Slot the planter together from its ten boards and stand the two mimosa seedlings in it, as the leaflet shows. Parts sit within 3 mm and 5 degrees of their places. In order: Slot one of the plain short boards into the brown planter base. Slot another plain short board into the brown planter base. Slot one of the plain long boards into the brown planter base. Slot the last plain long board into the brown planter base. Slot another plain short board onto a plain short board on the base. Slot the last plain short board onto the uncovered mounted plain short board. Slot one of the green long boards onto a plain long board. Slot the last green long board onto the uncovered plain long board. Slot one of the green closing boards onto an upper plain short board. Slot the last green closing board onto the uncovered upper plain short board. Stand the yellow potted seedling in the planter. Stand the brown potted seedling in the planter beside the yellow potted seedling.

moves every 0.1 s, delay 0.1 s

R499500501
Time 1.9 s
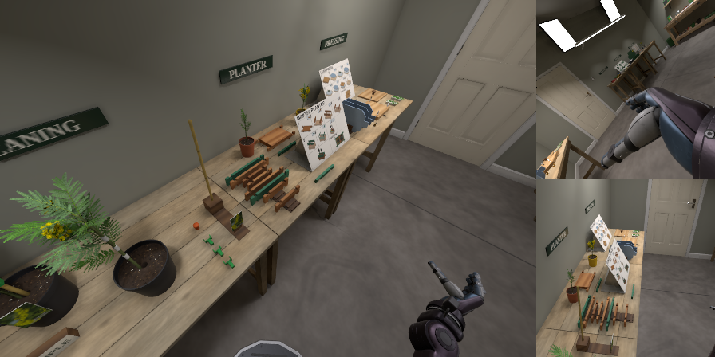C545 R620634303528511595596503471081t513490603i518589604m503589605r489590602l476588586e557623209 E502545

hold
Ri501500500r500491501l500498501
Rm501500500r500464495l502480506
Ri502500500m502500500r502446473l505455497
Rr502455456l506448474
Rl504466460
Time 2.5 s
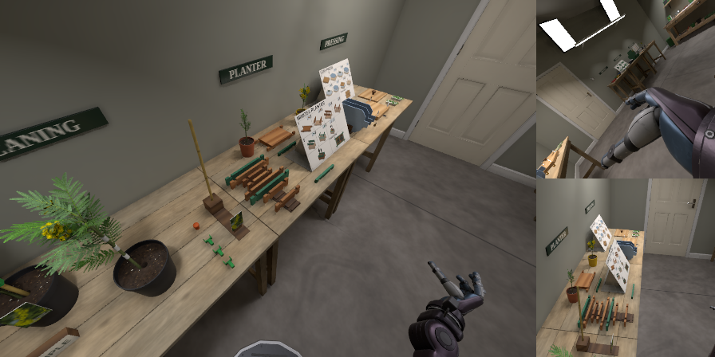C545 R620634303528511595596503472081t513490603i519589604m505589605r490544589l479555590e557623209 E502545

Rr501496480
Rl500499487
Rr500500498l501500498
Rr500501496l500500498 B501498503
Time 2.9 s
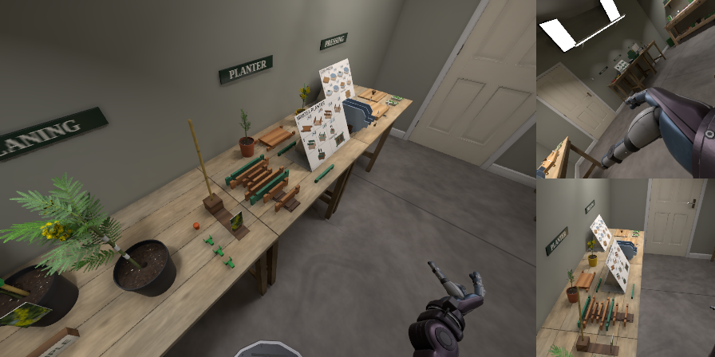C545 R620634303528511595596503471081t513489603i520589604m505589605r492533559l482532553e557623209 E502545

Rr500501497 B504493509
B509485518
B515477528
B519470538
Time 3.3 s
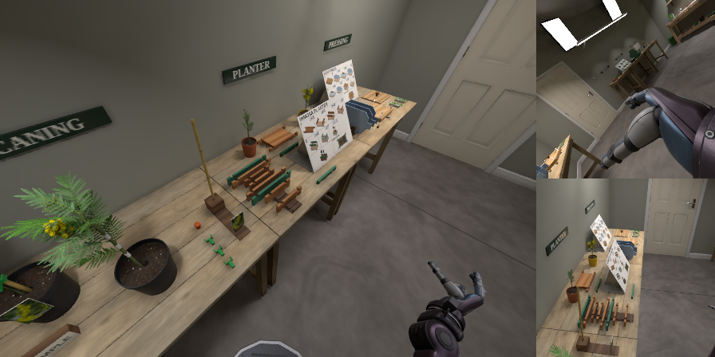C545 R621634303528511595596503471081t513489603i520589604m505589605r492534556l482533551e560623212 E502545

B523463546
R500500501 B528457553
B532452560
B535449566
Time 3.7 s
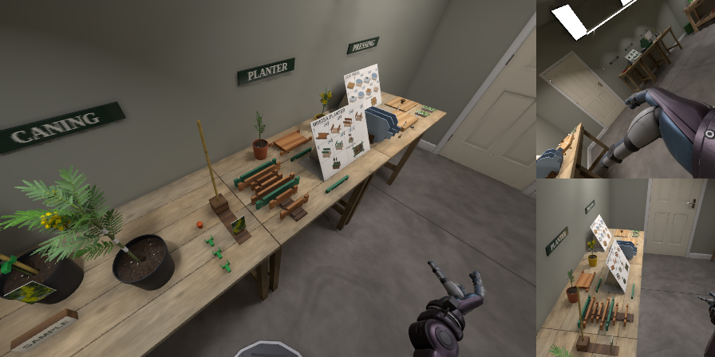C545 R620634303528511595596503471081t513489603i520589604m505589605r492534556l482533551e560623213 E502545

B537445571
B540442575
B540441576
B542439577
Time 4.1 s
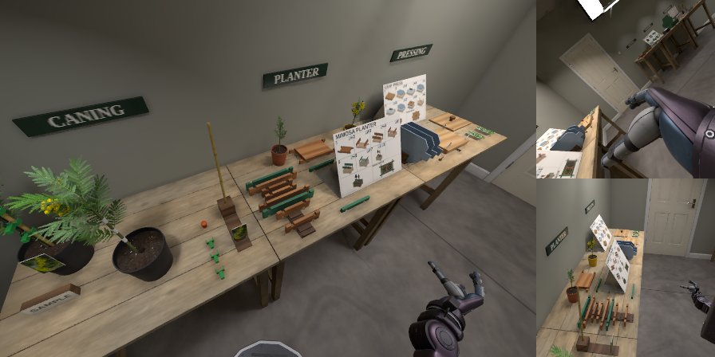C545 R620634303528511595596503472081t513489603i520589604m505589605r492534556l482533551e560623213 E502545

B541440577
B540441575
B539443573
B537445570
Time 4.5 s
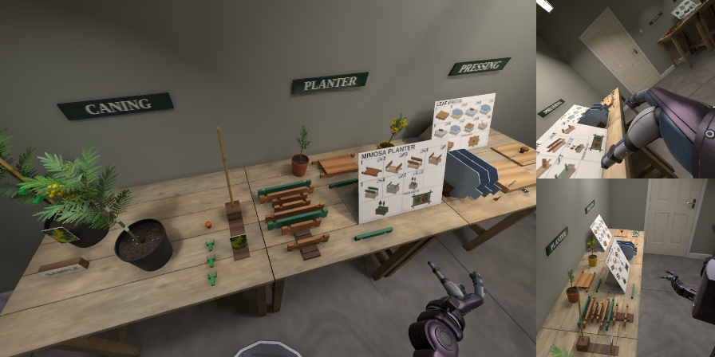C545 R620634303528511595596503472081t513489603i520589604m505589605r492534556l482533551e560623212 E502545

B534450565
B530455558
B526460551
B523465544
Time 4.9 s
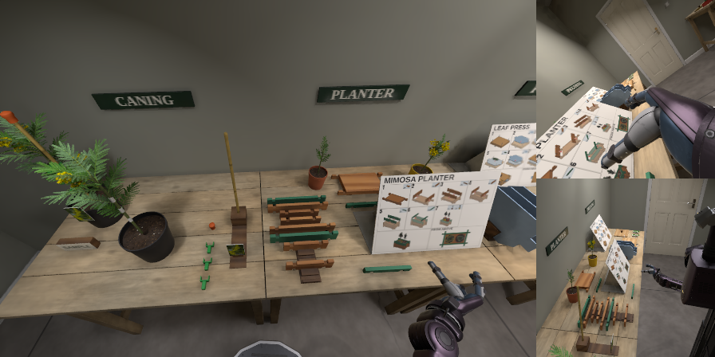C545 R619634303528511595596503472081t513489603i520589604m505589605r492534556l482533551e558623210 E502545

B518472535
B513479526
B508486516
B503494507
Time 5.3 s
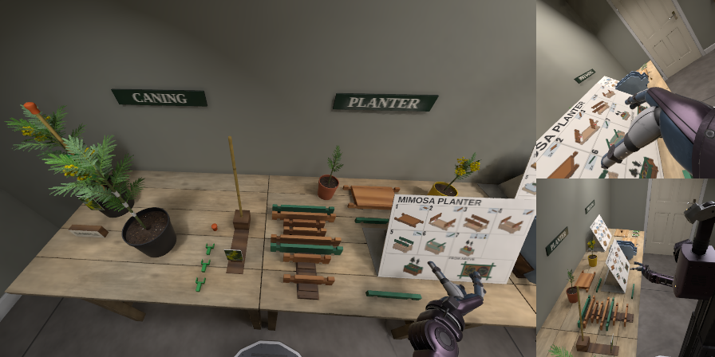C545 R619634303528511595596503471081t513489603i520589604m505589605r492534556l482533551e556623208 E502545

hold
hold
hold
hold
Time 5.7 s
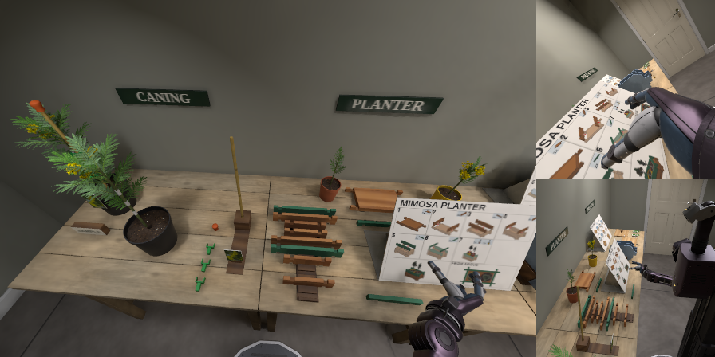C545 R620634303528511595596503471081t513489603i520589604m505589605r492534556l482533551e557623209 E502545

hold
hold
hold
R496506492498497500500t500505501i500493501m500494500e505494489
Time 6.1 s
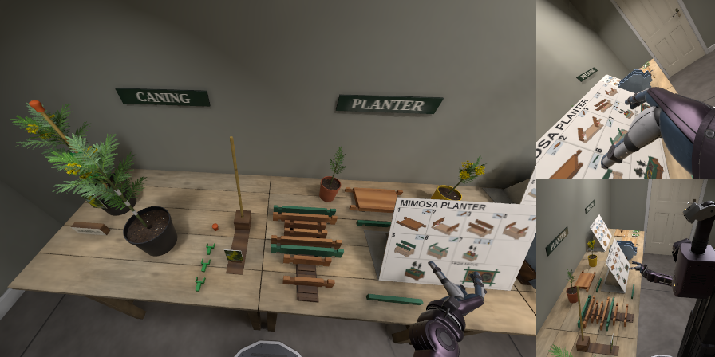C545 R620634303528511595596503472081t513489603i520589604m505589605r492534556l482533551e557623209 E502545

R494513483496494501500t500512501i500485501m500488500e505488478
R492520473493490501500t500512501m500488500
R491525466490486501500t500513500i500489500m500488500
R490527464487482500500t500512500i500489500m500488500
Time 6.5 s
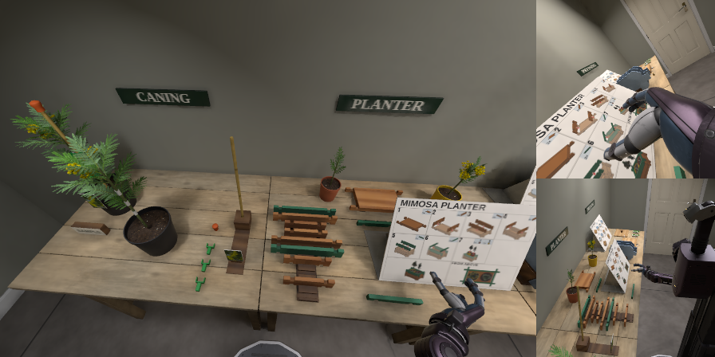C545 R617640295518518597598503481063t513501605i520575605m505578605r492534556l482533551e558617198 E502545

R490525466487480500500t500512500i500488500m500488500
R490525468486480499500t500513500i500488500m500488500e472500491
R488526472485480498500t500511500i500488500m500488500e468508501
R481524483486479497500t500510500i500495500m500489500e484504502
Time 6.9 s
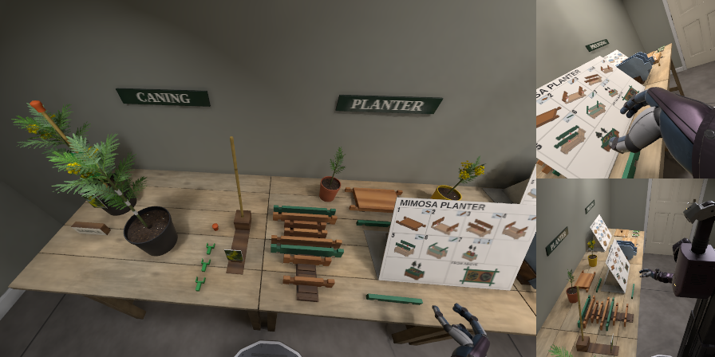C545 R613652281492536593600501508035t513515605i520561606m505563605r492534556l482533551e549615193 E502545

R477521497487479497500t500503500i500495500m500495500e506497497
R477514513487480495500t500503500m500496500e529488492
R477509524487479494500t500503499i500497499m500498499e547482493
R476504530487478493500t501513497i499493498m500493498r500500498l500500498e549483500
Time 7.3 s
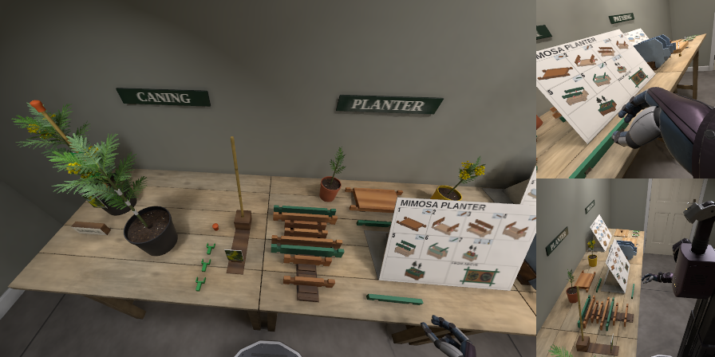C545 R604660281470554578593499537021t513521605i520555606m505555605r492534556l482533551e558611190 E502545

R476502532488478492500t500504499i500498499m500498499r500500499l500500499
R476499532489479491500t501510497i499495499m500495498r500500498l500500498
R475498532489479490500t499495501i501504501m500503501r500500501l500500501
R474497532490479488500
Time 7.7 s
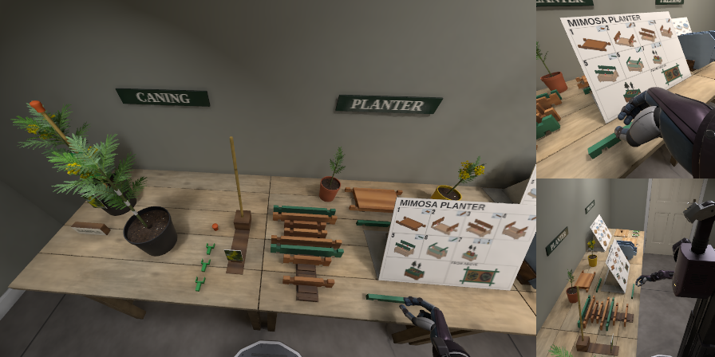C545 R593661292456570557578498563007t513530602i519550604m505550604r492534554l482533549e568612196 E502545

R475497533491479488500t499494502i501504501
R473497532492479487500t500497501
R472496532493479487500
R470495533495479486500
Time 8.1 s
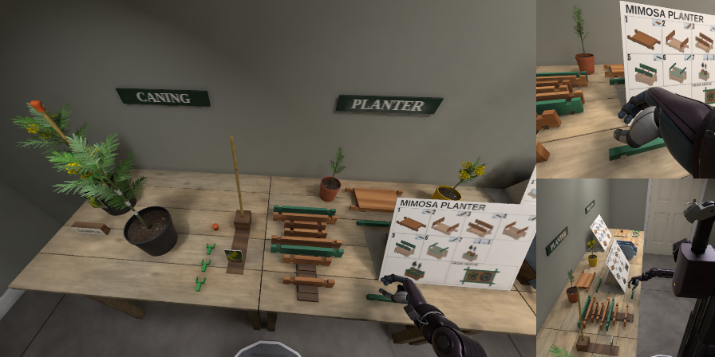C545 R583661305456583534555495584017t512524604i520554605m505554605r492534556l482533550e574616208 E502545

R468495534496480486500
R466494535496481485500
R465494536497482485500
R462494538499482486500
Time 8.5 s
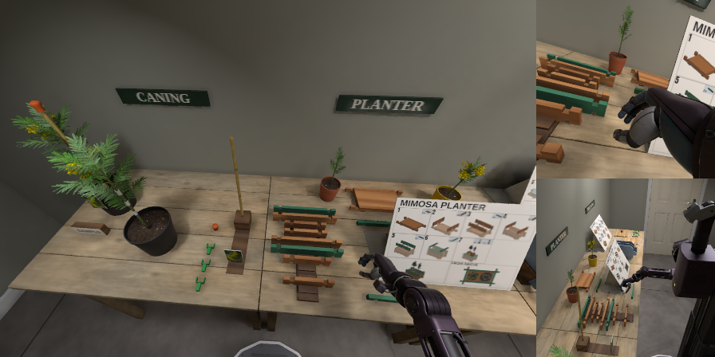C545 R570659318468593517528492596018t513524604i520554605m505554605r492534556l482533550e577620223 E502545

R459494540500483487500
R456493541500488489500
R454493543500493492500
R453493545
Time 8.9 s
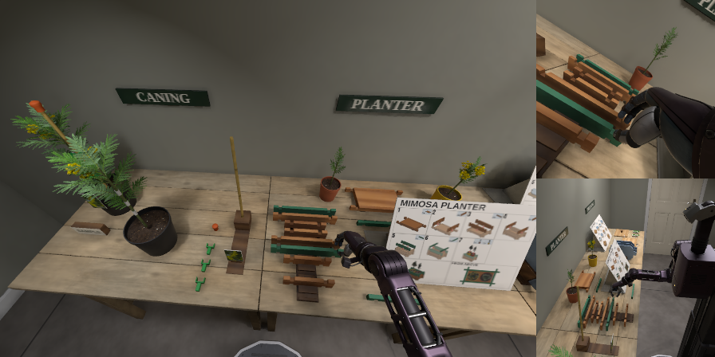C545 R554657334481598511507490599018t513524604i520554605m505554605r492534556l482533550e570624243 E502545

R455494544501500499500
R461497537
R470502527
R481510515
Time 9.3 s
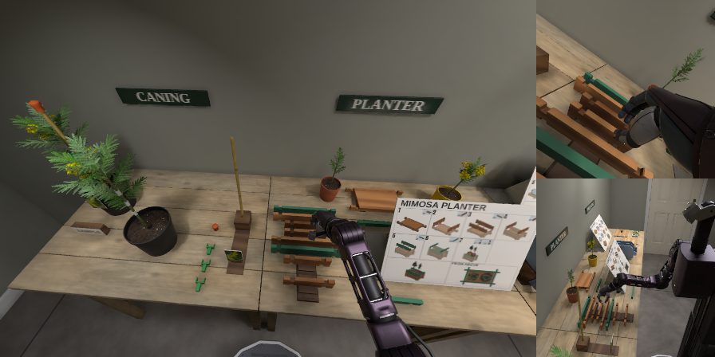C545 R538656350483598511506490599018t513524604i520554605m505554605r492534556l482533550e558626259 E502545

R492517505
R498513500
R499505499
hold
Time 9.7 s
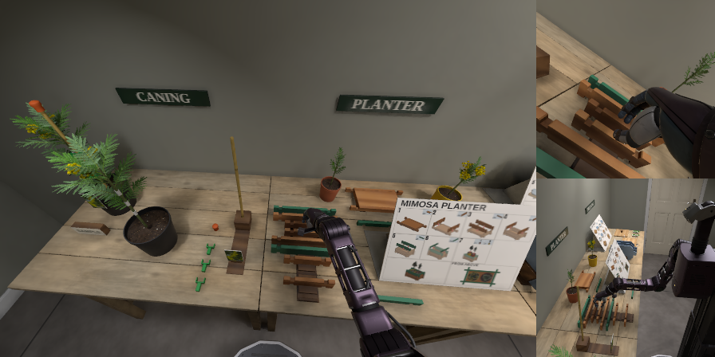C545 R535661353483598512506489599018t513524604i520554605m505554605r492534556l482533550e556626260 E502545

hold
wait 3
R498499499
hold
hold
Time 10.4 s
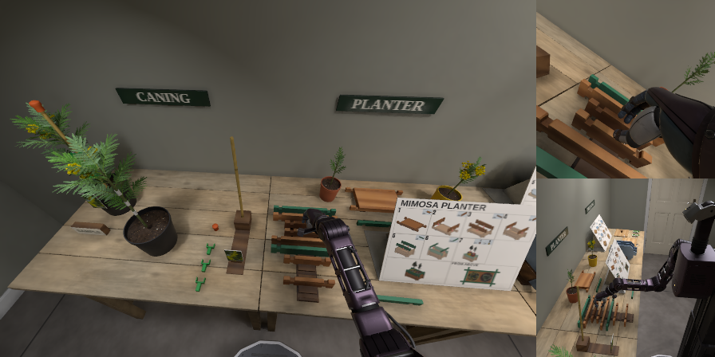C545 R534661353483598512506489599018t513524604i520554605m505554605r492534556l482533550e556626259 E502545

hold
R504502498499501499500
R508504497499502499500
R506508497
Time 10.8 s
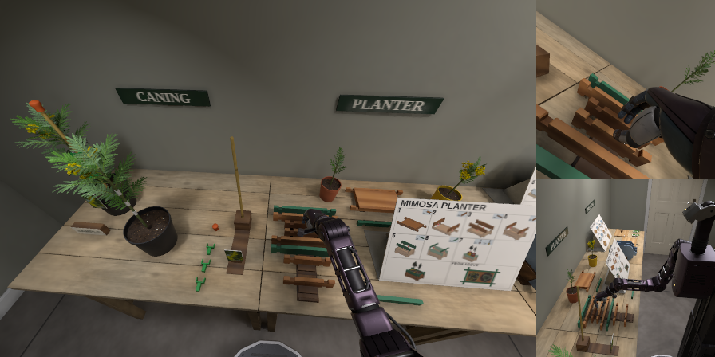C545 R536661352484598511507490599018t513524604i520554605m505554605r492534556l482533550e556626259 E502545

R502511498500501500500
R499514499
R498515500
R497513500
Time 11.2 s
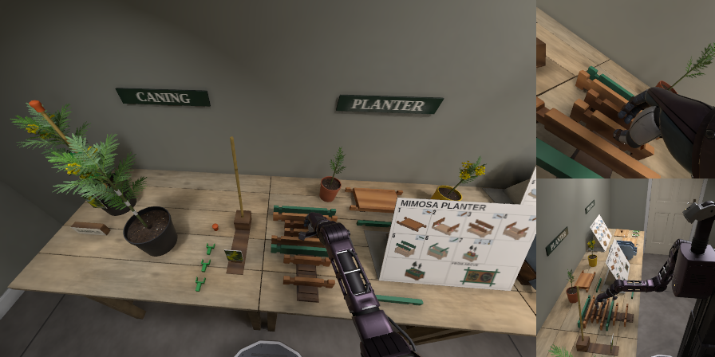C545 R536667352484598511508490599018t513524604i520554605m505554605r492534556l482533550e556626258 E502545

R497510500
R498506499
hold
hold
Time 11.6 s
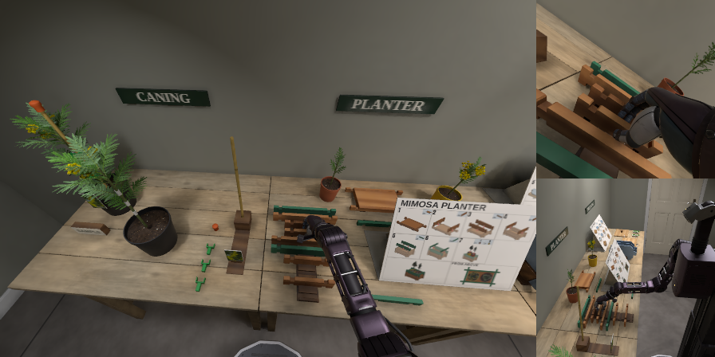C545 R536670352484598511508490599018t513524604i520554605m505554605r492534556l482533550e555627258 E502545

hold
Rt500505500i500495500m500496500
hold
Ri500495500m500495500
Rt500504500i500495500m500495500
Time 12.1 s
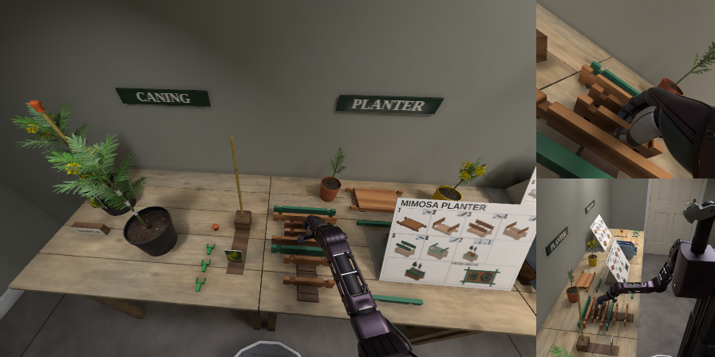C545 R536670352484598511508490599011t513527604i520551605m505551605r492534556l482533550e555627258 E502545

Rt500499500i499500500m500497500
Rt500505499i499498499m500499499l501500499
Rt501510497i499497498m500498498r500500498l501500498
Rt501513496i499495498m500497498
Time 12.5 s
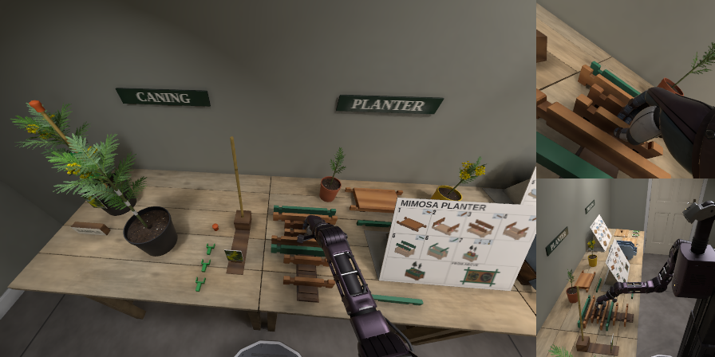C545 R536669352484598511508490599009t513527605i520549605m505549605r492534556l482533550e555627258 E502545

Rt501511496m500496498r500500497l501500498
R499499500i499494499m499495498l501500498
R499496500i499494498m499494498r500500498
R499492500r500500498l500500498
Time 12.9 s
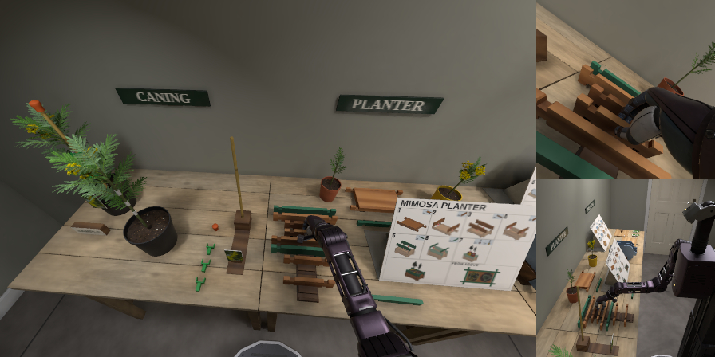C545 R536669352484598511508490599008t513529604i520550606m505550605r492534553l483533547e555627258 E502545

R499489500m500495498r500500498l500500498
R499486500
R499484500t501511497r500500498l500500498
R500486499
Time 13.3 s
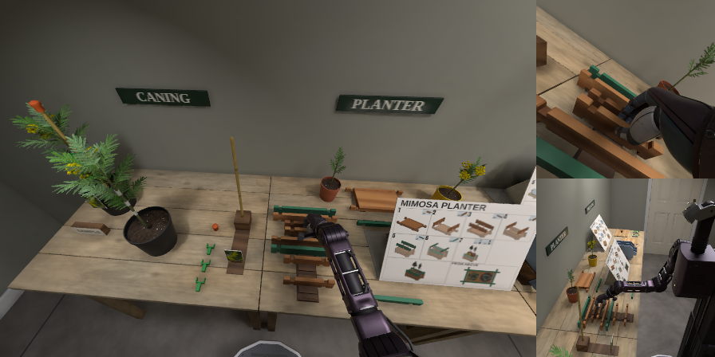C545 R536665352484598511508490599008t513529604i520549605m505549605r492533551l483533545e555626258 E502545

R499490499
Rr500501498l500501499
hold
hold
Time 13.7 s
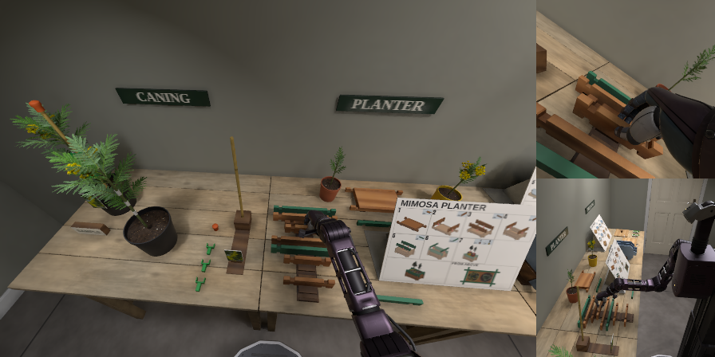C545 R536661352484598511508490599008t513529604i520549605m505549605r492534548l482533544e556626258 E502545

R499488500500498500500
R500475498500495500500r499501499l500501499
R502462491500489500500
R505455483499483500500
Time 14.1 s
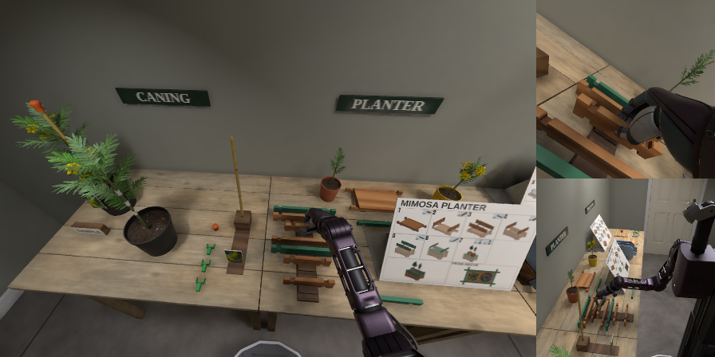C545 R536655351483598511503490599008t513529604i520549605m505549605r492535547l482534543e560625259 E502545

R507452476499479500500
R508455472499477500500e553476500
R508459468499476500500e565464499
R510462465498475500500e569452497
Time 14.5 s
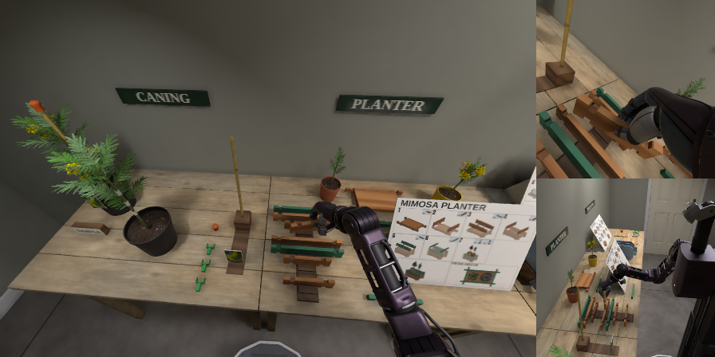C545 R539636341482598505475490596008t513529604i520549605m505549605r491535547l482535543e581616259 E502545

R510464463498475500500e562447494
R510465461498476500500e550451490
R509466460498478500500
R508467460498480500500
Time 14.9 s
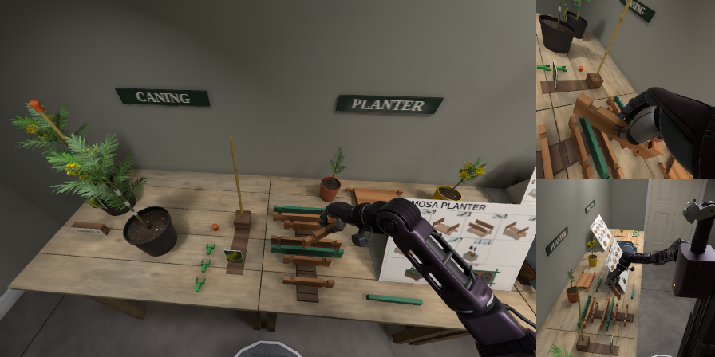C545 R543622326483598497444493583008t513529604i520549605m505549605r491535547l482535543e601597255 E502545

R506472466499485500500
R505479474499490501500
R502488485499494501500
hold
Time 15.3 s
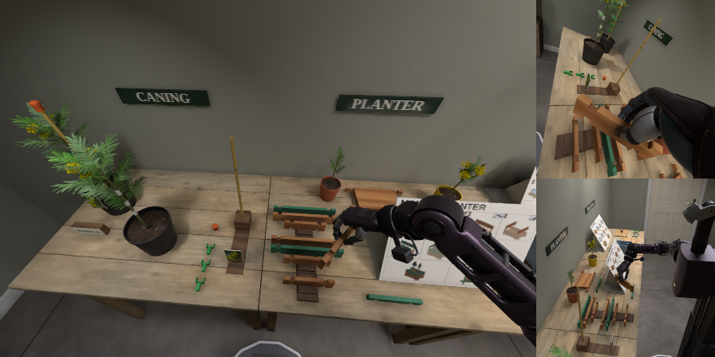C545 R546612313484598493430493571008t513529604i520549605m505549605r491535547l482535543e608587249 E502545

hold
hold
hold
hold
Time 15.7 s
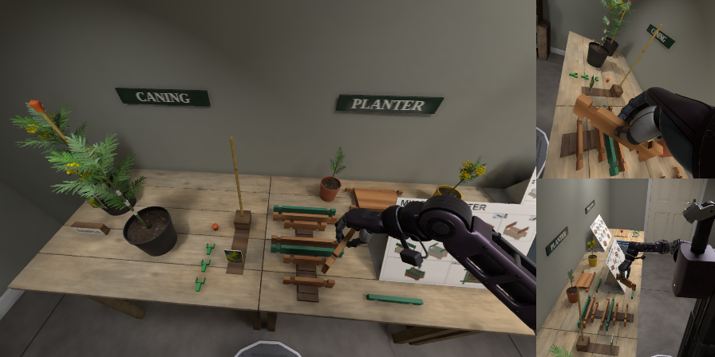C545 R546612313483598492429494570008t513529604i520549605m505549605r491535547l482535543e608587249 E502545

B501493505
B502482513
B503469522
B504460528
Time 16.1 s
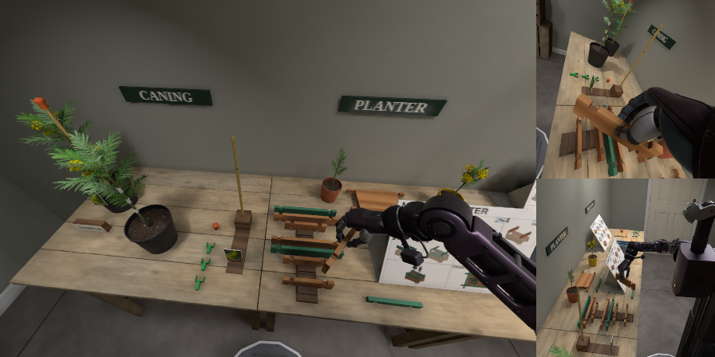C545 R547611313484598492429494570008t513529604i520549605m505549605r491535547l482535543e610587249 E502545

B505452533
B506448536
B506448537
B506452534
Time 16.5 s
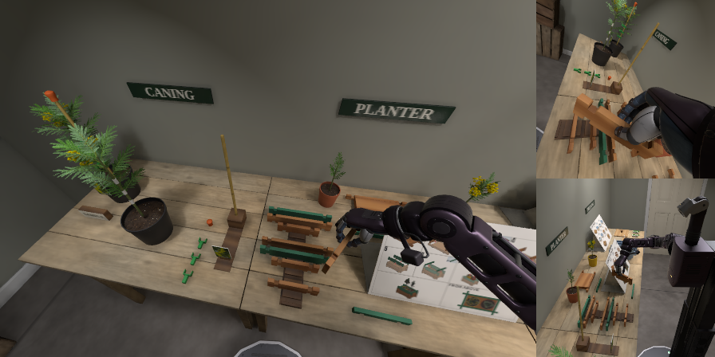C545 R546612313483598492429493570008t513529604i520549605m505549605r491535547l482535543e608587249 E502545

B505459529
R497499500 B503471520
B502483512
Ri500496499m500495497r500501500 B502492505
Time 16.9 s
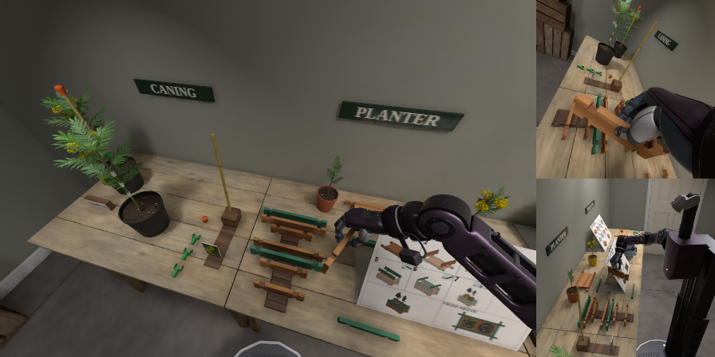C545 R545612313483598492429493570008t513529604i520549605m505549605r491535547l482535543e606587249 E502545

B504490506
B509481511
B516469518
B521459523
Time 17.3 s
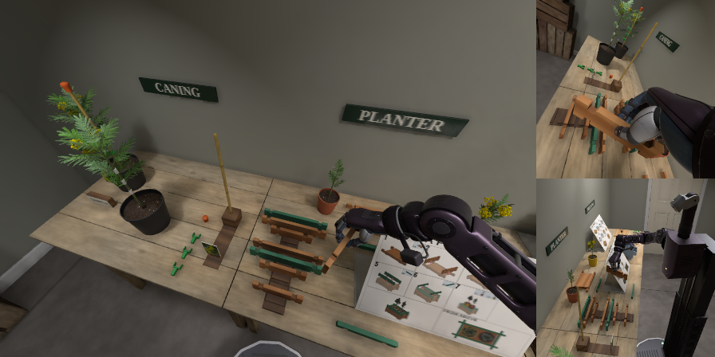C545 R547611313484598492429494570008t513529604i520549605m506549605r491536547l482535543e611587250 E502545

B525450528
B526447530
B527446531
B527447530
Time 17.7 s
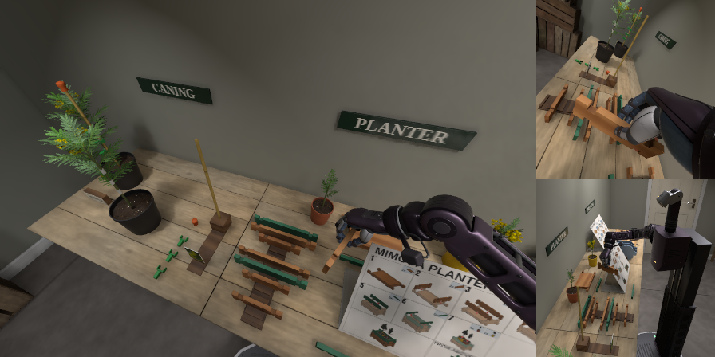C545 R546612313483598492429493570008t513529604i520549605m506549605r491536547l482535543e608587249 E502545

B525451528
B521458524
B517467519
B511477513
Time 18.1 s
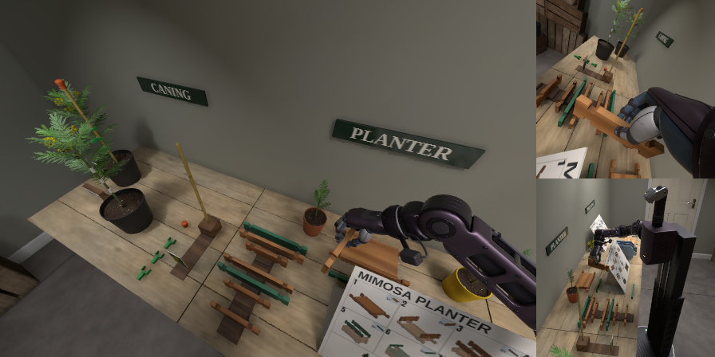C545 R545612312483598492429493570008t513529604i520549605m506549605r491536547l482535543e607587249 E502545

B505488506
hold
hold
hold
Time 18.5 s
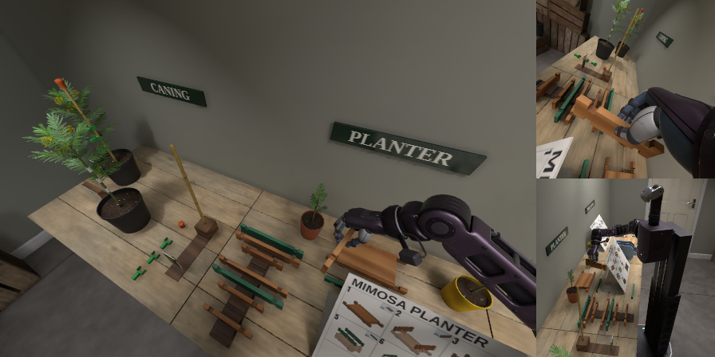C545 R546611313483598492429494570008t513529604i520549605m506549605r491536547l482535543e608587250 E502545

hold
hold
hold
hold
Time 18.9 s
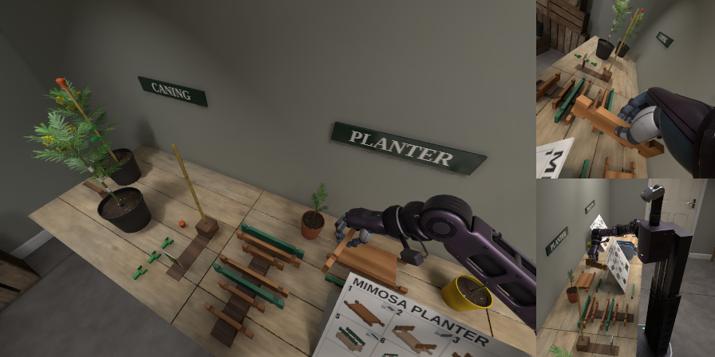C545 R546612313483598492429493570008t513529604i520549605m506549605r491536547l482535543e608587249 E502545

hold
R501501509500499499500
R504503521499497499500e496502518
R507505535497493497500e493498533
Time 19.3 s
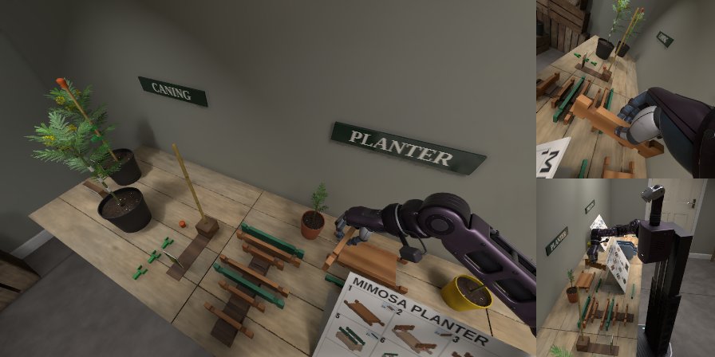C545 R547612317484598491427494568008t513529604i520549605m506549605r491536547l482535543e607588253 E502545

R510507543496489496500t502511496i499494498m499495498e490493543
R514512546495486494500e488489547
R518517542495485494500e487488543
R521522532496487495500e489488533
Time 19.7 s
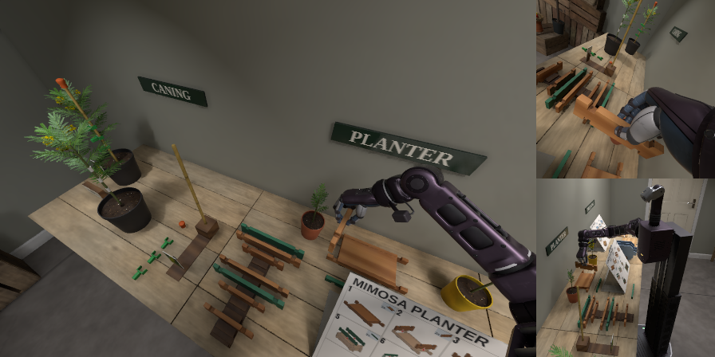C545 R553617334493598482416504554008t513529604i520549605m505549605r491536547l482535543e602584271 E502545

R522527522498489497500e491492522
R518537513500492499500e494496512
R512545507503495502500e496501506
R507552503505498504500e495512499
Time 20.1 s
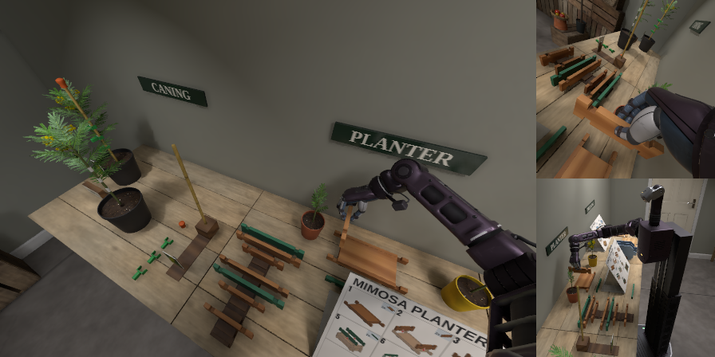C545 R561632341496598480410505543008t513529604i520549605m505549605r491536547l482535543e599583278 E502545

R503555500506500505500e491522495
R500553498505502505500e488527494
R500546498504503503500e487525496
R499536498
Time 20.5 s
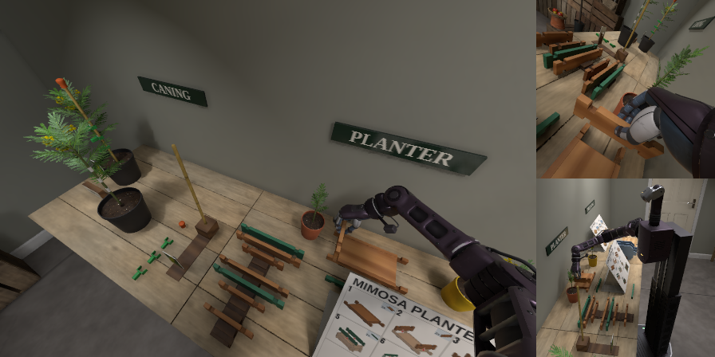C545 R562653341489598486411497544008t513529604i521549605m505549605r491536547l482535543e594592276 E502545

R498525499
R498513499501500500500
hold
R499500499
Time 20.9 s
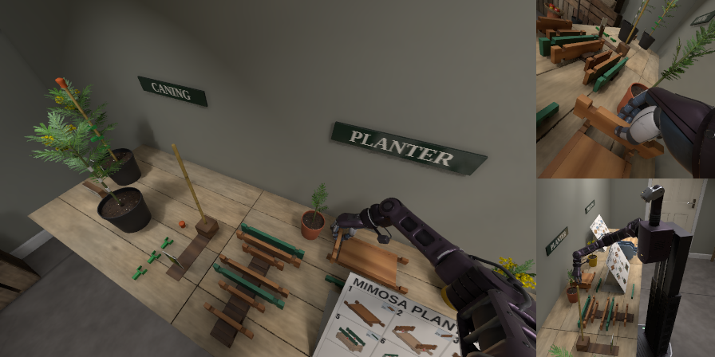C545 R562660341489599487411496545008t513529604i521549605m505549605r491536547l482535543e592596277 E502545

hold
hold
R499499500e501496502
Re504491505
Re505487506
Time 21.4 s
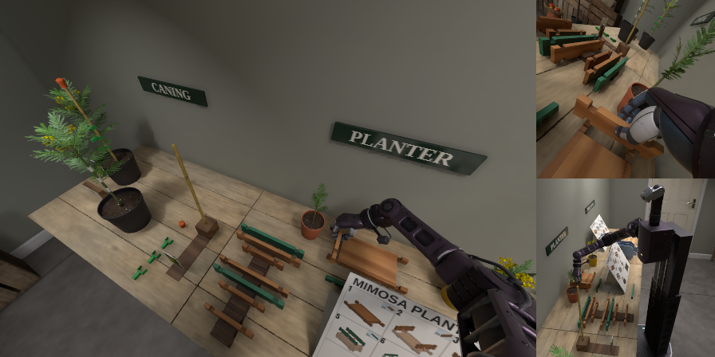C545 R562661341489599488411496545008t513529604i521549605m505549605r491536547l482535543e592594278 E502545

Re506485507
Re505485507
Re504486508
Re503486508
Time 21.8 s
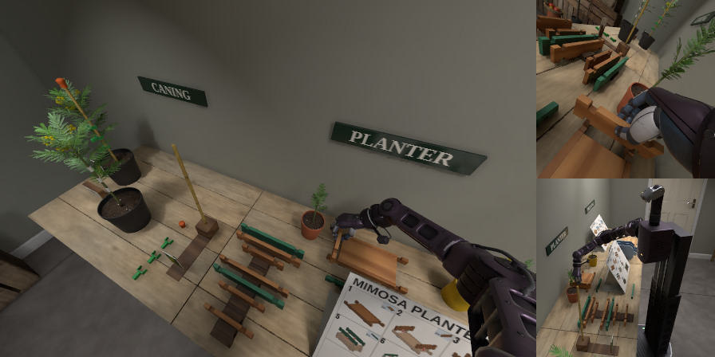C545 R562661341489599488411496545008t513529604i521549605m505549605r491536547l482535543e594588280 E502545

Re502487507
hold
hold
hold
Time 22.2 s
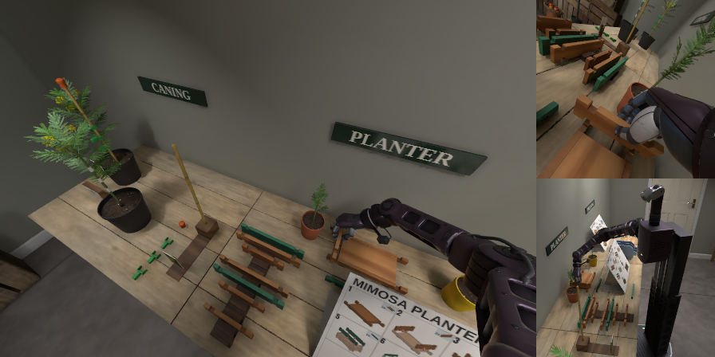C545 R562661341489599488411496545008t513529604i521549605m505549605r491536547l482535543e595585282 E502545

R505501498499501502500
R511503497498501503500
R509503498498501502500
hold
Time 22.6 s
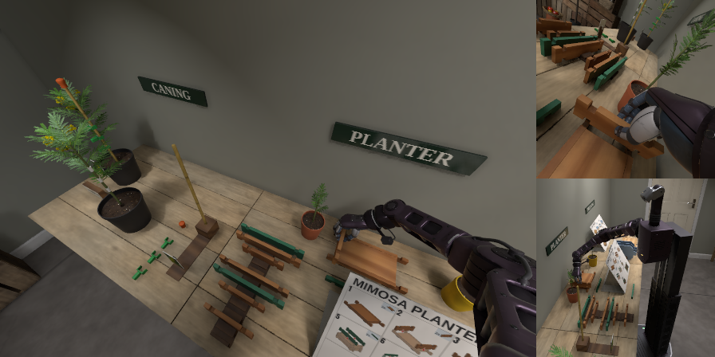C545 R565662340486598486411494546008t513529604i521549605m505549605r491536547l482535543e594586282 E502545

hold
R499499499
hold
R500500499
R500502499
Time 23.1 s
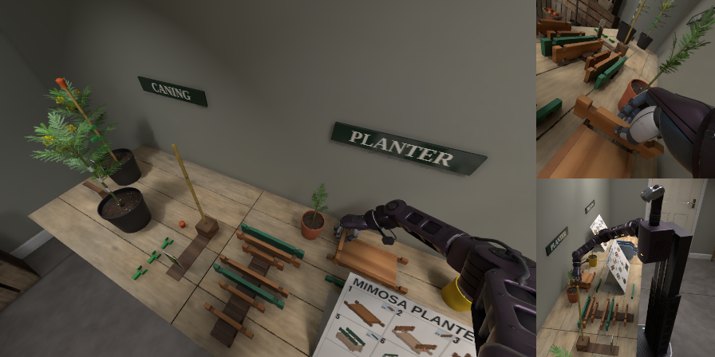C545 R565662340486598486412494546008t513529604i521549605m505549605r491536547l482535543e594586282 E502545

R499505499t500511497i498493498
R499508499
R499510500
R499511500
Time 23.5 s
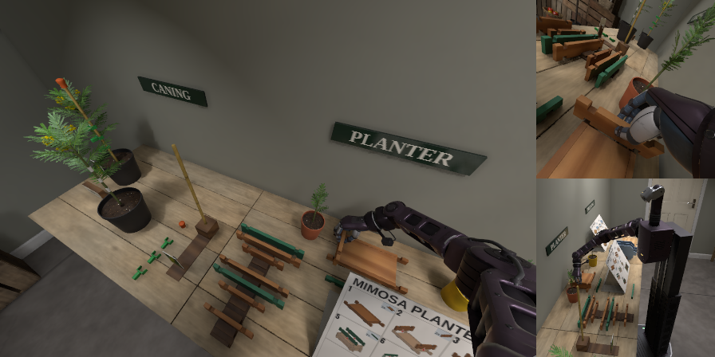C545 R565665340486598485412494546008t512529604i520549605m505549605r491536547l482535543e592589283 E502545

R499510499
R499508499
R499506499
R499504499
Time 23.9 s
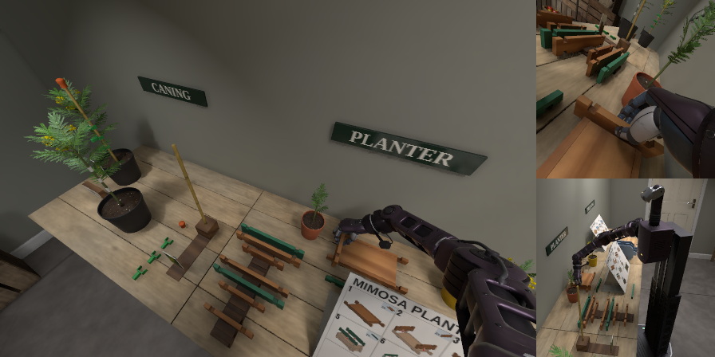C545 R565669340486598485412494546008t512529604i520549605m505549605r491536547l482535543e589591284 E502545

R499502499
hold
hold
Rt501506498i499497499m500498499
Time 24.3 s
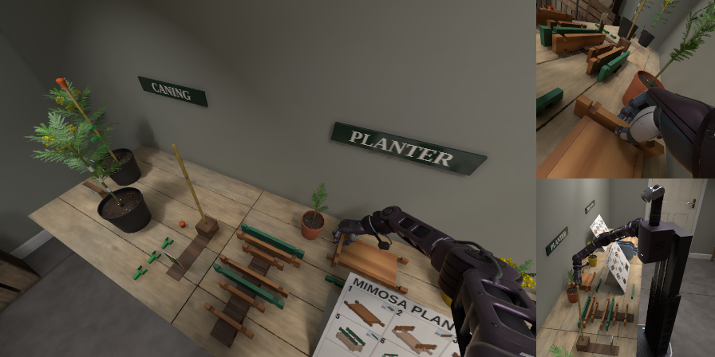C545 R565669341486598486412494546008t512529604i520549606m505549605r491536547l482535543e589592284 E502545

R499497500t500499500i500499500m500499500
R500488500t500498500i500502500m500502500
R500477501501501500500t500496500i500504500m500504500
R498463500501508500500i500504500m500504500e528473487
R495454497500515500500i500504500r500499501l500500501e535464479
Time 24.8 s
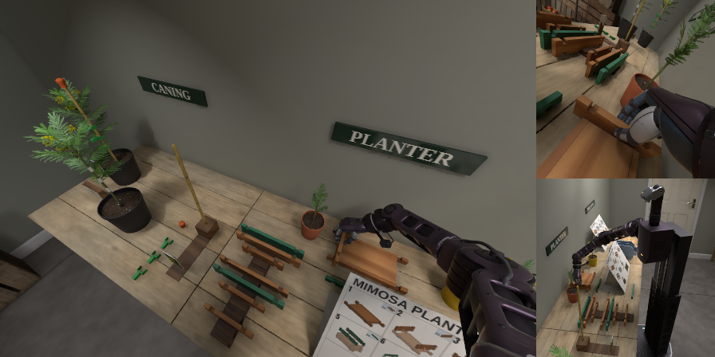C545 R566663341486598486412494548014t512526605i520551606m505552605r491536547l482535543e595586281 E502545

R491453490500520500500r500499504l501498502e535462474
R486457484500523500500r500499503l500499504
R482460480500523501500r500499506l500499503
R479464478500521501500
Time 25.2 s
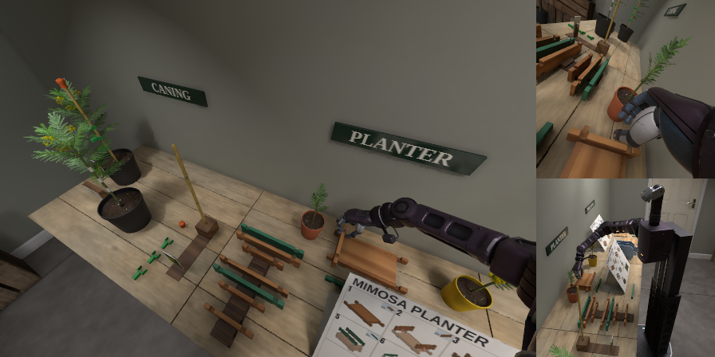C545 R562646337484598491430495571017t512524604i520554606m505554605r492535550l482533545e608570271 E502545

R480470479500516502500m500501500r500499504l501499504
R484477483500511502500r500500502
R490487490500506501500
hold
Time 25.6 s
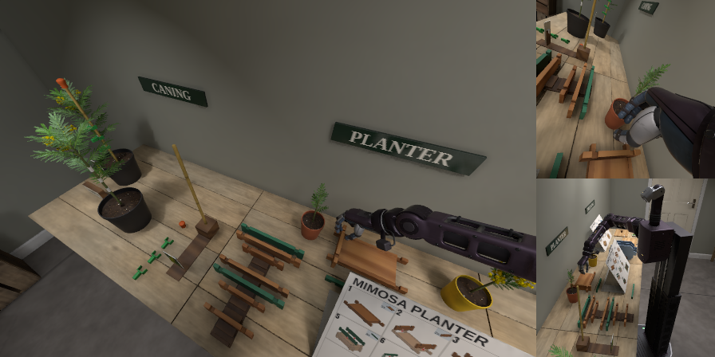C545 R555634330481598496446493584018t512524604i520555606m505554605r492534555l482532549e612563265 E502545

hold
hold
hold
hold
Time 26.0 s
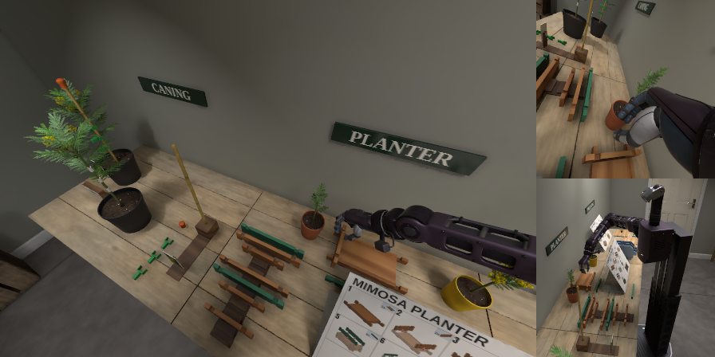C545 R555634330481598496446493584018t512524604i520555606m505555605r492534555l482532550e612563265 E502545

R498500499
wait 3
R499498499
R499492499e500490501
R499484499e500482501
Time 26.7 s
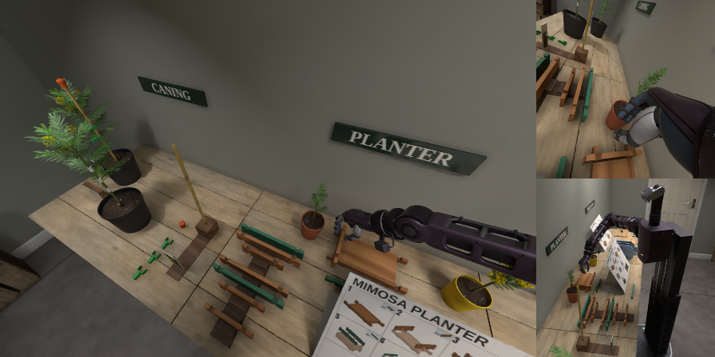C545 R555634329481598496446493584018t512524604i520555606m505555605r492534555l482532550e612563264 E502545

R498476500e500477500
R498472500e501476498
R498472499e501476498
R499477499e500479499
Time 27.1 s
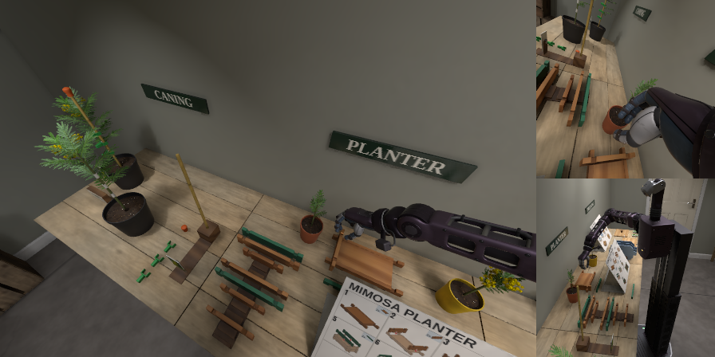C545 R555632330481598496446493584018t512524604i520555606m505555605r492534555l482532550e612562264 E502545

R499479499e500478500
R499480500e500479500
R498479500e500479500
R498480499e500479500
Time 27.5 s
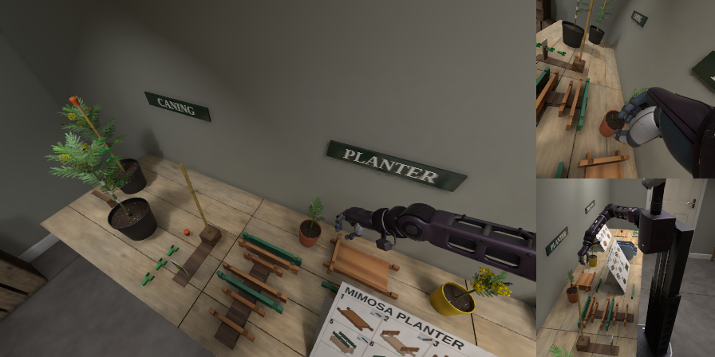C545 R555632330480598496446493584018t512524604i520555606m505555605r492534555l482532550e612562264 E502545

R498484499e499480501
R498492499e500488500
R499497500
hold
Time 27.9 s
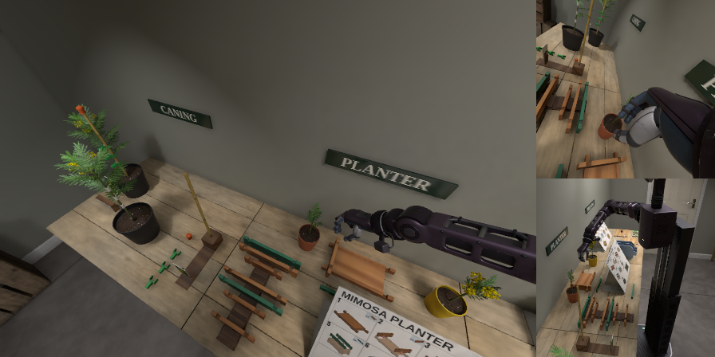C545 R555634329480598496446493584018t512524604i520555606m505555605r492534555l482532550e612563265 E502545

hold
hold
hold
B498499506
B493497517
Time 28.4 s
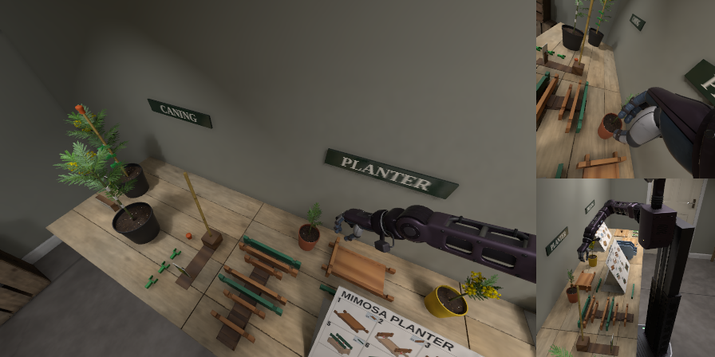C545 R555634330480598496446493584018t512524604i520555606m505555605r492534555l482532550e611563265 E502545

B487494532
B481491547
B476488559
B473486567
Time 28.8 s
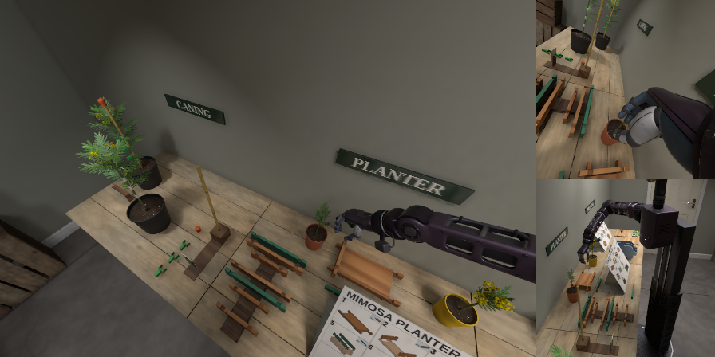C545 R555634329480598496446493584018t512524604i520555606m505555605r492534555l482532550e611563265 E502545

B470485573
B470484575
B470484576
B472485572
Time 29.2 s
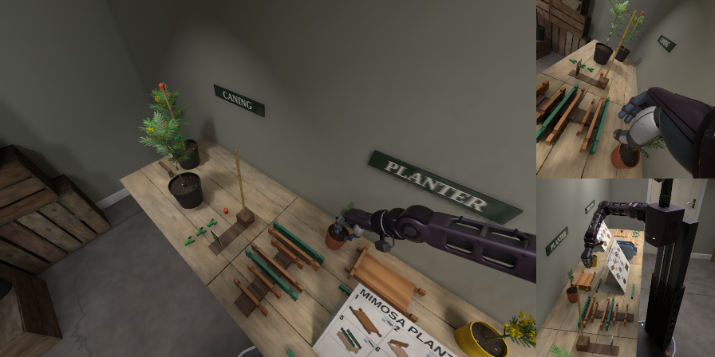C545 R555634330481598496446493584018t512524604i520555606m505555605r492534555l482532550e611563266 E502545

B475487564
B478489556
B482492544
B488494530
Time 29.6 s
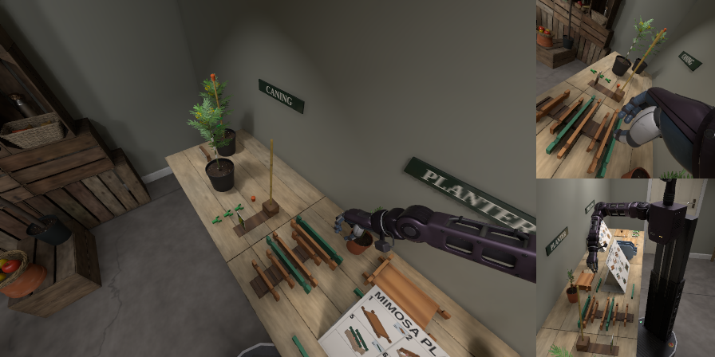C545 R555634330480598496446493584018t512524604i520555606m505555605r492534555l482532550e611563266 E502545

B495497513
hold
hold
hold
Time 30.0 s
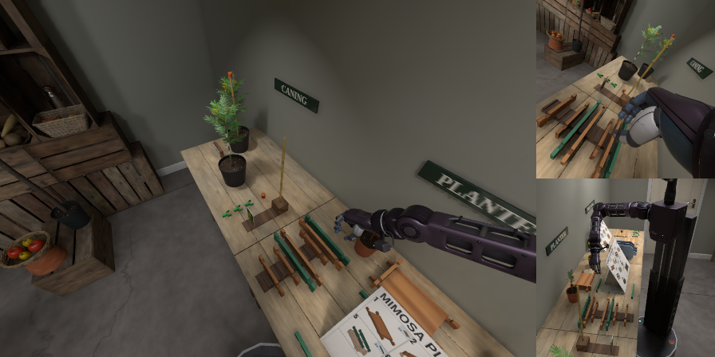C545 R555634330480598496446493584018t512524604i520555606m505555605r492534555l482532550e611563265 E502545

hold
hold
R498500508500504500500
R497501520500508500500
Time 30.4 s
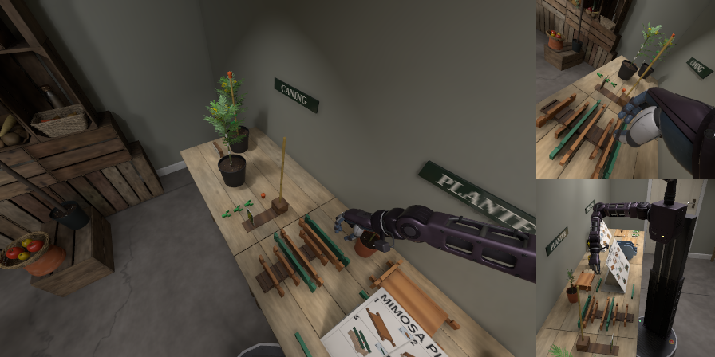C545 R555634330480598496447493584018t512524604i520555606m505555605r492534555l482532550e611563266 E502545

R495502531500513500500
R495503537500518499500
R494504539499522499500
R494506537499524499500
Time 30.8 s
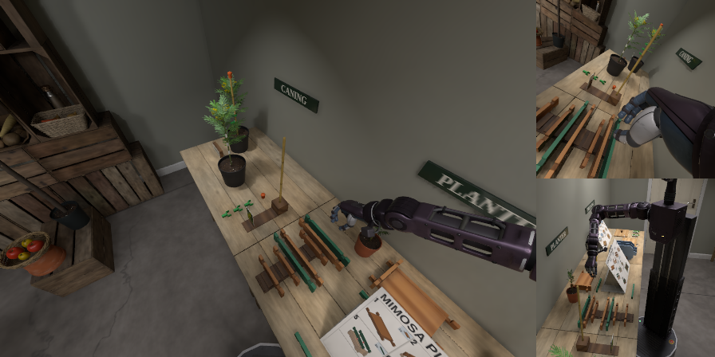C545 R554635343480598499465494593018t512524604i520555606m505555605r492534555l482532550e607567274 E502545

R493511533500526499500
R492517527501526499500
R491524521501526499500
R491527515501526499500
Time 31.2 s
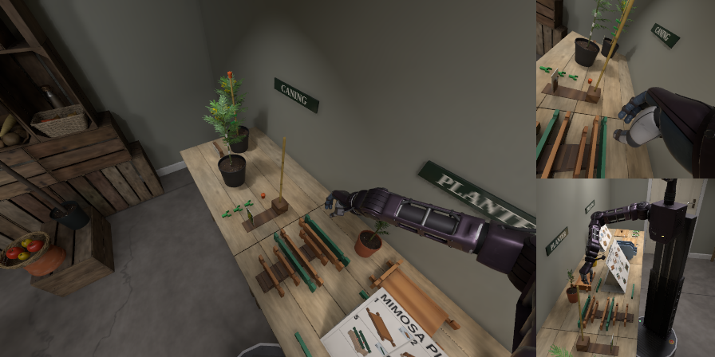C545 R551640356481598505499495600018t512524605i520555606m505555605r492534555l482532550e599577282 E502545

R492530508501526498500e476529512
R493532503501526498500e476528509
R494533497501526498500e476529506
R495534493502526498500e475530503
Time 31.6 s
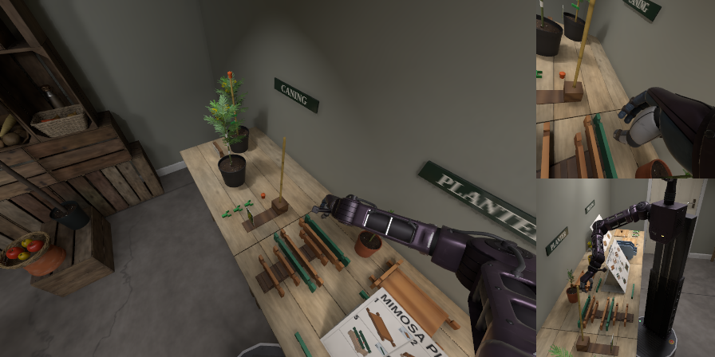C545 R549653359486598511535494594018t512524605i520555606m505555605r492534555l482532550e589589286 E502545

R496534489502526498500
R496535486502525498500
R497536483502524498500
R497538482502524499500
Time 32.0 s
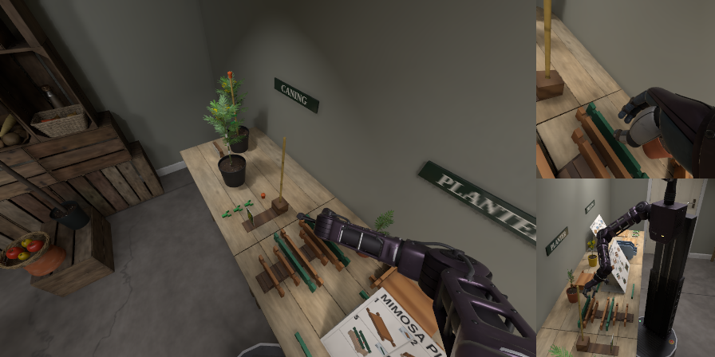C545 R548667355493598517565492575018t512524605i520555606m505555605r492534555l482532550e578601285 E502545

R497537483502521499500
R497535485501517499500e473519497
R498529490500510499500
R498522496
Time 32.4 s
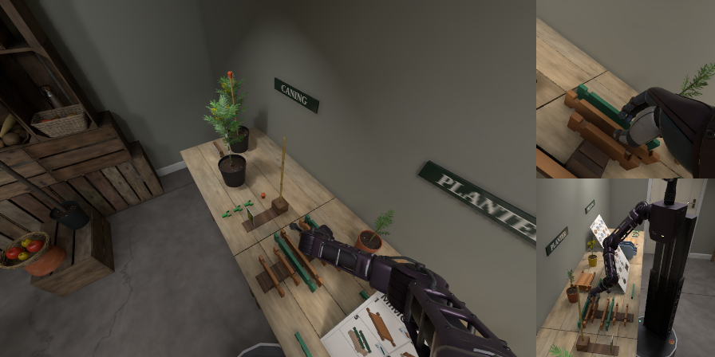C545 R547682349499598520583490555018t512524605i520555606m505555605r492534555l482532550e568609284 E502545

R499512499500501500500
R499504500
R499500499
hold
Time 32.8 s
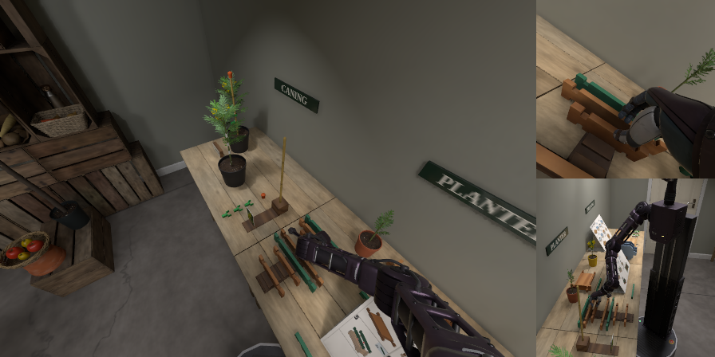C545 R547687349499598520584490553018t512524605i520555606m505555605r492534555l482532550e565610284 E502545

hold
R498501501
R497503502
R497505502
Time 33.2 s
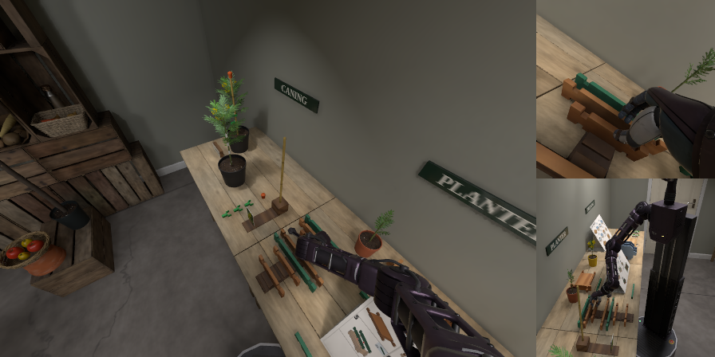C545 R547687349499598520584490553018t512524605i520555606m505555605r492534555l482532550e564611284 E502545

R498508501
R498510500
R498511500
R498510500
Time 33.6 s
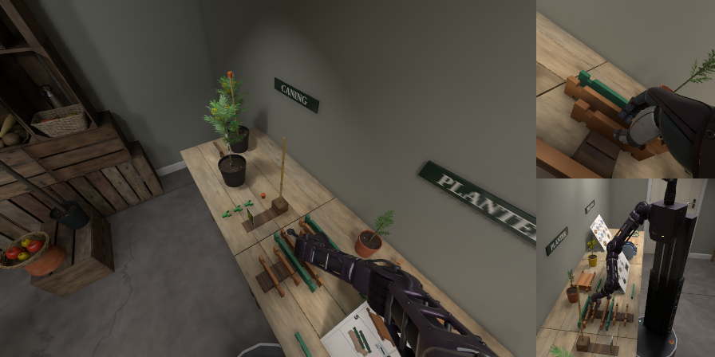C545 R547691350499598520584490553018t512524605i520555606m505555605r492534555l482532550e560612284 E502545

R499508500
R499504500
hold
hold
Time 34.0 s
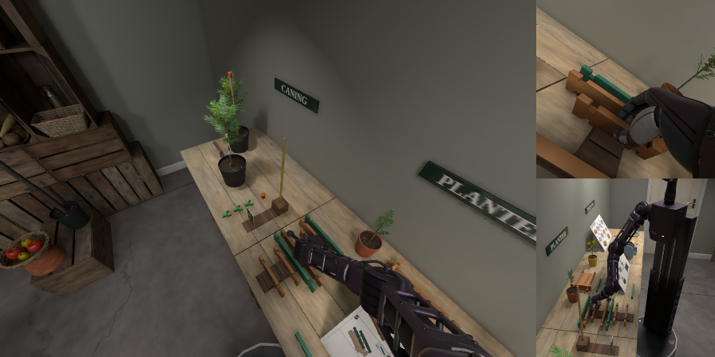C545 R546694350499598520584490553018t512524605i520555606m505554605r492534555l482532550e558613284 E502545

hold
hold
hold
R500499500
hold
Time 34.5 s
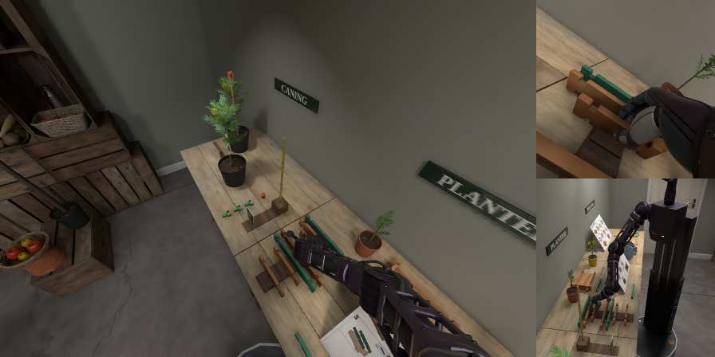C545 R546694350499598520584490553018t512524605i520555606m505554605r492534555l482532550e558613284 E502545

hold
hold
Rt500505500i500494500m500496500
hold
Rt500505500i500494500m501496500
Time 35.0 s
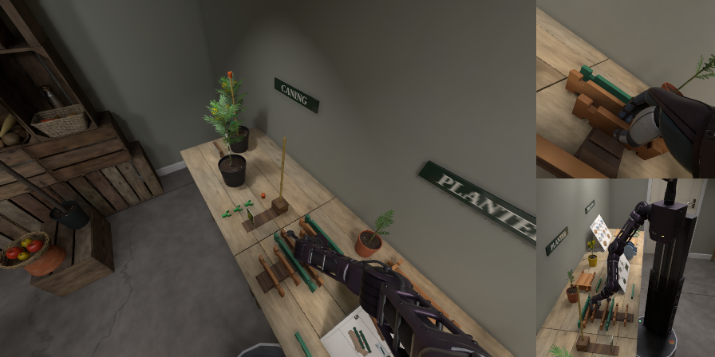C545 R547694350499598520584490553014t512526605i520552606m505553605r492534555l482532550e558613284 E502545

Rt500505500i500493499m501496500
Rt501500500i500499499m500495500
Rt500500499i500499499m500495500
Rt501507498i499496499m500499499
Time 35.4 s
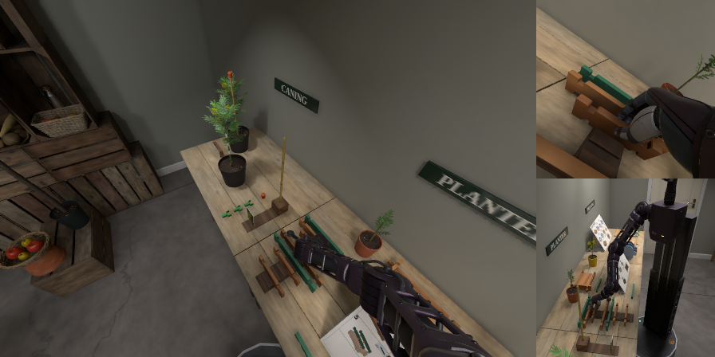C545 R547693350499598520584490553010t512527605i520549606m505549606r492534555l482532550e558613284 E502545

R499499500t501513497i499494499m500499499r500500498l500501499
R499496500t501516496i499492498m499497498l500500498
R499492499m499495497r500500497
R499489499t501513496i498491497l501500498
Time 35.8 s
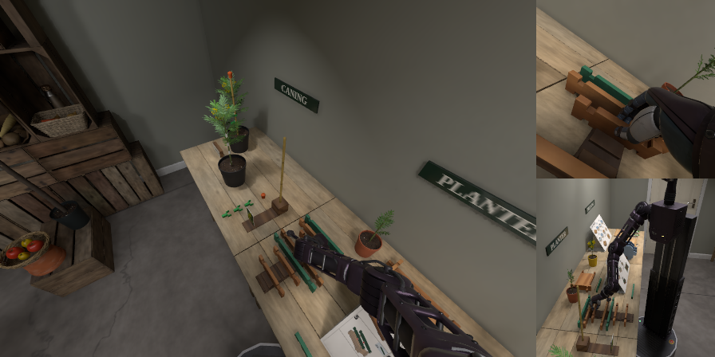C545 R547693350499598520584490553008t512529605i521549606m505550606r492534554l482533548e560612284 E502545

R499486499m500494497r500500498l501501498
R499485500r500500498
R499486500
R500490499r500500498l500500498e508495502
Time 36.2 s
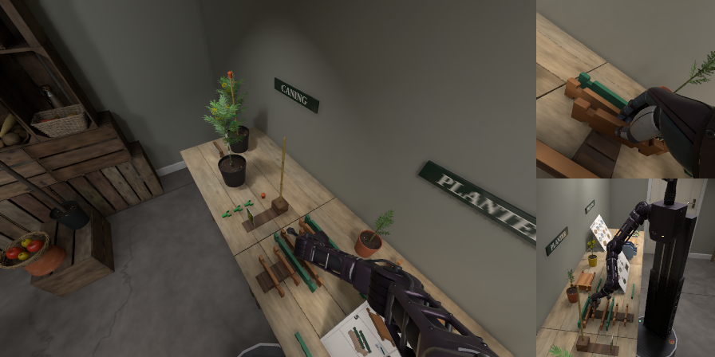C545 R546687350499598520584490553007t512529605i520548606m506549605r492534551l483533546e564611284 E502545

R499495499e504496502
Re501498502
Rt502513496r500501498l500501498
hold
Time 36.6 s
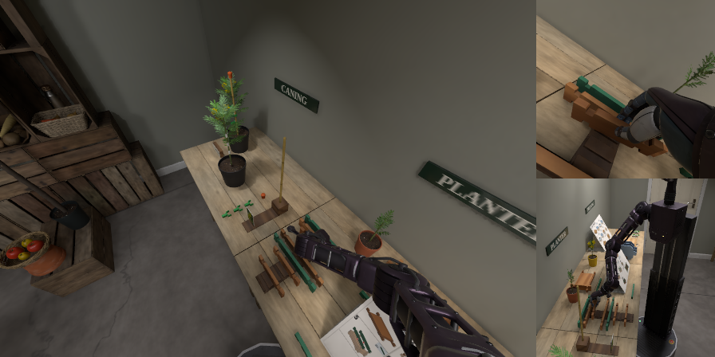C545 R547686350499598520584490553007t512529605i520548606m506549605r492534550l482533545e565610285 E502545

R500498498
R504492494
R511484489501499501500m499495498r500501499l500501499
R518474483501497503500
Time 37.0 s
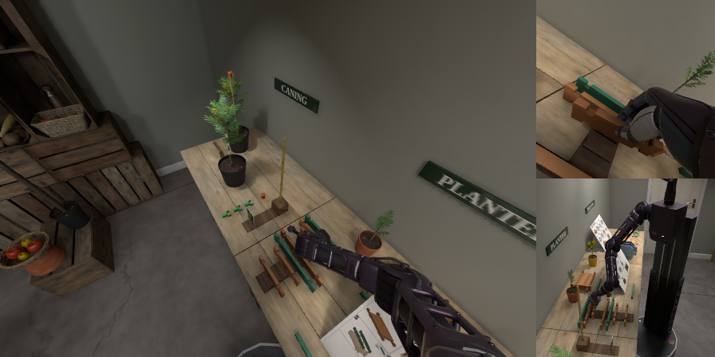C545 R548684349499598520584490553007t512529605i520548606m506549605r492535548l482534543e570609283 E502545

R525466479500496505500
R529459476500494507500
R531457474500493509500e558464473
R533460470500493509500
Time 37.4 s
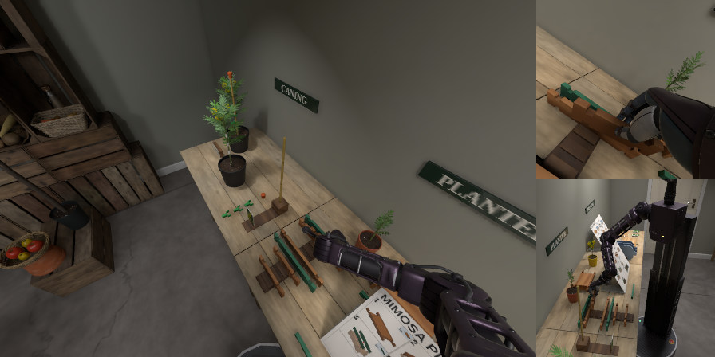C545 R558669340490597521581496559007t512529605i520548606m505549605r492536547l482535542e591599273 E502545

R537466467500494508500
R539474463499496505500
R541480461
R541485460500502498500
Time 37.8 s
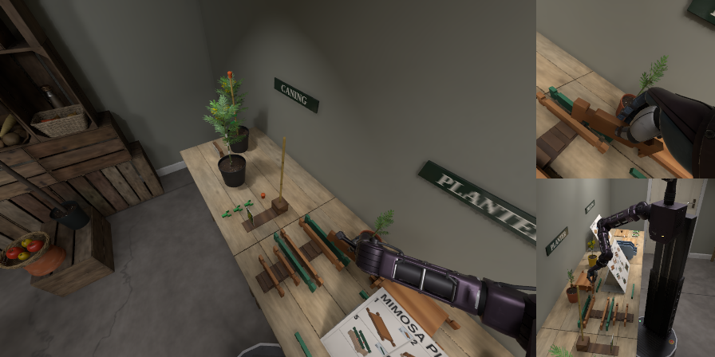C545 R573656327480596519577503564007t512529605i520548606m505550605r492536547l482535542e608583258 E502545

R541488459500505494500
R539489458500507491500
R538490457499507490500
R534491459499506491500
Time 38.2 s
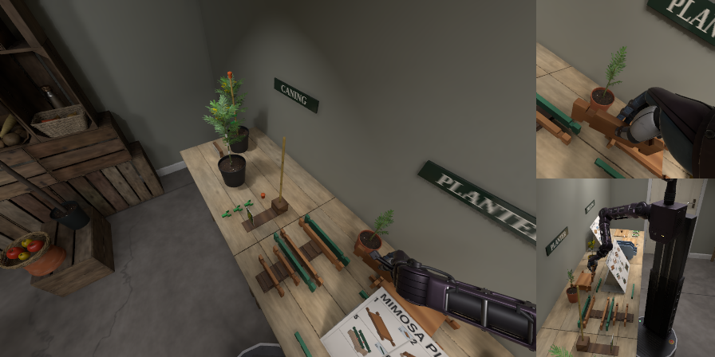C545 R590651310490597521581496559007t512529605i520548606m505550605r492536547l482535542e615570246 E502545

R529492461500505493500
R523493468500504496500
R517495476
R509497487
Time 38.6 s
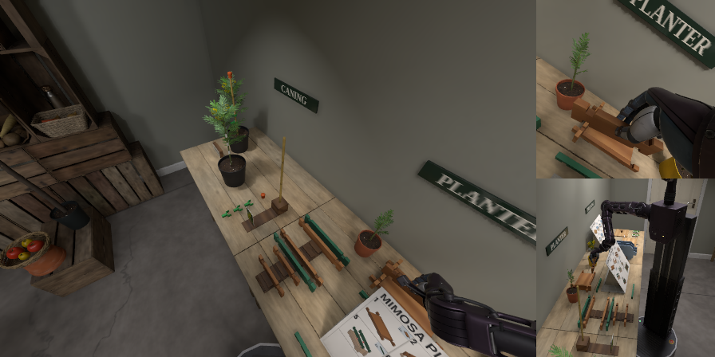C545 R602648295499598521584489553007t512529605i520548606m505550605r492536547l482535542e616560239 E502545

Rt503513496i498491496
hold
hold
hold
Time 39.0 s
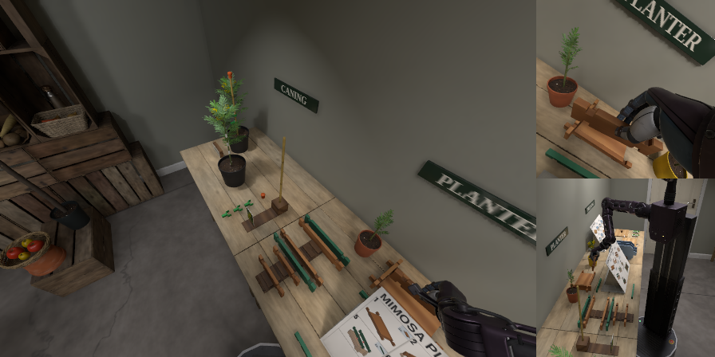C545 R604648293499598521584490553007t512529605i520548606m505549605r492536547l482535542e617559238 E502545

hold
R499500501
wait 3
B503502500
B513509499
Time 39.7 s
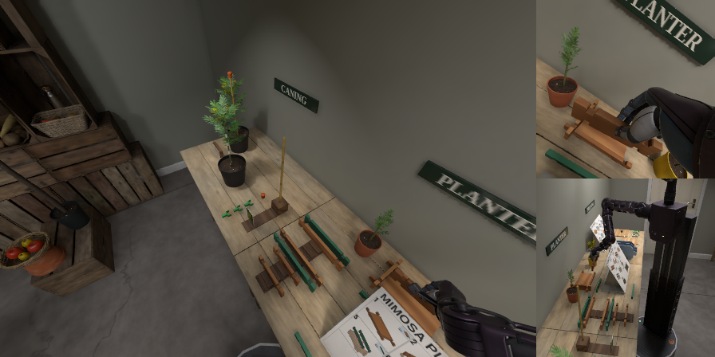C545 R604648293499598521584490553007t512529605i519548606m505549605r492536547l482535542e616559239 E502545

B526519498
B538527498
R494500508499500499500 B543531498
B543530498
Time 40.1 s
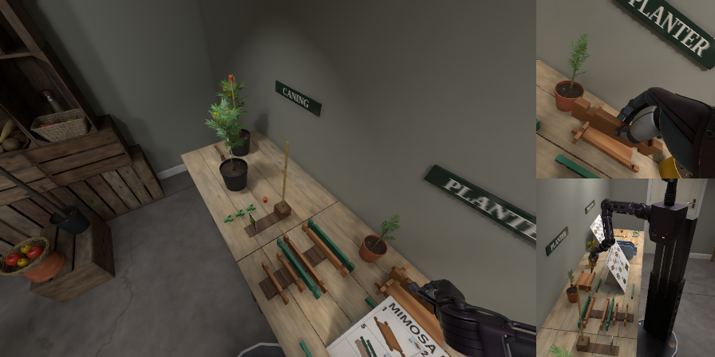C545 R603648294499598521584489553007t512529605i519548606m505549605r492536547l482535542e614560243 E502545

B536526498
B525518498
hold
hold
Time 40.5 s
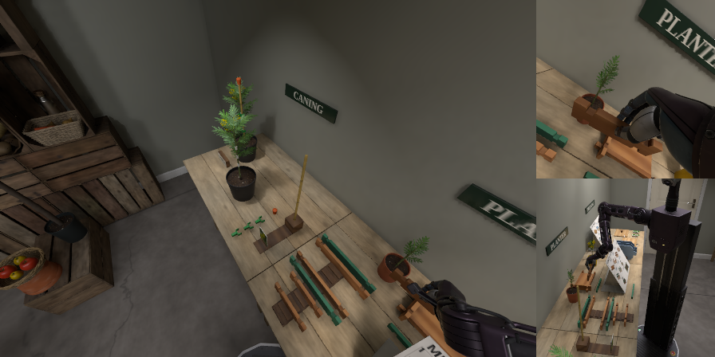C545 R605648292500598520584489553007t512529605i519548606m505549605r492536547l482535542e618559236 E502545

hold
hold
hold
R496499503
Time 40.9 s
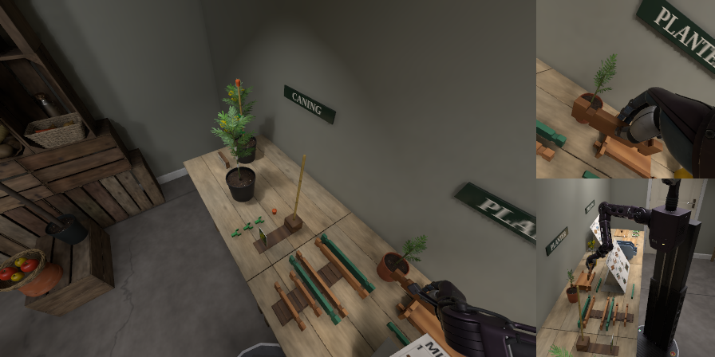C545 R604648294499598520584489553007t512529605i519548606m505549605r492536547l482535542e616559240 E502545

hold
hold
hold
E494501
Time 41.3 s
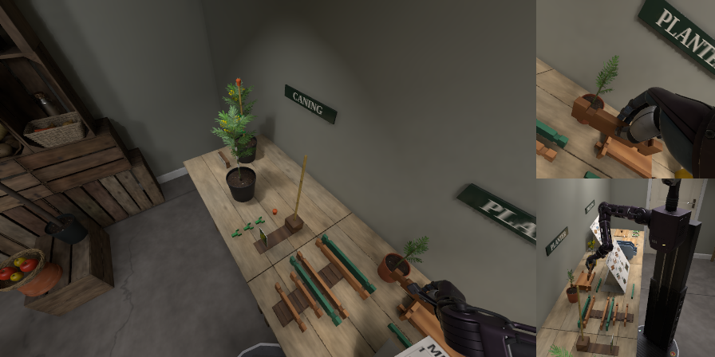C545 R604648293500598520584489553007t512529605i519548606m505549605r492536547l482535542e617559238 E502545

E475502
E446504
E413507
E383509
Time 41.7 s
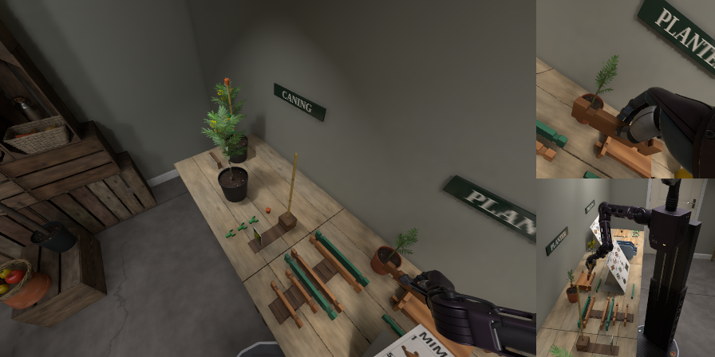C546 R596648306497598520577489563007t512529605i519548606m505549605r492536547l482535542e615559253 E495546

E360511
E344512
E338513
E343513
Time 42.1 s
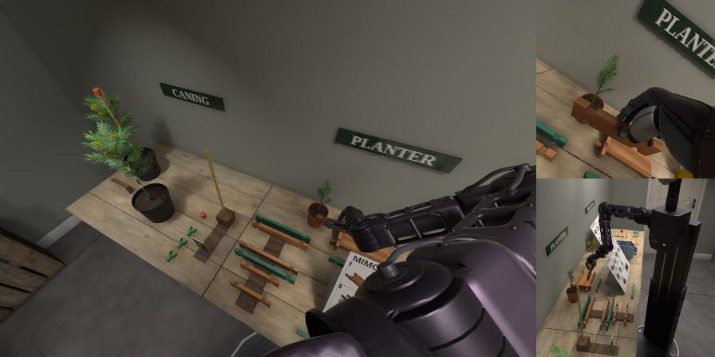C548 R541647347487598515529489595007t512529605i519548606m505549605r492536547l482535542e586558314 E462549

E357512
E380510
E410507
E445504
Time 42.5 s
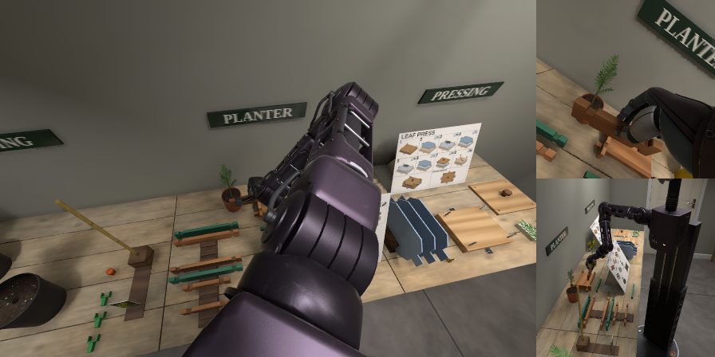C551 R472647352480598505471489595007t512529605i519548606m505549605r492536547l482535542e527558350 E428551

hold
hold
Rt502512496i499490497
hold
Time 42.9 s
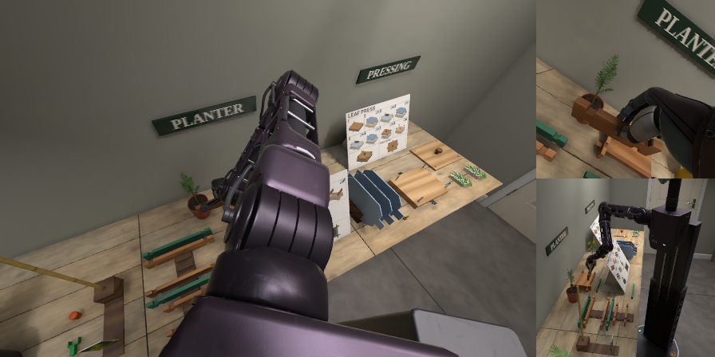C552 R456646348480598502459489590007t512529605i519548606m505549605r492536547l482535542e512558353 E420552

hold
hold
R503503507500504500500
R508506517500508500500
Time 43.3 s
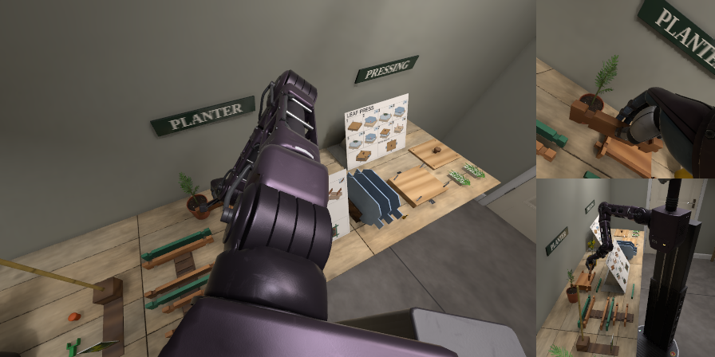C552 R456647348480598502459489590007t511528605i521546606m505549605r492536547l482535542e512558353 E420552

R513510527499514500500
R516512532499519500500
R516512535499523500500
R516512534499525500500
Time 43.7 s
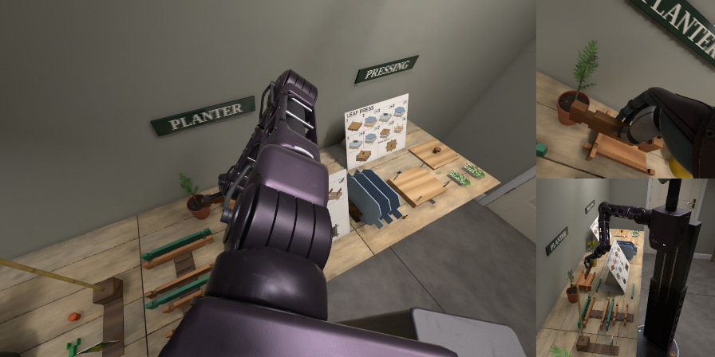C552 R462651359480598505479491597007t511528605i521546606m505549605r492536547l482535542e511558353 E420552

R515512532499526500500
R515511529499526500500
R515510528500526500500
R517510527500526500500
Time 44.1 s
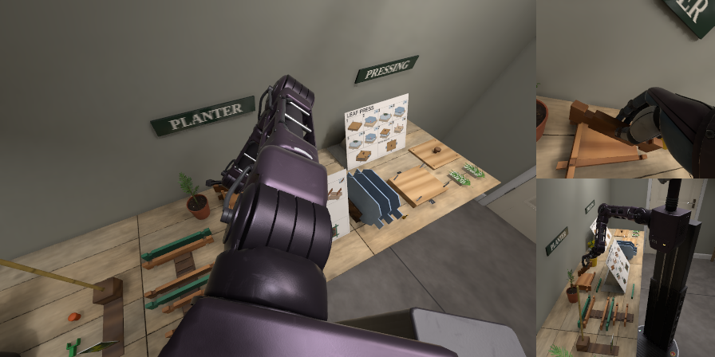C552 R468656373483598510516493598007t511528605i521546606m505549605r492536547l482535542e510561352 E420552

R518509525499526500500
R520509523499525500500t504514496m500496499
R522509522499525501500
R524510522499526501500
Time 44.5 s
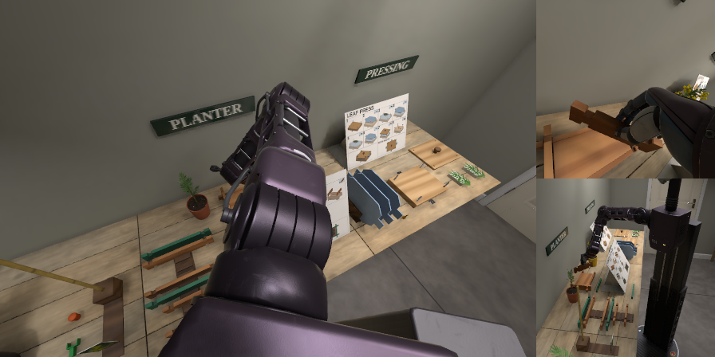C552 R476660384487598514550494586007t511528605i521546606m505549605r492536547l482535542e508565352 E420552

R525511521500526500500
R527513519500526500500
R529519515500525501500
R529524511499524501500
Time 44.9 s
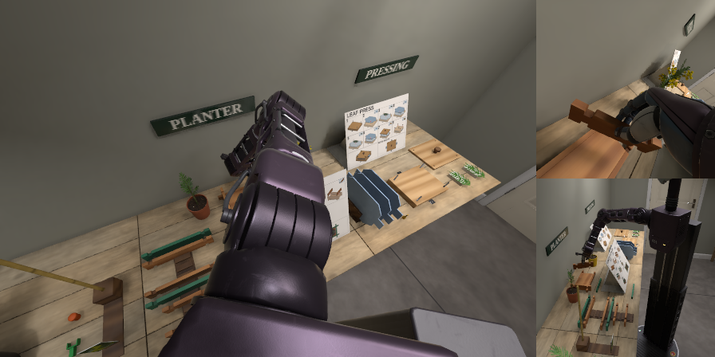C552 R487666393491598517578496562007t512528605i521547606m505549606r492536547l482535542e506571351 E420552

R525529504500521501500
R520531498500517500500
R512527495500510500500
R505521496500505500500
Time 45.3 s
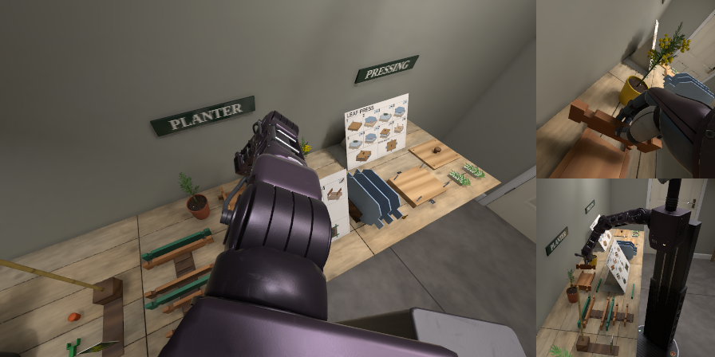C552 R497678394495598518592498539007t512528605i521547606m505549606r492536547l482535542e503583347 E420552

R501512498
hold
hold
hold
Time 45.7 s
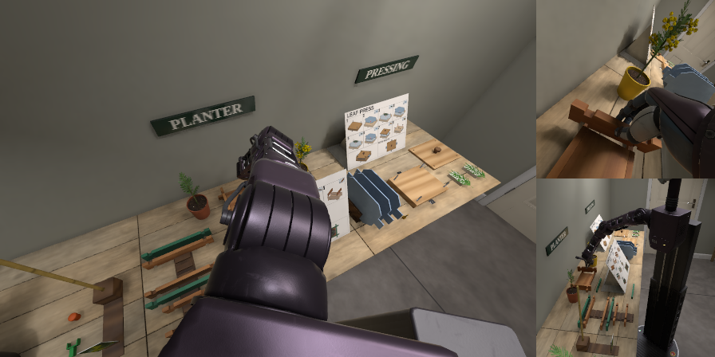C552 R498683394495598518593498536007t512528605i521547606m505549606r492536547l482535542e502586345 E420552

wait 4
R502499498500503500500
R503501497499506500500
R503503497499505500500t505513496m500495498
R501505497499503500500
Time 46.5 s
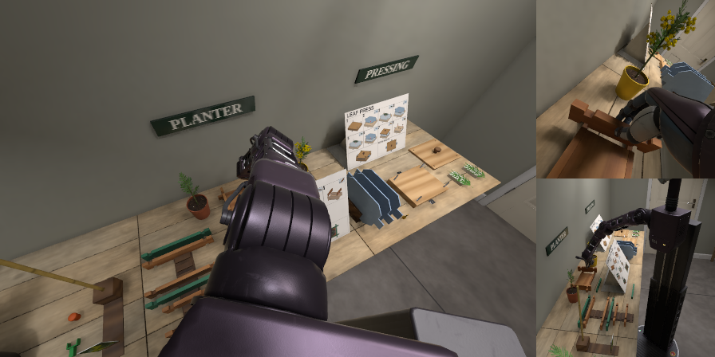C552 R499683394496598518595498531007t512528605i521547606m505549606r492536547l482535542e501588345 E420552

R501507498
R500510498
R499511499
R499511498
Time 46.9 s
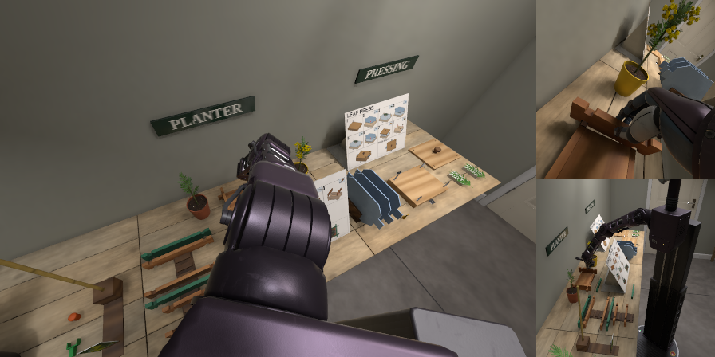C552 R499687394496598517595498530008t514528605i521547606m505549605r492536547l482535542e499593342 E420552

R500508499
R500507499
R499507499
R499505500
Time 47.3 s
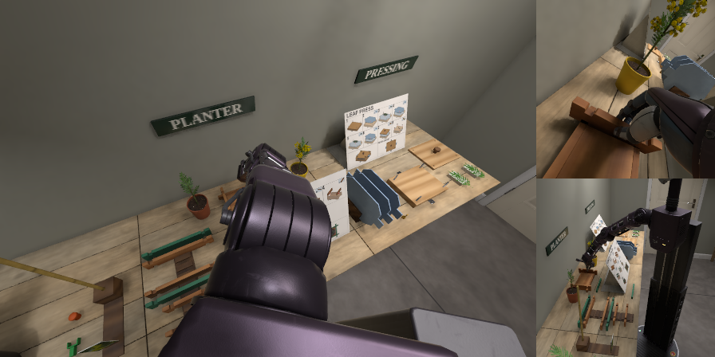C552 R499691394496598517595498530008t513528605i521547606m505549606r492536547l482535542e496597339 E420552

R499501499t502513496m500496498
hold
hold
hold
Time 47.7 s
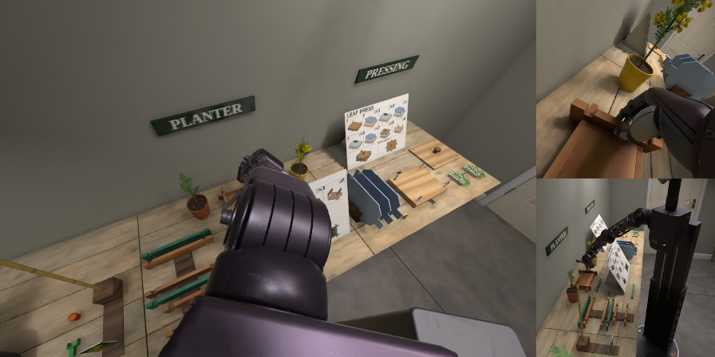C552 R499692394496598517595498530008t513528605i521547606m506549606r492536547l482535542e496598338 E420552

R500498499t502510497i498494497m500497498
R500496499t501503499i499498499m500499499
R500488498t500499500i500501500m500501500
R500479497t500497500i500503500m500503500e511472519
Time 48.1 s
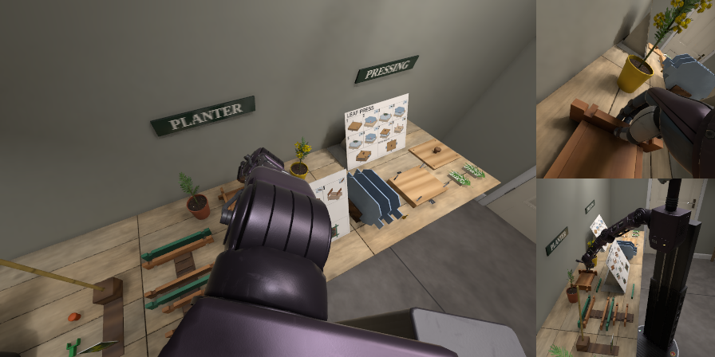C552 R499690393496598517595498530010t513526605i520547606m506550605r492536547l482535542e498596340 E420552

R499470496500497500500t500495500i500505500m500505500
R495465495499494501500t500495499i500508499m500506500r500500503l500499503
R484460494499489501500t500499499i500506500m499503500r500499503
R474459493499485502500i500503500r500500504l501498505
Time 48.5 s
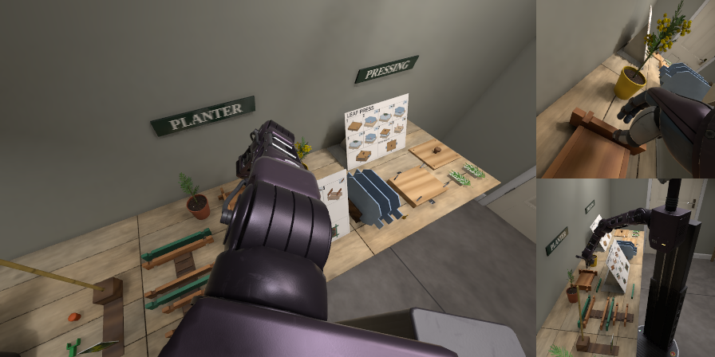C552 R496677392494598517593499538020t512522605i521554605m506555605r492535549l482534544e504579348 E420552

R466461490499482502500t500502500r500500503l500499502
R463466488498480503500r500500503l501498503
R460470486498479503500l500499502
R460473484497479503500
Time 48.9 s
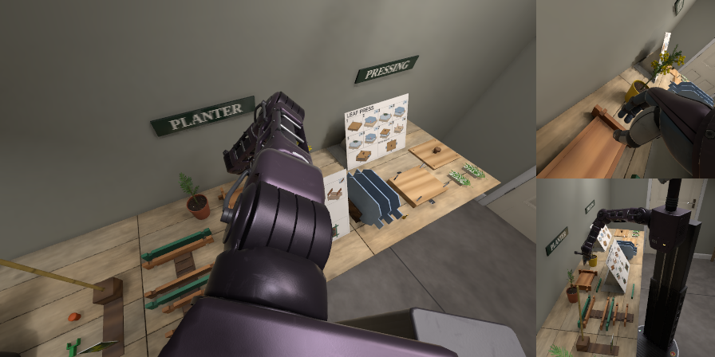C552 R481662388487598512579503561019t513524605i520555605m505555605r492535553l482532548e507566352 E420552

R459474482497479502500r499500502l500500501
R459475481498479502500l500500501
R461476480498482502500
R463478481498485502500r500499501
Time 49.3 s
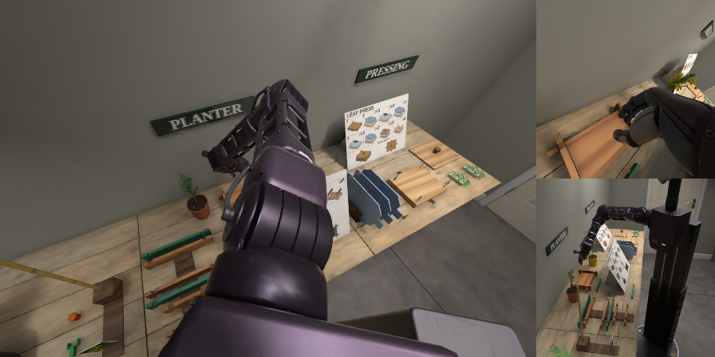C552 R465652380482598504558507581018t513524605i520555605m505555605r491535555l482532549e508561353 E420552

R469481484498489501500
R476486488499493501500
R487492493l500501501
R495497496500499500500
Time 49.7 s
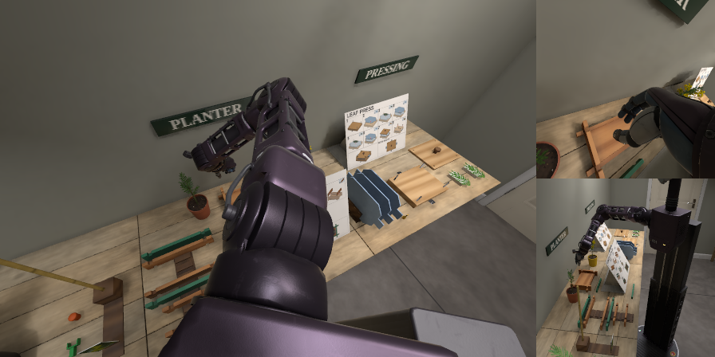C552 R455646375480598501548509587018t513524605i520555605m505555605r491534555l482532550e506561353 E420552

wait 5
R500500499
hold
R500500499
hold
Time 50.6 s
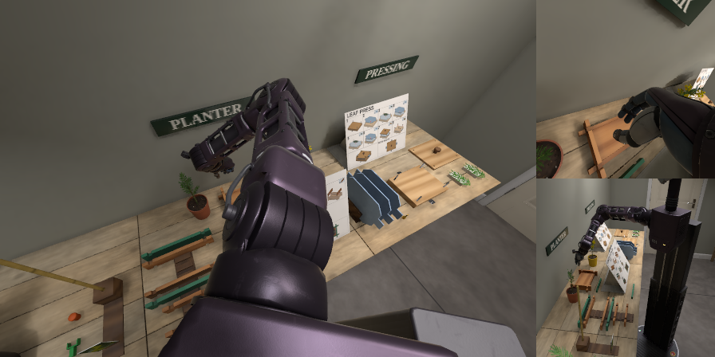C552 R455646375481598500548509587018t513524605i520555605m505555605r491534555l482533550e506561353 E420552

hold
B497498502
B487492509
B474484519
B462476528
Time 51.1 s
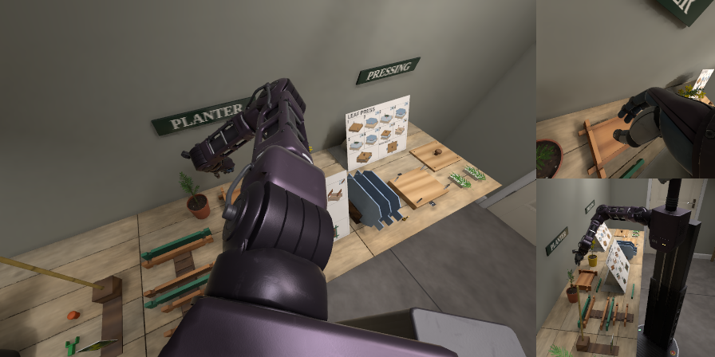C551 R456646376481598501548509587018t513524605i520555605m505555605r491534555l482533550e509561354 E420552

B455471533
B451468536
B454469535
B460473531
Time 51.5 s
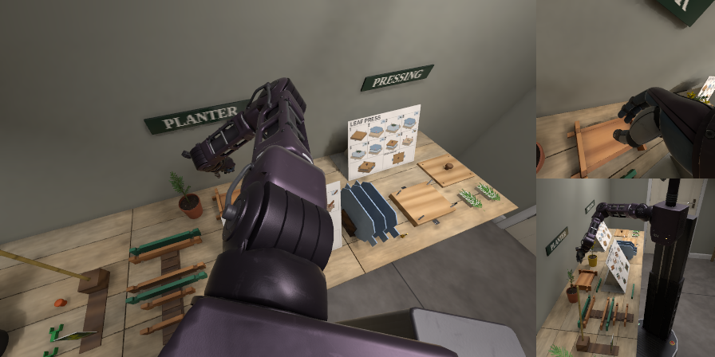C552 R454646375480598500548509587018t513524605i520555605m505555605r491534555l482533550e505562353 E420552

B469480523
B481489514
hold
hold
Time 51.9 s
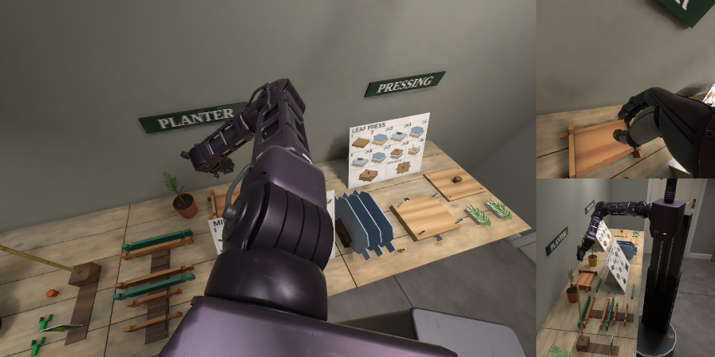C552 R454646374480598500548509587018t513524605i520555605m505555605r491534555l482533550e504562352 E420552

hold
hold
hold
hold
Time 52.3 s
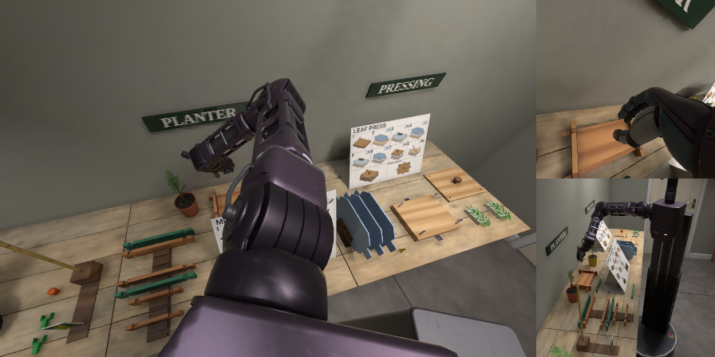C552 R455646375481598500548509587018t513524605i520555605m505555605r491534555l482533550e507561353 E420552

hold
hold
hold
hold
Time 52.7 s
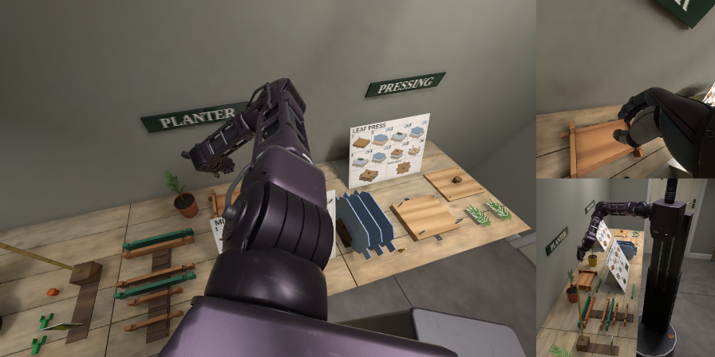C552 R455646375481598501548509587018t513524605i520555605m505555605r491534555l482533550e506561353 E420552

R493506493500499500500
R485513486500497500500
R475521477499494501500
R468527471498491501500
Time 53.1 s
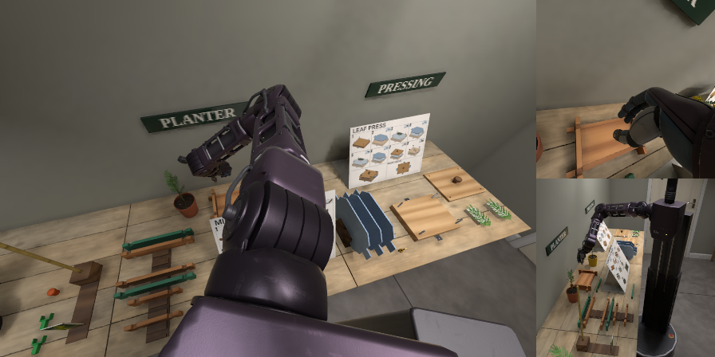C552 R449651370480598499545510589018t513524605i520555605m505555605r491534555l482533550e502567352 E420552

R464530466498489501500
R463529462498487501500
R465526458498485501500
R467522454497484502500
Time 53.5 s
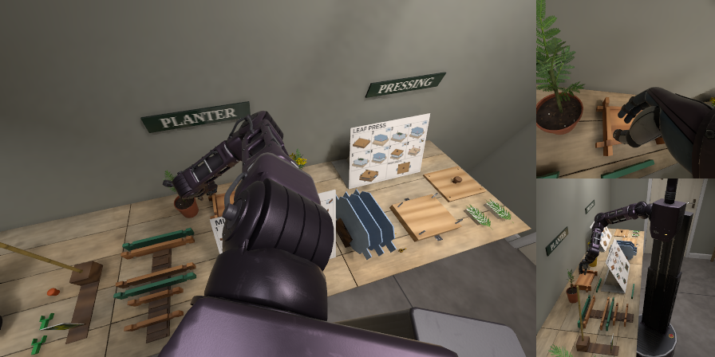C552 R435663355480598492528513595018t513524605i520555605m505555605r491534555l482533550e493581347 E420552

R469518452497484502500
R469516450498484501500e478520485
R470515450498484501500e475519483
R470514449498484501500
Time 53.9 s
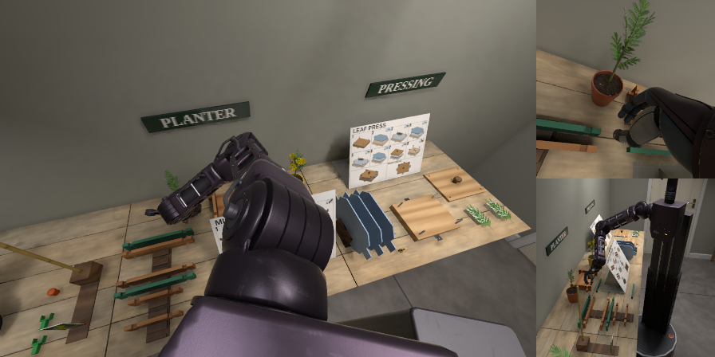C552 R422670335481597484505517598018t513524605i520555605m505555605r491534555l482533550e483591340 E420552

R471514449498485500500
R470514447498485500500
R470513447499486500500
R471513448499488500500e471516469
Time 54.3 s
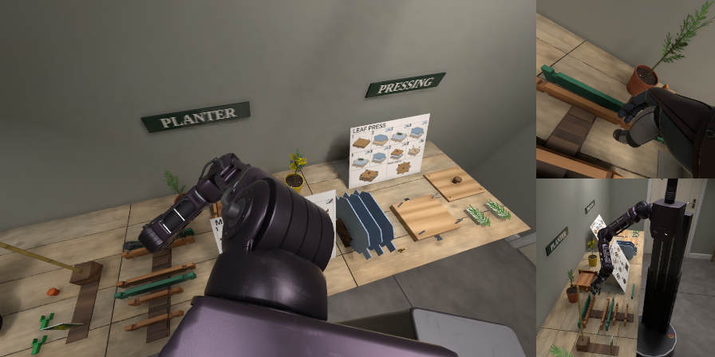C552 R410676314486596478485520597018t513524605i520555605m505555605r491534555l482533550e473599330 E420552

R474513452499490500500e472513469
R478513461499493500500e477511472
R486514476500496500500
R494515489
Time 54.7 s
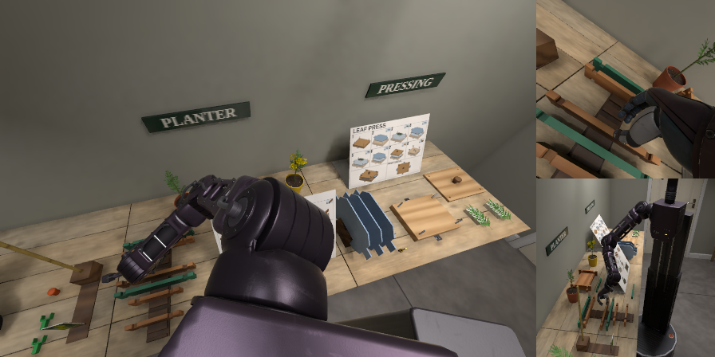C552 R401682299489596476474521594018t513524605i520555605m505555605r491534555l482533550e463604319 E420552

R499511497
hold
hold
hold
R500505499
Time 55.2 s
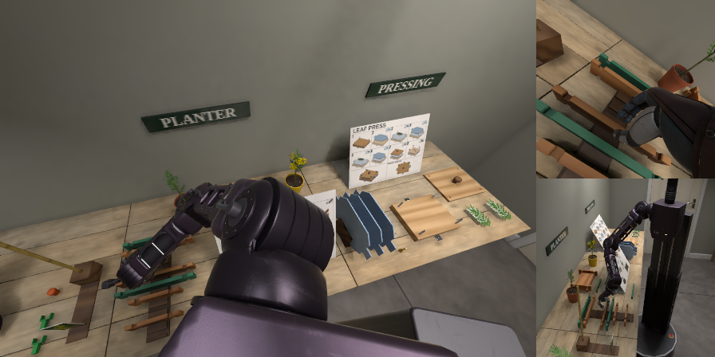C552 R400685298489596476474521594018t513524605i520555605m505555605r491534555l482533550e463605316 E420552

R499511498
R499514498
R499514498
R499511499
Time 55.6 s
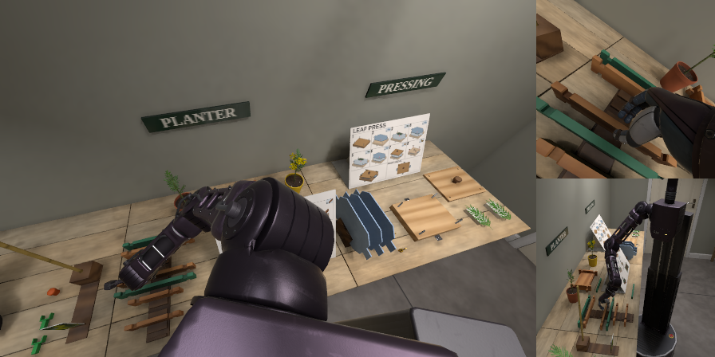C552 R400689298489596476474521594018t513524605i520555605m505555605r491534555l482533550e462607313 E420552

R500508499
R500504499
hold
hold
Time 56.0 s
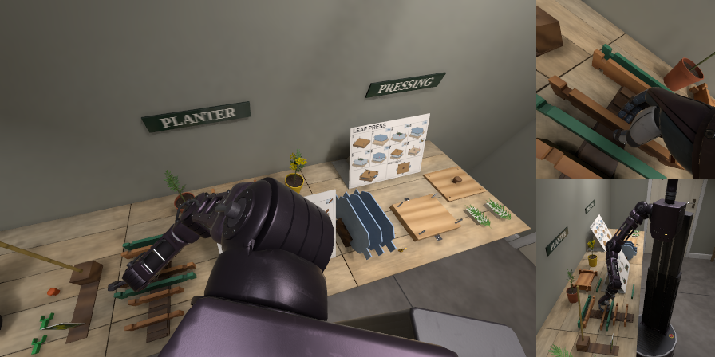C552 R400693298489596476474521594018t513524605i520555605m505555605r491534555l482533550e462608311 E420552

hold
Rt500505500i499495500m500495500
hold
Rt500505500i500494500m500495500
Rt500505500i500494500m500495500
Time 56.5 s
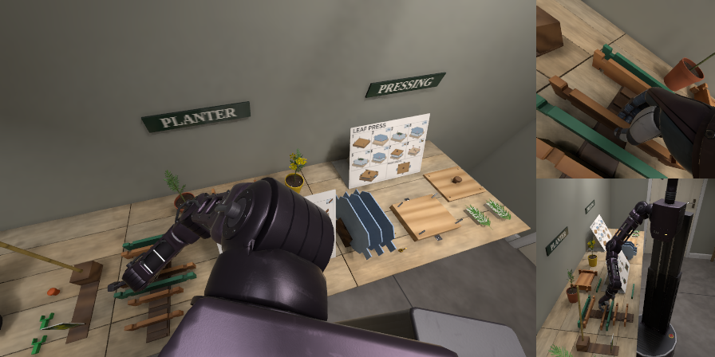C552 R400693298488596476474521594011t513527605i520551606m505551606r491534555l482533550e462608311 E420552

Rt500502499i500499499m500499499
Rt501507498i499498499m500498499r500500499l501500499
Rt501512496i499496498m500496498r500500497l501500498
Rt501512496i499495498m500495498
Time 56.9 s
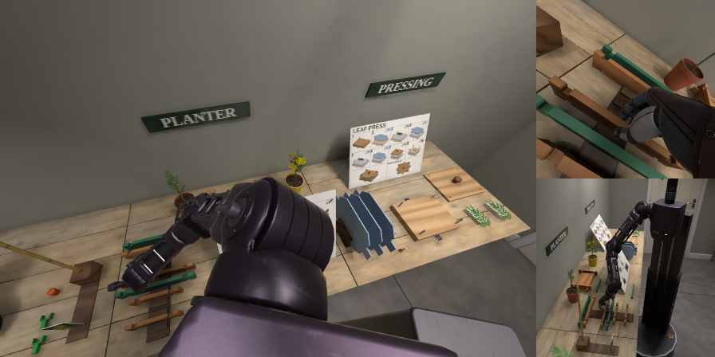C552 R400693298488596476474521594009t513529604i520550605m505551605r491534554l482533550e462608311 E420552

Ri499493498m500494497l501500498
R501499499r500500498l500500498
R501496499r500500498
R501492499i499494498r500500498l500500498
R500488499
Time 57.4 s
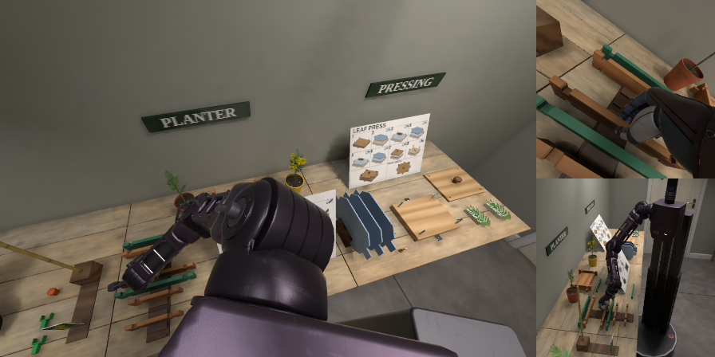C552 R400692297488596476474521594008t513529604i520549605m506550605r492534551l482533547e462608312 E420552

R500486499r500500498l501501498
R500485499
R501486499
R501490499r500501498l500500498
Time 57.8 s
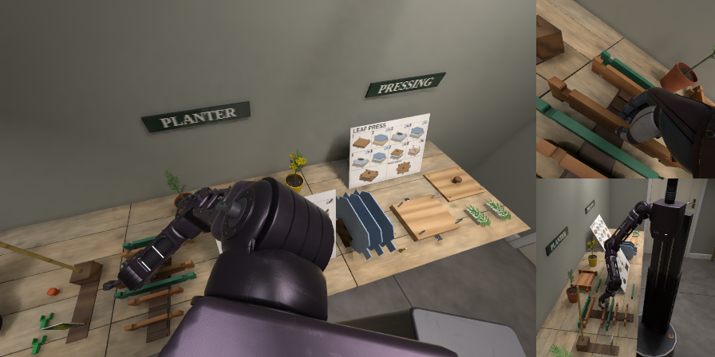C552 R400686298488596476474520594008t513529604i520549605m506550605r492534549l482534545e463606315 E420552

R500495499
hold
hold
hold
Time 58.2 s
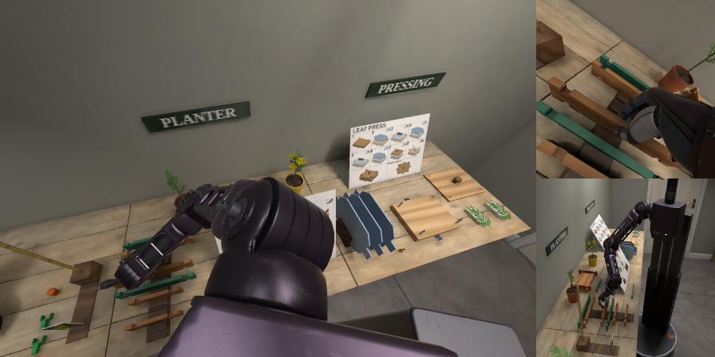C552 R400685297488596476474521594008t513529604i520549605m506550605r492535548l482534543e463606316 E420552

R501490500e499493507
R502481502
R508475512
R515474522
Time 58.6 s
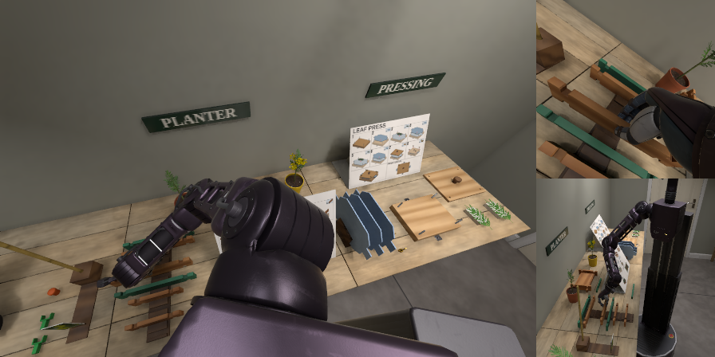C552 R401679300488596476474520594008t513529604i520549605m506550605r492535548l482534543e464603321 E420552

R522472535
R527471543501500500500
R530472547e533471540
R533474547501501501500e535468537
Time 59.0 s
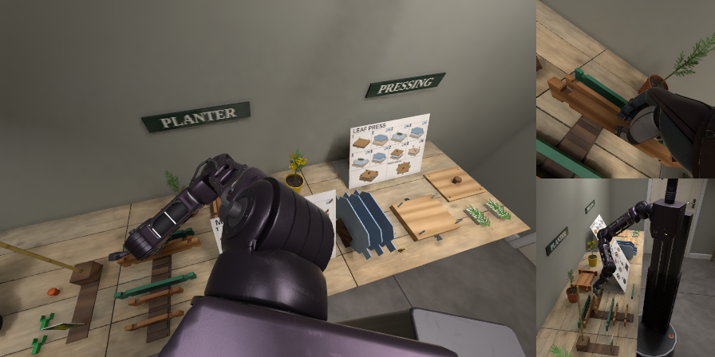C552 R411667316488597477474519595008t513529604i520549605m506550605r492535548l482534543e475593336 E420552

R536477546502501501500t502511497m499495498r500501499l500501500e538466533
R541481545
R544486543501500500500
R547491541501500500500
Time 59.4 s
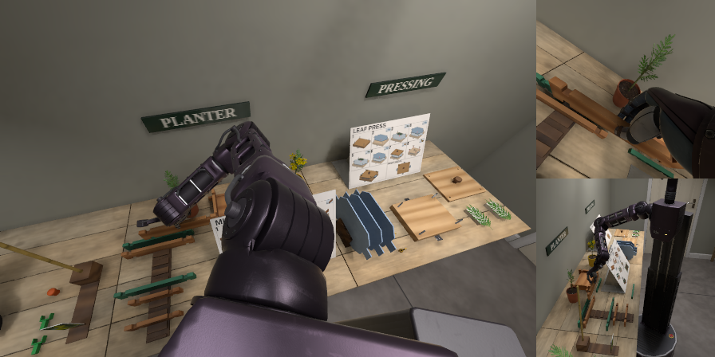C552 R427659335487597479475517595008t513529604i520549605m505550605r492535547l482535543e491580348 E420552

R550497539502501500500
R551502536502501500500
R551508534
R551513532501500501500
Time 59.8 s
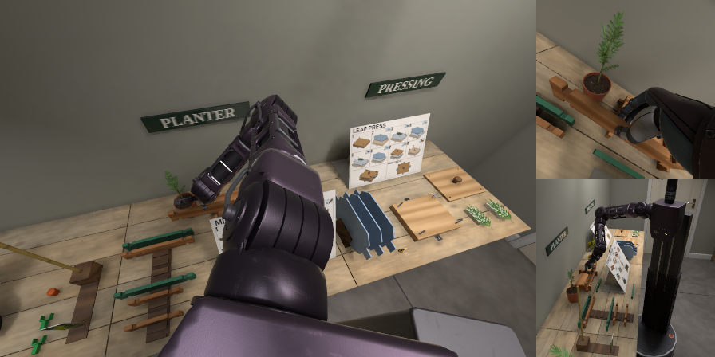C552 R447660351486597481475515596008t513529604i520549605m505550605r492535547l482535543e505567352 E420552

R550518530502500501500
R546521527
R534522519
R521522512
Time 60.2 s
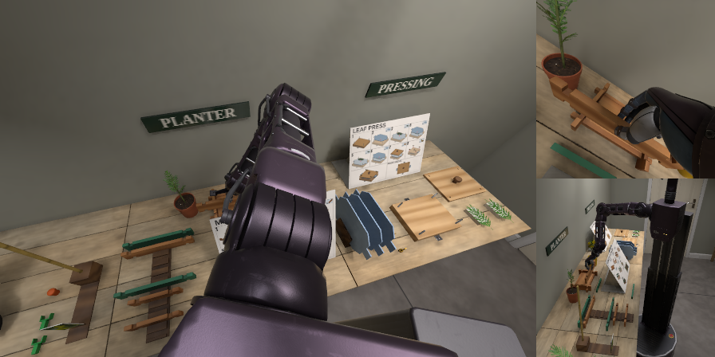C552 R465668362485597482475514596008t513529604i520549605m505550605r492535547l482535543e510564352 E420552

R510523505
R503522500
R499514498
R499505499
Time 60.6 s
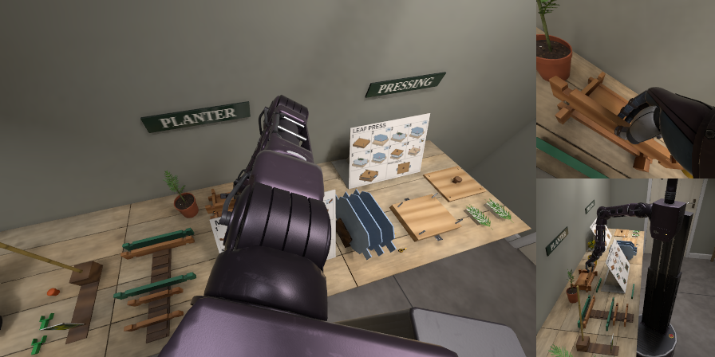C552 R468677363485597482475514596008t513529604i520549605m505550605r492535547l482535543e509571351 E420552

hold
hold
hold
hold
hold
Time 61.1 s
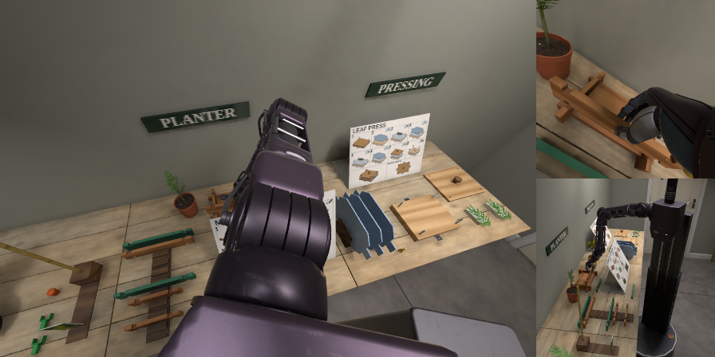C552 R468677363485597483475513596008t513529604i520549605m505550605r492535547l482535543e509571351 E420552

R499498500
hold
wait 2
R499505498502500500500
R499511498503499500500
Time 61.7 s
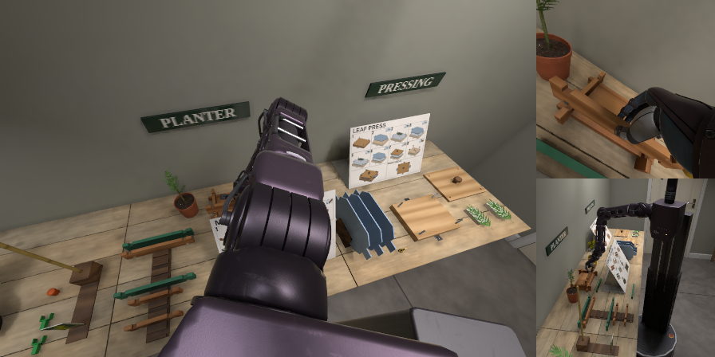C552 R468677363485597483475513596008t513529604i520549605m505550605r492535547l482535543e509572350 E420552

R499513498
R499512498
R500511498t501511496i498493497r500501500
R500510499
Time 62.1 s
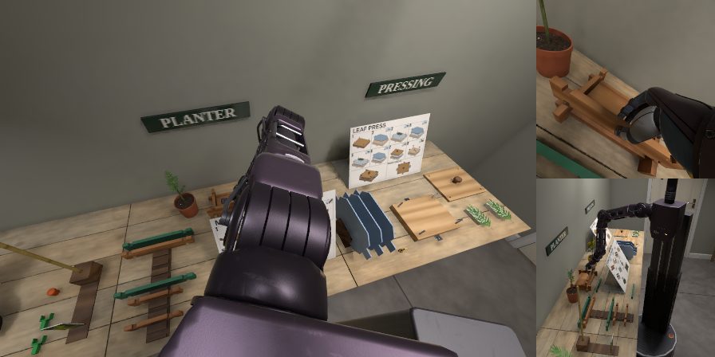C552 R467682363485598485475511596008t513529604i520549605m505550605r492535547l482535543e508577349 E420552

R500509499e494507498
R500507499e495506498
R499505499
R499503499
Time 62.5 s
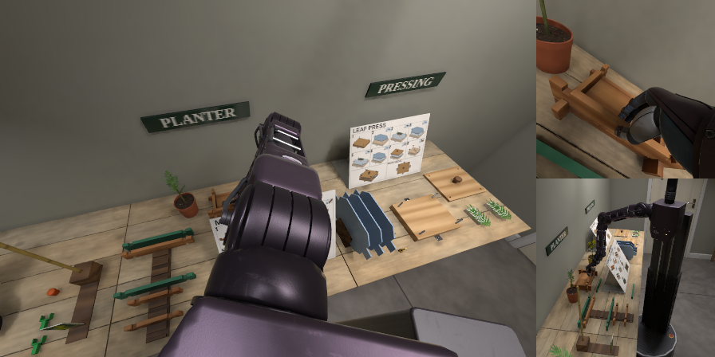C552 R468686363485598485475511596008t513529604i519549605m505550605r492536547l482535543e506580348 E420552

hold
R500500499
hold
hold
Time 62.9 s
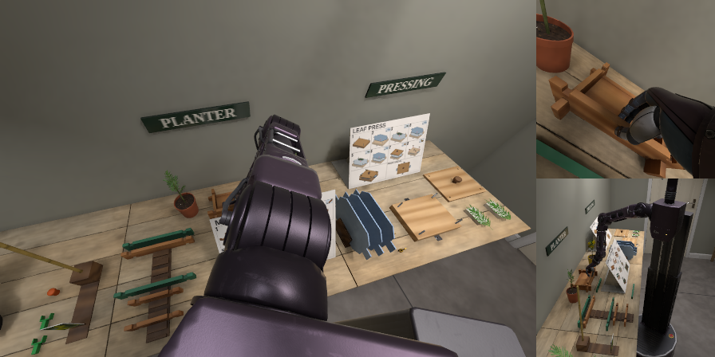C552 R467687363485598485475511596008t513529604i519549605m505550605r492536547l482535543e506580348 E420552

R500499500t501508497i500495498m500497499
R500497500t500503500i500498500m500499500
R501489499t500499500i500501500m500501500
R501479499t500497500i499503500m500503500
R501469499i499503500m500503500
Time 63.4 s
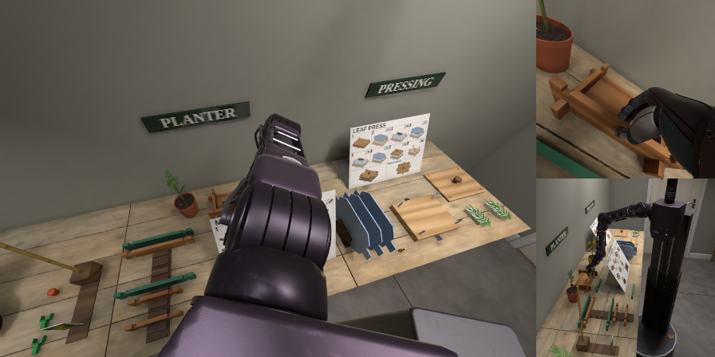C552 R468684363485598485475511596011t512527605i520550605m505551605r492536547l482535543e507576349 E420552

R498463498t500498500
R485461494501500501500t500498500i501502500m500502500r500498502l500499501
R469463489r500498503l500498504
R456468483502500501500r500498506l500499503
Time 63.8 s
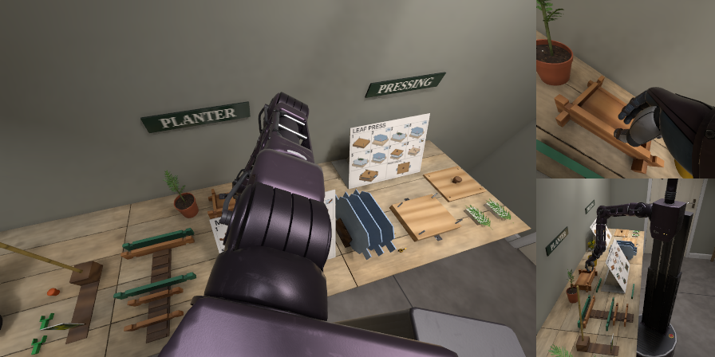C552 R464669362484598486475510596016t512525604i519553605m505554605r492535548l482534544e509565352 E420552

R449474479503500500500i500501500
R445484475504499500500l500500501
R443493473505499501500r500500502l500500501
R444503470505500502500r500500502e465535490
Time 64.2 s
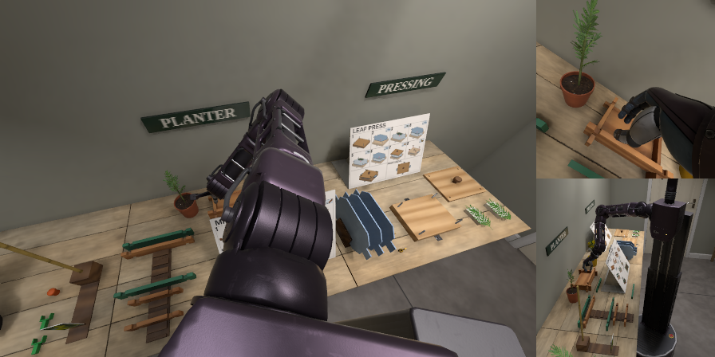C552 R444660354484598490474505596017t512525604i520554605m505554605r492534553l482533547e502572351 E420552

R446508469505500501500l500500501
R446512469505500501500l500500501
R447515468505500501500l501499503
R448518467505500502500
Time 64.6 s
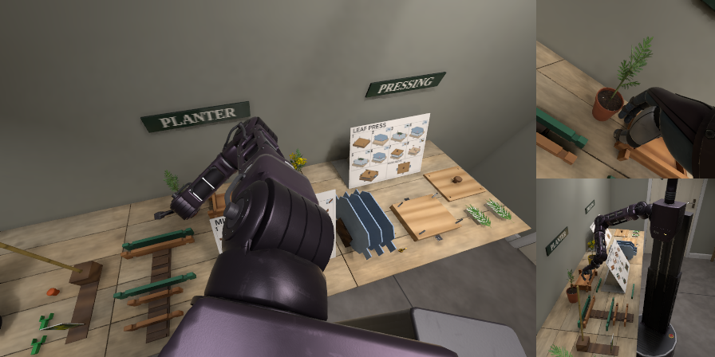C552 R421664342483598497474499597017t512525604i520554605m505554605r492534555l481533548e485587343 E420552

R450519466505500502500
R453522465505500501500
R458524467504500501500e460523457
R468525473503500501500
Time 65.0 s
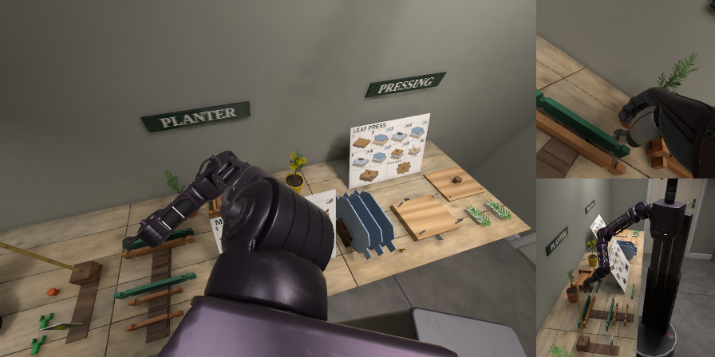C552 R401672329482598503474492596017t512525604i520554605m505554605r492534555l482532550e468599327 E420552

R479525481502500501500
R490525490
R497522496
R500513499
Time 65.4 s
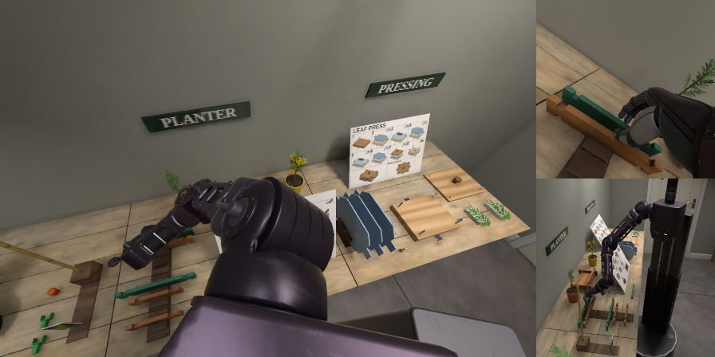C552 R393683322481598505474490596017t512525604i520554605m505554605r492534555l482532550e461605315 E420552

hold
R501500500
hold
hold
hold
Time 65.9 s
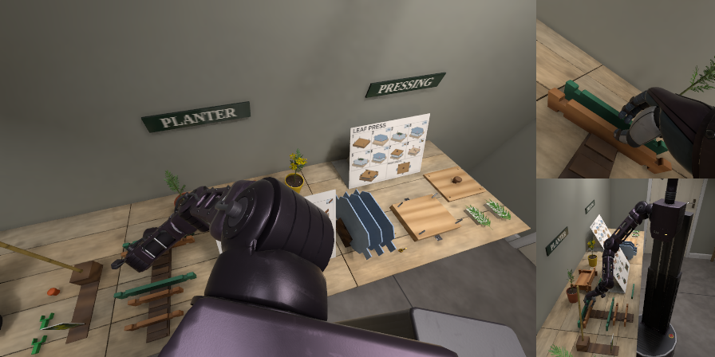C552 R393685322481598505474490596017t512525604i520554605m505554605r492534555l482532550e461606314 E420552

hold
R502500499
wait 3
R500504498
R500509498501499501500
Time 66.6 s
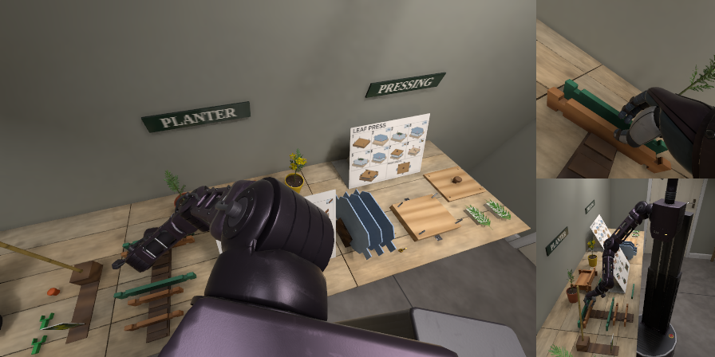C552 R394685322481598505474490596017t512525604i520554605m505554605r492534555l482532550e461606313 E420552

R499513498
R499513498
R499510499
R500507499
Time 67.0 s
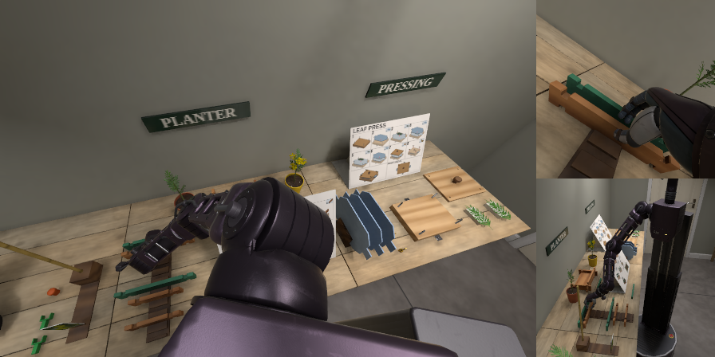C552 R393691322480598506473489596017t512525604i520554605m505554605r492534555l482532550e460608308 E420552

hold
hold
hold
Rt500504500i500496500m500495500
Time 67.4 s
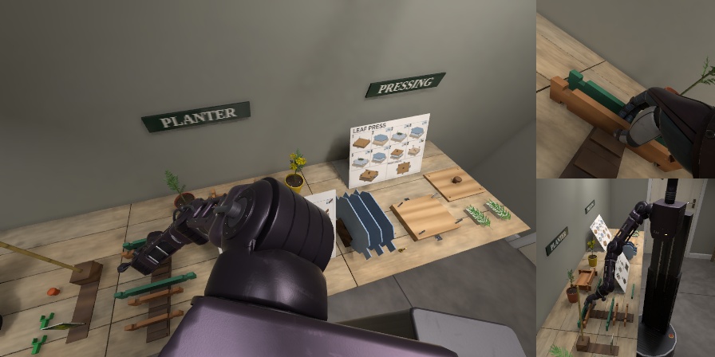C552 R393692322480598506474489596017t512525604i520554605m505554605r492534555l482532550e459609307 E420552

R500500499
Rt500504500i500495500m500495500
Rt500504500i500495500m500495500
Rt500499500i500495500m500500499
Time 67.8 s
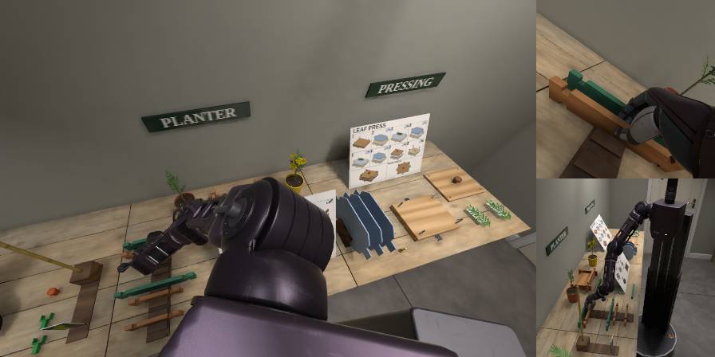C552 R393692322480598506474489596010t512527605i520550606m505550606r492534555l482532550e459609307 E420552

Rt501504499i500499499m500498499
Rt501509497i499498498m500497498r500500499l500501498
Rt502514496i499497498m500495498r500500497l500500498
R500499499t501512496l501500498
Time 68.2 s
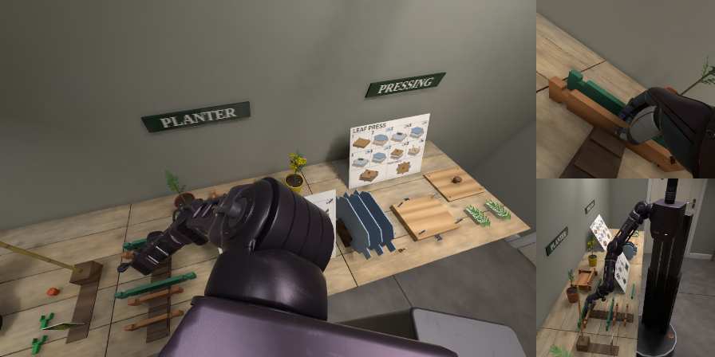C552 R393692322480598506474489596008t513529604i520550605m505549605r492534554l482533549e459609307 E420552

R500498499i499495499m500494498l501500498
R500496499t501510497r500500498
R501492499i499494498r500500498l500500498
R501488499m499494497r500500498l500500498
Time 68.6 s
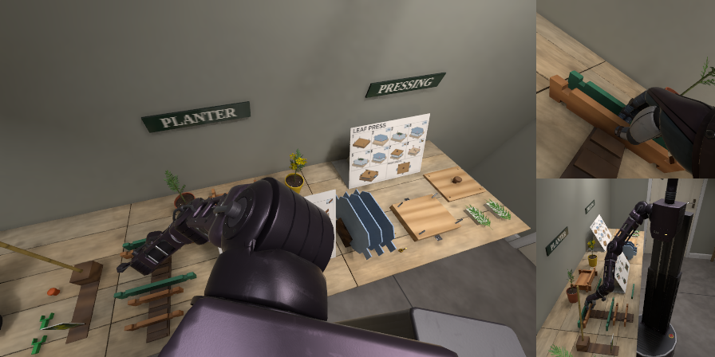C552 R393691322480598506474489596008t513529604i519550605m506549605r492534551l483533547e460608308 E420552

R501485499
R500485499i500496498r500500498l500500498
R500486499e501492512
R501490499
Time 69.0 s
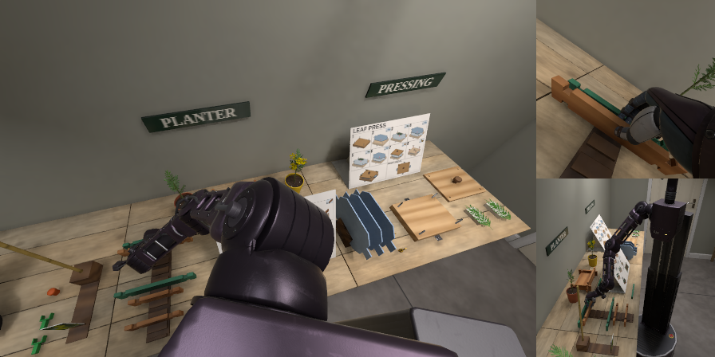C552 R393685322480598506474489596008t513529604i520549605m505549605r492534549l482533544e461606313 E420552

R501495499r499501499l500501499
hold
hold
R500489499
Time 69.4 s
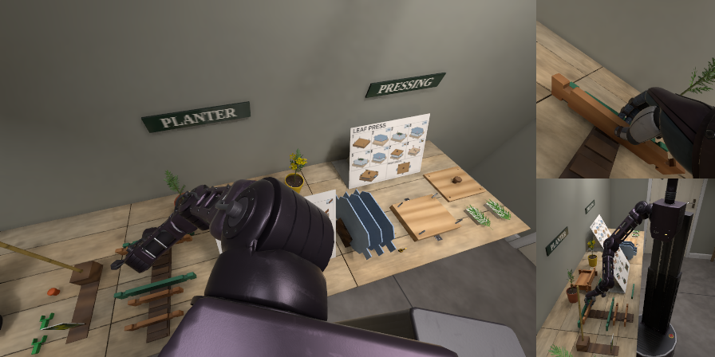C552 R393684322480598506474489596008t513529604i520549605m505549605r491534548l482534544e461605314 E420552

R502479500r500501499l500501499
R509472506499500500500
R518470513499499500500
R529469522498498500500
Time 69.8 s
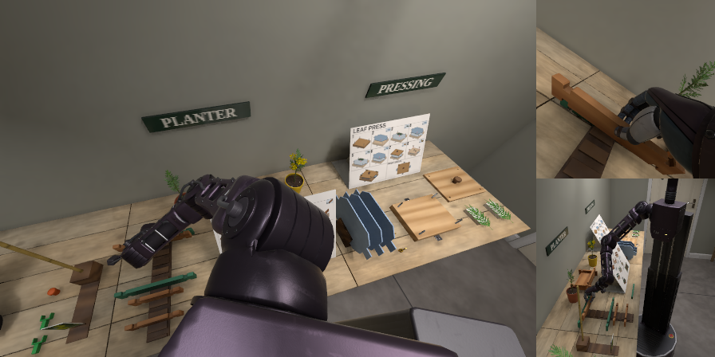C552 R396674325480598505473490596008t513529604i520549605m505549605r491535547l482535543e466601324 E420552

R538467529498498499500e536472546
R545468533498498499500e541466545
R548471533497498499500
R551475532497497499500
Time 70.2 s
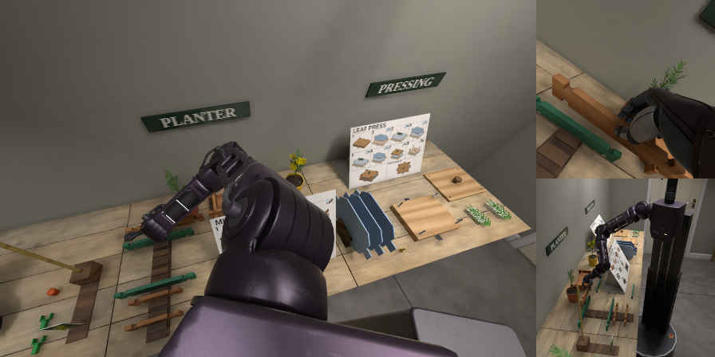C552 R413662337481598501470493595008t513529604i520549605m505549605r491535547l482535543e482588341 E420552

R553479530497497499500
R555483529498498499500
R556487528498499499500
R556490529
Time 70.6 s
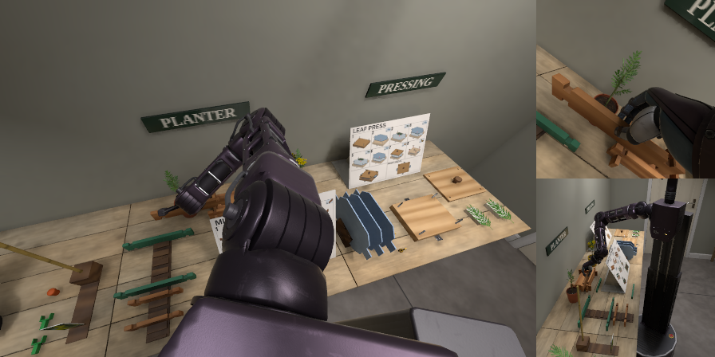C552 R435654350481598498467496594008t513529604i520549605m505549605r491535547l482535543e500572351 E420552

R554493530499500499500
R551496536
R544500543500501499500
R531506551501502498500t500511496i499496499r500501499
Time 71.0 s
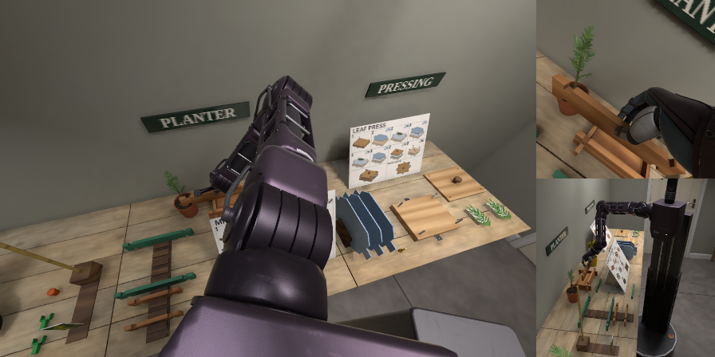C552 R455653364482598497467497594008t513529604i520549605m505549605r491535547l482535543e511558353 E420552

R518512556
R508520553501502499500
R503527544
R501535526
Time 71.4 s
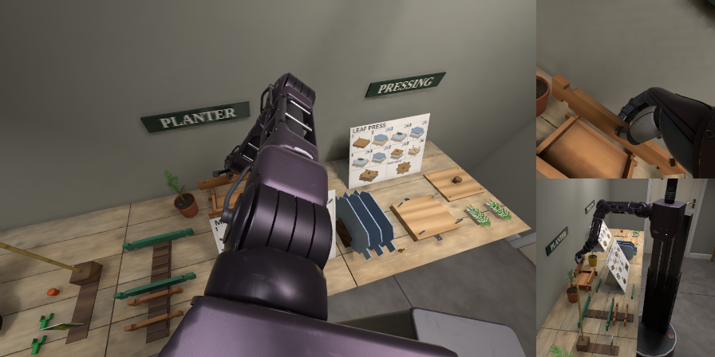C552 R461661386483599498469497595008t513529604i520550605m505549605r492536547l482535543e510562352 E420552

R500538510
R499534501
R499527498e489526493
R500515498501501499500e491515496
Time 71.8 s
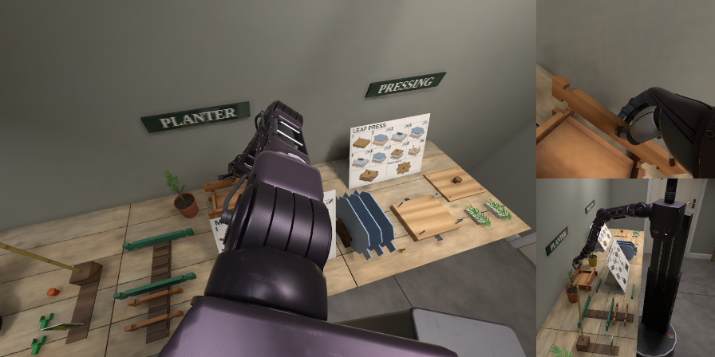C552 R461675389484599498470497595008t513529604i520550605m505549605r492536547l482535543e505575350 E420552

R499505498
hold
hold
hold
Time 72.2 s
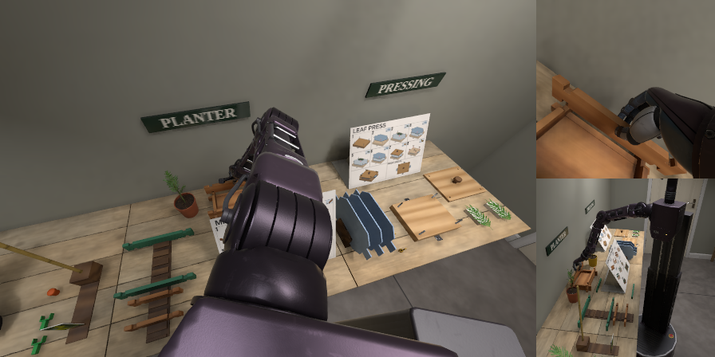C552 R461676389484599499470496595008t513529604i520550605m505549605r492536547l482535543e504576349 E420552

R499499499
R499500499
R498505499501500502500
R498510499501499503500
R499512498
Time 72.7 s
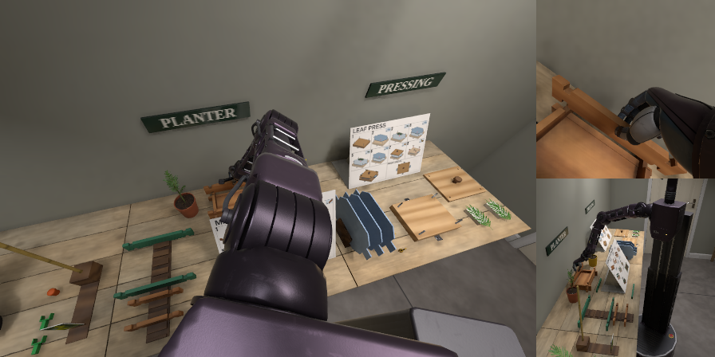C552 R461679389482598499470495595008t513529604i520550605m505549605r492536547l482535543e504579348 E420552

R500512498
R500511498501500500500
R500510499t499510497m500494497
R500508499
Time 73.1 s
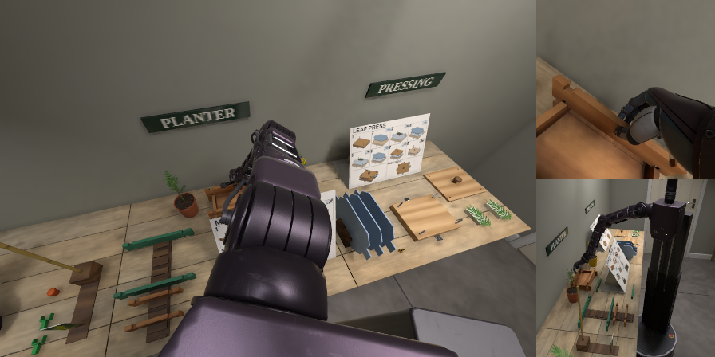C552 R460684389482598500470494595008t512529604i520550605m505549605r492536547l482535543e503584346 E420552

R500507499e501511495
R500505499e503510495
R500503499e502508496
Re500504498
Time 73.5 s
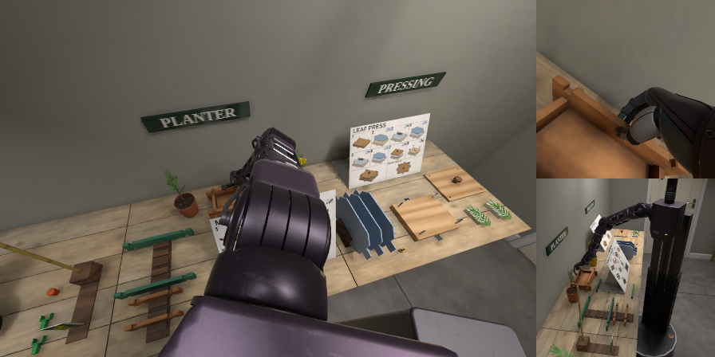C552 R461686389482598500470494595008t512529604i520549605m505548605r492536547l482535543e503588344 E420552

hold
hold
Rt500505499i500498500m500497499
R499497499t501500500i500499500m500499500
R500489499t500498500i500502500m500502500
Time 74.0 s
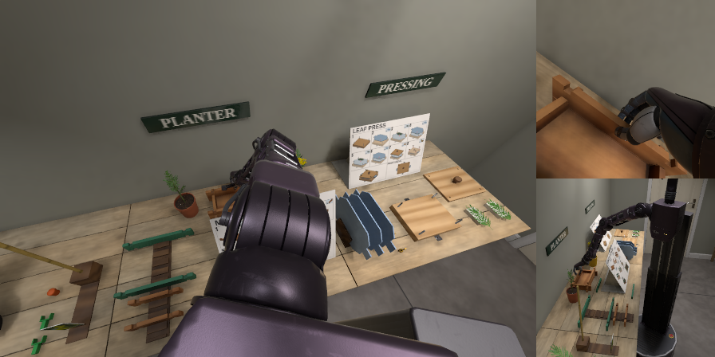C552 R461686389482598500470494595009t512528604i520550605m505549605r492536547l482535543e504588345 E420552

R501479499t500497500i500504500m500504500
R500469498
R497462494500501500500m500503500r500500501l500500501
R489457486t500499500m500502500r500498505l500498504
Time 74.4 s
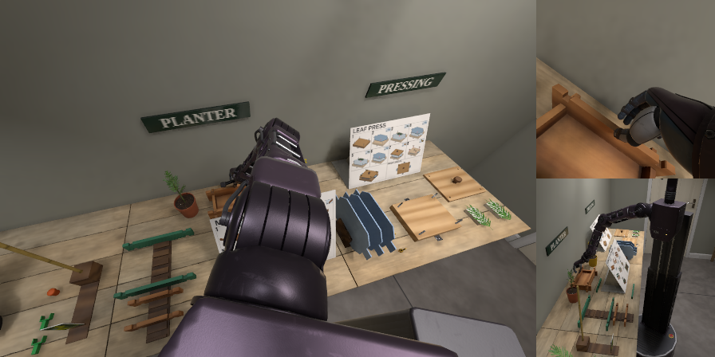C552 R461677388482598500470494595015t512525605i520553605m505552605r492536547l482535543e507576349 E420552

R481453477501501500500r500499504l500499503
R473456469i500501500r500498504l501499505
R469460464501500501500m500501500r500499504
R468466464r500499504l501499503
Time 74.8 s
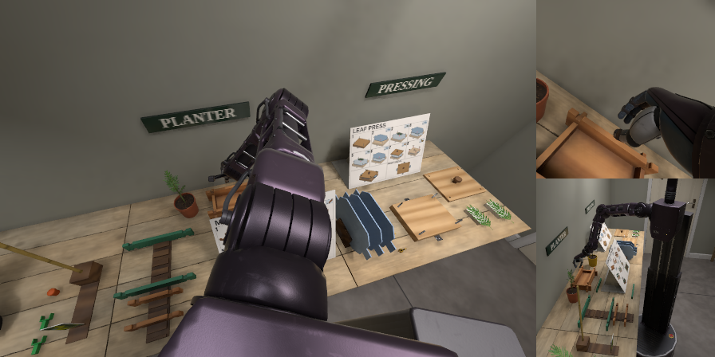C552 R452659379481598502471493595017t512525605i520554605m505554605r492534551l482533547e508564352 E420552

R471471466500501500500r500501503
R477477471r500500502l500500501
R482482477r500500501l500500501
R490491487
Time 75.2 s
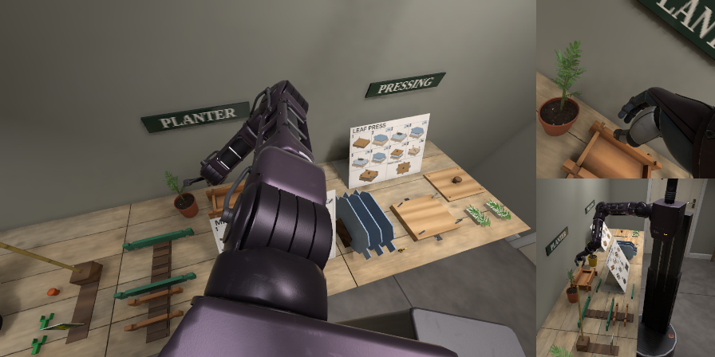C552 R442648366481598503472492596017t512525605i520555605m505555605r492534555l482533549e507563352 E420552

R496497495
hold
hold
hold
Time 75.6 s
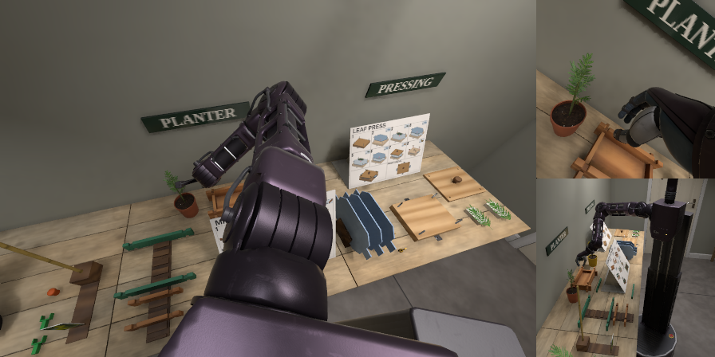C552 R440646364481598502472492596017t512525605i520555605m505555605r492534555l482533550e507563352 E420552

hold
R499500498
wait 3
B500503500
B501512500
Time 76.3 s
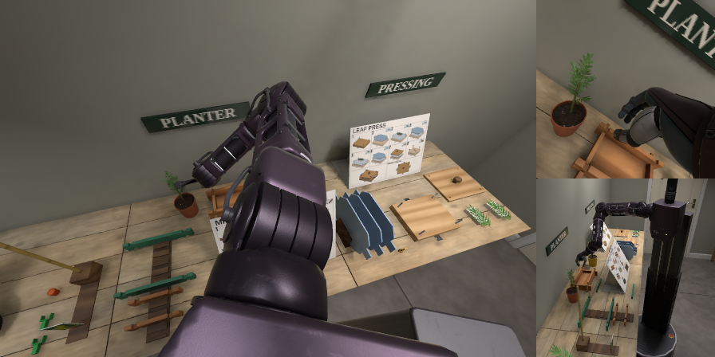C552 R440646364481598502472492596017t512525605i520555605m505555605r492534555l482533550e507563352 E420552

B502525500
B503539500
B503550500
B504558500
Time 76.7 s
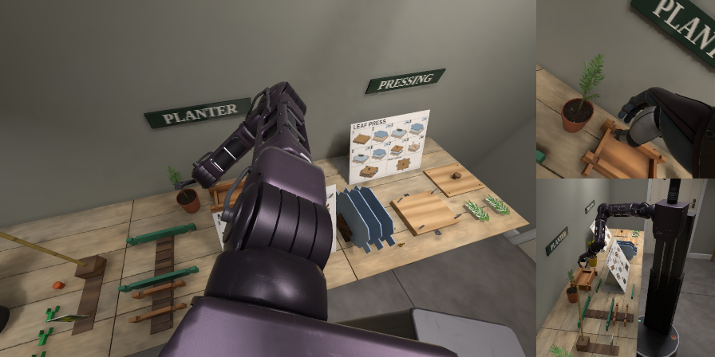C552 R440646363481598502472492596017t512525605i520555605m505555605r492534555l482533550e506563348 E420552

B504563500
B504565500
B504563500
B504559500
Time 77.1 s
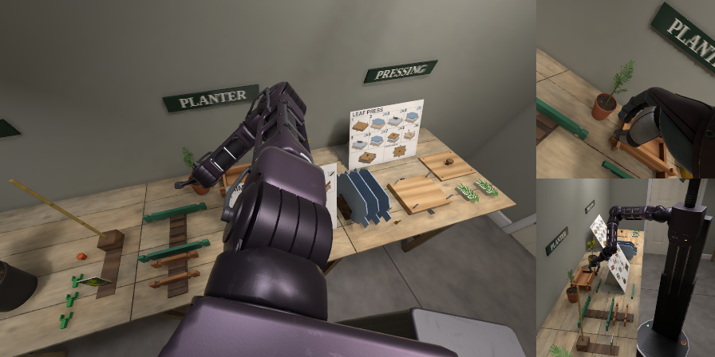C552 R440646364481598503472492596017t512525605i520555605m505555605r492534555l482533550e506563350 E420552

B504552500
B503541500
R500500501 B502529500
B501515500
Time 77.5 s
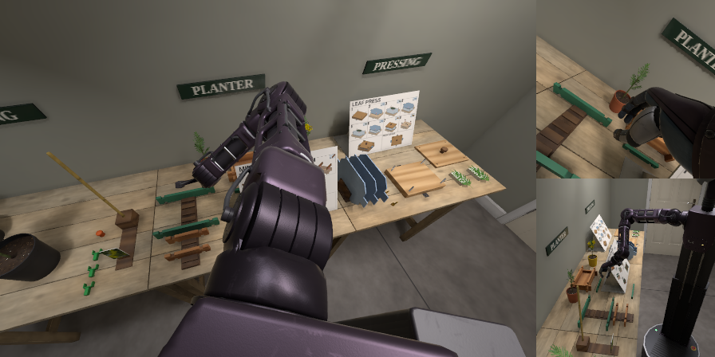C551 R440646365481598503472492596017t512525605i520555605m505555605r492534555l482533550e507563353 E420552

hold
hold
hold
hold
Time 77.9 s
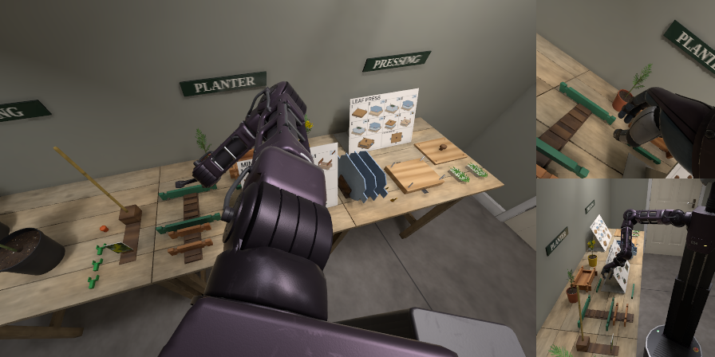C552 R440646364481598502472492596017t512525605i520555605m505555605r492534555l482533550e507563352 E420552

hold
hold
hold
hold
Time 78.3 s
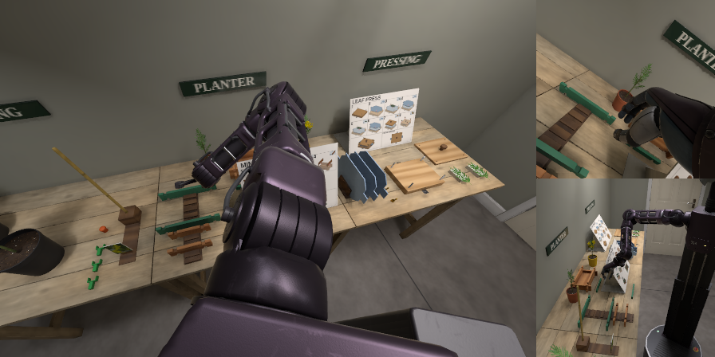C552 R440646364481598503472492596017t512525605i520555605m505555605r492534555l482533550e507563353 E420552

R495505493
R489511485
R481520476501500500500
R476527470
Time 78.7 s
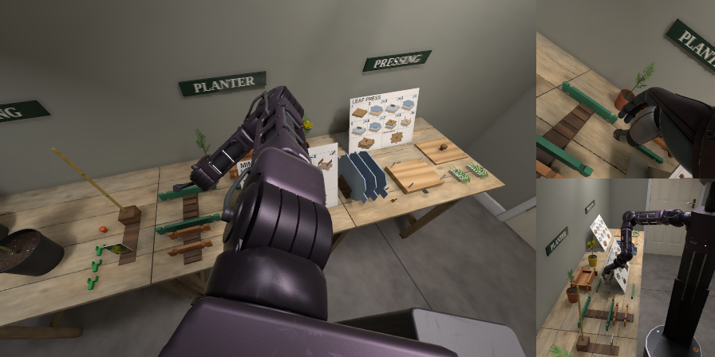C552 R437649361481598503472492596017t512525605i520555605m505555605r492534555l482533550e503570351 E420552

R473533465501501500500
R473536465
R474540466501501501500
R477543470502500501500
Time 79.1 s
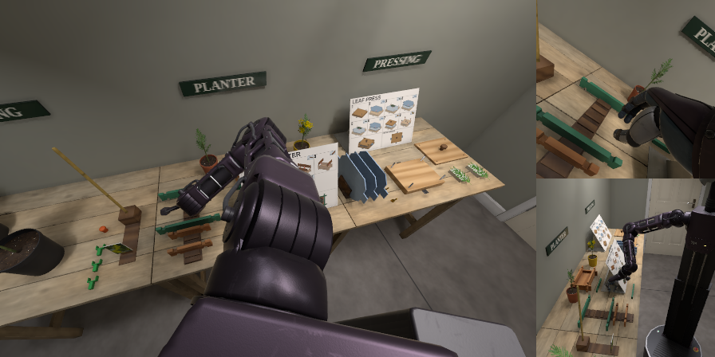C552 R427663347481598504473491596017t512525605i520555605m505555605r492534555l482533550e493589344 E420552

R483543477e477535473
R488540485501500500500e481527476
R493532493e487519481
R497524497e493514486
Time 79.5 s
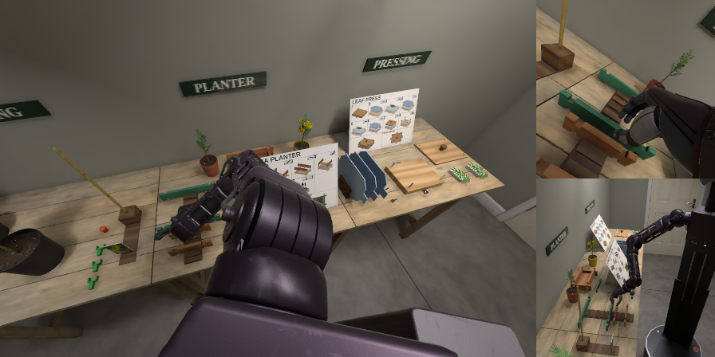C552 R420681340481598505473490596017t512525605i520555605m505555605r492534555l482533550e485601334 E420552

R500513499e497507493
hold
hold
R500499499
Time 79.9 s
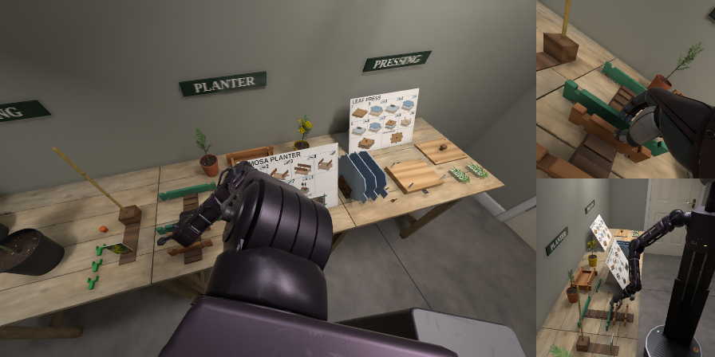C552 R419685339481598505473490596017t512525605i520555605m505555605r492534555l482533550e484603332 E420552

hold
R500500498
R500501497
R500504497500501500500
R500507498
R500510498
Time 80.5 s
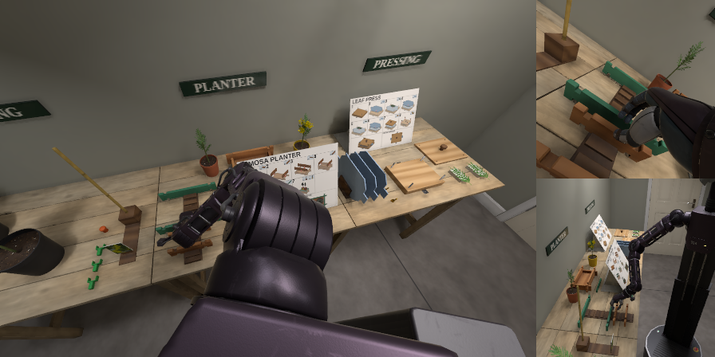C552 R419686339481598505474490596017t512525605i520555605m505555605r492534555l482533550e483604330 E420552

R500511499
R499511498
R499509499
R499506498
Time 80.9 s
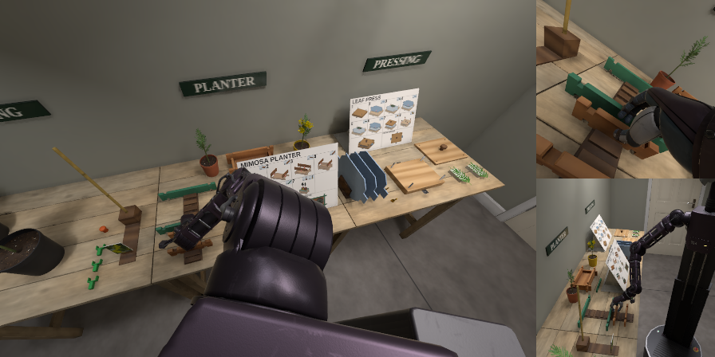C552 R419691338481598505474490596017t512525605i520555605m505555605r492534555l482533550e482606327 E420552

hold
hold
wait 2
Rt500505500i500495500m500496500
hold
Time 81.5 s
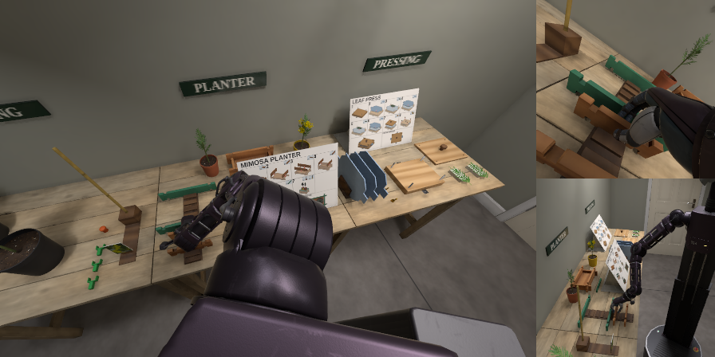C552 R419692338481598505474490596017t512525605i520554605m505554605r492534555l482533550e482607327 E420552

Rt500505500i500495500m500496500
Rt500505500i500494500m500496500
Rt500500499i500499500m500495500
R500499500t501504499i499498499m500499500
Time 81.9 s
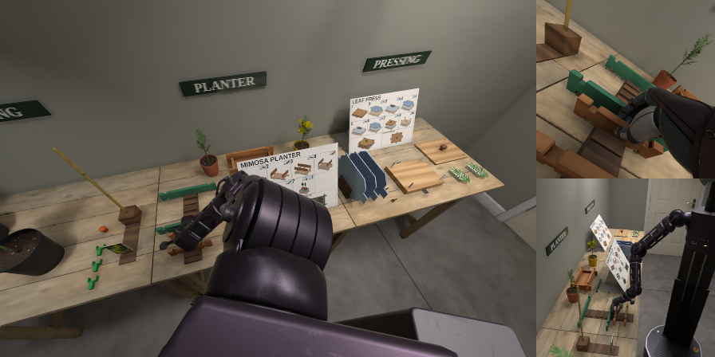C552 R419692338481598505474490596009t512528605i520550606m506550605r492534555l482533550e482607327 E420552

R500497499t501509497i499496498m500498499r500500498l500500499
R500489499t501514496i499494498m499497498l500500498
R501480499m499496497r500500497l501500498
R502470497m499495497l501500498
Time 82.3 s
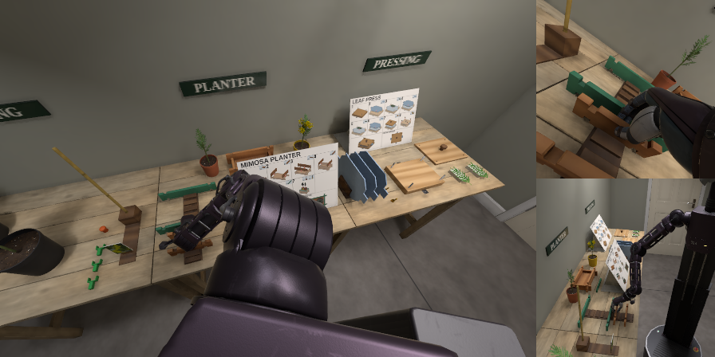C552 R419689338481598505474490596008t512529604i520549606m505550605r492534554l482533549e484605329 E420552

R502463496r500500498l501500498e508481520
R500464498i499493498r500500498l500500498e505480518
R498470502
R498482502t502512496r500500498l500500498
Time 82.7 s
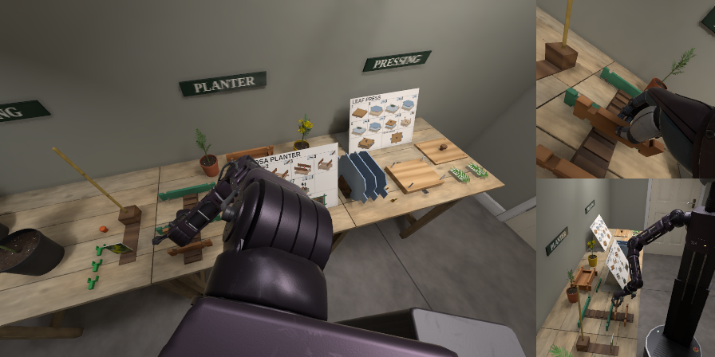C552 R419676338481598505474490596008t512529605i520549606m505550605r492533551l483533546e486598336 E420552

hold
Rr500500498l500501498
hold
hold
Rr500501499l500501499 B501497500
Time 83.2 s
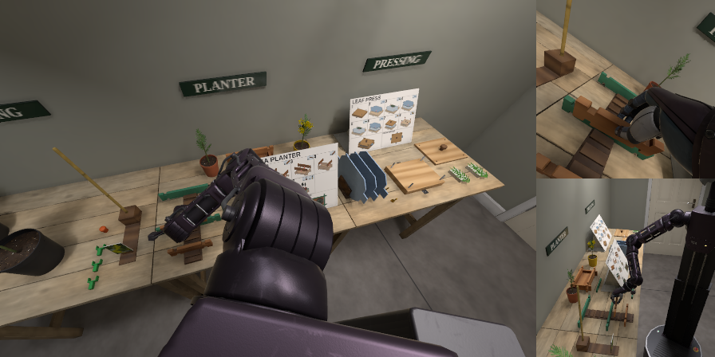C552 R419673339481598505474490596008t512529604i520549606m505550605r492533549l482534544e486597337 E420552

R500499499 B502489500
B505477500
B507466500
Rm500495498r499501499l500501499 B509457501
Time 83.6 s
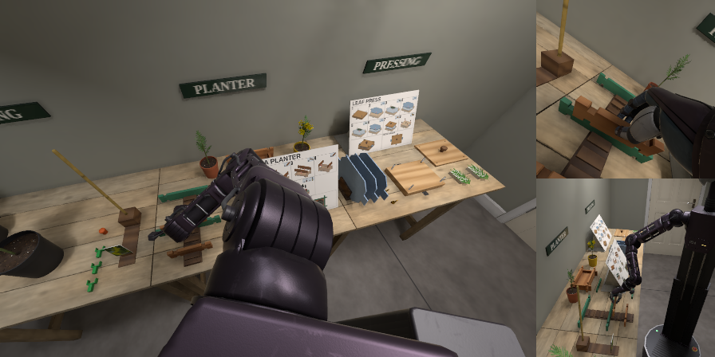C551 R419672340481598506474489596008t512529604i520549606m505550605r492534548l482534543e486597342 E420552

B510451501
B511448501
B511448500
B510451500
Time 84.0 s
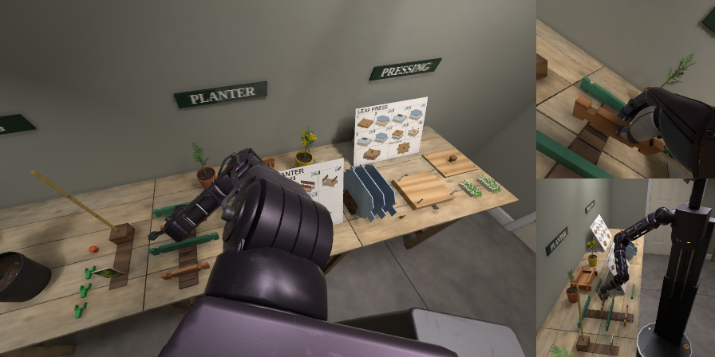C552 R419673339481598505474490596008t512529604i521549606m505550605r491535547l482535542e486597339 E420552

B509458500
B507468501
B504479500
hold
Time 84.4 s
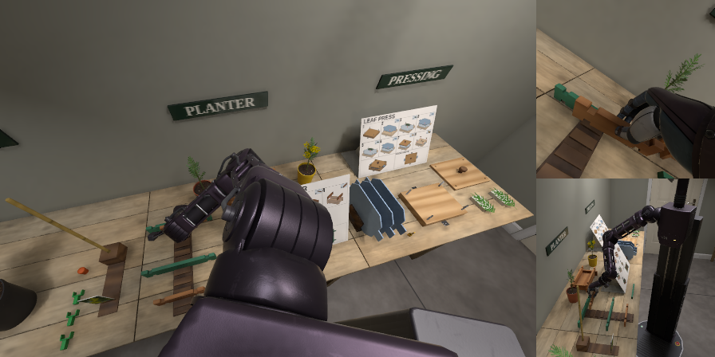C552 R419673337481598505474490596008t512529604i521549606m505550605r491535547l482535542e486597336 E420552

hold
hold
hold
hold
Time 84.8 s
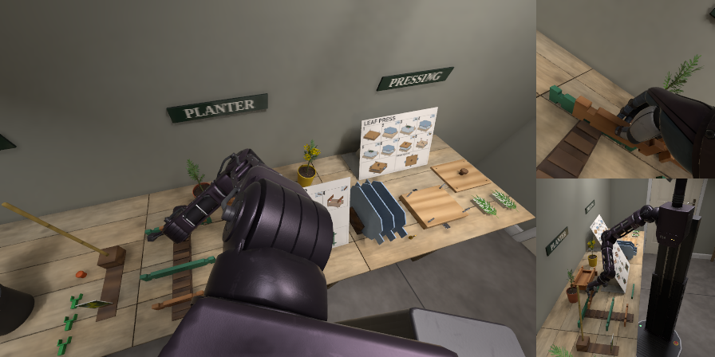C551 R419672338481598506474489596008t512529604i521549606m505550605r491535547l482535542e486597338 E420552

hold
hold
hold
hold
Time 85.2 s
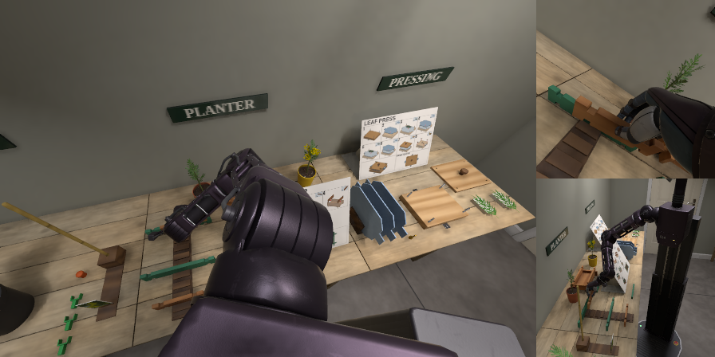C552 R419673338481598505474490596008t512529604i521549606m505550605r491535547l482535542e486597337 E420552

R510494504
R520489511t503512496i498493497r500501500
R534482520499501500500
R543477524498503500500
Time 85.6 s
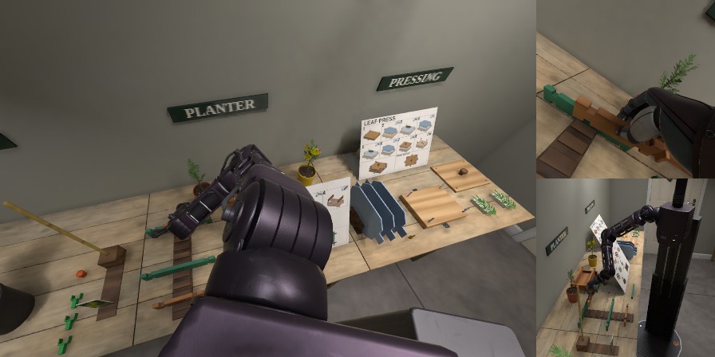C552 R424670342481598505474490596008t512529605i520549606m505550605r491535547l482535542e493592342 E420552

R549473527498509500500
R549473526497514500500
R547474526497519500500
R545475526497521500500
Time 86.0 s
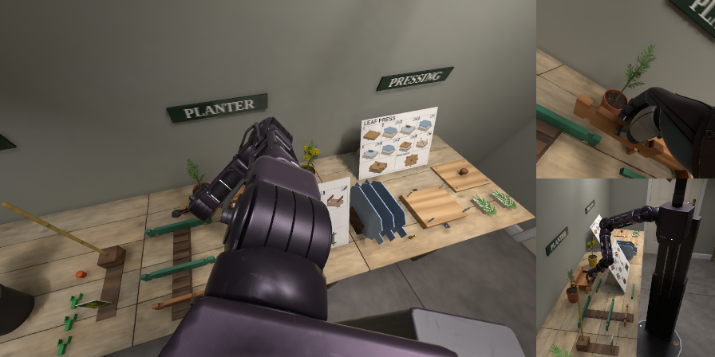C552 R443659353481598504488493599008t513529605i520549605m505550605r491536547l482535542e504575350 E420552

R543477526497523499500
R541479526497524499500
R539480527497524499500
R537482527498525499500
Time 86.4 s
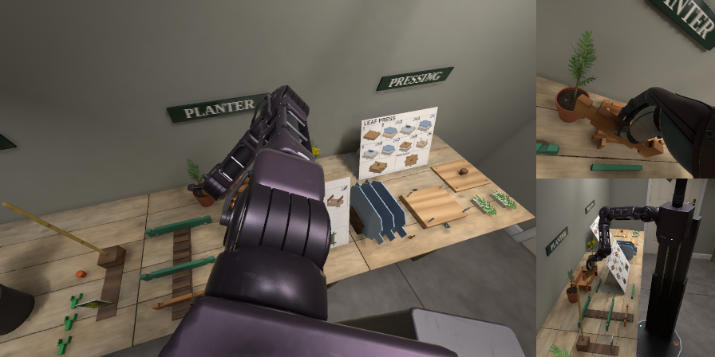C552 R461650364483598506520497598008t513529605i520549605m505550605r491536547l482535542e510560353 E420552

R535483529499526499500t501512496
R534485529499526499500
R533486529500525499500
R533488530501525498500
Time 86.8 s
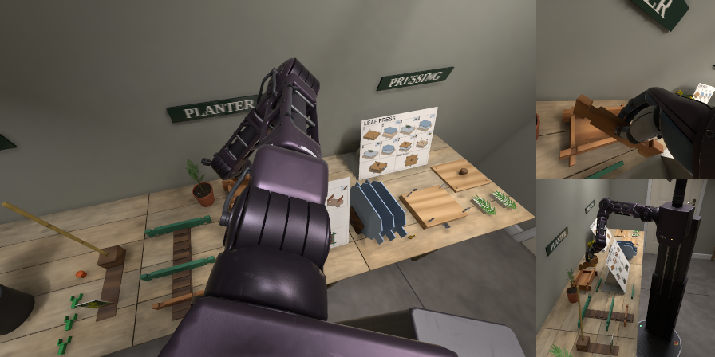C552 R476644376486599510553499585007t512529604i520549605m505550605r491536547l482535542e512549353 E420552

R534492530501525498500
R535498529501525499500
R536508526501525500500
R536519523502524500500
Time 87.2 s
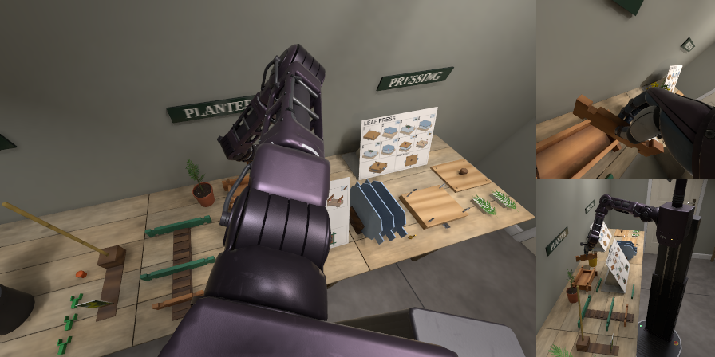C552 R490642389492599515579498561007t512529604i520549605m505550605r491536547l482535542e513547352 E420552

R533532517502523499500
R528541512502522499500
R519546506502519500500
R510547502502516500500
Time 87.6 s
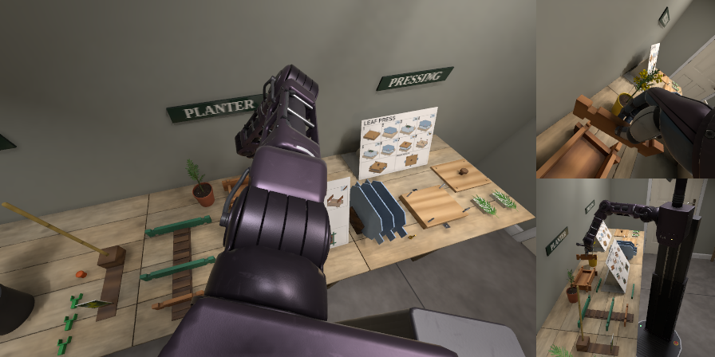C552 R503656396497598518595497532007t512529604i520549605m505550605r491536547l482535542e510563352 E420552

R503540499501509500500
R499530498501504500500
R498516498
hold
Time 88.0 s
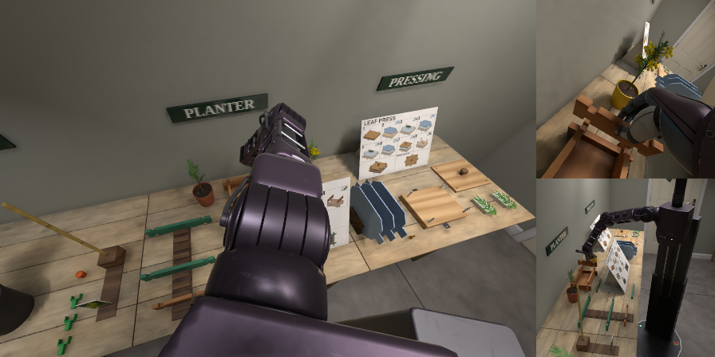C552 R505671396499598520598497520007t512529604i520549605m505550605r491536547l482535542e507577349 E420552

hold
hold
R500499499
hold
R499502500498499500500
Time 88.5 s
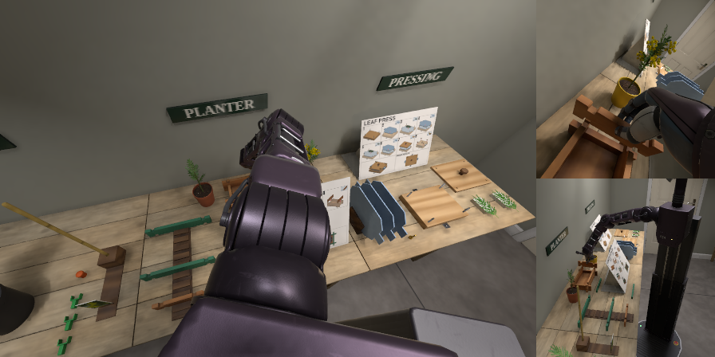C552 R505672396499598520598497520007t512529604i520549605m505550605r491536547l482535542e507577349 E420552

R498506501497498501500e494507498
R498509500
R499511499499499500500
R500511498
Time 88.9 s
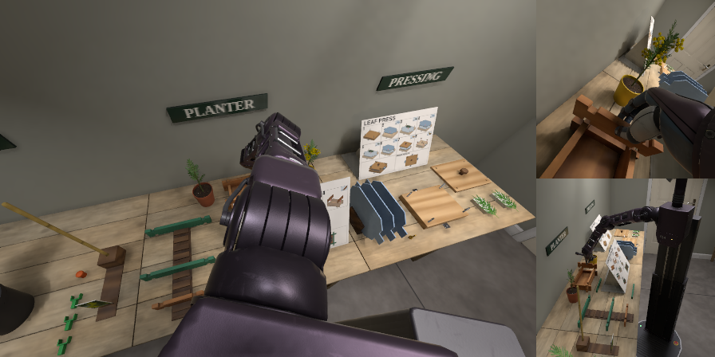C552 R505675397498599517597498522007t512529604i520549605m505550605r491536547l482535542e505581348 E420552

R500510498
R500508499
R499507499
R499504499
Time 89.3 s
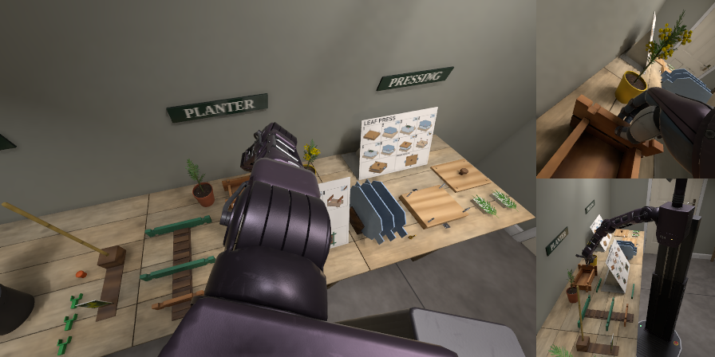C552 R505679397498599517597498522007t512529604i520549605m505550605r491536547l482535542e503585346 E420552

R499503498
R500501499
hold
hold
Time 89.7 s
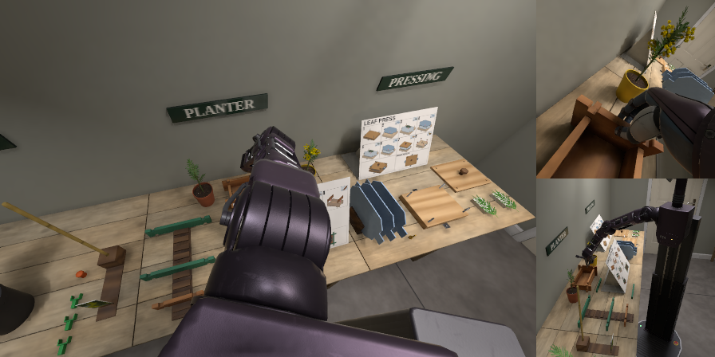C552 R504680397498599517597498522007t512529604i520549605m505550605r491536547l482535542e503587345 E420552

Rt501509497i499495498m500496498
R500497498t500503499i500498499m500499499
R500488497t500499500i500501500m500501500
R500476497t500497500i500503500m500503500
R499462496500495500500t500495500i500505500m500505500
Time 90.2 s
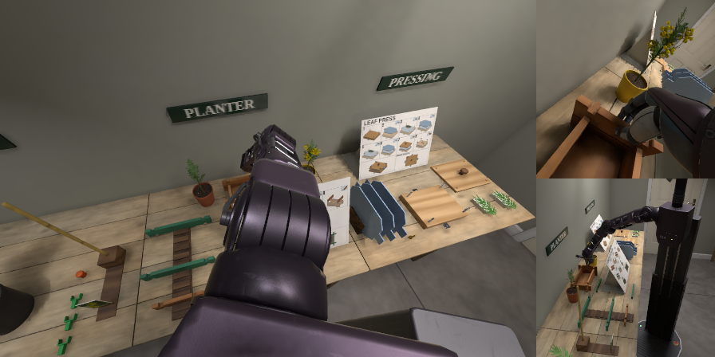C552 R505678396498599517597498523010t512528605i520550605m505551605r491536547l482535542e505581347 E420552

R496452494499489500500t501494500i500506500m500506500r500500501l500499503
R487448492499484500500t501496500m500503500r500498505l501497503
R476451492499482500500r500499504l500499504
R466458489498480500500l500499502
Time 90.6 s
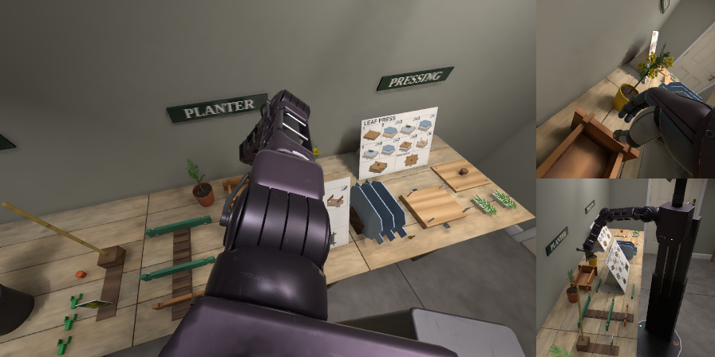C552 R501659394496599516592498538021t513522605i520556605m505556605r491535550l482533545e511560352 E420552

R461467486498479500500r500499503l501499502
R458476481499477500500l501499503
R458482478499477500500r500499503
R458487476499477500500
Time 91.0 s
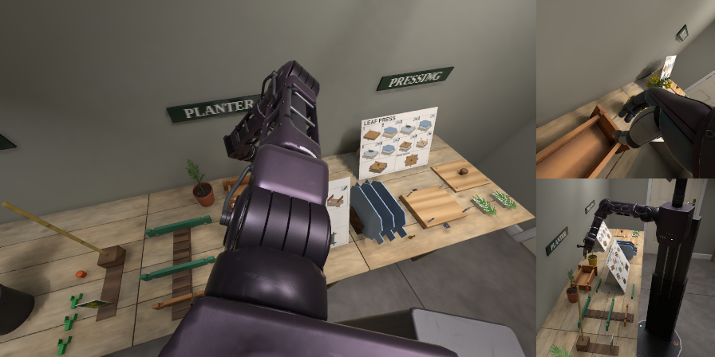C552 R485646388492599512576498564021t513522605i520556605m505556605r492533553l482532548e512552353 E420552

R460490476499477500500l500500501
R459492475499476500500r500500501
R460493475499475500500
R461494475499475500500
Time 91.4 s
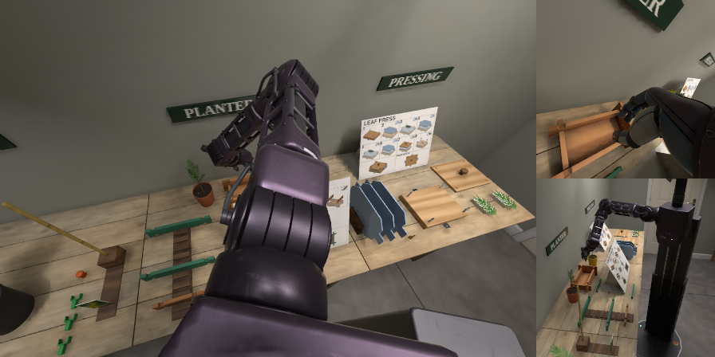C552 R469642379489599508551499586021t513522605i520556605m505556605r492533555l482532550e511554353 E420552

R462495476499476500500
R462495475499476500500
R462496475500476500500
R461496475500476500500
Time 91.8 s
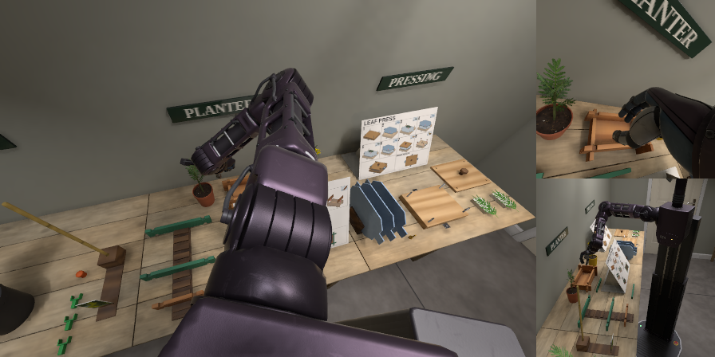C552 R453640369488599502519500598021t513522605i520556605m505556605r492533555l482532550e508559353 E420552

R461496474500475500500
R461496475500476500500
R460496475500476500500
R459496475500476499500
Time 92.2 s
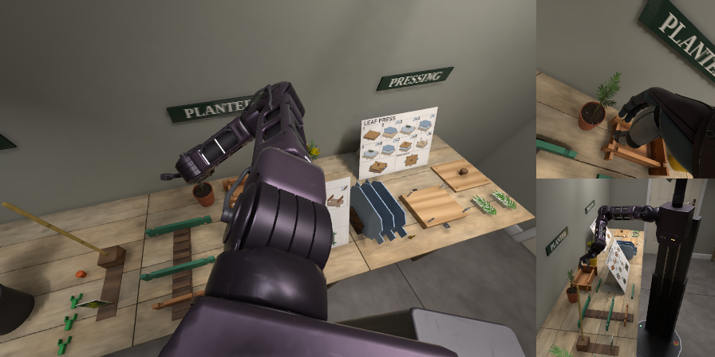C552 R437639359488599498484500599021t513522605i520556605m505556605r492533555l482532550e504566352 E420552

R458495475501476499500e482515497
R457495475501477500500
R455494476501477500500
R453494476500478500500
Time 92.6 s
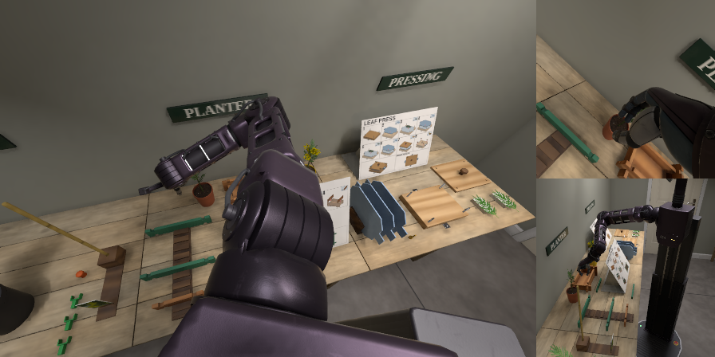C552 R420637349491599496452499588021t513522605i520556605m505556605r492533555l482532550e496573350 E420552

R450493478500478500500
R447492480501479500500
R446492482501481500500
R446492483501484500500
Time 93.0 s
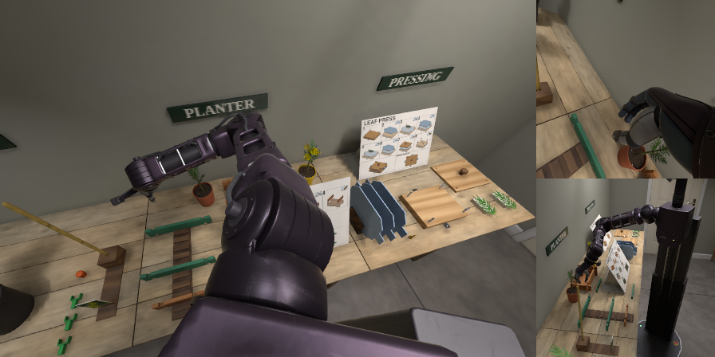C552 R399634341493600494428499570021t513522605i520556605m505556605r492533555l482532550e481580345 E420552

R450492484501489500500
R458493487501494500500
R470495490
R484497494
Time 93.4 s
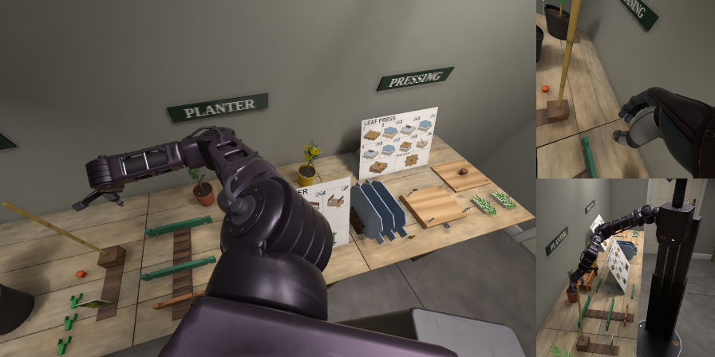C552 R380631335495600494419500559021t513522605i520556605m505556605r492533555l482532550e467583338 E420552

R495498497500500501500
hold
hold
hold
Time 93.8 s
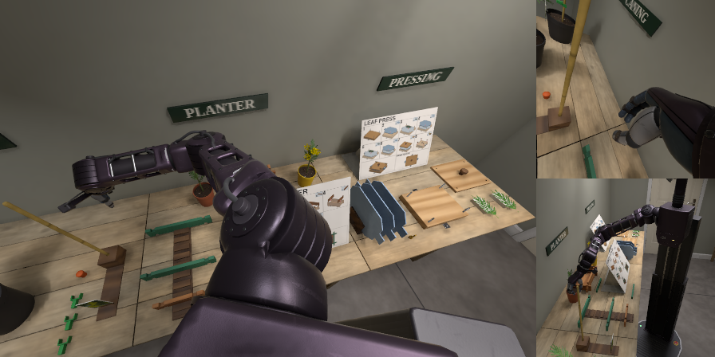C552 R377631334494600494419499559021t513522605i520556605m505556605r492533555l482532550e466583337 E420552

hold
hold
hold
R502499499
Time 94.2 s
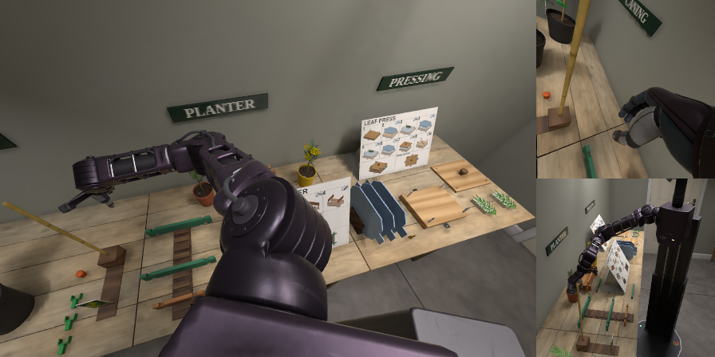C552 R377631334494600494419499559021t513522605i520556605m505556605r492533555l482532550e466583337 E420552

hold
hold
hold
B498504500
B494515499
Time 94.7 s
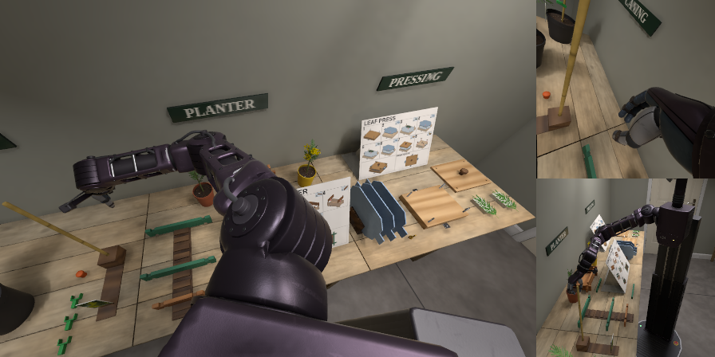C552 R378631334494600494419499559021t513522605i520556605m505556605r492533555l482532550e466583337 E420552

B489529499
B486536499
B487533499
B492521499
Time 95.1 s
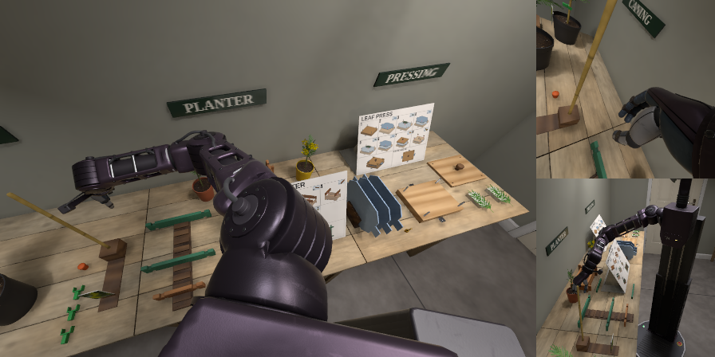C552 R378631333494600494419499559021t513522605i520556605m505556605r492533555l482532550e466583336 E420552

hold
hold
hold
hold
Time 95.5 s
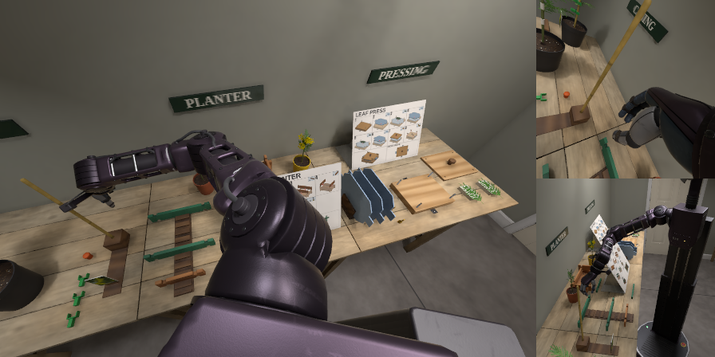C552 R378631335494600493419499559021t513522605i520556605m505556605r492533555l482532550e466583337 E420552

hold
hold
hold
hold
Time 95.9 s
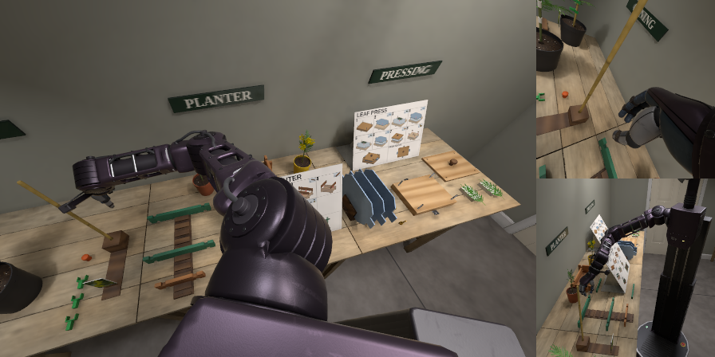C552 R378631334494600494419499559021t513522605i520556605m505556605r492533555l482532550e466583338 E420552

R501501500500499500500
R506503493500496500500
R513505486500491500500
R520508481501485500500
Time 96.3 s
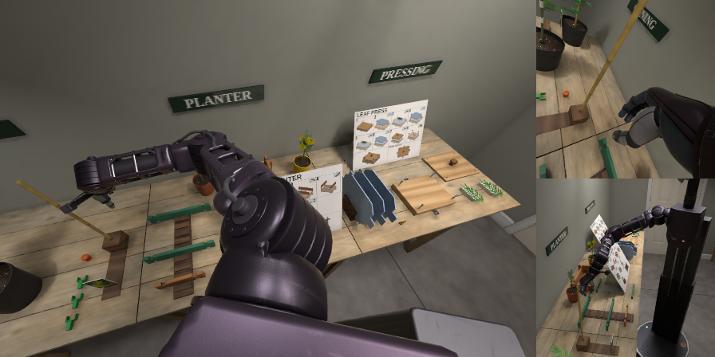C552 R379632332494600493417499555021t513522605i520556605m505556605r492533555l482532550e468583338 E420552

R525511479501480500500
R525512479501476499500
R524511479500474499500
R522511479500473499500
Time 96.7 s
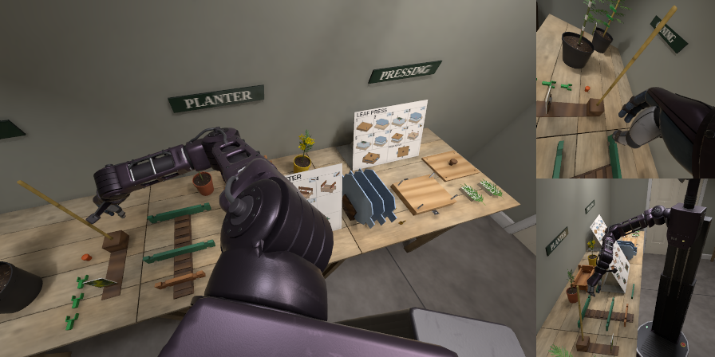C552 R388636325497600494404499529021t513522605i520556605m505556605r492533555l482532550e476583342 E420552

R520511479500474500500
R519511480501474500500
R518510482501474500500
R517510482501473500500
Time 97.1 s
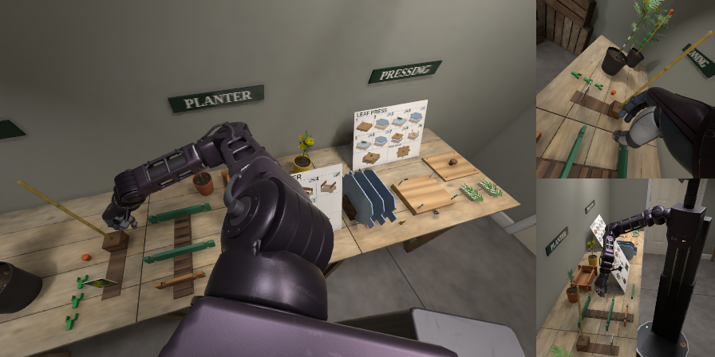C552 R396641317499600494400499492021t513522605i520556605m505556605r492533555l482532550e481581345 E420552

R516510482500474500500
R516510482500474500500
R516511482501473500500
R516511483501473500500
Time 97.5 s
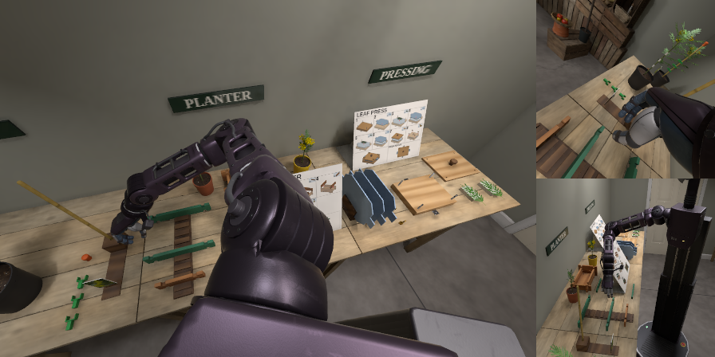C552 R403646310501600495410499456021t513522605i520556605m505556605r492533555l482532550e481580345 E420552

R516512483501473500500
R515513484501474500500
R515515484501473500500
R515516485500473501500e493508494
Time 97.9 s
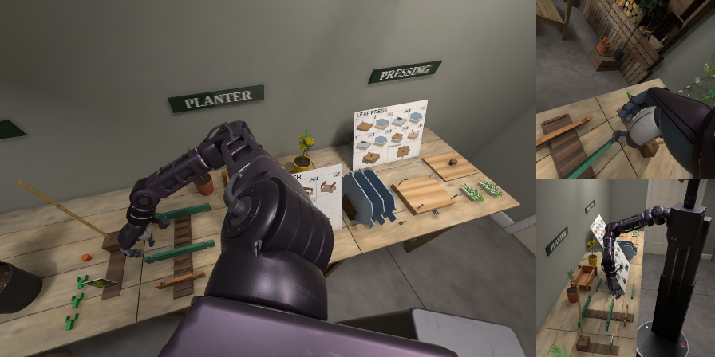C552 R409651304502600498432500426021t513522605i520556605m505556605r492533555l482532550e480583343 E420552

R514517486500473501500
R513519487501474501500
R513521487501474501500
R513523488501474501500
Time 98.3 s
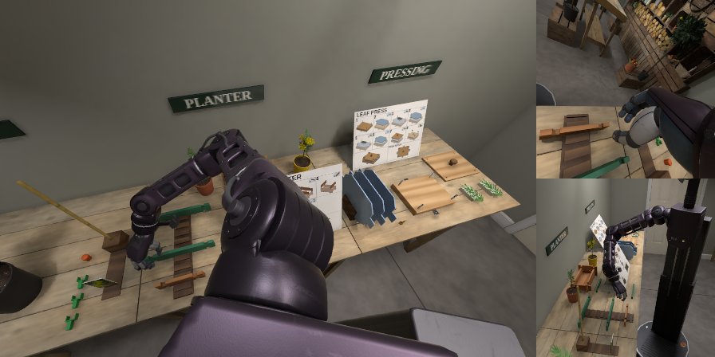C552 R415658299502600499464499407021t513522605i520556605m505556605r492533555l482532550e476588340 E420552

R513525489501474501500
R511528490500474500500
R509532491500474500500
R506533494501476501500
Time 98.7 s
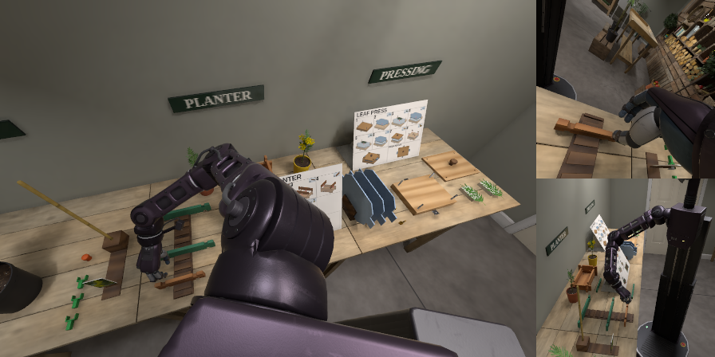C552 R420670295501600499501499400021t513522605i520556605m505556605r492533555l482532550e470595332 E420552

R503533497501479501500
R501530498501486501500
R500525499
R501514499500498500500
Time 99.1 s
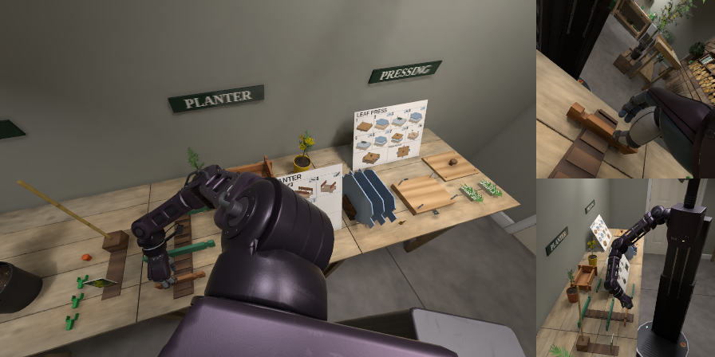C552 R421683294500600500526500403021t513522605i520556605m505556605r492533555l482532550e465601322 E420552

hold
R500500499
hold
hold
R501501498501500501500
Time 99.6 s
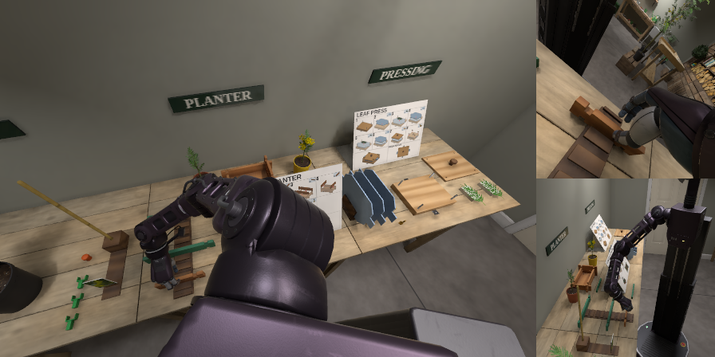C552 R421685294501600499526499404021t513522605i520556605m505556605r492533555l482532550e464602321 E420552

R502502497
R502506497
R501508498
R500511498
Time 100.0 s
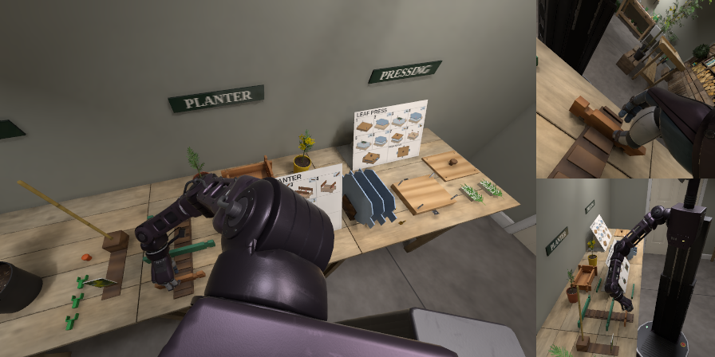C552 R421687293500600500526500404021t513522605i520556605m505556605r492533555l482532550e464603320 E420552

R500511499
R500510499
R500507499
R501504499
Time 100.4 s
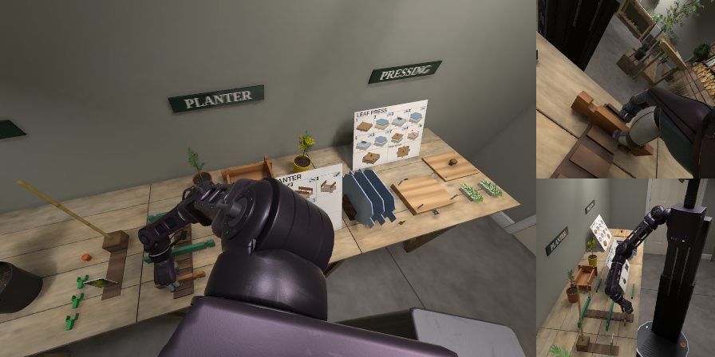C552 R421691293500600500526500404021t513522605i520556605m505556605r492533555l482532550e462605316 E420552

hold
hold
R500500499
hold
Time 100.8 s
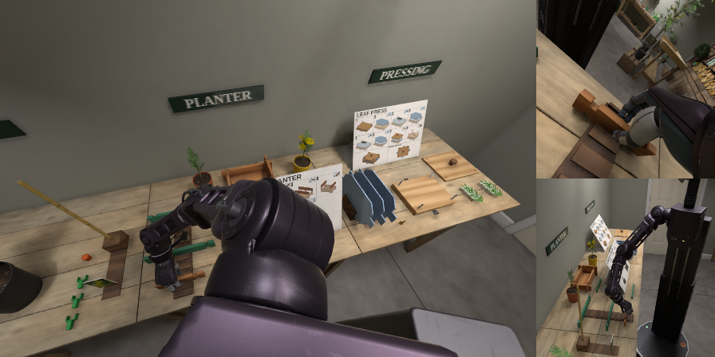C552 R421692293500600500526500404021t513522605i520556605m505556605r492533555l482532550e462606315 E420552

hold
Rt500505500i500495500m500496501
hold
Rt500505500i500495500m500496500
Rt500505500i500495500m500494500
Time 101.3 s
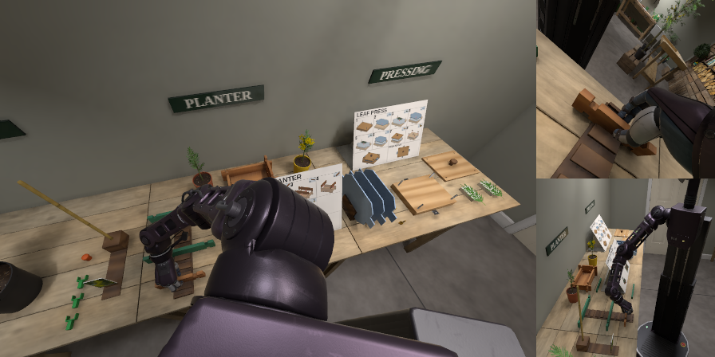C552 R421692293500600500526500404014t513526605i520552605m505553606r492533555l482532550e462606315 E420552

Rt500505500i500495500m500494500
Rt500503500i500494500
Rt500504498i499498499m500499498
R500499499t501510496i499497498m500498497r500501498l500501499
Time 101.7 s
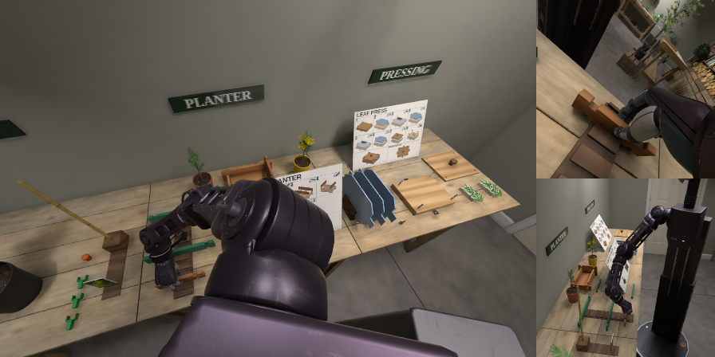C552 R421692293500600500526500404009t513527605i520549606m505549606r492533555l482532550e462606315 E420552

R500494499t501514495i499496498m500496497r500500497l501500498
R500485499t501512496e503490516
R500475502501503500500i499494498r500500498l501500498
R499467506500507500500t501510497r500500498l501500498
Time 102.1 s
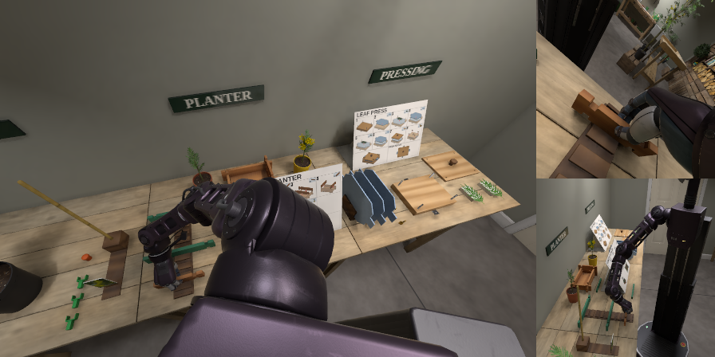C552 R421688293500600501526501403008t513529604i520550606m506550605r492534553l483533548e464602321 E420552

R497464511500512500500m499494498r500500498
R494463516500515500500r500500498l500500498
R494467517500515500500
R494472516499511500500i499495498m500495498r500500498l500500498
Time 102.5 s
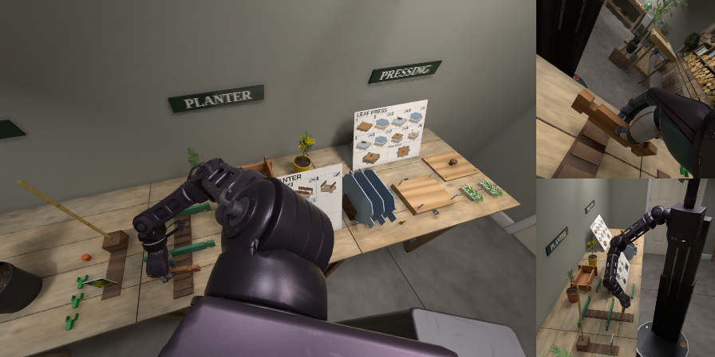C552 R419674299499600501509501400008t513529604i520549605m505549605r492534551l483533546e470594332 E420552

R496482511499507500500
R498491505
Rr500501499l500501499
hold
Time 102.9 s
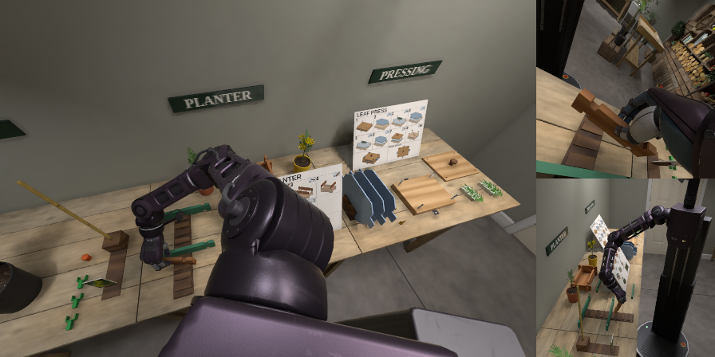C552 R418668303500600500500500400008t513529604i520549605m506549605r492533549l482533544e472592335 E420552

hold
B501499497
Rr500501499l500501499 B505496486
B511492471
B517488456
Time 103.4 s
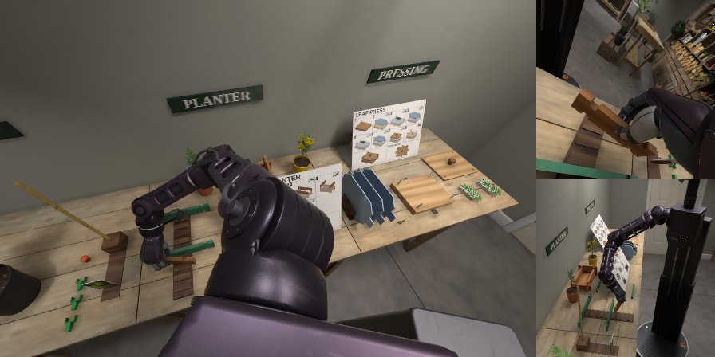C551 R418667303499600501500501400008t513529604i520549605m506549605r492535548l482534543e472592337 E420552

B521484444
Rr499501499l500501500 B524480434
B526479428
B527478424
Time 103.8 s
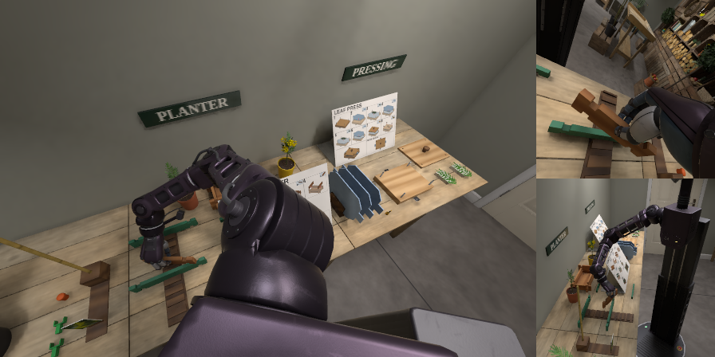C552 R418668303500600500500500400008t513529604i520549605m506549605r492536547l482535543e474592338 E420552

B527478426
B526479429
B523482437
B519485447
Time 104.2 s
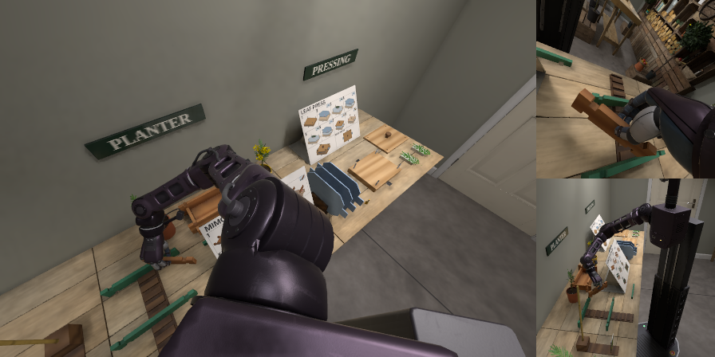C552 R418668303500600500500500400008t513529604i520549605m506549605r491536547l482535543e473592336 E420552

B515488460
B510493475
B504497489
hold
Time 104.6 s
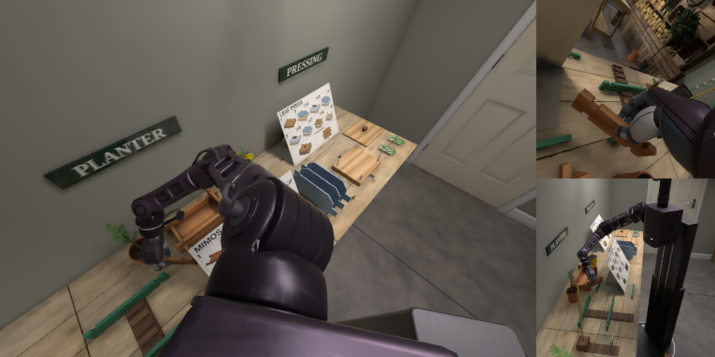C552 R418668302500600500500500400008t513529604i520549605m506549605r491536547l482535543e472592334 E420552

hold
hold
R500500500
hold
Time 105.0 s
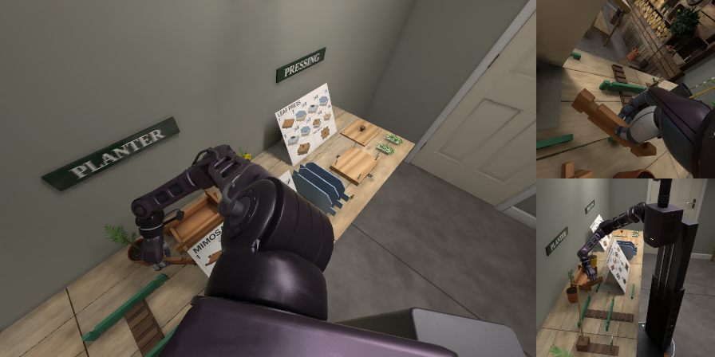C552 R418668303500600500500500400008t513529604i520549605m506549605r491536547l482535543e471592335 E420552

hold
hold
R501498500
R503493505500503500500
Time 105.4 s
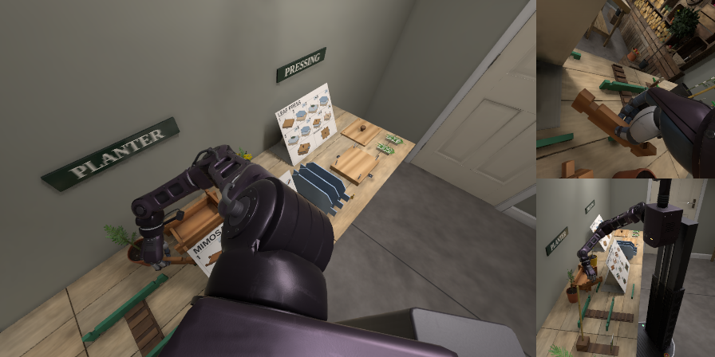C552 R418668303500600500500500400008t513529604i520549605m506549605r491536547l482535543e472592335 E420552

R506486513500507500500
R509479521500513500500
R509475526500518500500
R504476530499521500500
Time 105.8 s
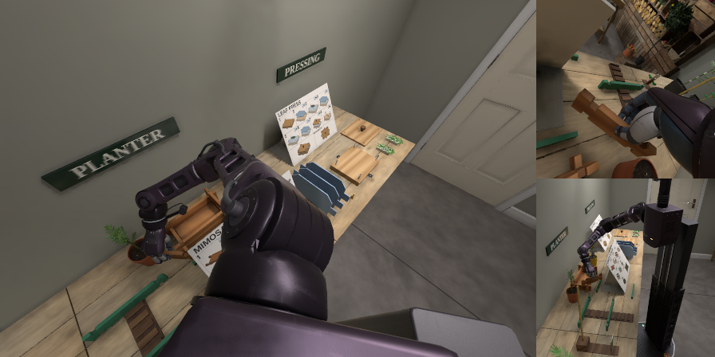C552 R420661309500600501487501401008t513529604i520549605m506549605r491536547l482536543e480586342 E420552

R497480532499523500500
R488487532499524500500
R481495531500524500500
R476507528500524500500
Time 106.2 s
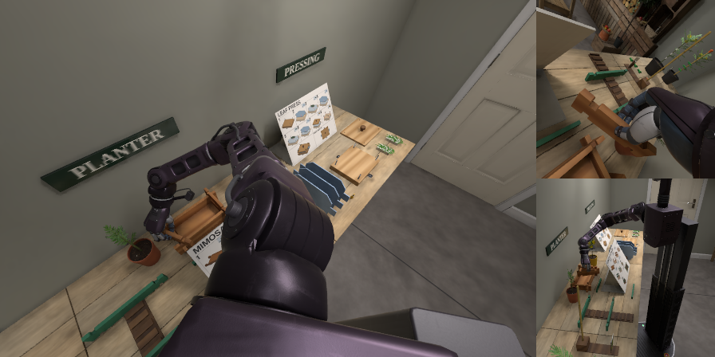C552 R417654323499600499456499410008t513529604i520549605m506549605r491536547l482535543e484582345 E420552

R474518522500523501500
R479528515500519501500
R485533508501514501500
R493531502501508500500e487517486
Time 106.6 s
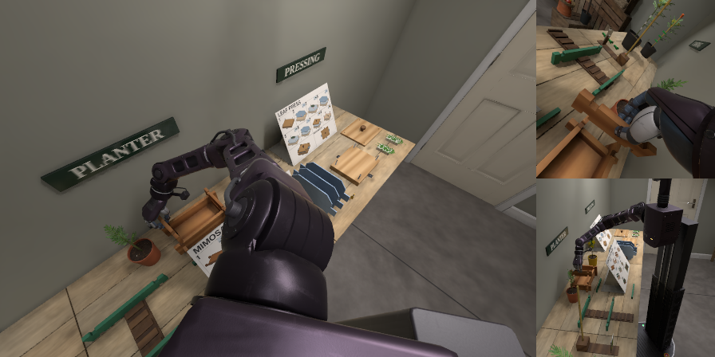C552 R409663331499600499432498427008t513529604i520549605m506549605r491536547l482535543e479589340 E420552

R498525499e490513488
R500515499
hold
hold
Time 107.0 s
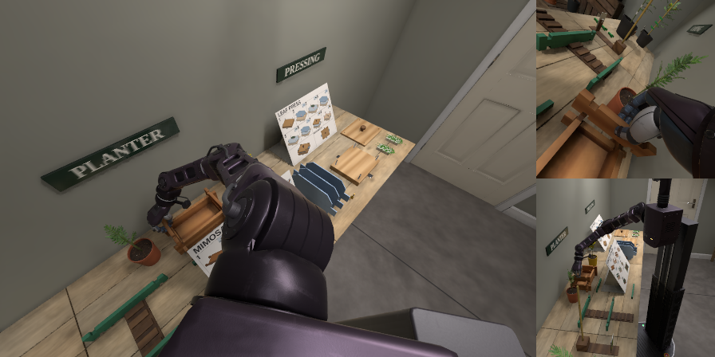C552 R407671332499600499428499430008t513529604i520549605m506549605r491536547l482535543e476592337 E420552

R501499498
hold
R501501498
R503504499500500501500
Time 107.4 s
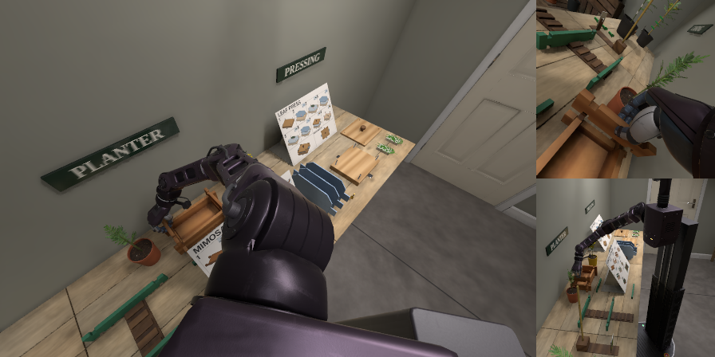C552 R407671332499600499428499430008t513529604i520549605m506549605r491536547l482535543e476592337 E420552

R503508499
R502510499501500501500
R501511498
R500510499
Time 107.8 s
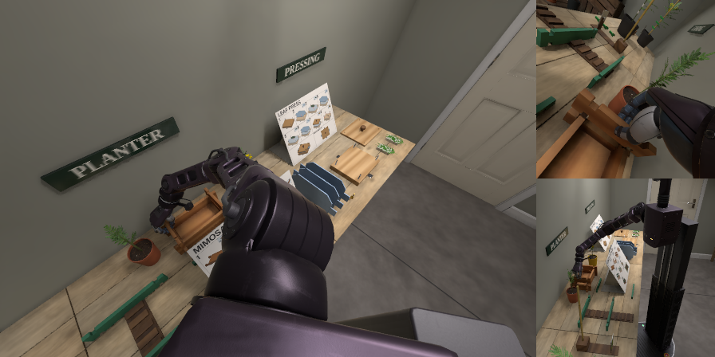C552 R408675332498600500428498430008t513529604i520549605m506549605r491536547l482535543e476595335 E420552

R500509499
R500508499
R501507498
R501504499t502511497m499494497
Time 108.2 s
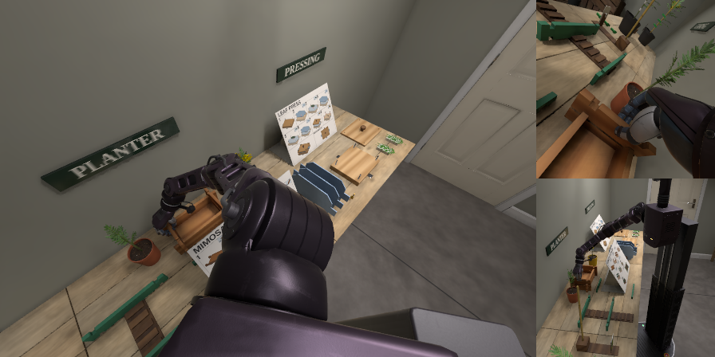C552 R408679332498600500429498430008t513529604i520549605m506549605r491536547l482535543e474598332 E420552

R500502499
R500500499
hold
hold
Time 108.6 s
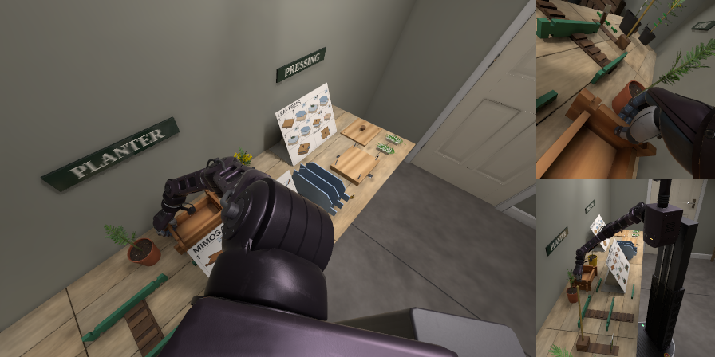C552 R408680332498600500428499430008t513529605i520549605m505549605r491536547l482535543e474598332 E420552

hold
E507501
E528504
E560509
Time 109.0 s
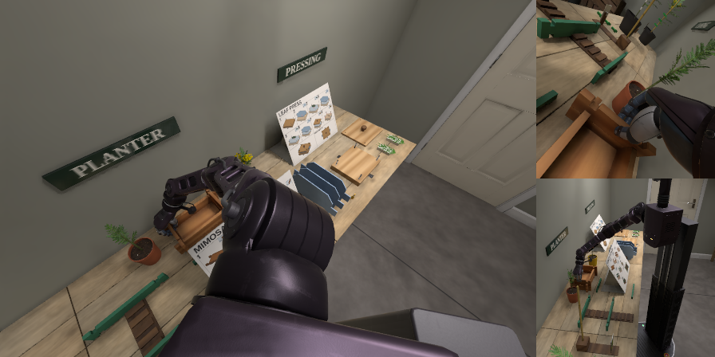C552 R411680335498600500427499432008t513529605i520549605m505549605r491536547l482535543e477598332 E422552

E595514
E624518
E642520
E648521
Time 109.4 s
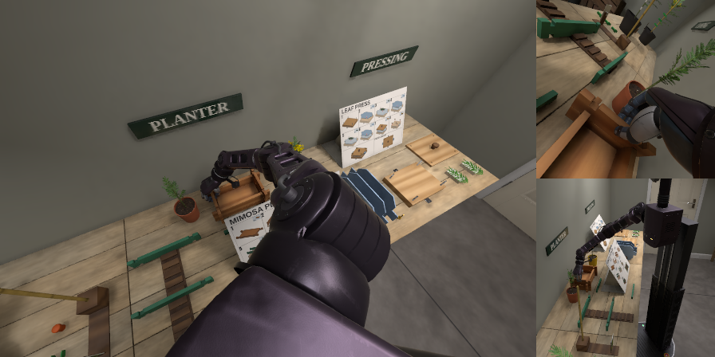C556 R462679364498600501404499471008t513529605i520549605m505549605r491536547l482535543e521597334 E447556

E640520
E619517
E587512
hold
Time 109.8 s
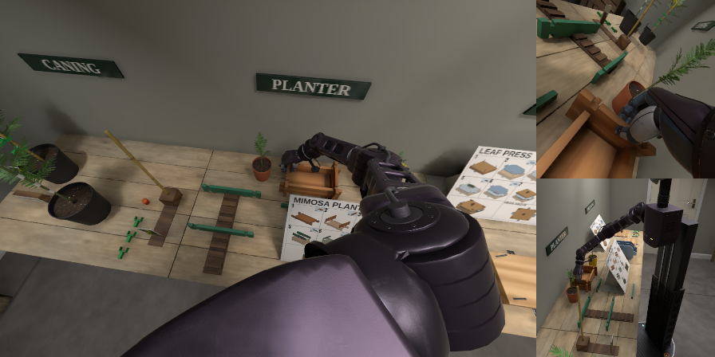C560 R532678367499600502403499524008t513529605i520549605m505549605r491536547l482535543e567596311 E478560

hold
hold
hold
hold
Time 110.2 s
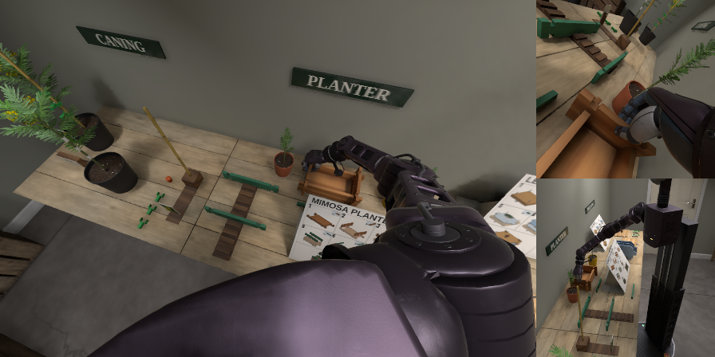C560 R543678364499600502405499531008t513529605i520549605m505549605r491536547l482535543e573596305 E483561

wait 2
R499499499t501507498i500497499m500497499
R499496499t500502500i500499500m500499500
R499488499t500498500i500502500m500502500
R499478499500501500500t500496500i500504500m500503500
R498467498499504501500t500494500i500506500m500506500r500500501l500500501
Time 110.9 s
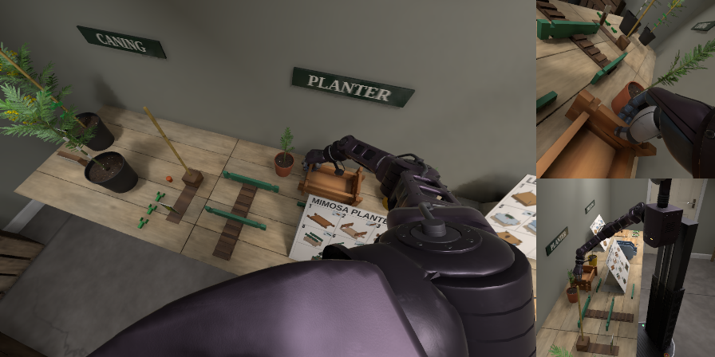C560 R543675364499600502405499532011t513527605i520550605m505551605r491536547l482535543e577593304 E483561

R494461494497508501500t500495500m500505500r500499504l500499503
R485459485495513502500t500497500r500499503l501498504e531466495
R476462476494517503500r500498505l500499503
R469468472493520504500r500500503l501499504
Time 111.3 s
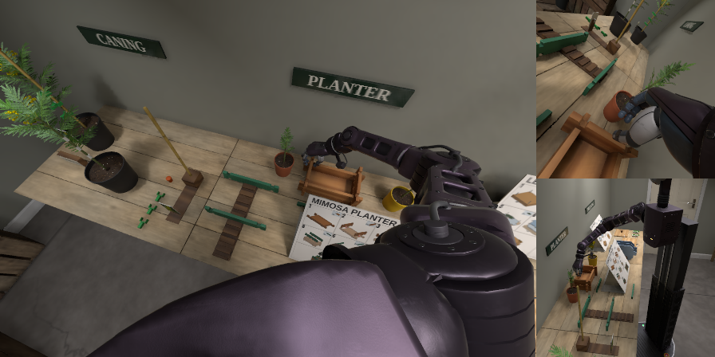C560 R539660360498600498410499544021t513522605i520556605m505556605r491535550l482534546e589581302 E483561

R465477470493520505500r500501503
R462485470493521505500r500500502l501499502e507500492
R461490471493522506500l500500501
R461495473494524506500l500500501
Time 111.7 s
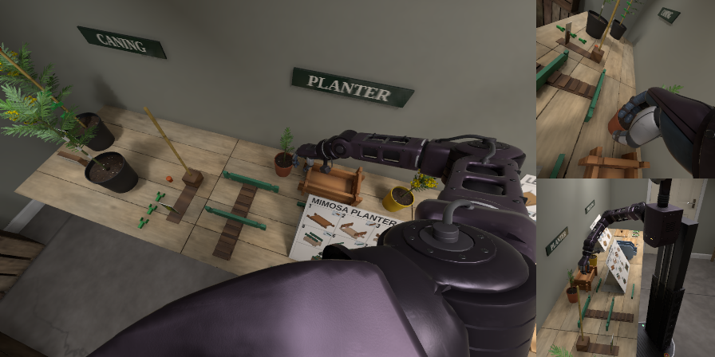C560 R525651348490599491427499568021t513522605i520556605m505556605r491535554l482533549e592579300 E483561

R461499474495524507500r500500501l500500501
R461503475495524507500r500500501
R461505476496523508500
R462507476497523508500
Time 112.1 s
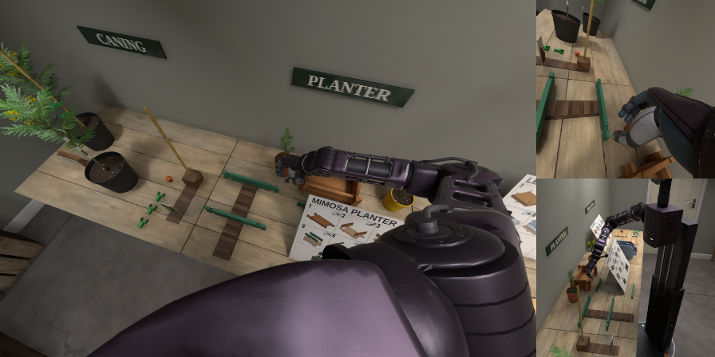C560 R509651338477597488453500588021t513522605i520556605m505556605r491534555l482533550e587592294 E483561

R462509475497524508500
R462513475498524508500
R462516475498523508500
R463521475499522508500
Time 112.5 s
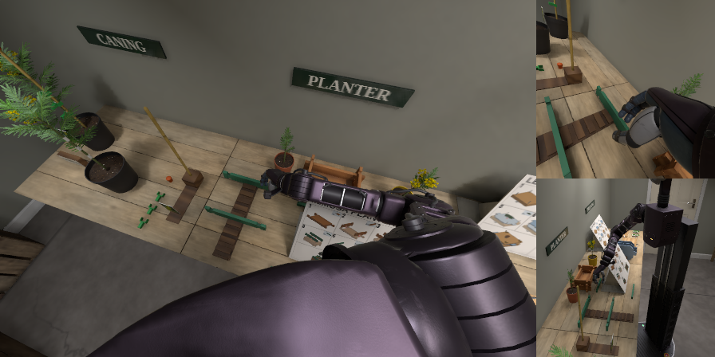C560 R493655328463593495484499599021t513522605i520556605m505556605r491534555l482533550e575611283 E483561

R463526474500522508500e457536460
R463532475501521507500
R464536478501520507500
R470538485501517506500
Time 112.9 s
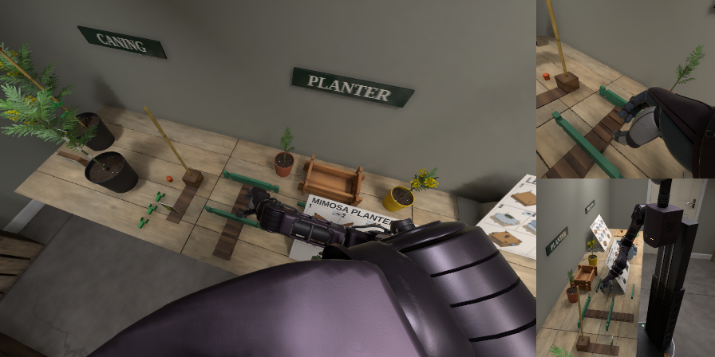C560 R479666319453588507514500599021t513522605i520556605m505556605r491534555l482533550e557624266 E483561

R477538491501513504500e464510482
R485533497501507502500e475505496
R490527501501503501500e482502501
R495516502e490501501
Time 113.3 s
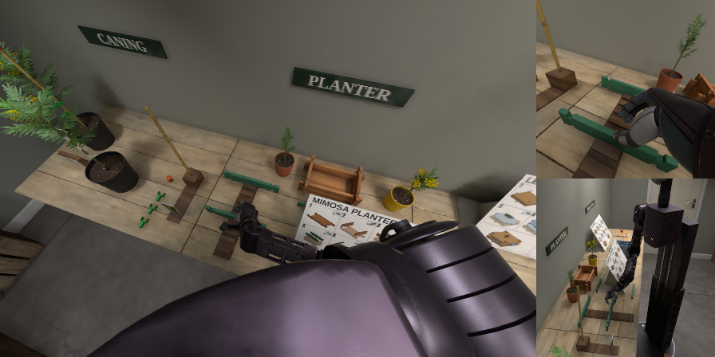C560 R471681316450585516530500595021t513522605i520556605m505556605r491534555l482533550e545626262 E483561

R498506500e496500501
R499500499500500500500
hold
R499500500
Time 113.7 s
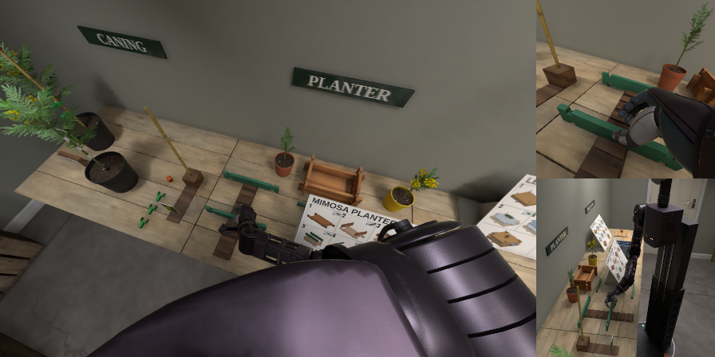C560 R470683316450585516531500595021t513522605i520556605m505556605r491534555l482533550e544627262 E483561

hold
hold
R499501501
hold
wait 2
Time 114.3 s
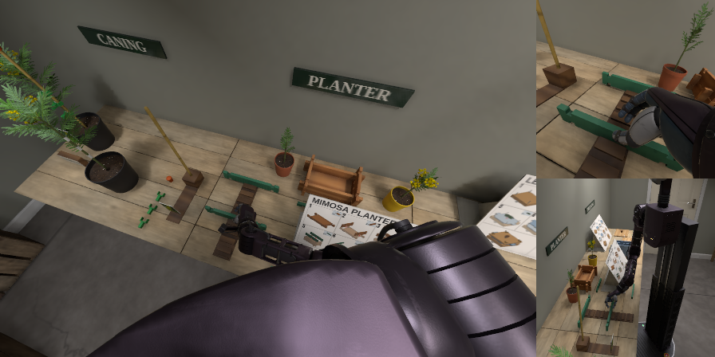C560 R469684317450585516531500595021t513522605i520556605m505556605r491534555l482533550e544627262 E483561

R498506501
R497512502500501500500
R495515503
R495514502
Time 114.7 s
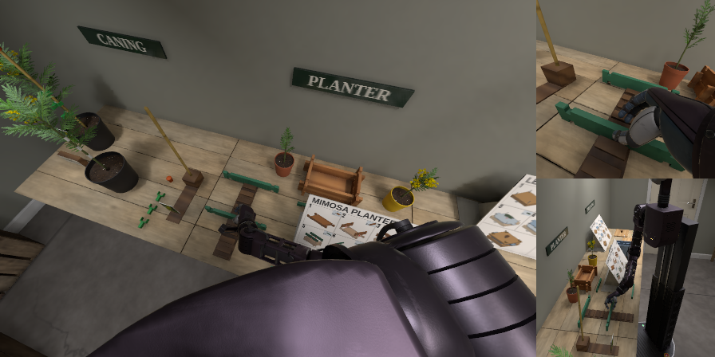C560 R469688317450585516531500595021t513522605i520556605m505556605r491534555l482533550e541627262 E483561

R495512501
R497509501
hold
R499502500
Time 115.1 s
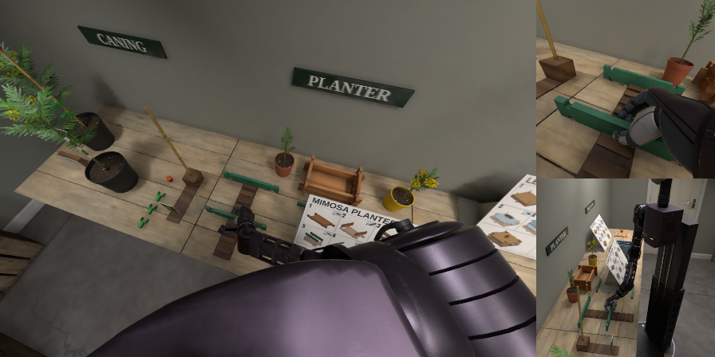C560 R467691318450585516531500595021t513522605i520556605m505556605r491534555l482533550e538627263 E483561

hold
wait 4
R500499499
hold
hold
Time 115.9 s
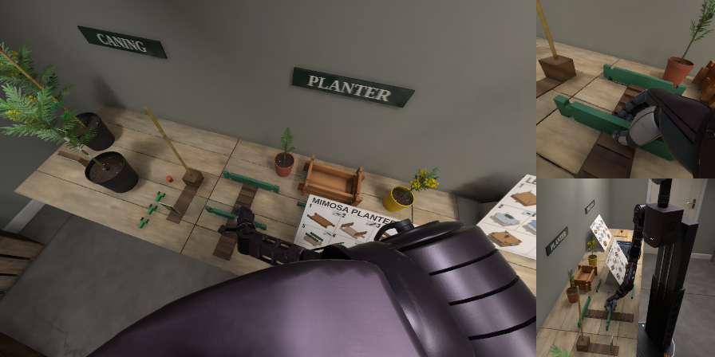C560 R468691318450585516532500595021t513522605i520556605m505556605r491534555l482533550e538627263 E483561

hold
Rt500506500i500495500m500495500
hold
Rt500506500i500494500m500495500
Rt500506500i500494500m500495500
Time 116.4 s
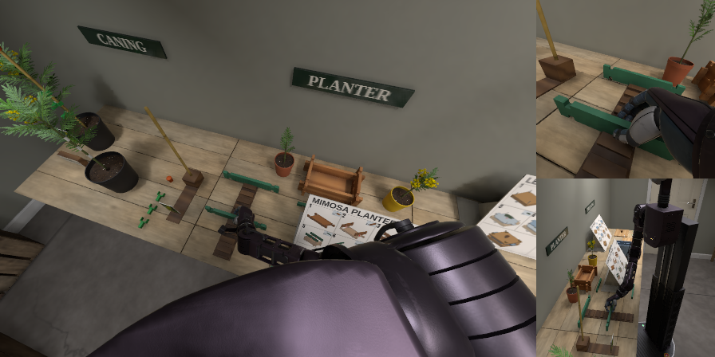C560 R468691318450585516532500595013t513527605i520552605m505552605r491534555l482533550e538627263 E483561

Rt500505500i500494500m500495500
Rt500502499i499498499m500499499
Rt500507497i499497498m500498498
R499501500t501512496i498496498m500496498r500500498l500500498
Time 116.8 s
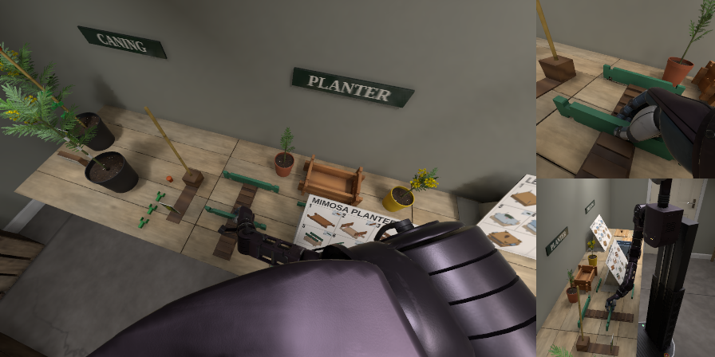C560 R468691318450585516532500595009t513527605i520549606m505550606r491534555l482533550e538627263 E483561

Rt501514496i499494498m500495498l501500498
Rt501512496r500500498
Rr500500498l501501498
R499499500r500500498
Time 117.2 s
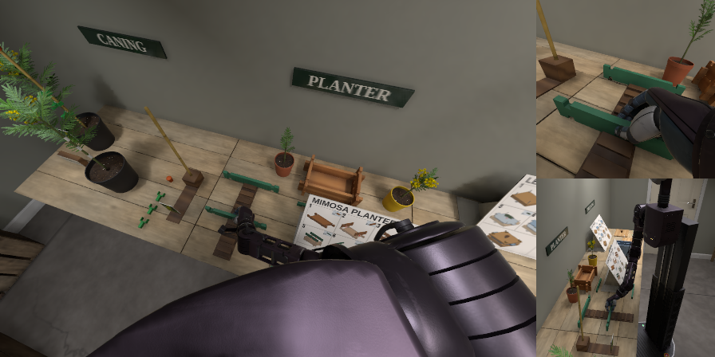C560 R468691318450585516532500595008t513529605i520549605m506550605r491534553l482533548e538627263 E483561

R499497500r500500498l500500498
R499493500
R500489500m499494497r500500498l500500498
R499486500
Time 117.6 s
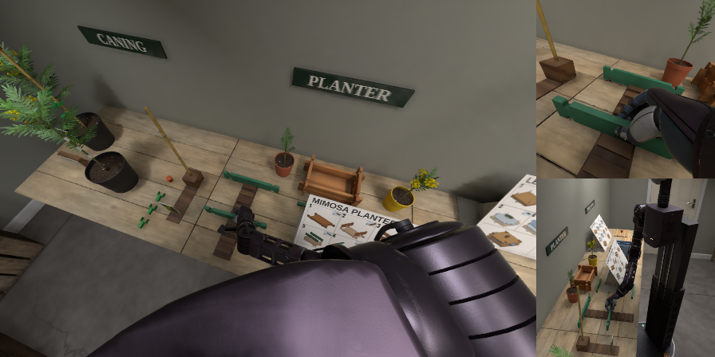C560 R468689318450585516532500595008t513529604i520549605m505550605r492534551l482533546e539627262 E483561

R500486500
R499487500m500495498r500501498l500501498e507500502
R499490499
hold
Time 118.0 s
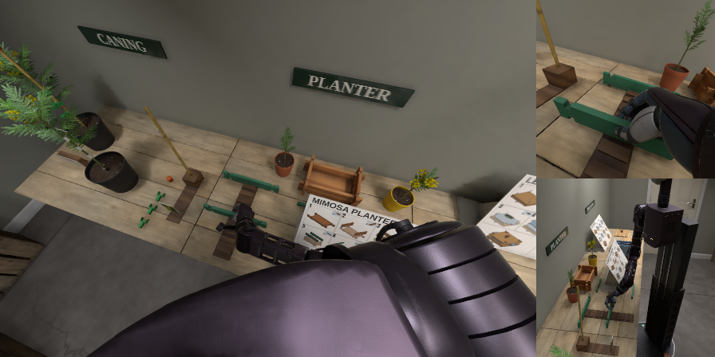C560 R467683318450585516532500595008t513529604i520549605m505550605r492535548l482535544e541627263 E483561

hold
R499500500t502512496r500501499
hold
R499498500
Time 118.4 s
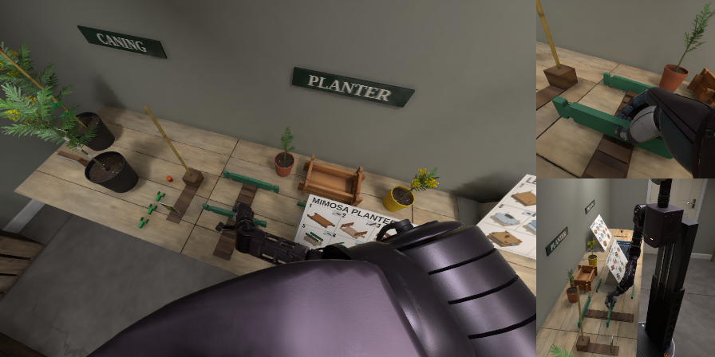C560 R468683318450585516532500595008t513529604i520549605m505550605r492536547l482535543e542627263 E483561

R499489500
R501480501
R507474504
R514471508
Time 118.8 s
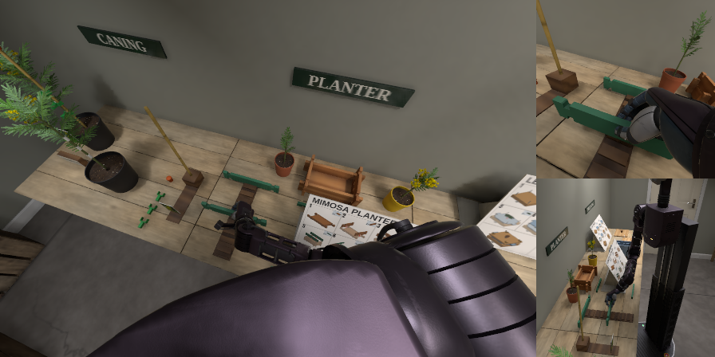C560 R469676318450585516532500595008t513529604i520549605m505550605r492536547l482535543e545626263 E483561

R525467515e528494512
R534463522e536490517
R541462526e540487519
R543464527e541484519
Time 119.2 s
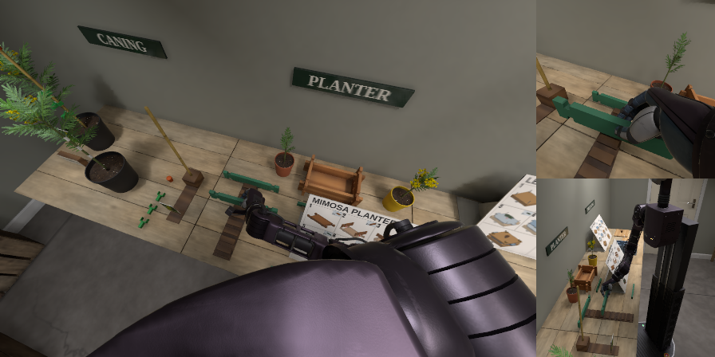C560 R482662326450585516532500595008t513529604i520549605m505550605r492536547l482535543e558623268 E483561

R544465527501501500500e542480519
R546465526e543476519
R548468524500501500500e545471516
R551472522
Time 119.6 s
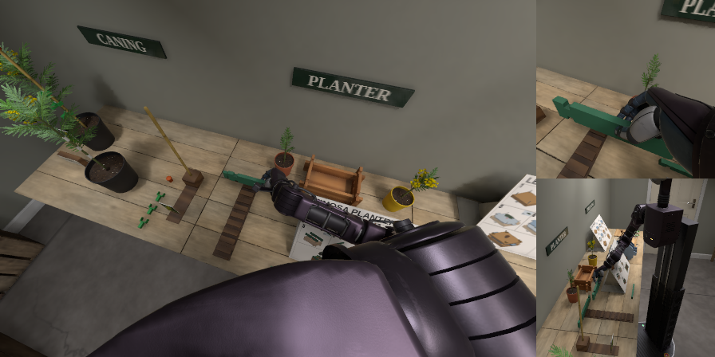C560 R501648337450585517533500595008t513529604i520549605m505550605r492536547l482535543e575613275 E483561

R554475519
R556479514
R558484509500501500500e548448497
R561489506e545441495
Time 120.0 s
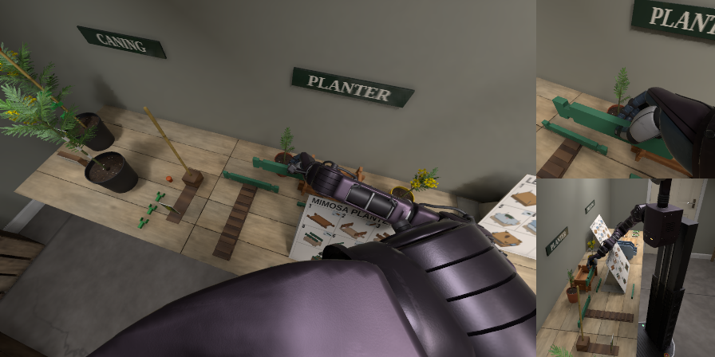C560 R524639343450585517533500594008t513529604i520549605m505550605r492536547l482535543e595595276 E483561

R562495506500501500500e538440494
R562499508e530441496
R559503515e519451502
R555506523e509467506
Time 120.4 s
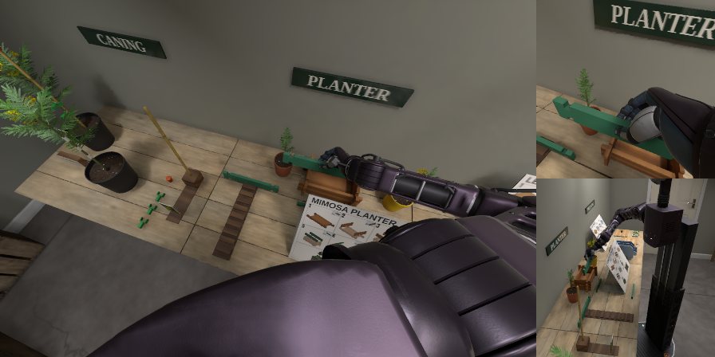C560 R549638347450585518533500594008t513529604i520549605m505550605r492536547l482535543e607572275 E483561

R548511534500501499500e500488511
R542516541e493505517
R533523541
R525529536500501500500
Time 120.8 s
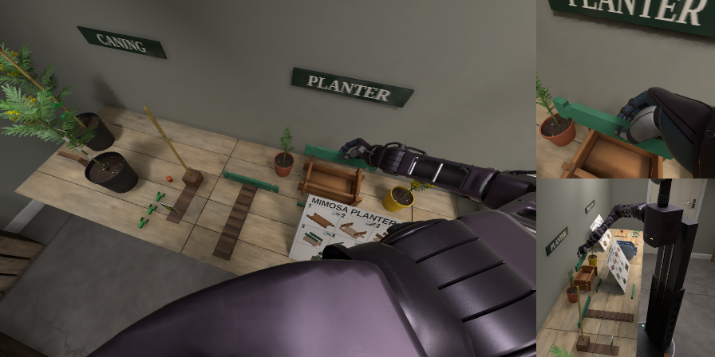C560 R568645362450585518534500594008t513529604i520549605m505550605r492536547l482535543e605572281 E483561

R514535523
R505538511501501499500
R499535502
R497527499
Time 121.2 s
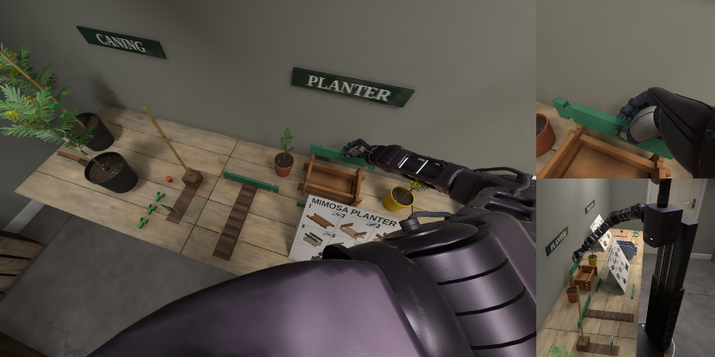C560 R572659368450585519535500594008t513529604i520549605m505550605r492536547l482535543e599582286 E483561

R497515499
hold
hold
hold
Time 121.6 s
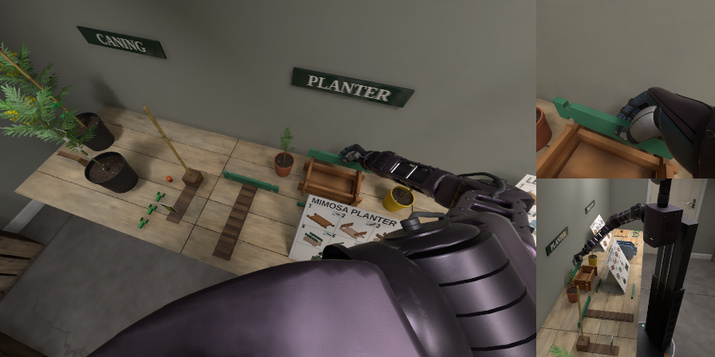C560 R572663369451585519535500594008t513529604i520549605m505550605r492536547l482535543e597585287 E483561

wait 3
R498499498
hold
hold
R499499499
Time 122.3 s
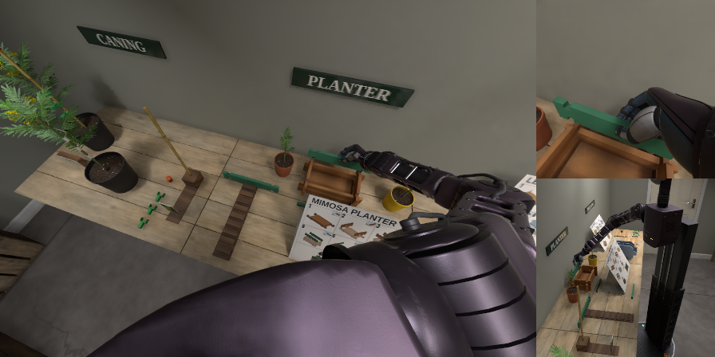C560 R572663368451585519535500594008t513529604i520549605m505550605r492536547l482535543e597586287 E483561

hold
R499500499500499500500
R498505499
R497509500
R497512499
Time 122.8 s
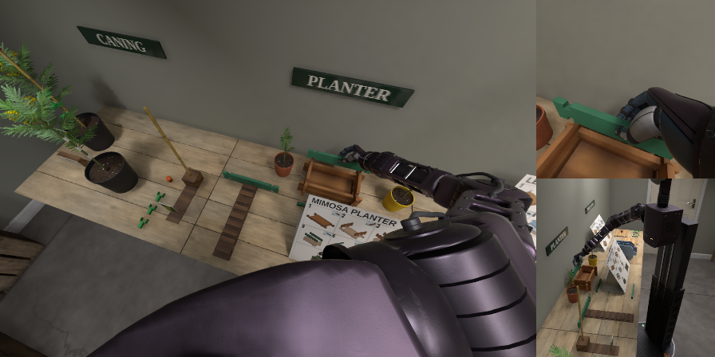C560 R571666368450585518534500594008t513529604i520549605m505550605r492536547l482535543e596587288 E483561

R498511500501499500500
R499511499
R499510499500500500500
R499509499
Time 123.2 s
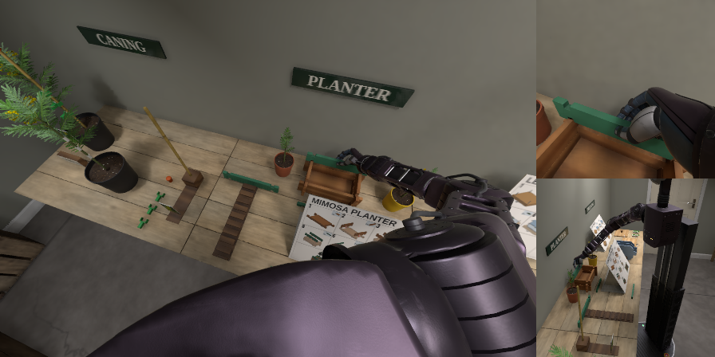C560 R571670368450585518534499594008t513529604i520549605m505550605r492536547l482535543e593590289 E483561

R499507500t502511497
R499505499
R499503499
hold
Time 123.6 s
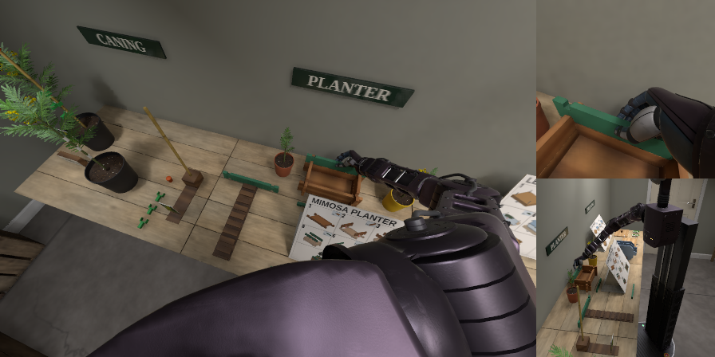C560 R571673368450585518534500594008t513529605i520549605m505550605r492536547l482535543e591591290 E483561

hold
Rt502508497i499495498m500496498
R500497499t501503499i500498499m500498499
R502489498t500499500i500501500m500501500
R505478497t500497500i500504500m500504500
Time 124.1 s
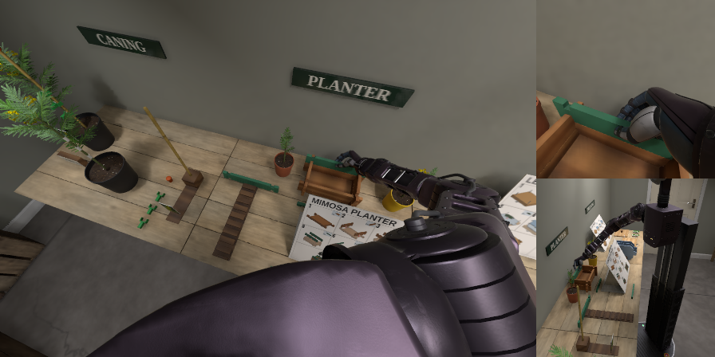C560 R572672368450585518534500594009t513528605i521549605m506550605r492536547l482535543e592590289 E483561

R509465495t500495500i500505500m500505500
R509454495498498499500t500494500i500506500m500506500r500500501l500500501
R498449499496497499500t500496500m500504500r500498505l500498505
R485450502495496499500m500502500r500499504l500499504
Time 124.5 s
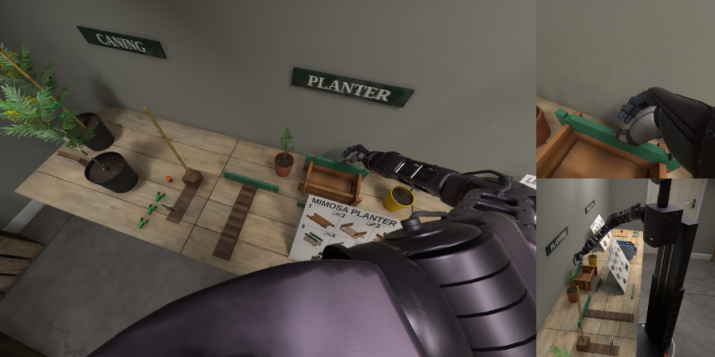C560 R575657368451585516533501595020t513523605i521555605m506556605r492536548l482535544e601576289 E483561

R468455504494495499500l500499502
R455461502494493499500i499500500r500499503l500500501
R445468496493492499500l500500501
R443473488493492499500r500499503
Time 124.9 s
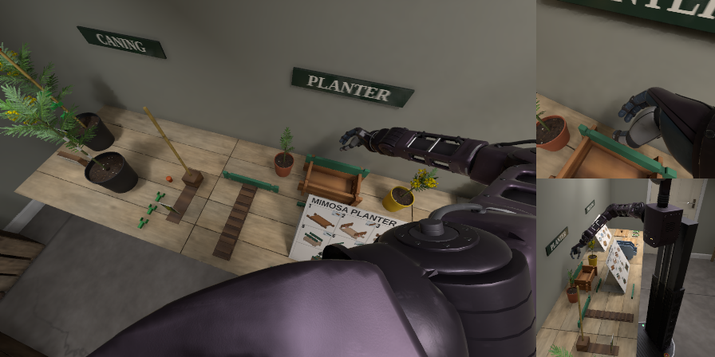C560 R562640369451587506526508596022t513522605i520557605m506557605r492534553l482533547e602566292 E483561

R441478482493492498500l501500501
R442482479493492497500r500500502l501499502e491504513
R440486477493493497500e487507517
R441490478494495497500e483512520
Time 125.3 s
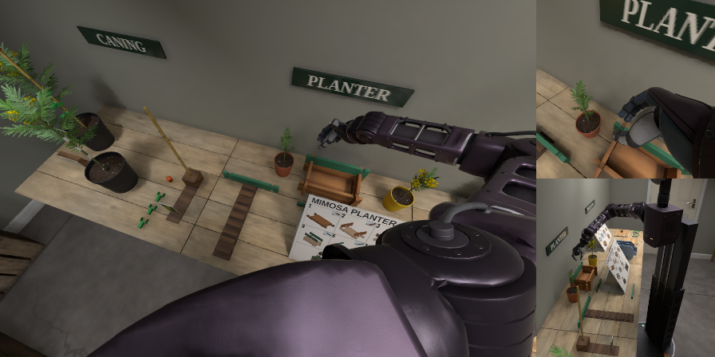C560 R539632361454589492516516597022t513522605i520556605m506557605r492533555l482533549e599567297 E483561

R439497480495497496500l500500501e475520524
R439504485496499494500e466527528
R439514491497500494500e456531530
R440524497498502493500e449533529
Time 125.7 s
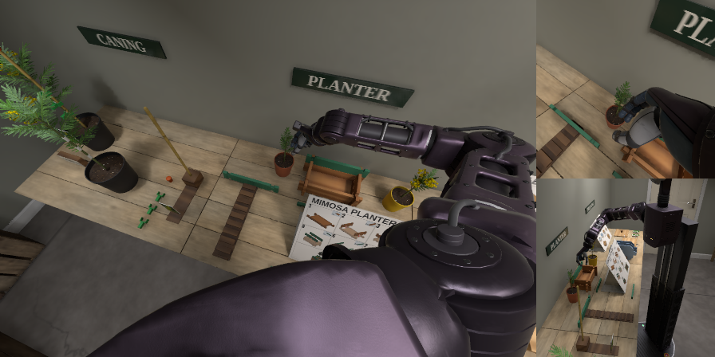C560 R514632354461591485514522597022t513522605i520556605m506557605r492533556l482532550e585578308 E483561

R446532503499504493500
R450538507499504493500
R456544508499505493500
R462548507500505493500
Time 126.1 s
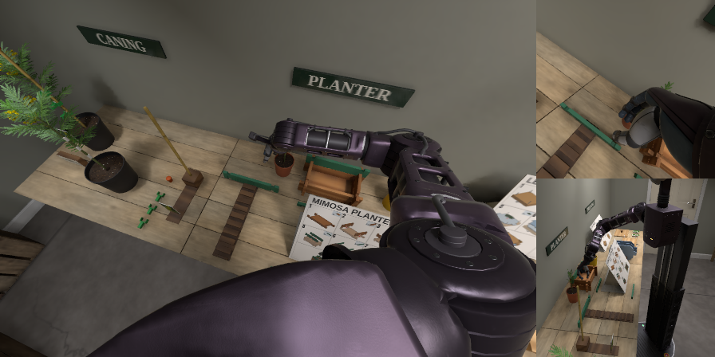C560 R493645355469594484520523595022t513522605i520556605m506557605r492533556l482532550e562590316 E483561

R470553506501505494500e450524499
R478557504500504495500e454522494
R487555503500503497500e462520490
R494550501500502498500e468518488
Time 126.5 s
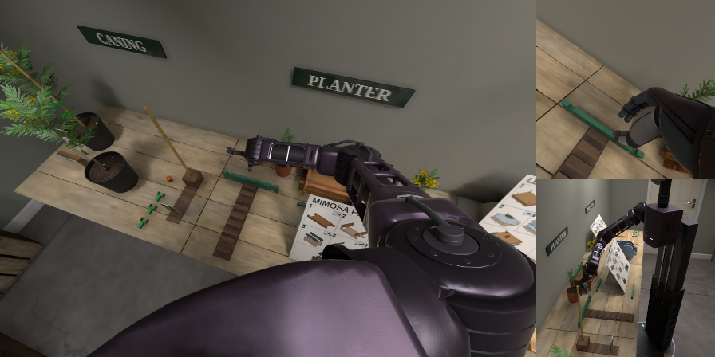C560 R482667358476596485528522593022t513522605i520556605m506557605r492533556l482532550e543599314 E483561

R498541500501501499500e476514489
R499529500
R500516500
R500505500
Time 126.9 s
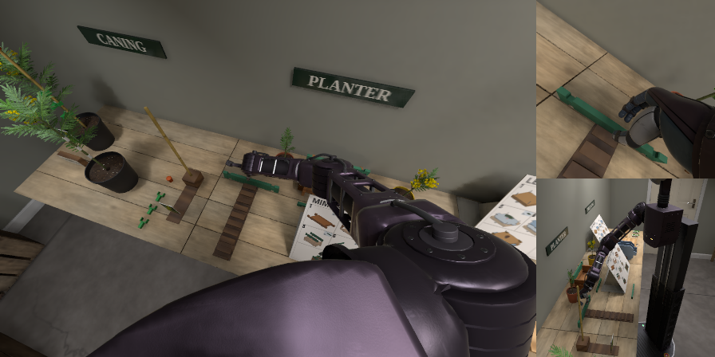C560 R481683358477596485529522593022t513522605i520556605m506557605r492533556l482532550e535604310 E483561

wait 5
R500500499
hold
hold
hold
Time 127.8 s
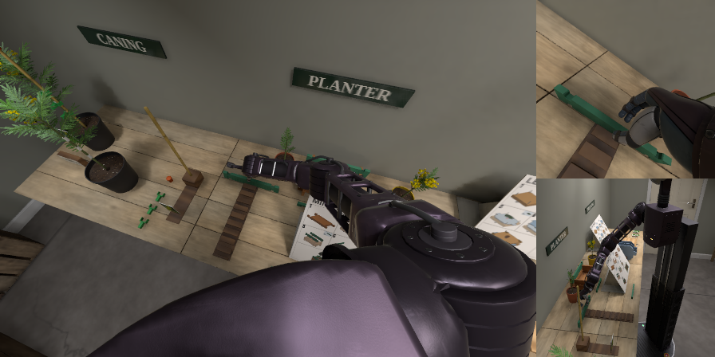C560 R481683359477596486530521593022t513522605i520556605m506557605r492533556l482532550e535604310 E483561

R499505500
R499511501500501499500
R498514500
R498514499
R499512499
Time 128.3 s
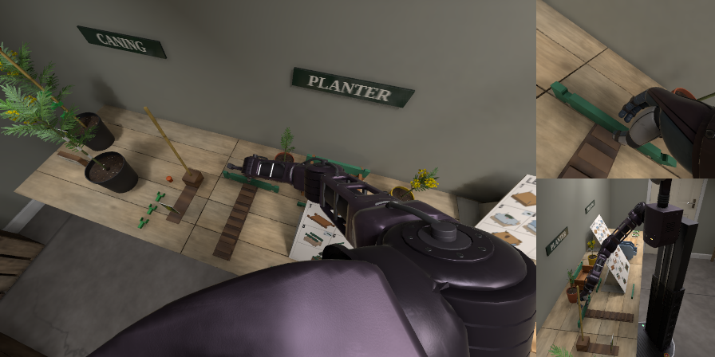C560 R481688359477596485531521593022t513522605i520556605m506557605r492533556l482532550e530605309 E483561

R499508500
R499504500
hold
hold
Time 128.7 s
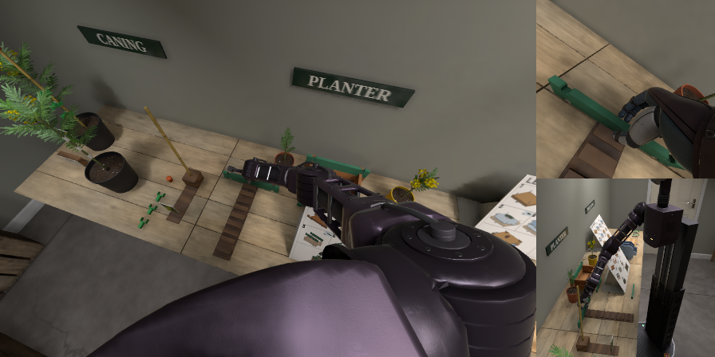C560 R481691359477596486531521593022t513522605i520556605m506557605r492533556l482532550e527606308 E483561

hold
Rt500506500i500495500m500495500
hold
Ri500495500m500495500
Rt500505500i500495500m500495500
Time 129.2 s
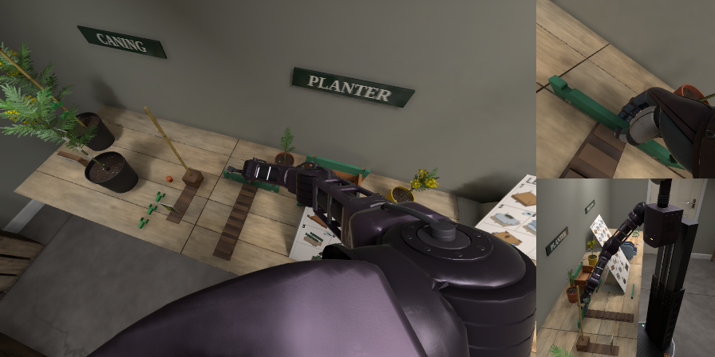C560 R481691359477596486531521593012t513527605i520552605m506552605r492533556l482532550e527606308 E483561

Rt500505500i500495500m500495500
Rt499500500i500494500m500499500
Rt500505498i500498499m499498499r500500499
R499499499t501511496i499497498m499497498r500500498l500501498
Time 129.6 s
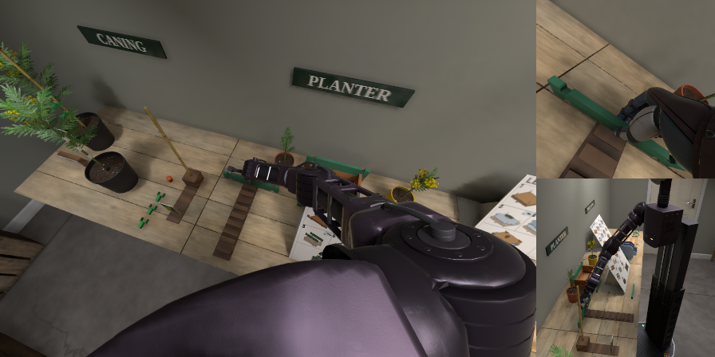C560 R481691359477596486531521593010t513526605i520549606m506550606r492533556l482532550e527606308 E483561

R499496499t501515495i499497498m499495498r500500497l501500498
R499492499t501513496i499495498
R499488499i499493498m500494497r500500497l501500498
R499486498t501511497m500493497
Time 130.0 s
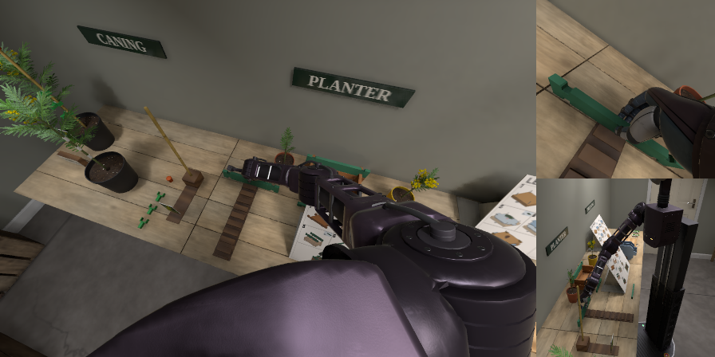C560 R480688359477596486530521593008t513530604i520550606m505551606r492533553l483533548e529605308 E483561

R500485499r500500498l500500498
R500486499r500500498l500500498
R499490499
Rr500500498l500500498
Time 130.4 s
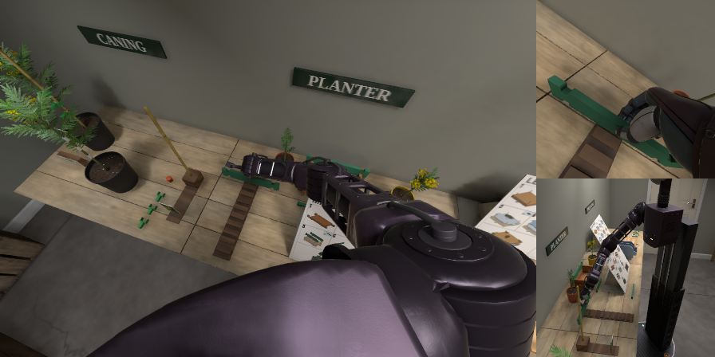C560 R480683359477596486531521593008t513529605i520549606m505550605r492533550l482533545e533604310 E483561

R499498499
hold
Rr500501499l500501499
R500498499
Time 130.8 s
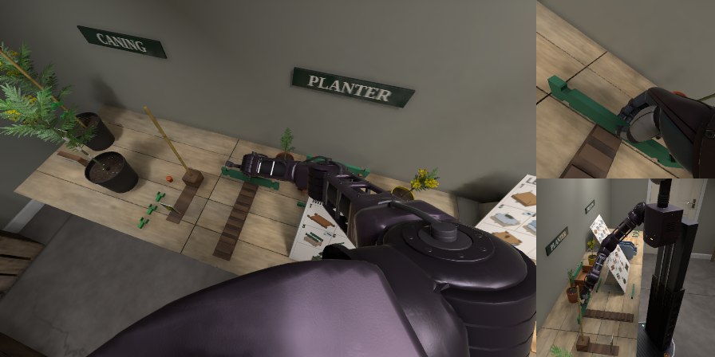C560 R480683359477596486531521593008t513529605i520549606m505550605r492533549l482533544e534604310 E483561

R500489499
R500478498e514491509
R507468495r499501499l500501499
R517463492
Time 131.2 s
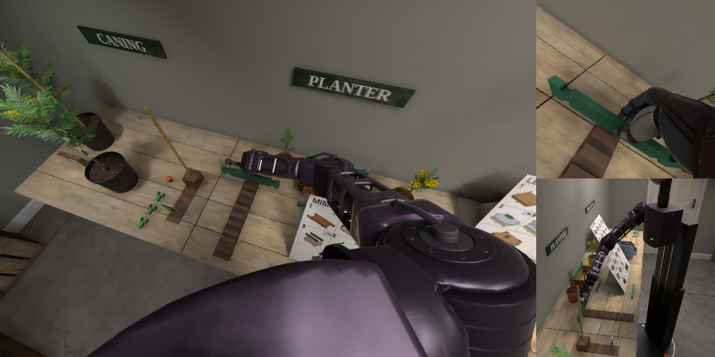C560 R482675359477596486531521593008t513529605i520549606m505550605r492534548l482534543e540601313 E483561

R529461487
R538460483501500499500
R546462482
R550466483r500501499e557477493
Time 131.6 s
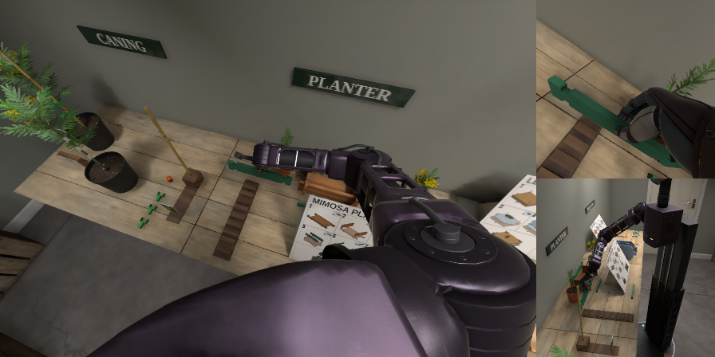C560 R496660353478597488531519593008t513529605i520549606m505550605r491535548l482535543e560595313 E483561

R553471485501500500500e556473489
R555474488501500499500
R557477489501500499500
R558480490
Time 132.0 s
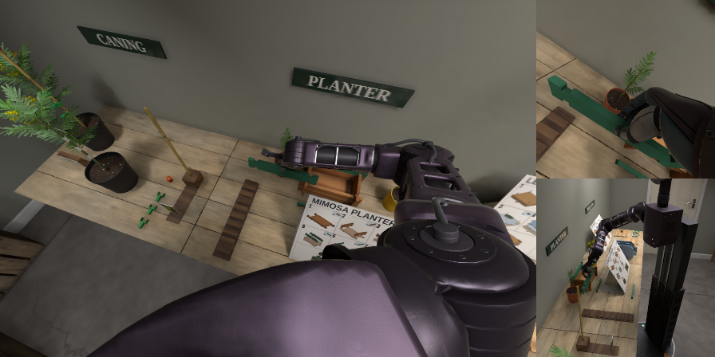C560 R519649348478597489531517593008t513529605i520549606m505550605r491536547l482535543e582584307 E483561

R559485490501500499500
R560491491501501499500
R560498493501501499500
R558505494501500499500
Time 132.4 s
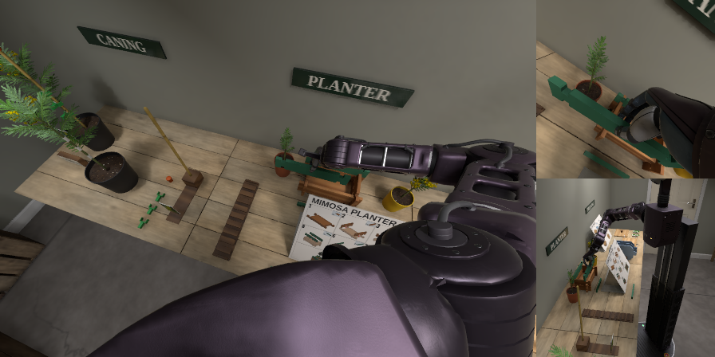C560 R543645345479597491532515594008t513529605i520549606m505550605r491536547l482535543e598571295 E483561

R553513495
R546520495501500500500
R529527497
R513531498
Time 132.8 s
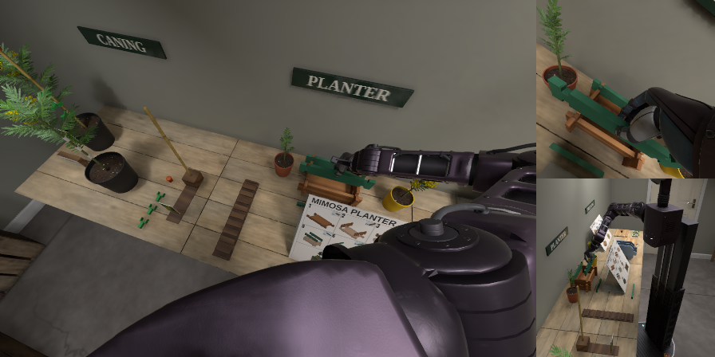C560 R562653344479597492532514594008t513529605i520549606m505550605r491536547l482535543e603566289 E483561

R502530499501500499500
R499525500
R498514500e495508505
hold
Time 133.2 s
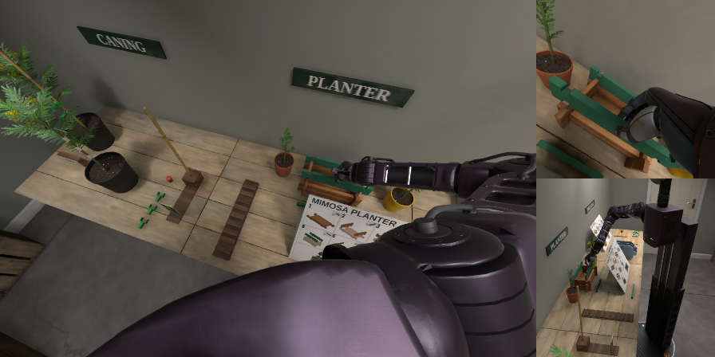C560 R563663344480598493532513594008t513529605i520549606m505550605r491536547l482535543e601572290 E483561

hold
hold
hold
hold
Rt502512496i499493497m500495497
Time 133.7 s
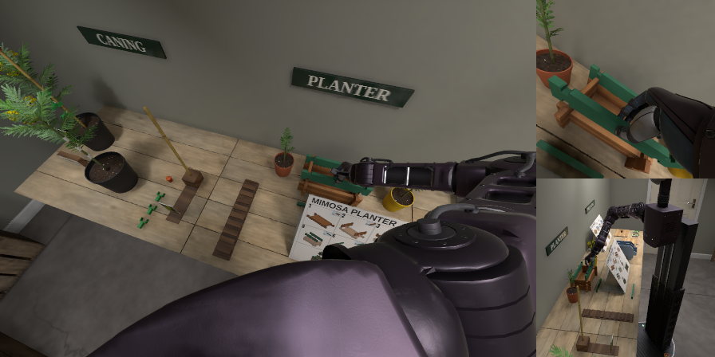C560 R563663344480598493532513594008t513529605i520549606m505550605r491536547l482535543e601572291 E483561

hold
R499499500
hold
hold
hold
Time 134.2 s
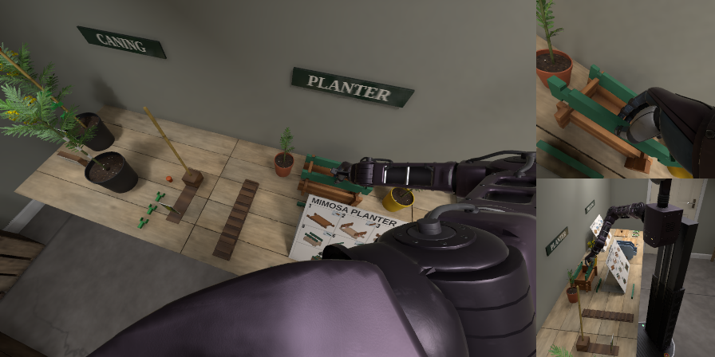C560 R563663344480598493532513594008t513529605i520549605m505550605r491536547l482535543e601572291 E483561

R499506499500501500500
R499512499500502500500
R499514499
R499512500
R499511500
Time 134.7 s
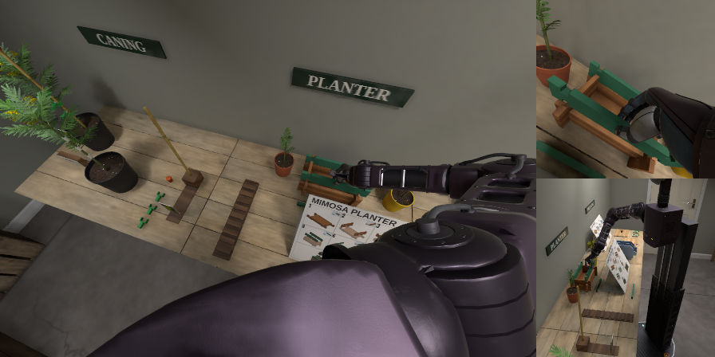C560 R563667344480598493533513593008t513529605i520549605m505550605r491536547l482535543e599575291 E483561

R499510499
R499509499
R499507499
R499505500
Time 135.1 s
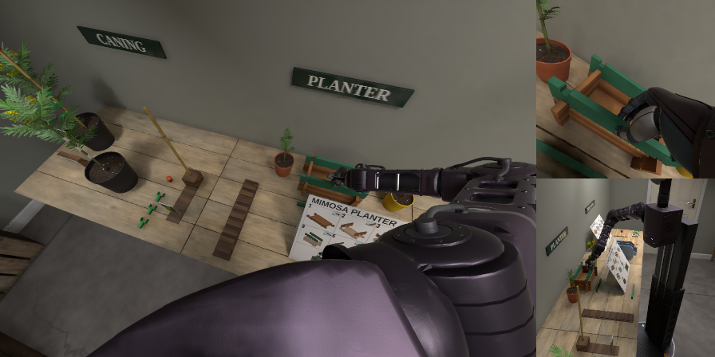C560 R563672344480598493533513593008t513529605i520549605m505550605r491536547l482535543e598578292 E483561

R499503500
hold
R499500499
hold
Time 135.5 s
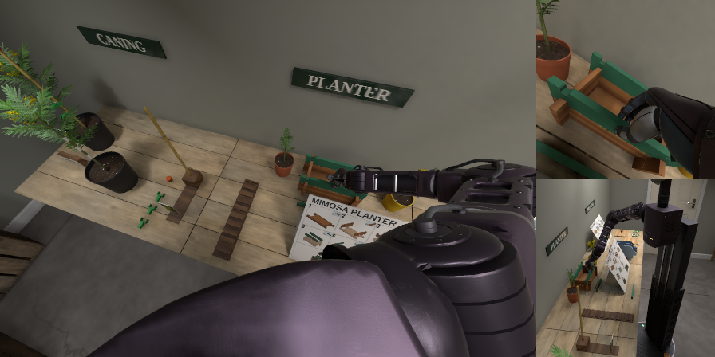C560 R563673344480598493533513593008t513529605i520549605m505550605r491536547l482535543e598579292 E483561

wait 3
Rt501506498i499496499m500497499
R499497500t499500500i500499500m500499500
R500488499t500498500i500502500m500502500
R501477499500499500500t500496500i500504500m500504500
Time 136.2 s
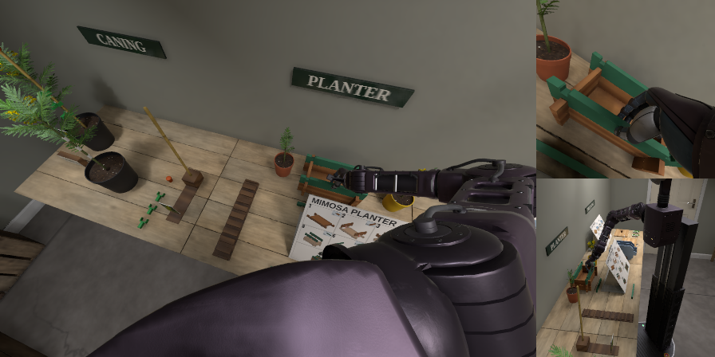C560 R563671343480598493533513593010t513527605i520550605m506551605r491536547l482535543e598578291 E483561

R502468499500491500500t500494500i500507500m500507500r500500501l500500501
R502464499499482500500m500504500r500499505l500498504
R500464498499476500500t500497500i500503500r500499504l500499503
R497466498499474500500l501499505
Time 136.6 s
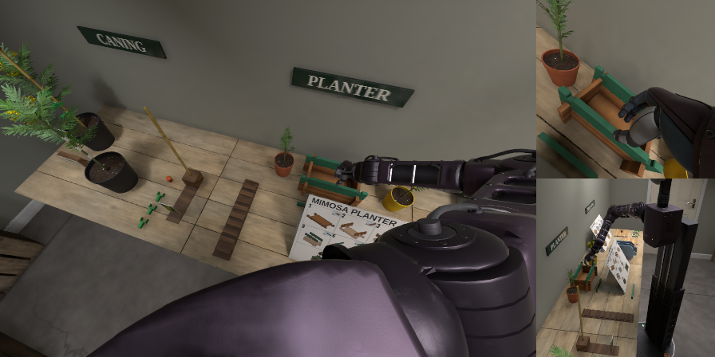C560 R564658343482598489513514598022t513522605i520556605m506556605r492535550l482533545e603566289 E483561

R492470497500474500500r500498503
R487474496500474500500l501499503
R482479495499473500500r500499503
R479483495499473500500l500500501
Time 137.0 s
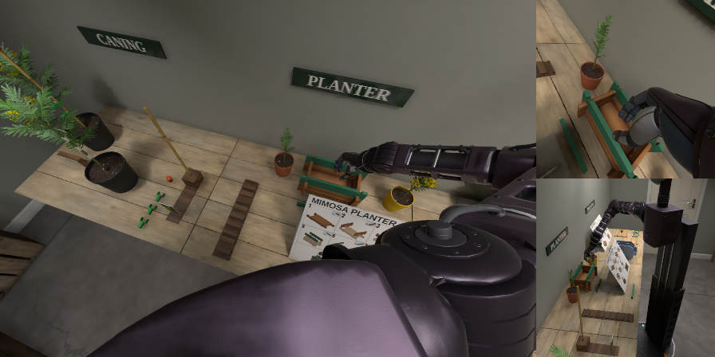C560 R560647342488598482477514596021t513522605i520556605m506556605r492533553l482533549e606560287 E483561

R478487495499473499500l500500501
R477489495499473499500r500501501
R476491494499473500500
R476494493500473500500
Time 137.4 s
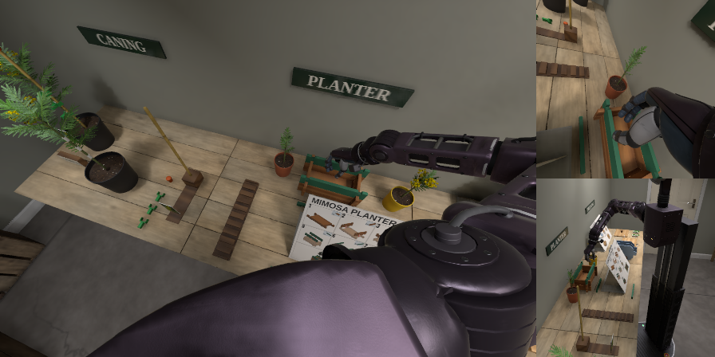C560 R551642339496598478443516581021t513522605i520556605m506556605r492534555l482533550e605560289 E483561

R477497492500472499500r500500501
R477500491500472499500
R479505491499473499500
R480509491500474499500e489509515
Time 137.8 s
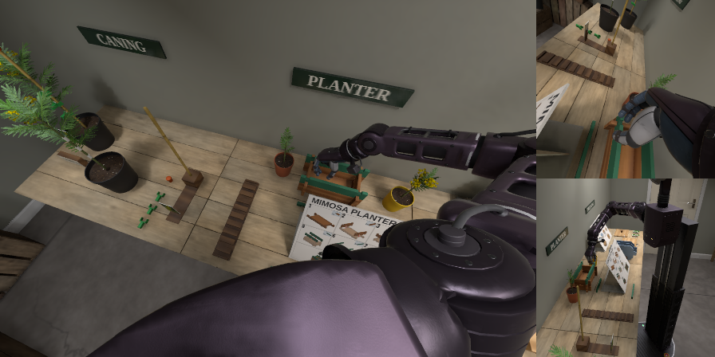C560 R543642336506597478417517553021t513522605i520556605m506556605r492534556l482533550e601564294 E483561

R482512491500473500500
R485513491500473499500
R487516490500473499500
R489517491500474499500
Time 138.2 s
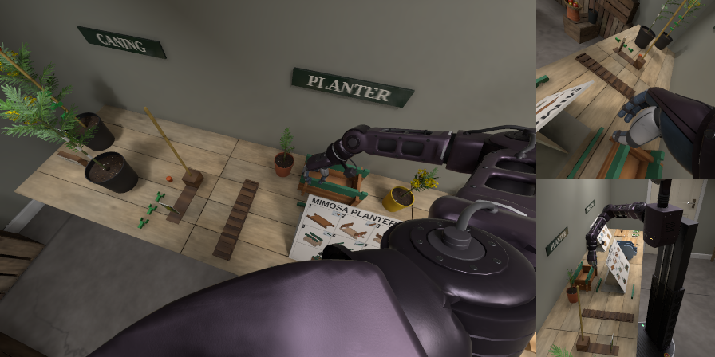C560 R537648333514597482403517518021t513522605i520556605m506556605r492534556l482533550e596569300 E483561

R492519491500474499500
R494521492500473499500
R498521494500473500500
R501522495501473500500
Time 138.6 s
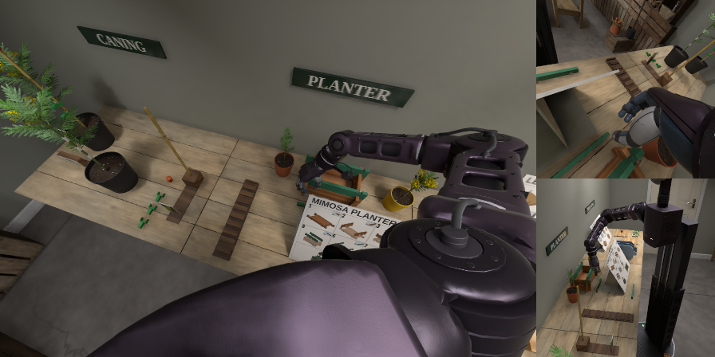C560 R535656330520597489403518481021t513522605i520556605m506556605r492534556l482533550e590575305 E483561

R504522496501474499500
R507522496501473499500
R509521497501473499500
R511521498501474499500e486509508
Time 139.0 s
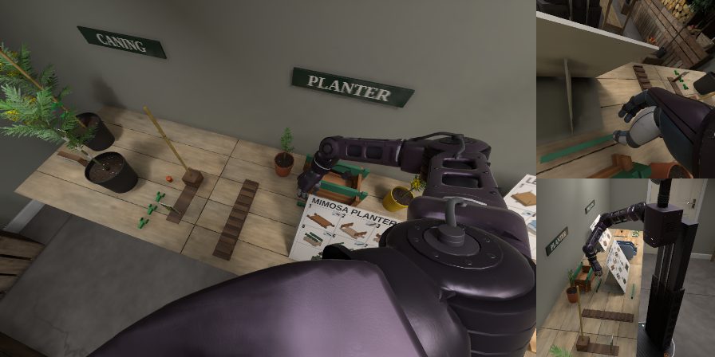C560 R538665329523597498417519447021t513522605i520556605m506556605r492534556l482533550e584581307 E483561

R513523498501473499500
R514523499501473499500
R514525498501473500500
R514527499501474500500
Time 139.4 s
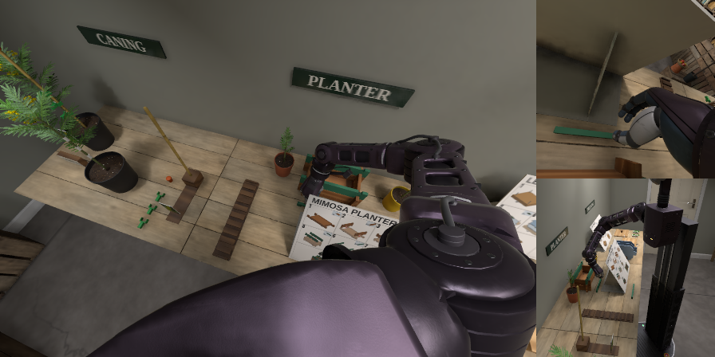C560 R544675329523597508443520420021t513522605i520556605m506556605r492534556l482533550e578585309 E483561

R512529498501476499500
R509530498501479499500
R505528498501486500500
R502522499501493500500
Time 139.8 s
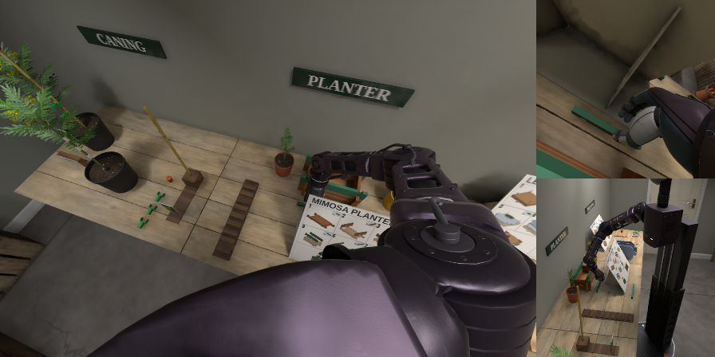C560 R548687329519597515468520408021t513522605i520556605m506556605r492534556l482533550e571592309 E483561

R500513499
hold
R499500499
hold
hold
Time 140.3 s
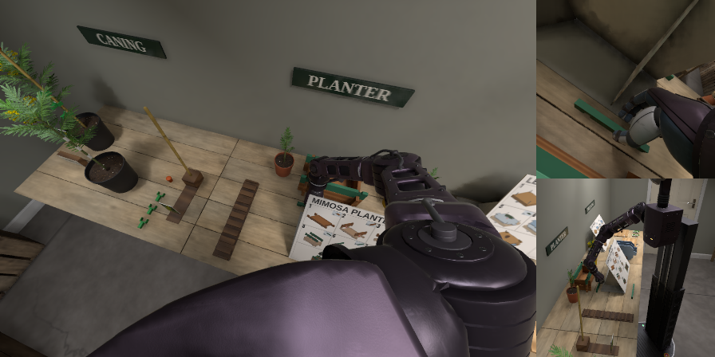C560 R548691329519597516470521407021t513522605i520556605m506556605r492534556l482533550e569595309 E483561

hold
R500505500
R501511500
R501514499
R501513499
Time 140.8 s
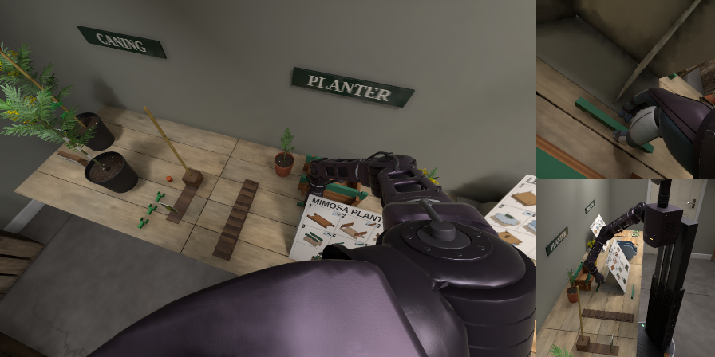C560 R549694329519597515470521407021t513522605i520556605m506556605r492534556l482533550e566597308 E483561

R501511499
R500508499
R499504499
hold
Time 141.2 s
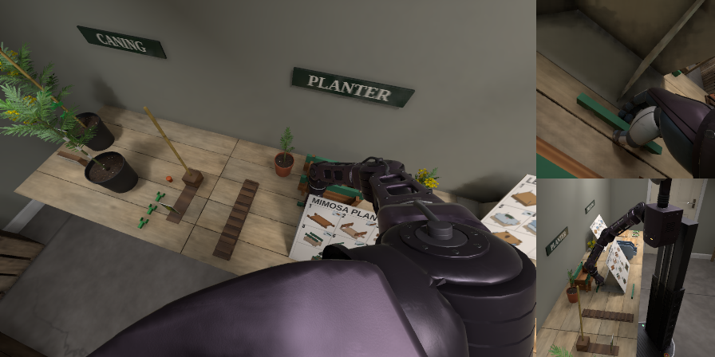C560 R549698329519597516470521407021t513522605i520556605m506556605r492534556l482533550e563600308 E483561

hold
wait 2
Rt500506500i500495500m500495500
hold
Rt500506500i500494500m500495500
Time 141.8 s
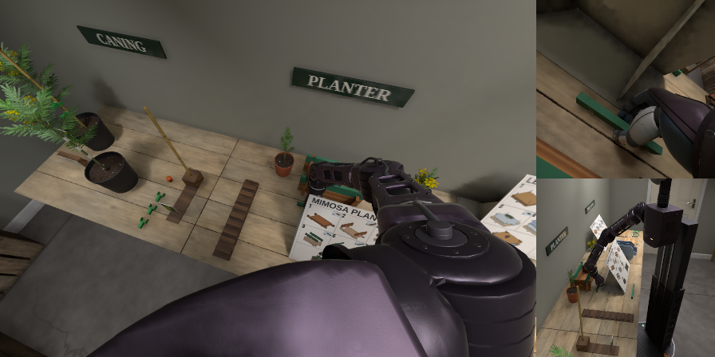C560 R549698329519597516470521407014t513526605i520553606m506553605r492534556l482533550e563600307 E483561

Rt500506500i500494500m500495500
Rt500506500i500494500m500495500
Rt500503499i499498500m500499500
Rt501508497i499498498m499498498r500500499l500500499
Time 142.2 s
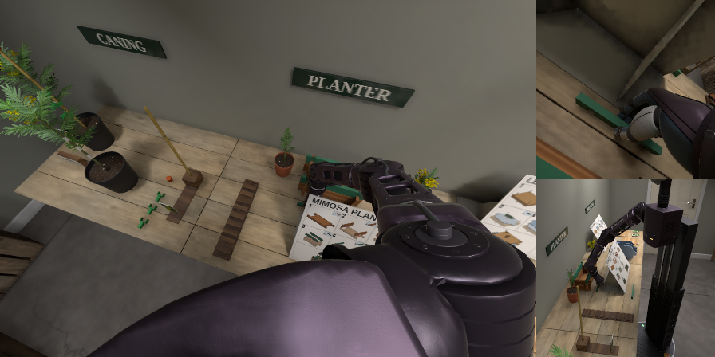C560 R549698329519597516470521407009t513527606i521549606m506550606r492534556l482533550e563600308 E483561

Rt501513495i498496497m499496497r500500497l500500498
Ri499494497l501500498
Ri499493498m500494498l501500498
R499498499r500500498l501501498
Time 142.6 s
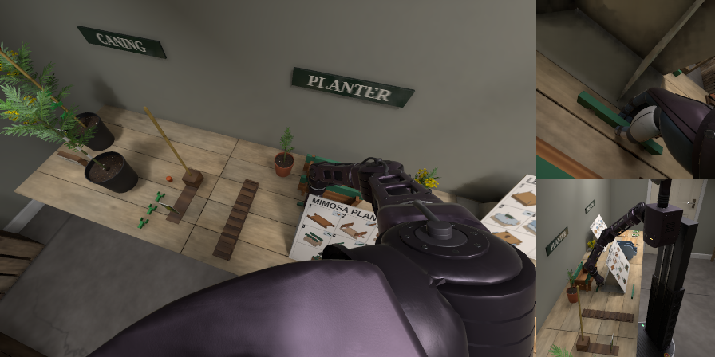C560 R549698329519597516470521407008t513530604i520550605m505550605r492534553l483533548e563600307 E483561

R499494499r500500498
R500490500r500500498l500500498
R500487500
R500485500r500500498l500500498
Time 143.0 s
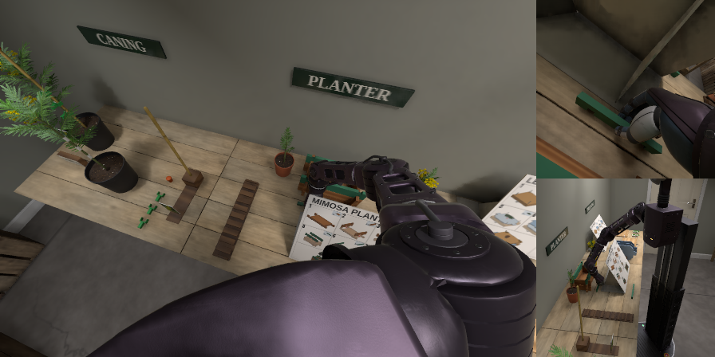C560 R549695329519597516470521407008t513529604i520550605m506550605r492533551l482533546e566598308 E483561

R499486499499500500500e509488505
R499488499
R499492499r500501498l500501499
hold
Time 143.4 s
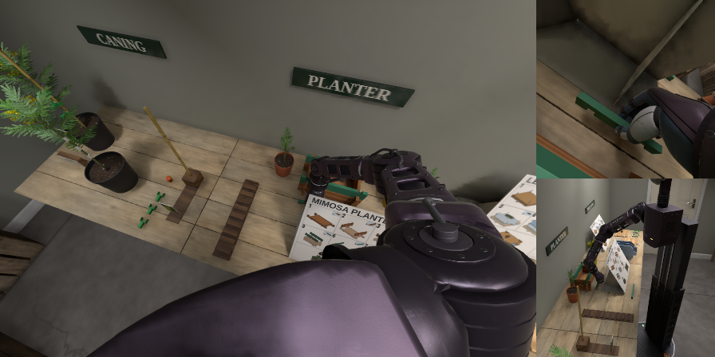C560 R549690329519597515470520407008t513529604i520550605m506550605r492534549l482534544e569594309 E483561

hold
hold
R499489499m499494497r500501499l500501499
R499478499500501500500
R497465499500506500500
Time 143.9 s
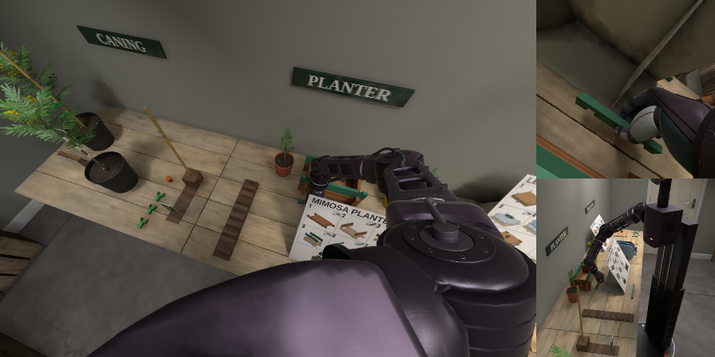C560 R549687329519597515470520407008t513529604i520550605m505550605r492535548l482535543e572591310 E483561

R494459498499512500500
R491457497499518501500
R488459498498522501500
R489464503498524501500
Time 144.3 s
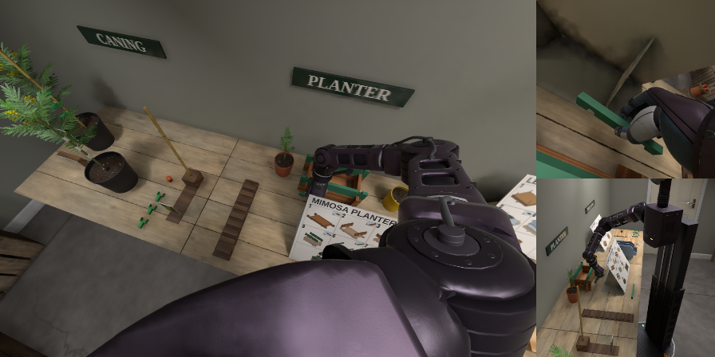C560 R547671328521597511453520414008t513529604i520549605m505550605r492535547l482535543e582582309 E483561

R491467509498525501500
R494470513498525502500
R496472516498525502500
R497474518499525502500e508486499
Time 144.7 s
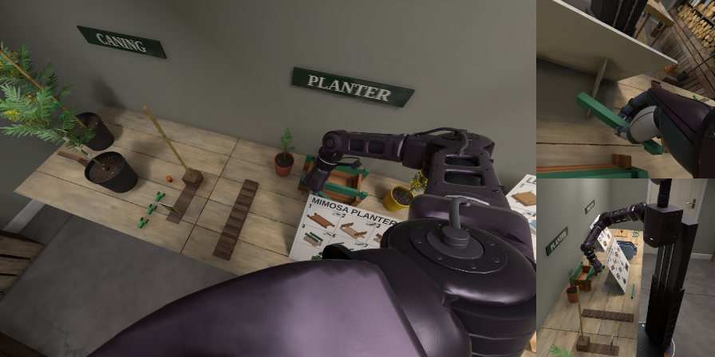C560 R543658332521598501426516435008t513529604i520549605m505550605r492535547l482535543e587576307 E483561

R497476520499525502500
R498478522499524502500
R498481524499525502500
R499486527500525502500
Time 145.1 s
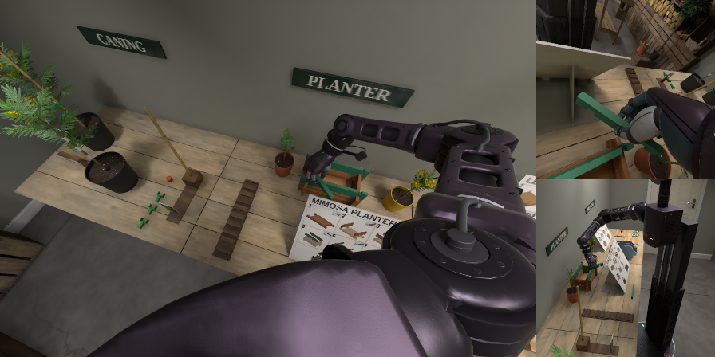C560 R543648340517598492407513465008t513529604i520549605m505550605r492535547l482535543e589572307 E483561

R499491529500525502500
R500499531500525502500
R500506532501524501500
R500515533501524501500
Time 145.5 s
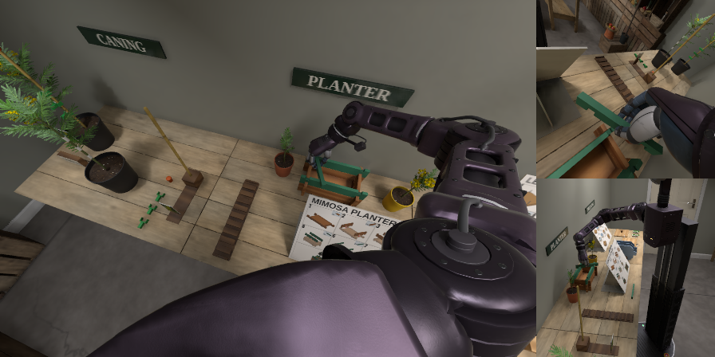C560 R542646353510599486401510500008t513529604i520549605m505550605r492535547l482535543e587573309 E483561

R500521531501522501500
R500527522501519501500
R500531511501514501500
R500529503501508500500e488515502
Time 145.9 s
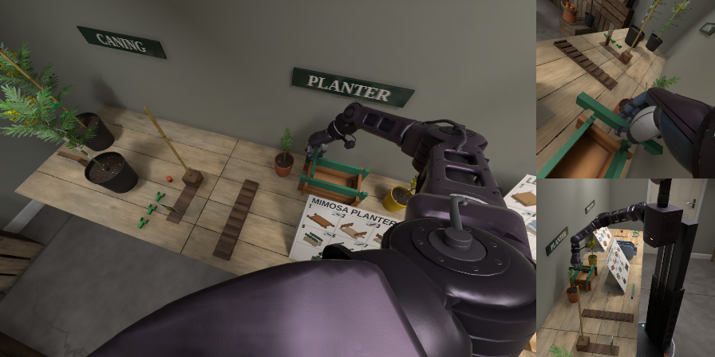C561 R543655364504599484405509529008t513529604i520549605m505550605r492535547l482535543e580580311 E483561

R499525499e488513502
R499514499e492508501
Re497504500
R499500499501500500500
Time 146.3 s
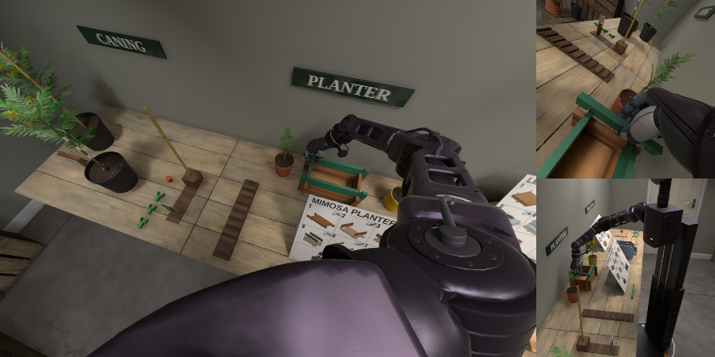C560 R543664364503599484406509533008t513529604i520549605m505550605r492535547l482535543e577584311 E483561

hold
hold
R500502499500499501500
R499506498500498501500
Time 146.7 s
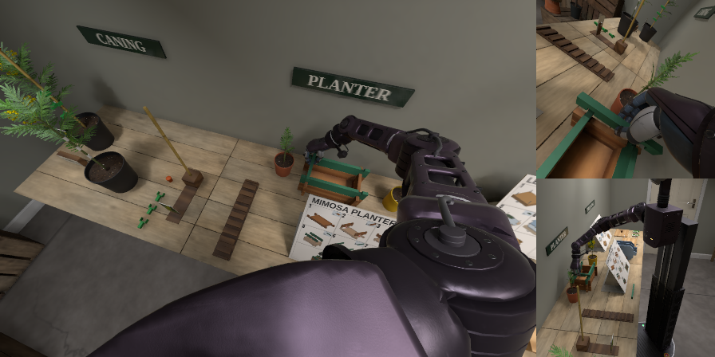C560 R543664364503599485406508533008t513529604i520549605m505550605r492535547l482535543e577584311 E483561

R499510498
R499511498
R499511499
R499510499501500500500
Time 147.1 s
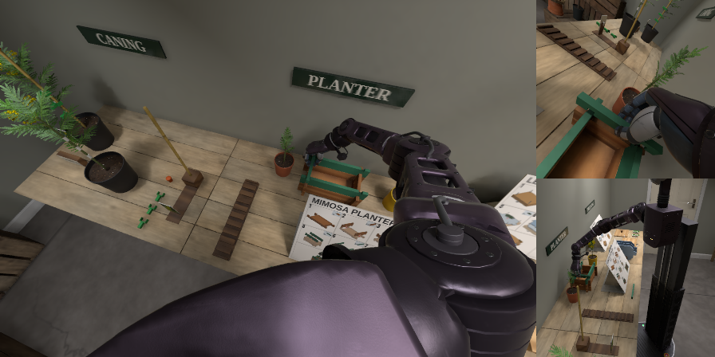C560 R543668364503599485405507532008t513529604i520549605m505550605r492535547l482535543e573587312 E483561

R499509499
R499507499
R499505499
R500503499t500511497r499501500
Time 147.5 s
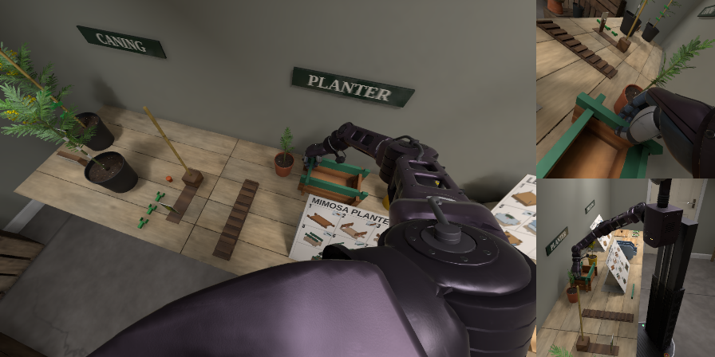C560 R543672364502599486405507532008t513529604i520549605m505550605r492535547l482535543e570590312 E483561

hold
R499500499
hold
hold
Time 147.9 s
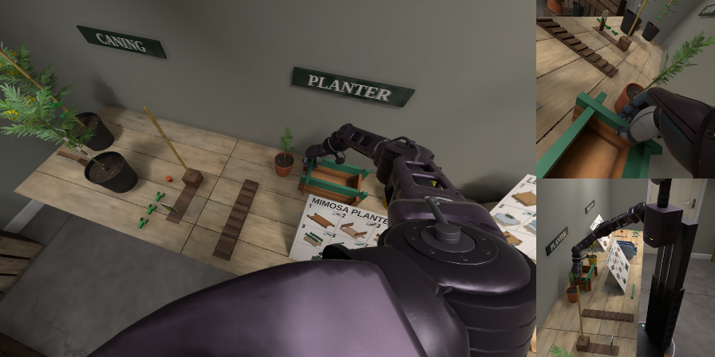C560 R543673364502599486405507532008t512529605i520549605m505550605r491536547l482535543e570590312 E483561

R499499499
hold
Rt500506498i499497499m500497499
R499498499t500501500i500500501m500499500
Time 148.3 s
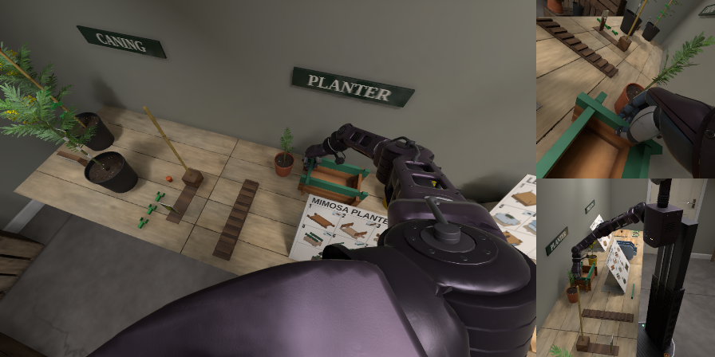C560 R543672364502599486405507532008t512529605i520549605m505550605r491536547l482535543e570590312 E483561

R499492500t500498500i500502500m500502500
R500481501t500496500i500504500m500504500
R501468499499504500500t500493499i500506499m500507499r500500501l500500501
R502457494498511501500m500505500r500499504l500500503e538467491
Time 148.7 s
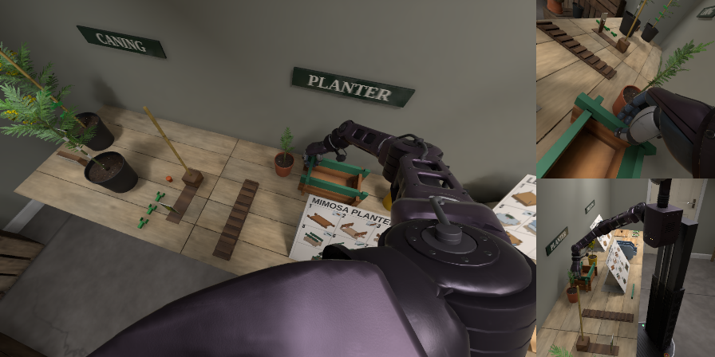C561 R543665364502599485406507534016t512525605i520553606m505554605r491536547l482535543e576585311 E483561

R502453486498518502500t501497500r500499503l500499503
R502454477498522503500r500498505l501498505
R502458470497524503500r500500503l500499503
R502463466497523503500r500501503
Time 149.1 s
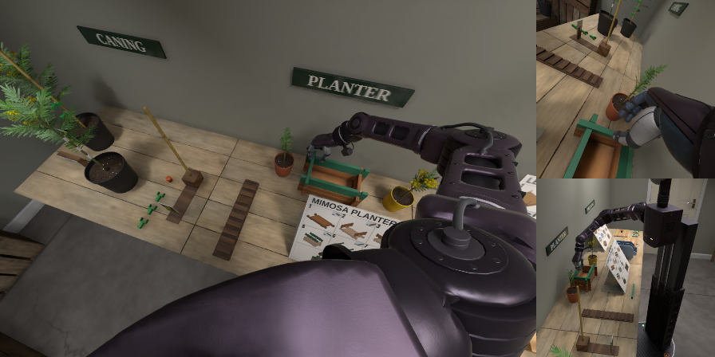C560 R544648357495598483419506559022t513522605i520556605m505557605r491534553l482534548e593570303 E483561

R501469467498519503500r500500502l500500501
R500475470498514503500r500499502
R500484479498509502500
R499493490l501500501
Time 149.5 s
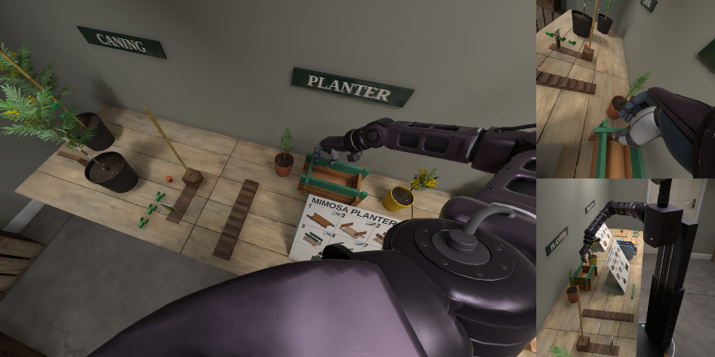C560 R545637346488598483433505574022t513522605i520556605m505557605r491534555l482534549e603560293 E483561

R498498497
hold
Rl500499501
B500500501
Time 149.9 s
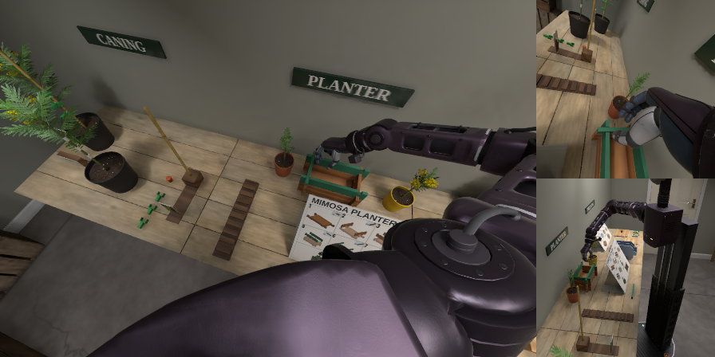C560 R545637345488598482434505575022t513522605i520556605m505557605r491534555l482533550e603560292 E483561

B496501508
B490503520
B482506536
B476507550
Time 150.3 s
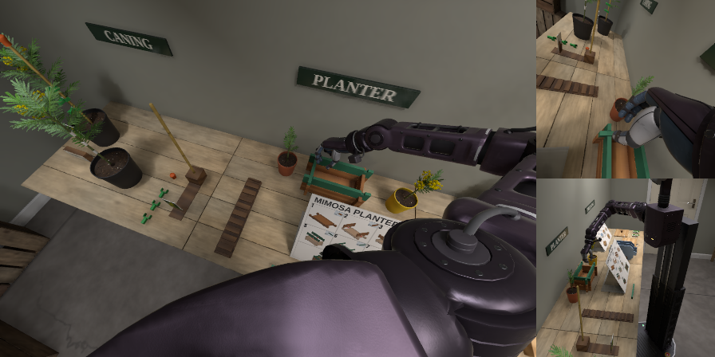C561 R544637345488598482434506575022t513522605i520556605m505557605r491534555l482533550e603560291 E483561

B470508561
B466509569
B463510574
B462510576
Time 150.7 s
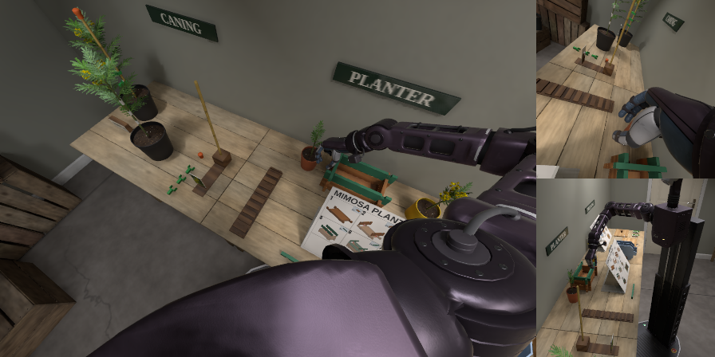C560 R545637345488598482434506575022t513522605i520556605m505557605r491534555l482533550e603560292 E483561

B463510574
B467509569
B471508561
B476507550
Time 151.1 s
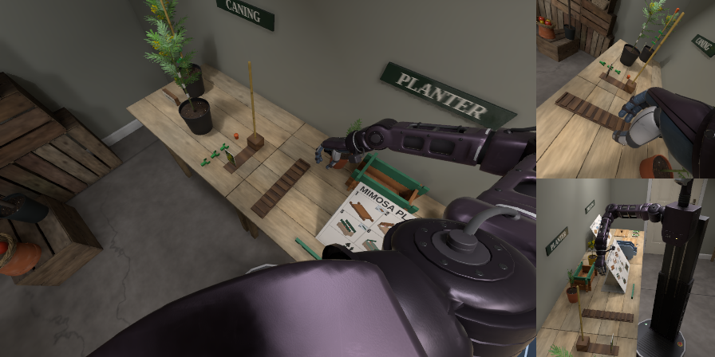C560 R545637345488598482434505575022t513522605i520556605m505557605r491534555l482533550e604560293 E483561

B482506537
B489503521
hold
hold
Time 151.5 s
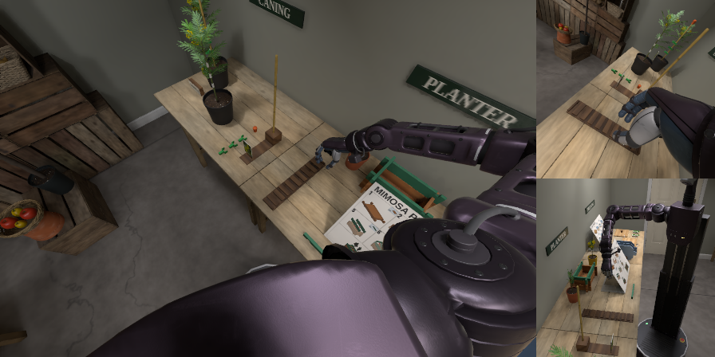C560 R545637345488598482434505575022t513522605i520556605m505557605r491534555l482533550e604560293 E483561

hold
hold
hold
hold
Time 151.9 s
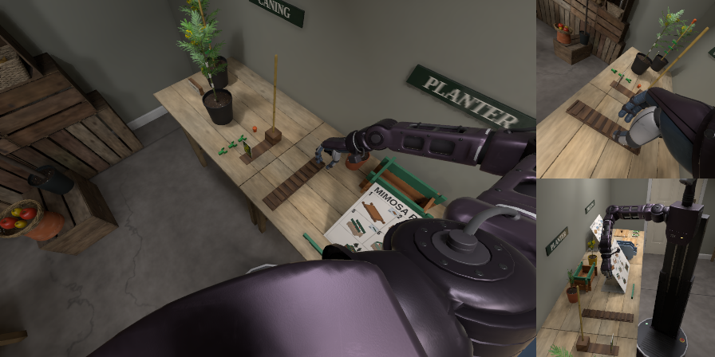C560 R545637345488598482434505575022t513522605i520556605m505557605r491534555l482533550e603560292 E483561

hold
hold
R496509495
R492520490
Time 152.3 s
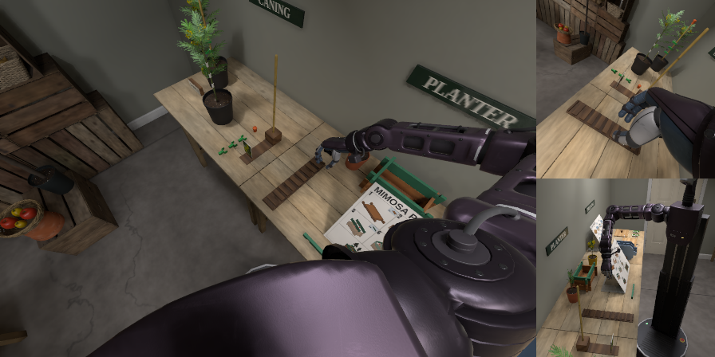C560 R544638345488598482434505575022t513522605i520556605m505557605r491534555l482533550e603560292 E483561

R487534483
R485543479
R484548475500503500500
R485547472500507501500
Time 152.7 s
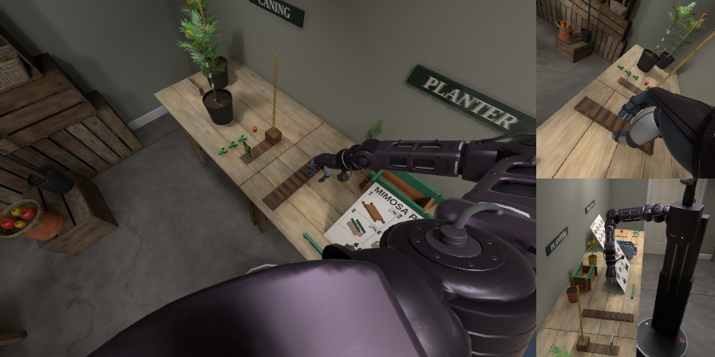C560 R539654337488598482435506576022t513522605i520556605m505557605r491534555l482533550e600568295 E483561

R489538469499512502500
R496527467499518502500
R502517466500522502500
R506510466500524503500
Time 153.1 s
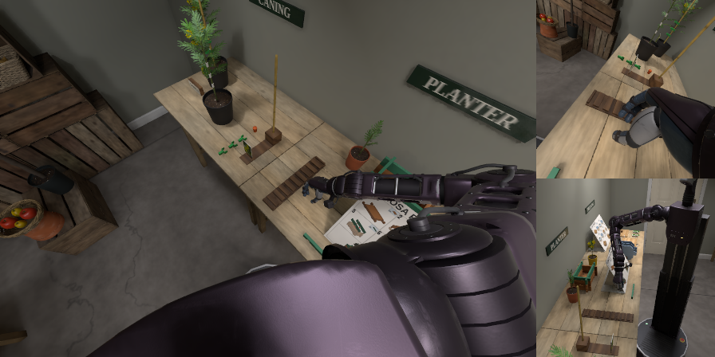C560 R537667324481597484453505588022t513522605i520556605m505557605r491534555l482533550e601580285 E483561

R508506466500525504500
R509503468500525504500e508508461
R510503469500525503500e506507462
R510504470501525503500e503508461
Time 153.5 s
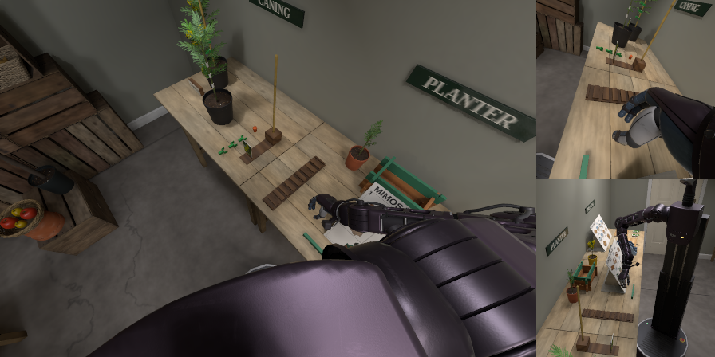C560 R540668311472596492486504599022t513522605i520556605m505557605r491534555l482533550e604584269 E483561

R510506470501525503500
R510506470501526504500
R510507471501526504500
R511508471502525503500
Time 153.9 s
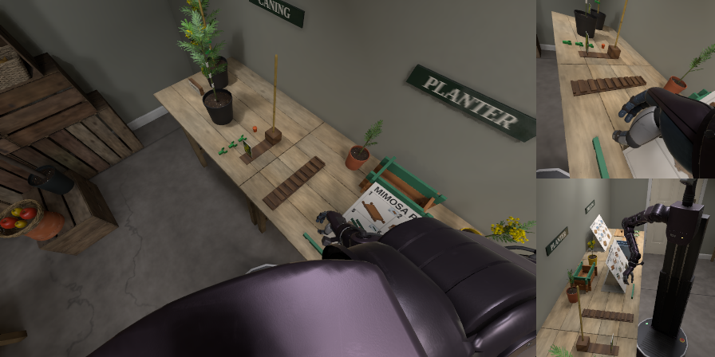C560 R545670300466594505522503598022t513522605i520556605m505557605r491534555l482533550e603588251 E483561

R511510471502525502500e486510452
R511511470502525502500e482510454
R510516472503525502500e478511455
R509521474503523502500
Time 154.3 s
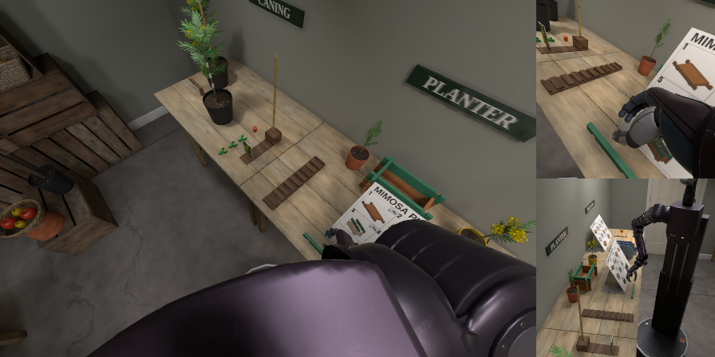C560 R550675288467592520555501584022t513522605i520556605m505557605r491534555l482533550e596593232 E483561

R504526483502521502500
R499531493502518501500
R495530502501513500500
R494526505501507500500
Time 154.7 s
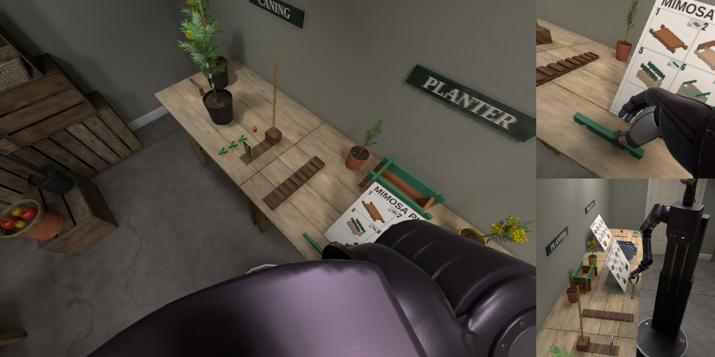C560 R551687285472591531574500567022t513522605i520556605m505557605r491534555l482533550e583602223 E483561

R496516504
R498507502
hold
hold
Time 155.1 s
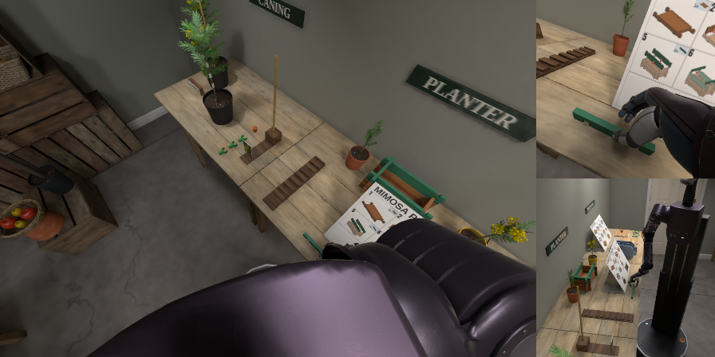C560 R551691285472590532575500566022t513522605i520556605m505557605r491534555l482533550e579605223 E483561

hold
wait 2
R499500502
hold
hold
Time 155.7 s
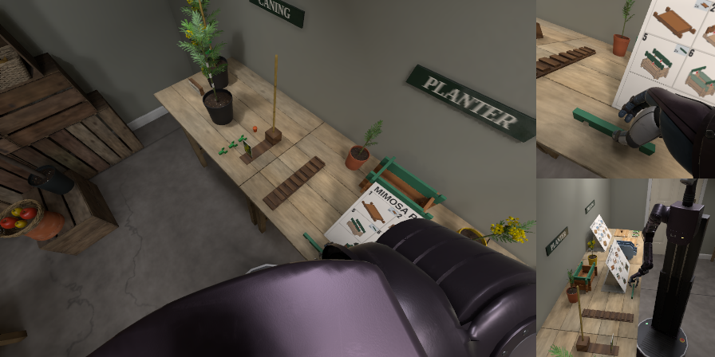C560 R551691286472591532575500566022t513522605i520556605m505557605r491534555l482533550e580605223 E483561

hold
R498501502
R497503503499500500500
R496506504
R496509504e496506506
R496512503e494508507
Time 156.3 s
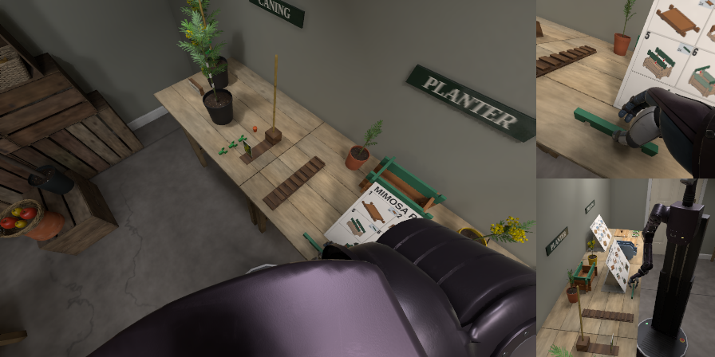C560 R550693287472591531575500566022t513522605i520556605m505557605r491534555l482533550e578607225 E483561

R496513503e493508506
R497512502e493507504
R498509502e495506504
R498505501
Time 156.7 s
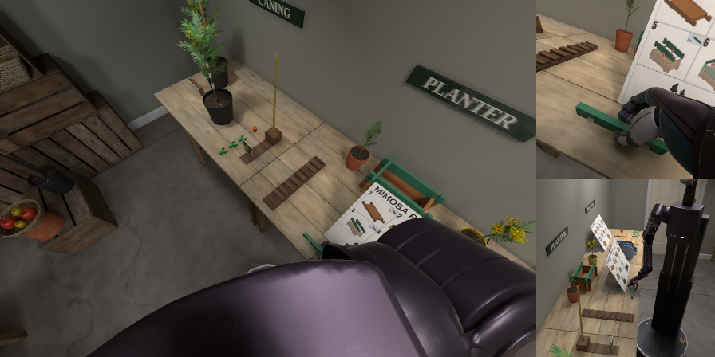C560 R549698288472591531575500566022t513522605i520556605m505557605r491534555l482533550e576610226 E483561

hold
hold
hold
Rt500506500i500495500m500495500
hold
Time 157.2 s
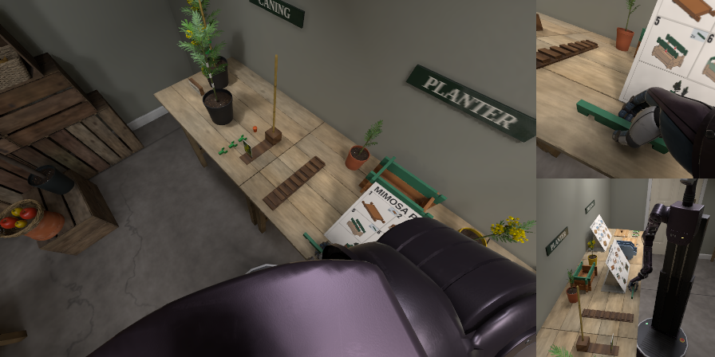C560 R549698288472591531575500566020t513523605i520556605m505556605r491534555l482533550e575610227 E483561

Rt500506500i500495500m500495500
Rt500505500i500495500m500495500
Rt500505500i500495500m500495500
Rt500501500i500496500m500497500
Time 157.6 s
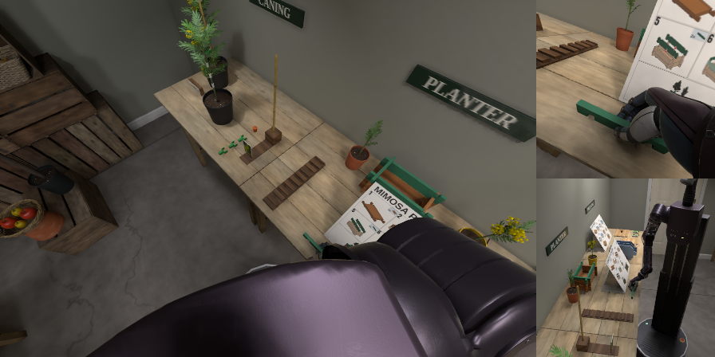C560 R549698288472591531575500566009t513528605i521550606m505550606r491534555l482533550e575610227 E483561

Rt500506498i499498499m500499499l500500499
R499500501t501511496i499497498m500497498r500500498l501500498
R499497501t501514495i498496498m500496497
R499493501t501512496r500500497l501501498
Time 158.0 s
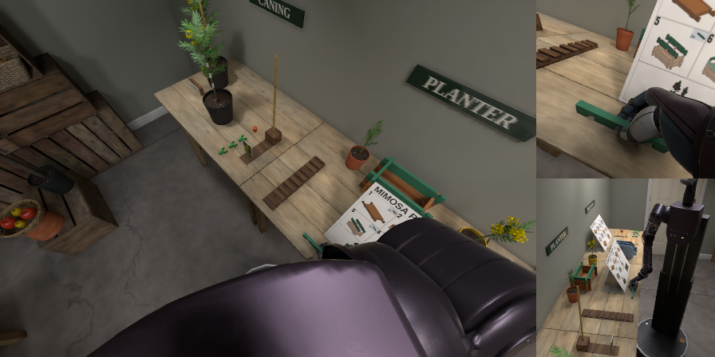C560 R549698288472591531575500566008t513530604i520550605m505550605r491534554l482533549e576610227 E483561

R499489500i499493498m500494497l501500498
R499486500r500500498
R499485500r500500498l500500498
R499487501
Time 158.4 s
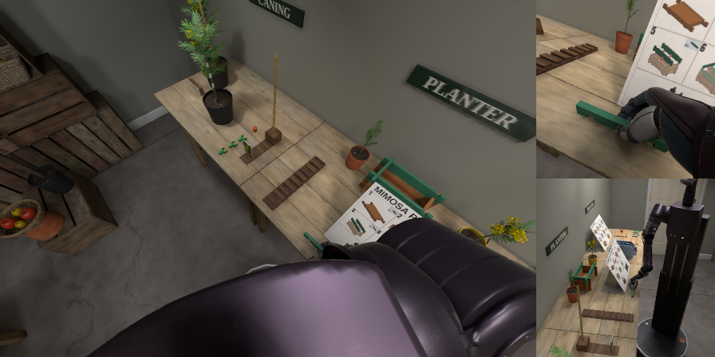C560 R549693288472591531575500566008t513530604i520550605m506550605r492534552l483533547e578607225 E483561

R499491501r500500498l500500498
hold
Rr500501498l500501498
hold
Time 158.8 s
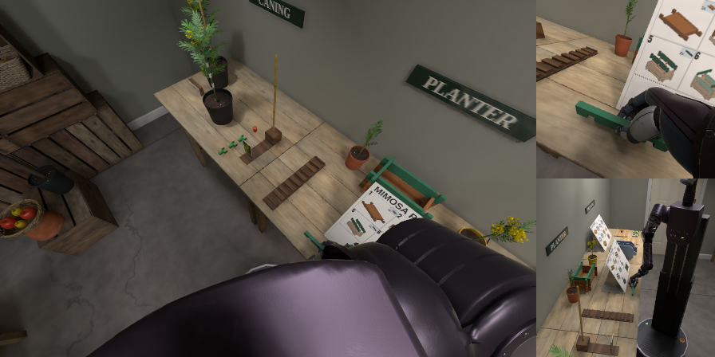C560 R549691288472591531575500566008t513530604i521550605m506550605r492534549l482534544e579606224 E483561

hold
R499490502r500501498l500501499
R500479506
R503468514e519487506
R506460524e524485514
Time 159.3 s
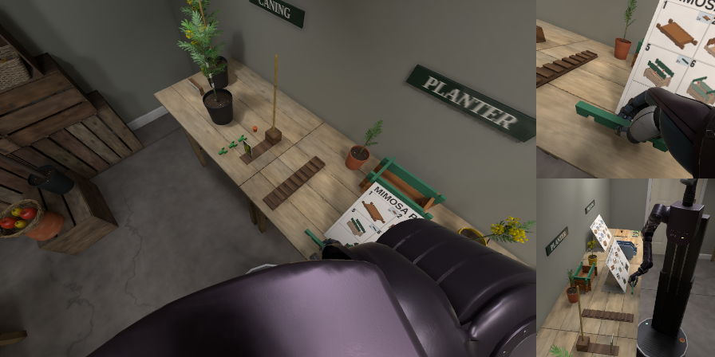C560 R550683290472591531575500566008t513530604i521550605m506550605r492535547l482535543e583603225 E483561

R508453532e528484520
R509449536e528483524
R509447538e527482528
R509446538e526480532
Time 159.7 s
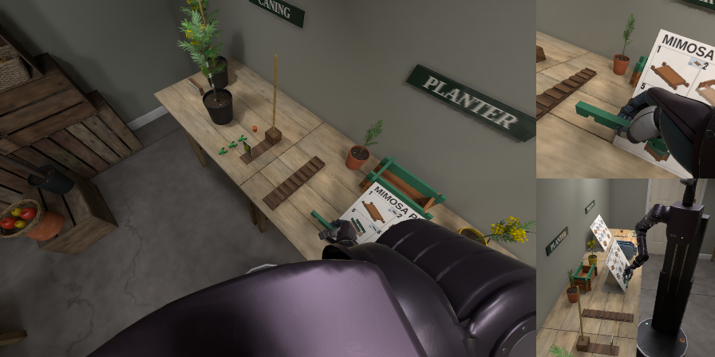C560 R553663304472591531575501566008t513530604i521550605m506550605r492535547l482535543e594596234 E483561

R510447538500501500500e525478535
R513448539e525473538
R517451539e524467537
R522454539e522461533
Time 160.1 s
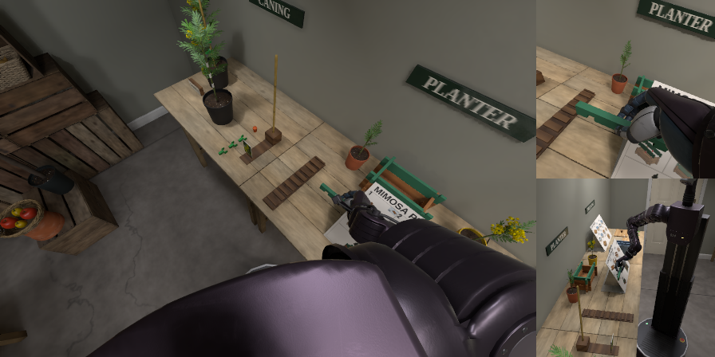C560 R559642319472591531576501565008t513530604i521550605m506550605r492535547l482535543e605585249 E483561

R527456539e519460524
R532459539e510475508
R538465537500505500500e502495498
R543470534501511500500e499503500
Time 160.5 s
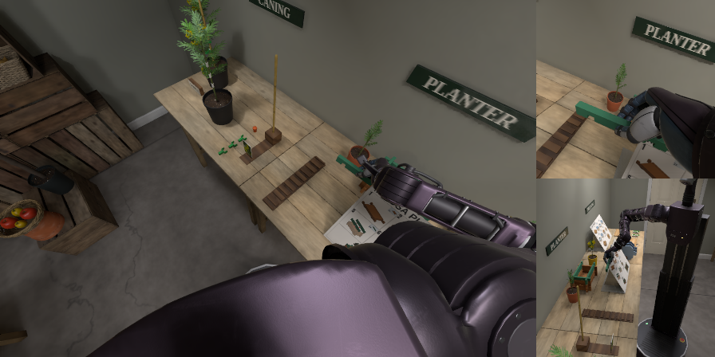C560 R572625335472591531577501564008t513530604i521550605m506550605r492535547l482535543e609575254 E483561

R546476532501516500500
R547481530501518500500
R547487527500520500500e503489519
R548491524500522499500e503485522
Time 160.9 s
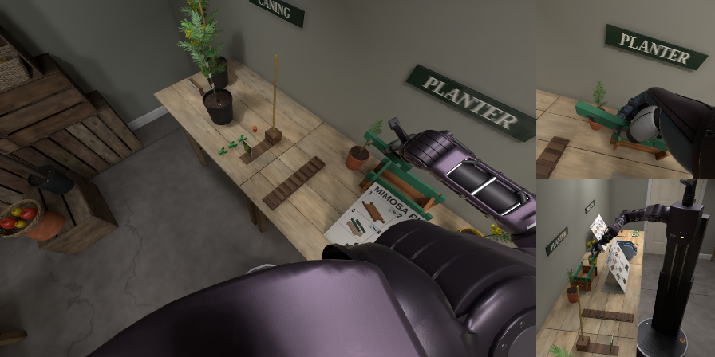C560 R592617347480590538590502544008t513530604i521550605m506550605r492535547l482535543e609573259 E483561

R548495520500524499500e502487522
R548498517501524499500e500490521
R548504511501524499500t502511497m499494498r500501500e500490519
R548508506500524499500e499491519
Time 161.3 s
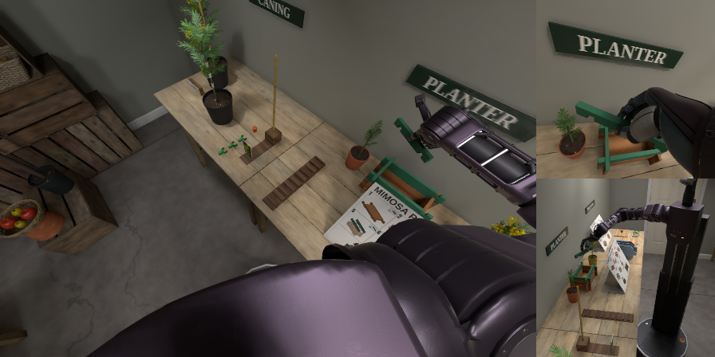C560 R612616355493590542599502513008t513530605i521550605m505550605r492535547l482535543e610569268 E483561

R546514498500525499500e500486518
R542519491500525498500e500482517
R537526483500525498500
R531529477500524499500
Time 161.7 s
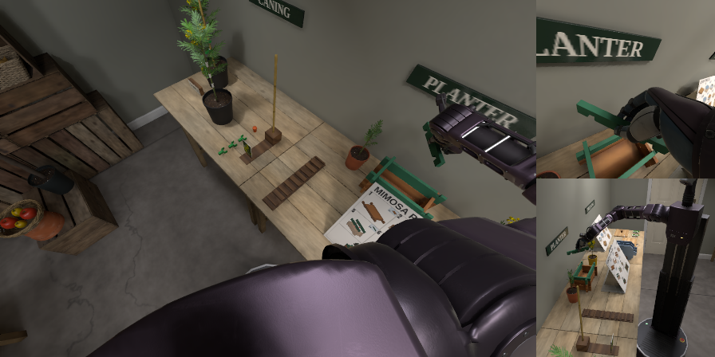C560 R631624352508590542597501478008t513529605i520550605m505550605r492536547l482535543e609563274 E483561

R525532471501523499500
R521534467500523499500
R519536465500523499500
R517538465500522499500
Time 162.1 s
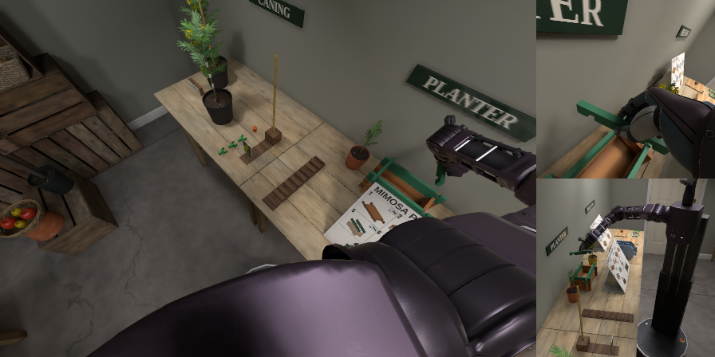C560 R642638340522590538585501447008t513529605i520550605m505550605r492536547l482535543e608567276 E483561

R516541464500520499500
R515541466500518500500
R511536475500514500500
R506531484500510499500
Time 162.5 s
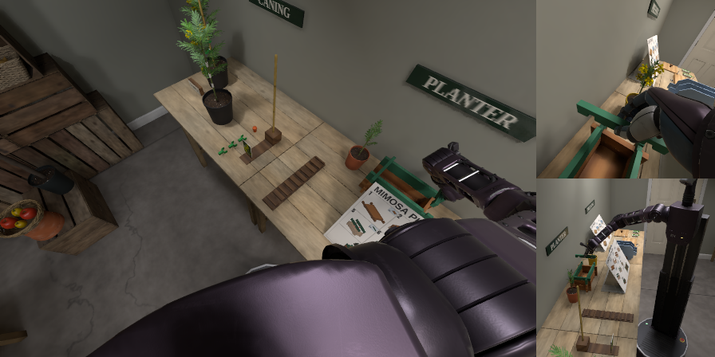C560 R648655326531590531569501427008t513529605i520550605m505550605r492536547l482535543e604582274 E483561

R502527493500506499500
R500524497
R499514499
hold
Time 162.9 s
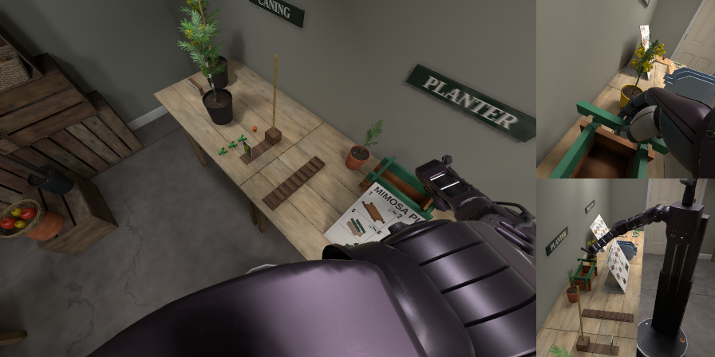C560 R650664324533590529565500424008t513529605i520550605m505550605r492536547l482535543e598590276 E483561

hold
hold
R498499500
hold
R498499499
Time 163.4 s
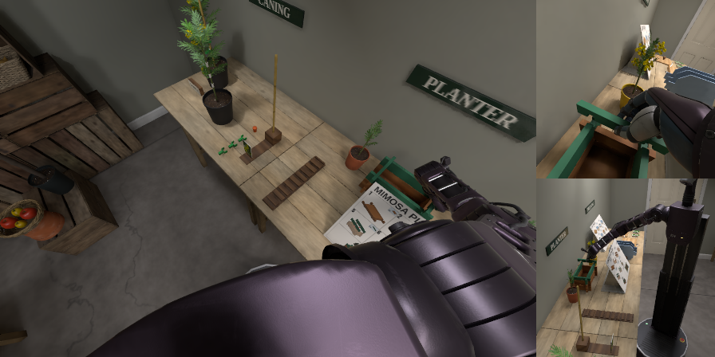C560 R649664324533590529565500424008t513529605i520550605m505550605r492536547l482535543e598590276 E483561

R498498499
hold
hold
hold
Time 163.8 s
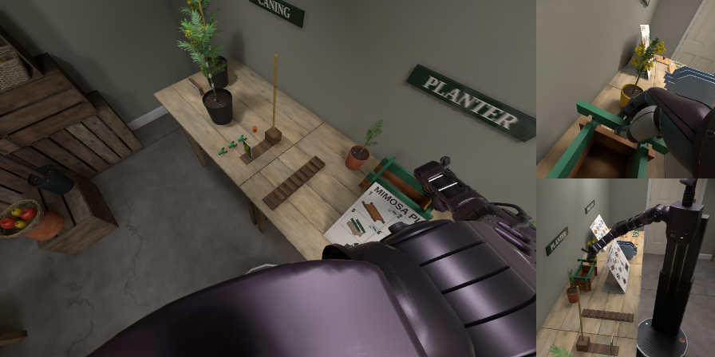C560 R649664324533590529565500424008t513529605i520550605m505550605r492536547l482535543e599590276 E483561

R499503499499498500500
R500506499499497500500
R500509499499497500500t501512496m500496499
R499510499
R498511500
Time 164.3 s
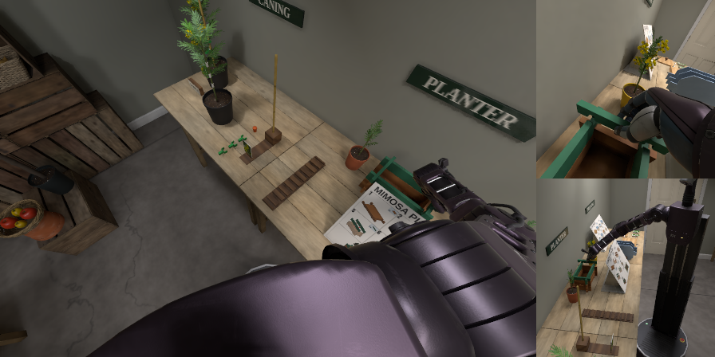C560 R650667324532590529567500426008t513530605i520550605m505550605r492536547l482535543e597592277 E483561

R498510500
R498508500
R499506500
R499505499
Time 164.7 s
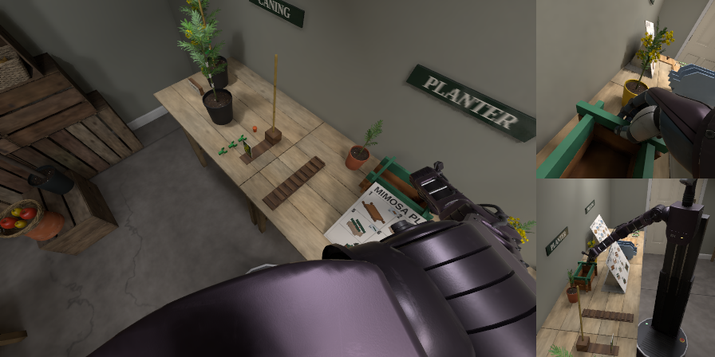C560 R649671324532590529567499426008t513530605i521550605m505550606r492536547l482535543e594595279 E483561

R499503499
R499501499m500495498
hold
hold
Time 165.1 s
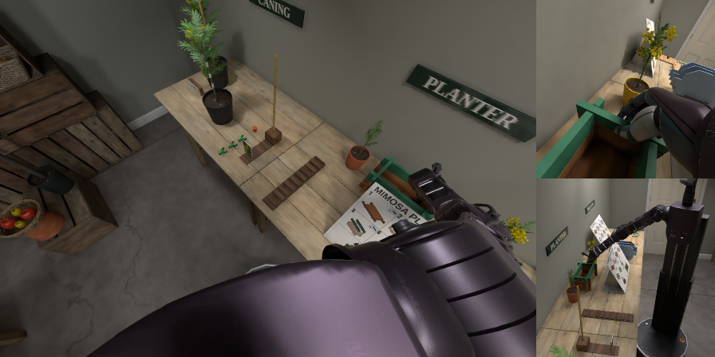C560 R650673324532590529568499426008t513530605i521550605m505550606r492536547l482535543e593596279 E483561

R498499500t500509497i499495498m500496498
R498497499t500503499i500498499m500499499
R497488497t500499500i500501500m500501500
R495477496501499500500t500497500i500503500m500503500
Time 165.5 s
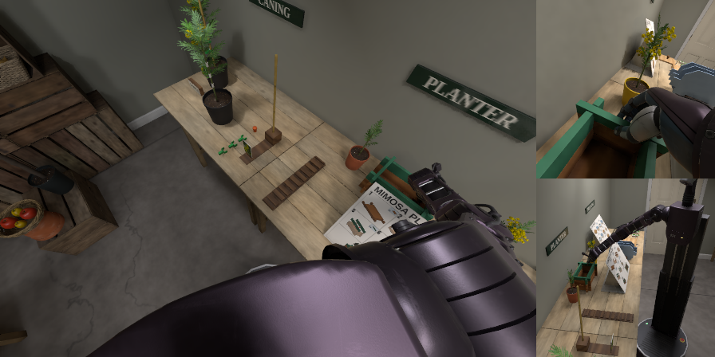C560 R649671324532590529567499426009t513528605i521550605m505551605r492536547l482535543e595595277 E483561

R493466497501495499500t500495500i500505500m500505500
R490461501501490499500t500492500i500508500m500507500r500500501l500500501
R487458512501484499500t500494500i499505500m500505500r500498505l500498505
R484459523501480499500t500497500m500502500r500499504l500499503
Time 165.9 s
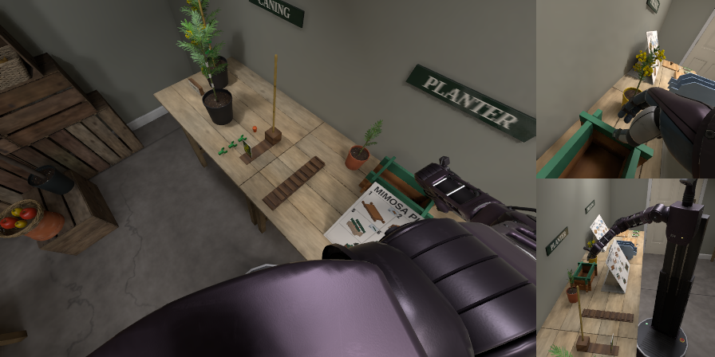C560 R646657325530589534576500435023t513522605i521557605m505557605r492535549l482534544e605581270 E483561

R481462530502477499500e514459504
R478469532502476499500r500498503l501499502e509470503
R476475532502475499500r500498503l501499503e505484498
R475478532502475500500e502499492
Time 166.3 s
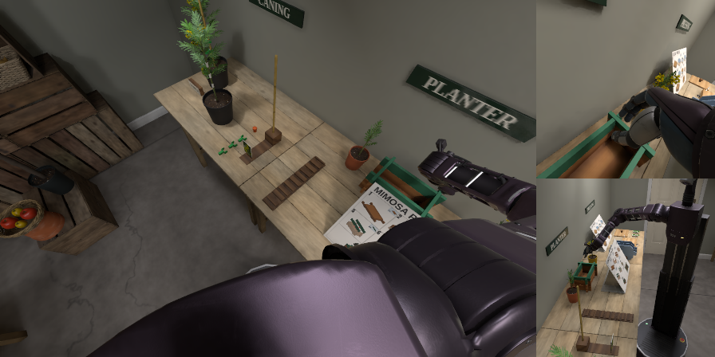C560 R637643338518588545594499465024t513521605i520558605m505557605r492533553l482533548e609569270 E483561

R475480532503475500500r500500501e500506490
R474480533504475500500r500501501l500500501e500504493
R474479533503475500500e501496501
R473478534503476500500e501490507
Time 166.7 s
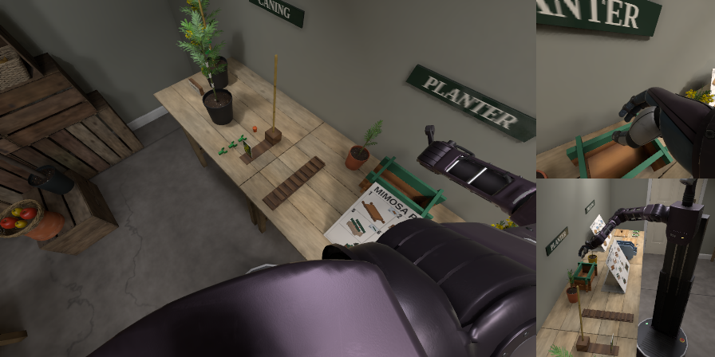C560 R626635352500586551600500499024t513521605i520558605m505557605r492533555l482532550e609569268 E483561

R473478535503478500500e501485512
R473478535503480500500
R477481529502485500500
R482485523501490501500
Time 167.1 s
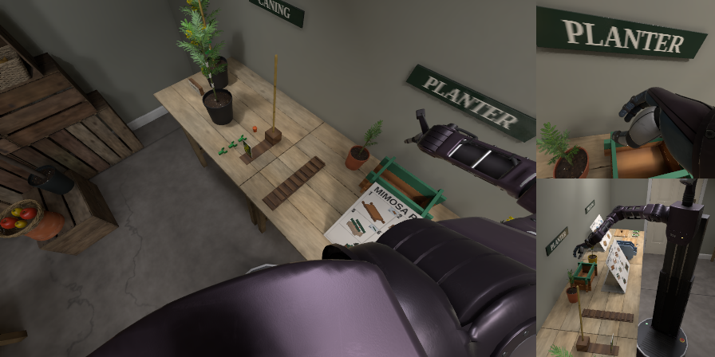C560 R616627365486584552596499526024t513521605i520558605m505557605r492534555l482532550e609563274 E483561

R490491512
R496496504500498500500
hold
hold
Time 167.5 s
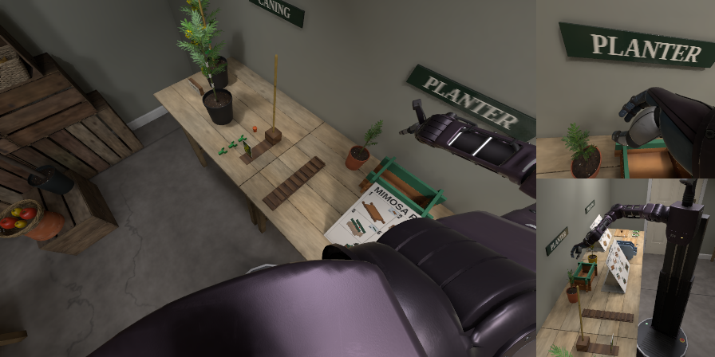C560 R613625368483584551595500531024t513521605i520558605m505557605r492534555l482532550e609561277 E483561

hold
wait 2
B501498494
B502496483
B503492469
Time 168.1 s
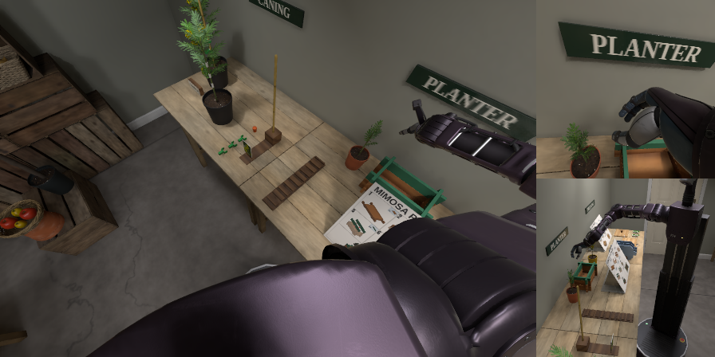C560 R613625368483584552595500531024t513521605i520558605m505557605r492534555l482532550e610561277 E483561

B503489458
B504486447
B505484438
B506482431
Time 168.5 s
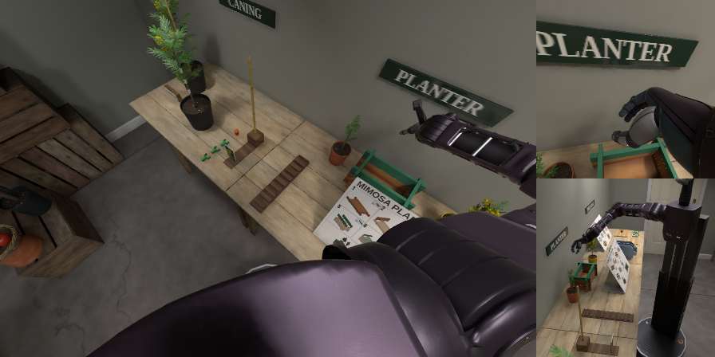C560 R614625368483584551595500531024t513521605i520558605m505557605r492534555l482532550e611561275 E483561

B506481425
B506480421
B506479420
B507479421
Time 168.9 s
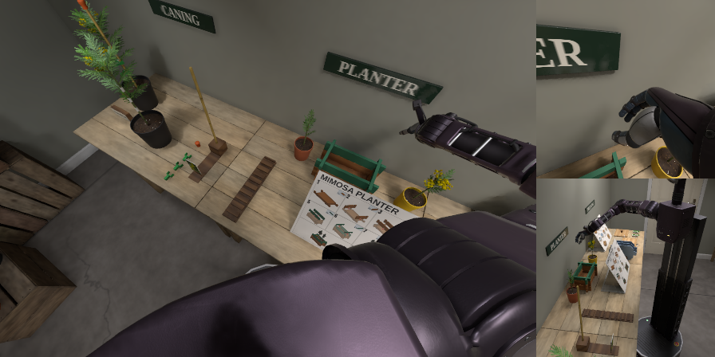C560 R613625368483584551595500531024t513521605i520558605m505557605r492534555l482532550e612561275 E483561

B506480424
B506482429
B505484435
B505486445
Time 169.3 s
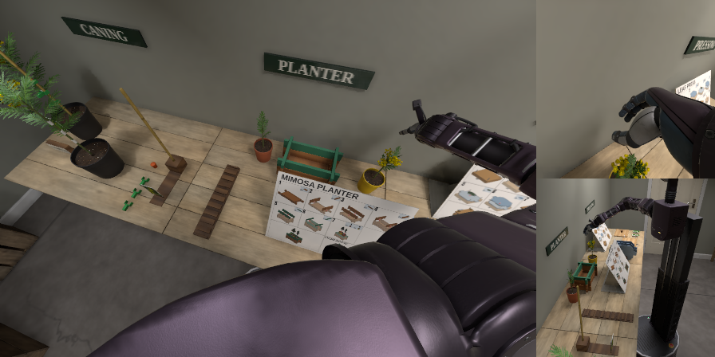C560 R613625368483584551595500531024t513521605i520558605m505557605r492534555l482532550e610561275 E483561

B504488455
B503492467
B502495479
hold
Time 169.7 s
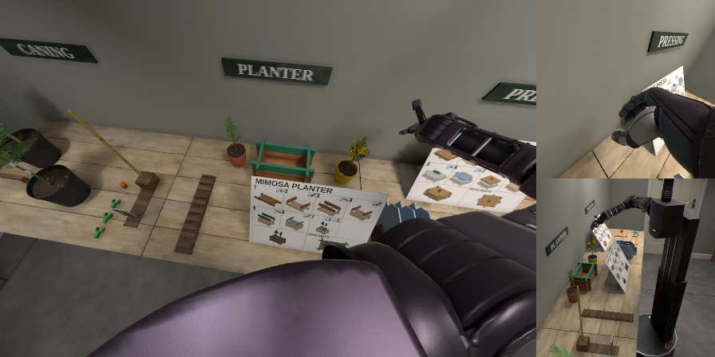C560 R613625368483584551595500531024t513521605i520558605m505557605r492534555l482532550e609561277 E483561

hold
hold
hold
hold
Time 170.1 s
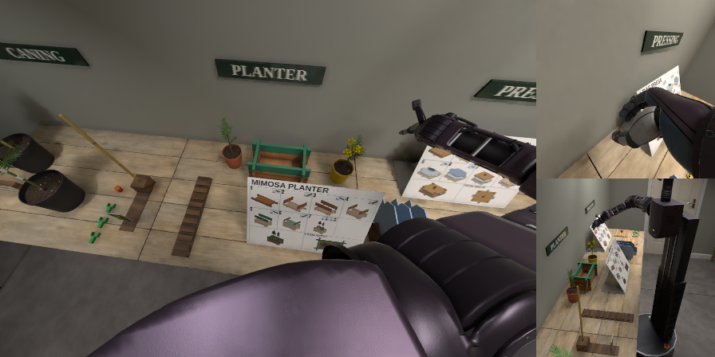C560 R613625368483584552595500531024t513521605i520558605m505557605r492534555l482532550e609561277 E483561

hold
R499502499e500503500
R498509499e500510500
R498517500e500517501
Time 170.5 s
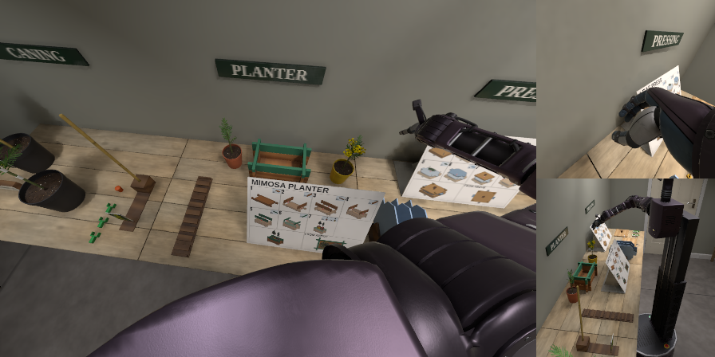C560 R613625368483584552595500531024t513521605i520558605m505557605r492534555l482532550e609562277 E483561

R499522500e500522501
R500522500e500523500
R499516500e500518500
R498507500e500509500
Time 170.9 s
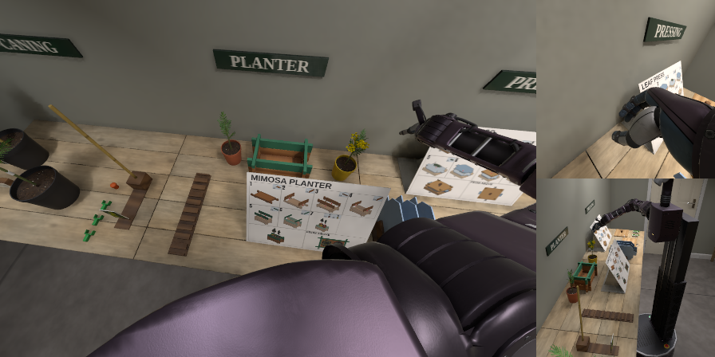C560 R613625368483584551595500531024t513521605i520558605m505557605r492534555l482532550e609562277 E483561

R498501499
hold
hold
hold
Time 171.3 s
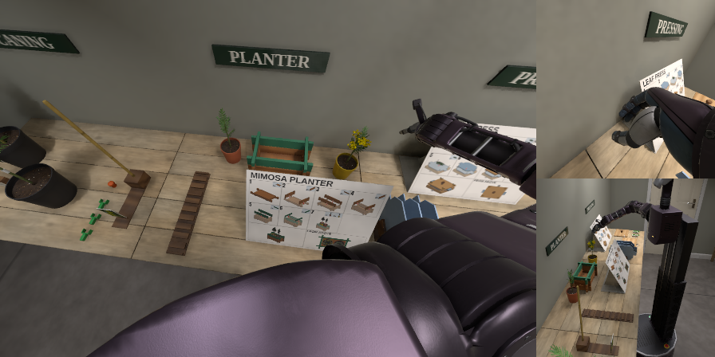C560 R613624368483584552595500531024t513521605i520558605m505557605r492534555l482532550e609561277 E483561

hold
R499509499500496500500
R499518498501492500500
R499526497502485500500
R499530496503480501500
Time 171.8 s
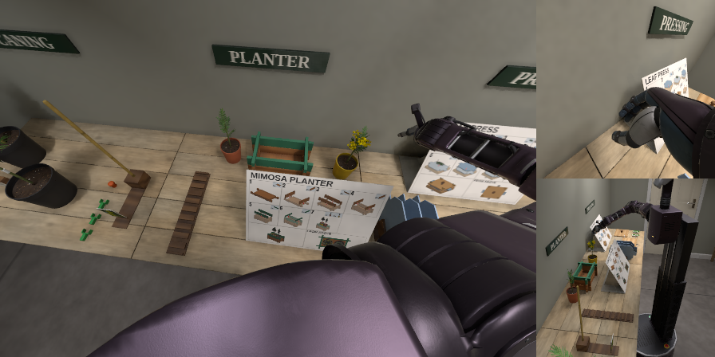C560 R613629368479584551592500538024t513521605i520558605m505557605r492534555l482532550e609563277 E483561

R497531496503476502500
R494530497503475502500
R490528497503474501500
R487525498503473502500
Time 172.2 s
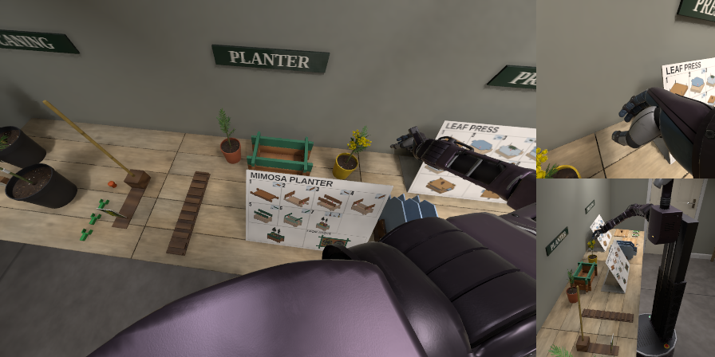C560 R611642367462581544575499566024t513521605i520558605m505557605r492534555l482532550e607571277 E483561

R484520500502474502500
R481516502502474502500
R476516502501473502500
R472516502500473502500
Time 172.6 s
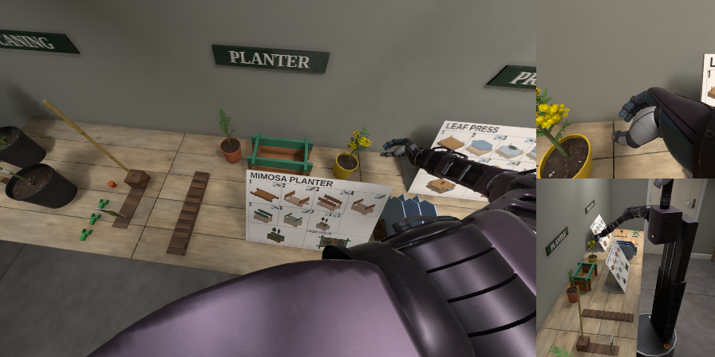C560 R604650367445579529545498589024t513521605i520558605m505557605r492534555l482532550e602576285 E483561

R470514503499476502500
R469513504499480502500
R472511503500487502500
R476510502500493501500
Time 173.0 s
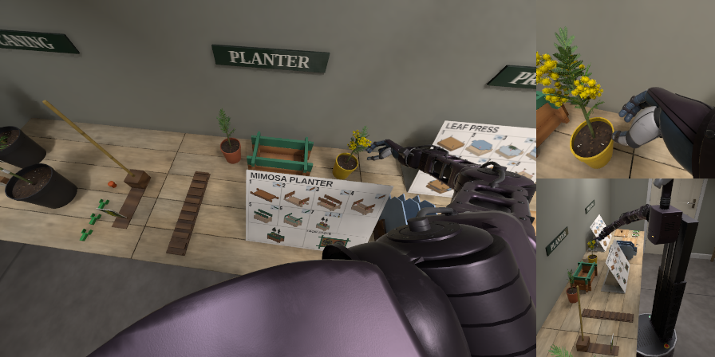C560 R593656368437577510515500599024t513521605i520558605m505557605r492534555l482532550e593585293 E483561

R486505500
hold
R499499499
hold
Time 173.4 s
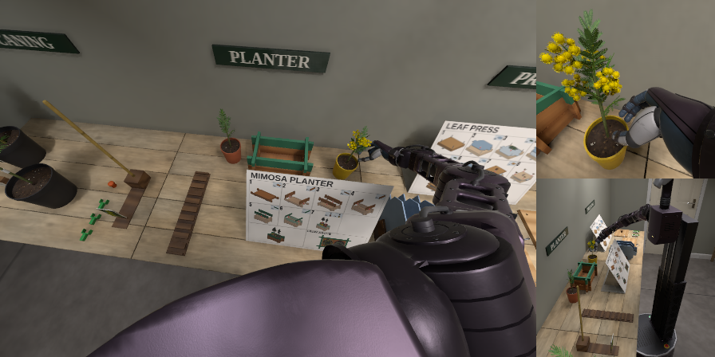C560 R588659368436577507511500599024t513521605i520558605m505557605r492534555l482532550e592586294 E483561

hold
hold
R499499498
R500499498
R500499498
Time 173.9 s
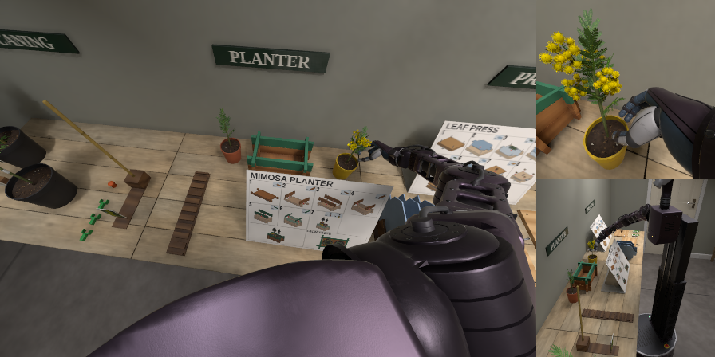C560 R588659368436577507511500599024t513521605i520558605m505557605r492534555l482532550e592586294 E483561

hold
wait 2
R493502499
R487505499
R483507500
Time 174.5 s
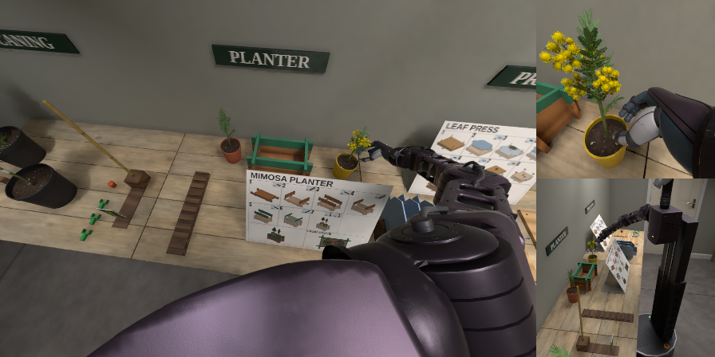C560 R587659368436577507511500599024t513521605i520558605m505557605r492534555l482532550e592586294 E483561

R483506501
R485505501
R489503500
hold
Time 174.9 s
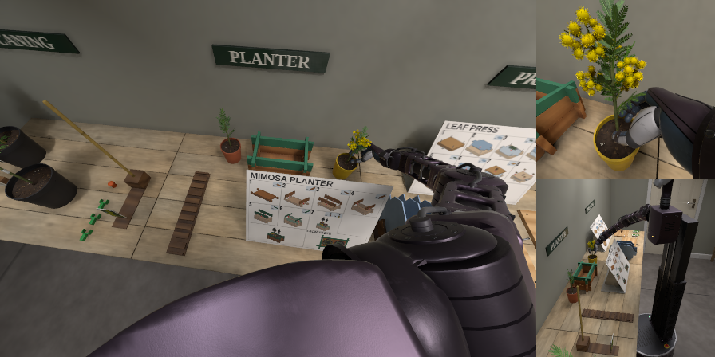C560 R581662368436577507511500599024t513521605i520558605m505557605r492534555l482532550e592587294 E483561

R497500499
hold
hold
Rt500507500i500495500m500495500
hold
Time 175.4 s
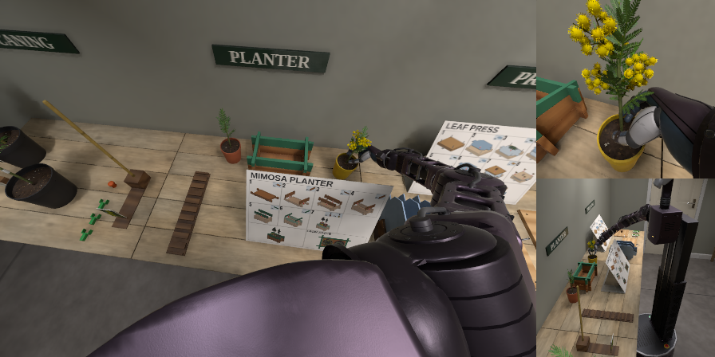C560 R580662368436577507511500599022t513522605i520557605m505556605r492534555l482532550e592587294 E483561

Ri500495500m500495500
Rt500506500i500495500m500494500
Rt499506500i500495500m500495500
Rt499506500i500495500m500494500
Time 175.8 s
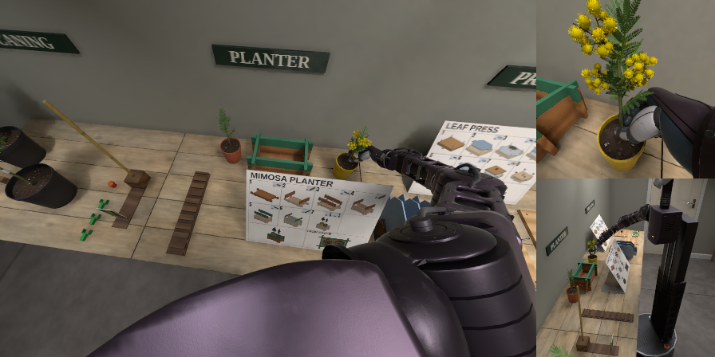C560 R580662368436577507511500599007t513530605i520550605m506549606r492534555l482532550e591587294 E483561

Rt500506500i500494500m500494500
Rt500505500i500495500m500494500
Rt500502499i500494500m500499499
Rt501508497i499498499m499497498
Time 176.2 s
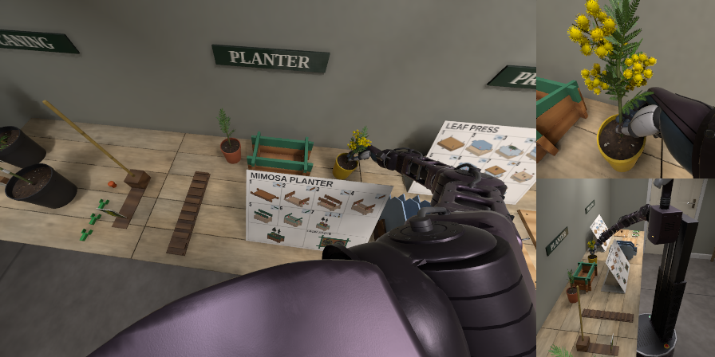C560 R580662368436577507511500599000t512533606i520545606m506545607r492534555l482532550e591587294 E483561

Rt501513495i499497498m499495497r500501498l500501498
Rt501512496r500500497l501500498
R499497500
R499495500t501510497r500500498l501500498
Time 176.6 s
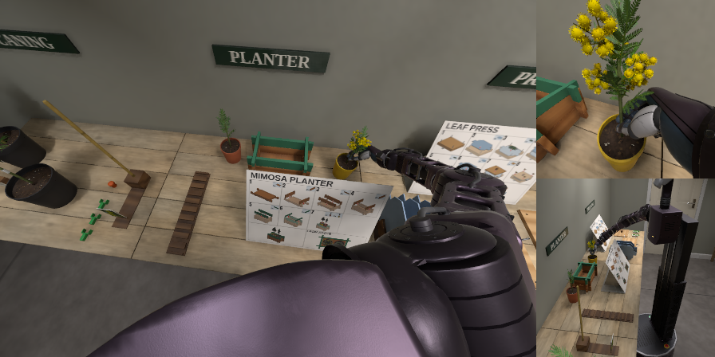C560 R580662368436577507511500599000t512534605i520546605m505546606r492534553l483533548e592587294 E483561

R499490500r500500498l500500498
R500485499t501511496i499496498m500494497r500500498
R500482498t501512496i499495498r500500498l500500498
R500481498t502513495m500493496r500500498
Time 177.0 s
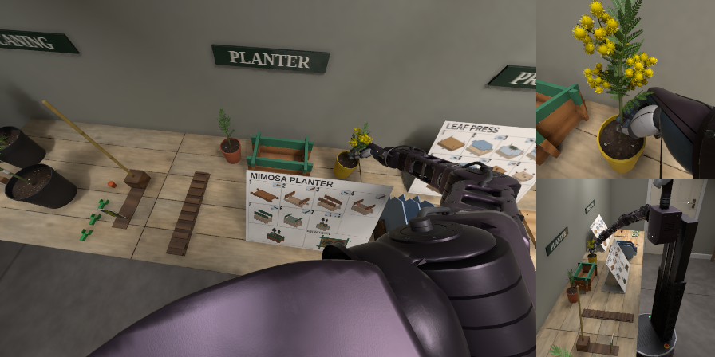C560 R580658368436577507511500599000t512535605i520546605m505546606r492534550l482533546e595583292 E483561

R499486499r500500498l500501498
R499492500r500501498
hold
hold
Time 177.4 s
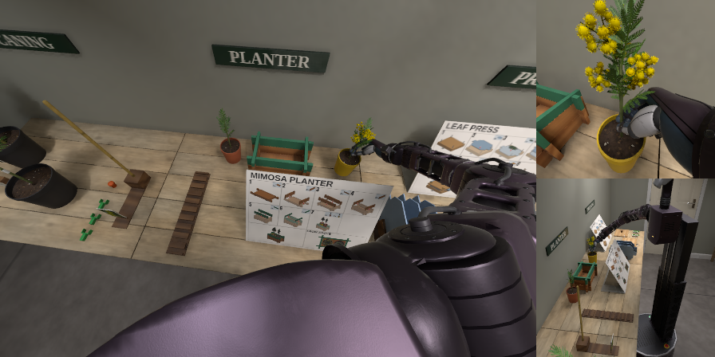C560 R580654368436577507511500599000t512535605i520546605m506546606r492534548l482534544e597580291 E483561

hold
R498489499r499501499l500501499
R497479499
R492469503501500500500
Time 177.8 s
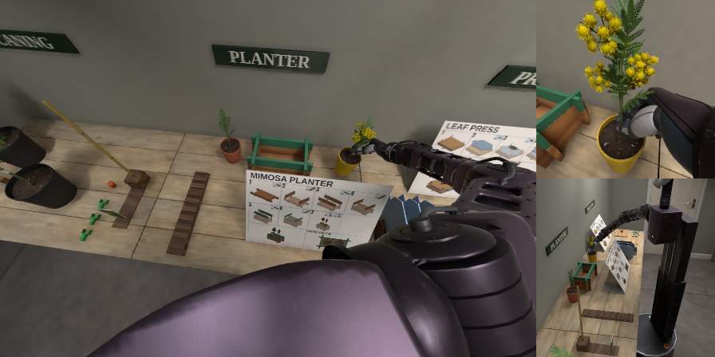C561 R580651368436577507511500599000t512535605i520546605m506546606r492535547l482535543e599577290 E483561

R484463507502501501500
R474457512503502502500
R467454515504503502500
R460457515505501503500
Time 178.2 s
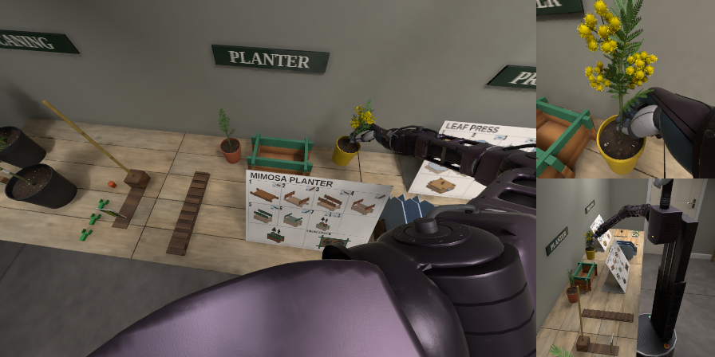C560 R571635373435575512514497599000t512535605i520546605m506546606r491535547l482535543e603566290 E483561

R454460514506499503500
R450468511505496502500
R450474510504495501500
R449478508502494500500
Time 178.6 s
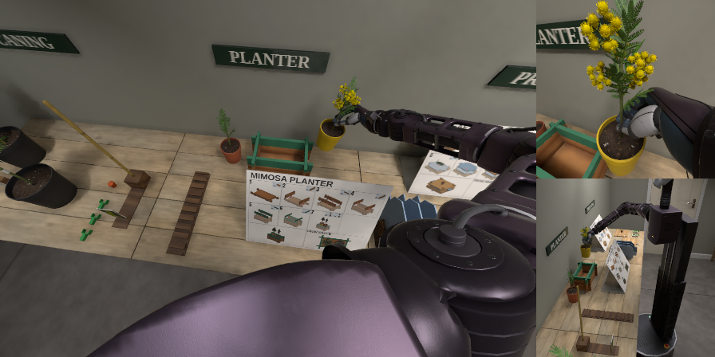C560 R552622378433573514510490599000t513535605i520546605m506546606r491535547l482535543e601561295 E483561

R449480507501493499500
R449482506500491498500
R446484504499489498500
R442486501498488497500
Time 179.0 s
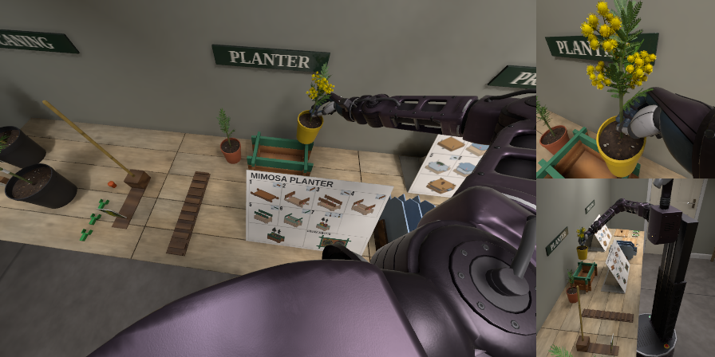C561 R531616380433574506498490600000t512535605i520546605m506546606r491535547l482535543e593553307 E483561

R440489498497488496500
R443494496496489497500
R448501495497490498500
R460511495498492498500
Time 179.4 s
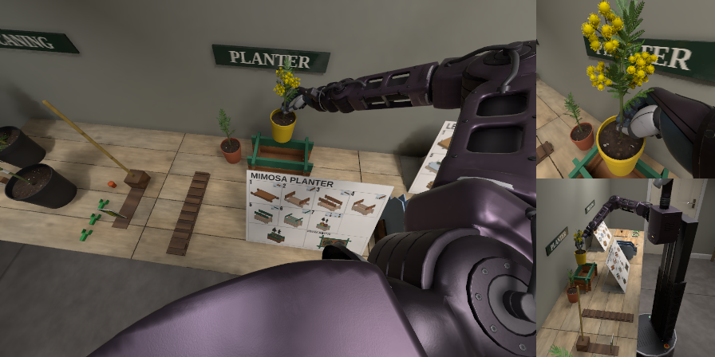C561 R508614379436576492482496598000t512535605i520546605m506546606r491535547l482535543e579546319 E483561

R477520496499495499500
R490525497500497499500
R498525498500499500500
R500519498
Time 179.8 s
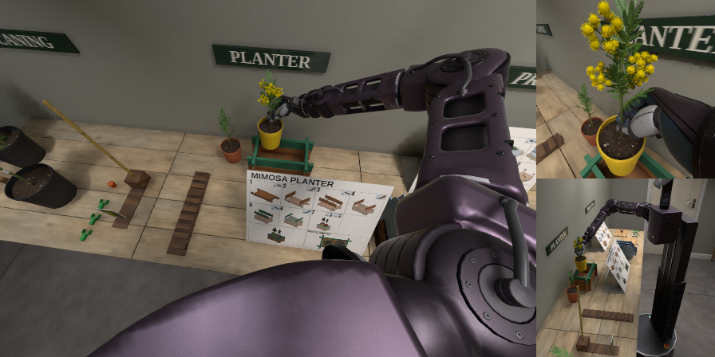C561 R502624378438577487477497597000t512535605i520546605m506546606r491535547l482535543e574554322 E483561

R500510498
hold
hold
hold
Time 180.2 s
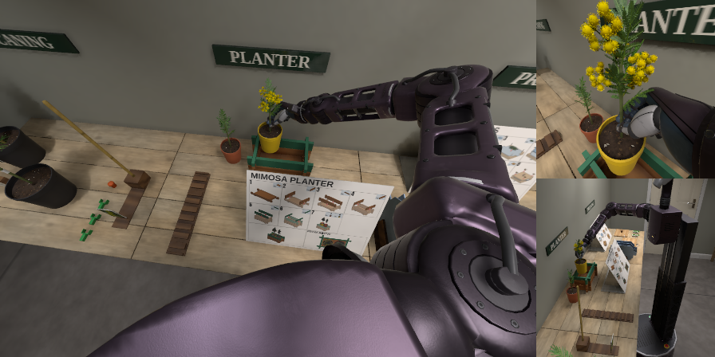C561 R502627378438577487477497597000t512535605i520546605m506546606r491535547l482535543e574557322 E483561

R499506498502500501500
R499514497503500501500t503512496i498494498m499492496r500501500
R500523497
R500527497501500501500
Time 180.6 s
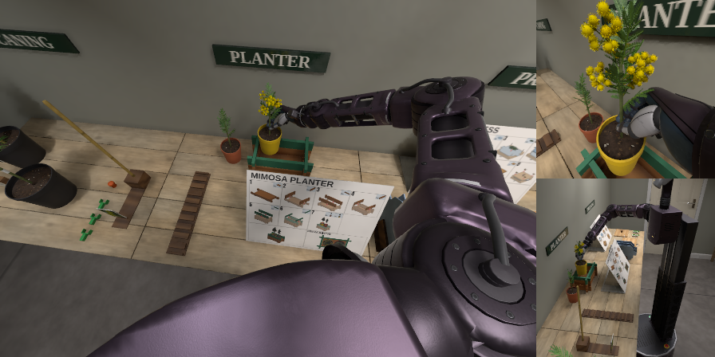C561 R502632378437577489477494597000t513535605i520546605m506546606r491536547l482535543e574564321 E483561

R499532497501500501500
R499533498
R499531499
R499527499e490525494
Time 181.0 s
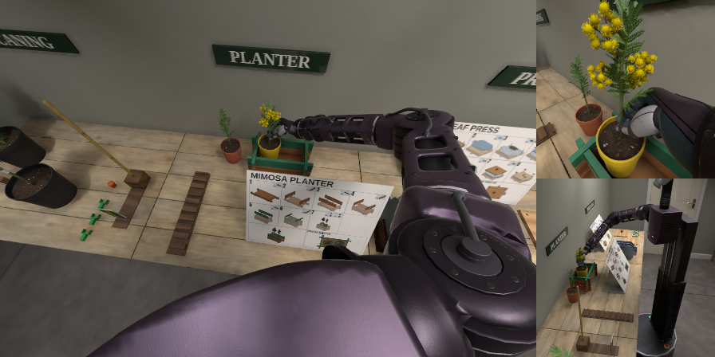C561 R502646378436576489476494597000t513534605i520546605m506545605r491536547l482535543e571578317 E483561

R499520498
R499513498
R500507498
R500503498
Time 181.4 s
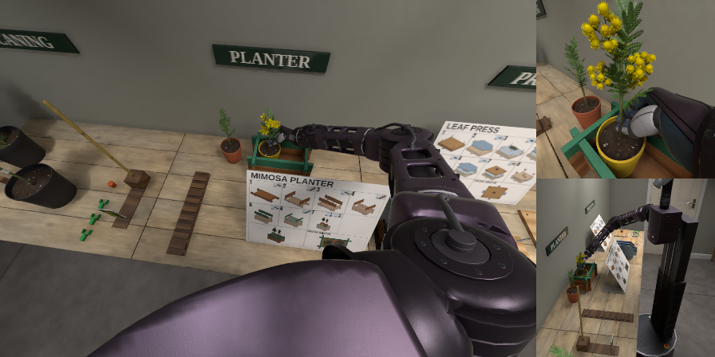C561 R502653378436576490477494597000t513534605i520546605m506545605r491536547l482535543e568584316 E483561

R500500499
hold
hold
hold
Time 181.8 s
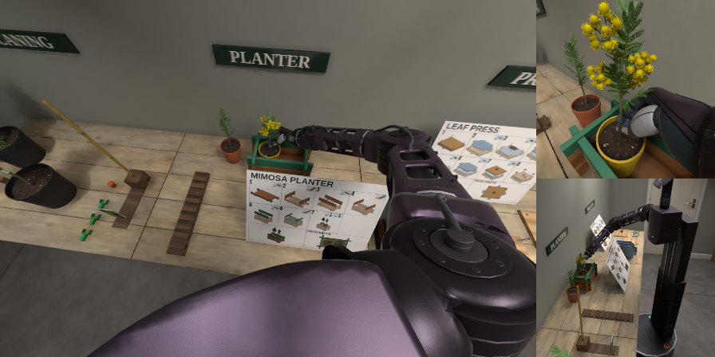C561 R502654378436576490477493597000t513534605i520546605m506545605r491536547l482535543e568585316 E483561

R499500500
R499502501
R499502500
R500501499
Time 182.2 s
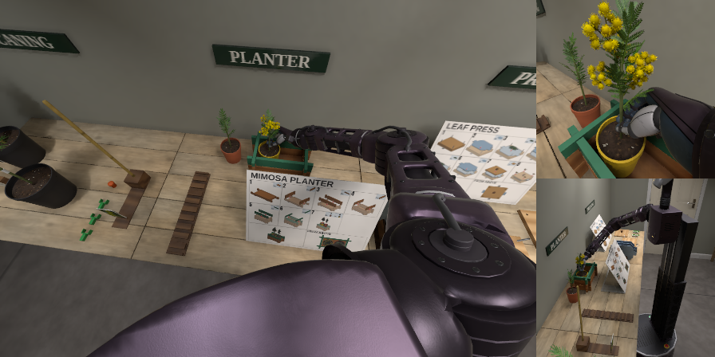C561 R502655378436576490477493597000t513534605i520546605m506545605r491536547l482535543e567586316 E483561

R500500497501500500500
R500500497502500500500
hold
hold
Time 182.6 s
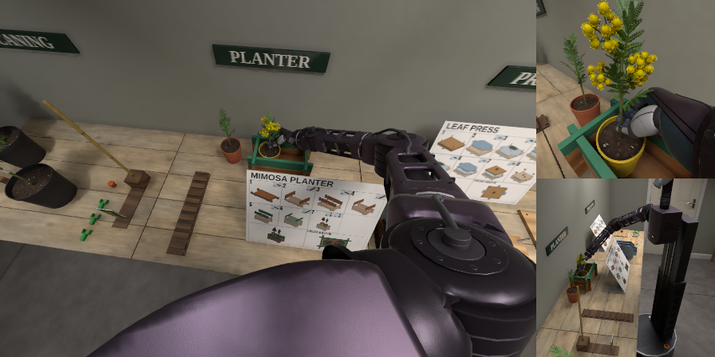C560 R502655378436576491477492597000t513534605i520546605m506545605r491536547l482535543e567587315 E483561

hold
R499500499t501507498i500497499m499497499
Rt499500500i500501500m500500501
Rt500498500i500502500m500502500
Rt500496500i500504500m501505500
Rt500489499i500510500m500511499r500500501l500500501
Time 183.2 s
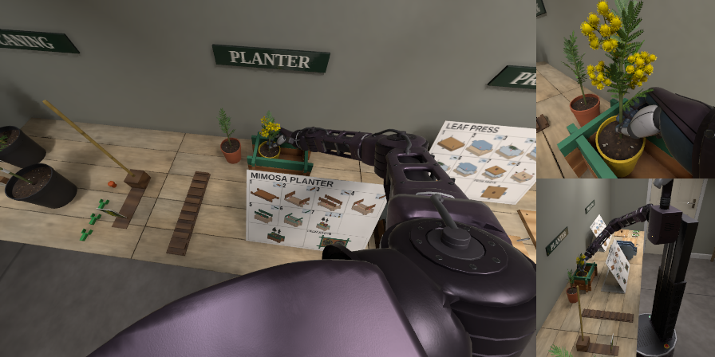C560 R502655378436576491477492597003t513532605i520548606m506547605r491536547l482535543e567587315 E483561

Rt500487499i500512499m500513499r500499504l501498502
Rt500491499i500507500m499508500r500499503l500498504
Rm499502500r500498505l500499503
Rr500500503l500500502
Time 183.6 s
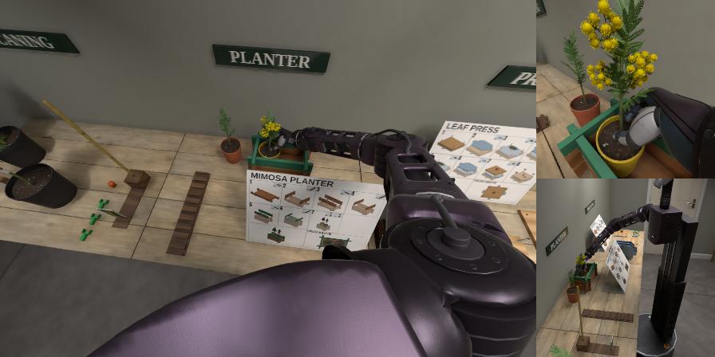C560 R502655378436576491477492597024t513521604i520558605m506558605r492535551l482533546e567587315 E483561

Ri500499500l500500501
R505497499r500500502l500500501
R513493500t500501500l500500501
R526487502500501500500l501500501
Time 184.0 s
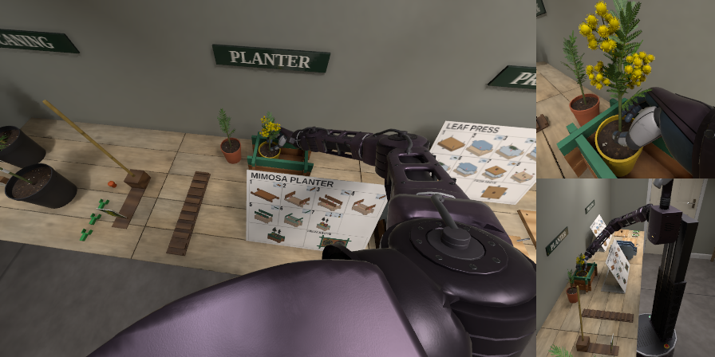C560 R504654378436576491477492597024t513521604i520557605m505557605r492534554l482533548e569586315 E483561

R537481504500504500500r500500501l501500501
R542475501500509500500l500500501
R541469495499515500500l500500502
R534467487499519500500
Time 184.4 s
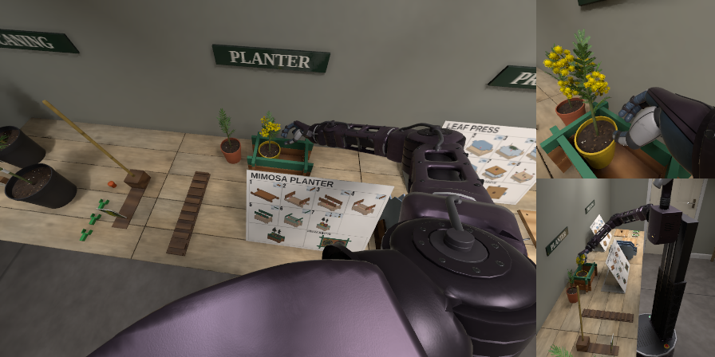C561 R520645379436576499489492599023t513522604i520557605m505557605r492534555l482533549e582577311 E483561

R528465482499522500500r500499501
R523465478499523500500
R520465475498522500500
R518466474498521500500e523476478
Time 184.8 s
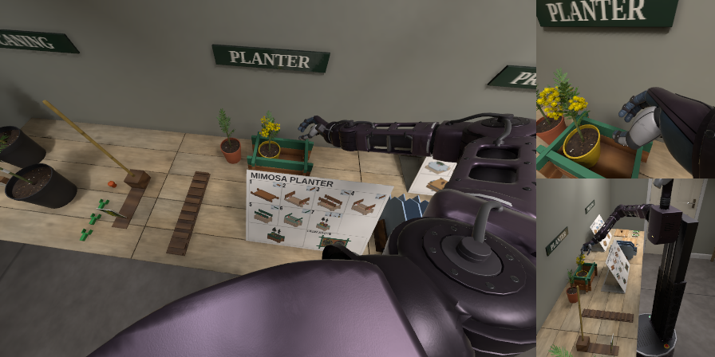C560 R531630372438577518521494598023t513522604i520557605m505557605r492533556l482533550e595564303 E483561

R516467474498519501500e520479478
R513470476499515501500
R510475480499510500500
R506483487500506500500
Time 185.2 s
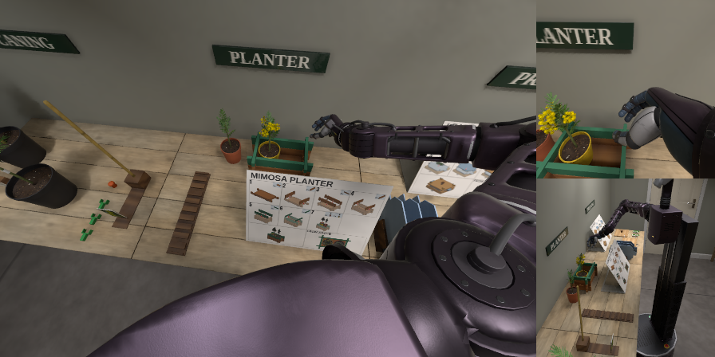C560 R537619362443577530542496591023t513522604i520557605m505557605r492533556l482533550e602557295 E483561

R502492494500503500500
hold
hold
hold
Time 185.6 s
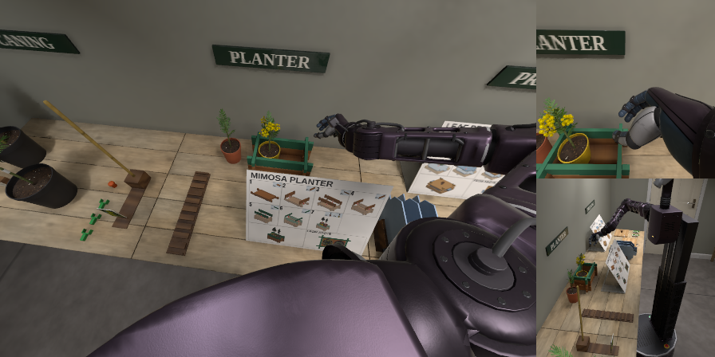C560 R538617361444577531545496589023t513522604i520557605m505557605r492533556l482533550e603556293 E483561

hold
hold
B500502500
B501510500
B503521500
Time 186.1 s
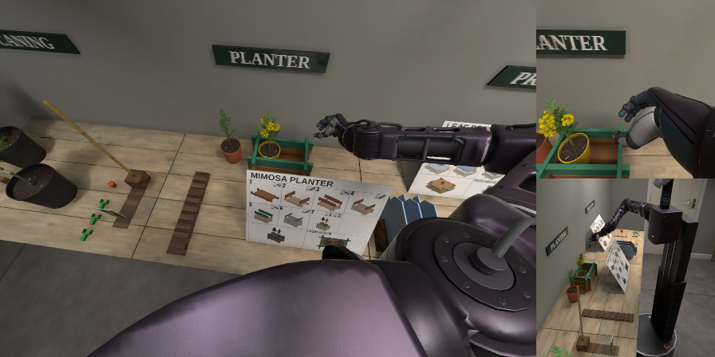C560 R538617361444576531545496589023t513522604i520557605m505557605r492533556l482533550e602556293 E483561

B505532500
B506542501
B507552501
B508559501
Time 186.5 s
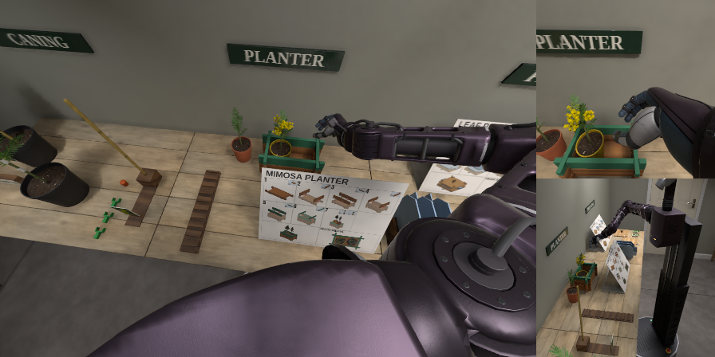C560 R537617361444576531544496590023t513522604i520557605m505557605r492533556l482533550e602557293 E483561

B509564501
B510567501
B510568501
B510568501
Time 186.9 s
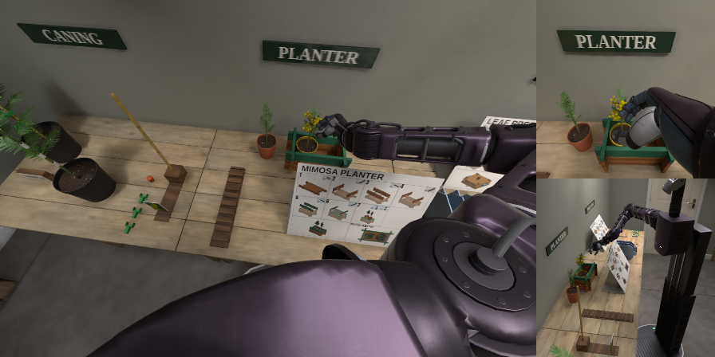C560 R538617361444577531544496589023t513522604i520557605m505557605r492533556l482533550e603557293 E483561

B509565501
B509562501
B508557501
B507549500
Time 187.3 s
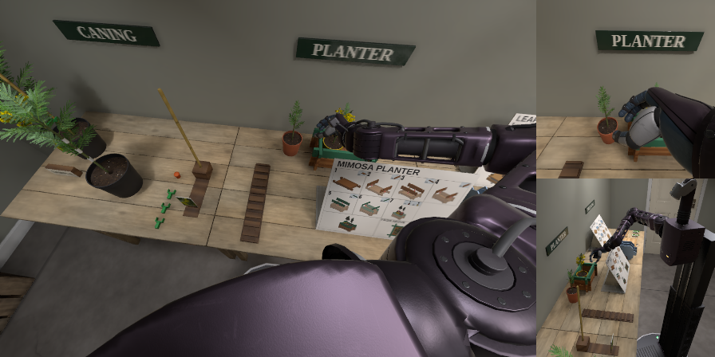C560 R539617361444577531544496589023t513522604i520557605m505557605r492533556l482533550e604556293 E483561

B505540500
B504529500
B503518501
hold
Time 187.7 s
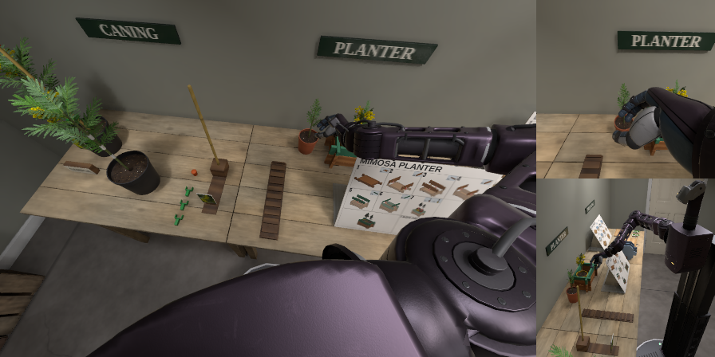C560 R539616361444577531545496589023t513522604i520557605m505557605r492533556l482533550e605556293 E483561

hold
hold
hold
hold
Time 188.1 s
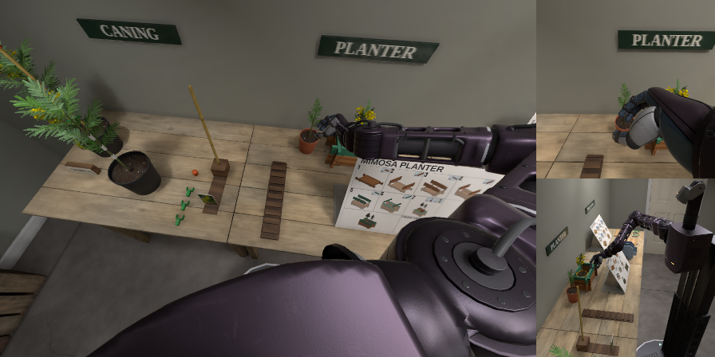C560 R538617361444576531545496589023t513522604i520557605m505557605r492533556l482533550e603556293 E483561

hold
hold
hold
R500501500
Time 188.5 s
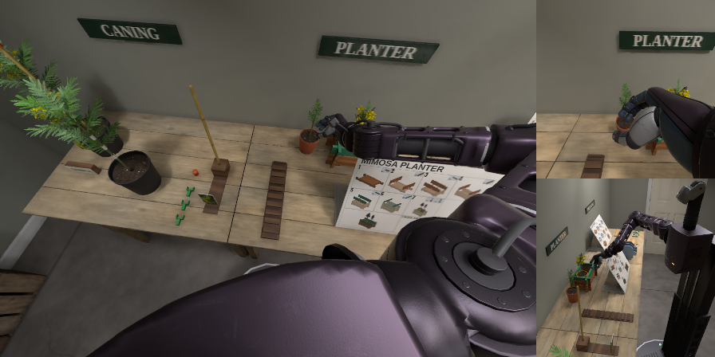C560 R538617361444577531544496589023t513522604i520557605m505557605r492533556l482533550e603556293 E483561

R501508504500502500500
R504516509500505500500
R508526515499511500500
R511534519499515500500
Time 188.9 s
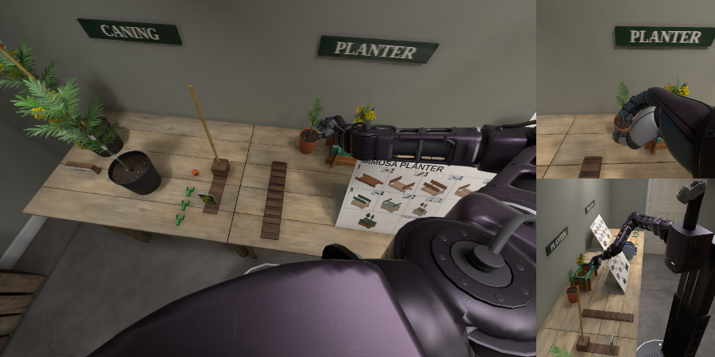C560 R540623365446577535551497586023t513522604i520557605m505557605r492533556l482533550e601559296 E483561

R512538521499519500500
R513538521499521501500
R512537521500522501500
R511536522500522500500e476533514
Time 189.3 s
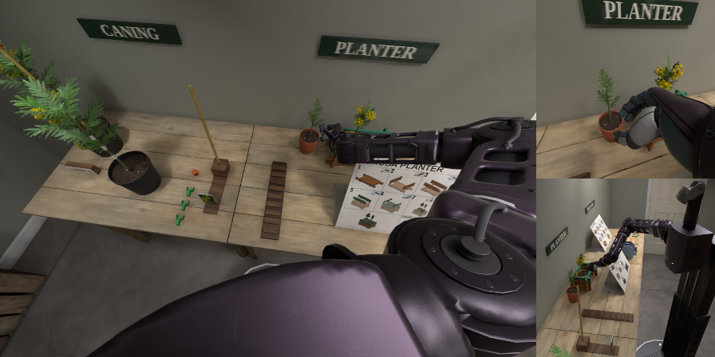C560 R546638374456576548572499569023t513522604i520557605m505557605r492533556l482533550e592568305 E483561

R509536525499522500500e472540511
R507536527499521500500e468542508
R504531528500517500500e466539507
R501527527500513500500e466534506
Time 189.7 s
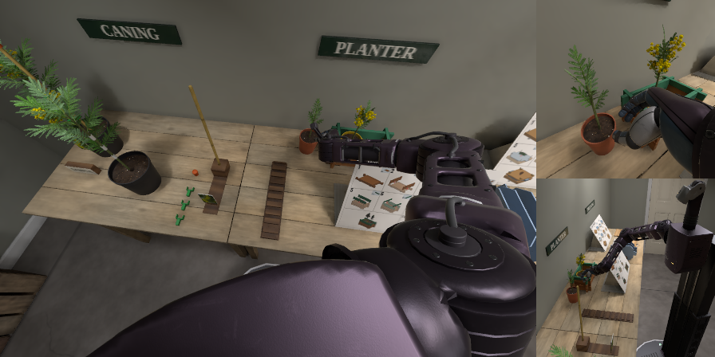C560 R550653385470577557589500546023t513522604i520557605m505557605r492533556l482533550e580584308 E483561

R497519523500508500500e470526505
R494511517500504500500e477518503
R495504509e487510501
hold
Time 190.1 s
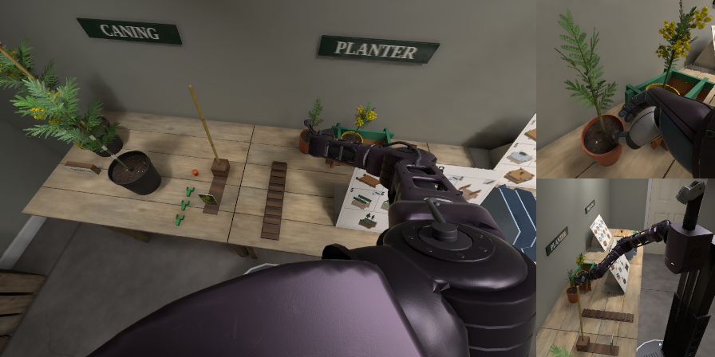C561 R549659393474577559592500540023t513522604i520557605m505557605r492533556l482533550e571592310 E483561

hold
hold
R497502506
R494506512
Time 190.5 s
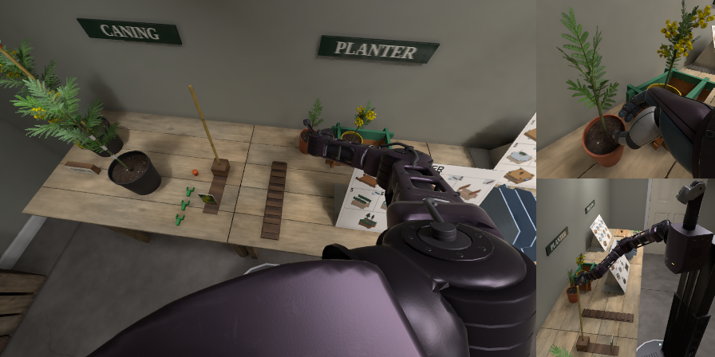C560 R548659394475577559592500540023t513522604i520557605m505557605r492533556l482533550e569592310 E483561

R492507515
R492507515
R494505512
R496503508
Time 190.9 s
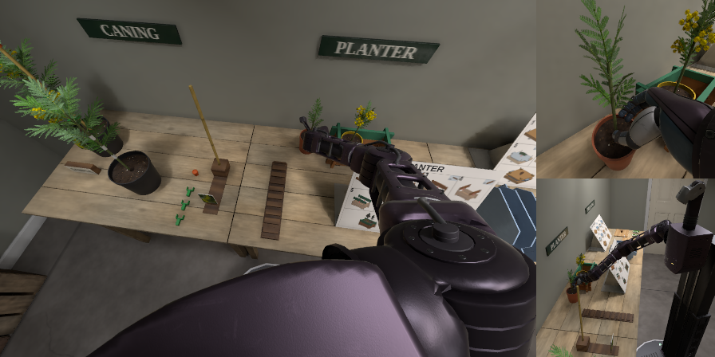C561 R546662400474577559592500540023t513522604i520557605m505557605r492533556l482533550e560595313 E483561

R498501503
hold
hold
Rt500504500i500495500m500496500
hold
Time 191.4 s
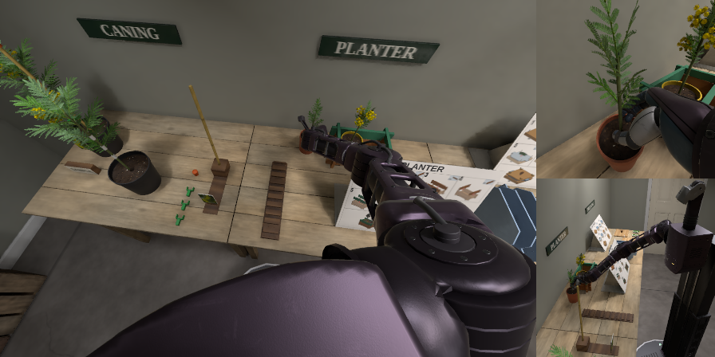C560 R545663401474577559592500540022t513522604i520557605m505557605r492533556l482533550e558595314 E483561

Ri500494500m500496500
Rt500503500i500494500m500495500
Rt500503500i500494500
Rt500503500i500494500m500495500
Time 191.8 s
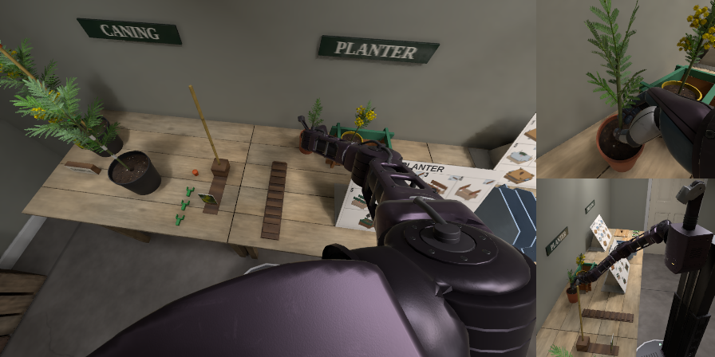C560 R545663401474577559592500540012t513526604i520550606m505551605r492533556l482533550e558595314 E483561

Rt499503500i500494500m500495500
Rt499504500i500494499m500495500
Rm500495500
R499499499t500504500i499498499m500496500
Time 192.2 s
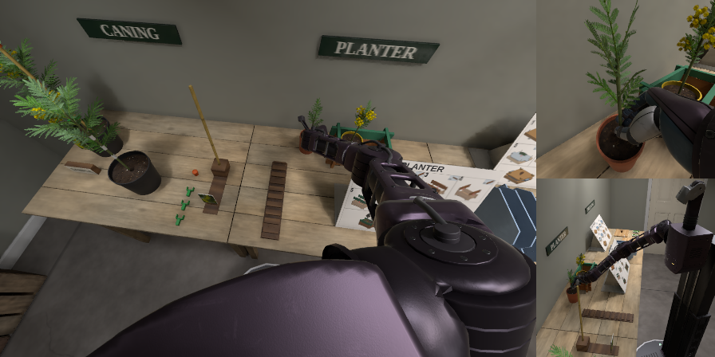C560 R545663401475577559592500540002t512530604i521544606m505545605r492533556l482533550e558595314 E483561

Rt500501500i499498500m500500499
Rt501505499i498496499m500499499r500500499l500500499
Rt501507498i498494498m500497498r500500497l501500498
Rt501505498m500498499
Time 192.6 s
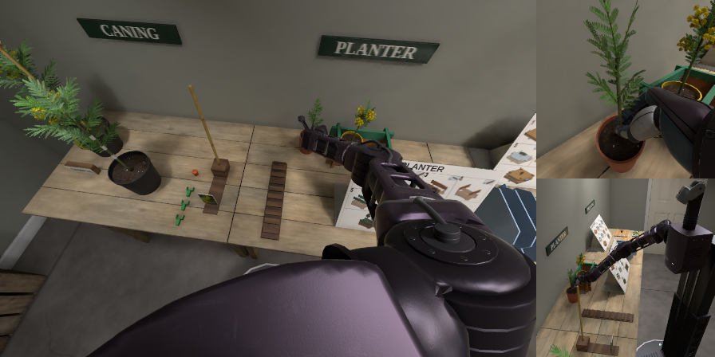C560 R545663401475577559592500540000t512531605i520544606m505544605r492533555l482533550e558595314 E483561

Rt501505498m500497499l501500498
R499496499t501506498r500500498l500500498
R499492499t501508498i499494498m499496499r500500498l500500498
R500487499r500500498l500500498
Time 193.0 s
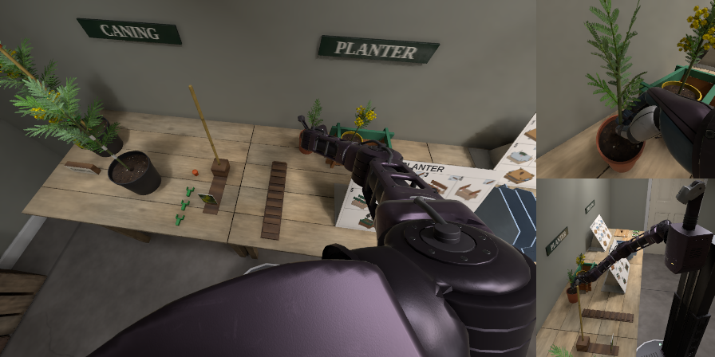C561 R545662401475577559592500540000t512531604i520543606m505543605r492533552l482533547e559595313 E483561

R499483499t502509497r500500498l500500498
R500481498t503511496m500496498r500500498
R499483498t503512496i498495498r500500498l500501498
R499489499i498494498m500495497r500501498
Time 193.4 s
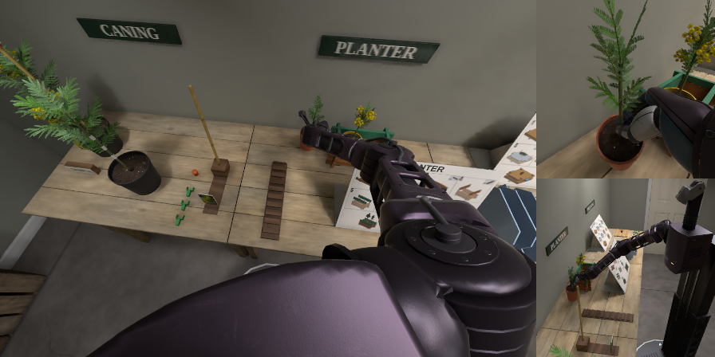C561 R545655401475577559592500540000t511532604i520542606m505543605r492533550l482533545e564592313 E483561

R499495499
Rt504511496l500501499
hold
Rr500501499
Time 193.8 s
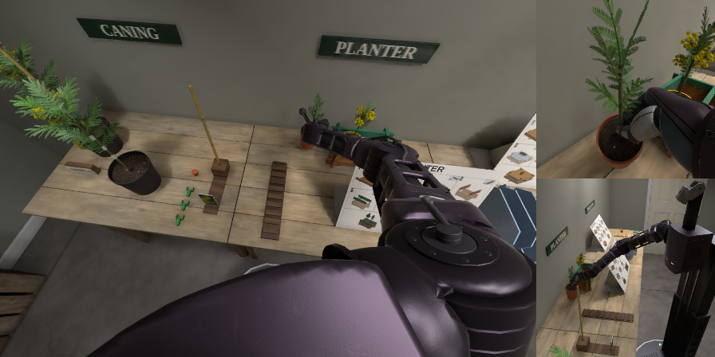C561 R545655401475577559592500540000t511531604i520542605m505543605r492534548l482535543e564592313 E483561

R500493498501499500500
R500483499501497500500e512490501
R500470498500494500500e521482501
R499458497500490500500r499501499e530475498
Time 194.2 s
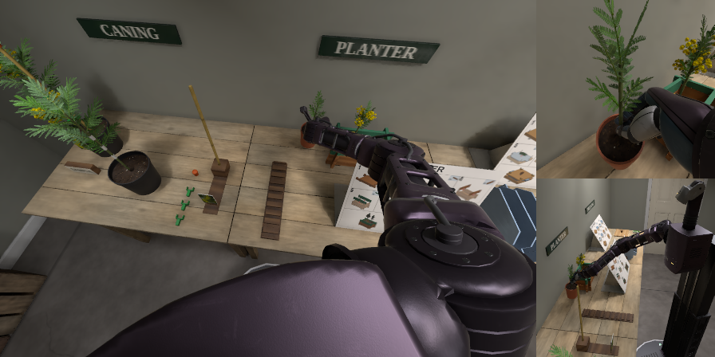C561 R545649401472576558590500543000t511531604i520542605m505543605r492535548l482535543e569588313 E483561

R499451494500485500500e536472494
R499447492500482500500e538469491
R498448489500480500500e535469489
R496448486500479500500e533467487
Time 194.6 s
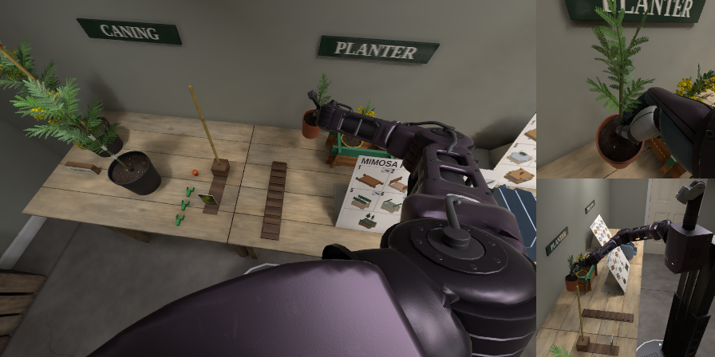C561 R544629399460577550578500563000t511531604i520541605m505543605r491536547l482535543e583576310 E483561

R495451483500478501500t505512496i498495498
R494454479500477501500
R493457476500477501500
R493459473500477500500
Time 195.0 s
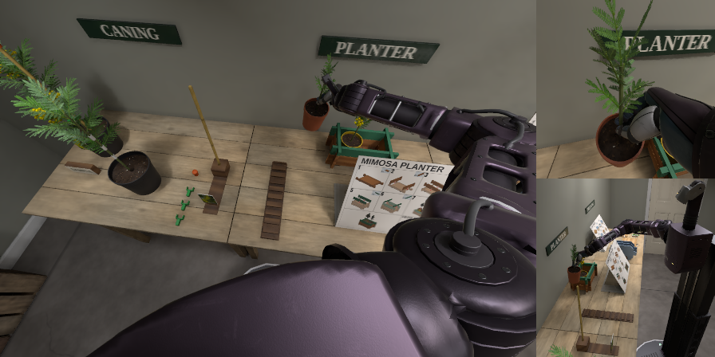C561 R542611390446577535555500583000t511531604i520541605m505543605r491536547l482535543e594564304 E483561

R492461471500478500500
R491461469501478501500
R491462468500478501500
R492460466500478501500
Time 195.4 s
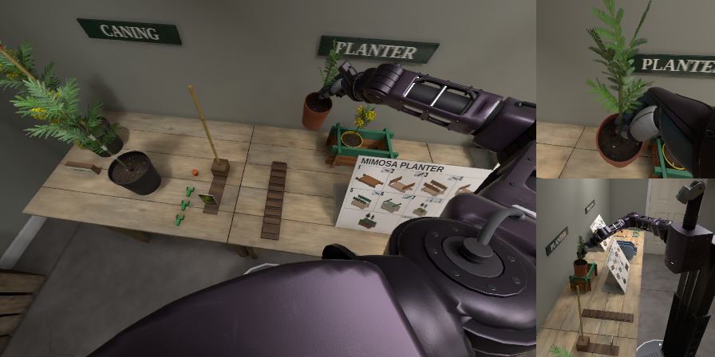C560 R539596378438577518528500596000t511531604i520541605m505543605r491536547l482535543e602556295 E483561

R492461465500480501500
R492463465500483501500
R493467469500486500500
R494473475500490500500
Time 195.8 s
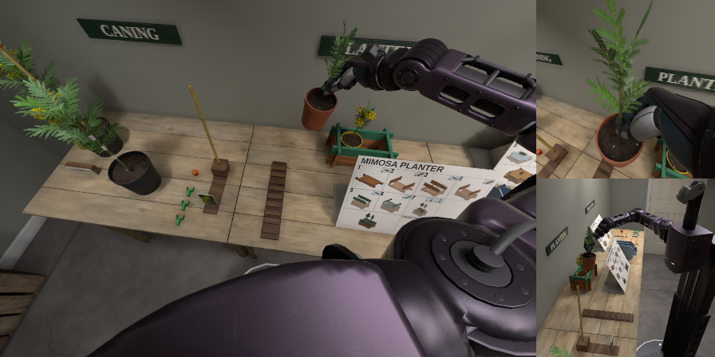C560 R536582364436577503504500600000t511531604i520541605m505543605r491536547l482535543e606551288 E483561

R495482483500493501500
R496491492
R498497498
hold
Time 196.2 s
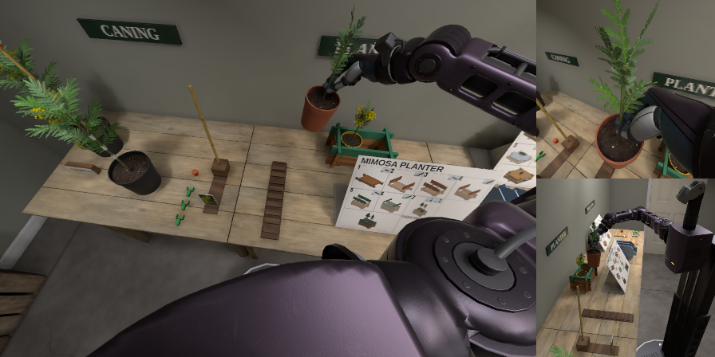C560 R535578360435576499498500600000t511531604i520541605m505543605r491536547l482535543e607549285 E483561

hold
hold
hold
Rt506513496i499496499m499496498 B500498499
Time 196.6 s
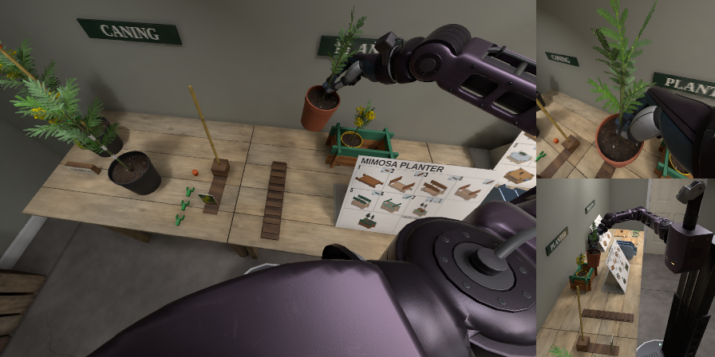C560 R535578360435576499498500600000t511531604i520541605m505543605r491536547l482535543e607550285 E483561

B500491497
B501482493
B501472489
Ri498493497m500497498 B501463485
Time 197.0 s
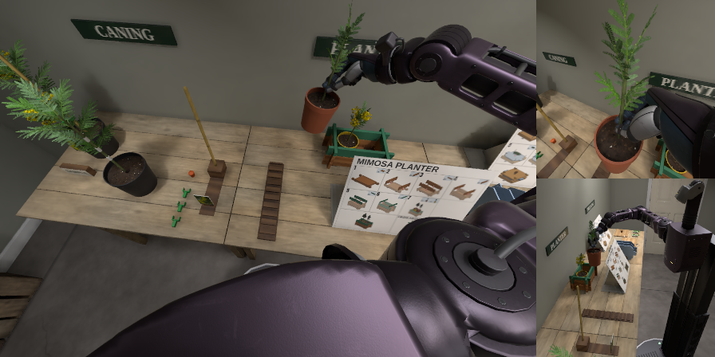C560 R536578360435576499498500600000t514533604i521544606m504540604r491536547l482535543e609550286 E483561

Rt502511496i497491497m500497499 B501456482
B502451480
B502447479
B502445478
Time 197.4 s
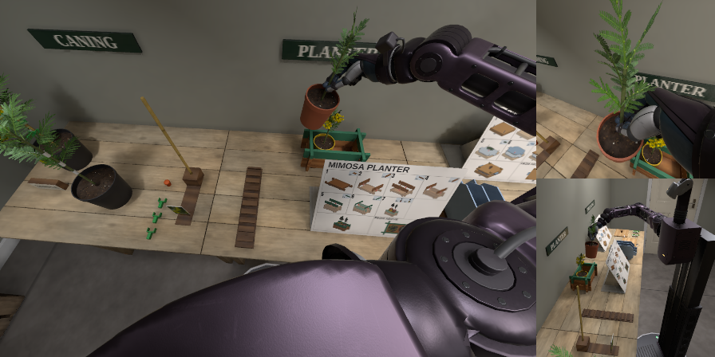C560 R536578360435576499498500600000t513533604i520544606m504538603r491536547l482535543e607549285 E483561

B501444477
B501446478
B501449480
B502454482
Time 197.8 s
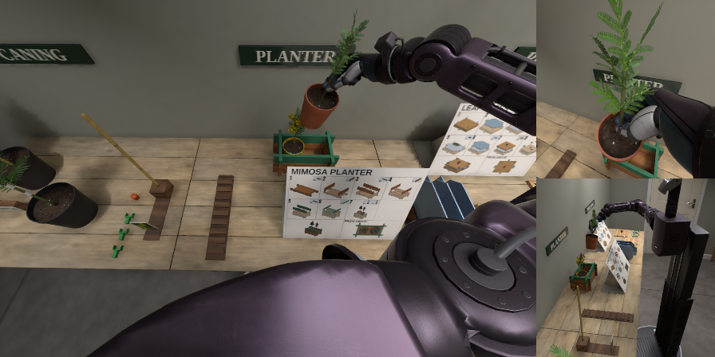C561 R535578360435576499498500600000t513533604i520543606m504538603r491536547l482535543e607549285 E483561

Rt501511496m501501500 B501462484
B501470487
B501479491
B501488495
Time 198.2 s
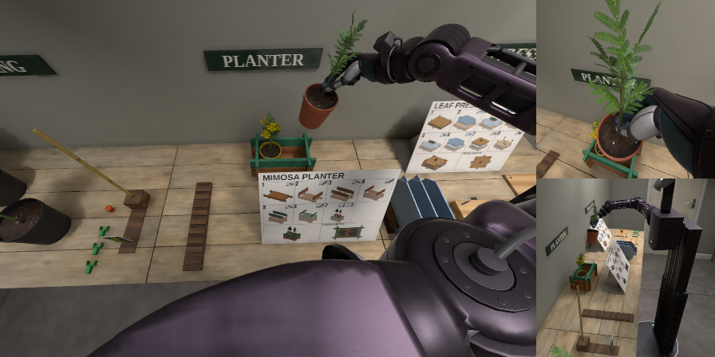C561 R534578360435576499498500600000t513533604i520543606m505539603r491536547l482535543e606550285 E483561

hold
hold
hold
hold
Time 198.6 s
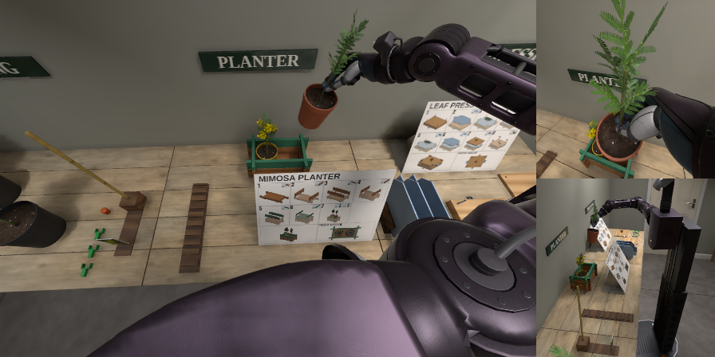C560 R535578360435576499498500600000t513533604i520543606m505539603r491536547l482535543e608550286 E483561

hold
hold
hold
hold
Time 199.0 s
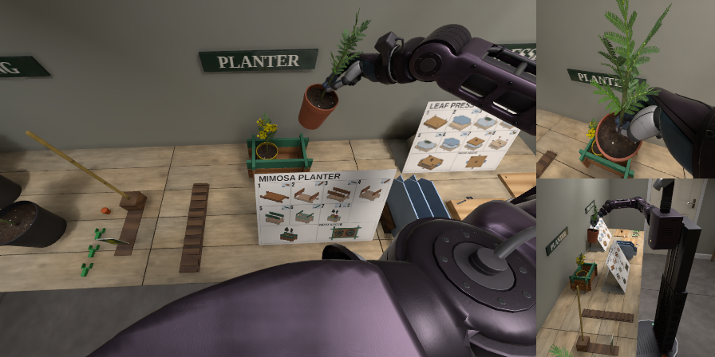C560 R535578360435576499498500600000t513533604i520543606m505539603r491536547l482535543e607549285 E483561

hold
hold
R501508505500499500500
R503519512500497499500
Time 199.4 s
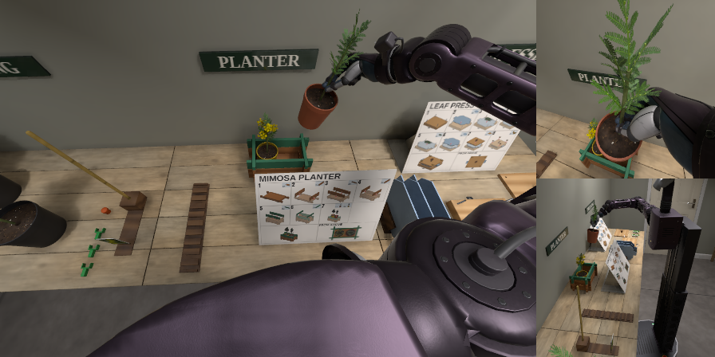C560 R536579361435576498498500600000t513533604i520543606m505539603r491536547l482535543e607550286 E483561

R503533521499493498500
R500543526499489498500
R495550528499487497500
R488552526499485497500
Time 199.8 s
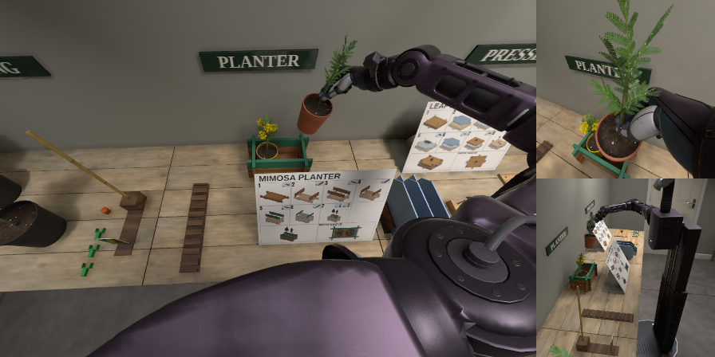C560 R536596370438578488484502599000t513533604i520543606m505539603r491536547l482535543e602556295 E483561

R478552520499485496500
R470550515500486497500
R468544511500488497500
R472537507500491498500
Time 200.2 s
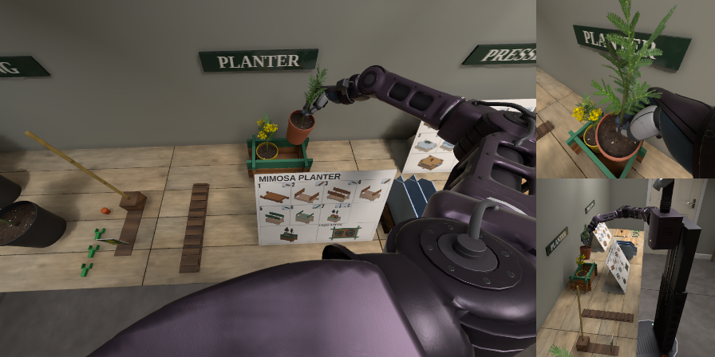C561 R526617377445580475465505593000t513533604i520543606m505539603r491536547l482535543e589568308 E483561

R482530503500495498500
R492522500t500510496i498492497m500500501e489510506
R498511499e496503502
hold
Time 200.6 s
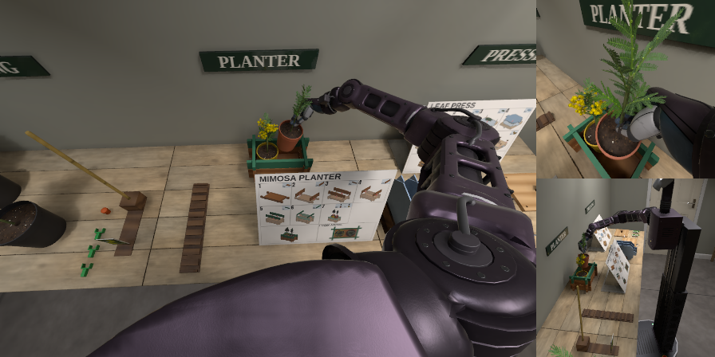C561 R522627378448581472460506592000t513533604i520543606m505539603r491536547l482535543e583573312 E483561

hold
hold
hold
R500498498500500496500
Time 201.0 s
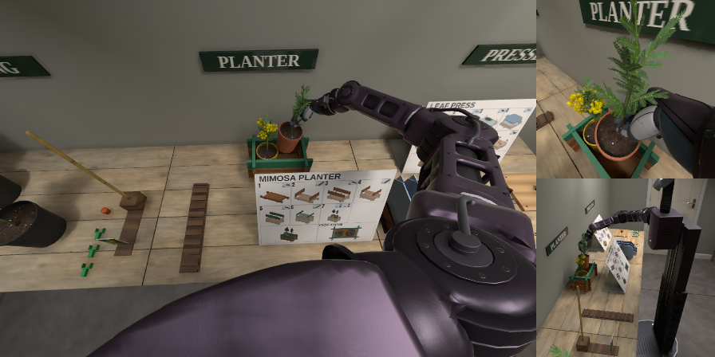C561 R522627379448581473461506592000t513533604i521543606m505539603r491536547l482535543e583573312 E483561

R501498497500500492500
R501498497500500490500
R500498497499500491500
R500498498499500494500t500510496m500498499
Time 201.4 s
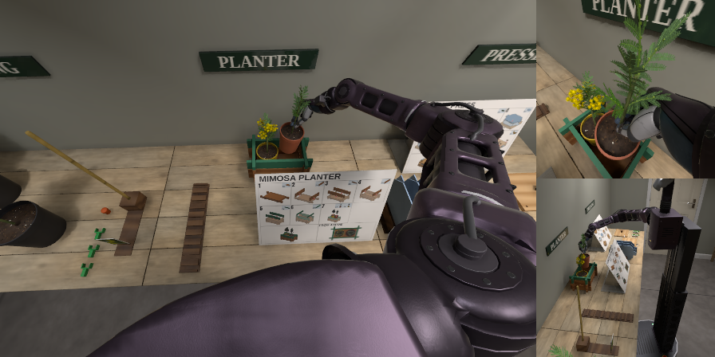C561 R523627378458586472462511592000t512533604i521543606m505539604r491536547l482535543e583569313 E483561

hold
hold
R499505498500500498500
R498514498499500496500
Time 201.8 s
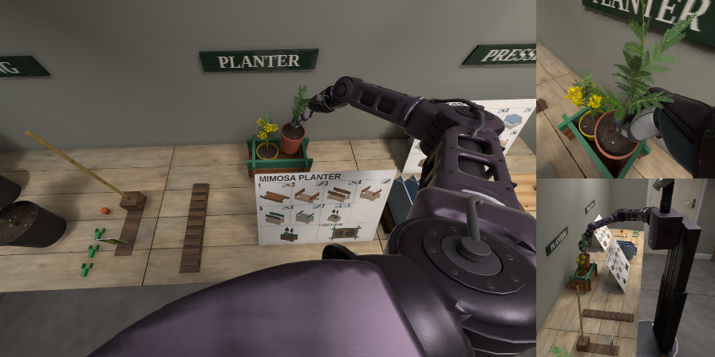C561 R523628378460587471462513592000t512533604i521543606m505539603r491536547l482535543e582569314 E483561

R498521498499500496500
R499524498
R500529498500500499500
R500532498
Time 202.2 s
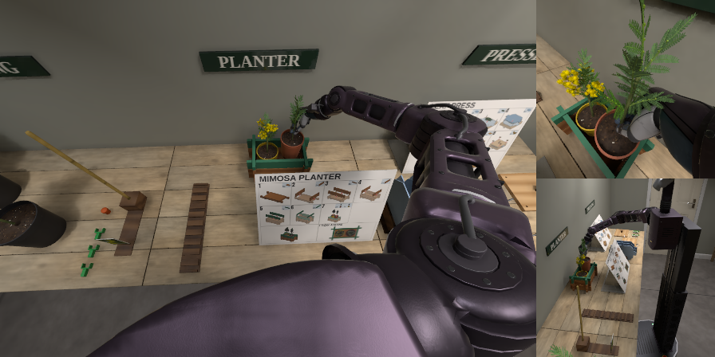C561 R523639378464588470462515591000t512533604i521543606m505539603r491536547l482535543e578574315 E483561

R499530498
R499526498
R499519499
R499514499
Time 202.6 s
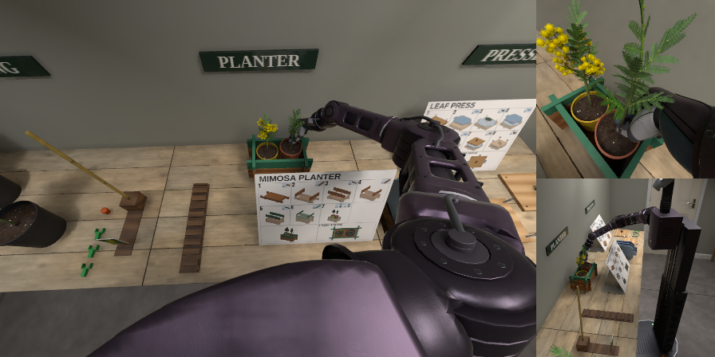C561 R523650377464588470462516591000t512533604i521543606m505539603r491536547l482535543e574581315 E483561

R500507499
R500504498
hold
hold
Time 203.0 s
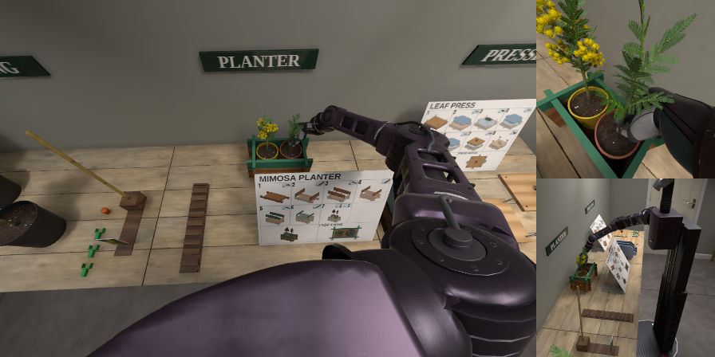C561 R523653378464588470462515591000t512533604i521543606m505539603r491536547l482535543e572582315 E483561

hold
R497499498
R495501497
R495501497
R498501498
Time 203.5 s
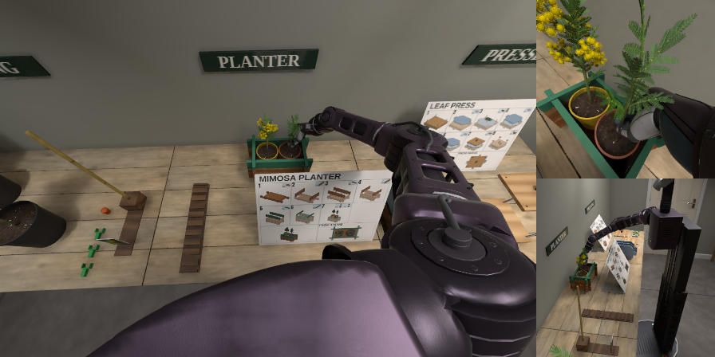C561 R521654377464588470462515591000t512533604i521543606m505539603r491536547l482535543e572583315 E483561

R501500499500500501500
R503500500499500503500
R504500500498500504500
R503501500498500504500
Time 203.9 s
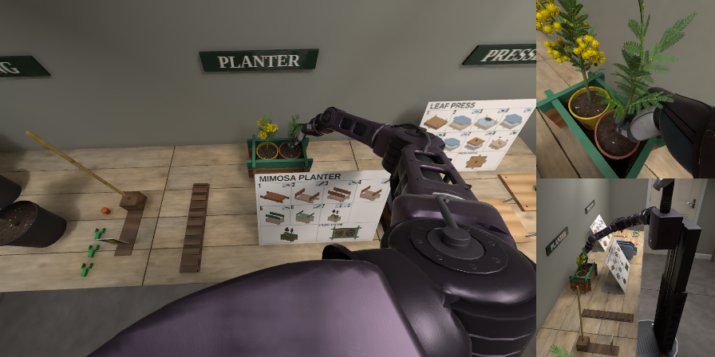C560 R522654378461587469462515591000t512533604i521543606m505539603r491536547l482535543e571584315 E483561

R502501500
hold
hold
hold
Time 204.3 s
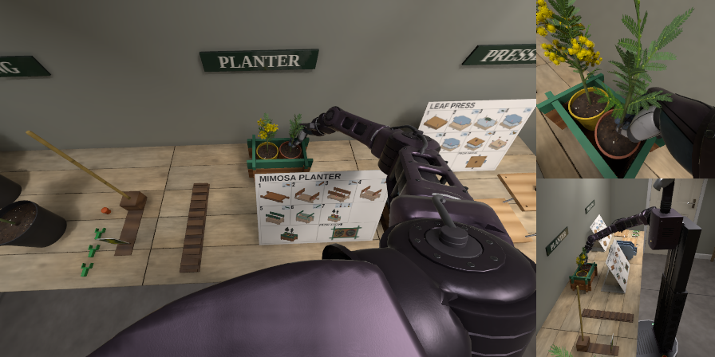C560 R523654378459586468462515591000t513534604i521543606m505539603r491536547l482535543e570585315 E483561

R500499498
R500497499
Rt499509497
hold
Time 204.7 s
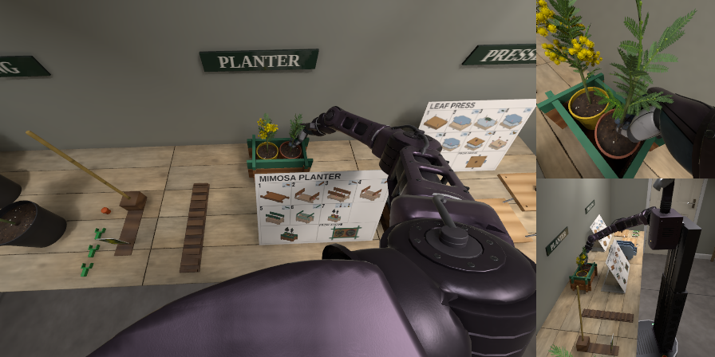C561 R523654378459586468462516591000t513533604i521543606m505539603r491536547l482535543e571585314 E483561

hold
R497499498
R496500498
R497501498
R499501499
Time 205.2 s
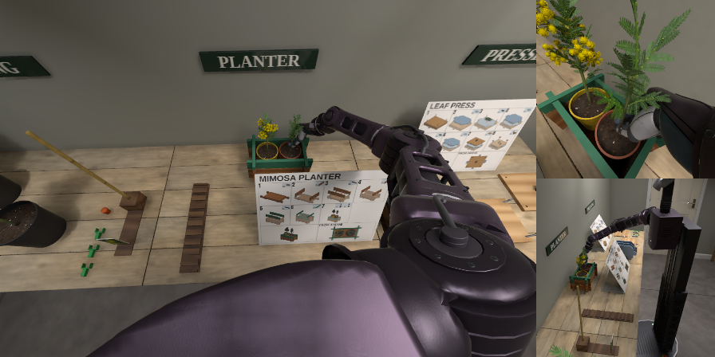C560 R522654378459586468462516591000t512533604i521543606m505538603r491536547l482535543e570585315 E483561

R502502499500500502500
R504502499500500503500
R504502498500500503500
hold
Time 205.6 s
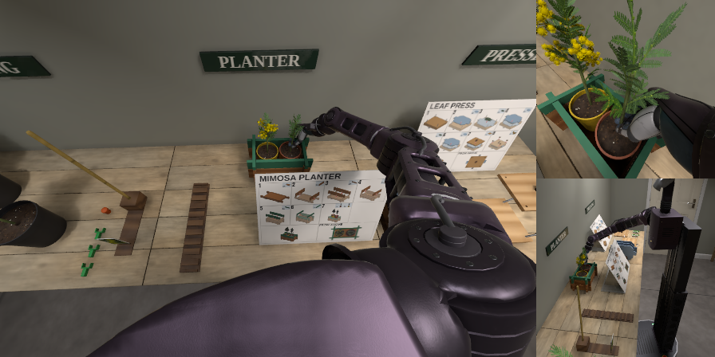C560 R523655378457584468461514591000t513533604i521543606m505538603r491536547l482535543e570586314 E483561

R500502499
hold
hold
R500499498
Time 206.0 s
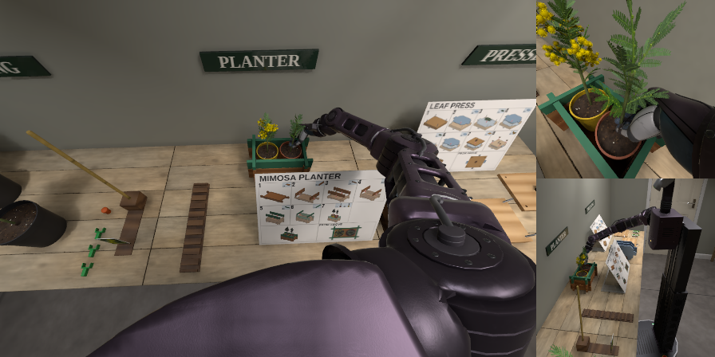C560 R523655378456584468461514591000t513533604i521543606m505538603r491536547l482535543e570587314 E483561

R500496498e504495501
R499496499500500498500e503493502
R497497499500500497500e501494504
R496497499500500496500
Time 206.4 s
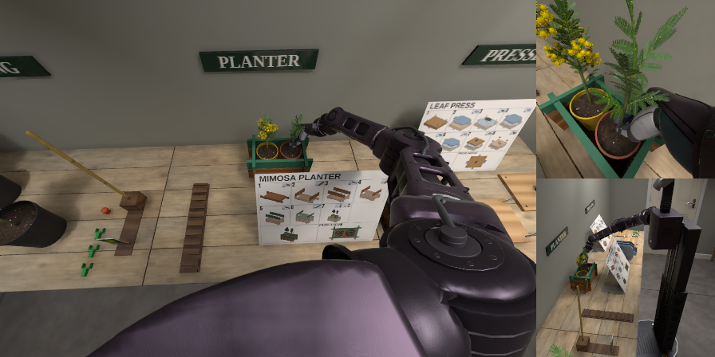C561 R523654378457585468461515591000t512533604i521543606m505538603r491536547l482535543e571585314 E483561

R497497499499500496500
hold
R499498499500500499500t501511496
Rt500510496
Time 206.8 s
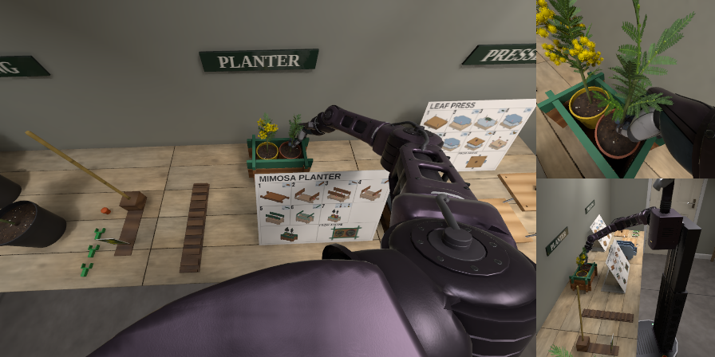C561 R523654378461586467462518591000t512533604i521543606m505539603r491536547l482535543e571583315 E483561

hold
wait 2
R501498499
R502498499
R502498499
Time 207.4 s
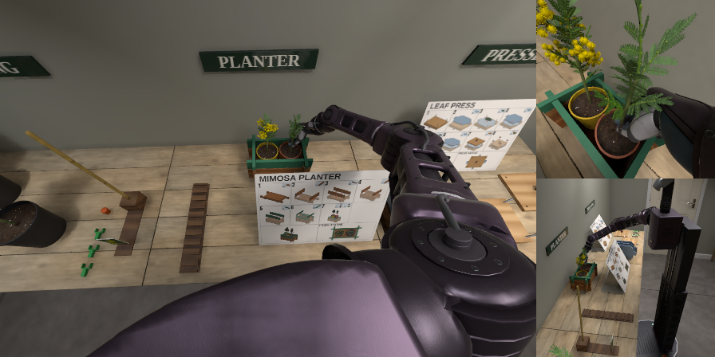C561 R523654378461586467462517591000t512533604i521543606m505539603r491536547l482535543e571583315 E483561

R501498499
R500499498
R500500498
R498500499500500499500
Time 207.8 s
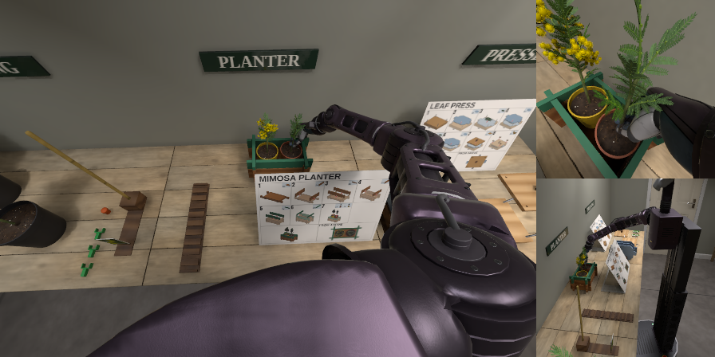C561 R524654378461586467462517591000t512533604i521543606m505539603r491536547l482535543e571583315 E483561

R497500499500500498500
R496500498500500497500
R497500498500500497500
hold
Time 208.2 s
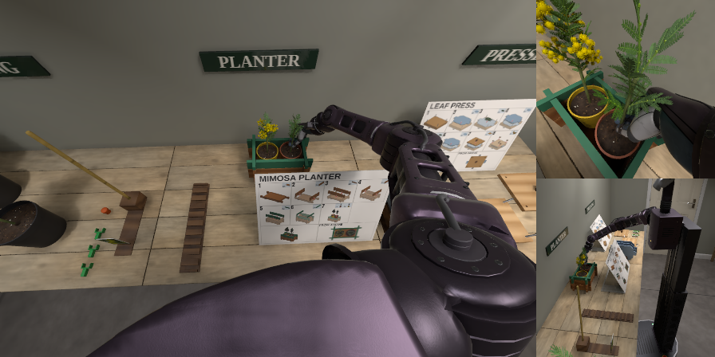C560 R523654378464587467463519591000t512533604i521543606m505538603r491536547l482535543e570583316 E483561

R499499499
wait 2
R499500498t500505499i499496499m500499500
Rt500501500i500499500m500500501
Rt500498500i500502500m500502500
Rt500496500i500506501m500505500
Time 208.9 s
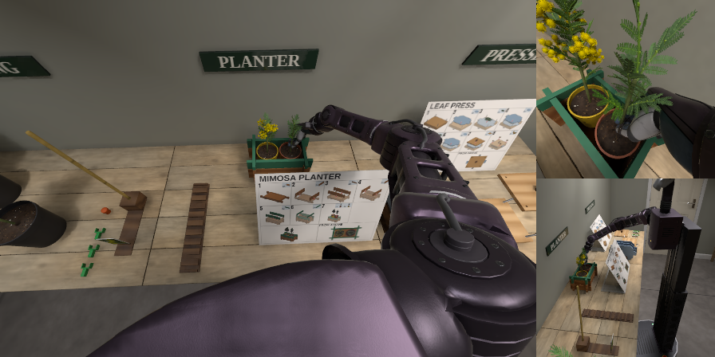C560 R522655378465588467463519591000t513532604i521543606m505538604r491536547l482535543e570583316 E483561

Rt499490500i500512500m501514501r500500501l500500501
Rt499486500i500519499m501516501r501497503l500499503
Rt500490500i499514499m501519502r500499505l500499502
R499499499t500494500i499507499m499512501r500499503l501499504
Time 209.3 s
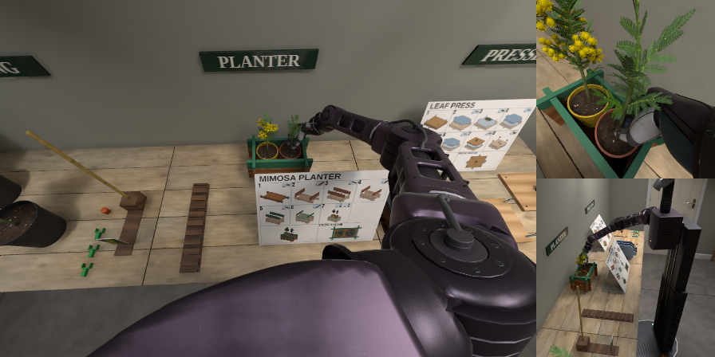C560 R523655378465588467463519591020t512522604i521557606m506552604r492534549l481534545e570583316 E483561

Rm499506501r500500502l500500503
Rr500500502
hold
Rr500500502l500500501
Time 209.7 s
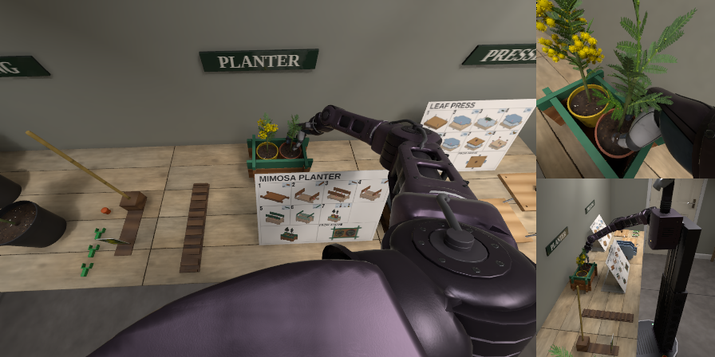C560 R523655378465588467463519591030t512518604i520561605m505561605r492534553l481534548e570583316 E483561

R503497502r500500502
R510492509
R519487516r500500502l501499501
R527483520
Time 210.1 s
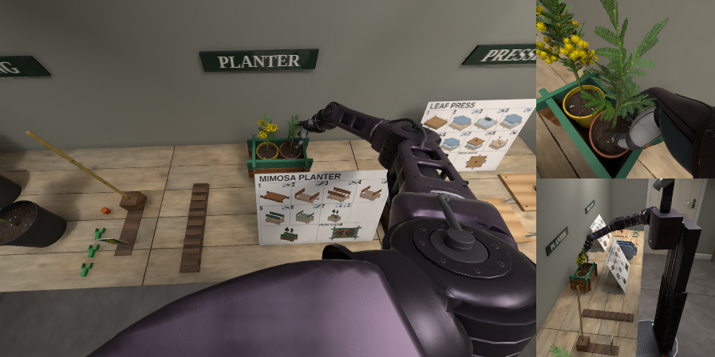C560 R527652382465588467463519591030t512518604i520561605m505561605r492534555l481534549e569582317 E483561

R534482516
R541483505
R540487497
R532490493
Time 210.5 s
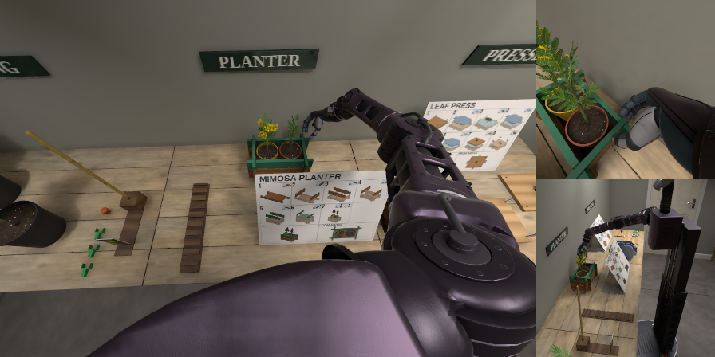C561 R542646385464588467463519591030t512518604i520561605m505561605r492534556l482533550e571580317 E483561

R519494493
R508497496
hold
hold
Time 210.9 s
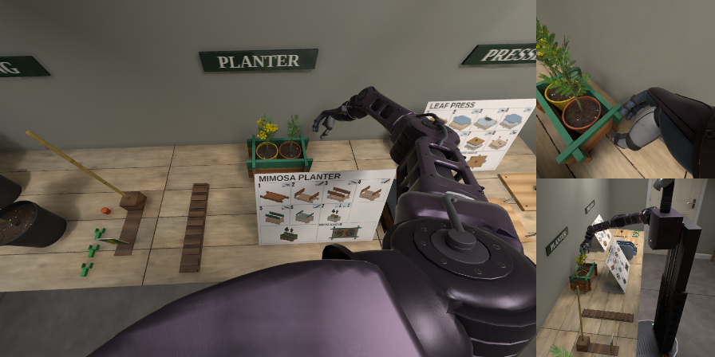C560 R547644384464588467463519591030t512518604i520561605m505561605r492534556l482533550e574579316 E483561

hold
hold
hold
hold
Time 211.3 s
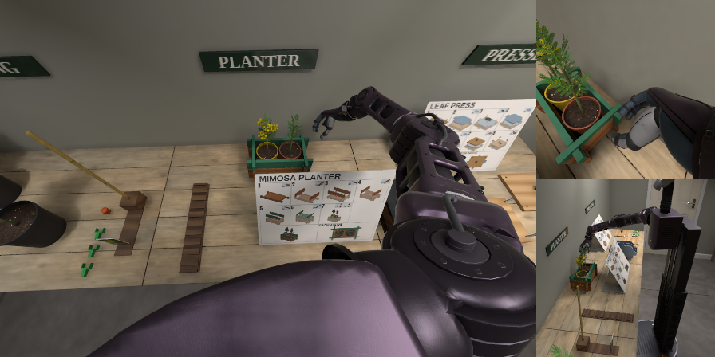C560 R547645384465588467463519591030t512518604i520561605m505561605r492534556l482533550e574579316 E483561

hold
hold
hold
hold
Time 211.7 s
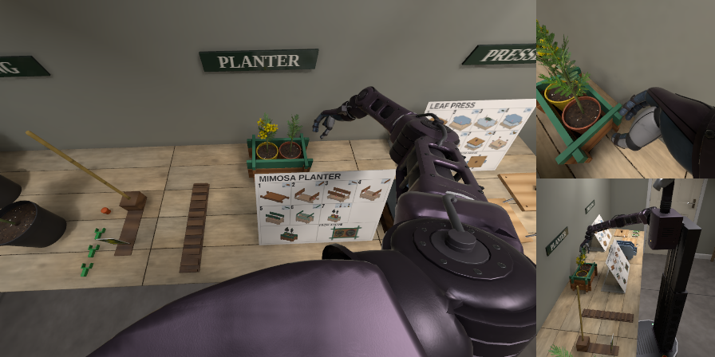C560 R547645384465588467463519591030t512518604i520561605m505561605r492534556l482533550e574579316 E483561

done
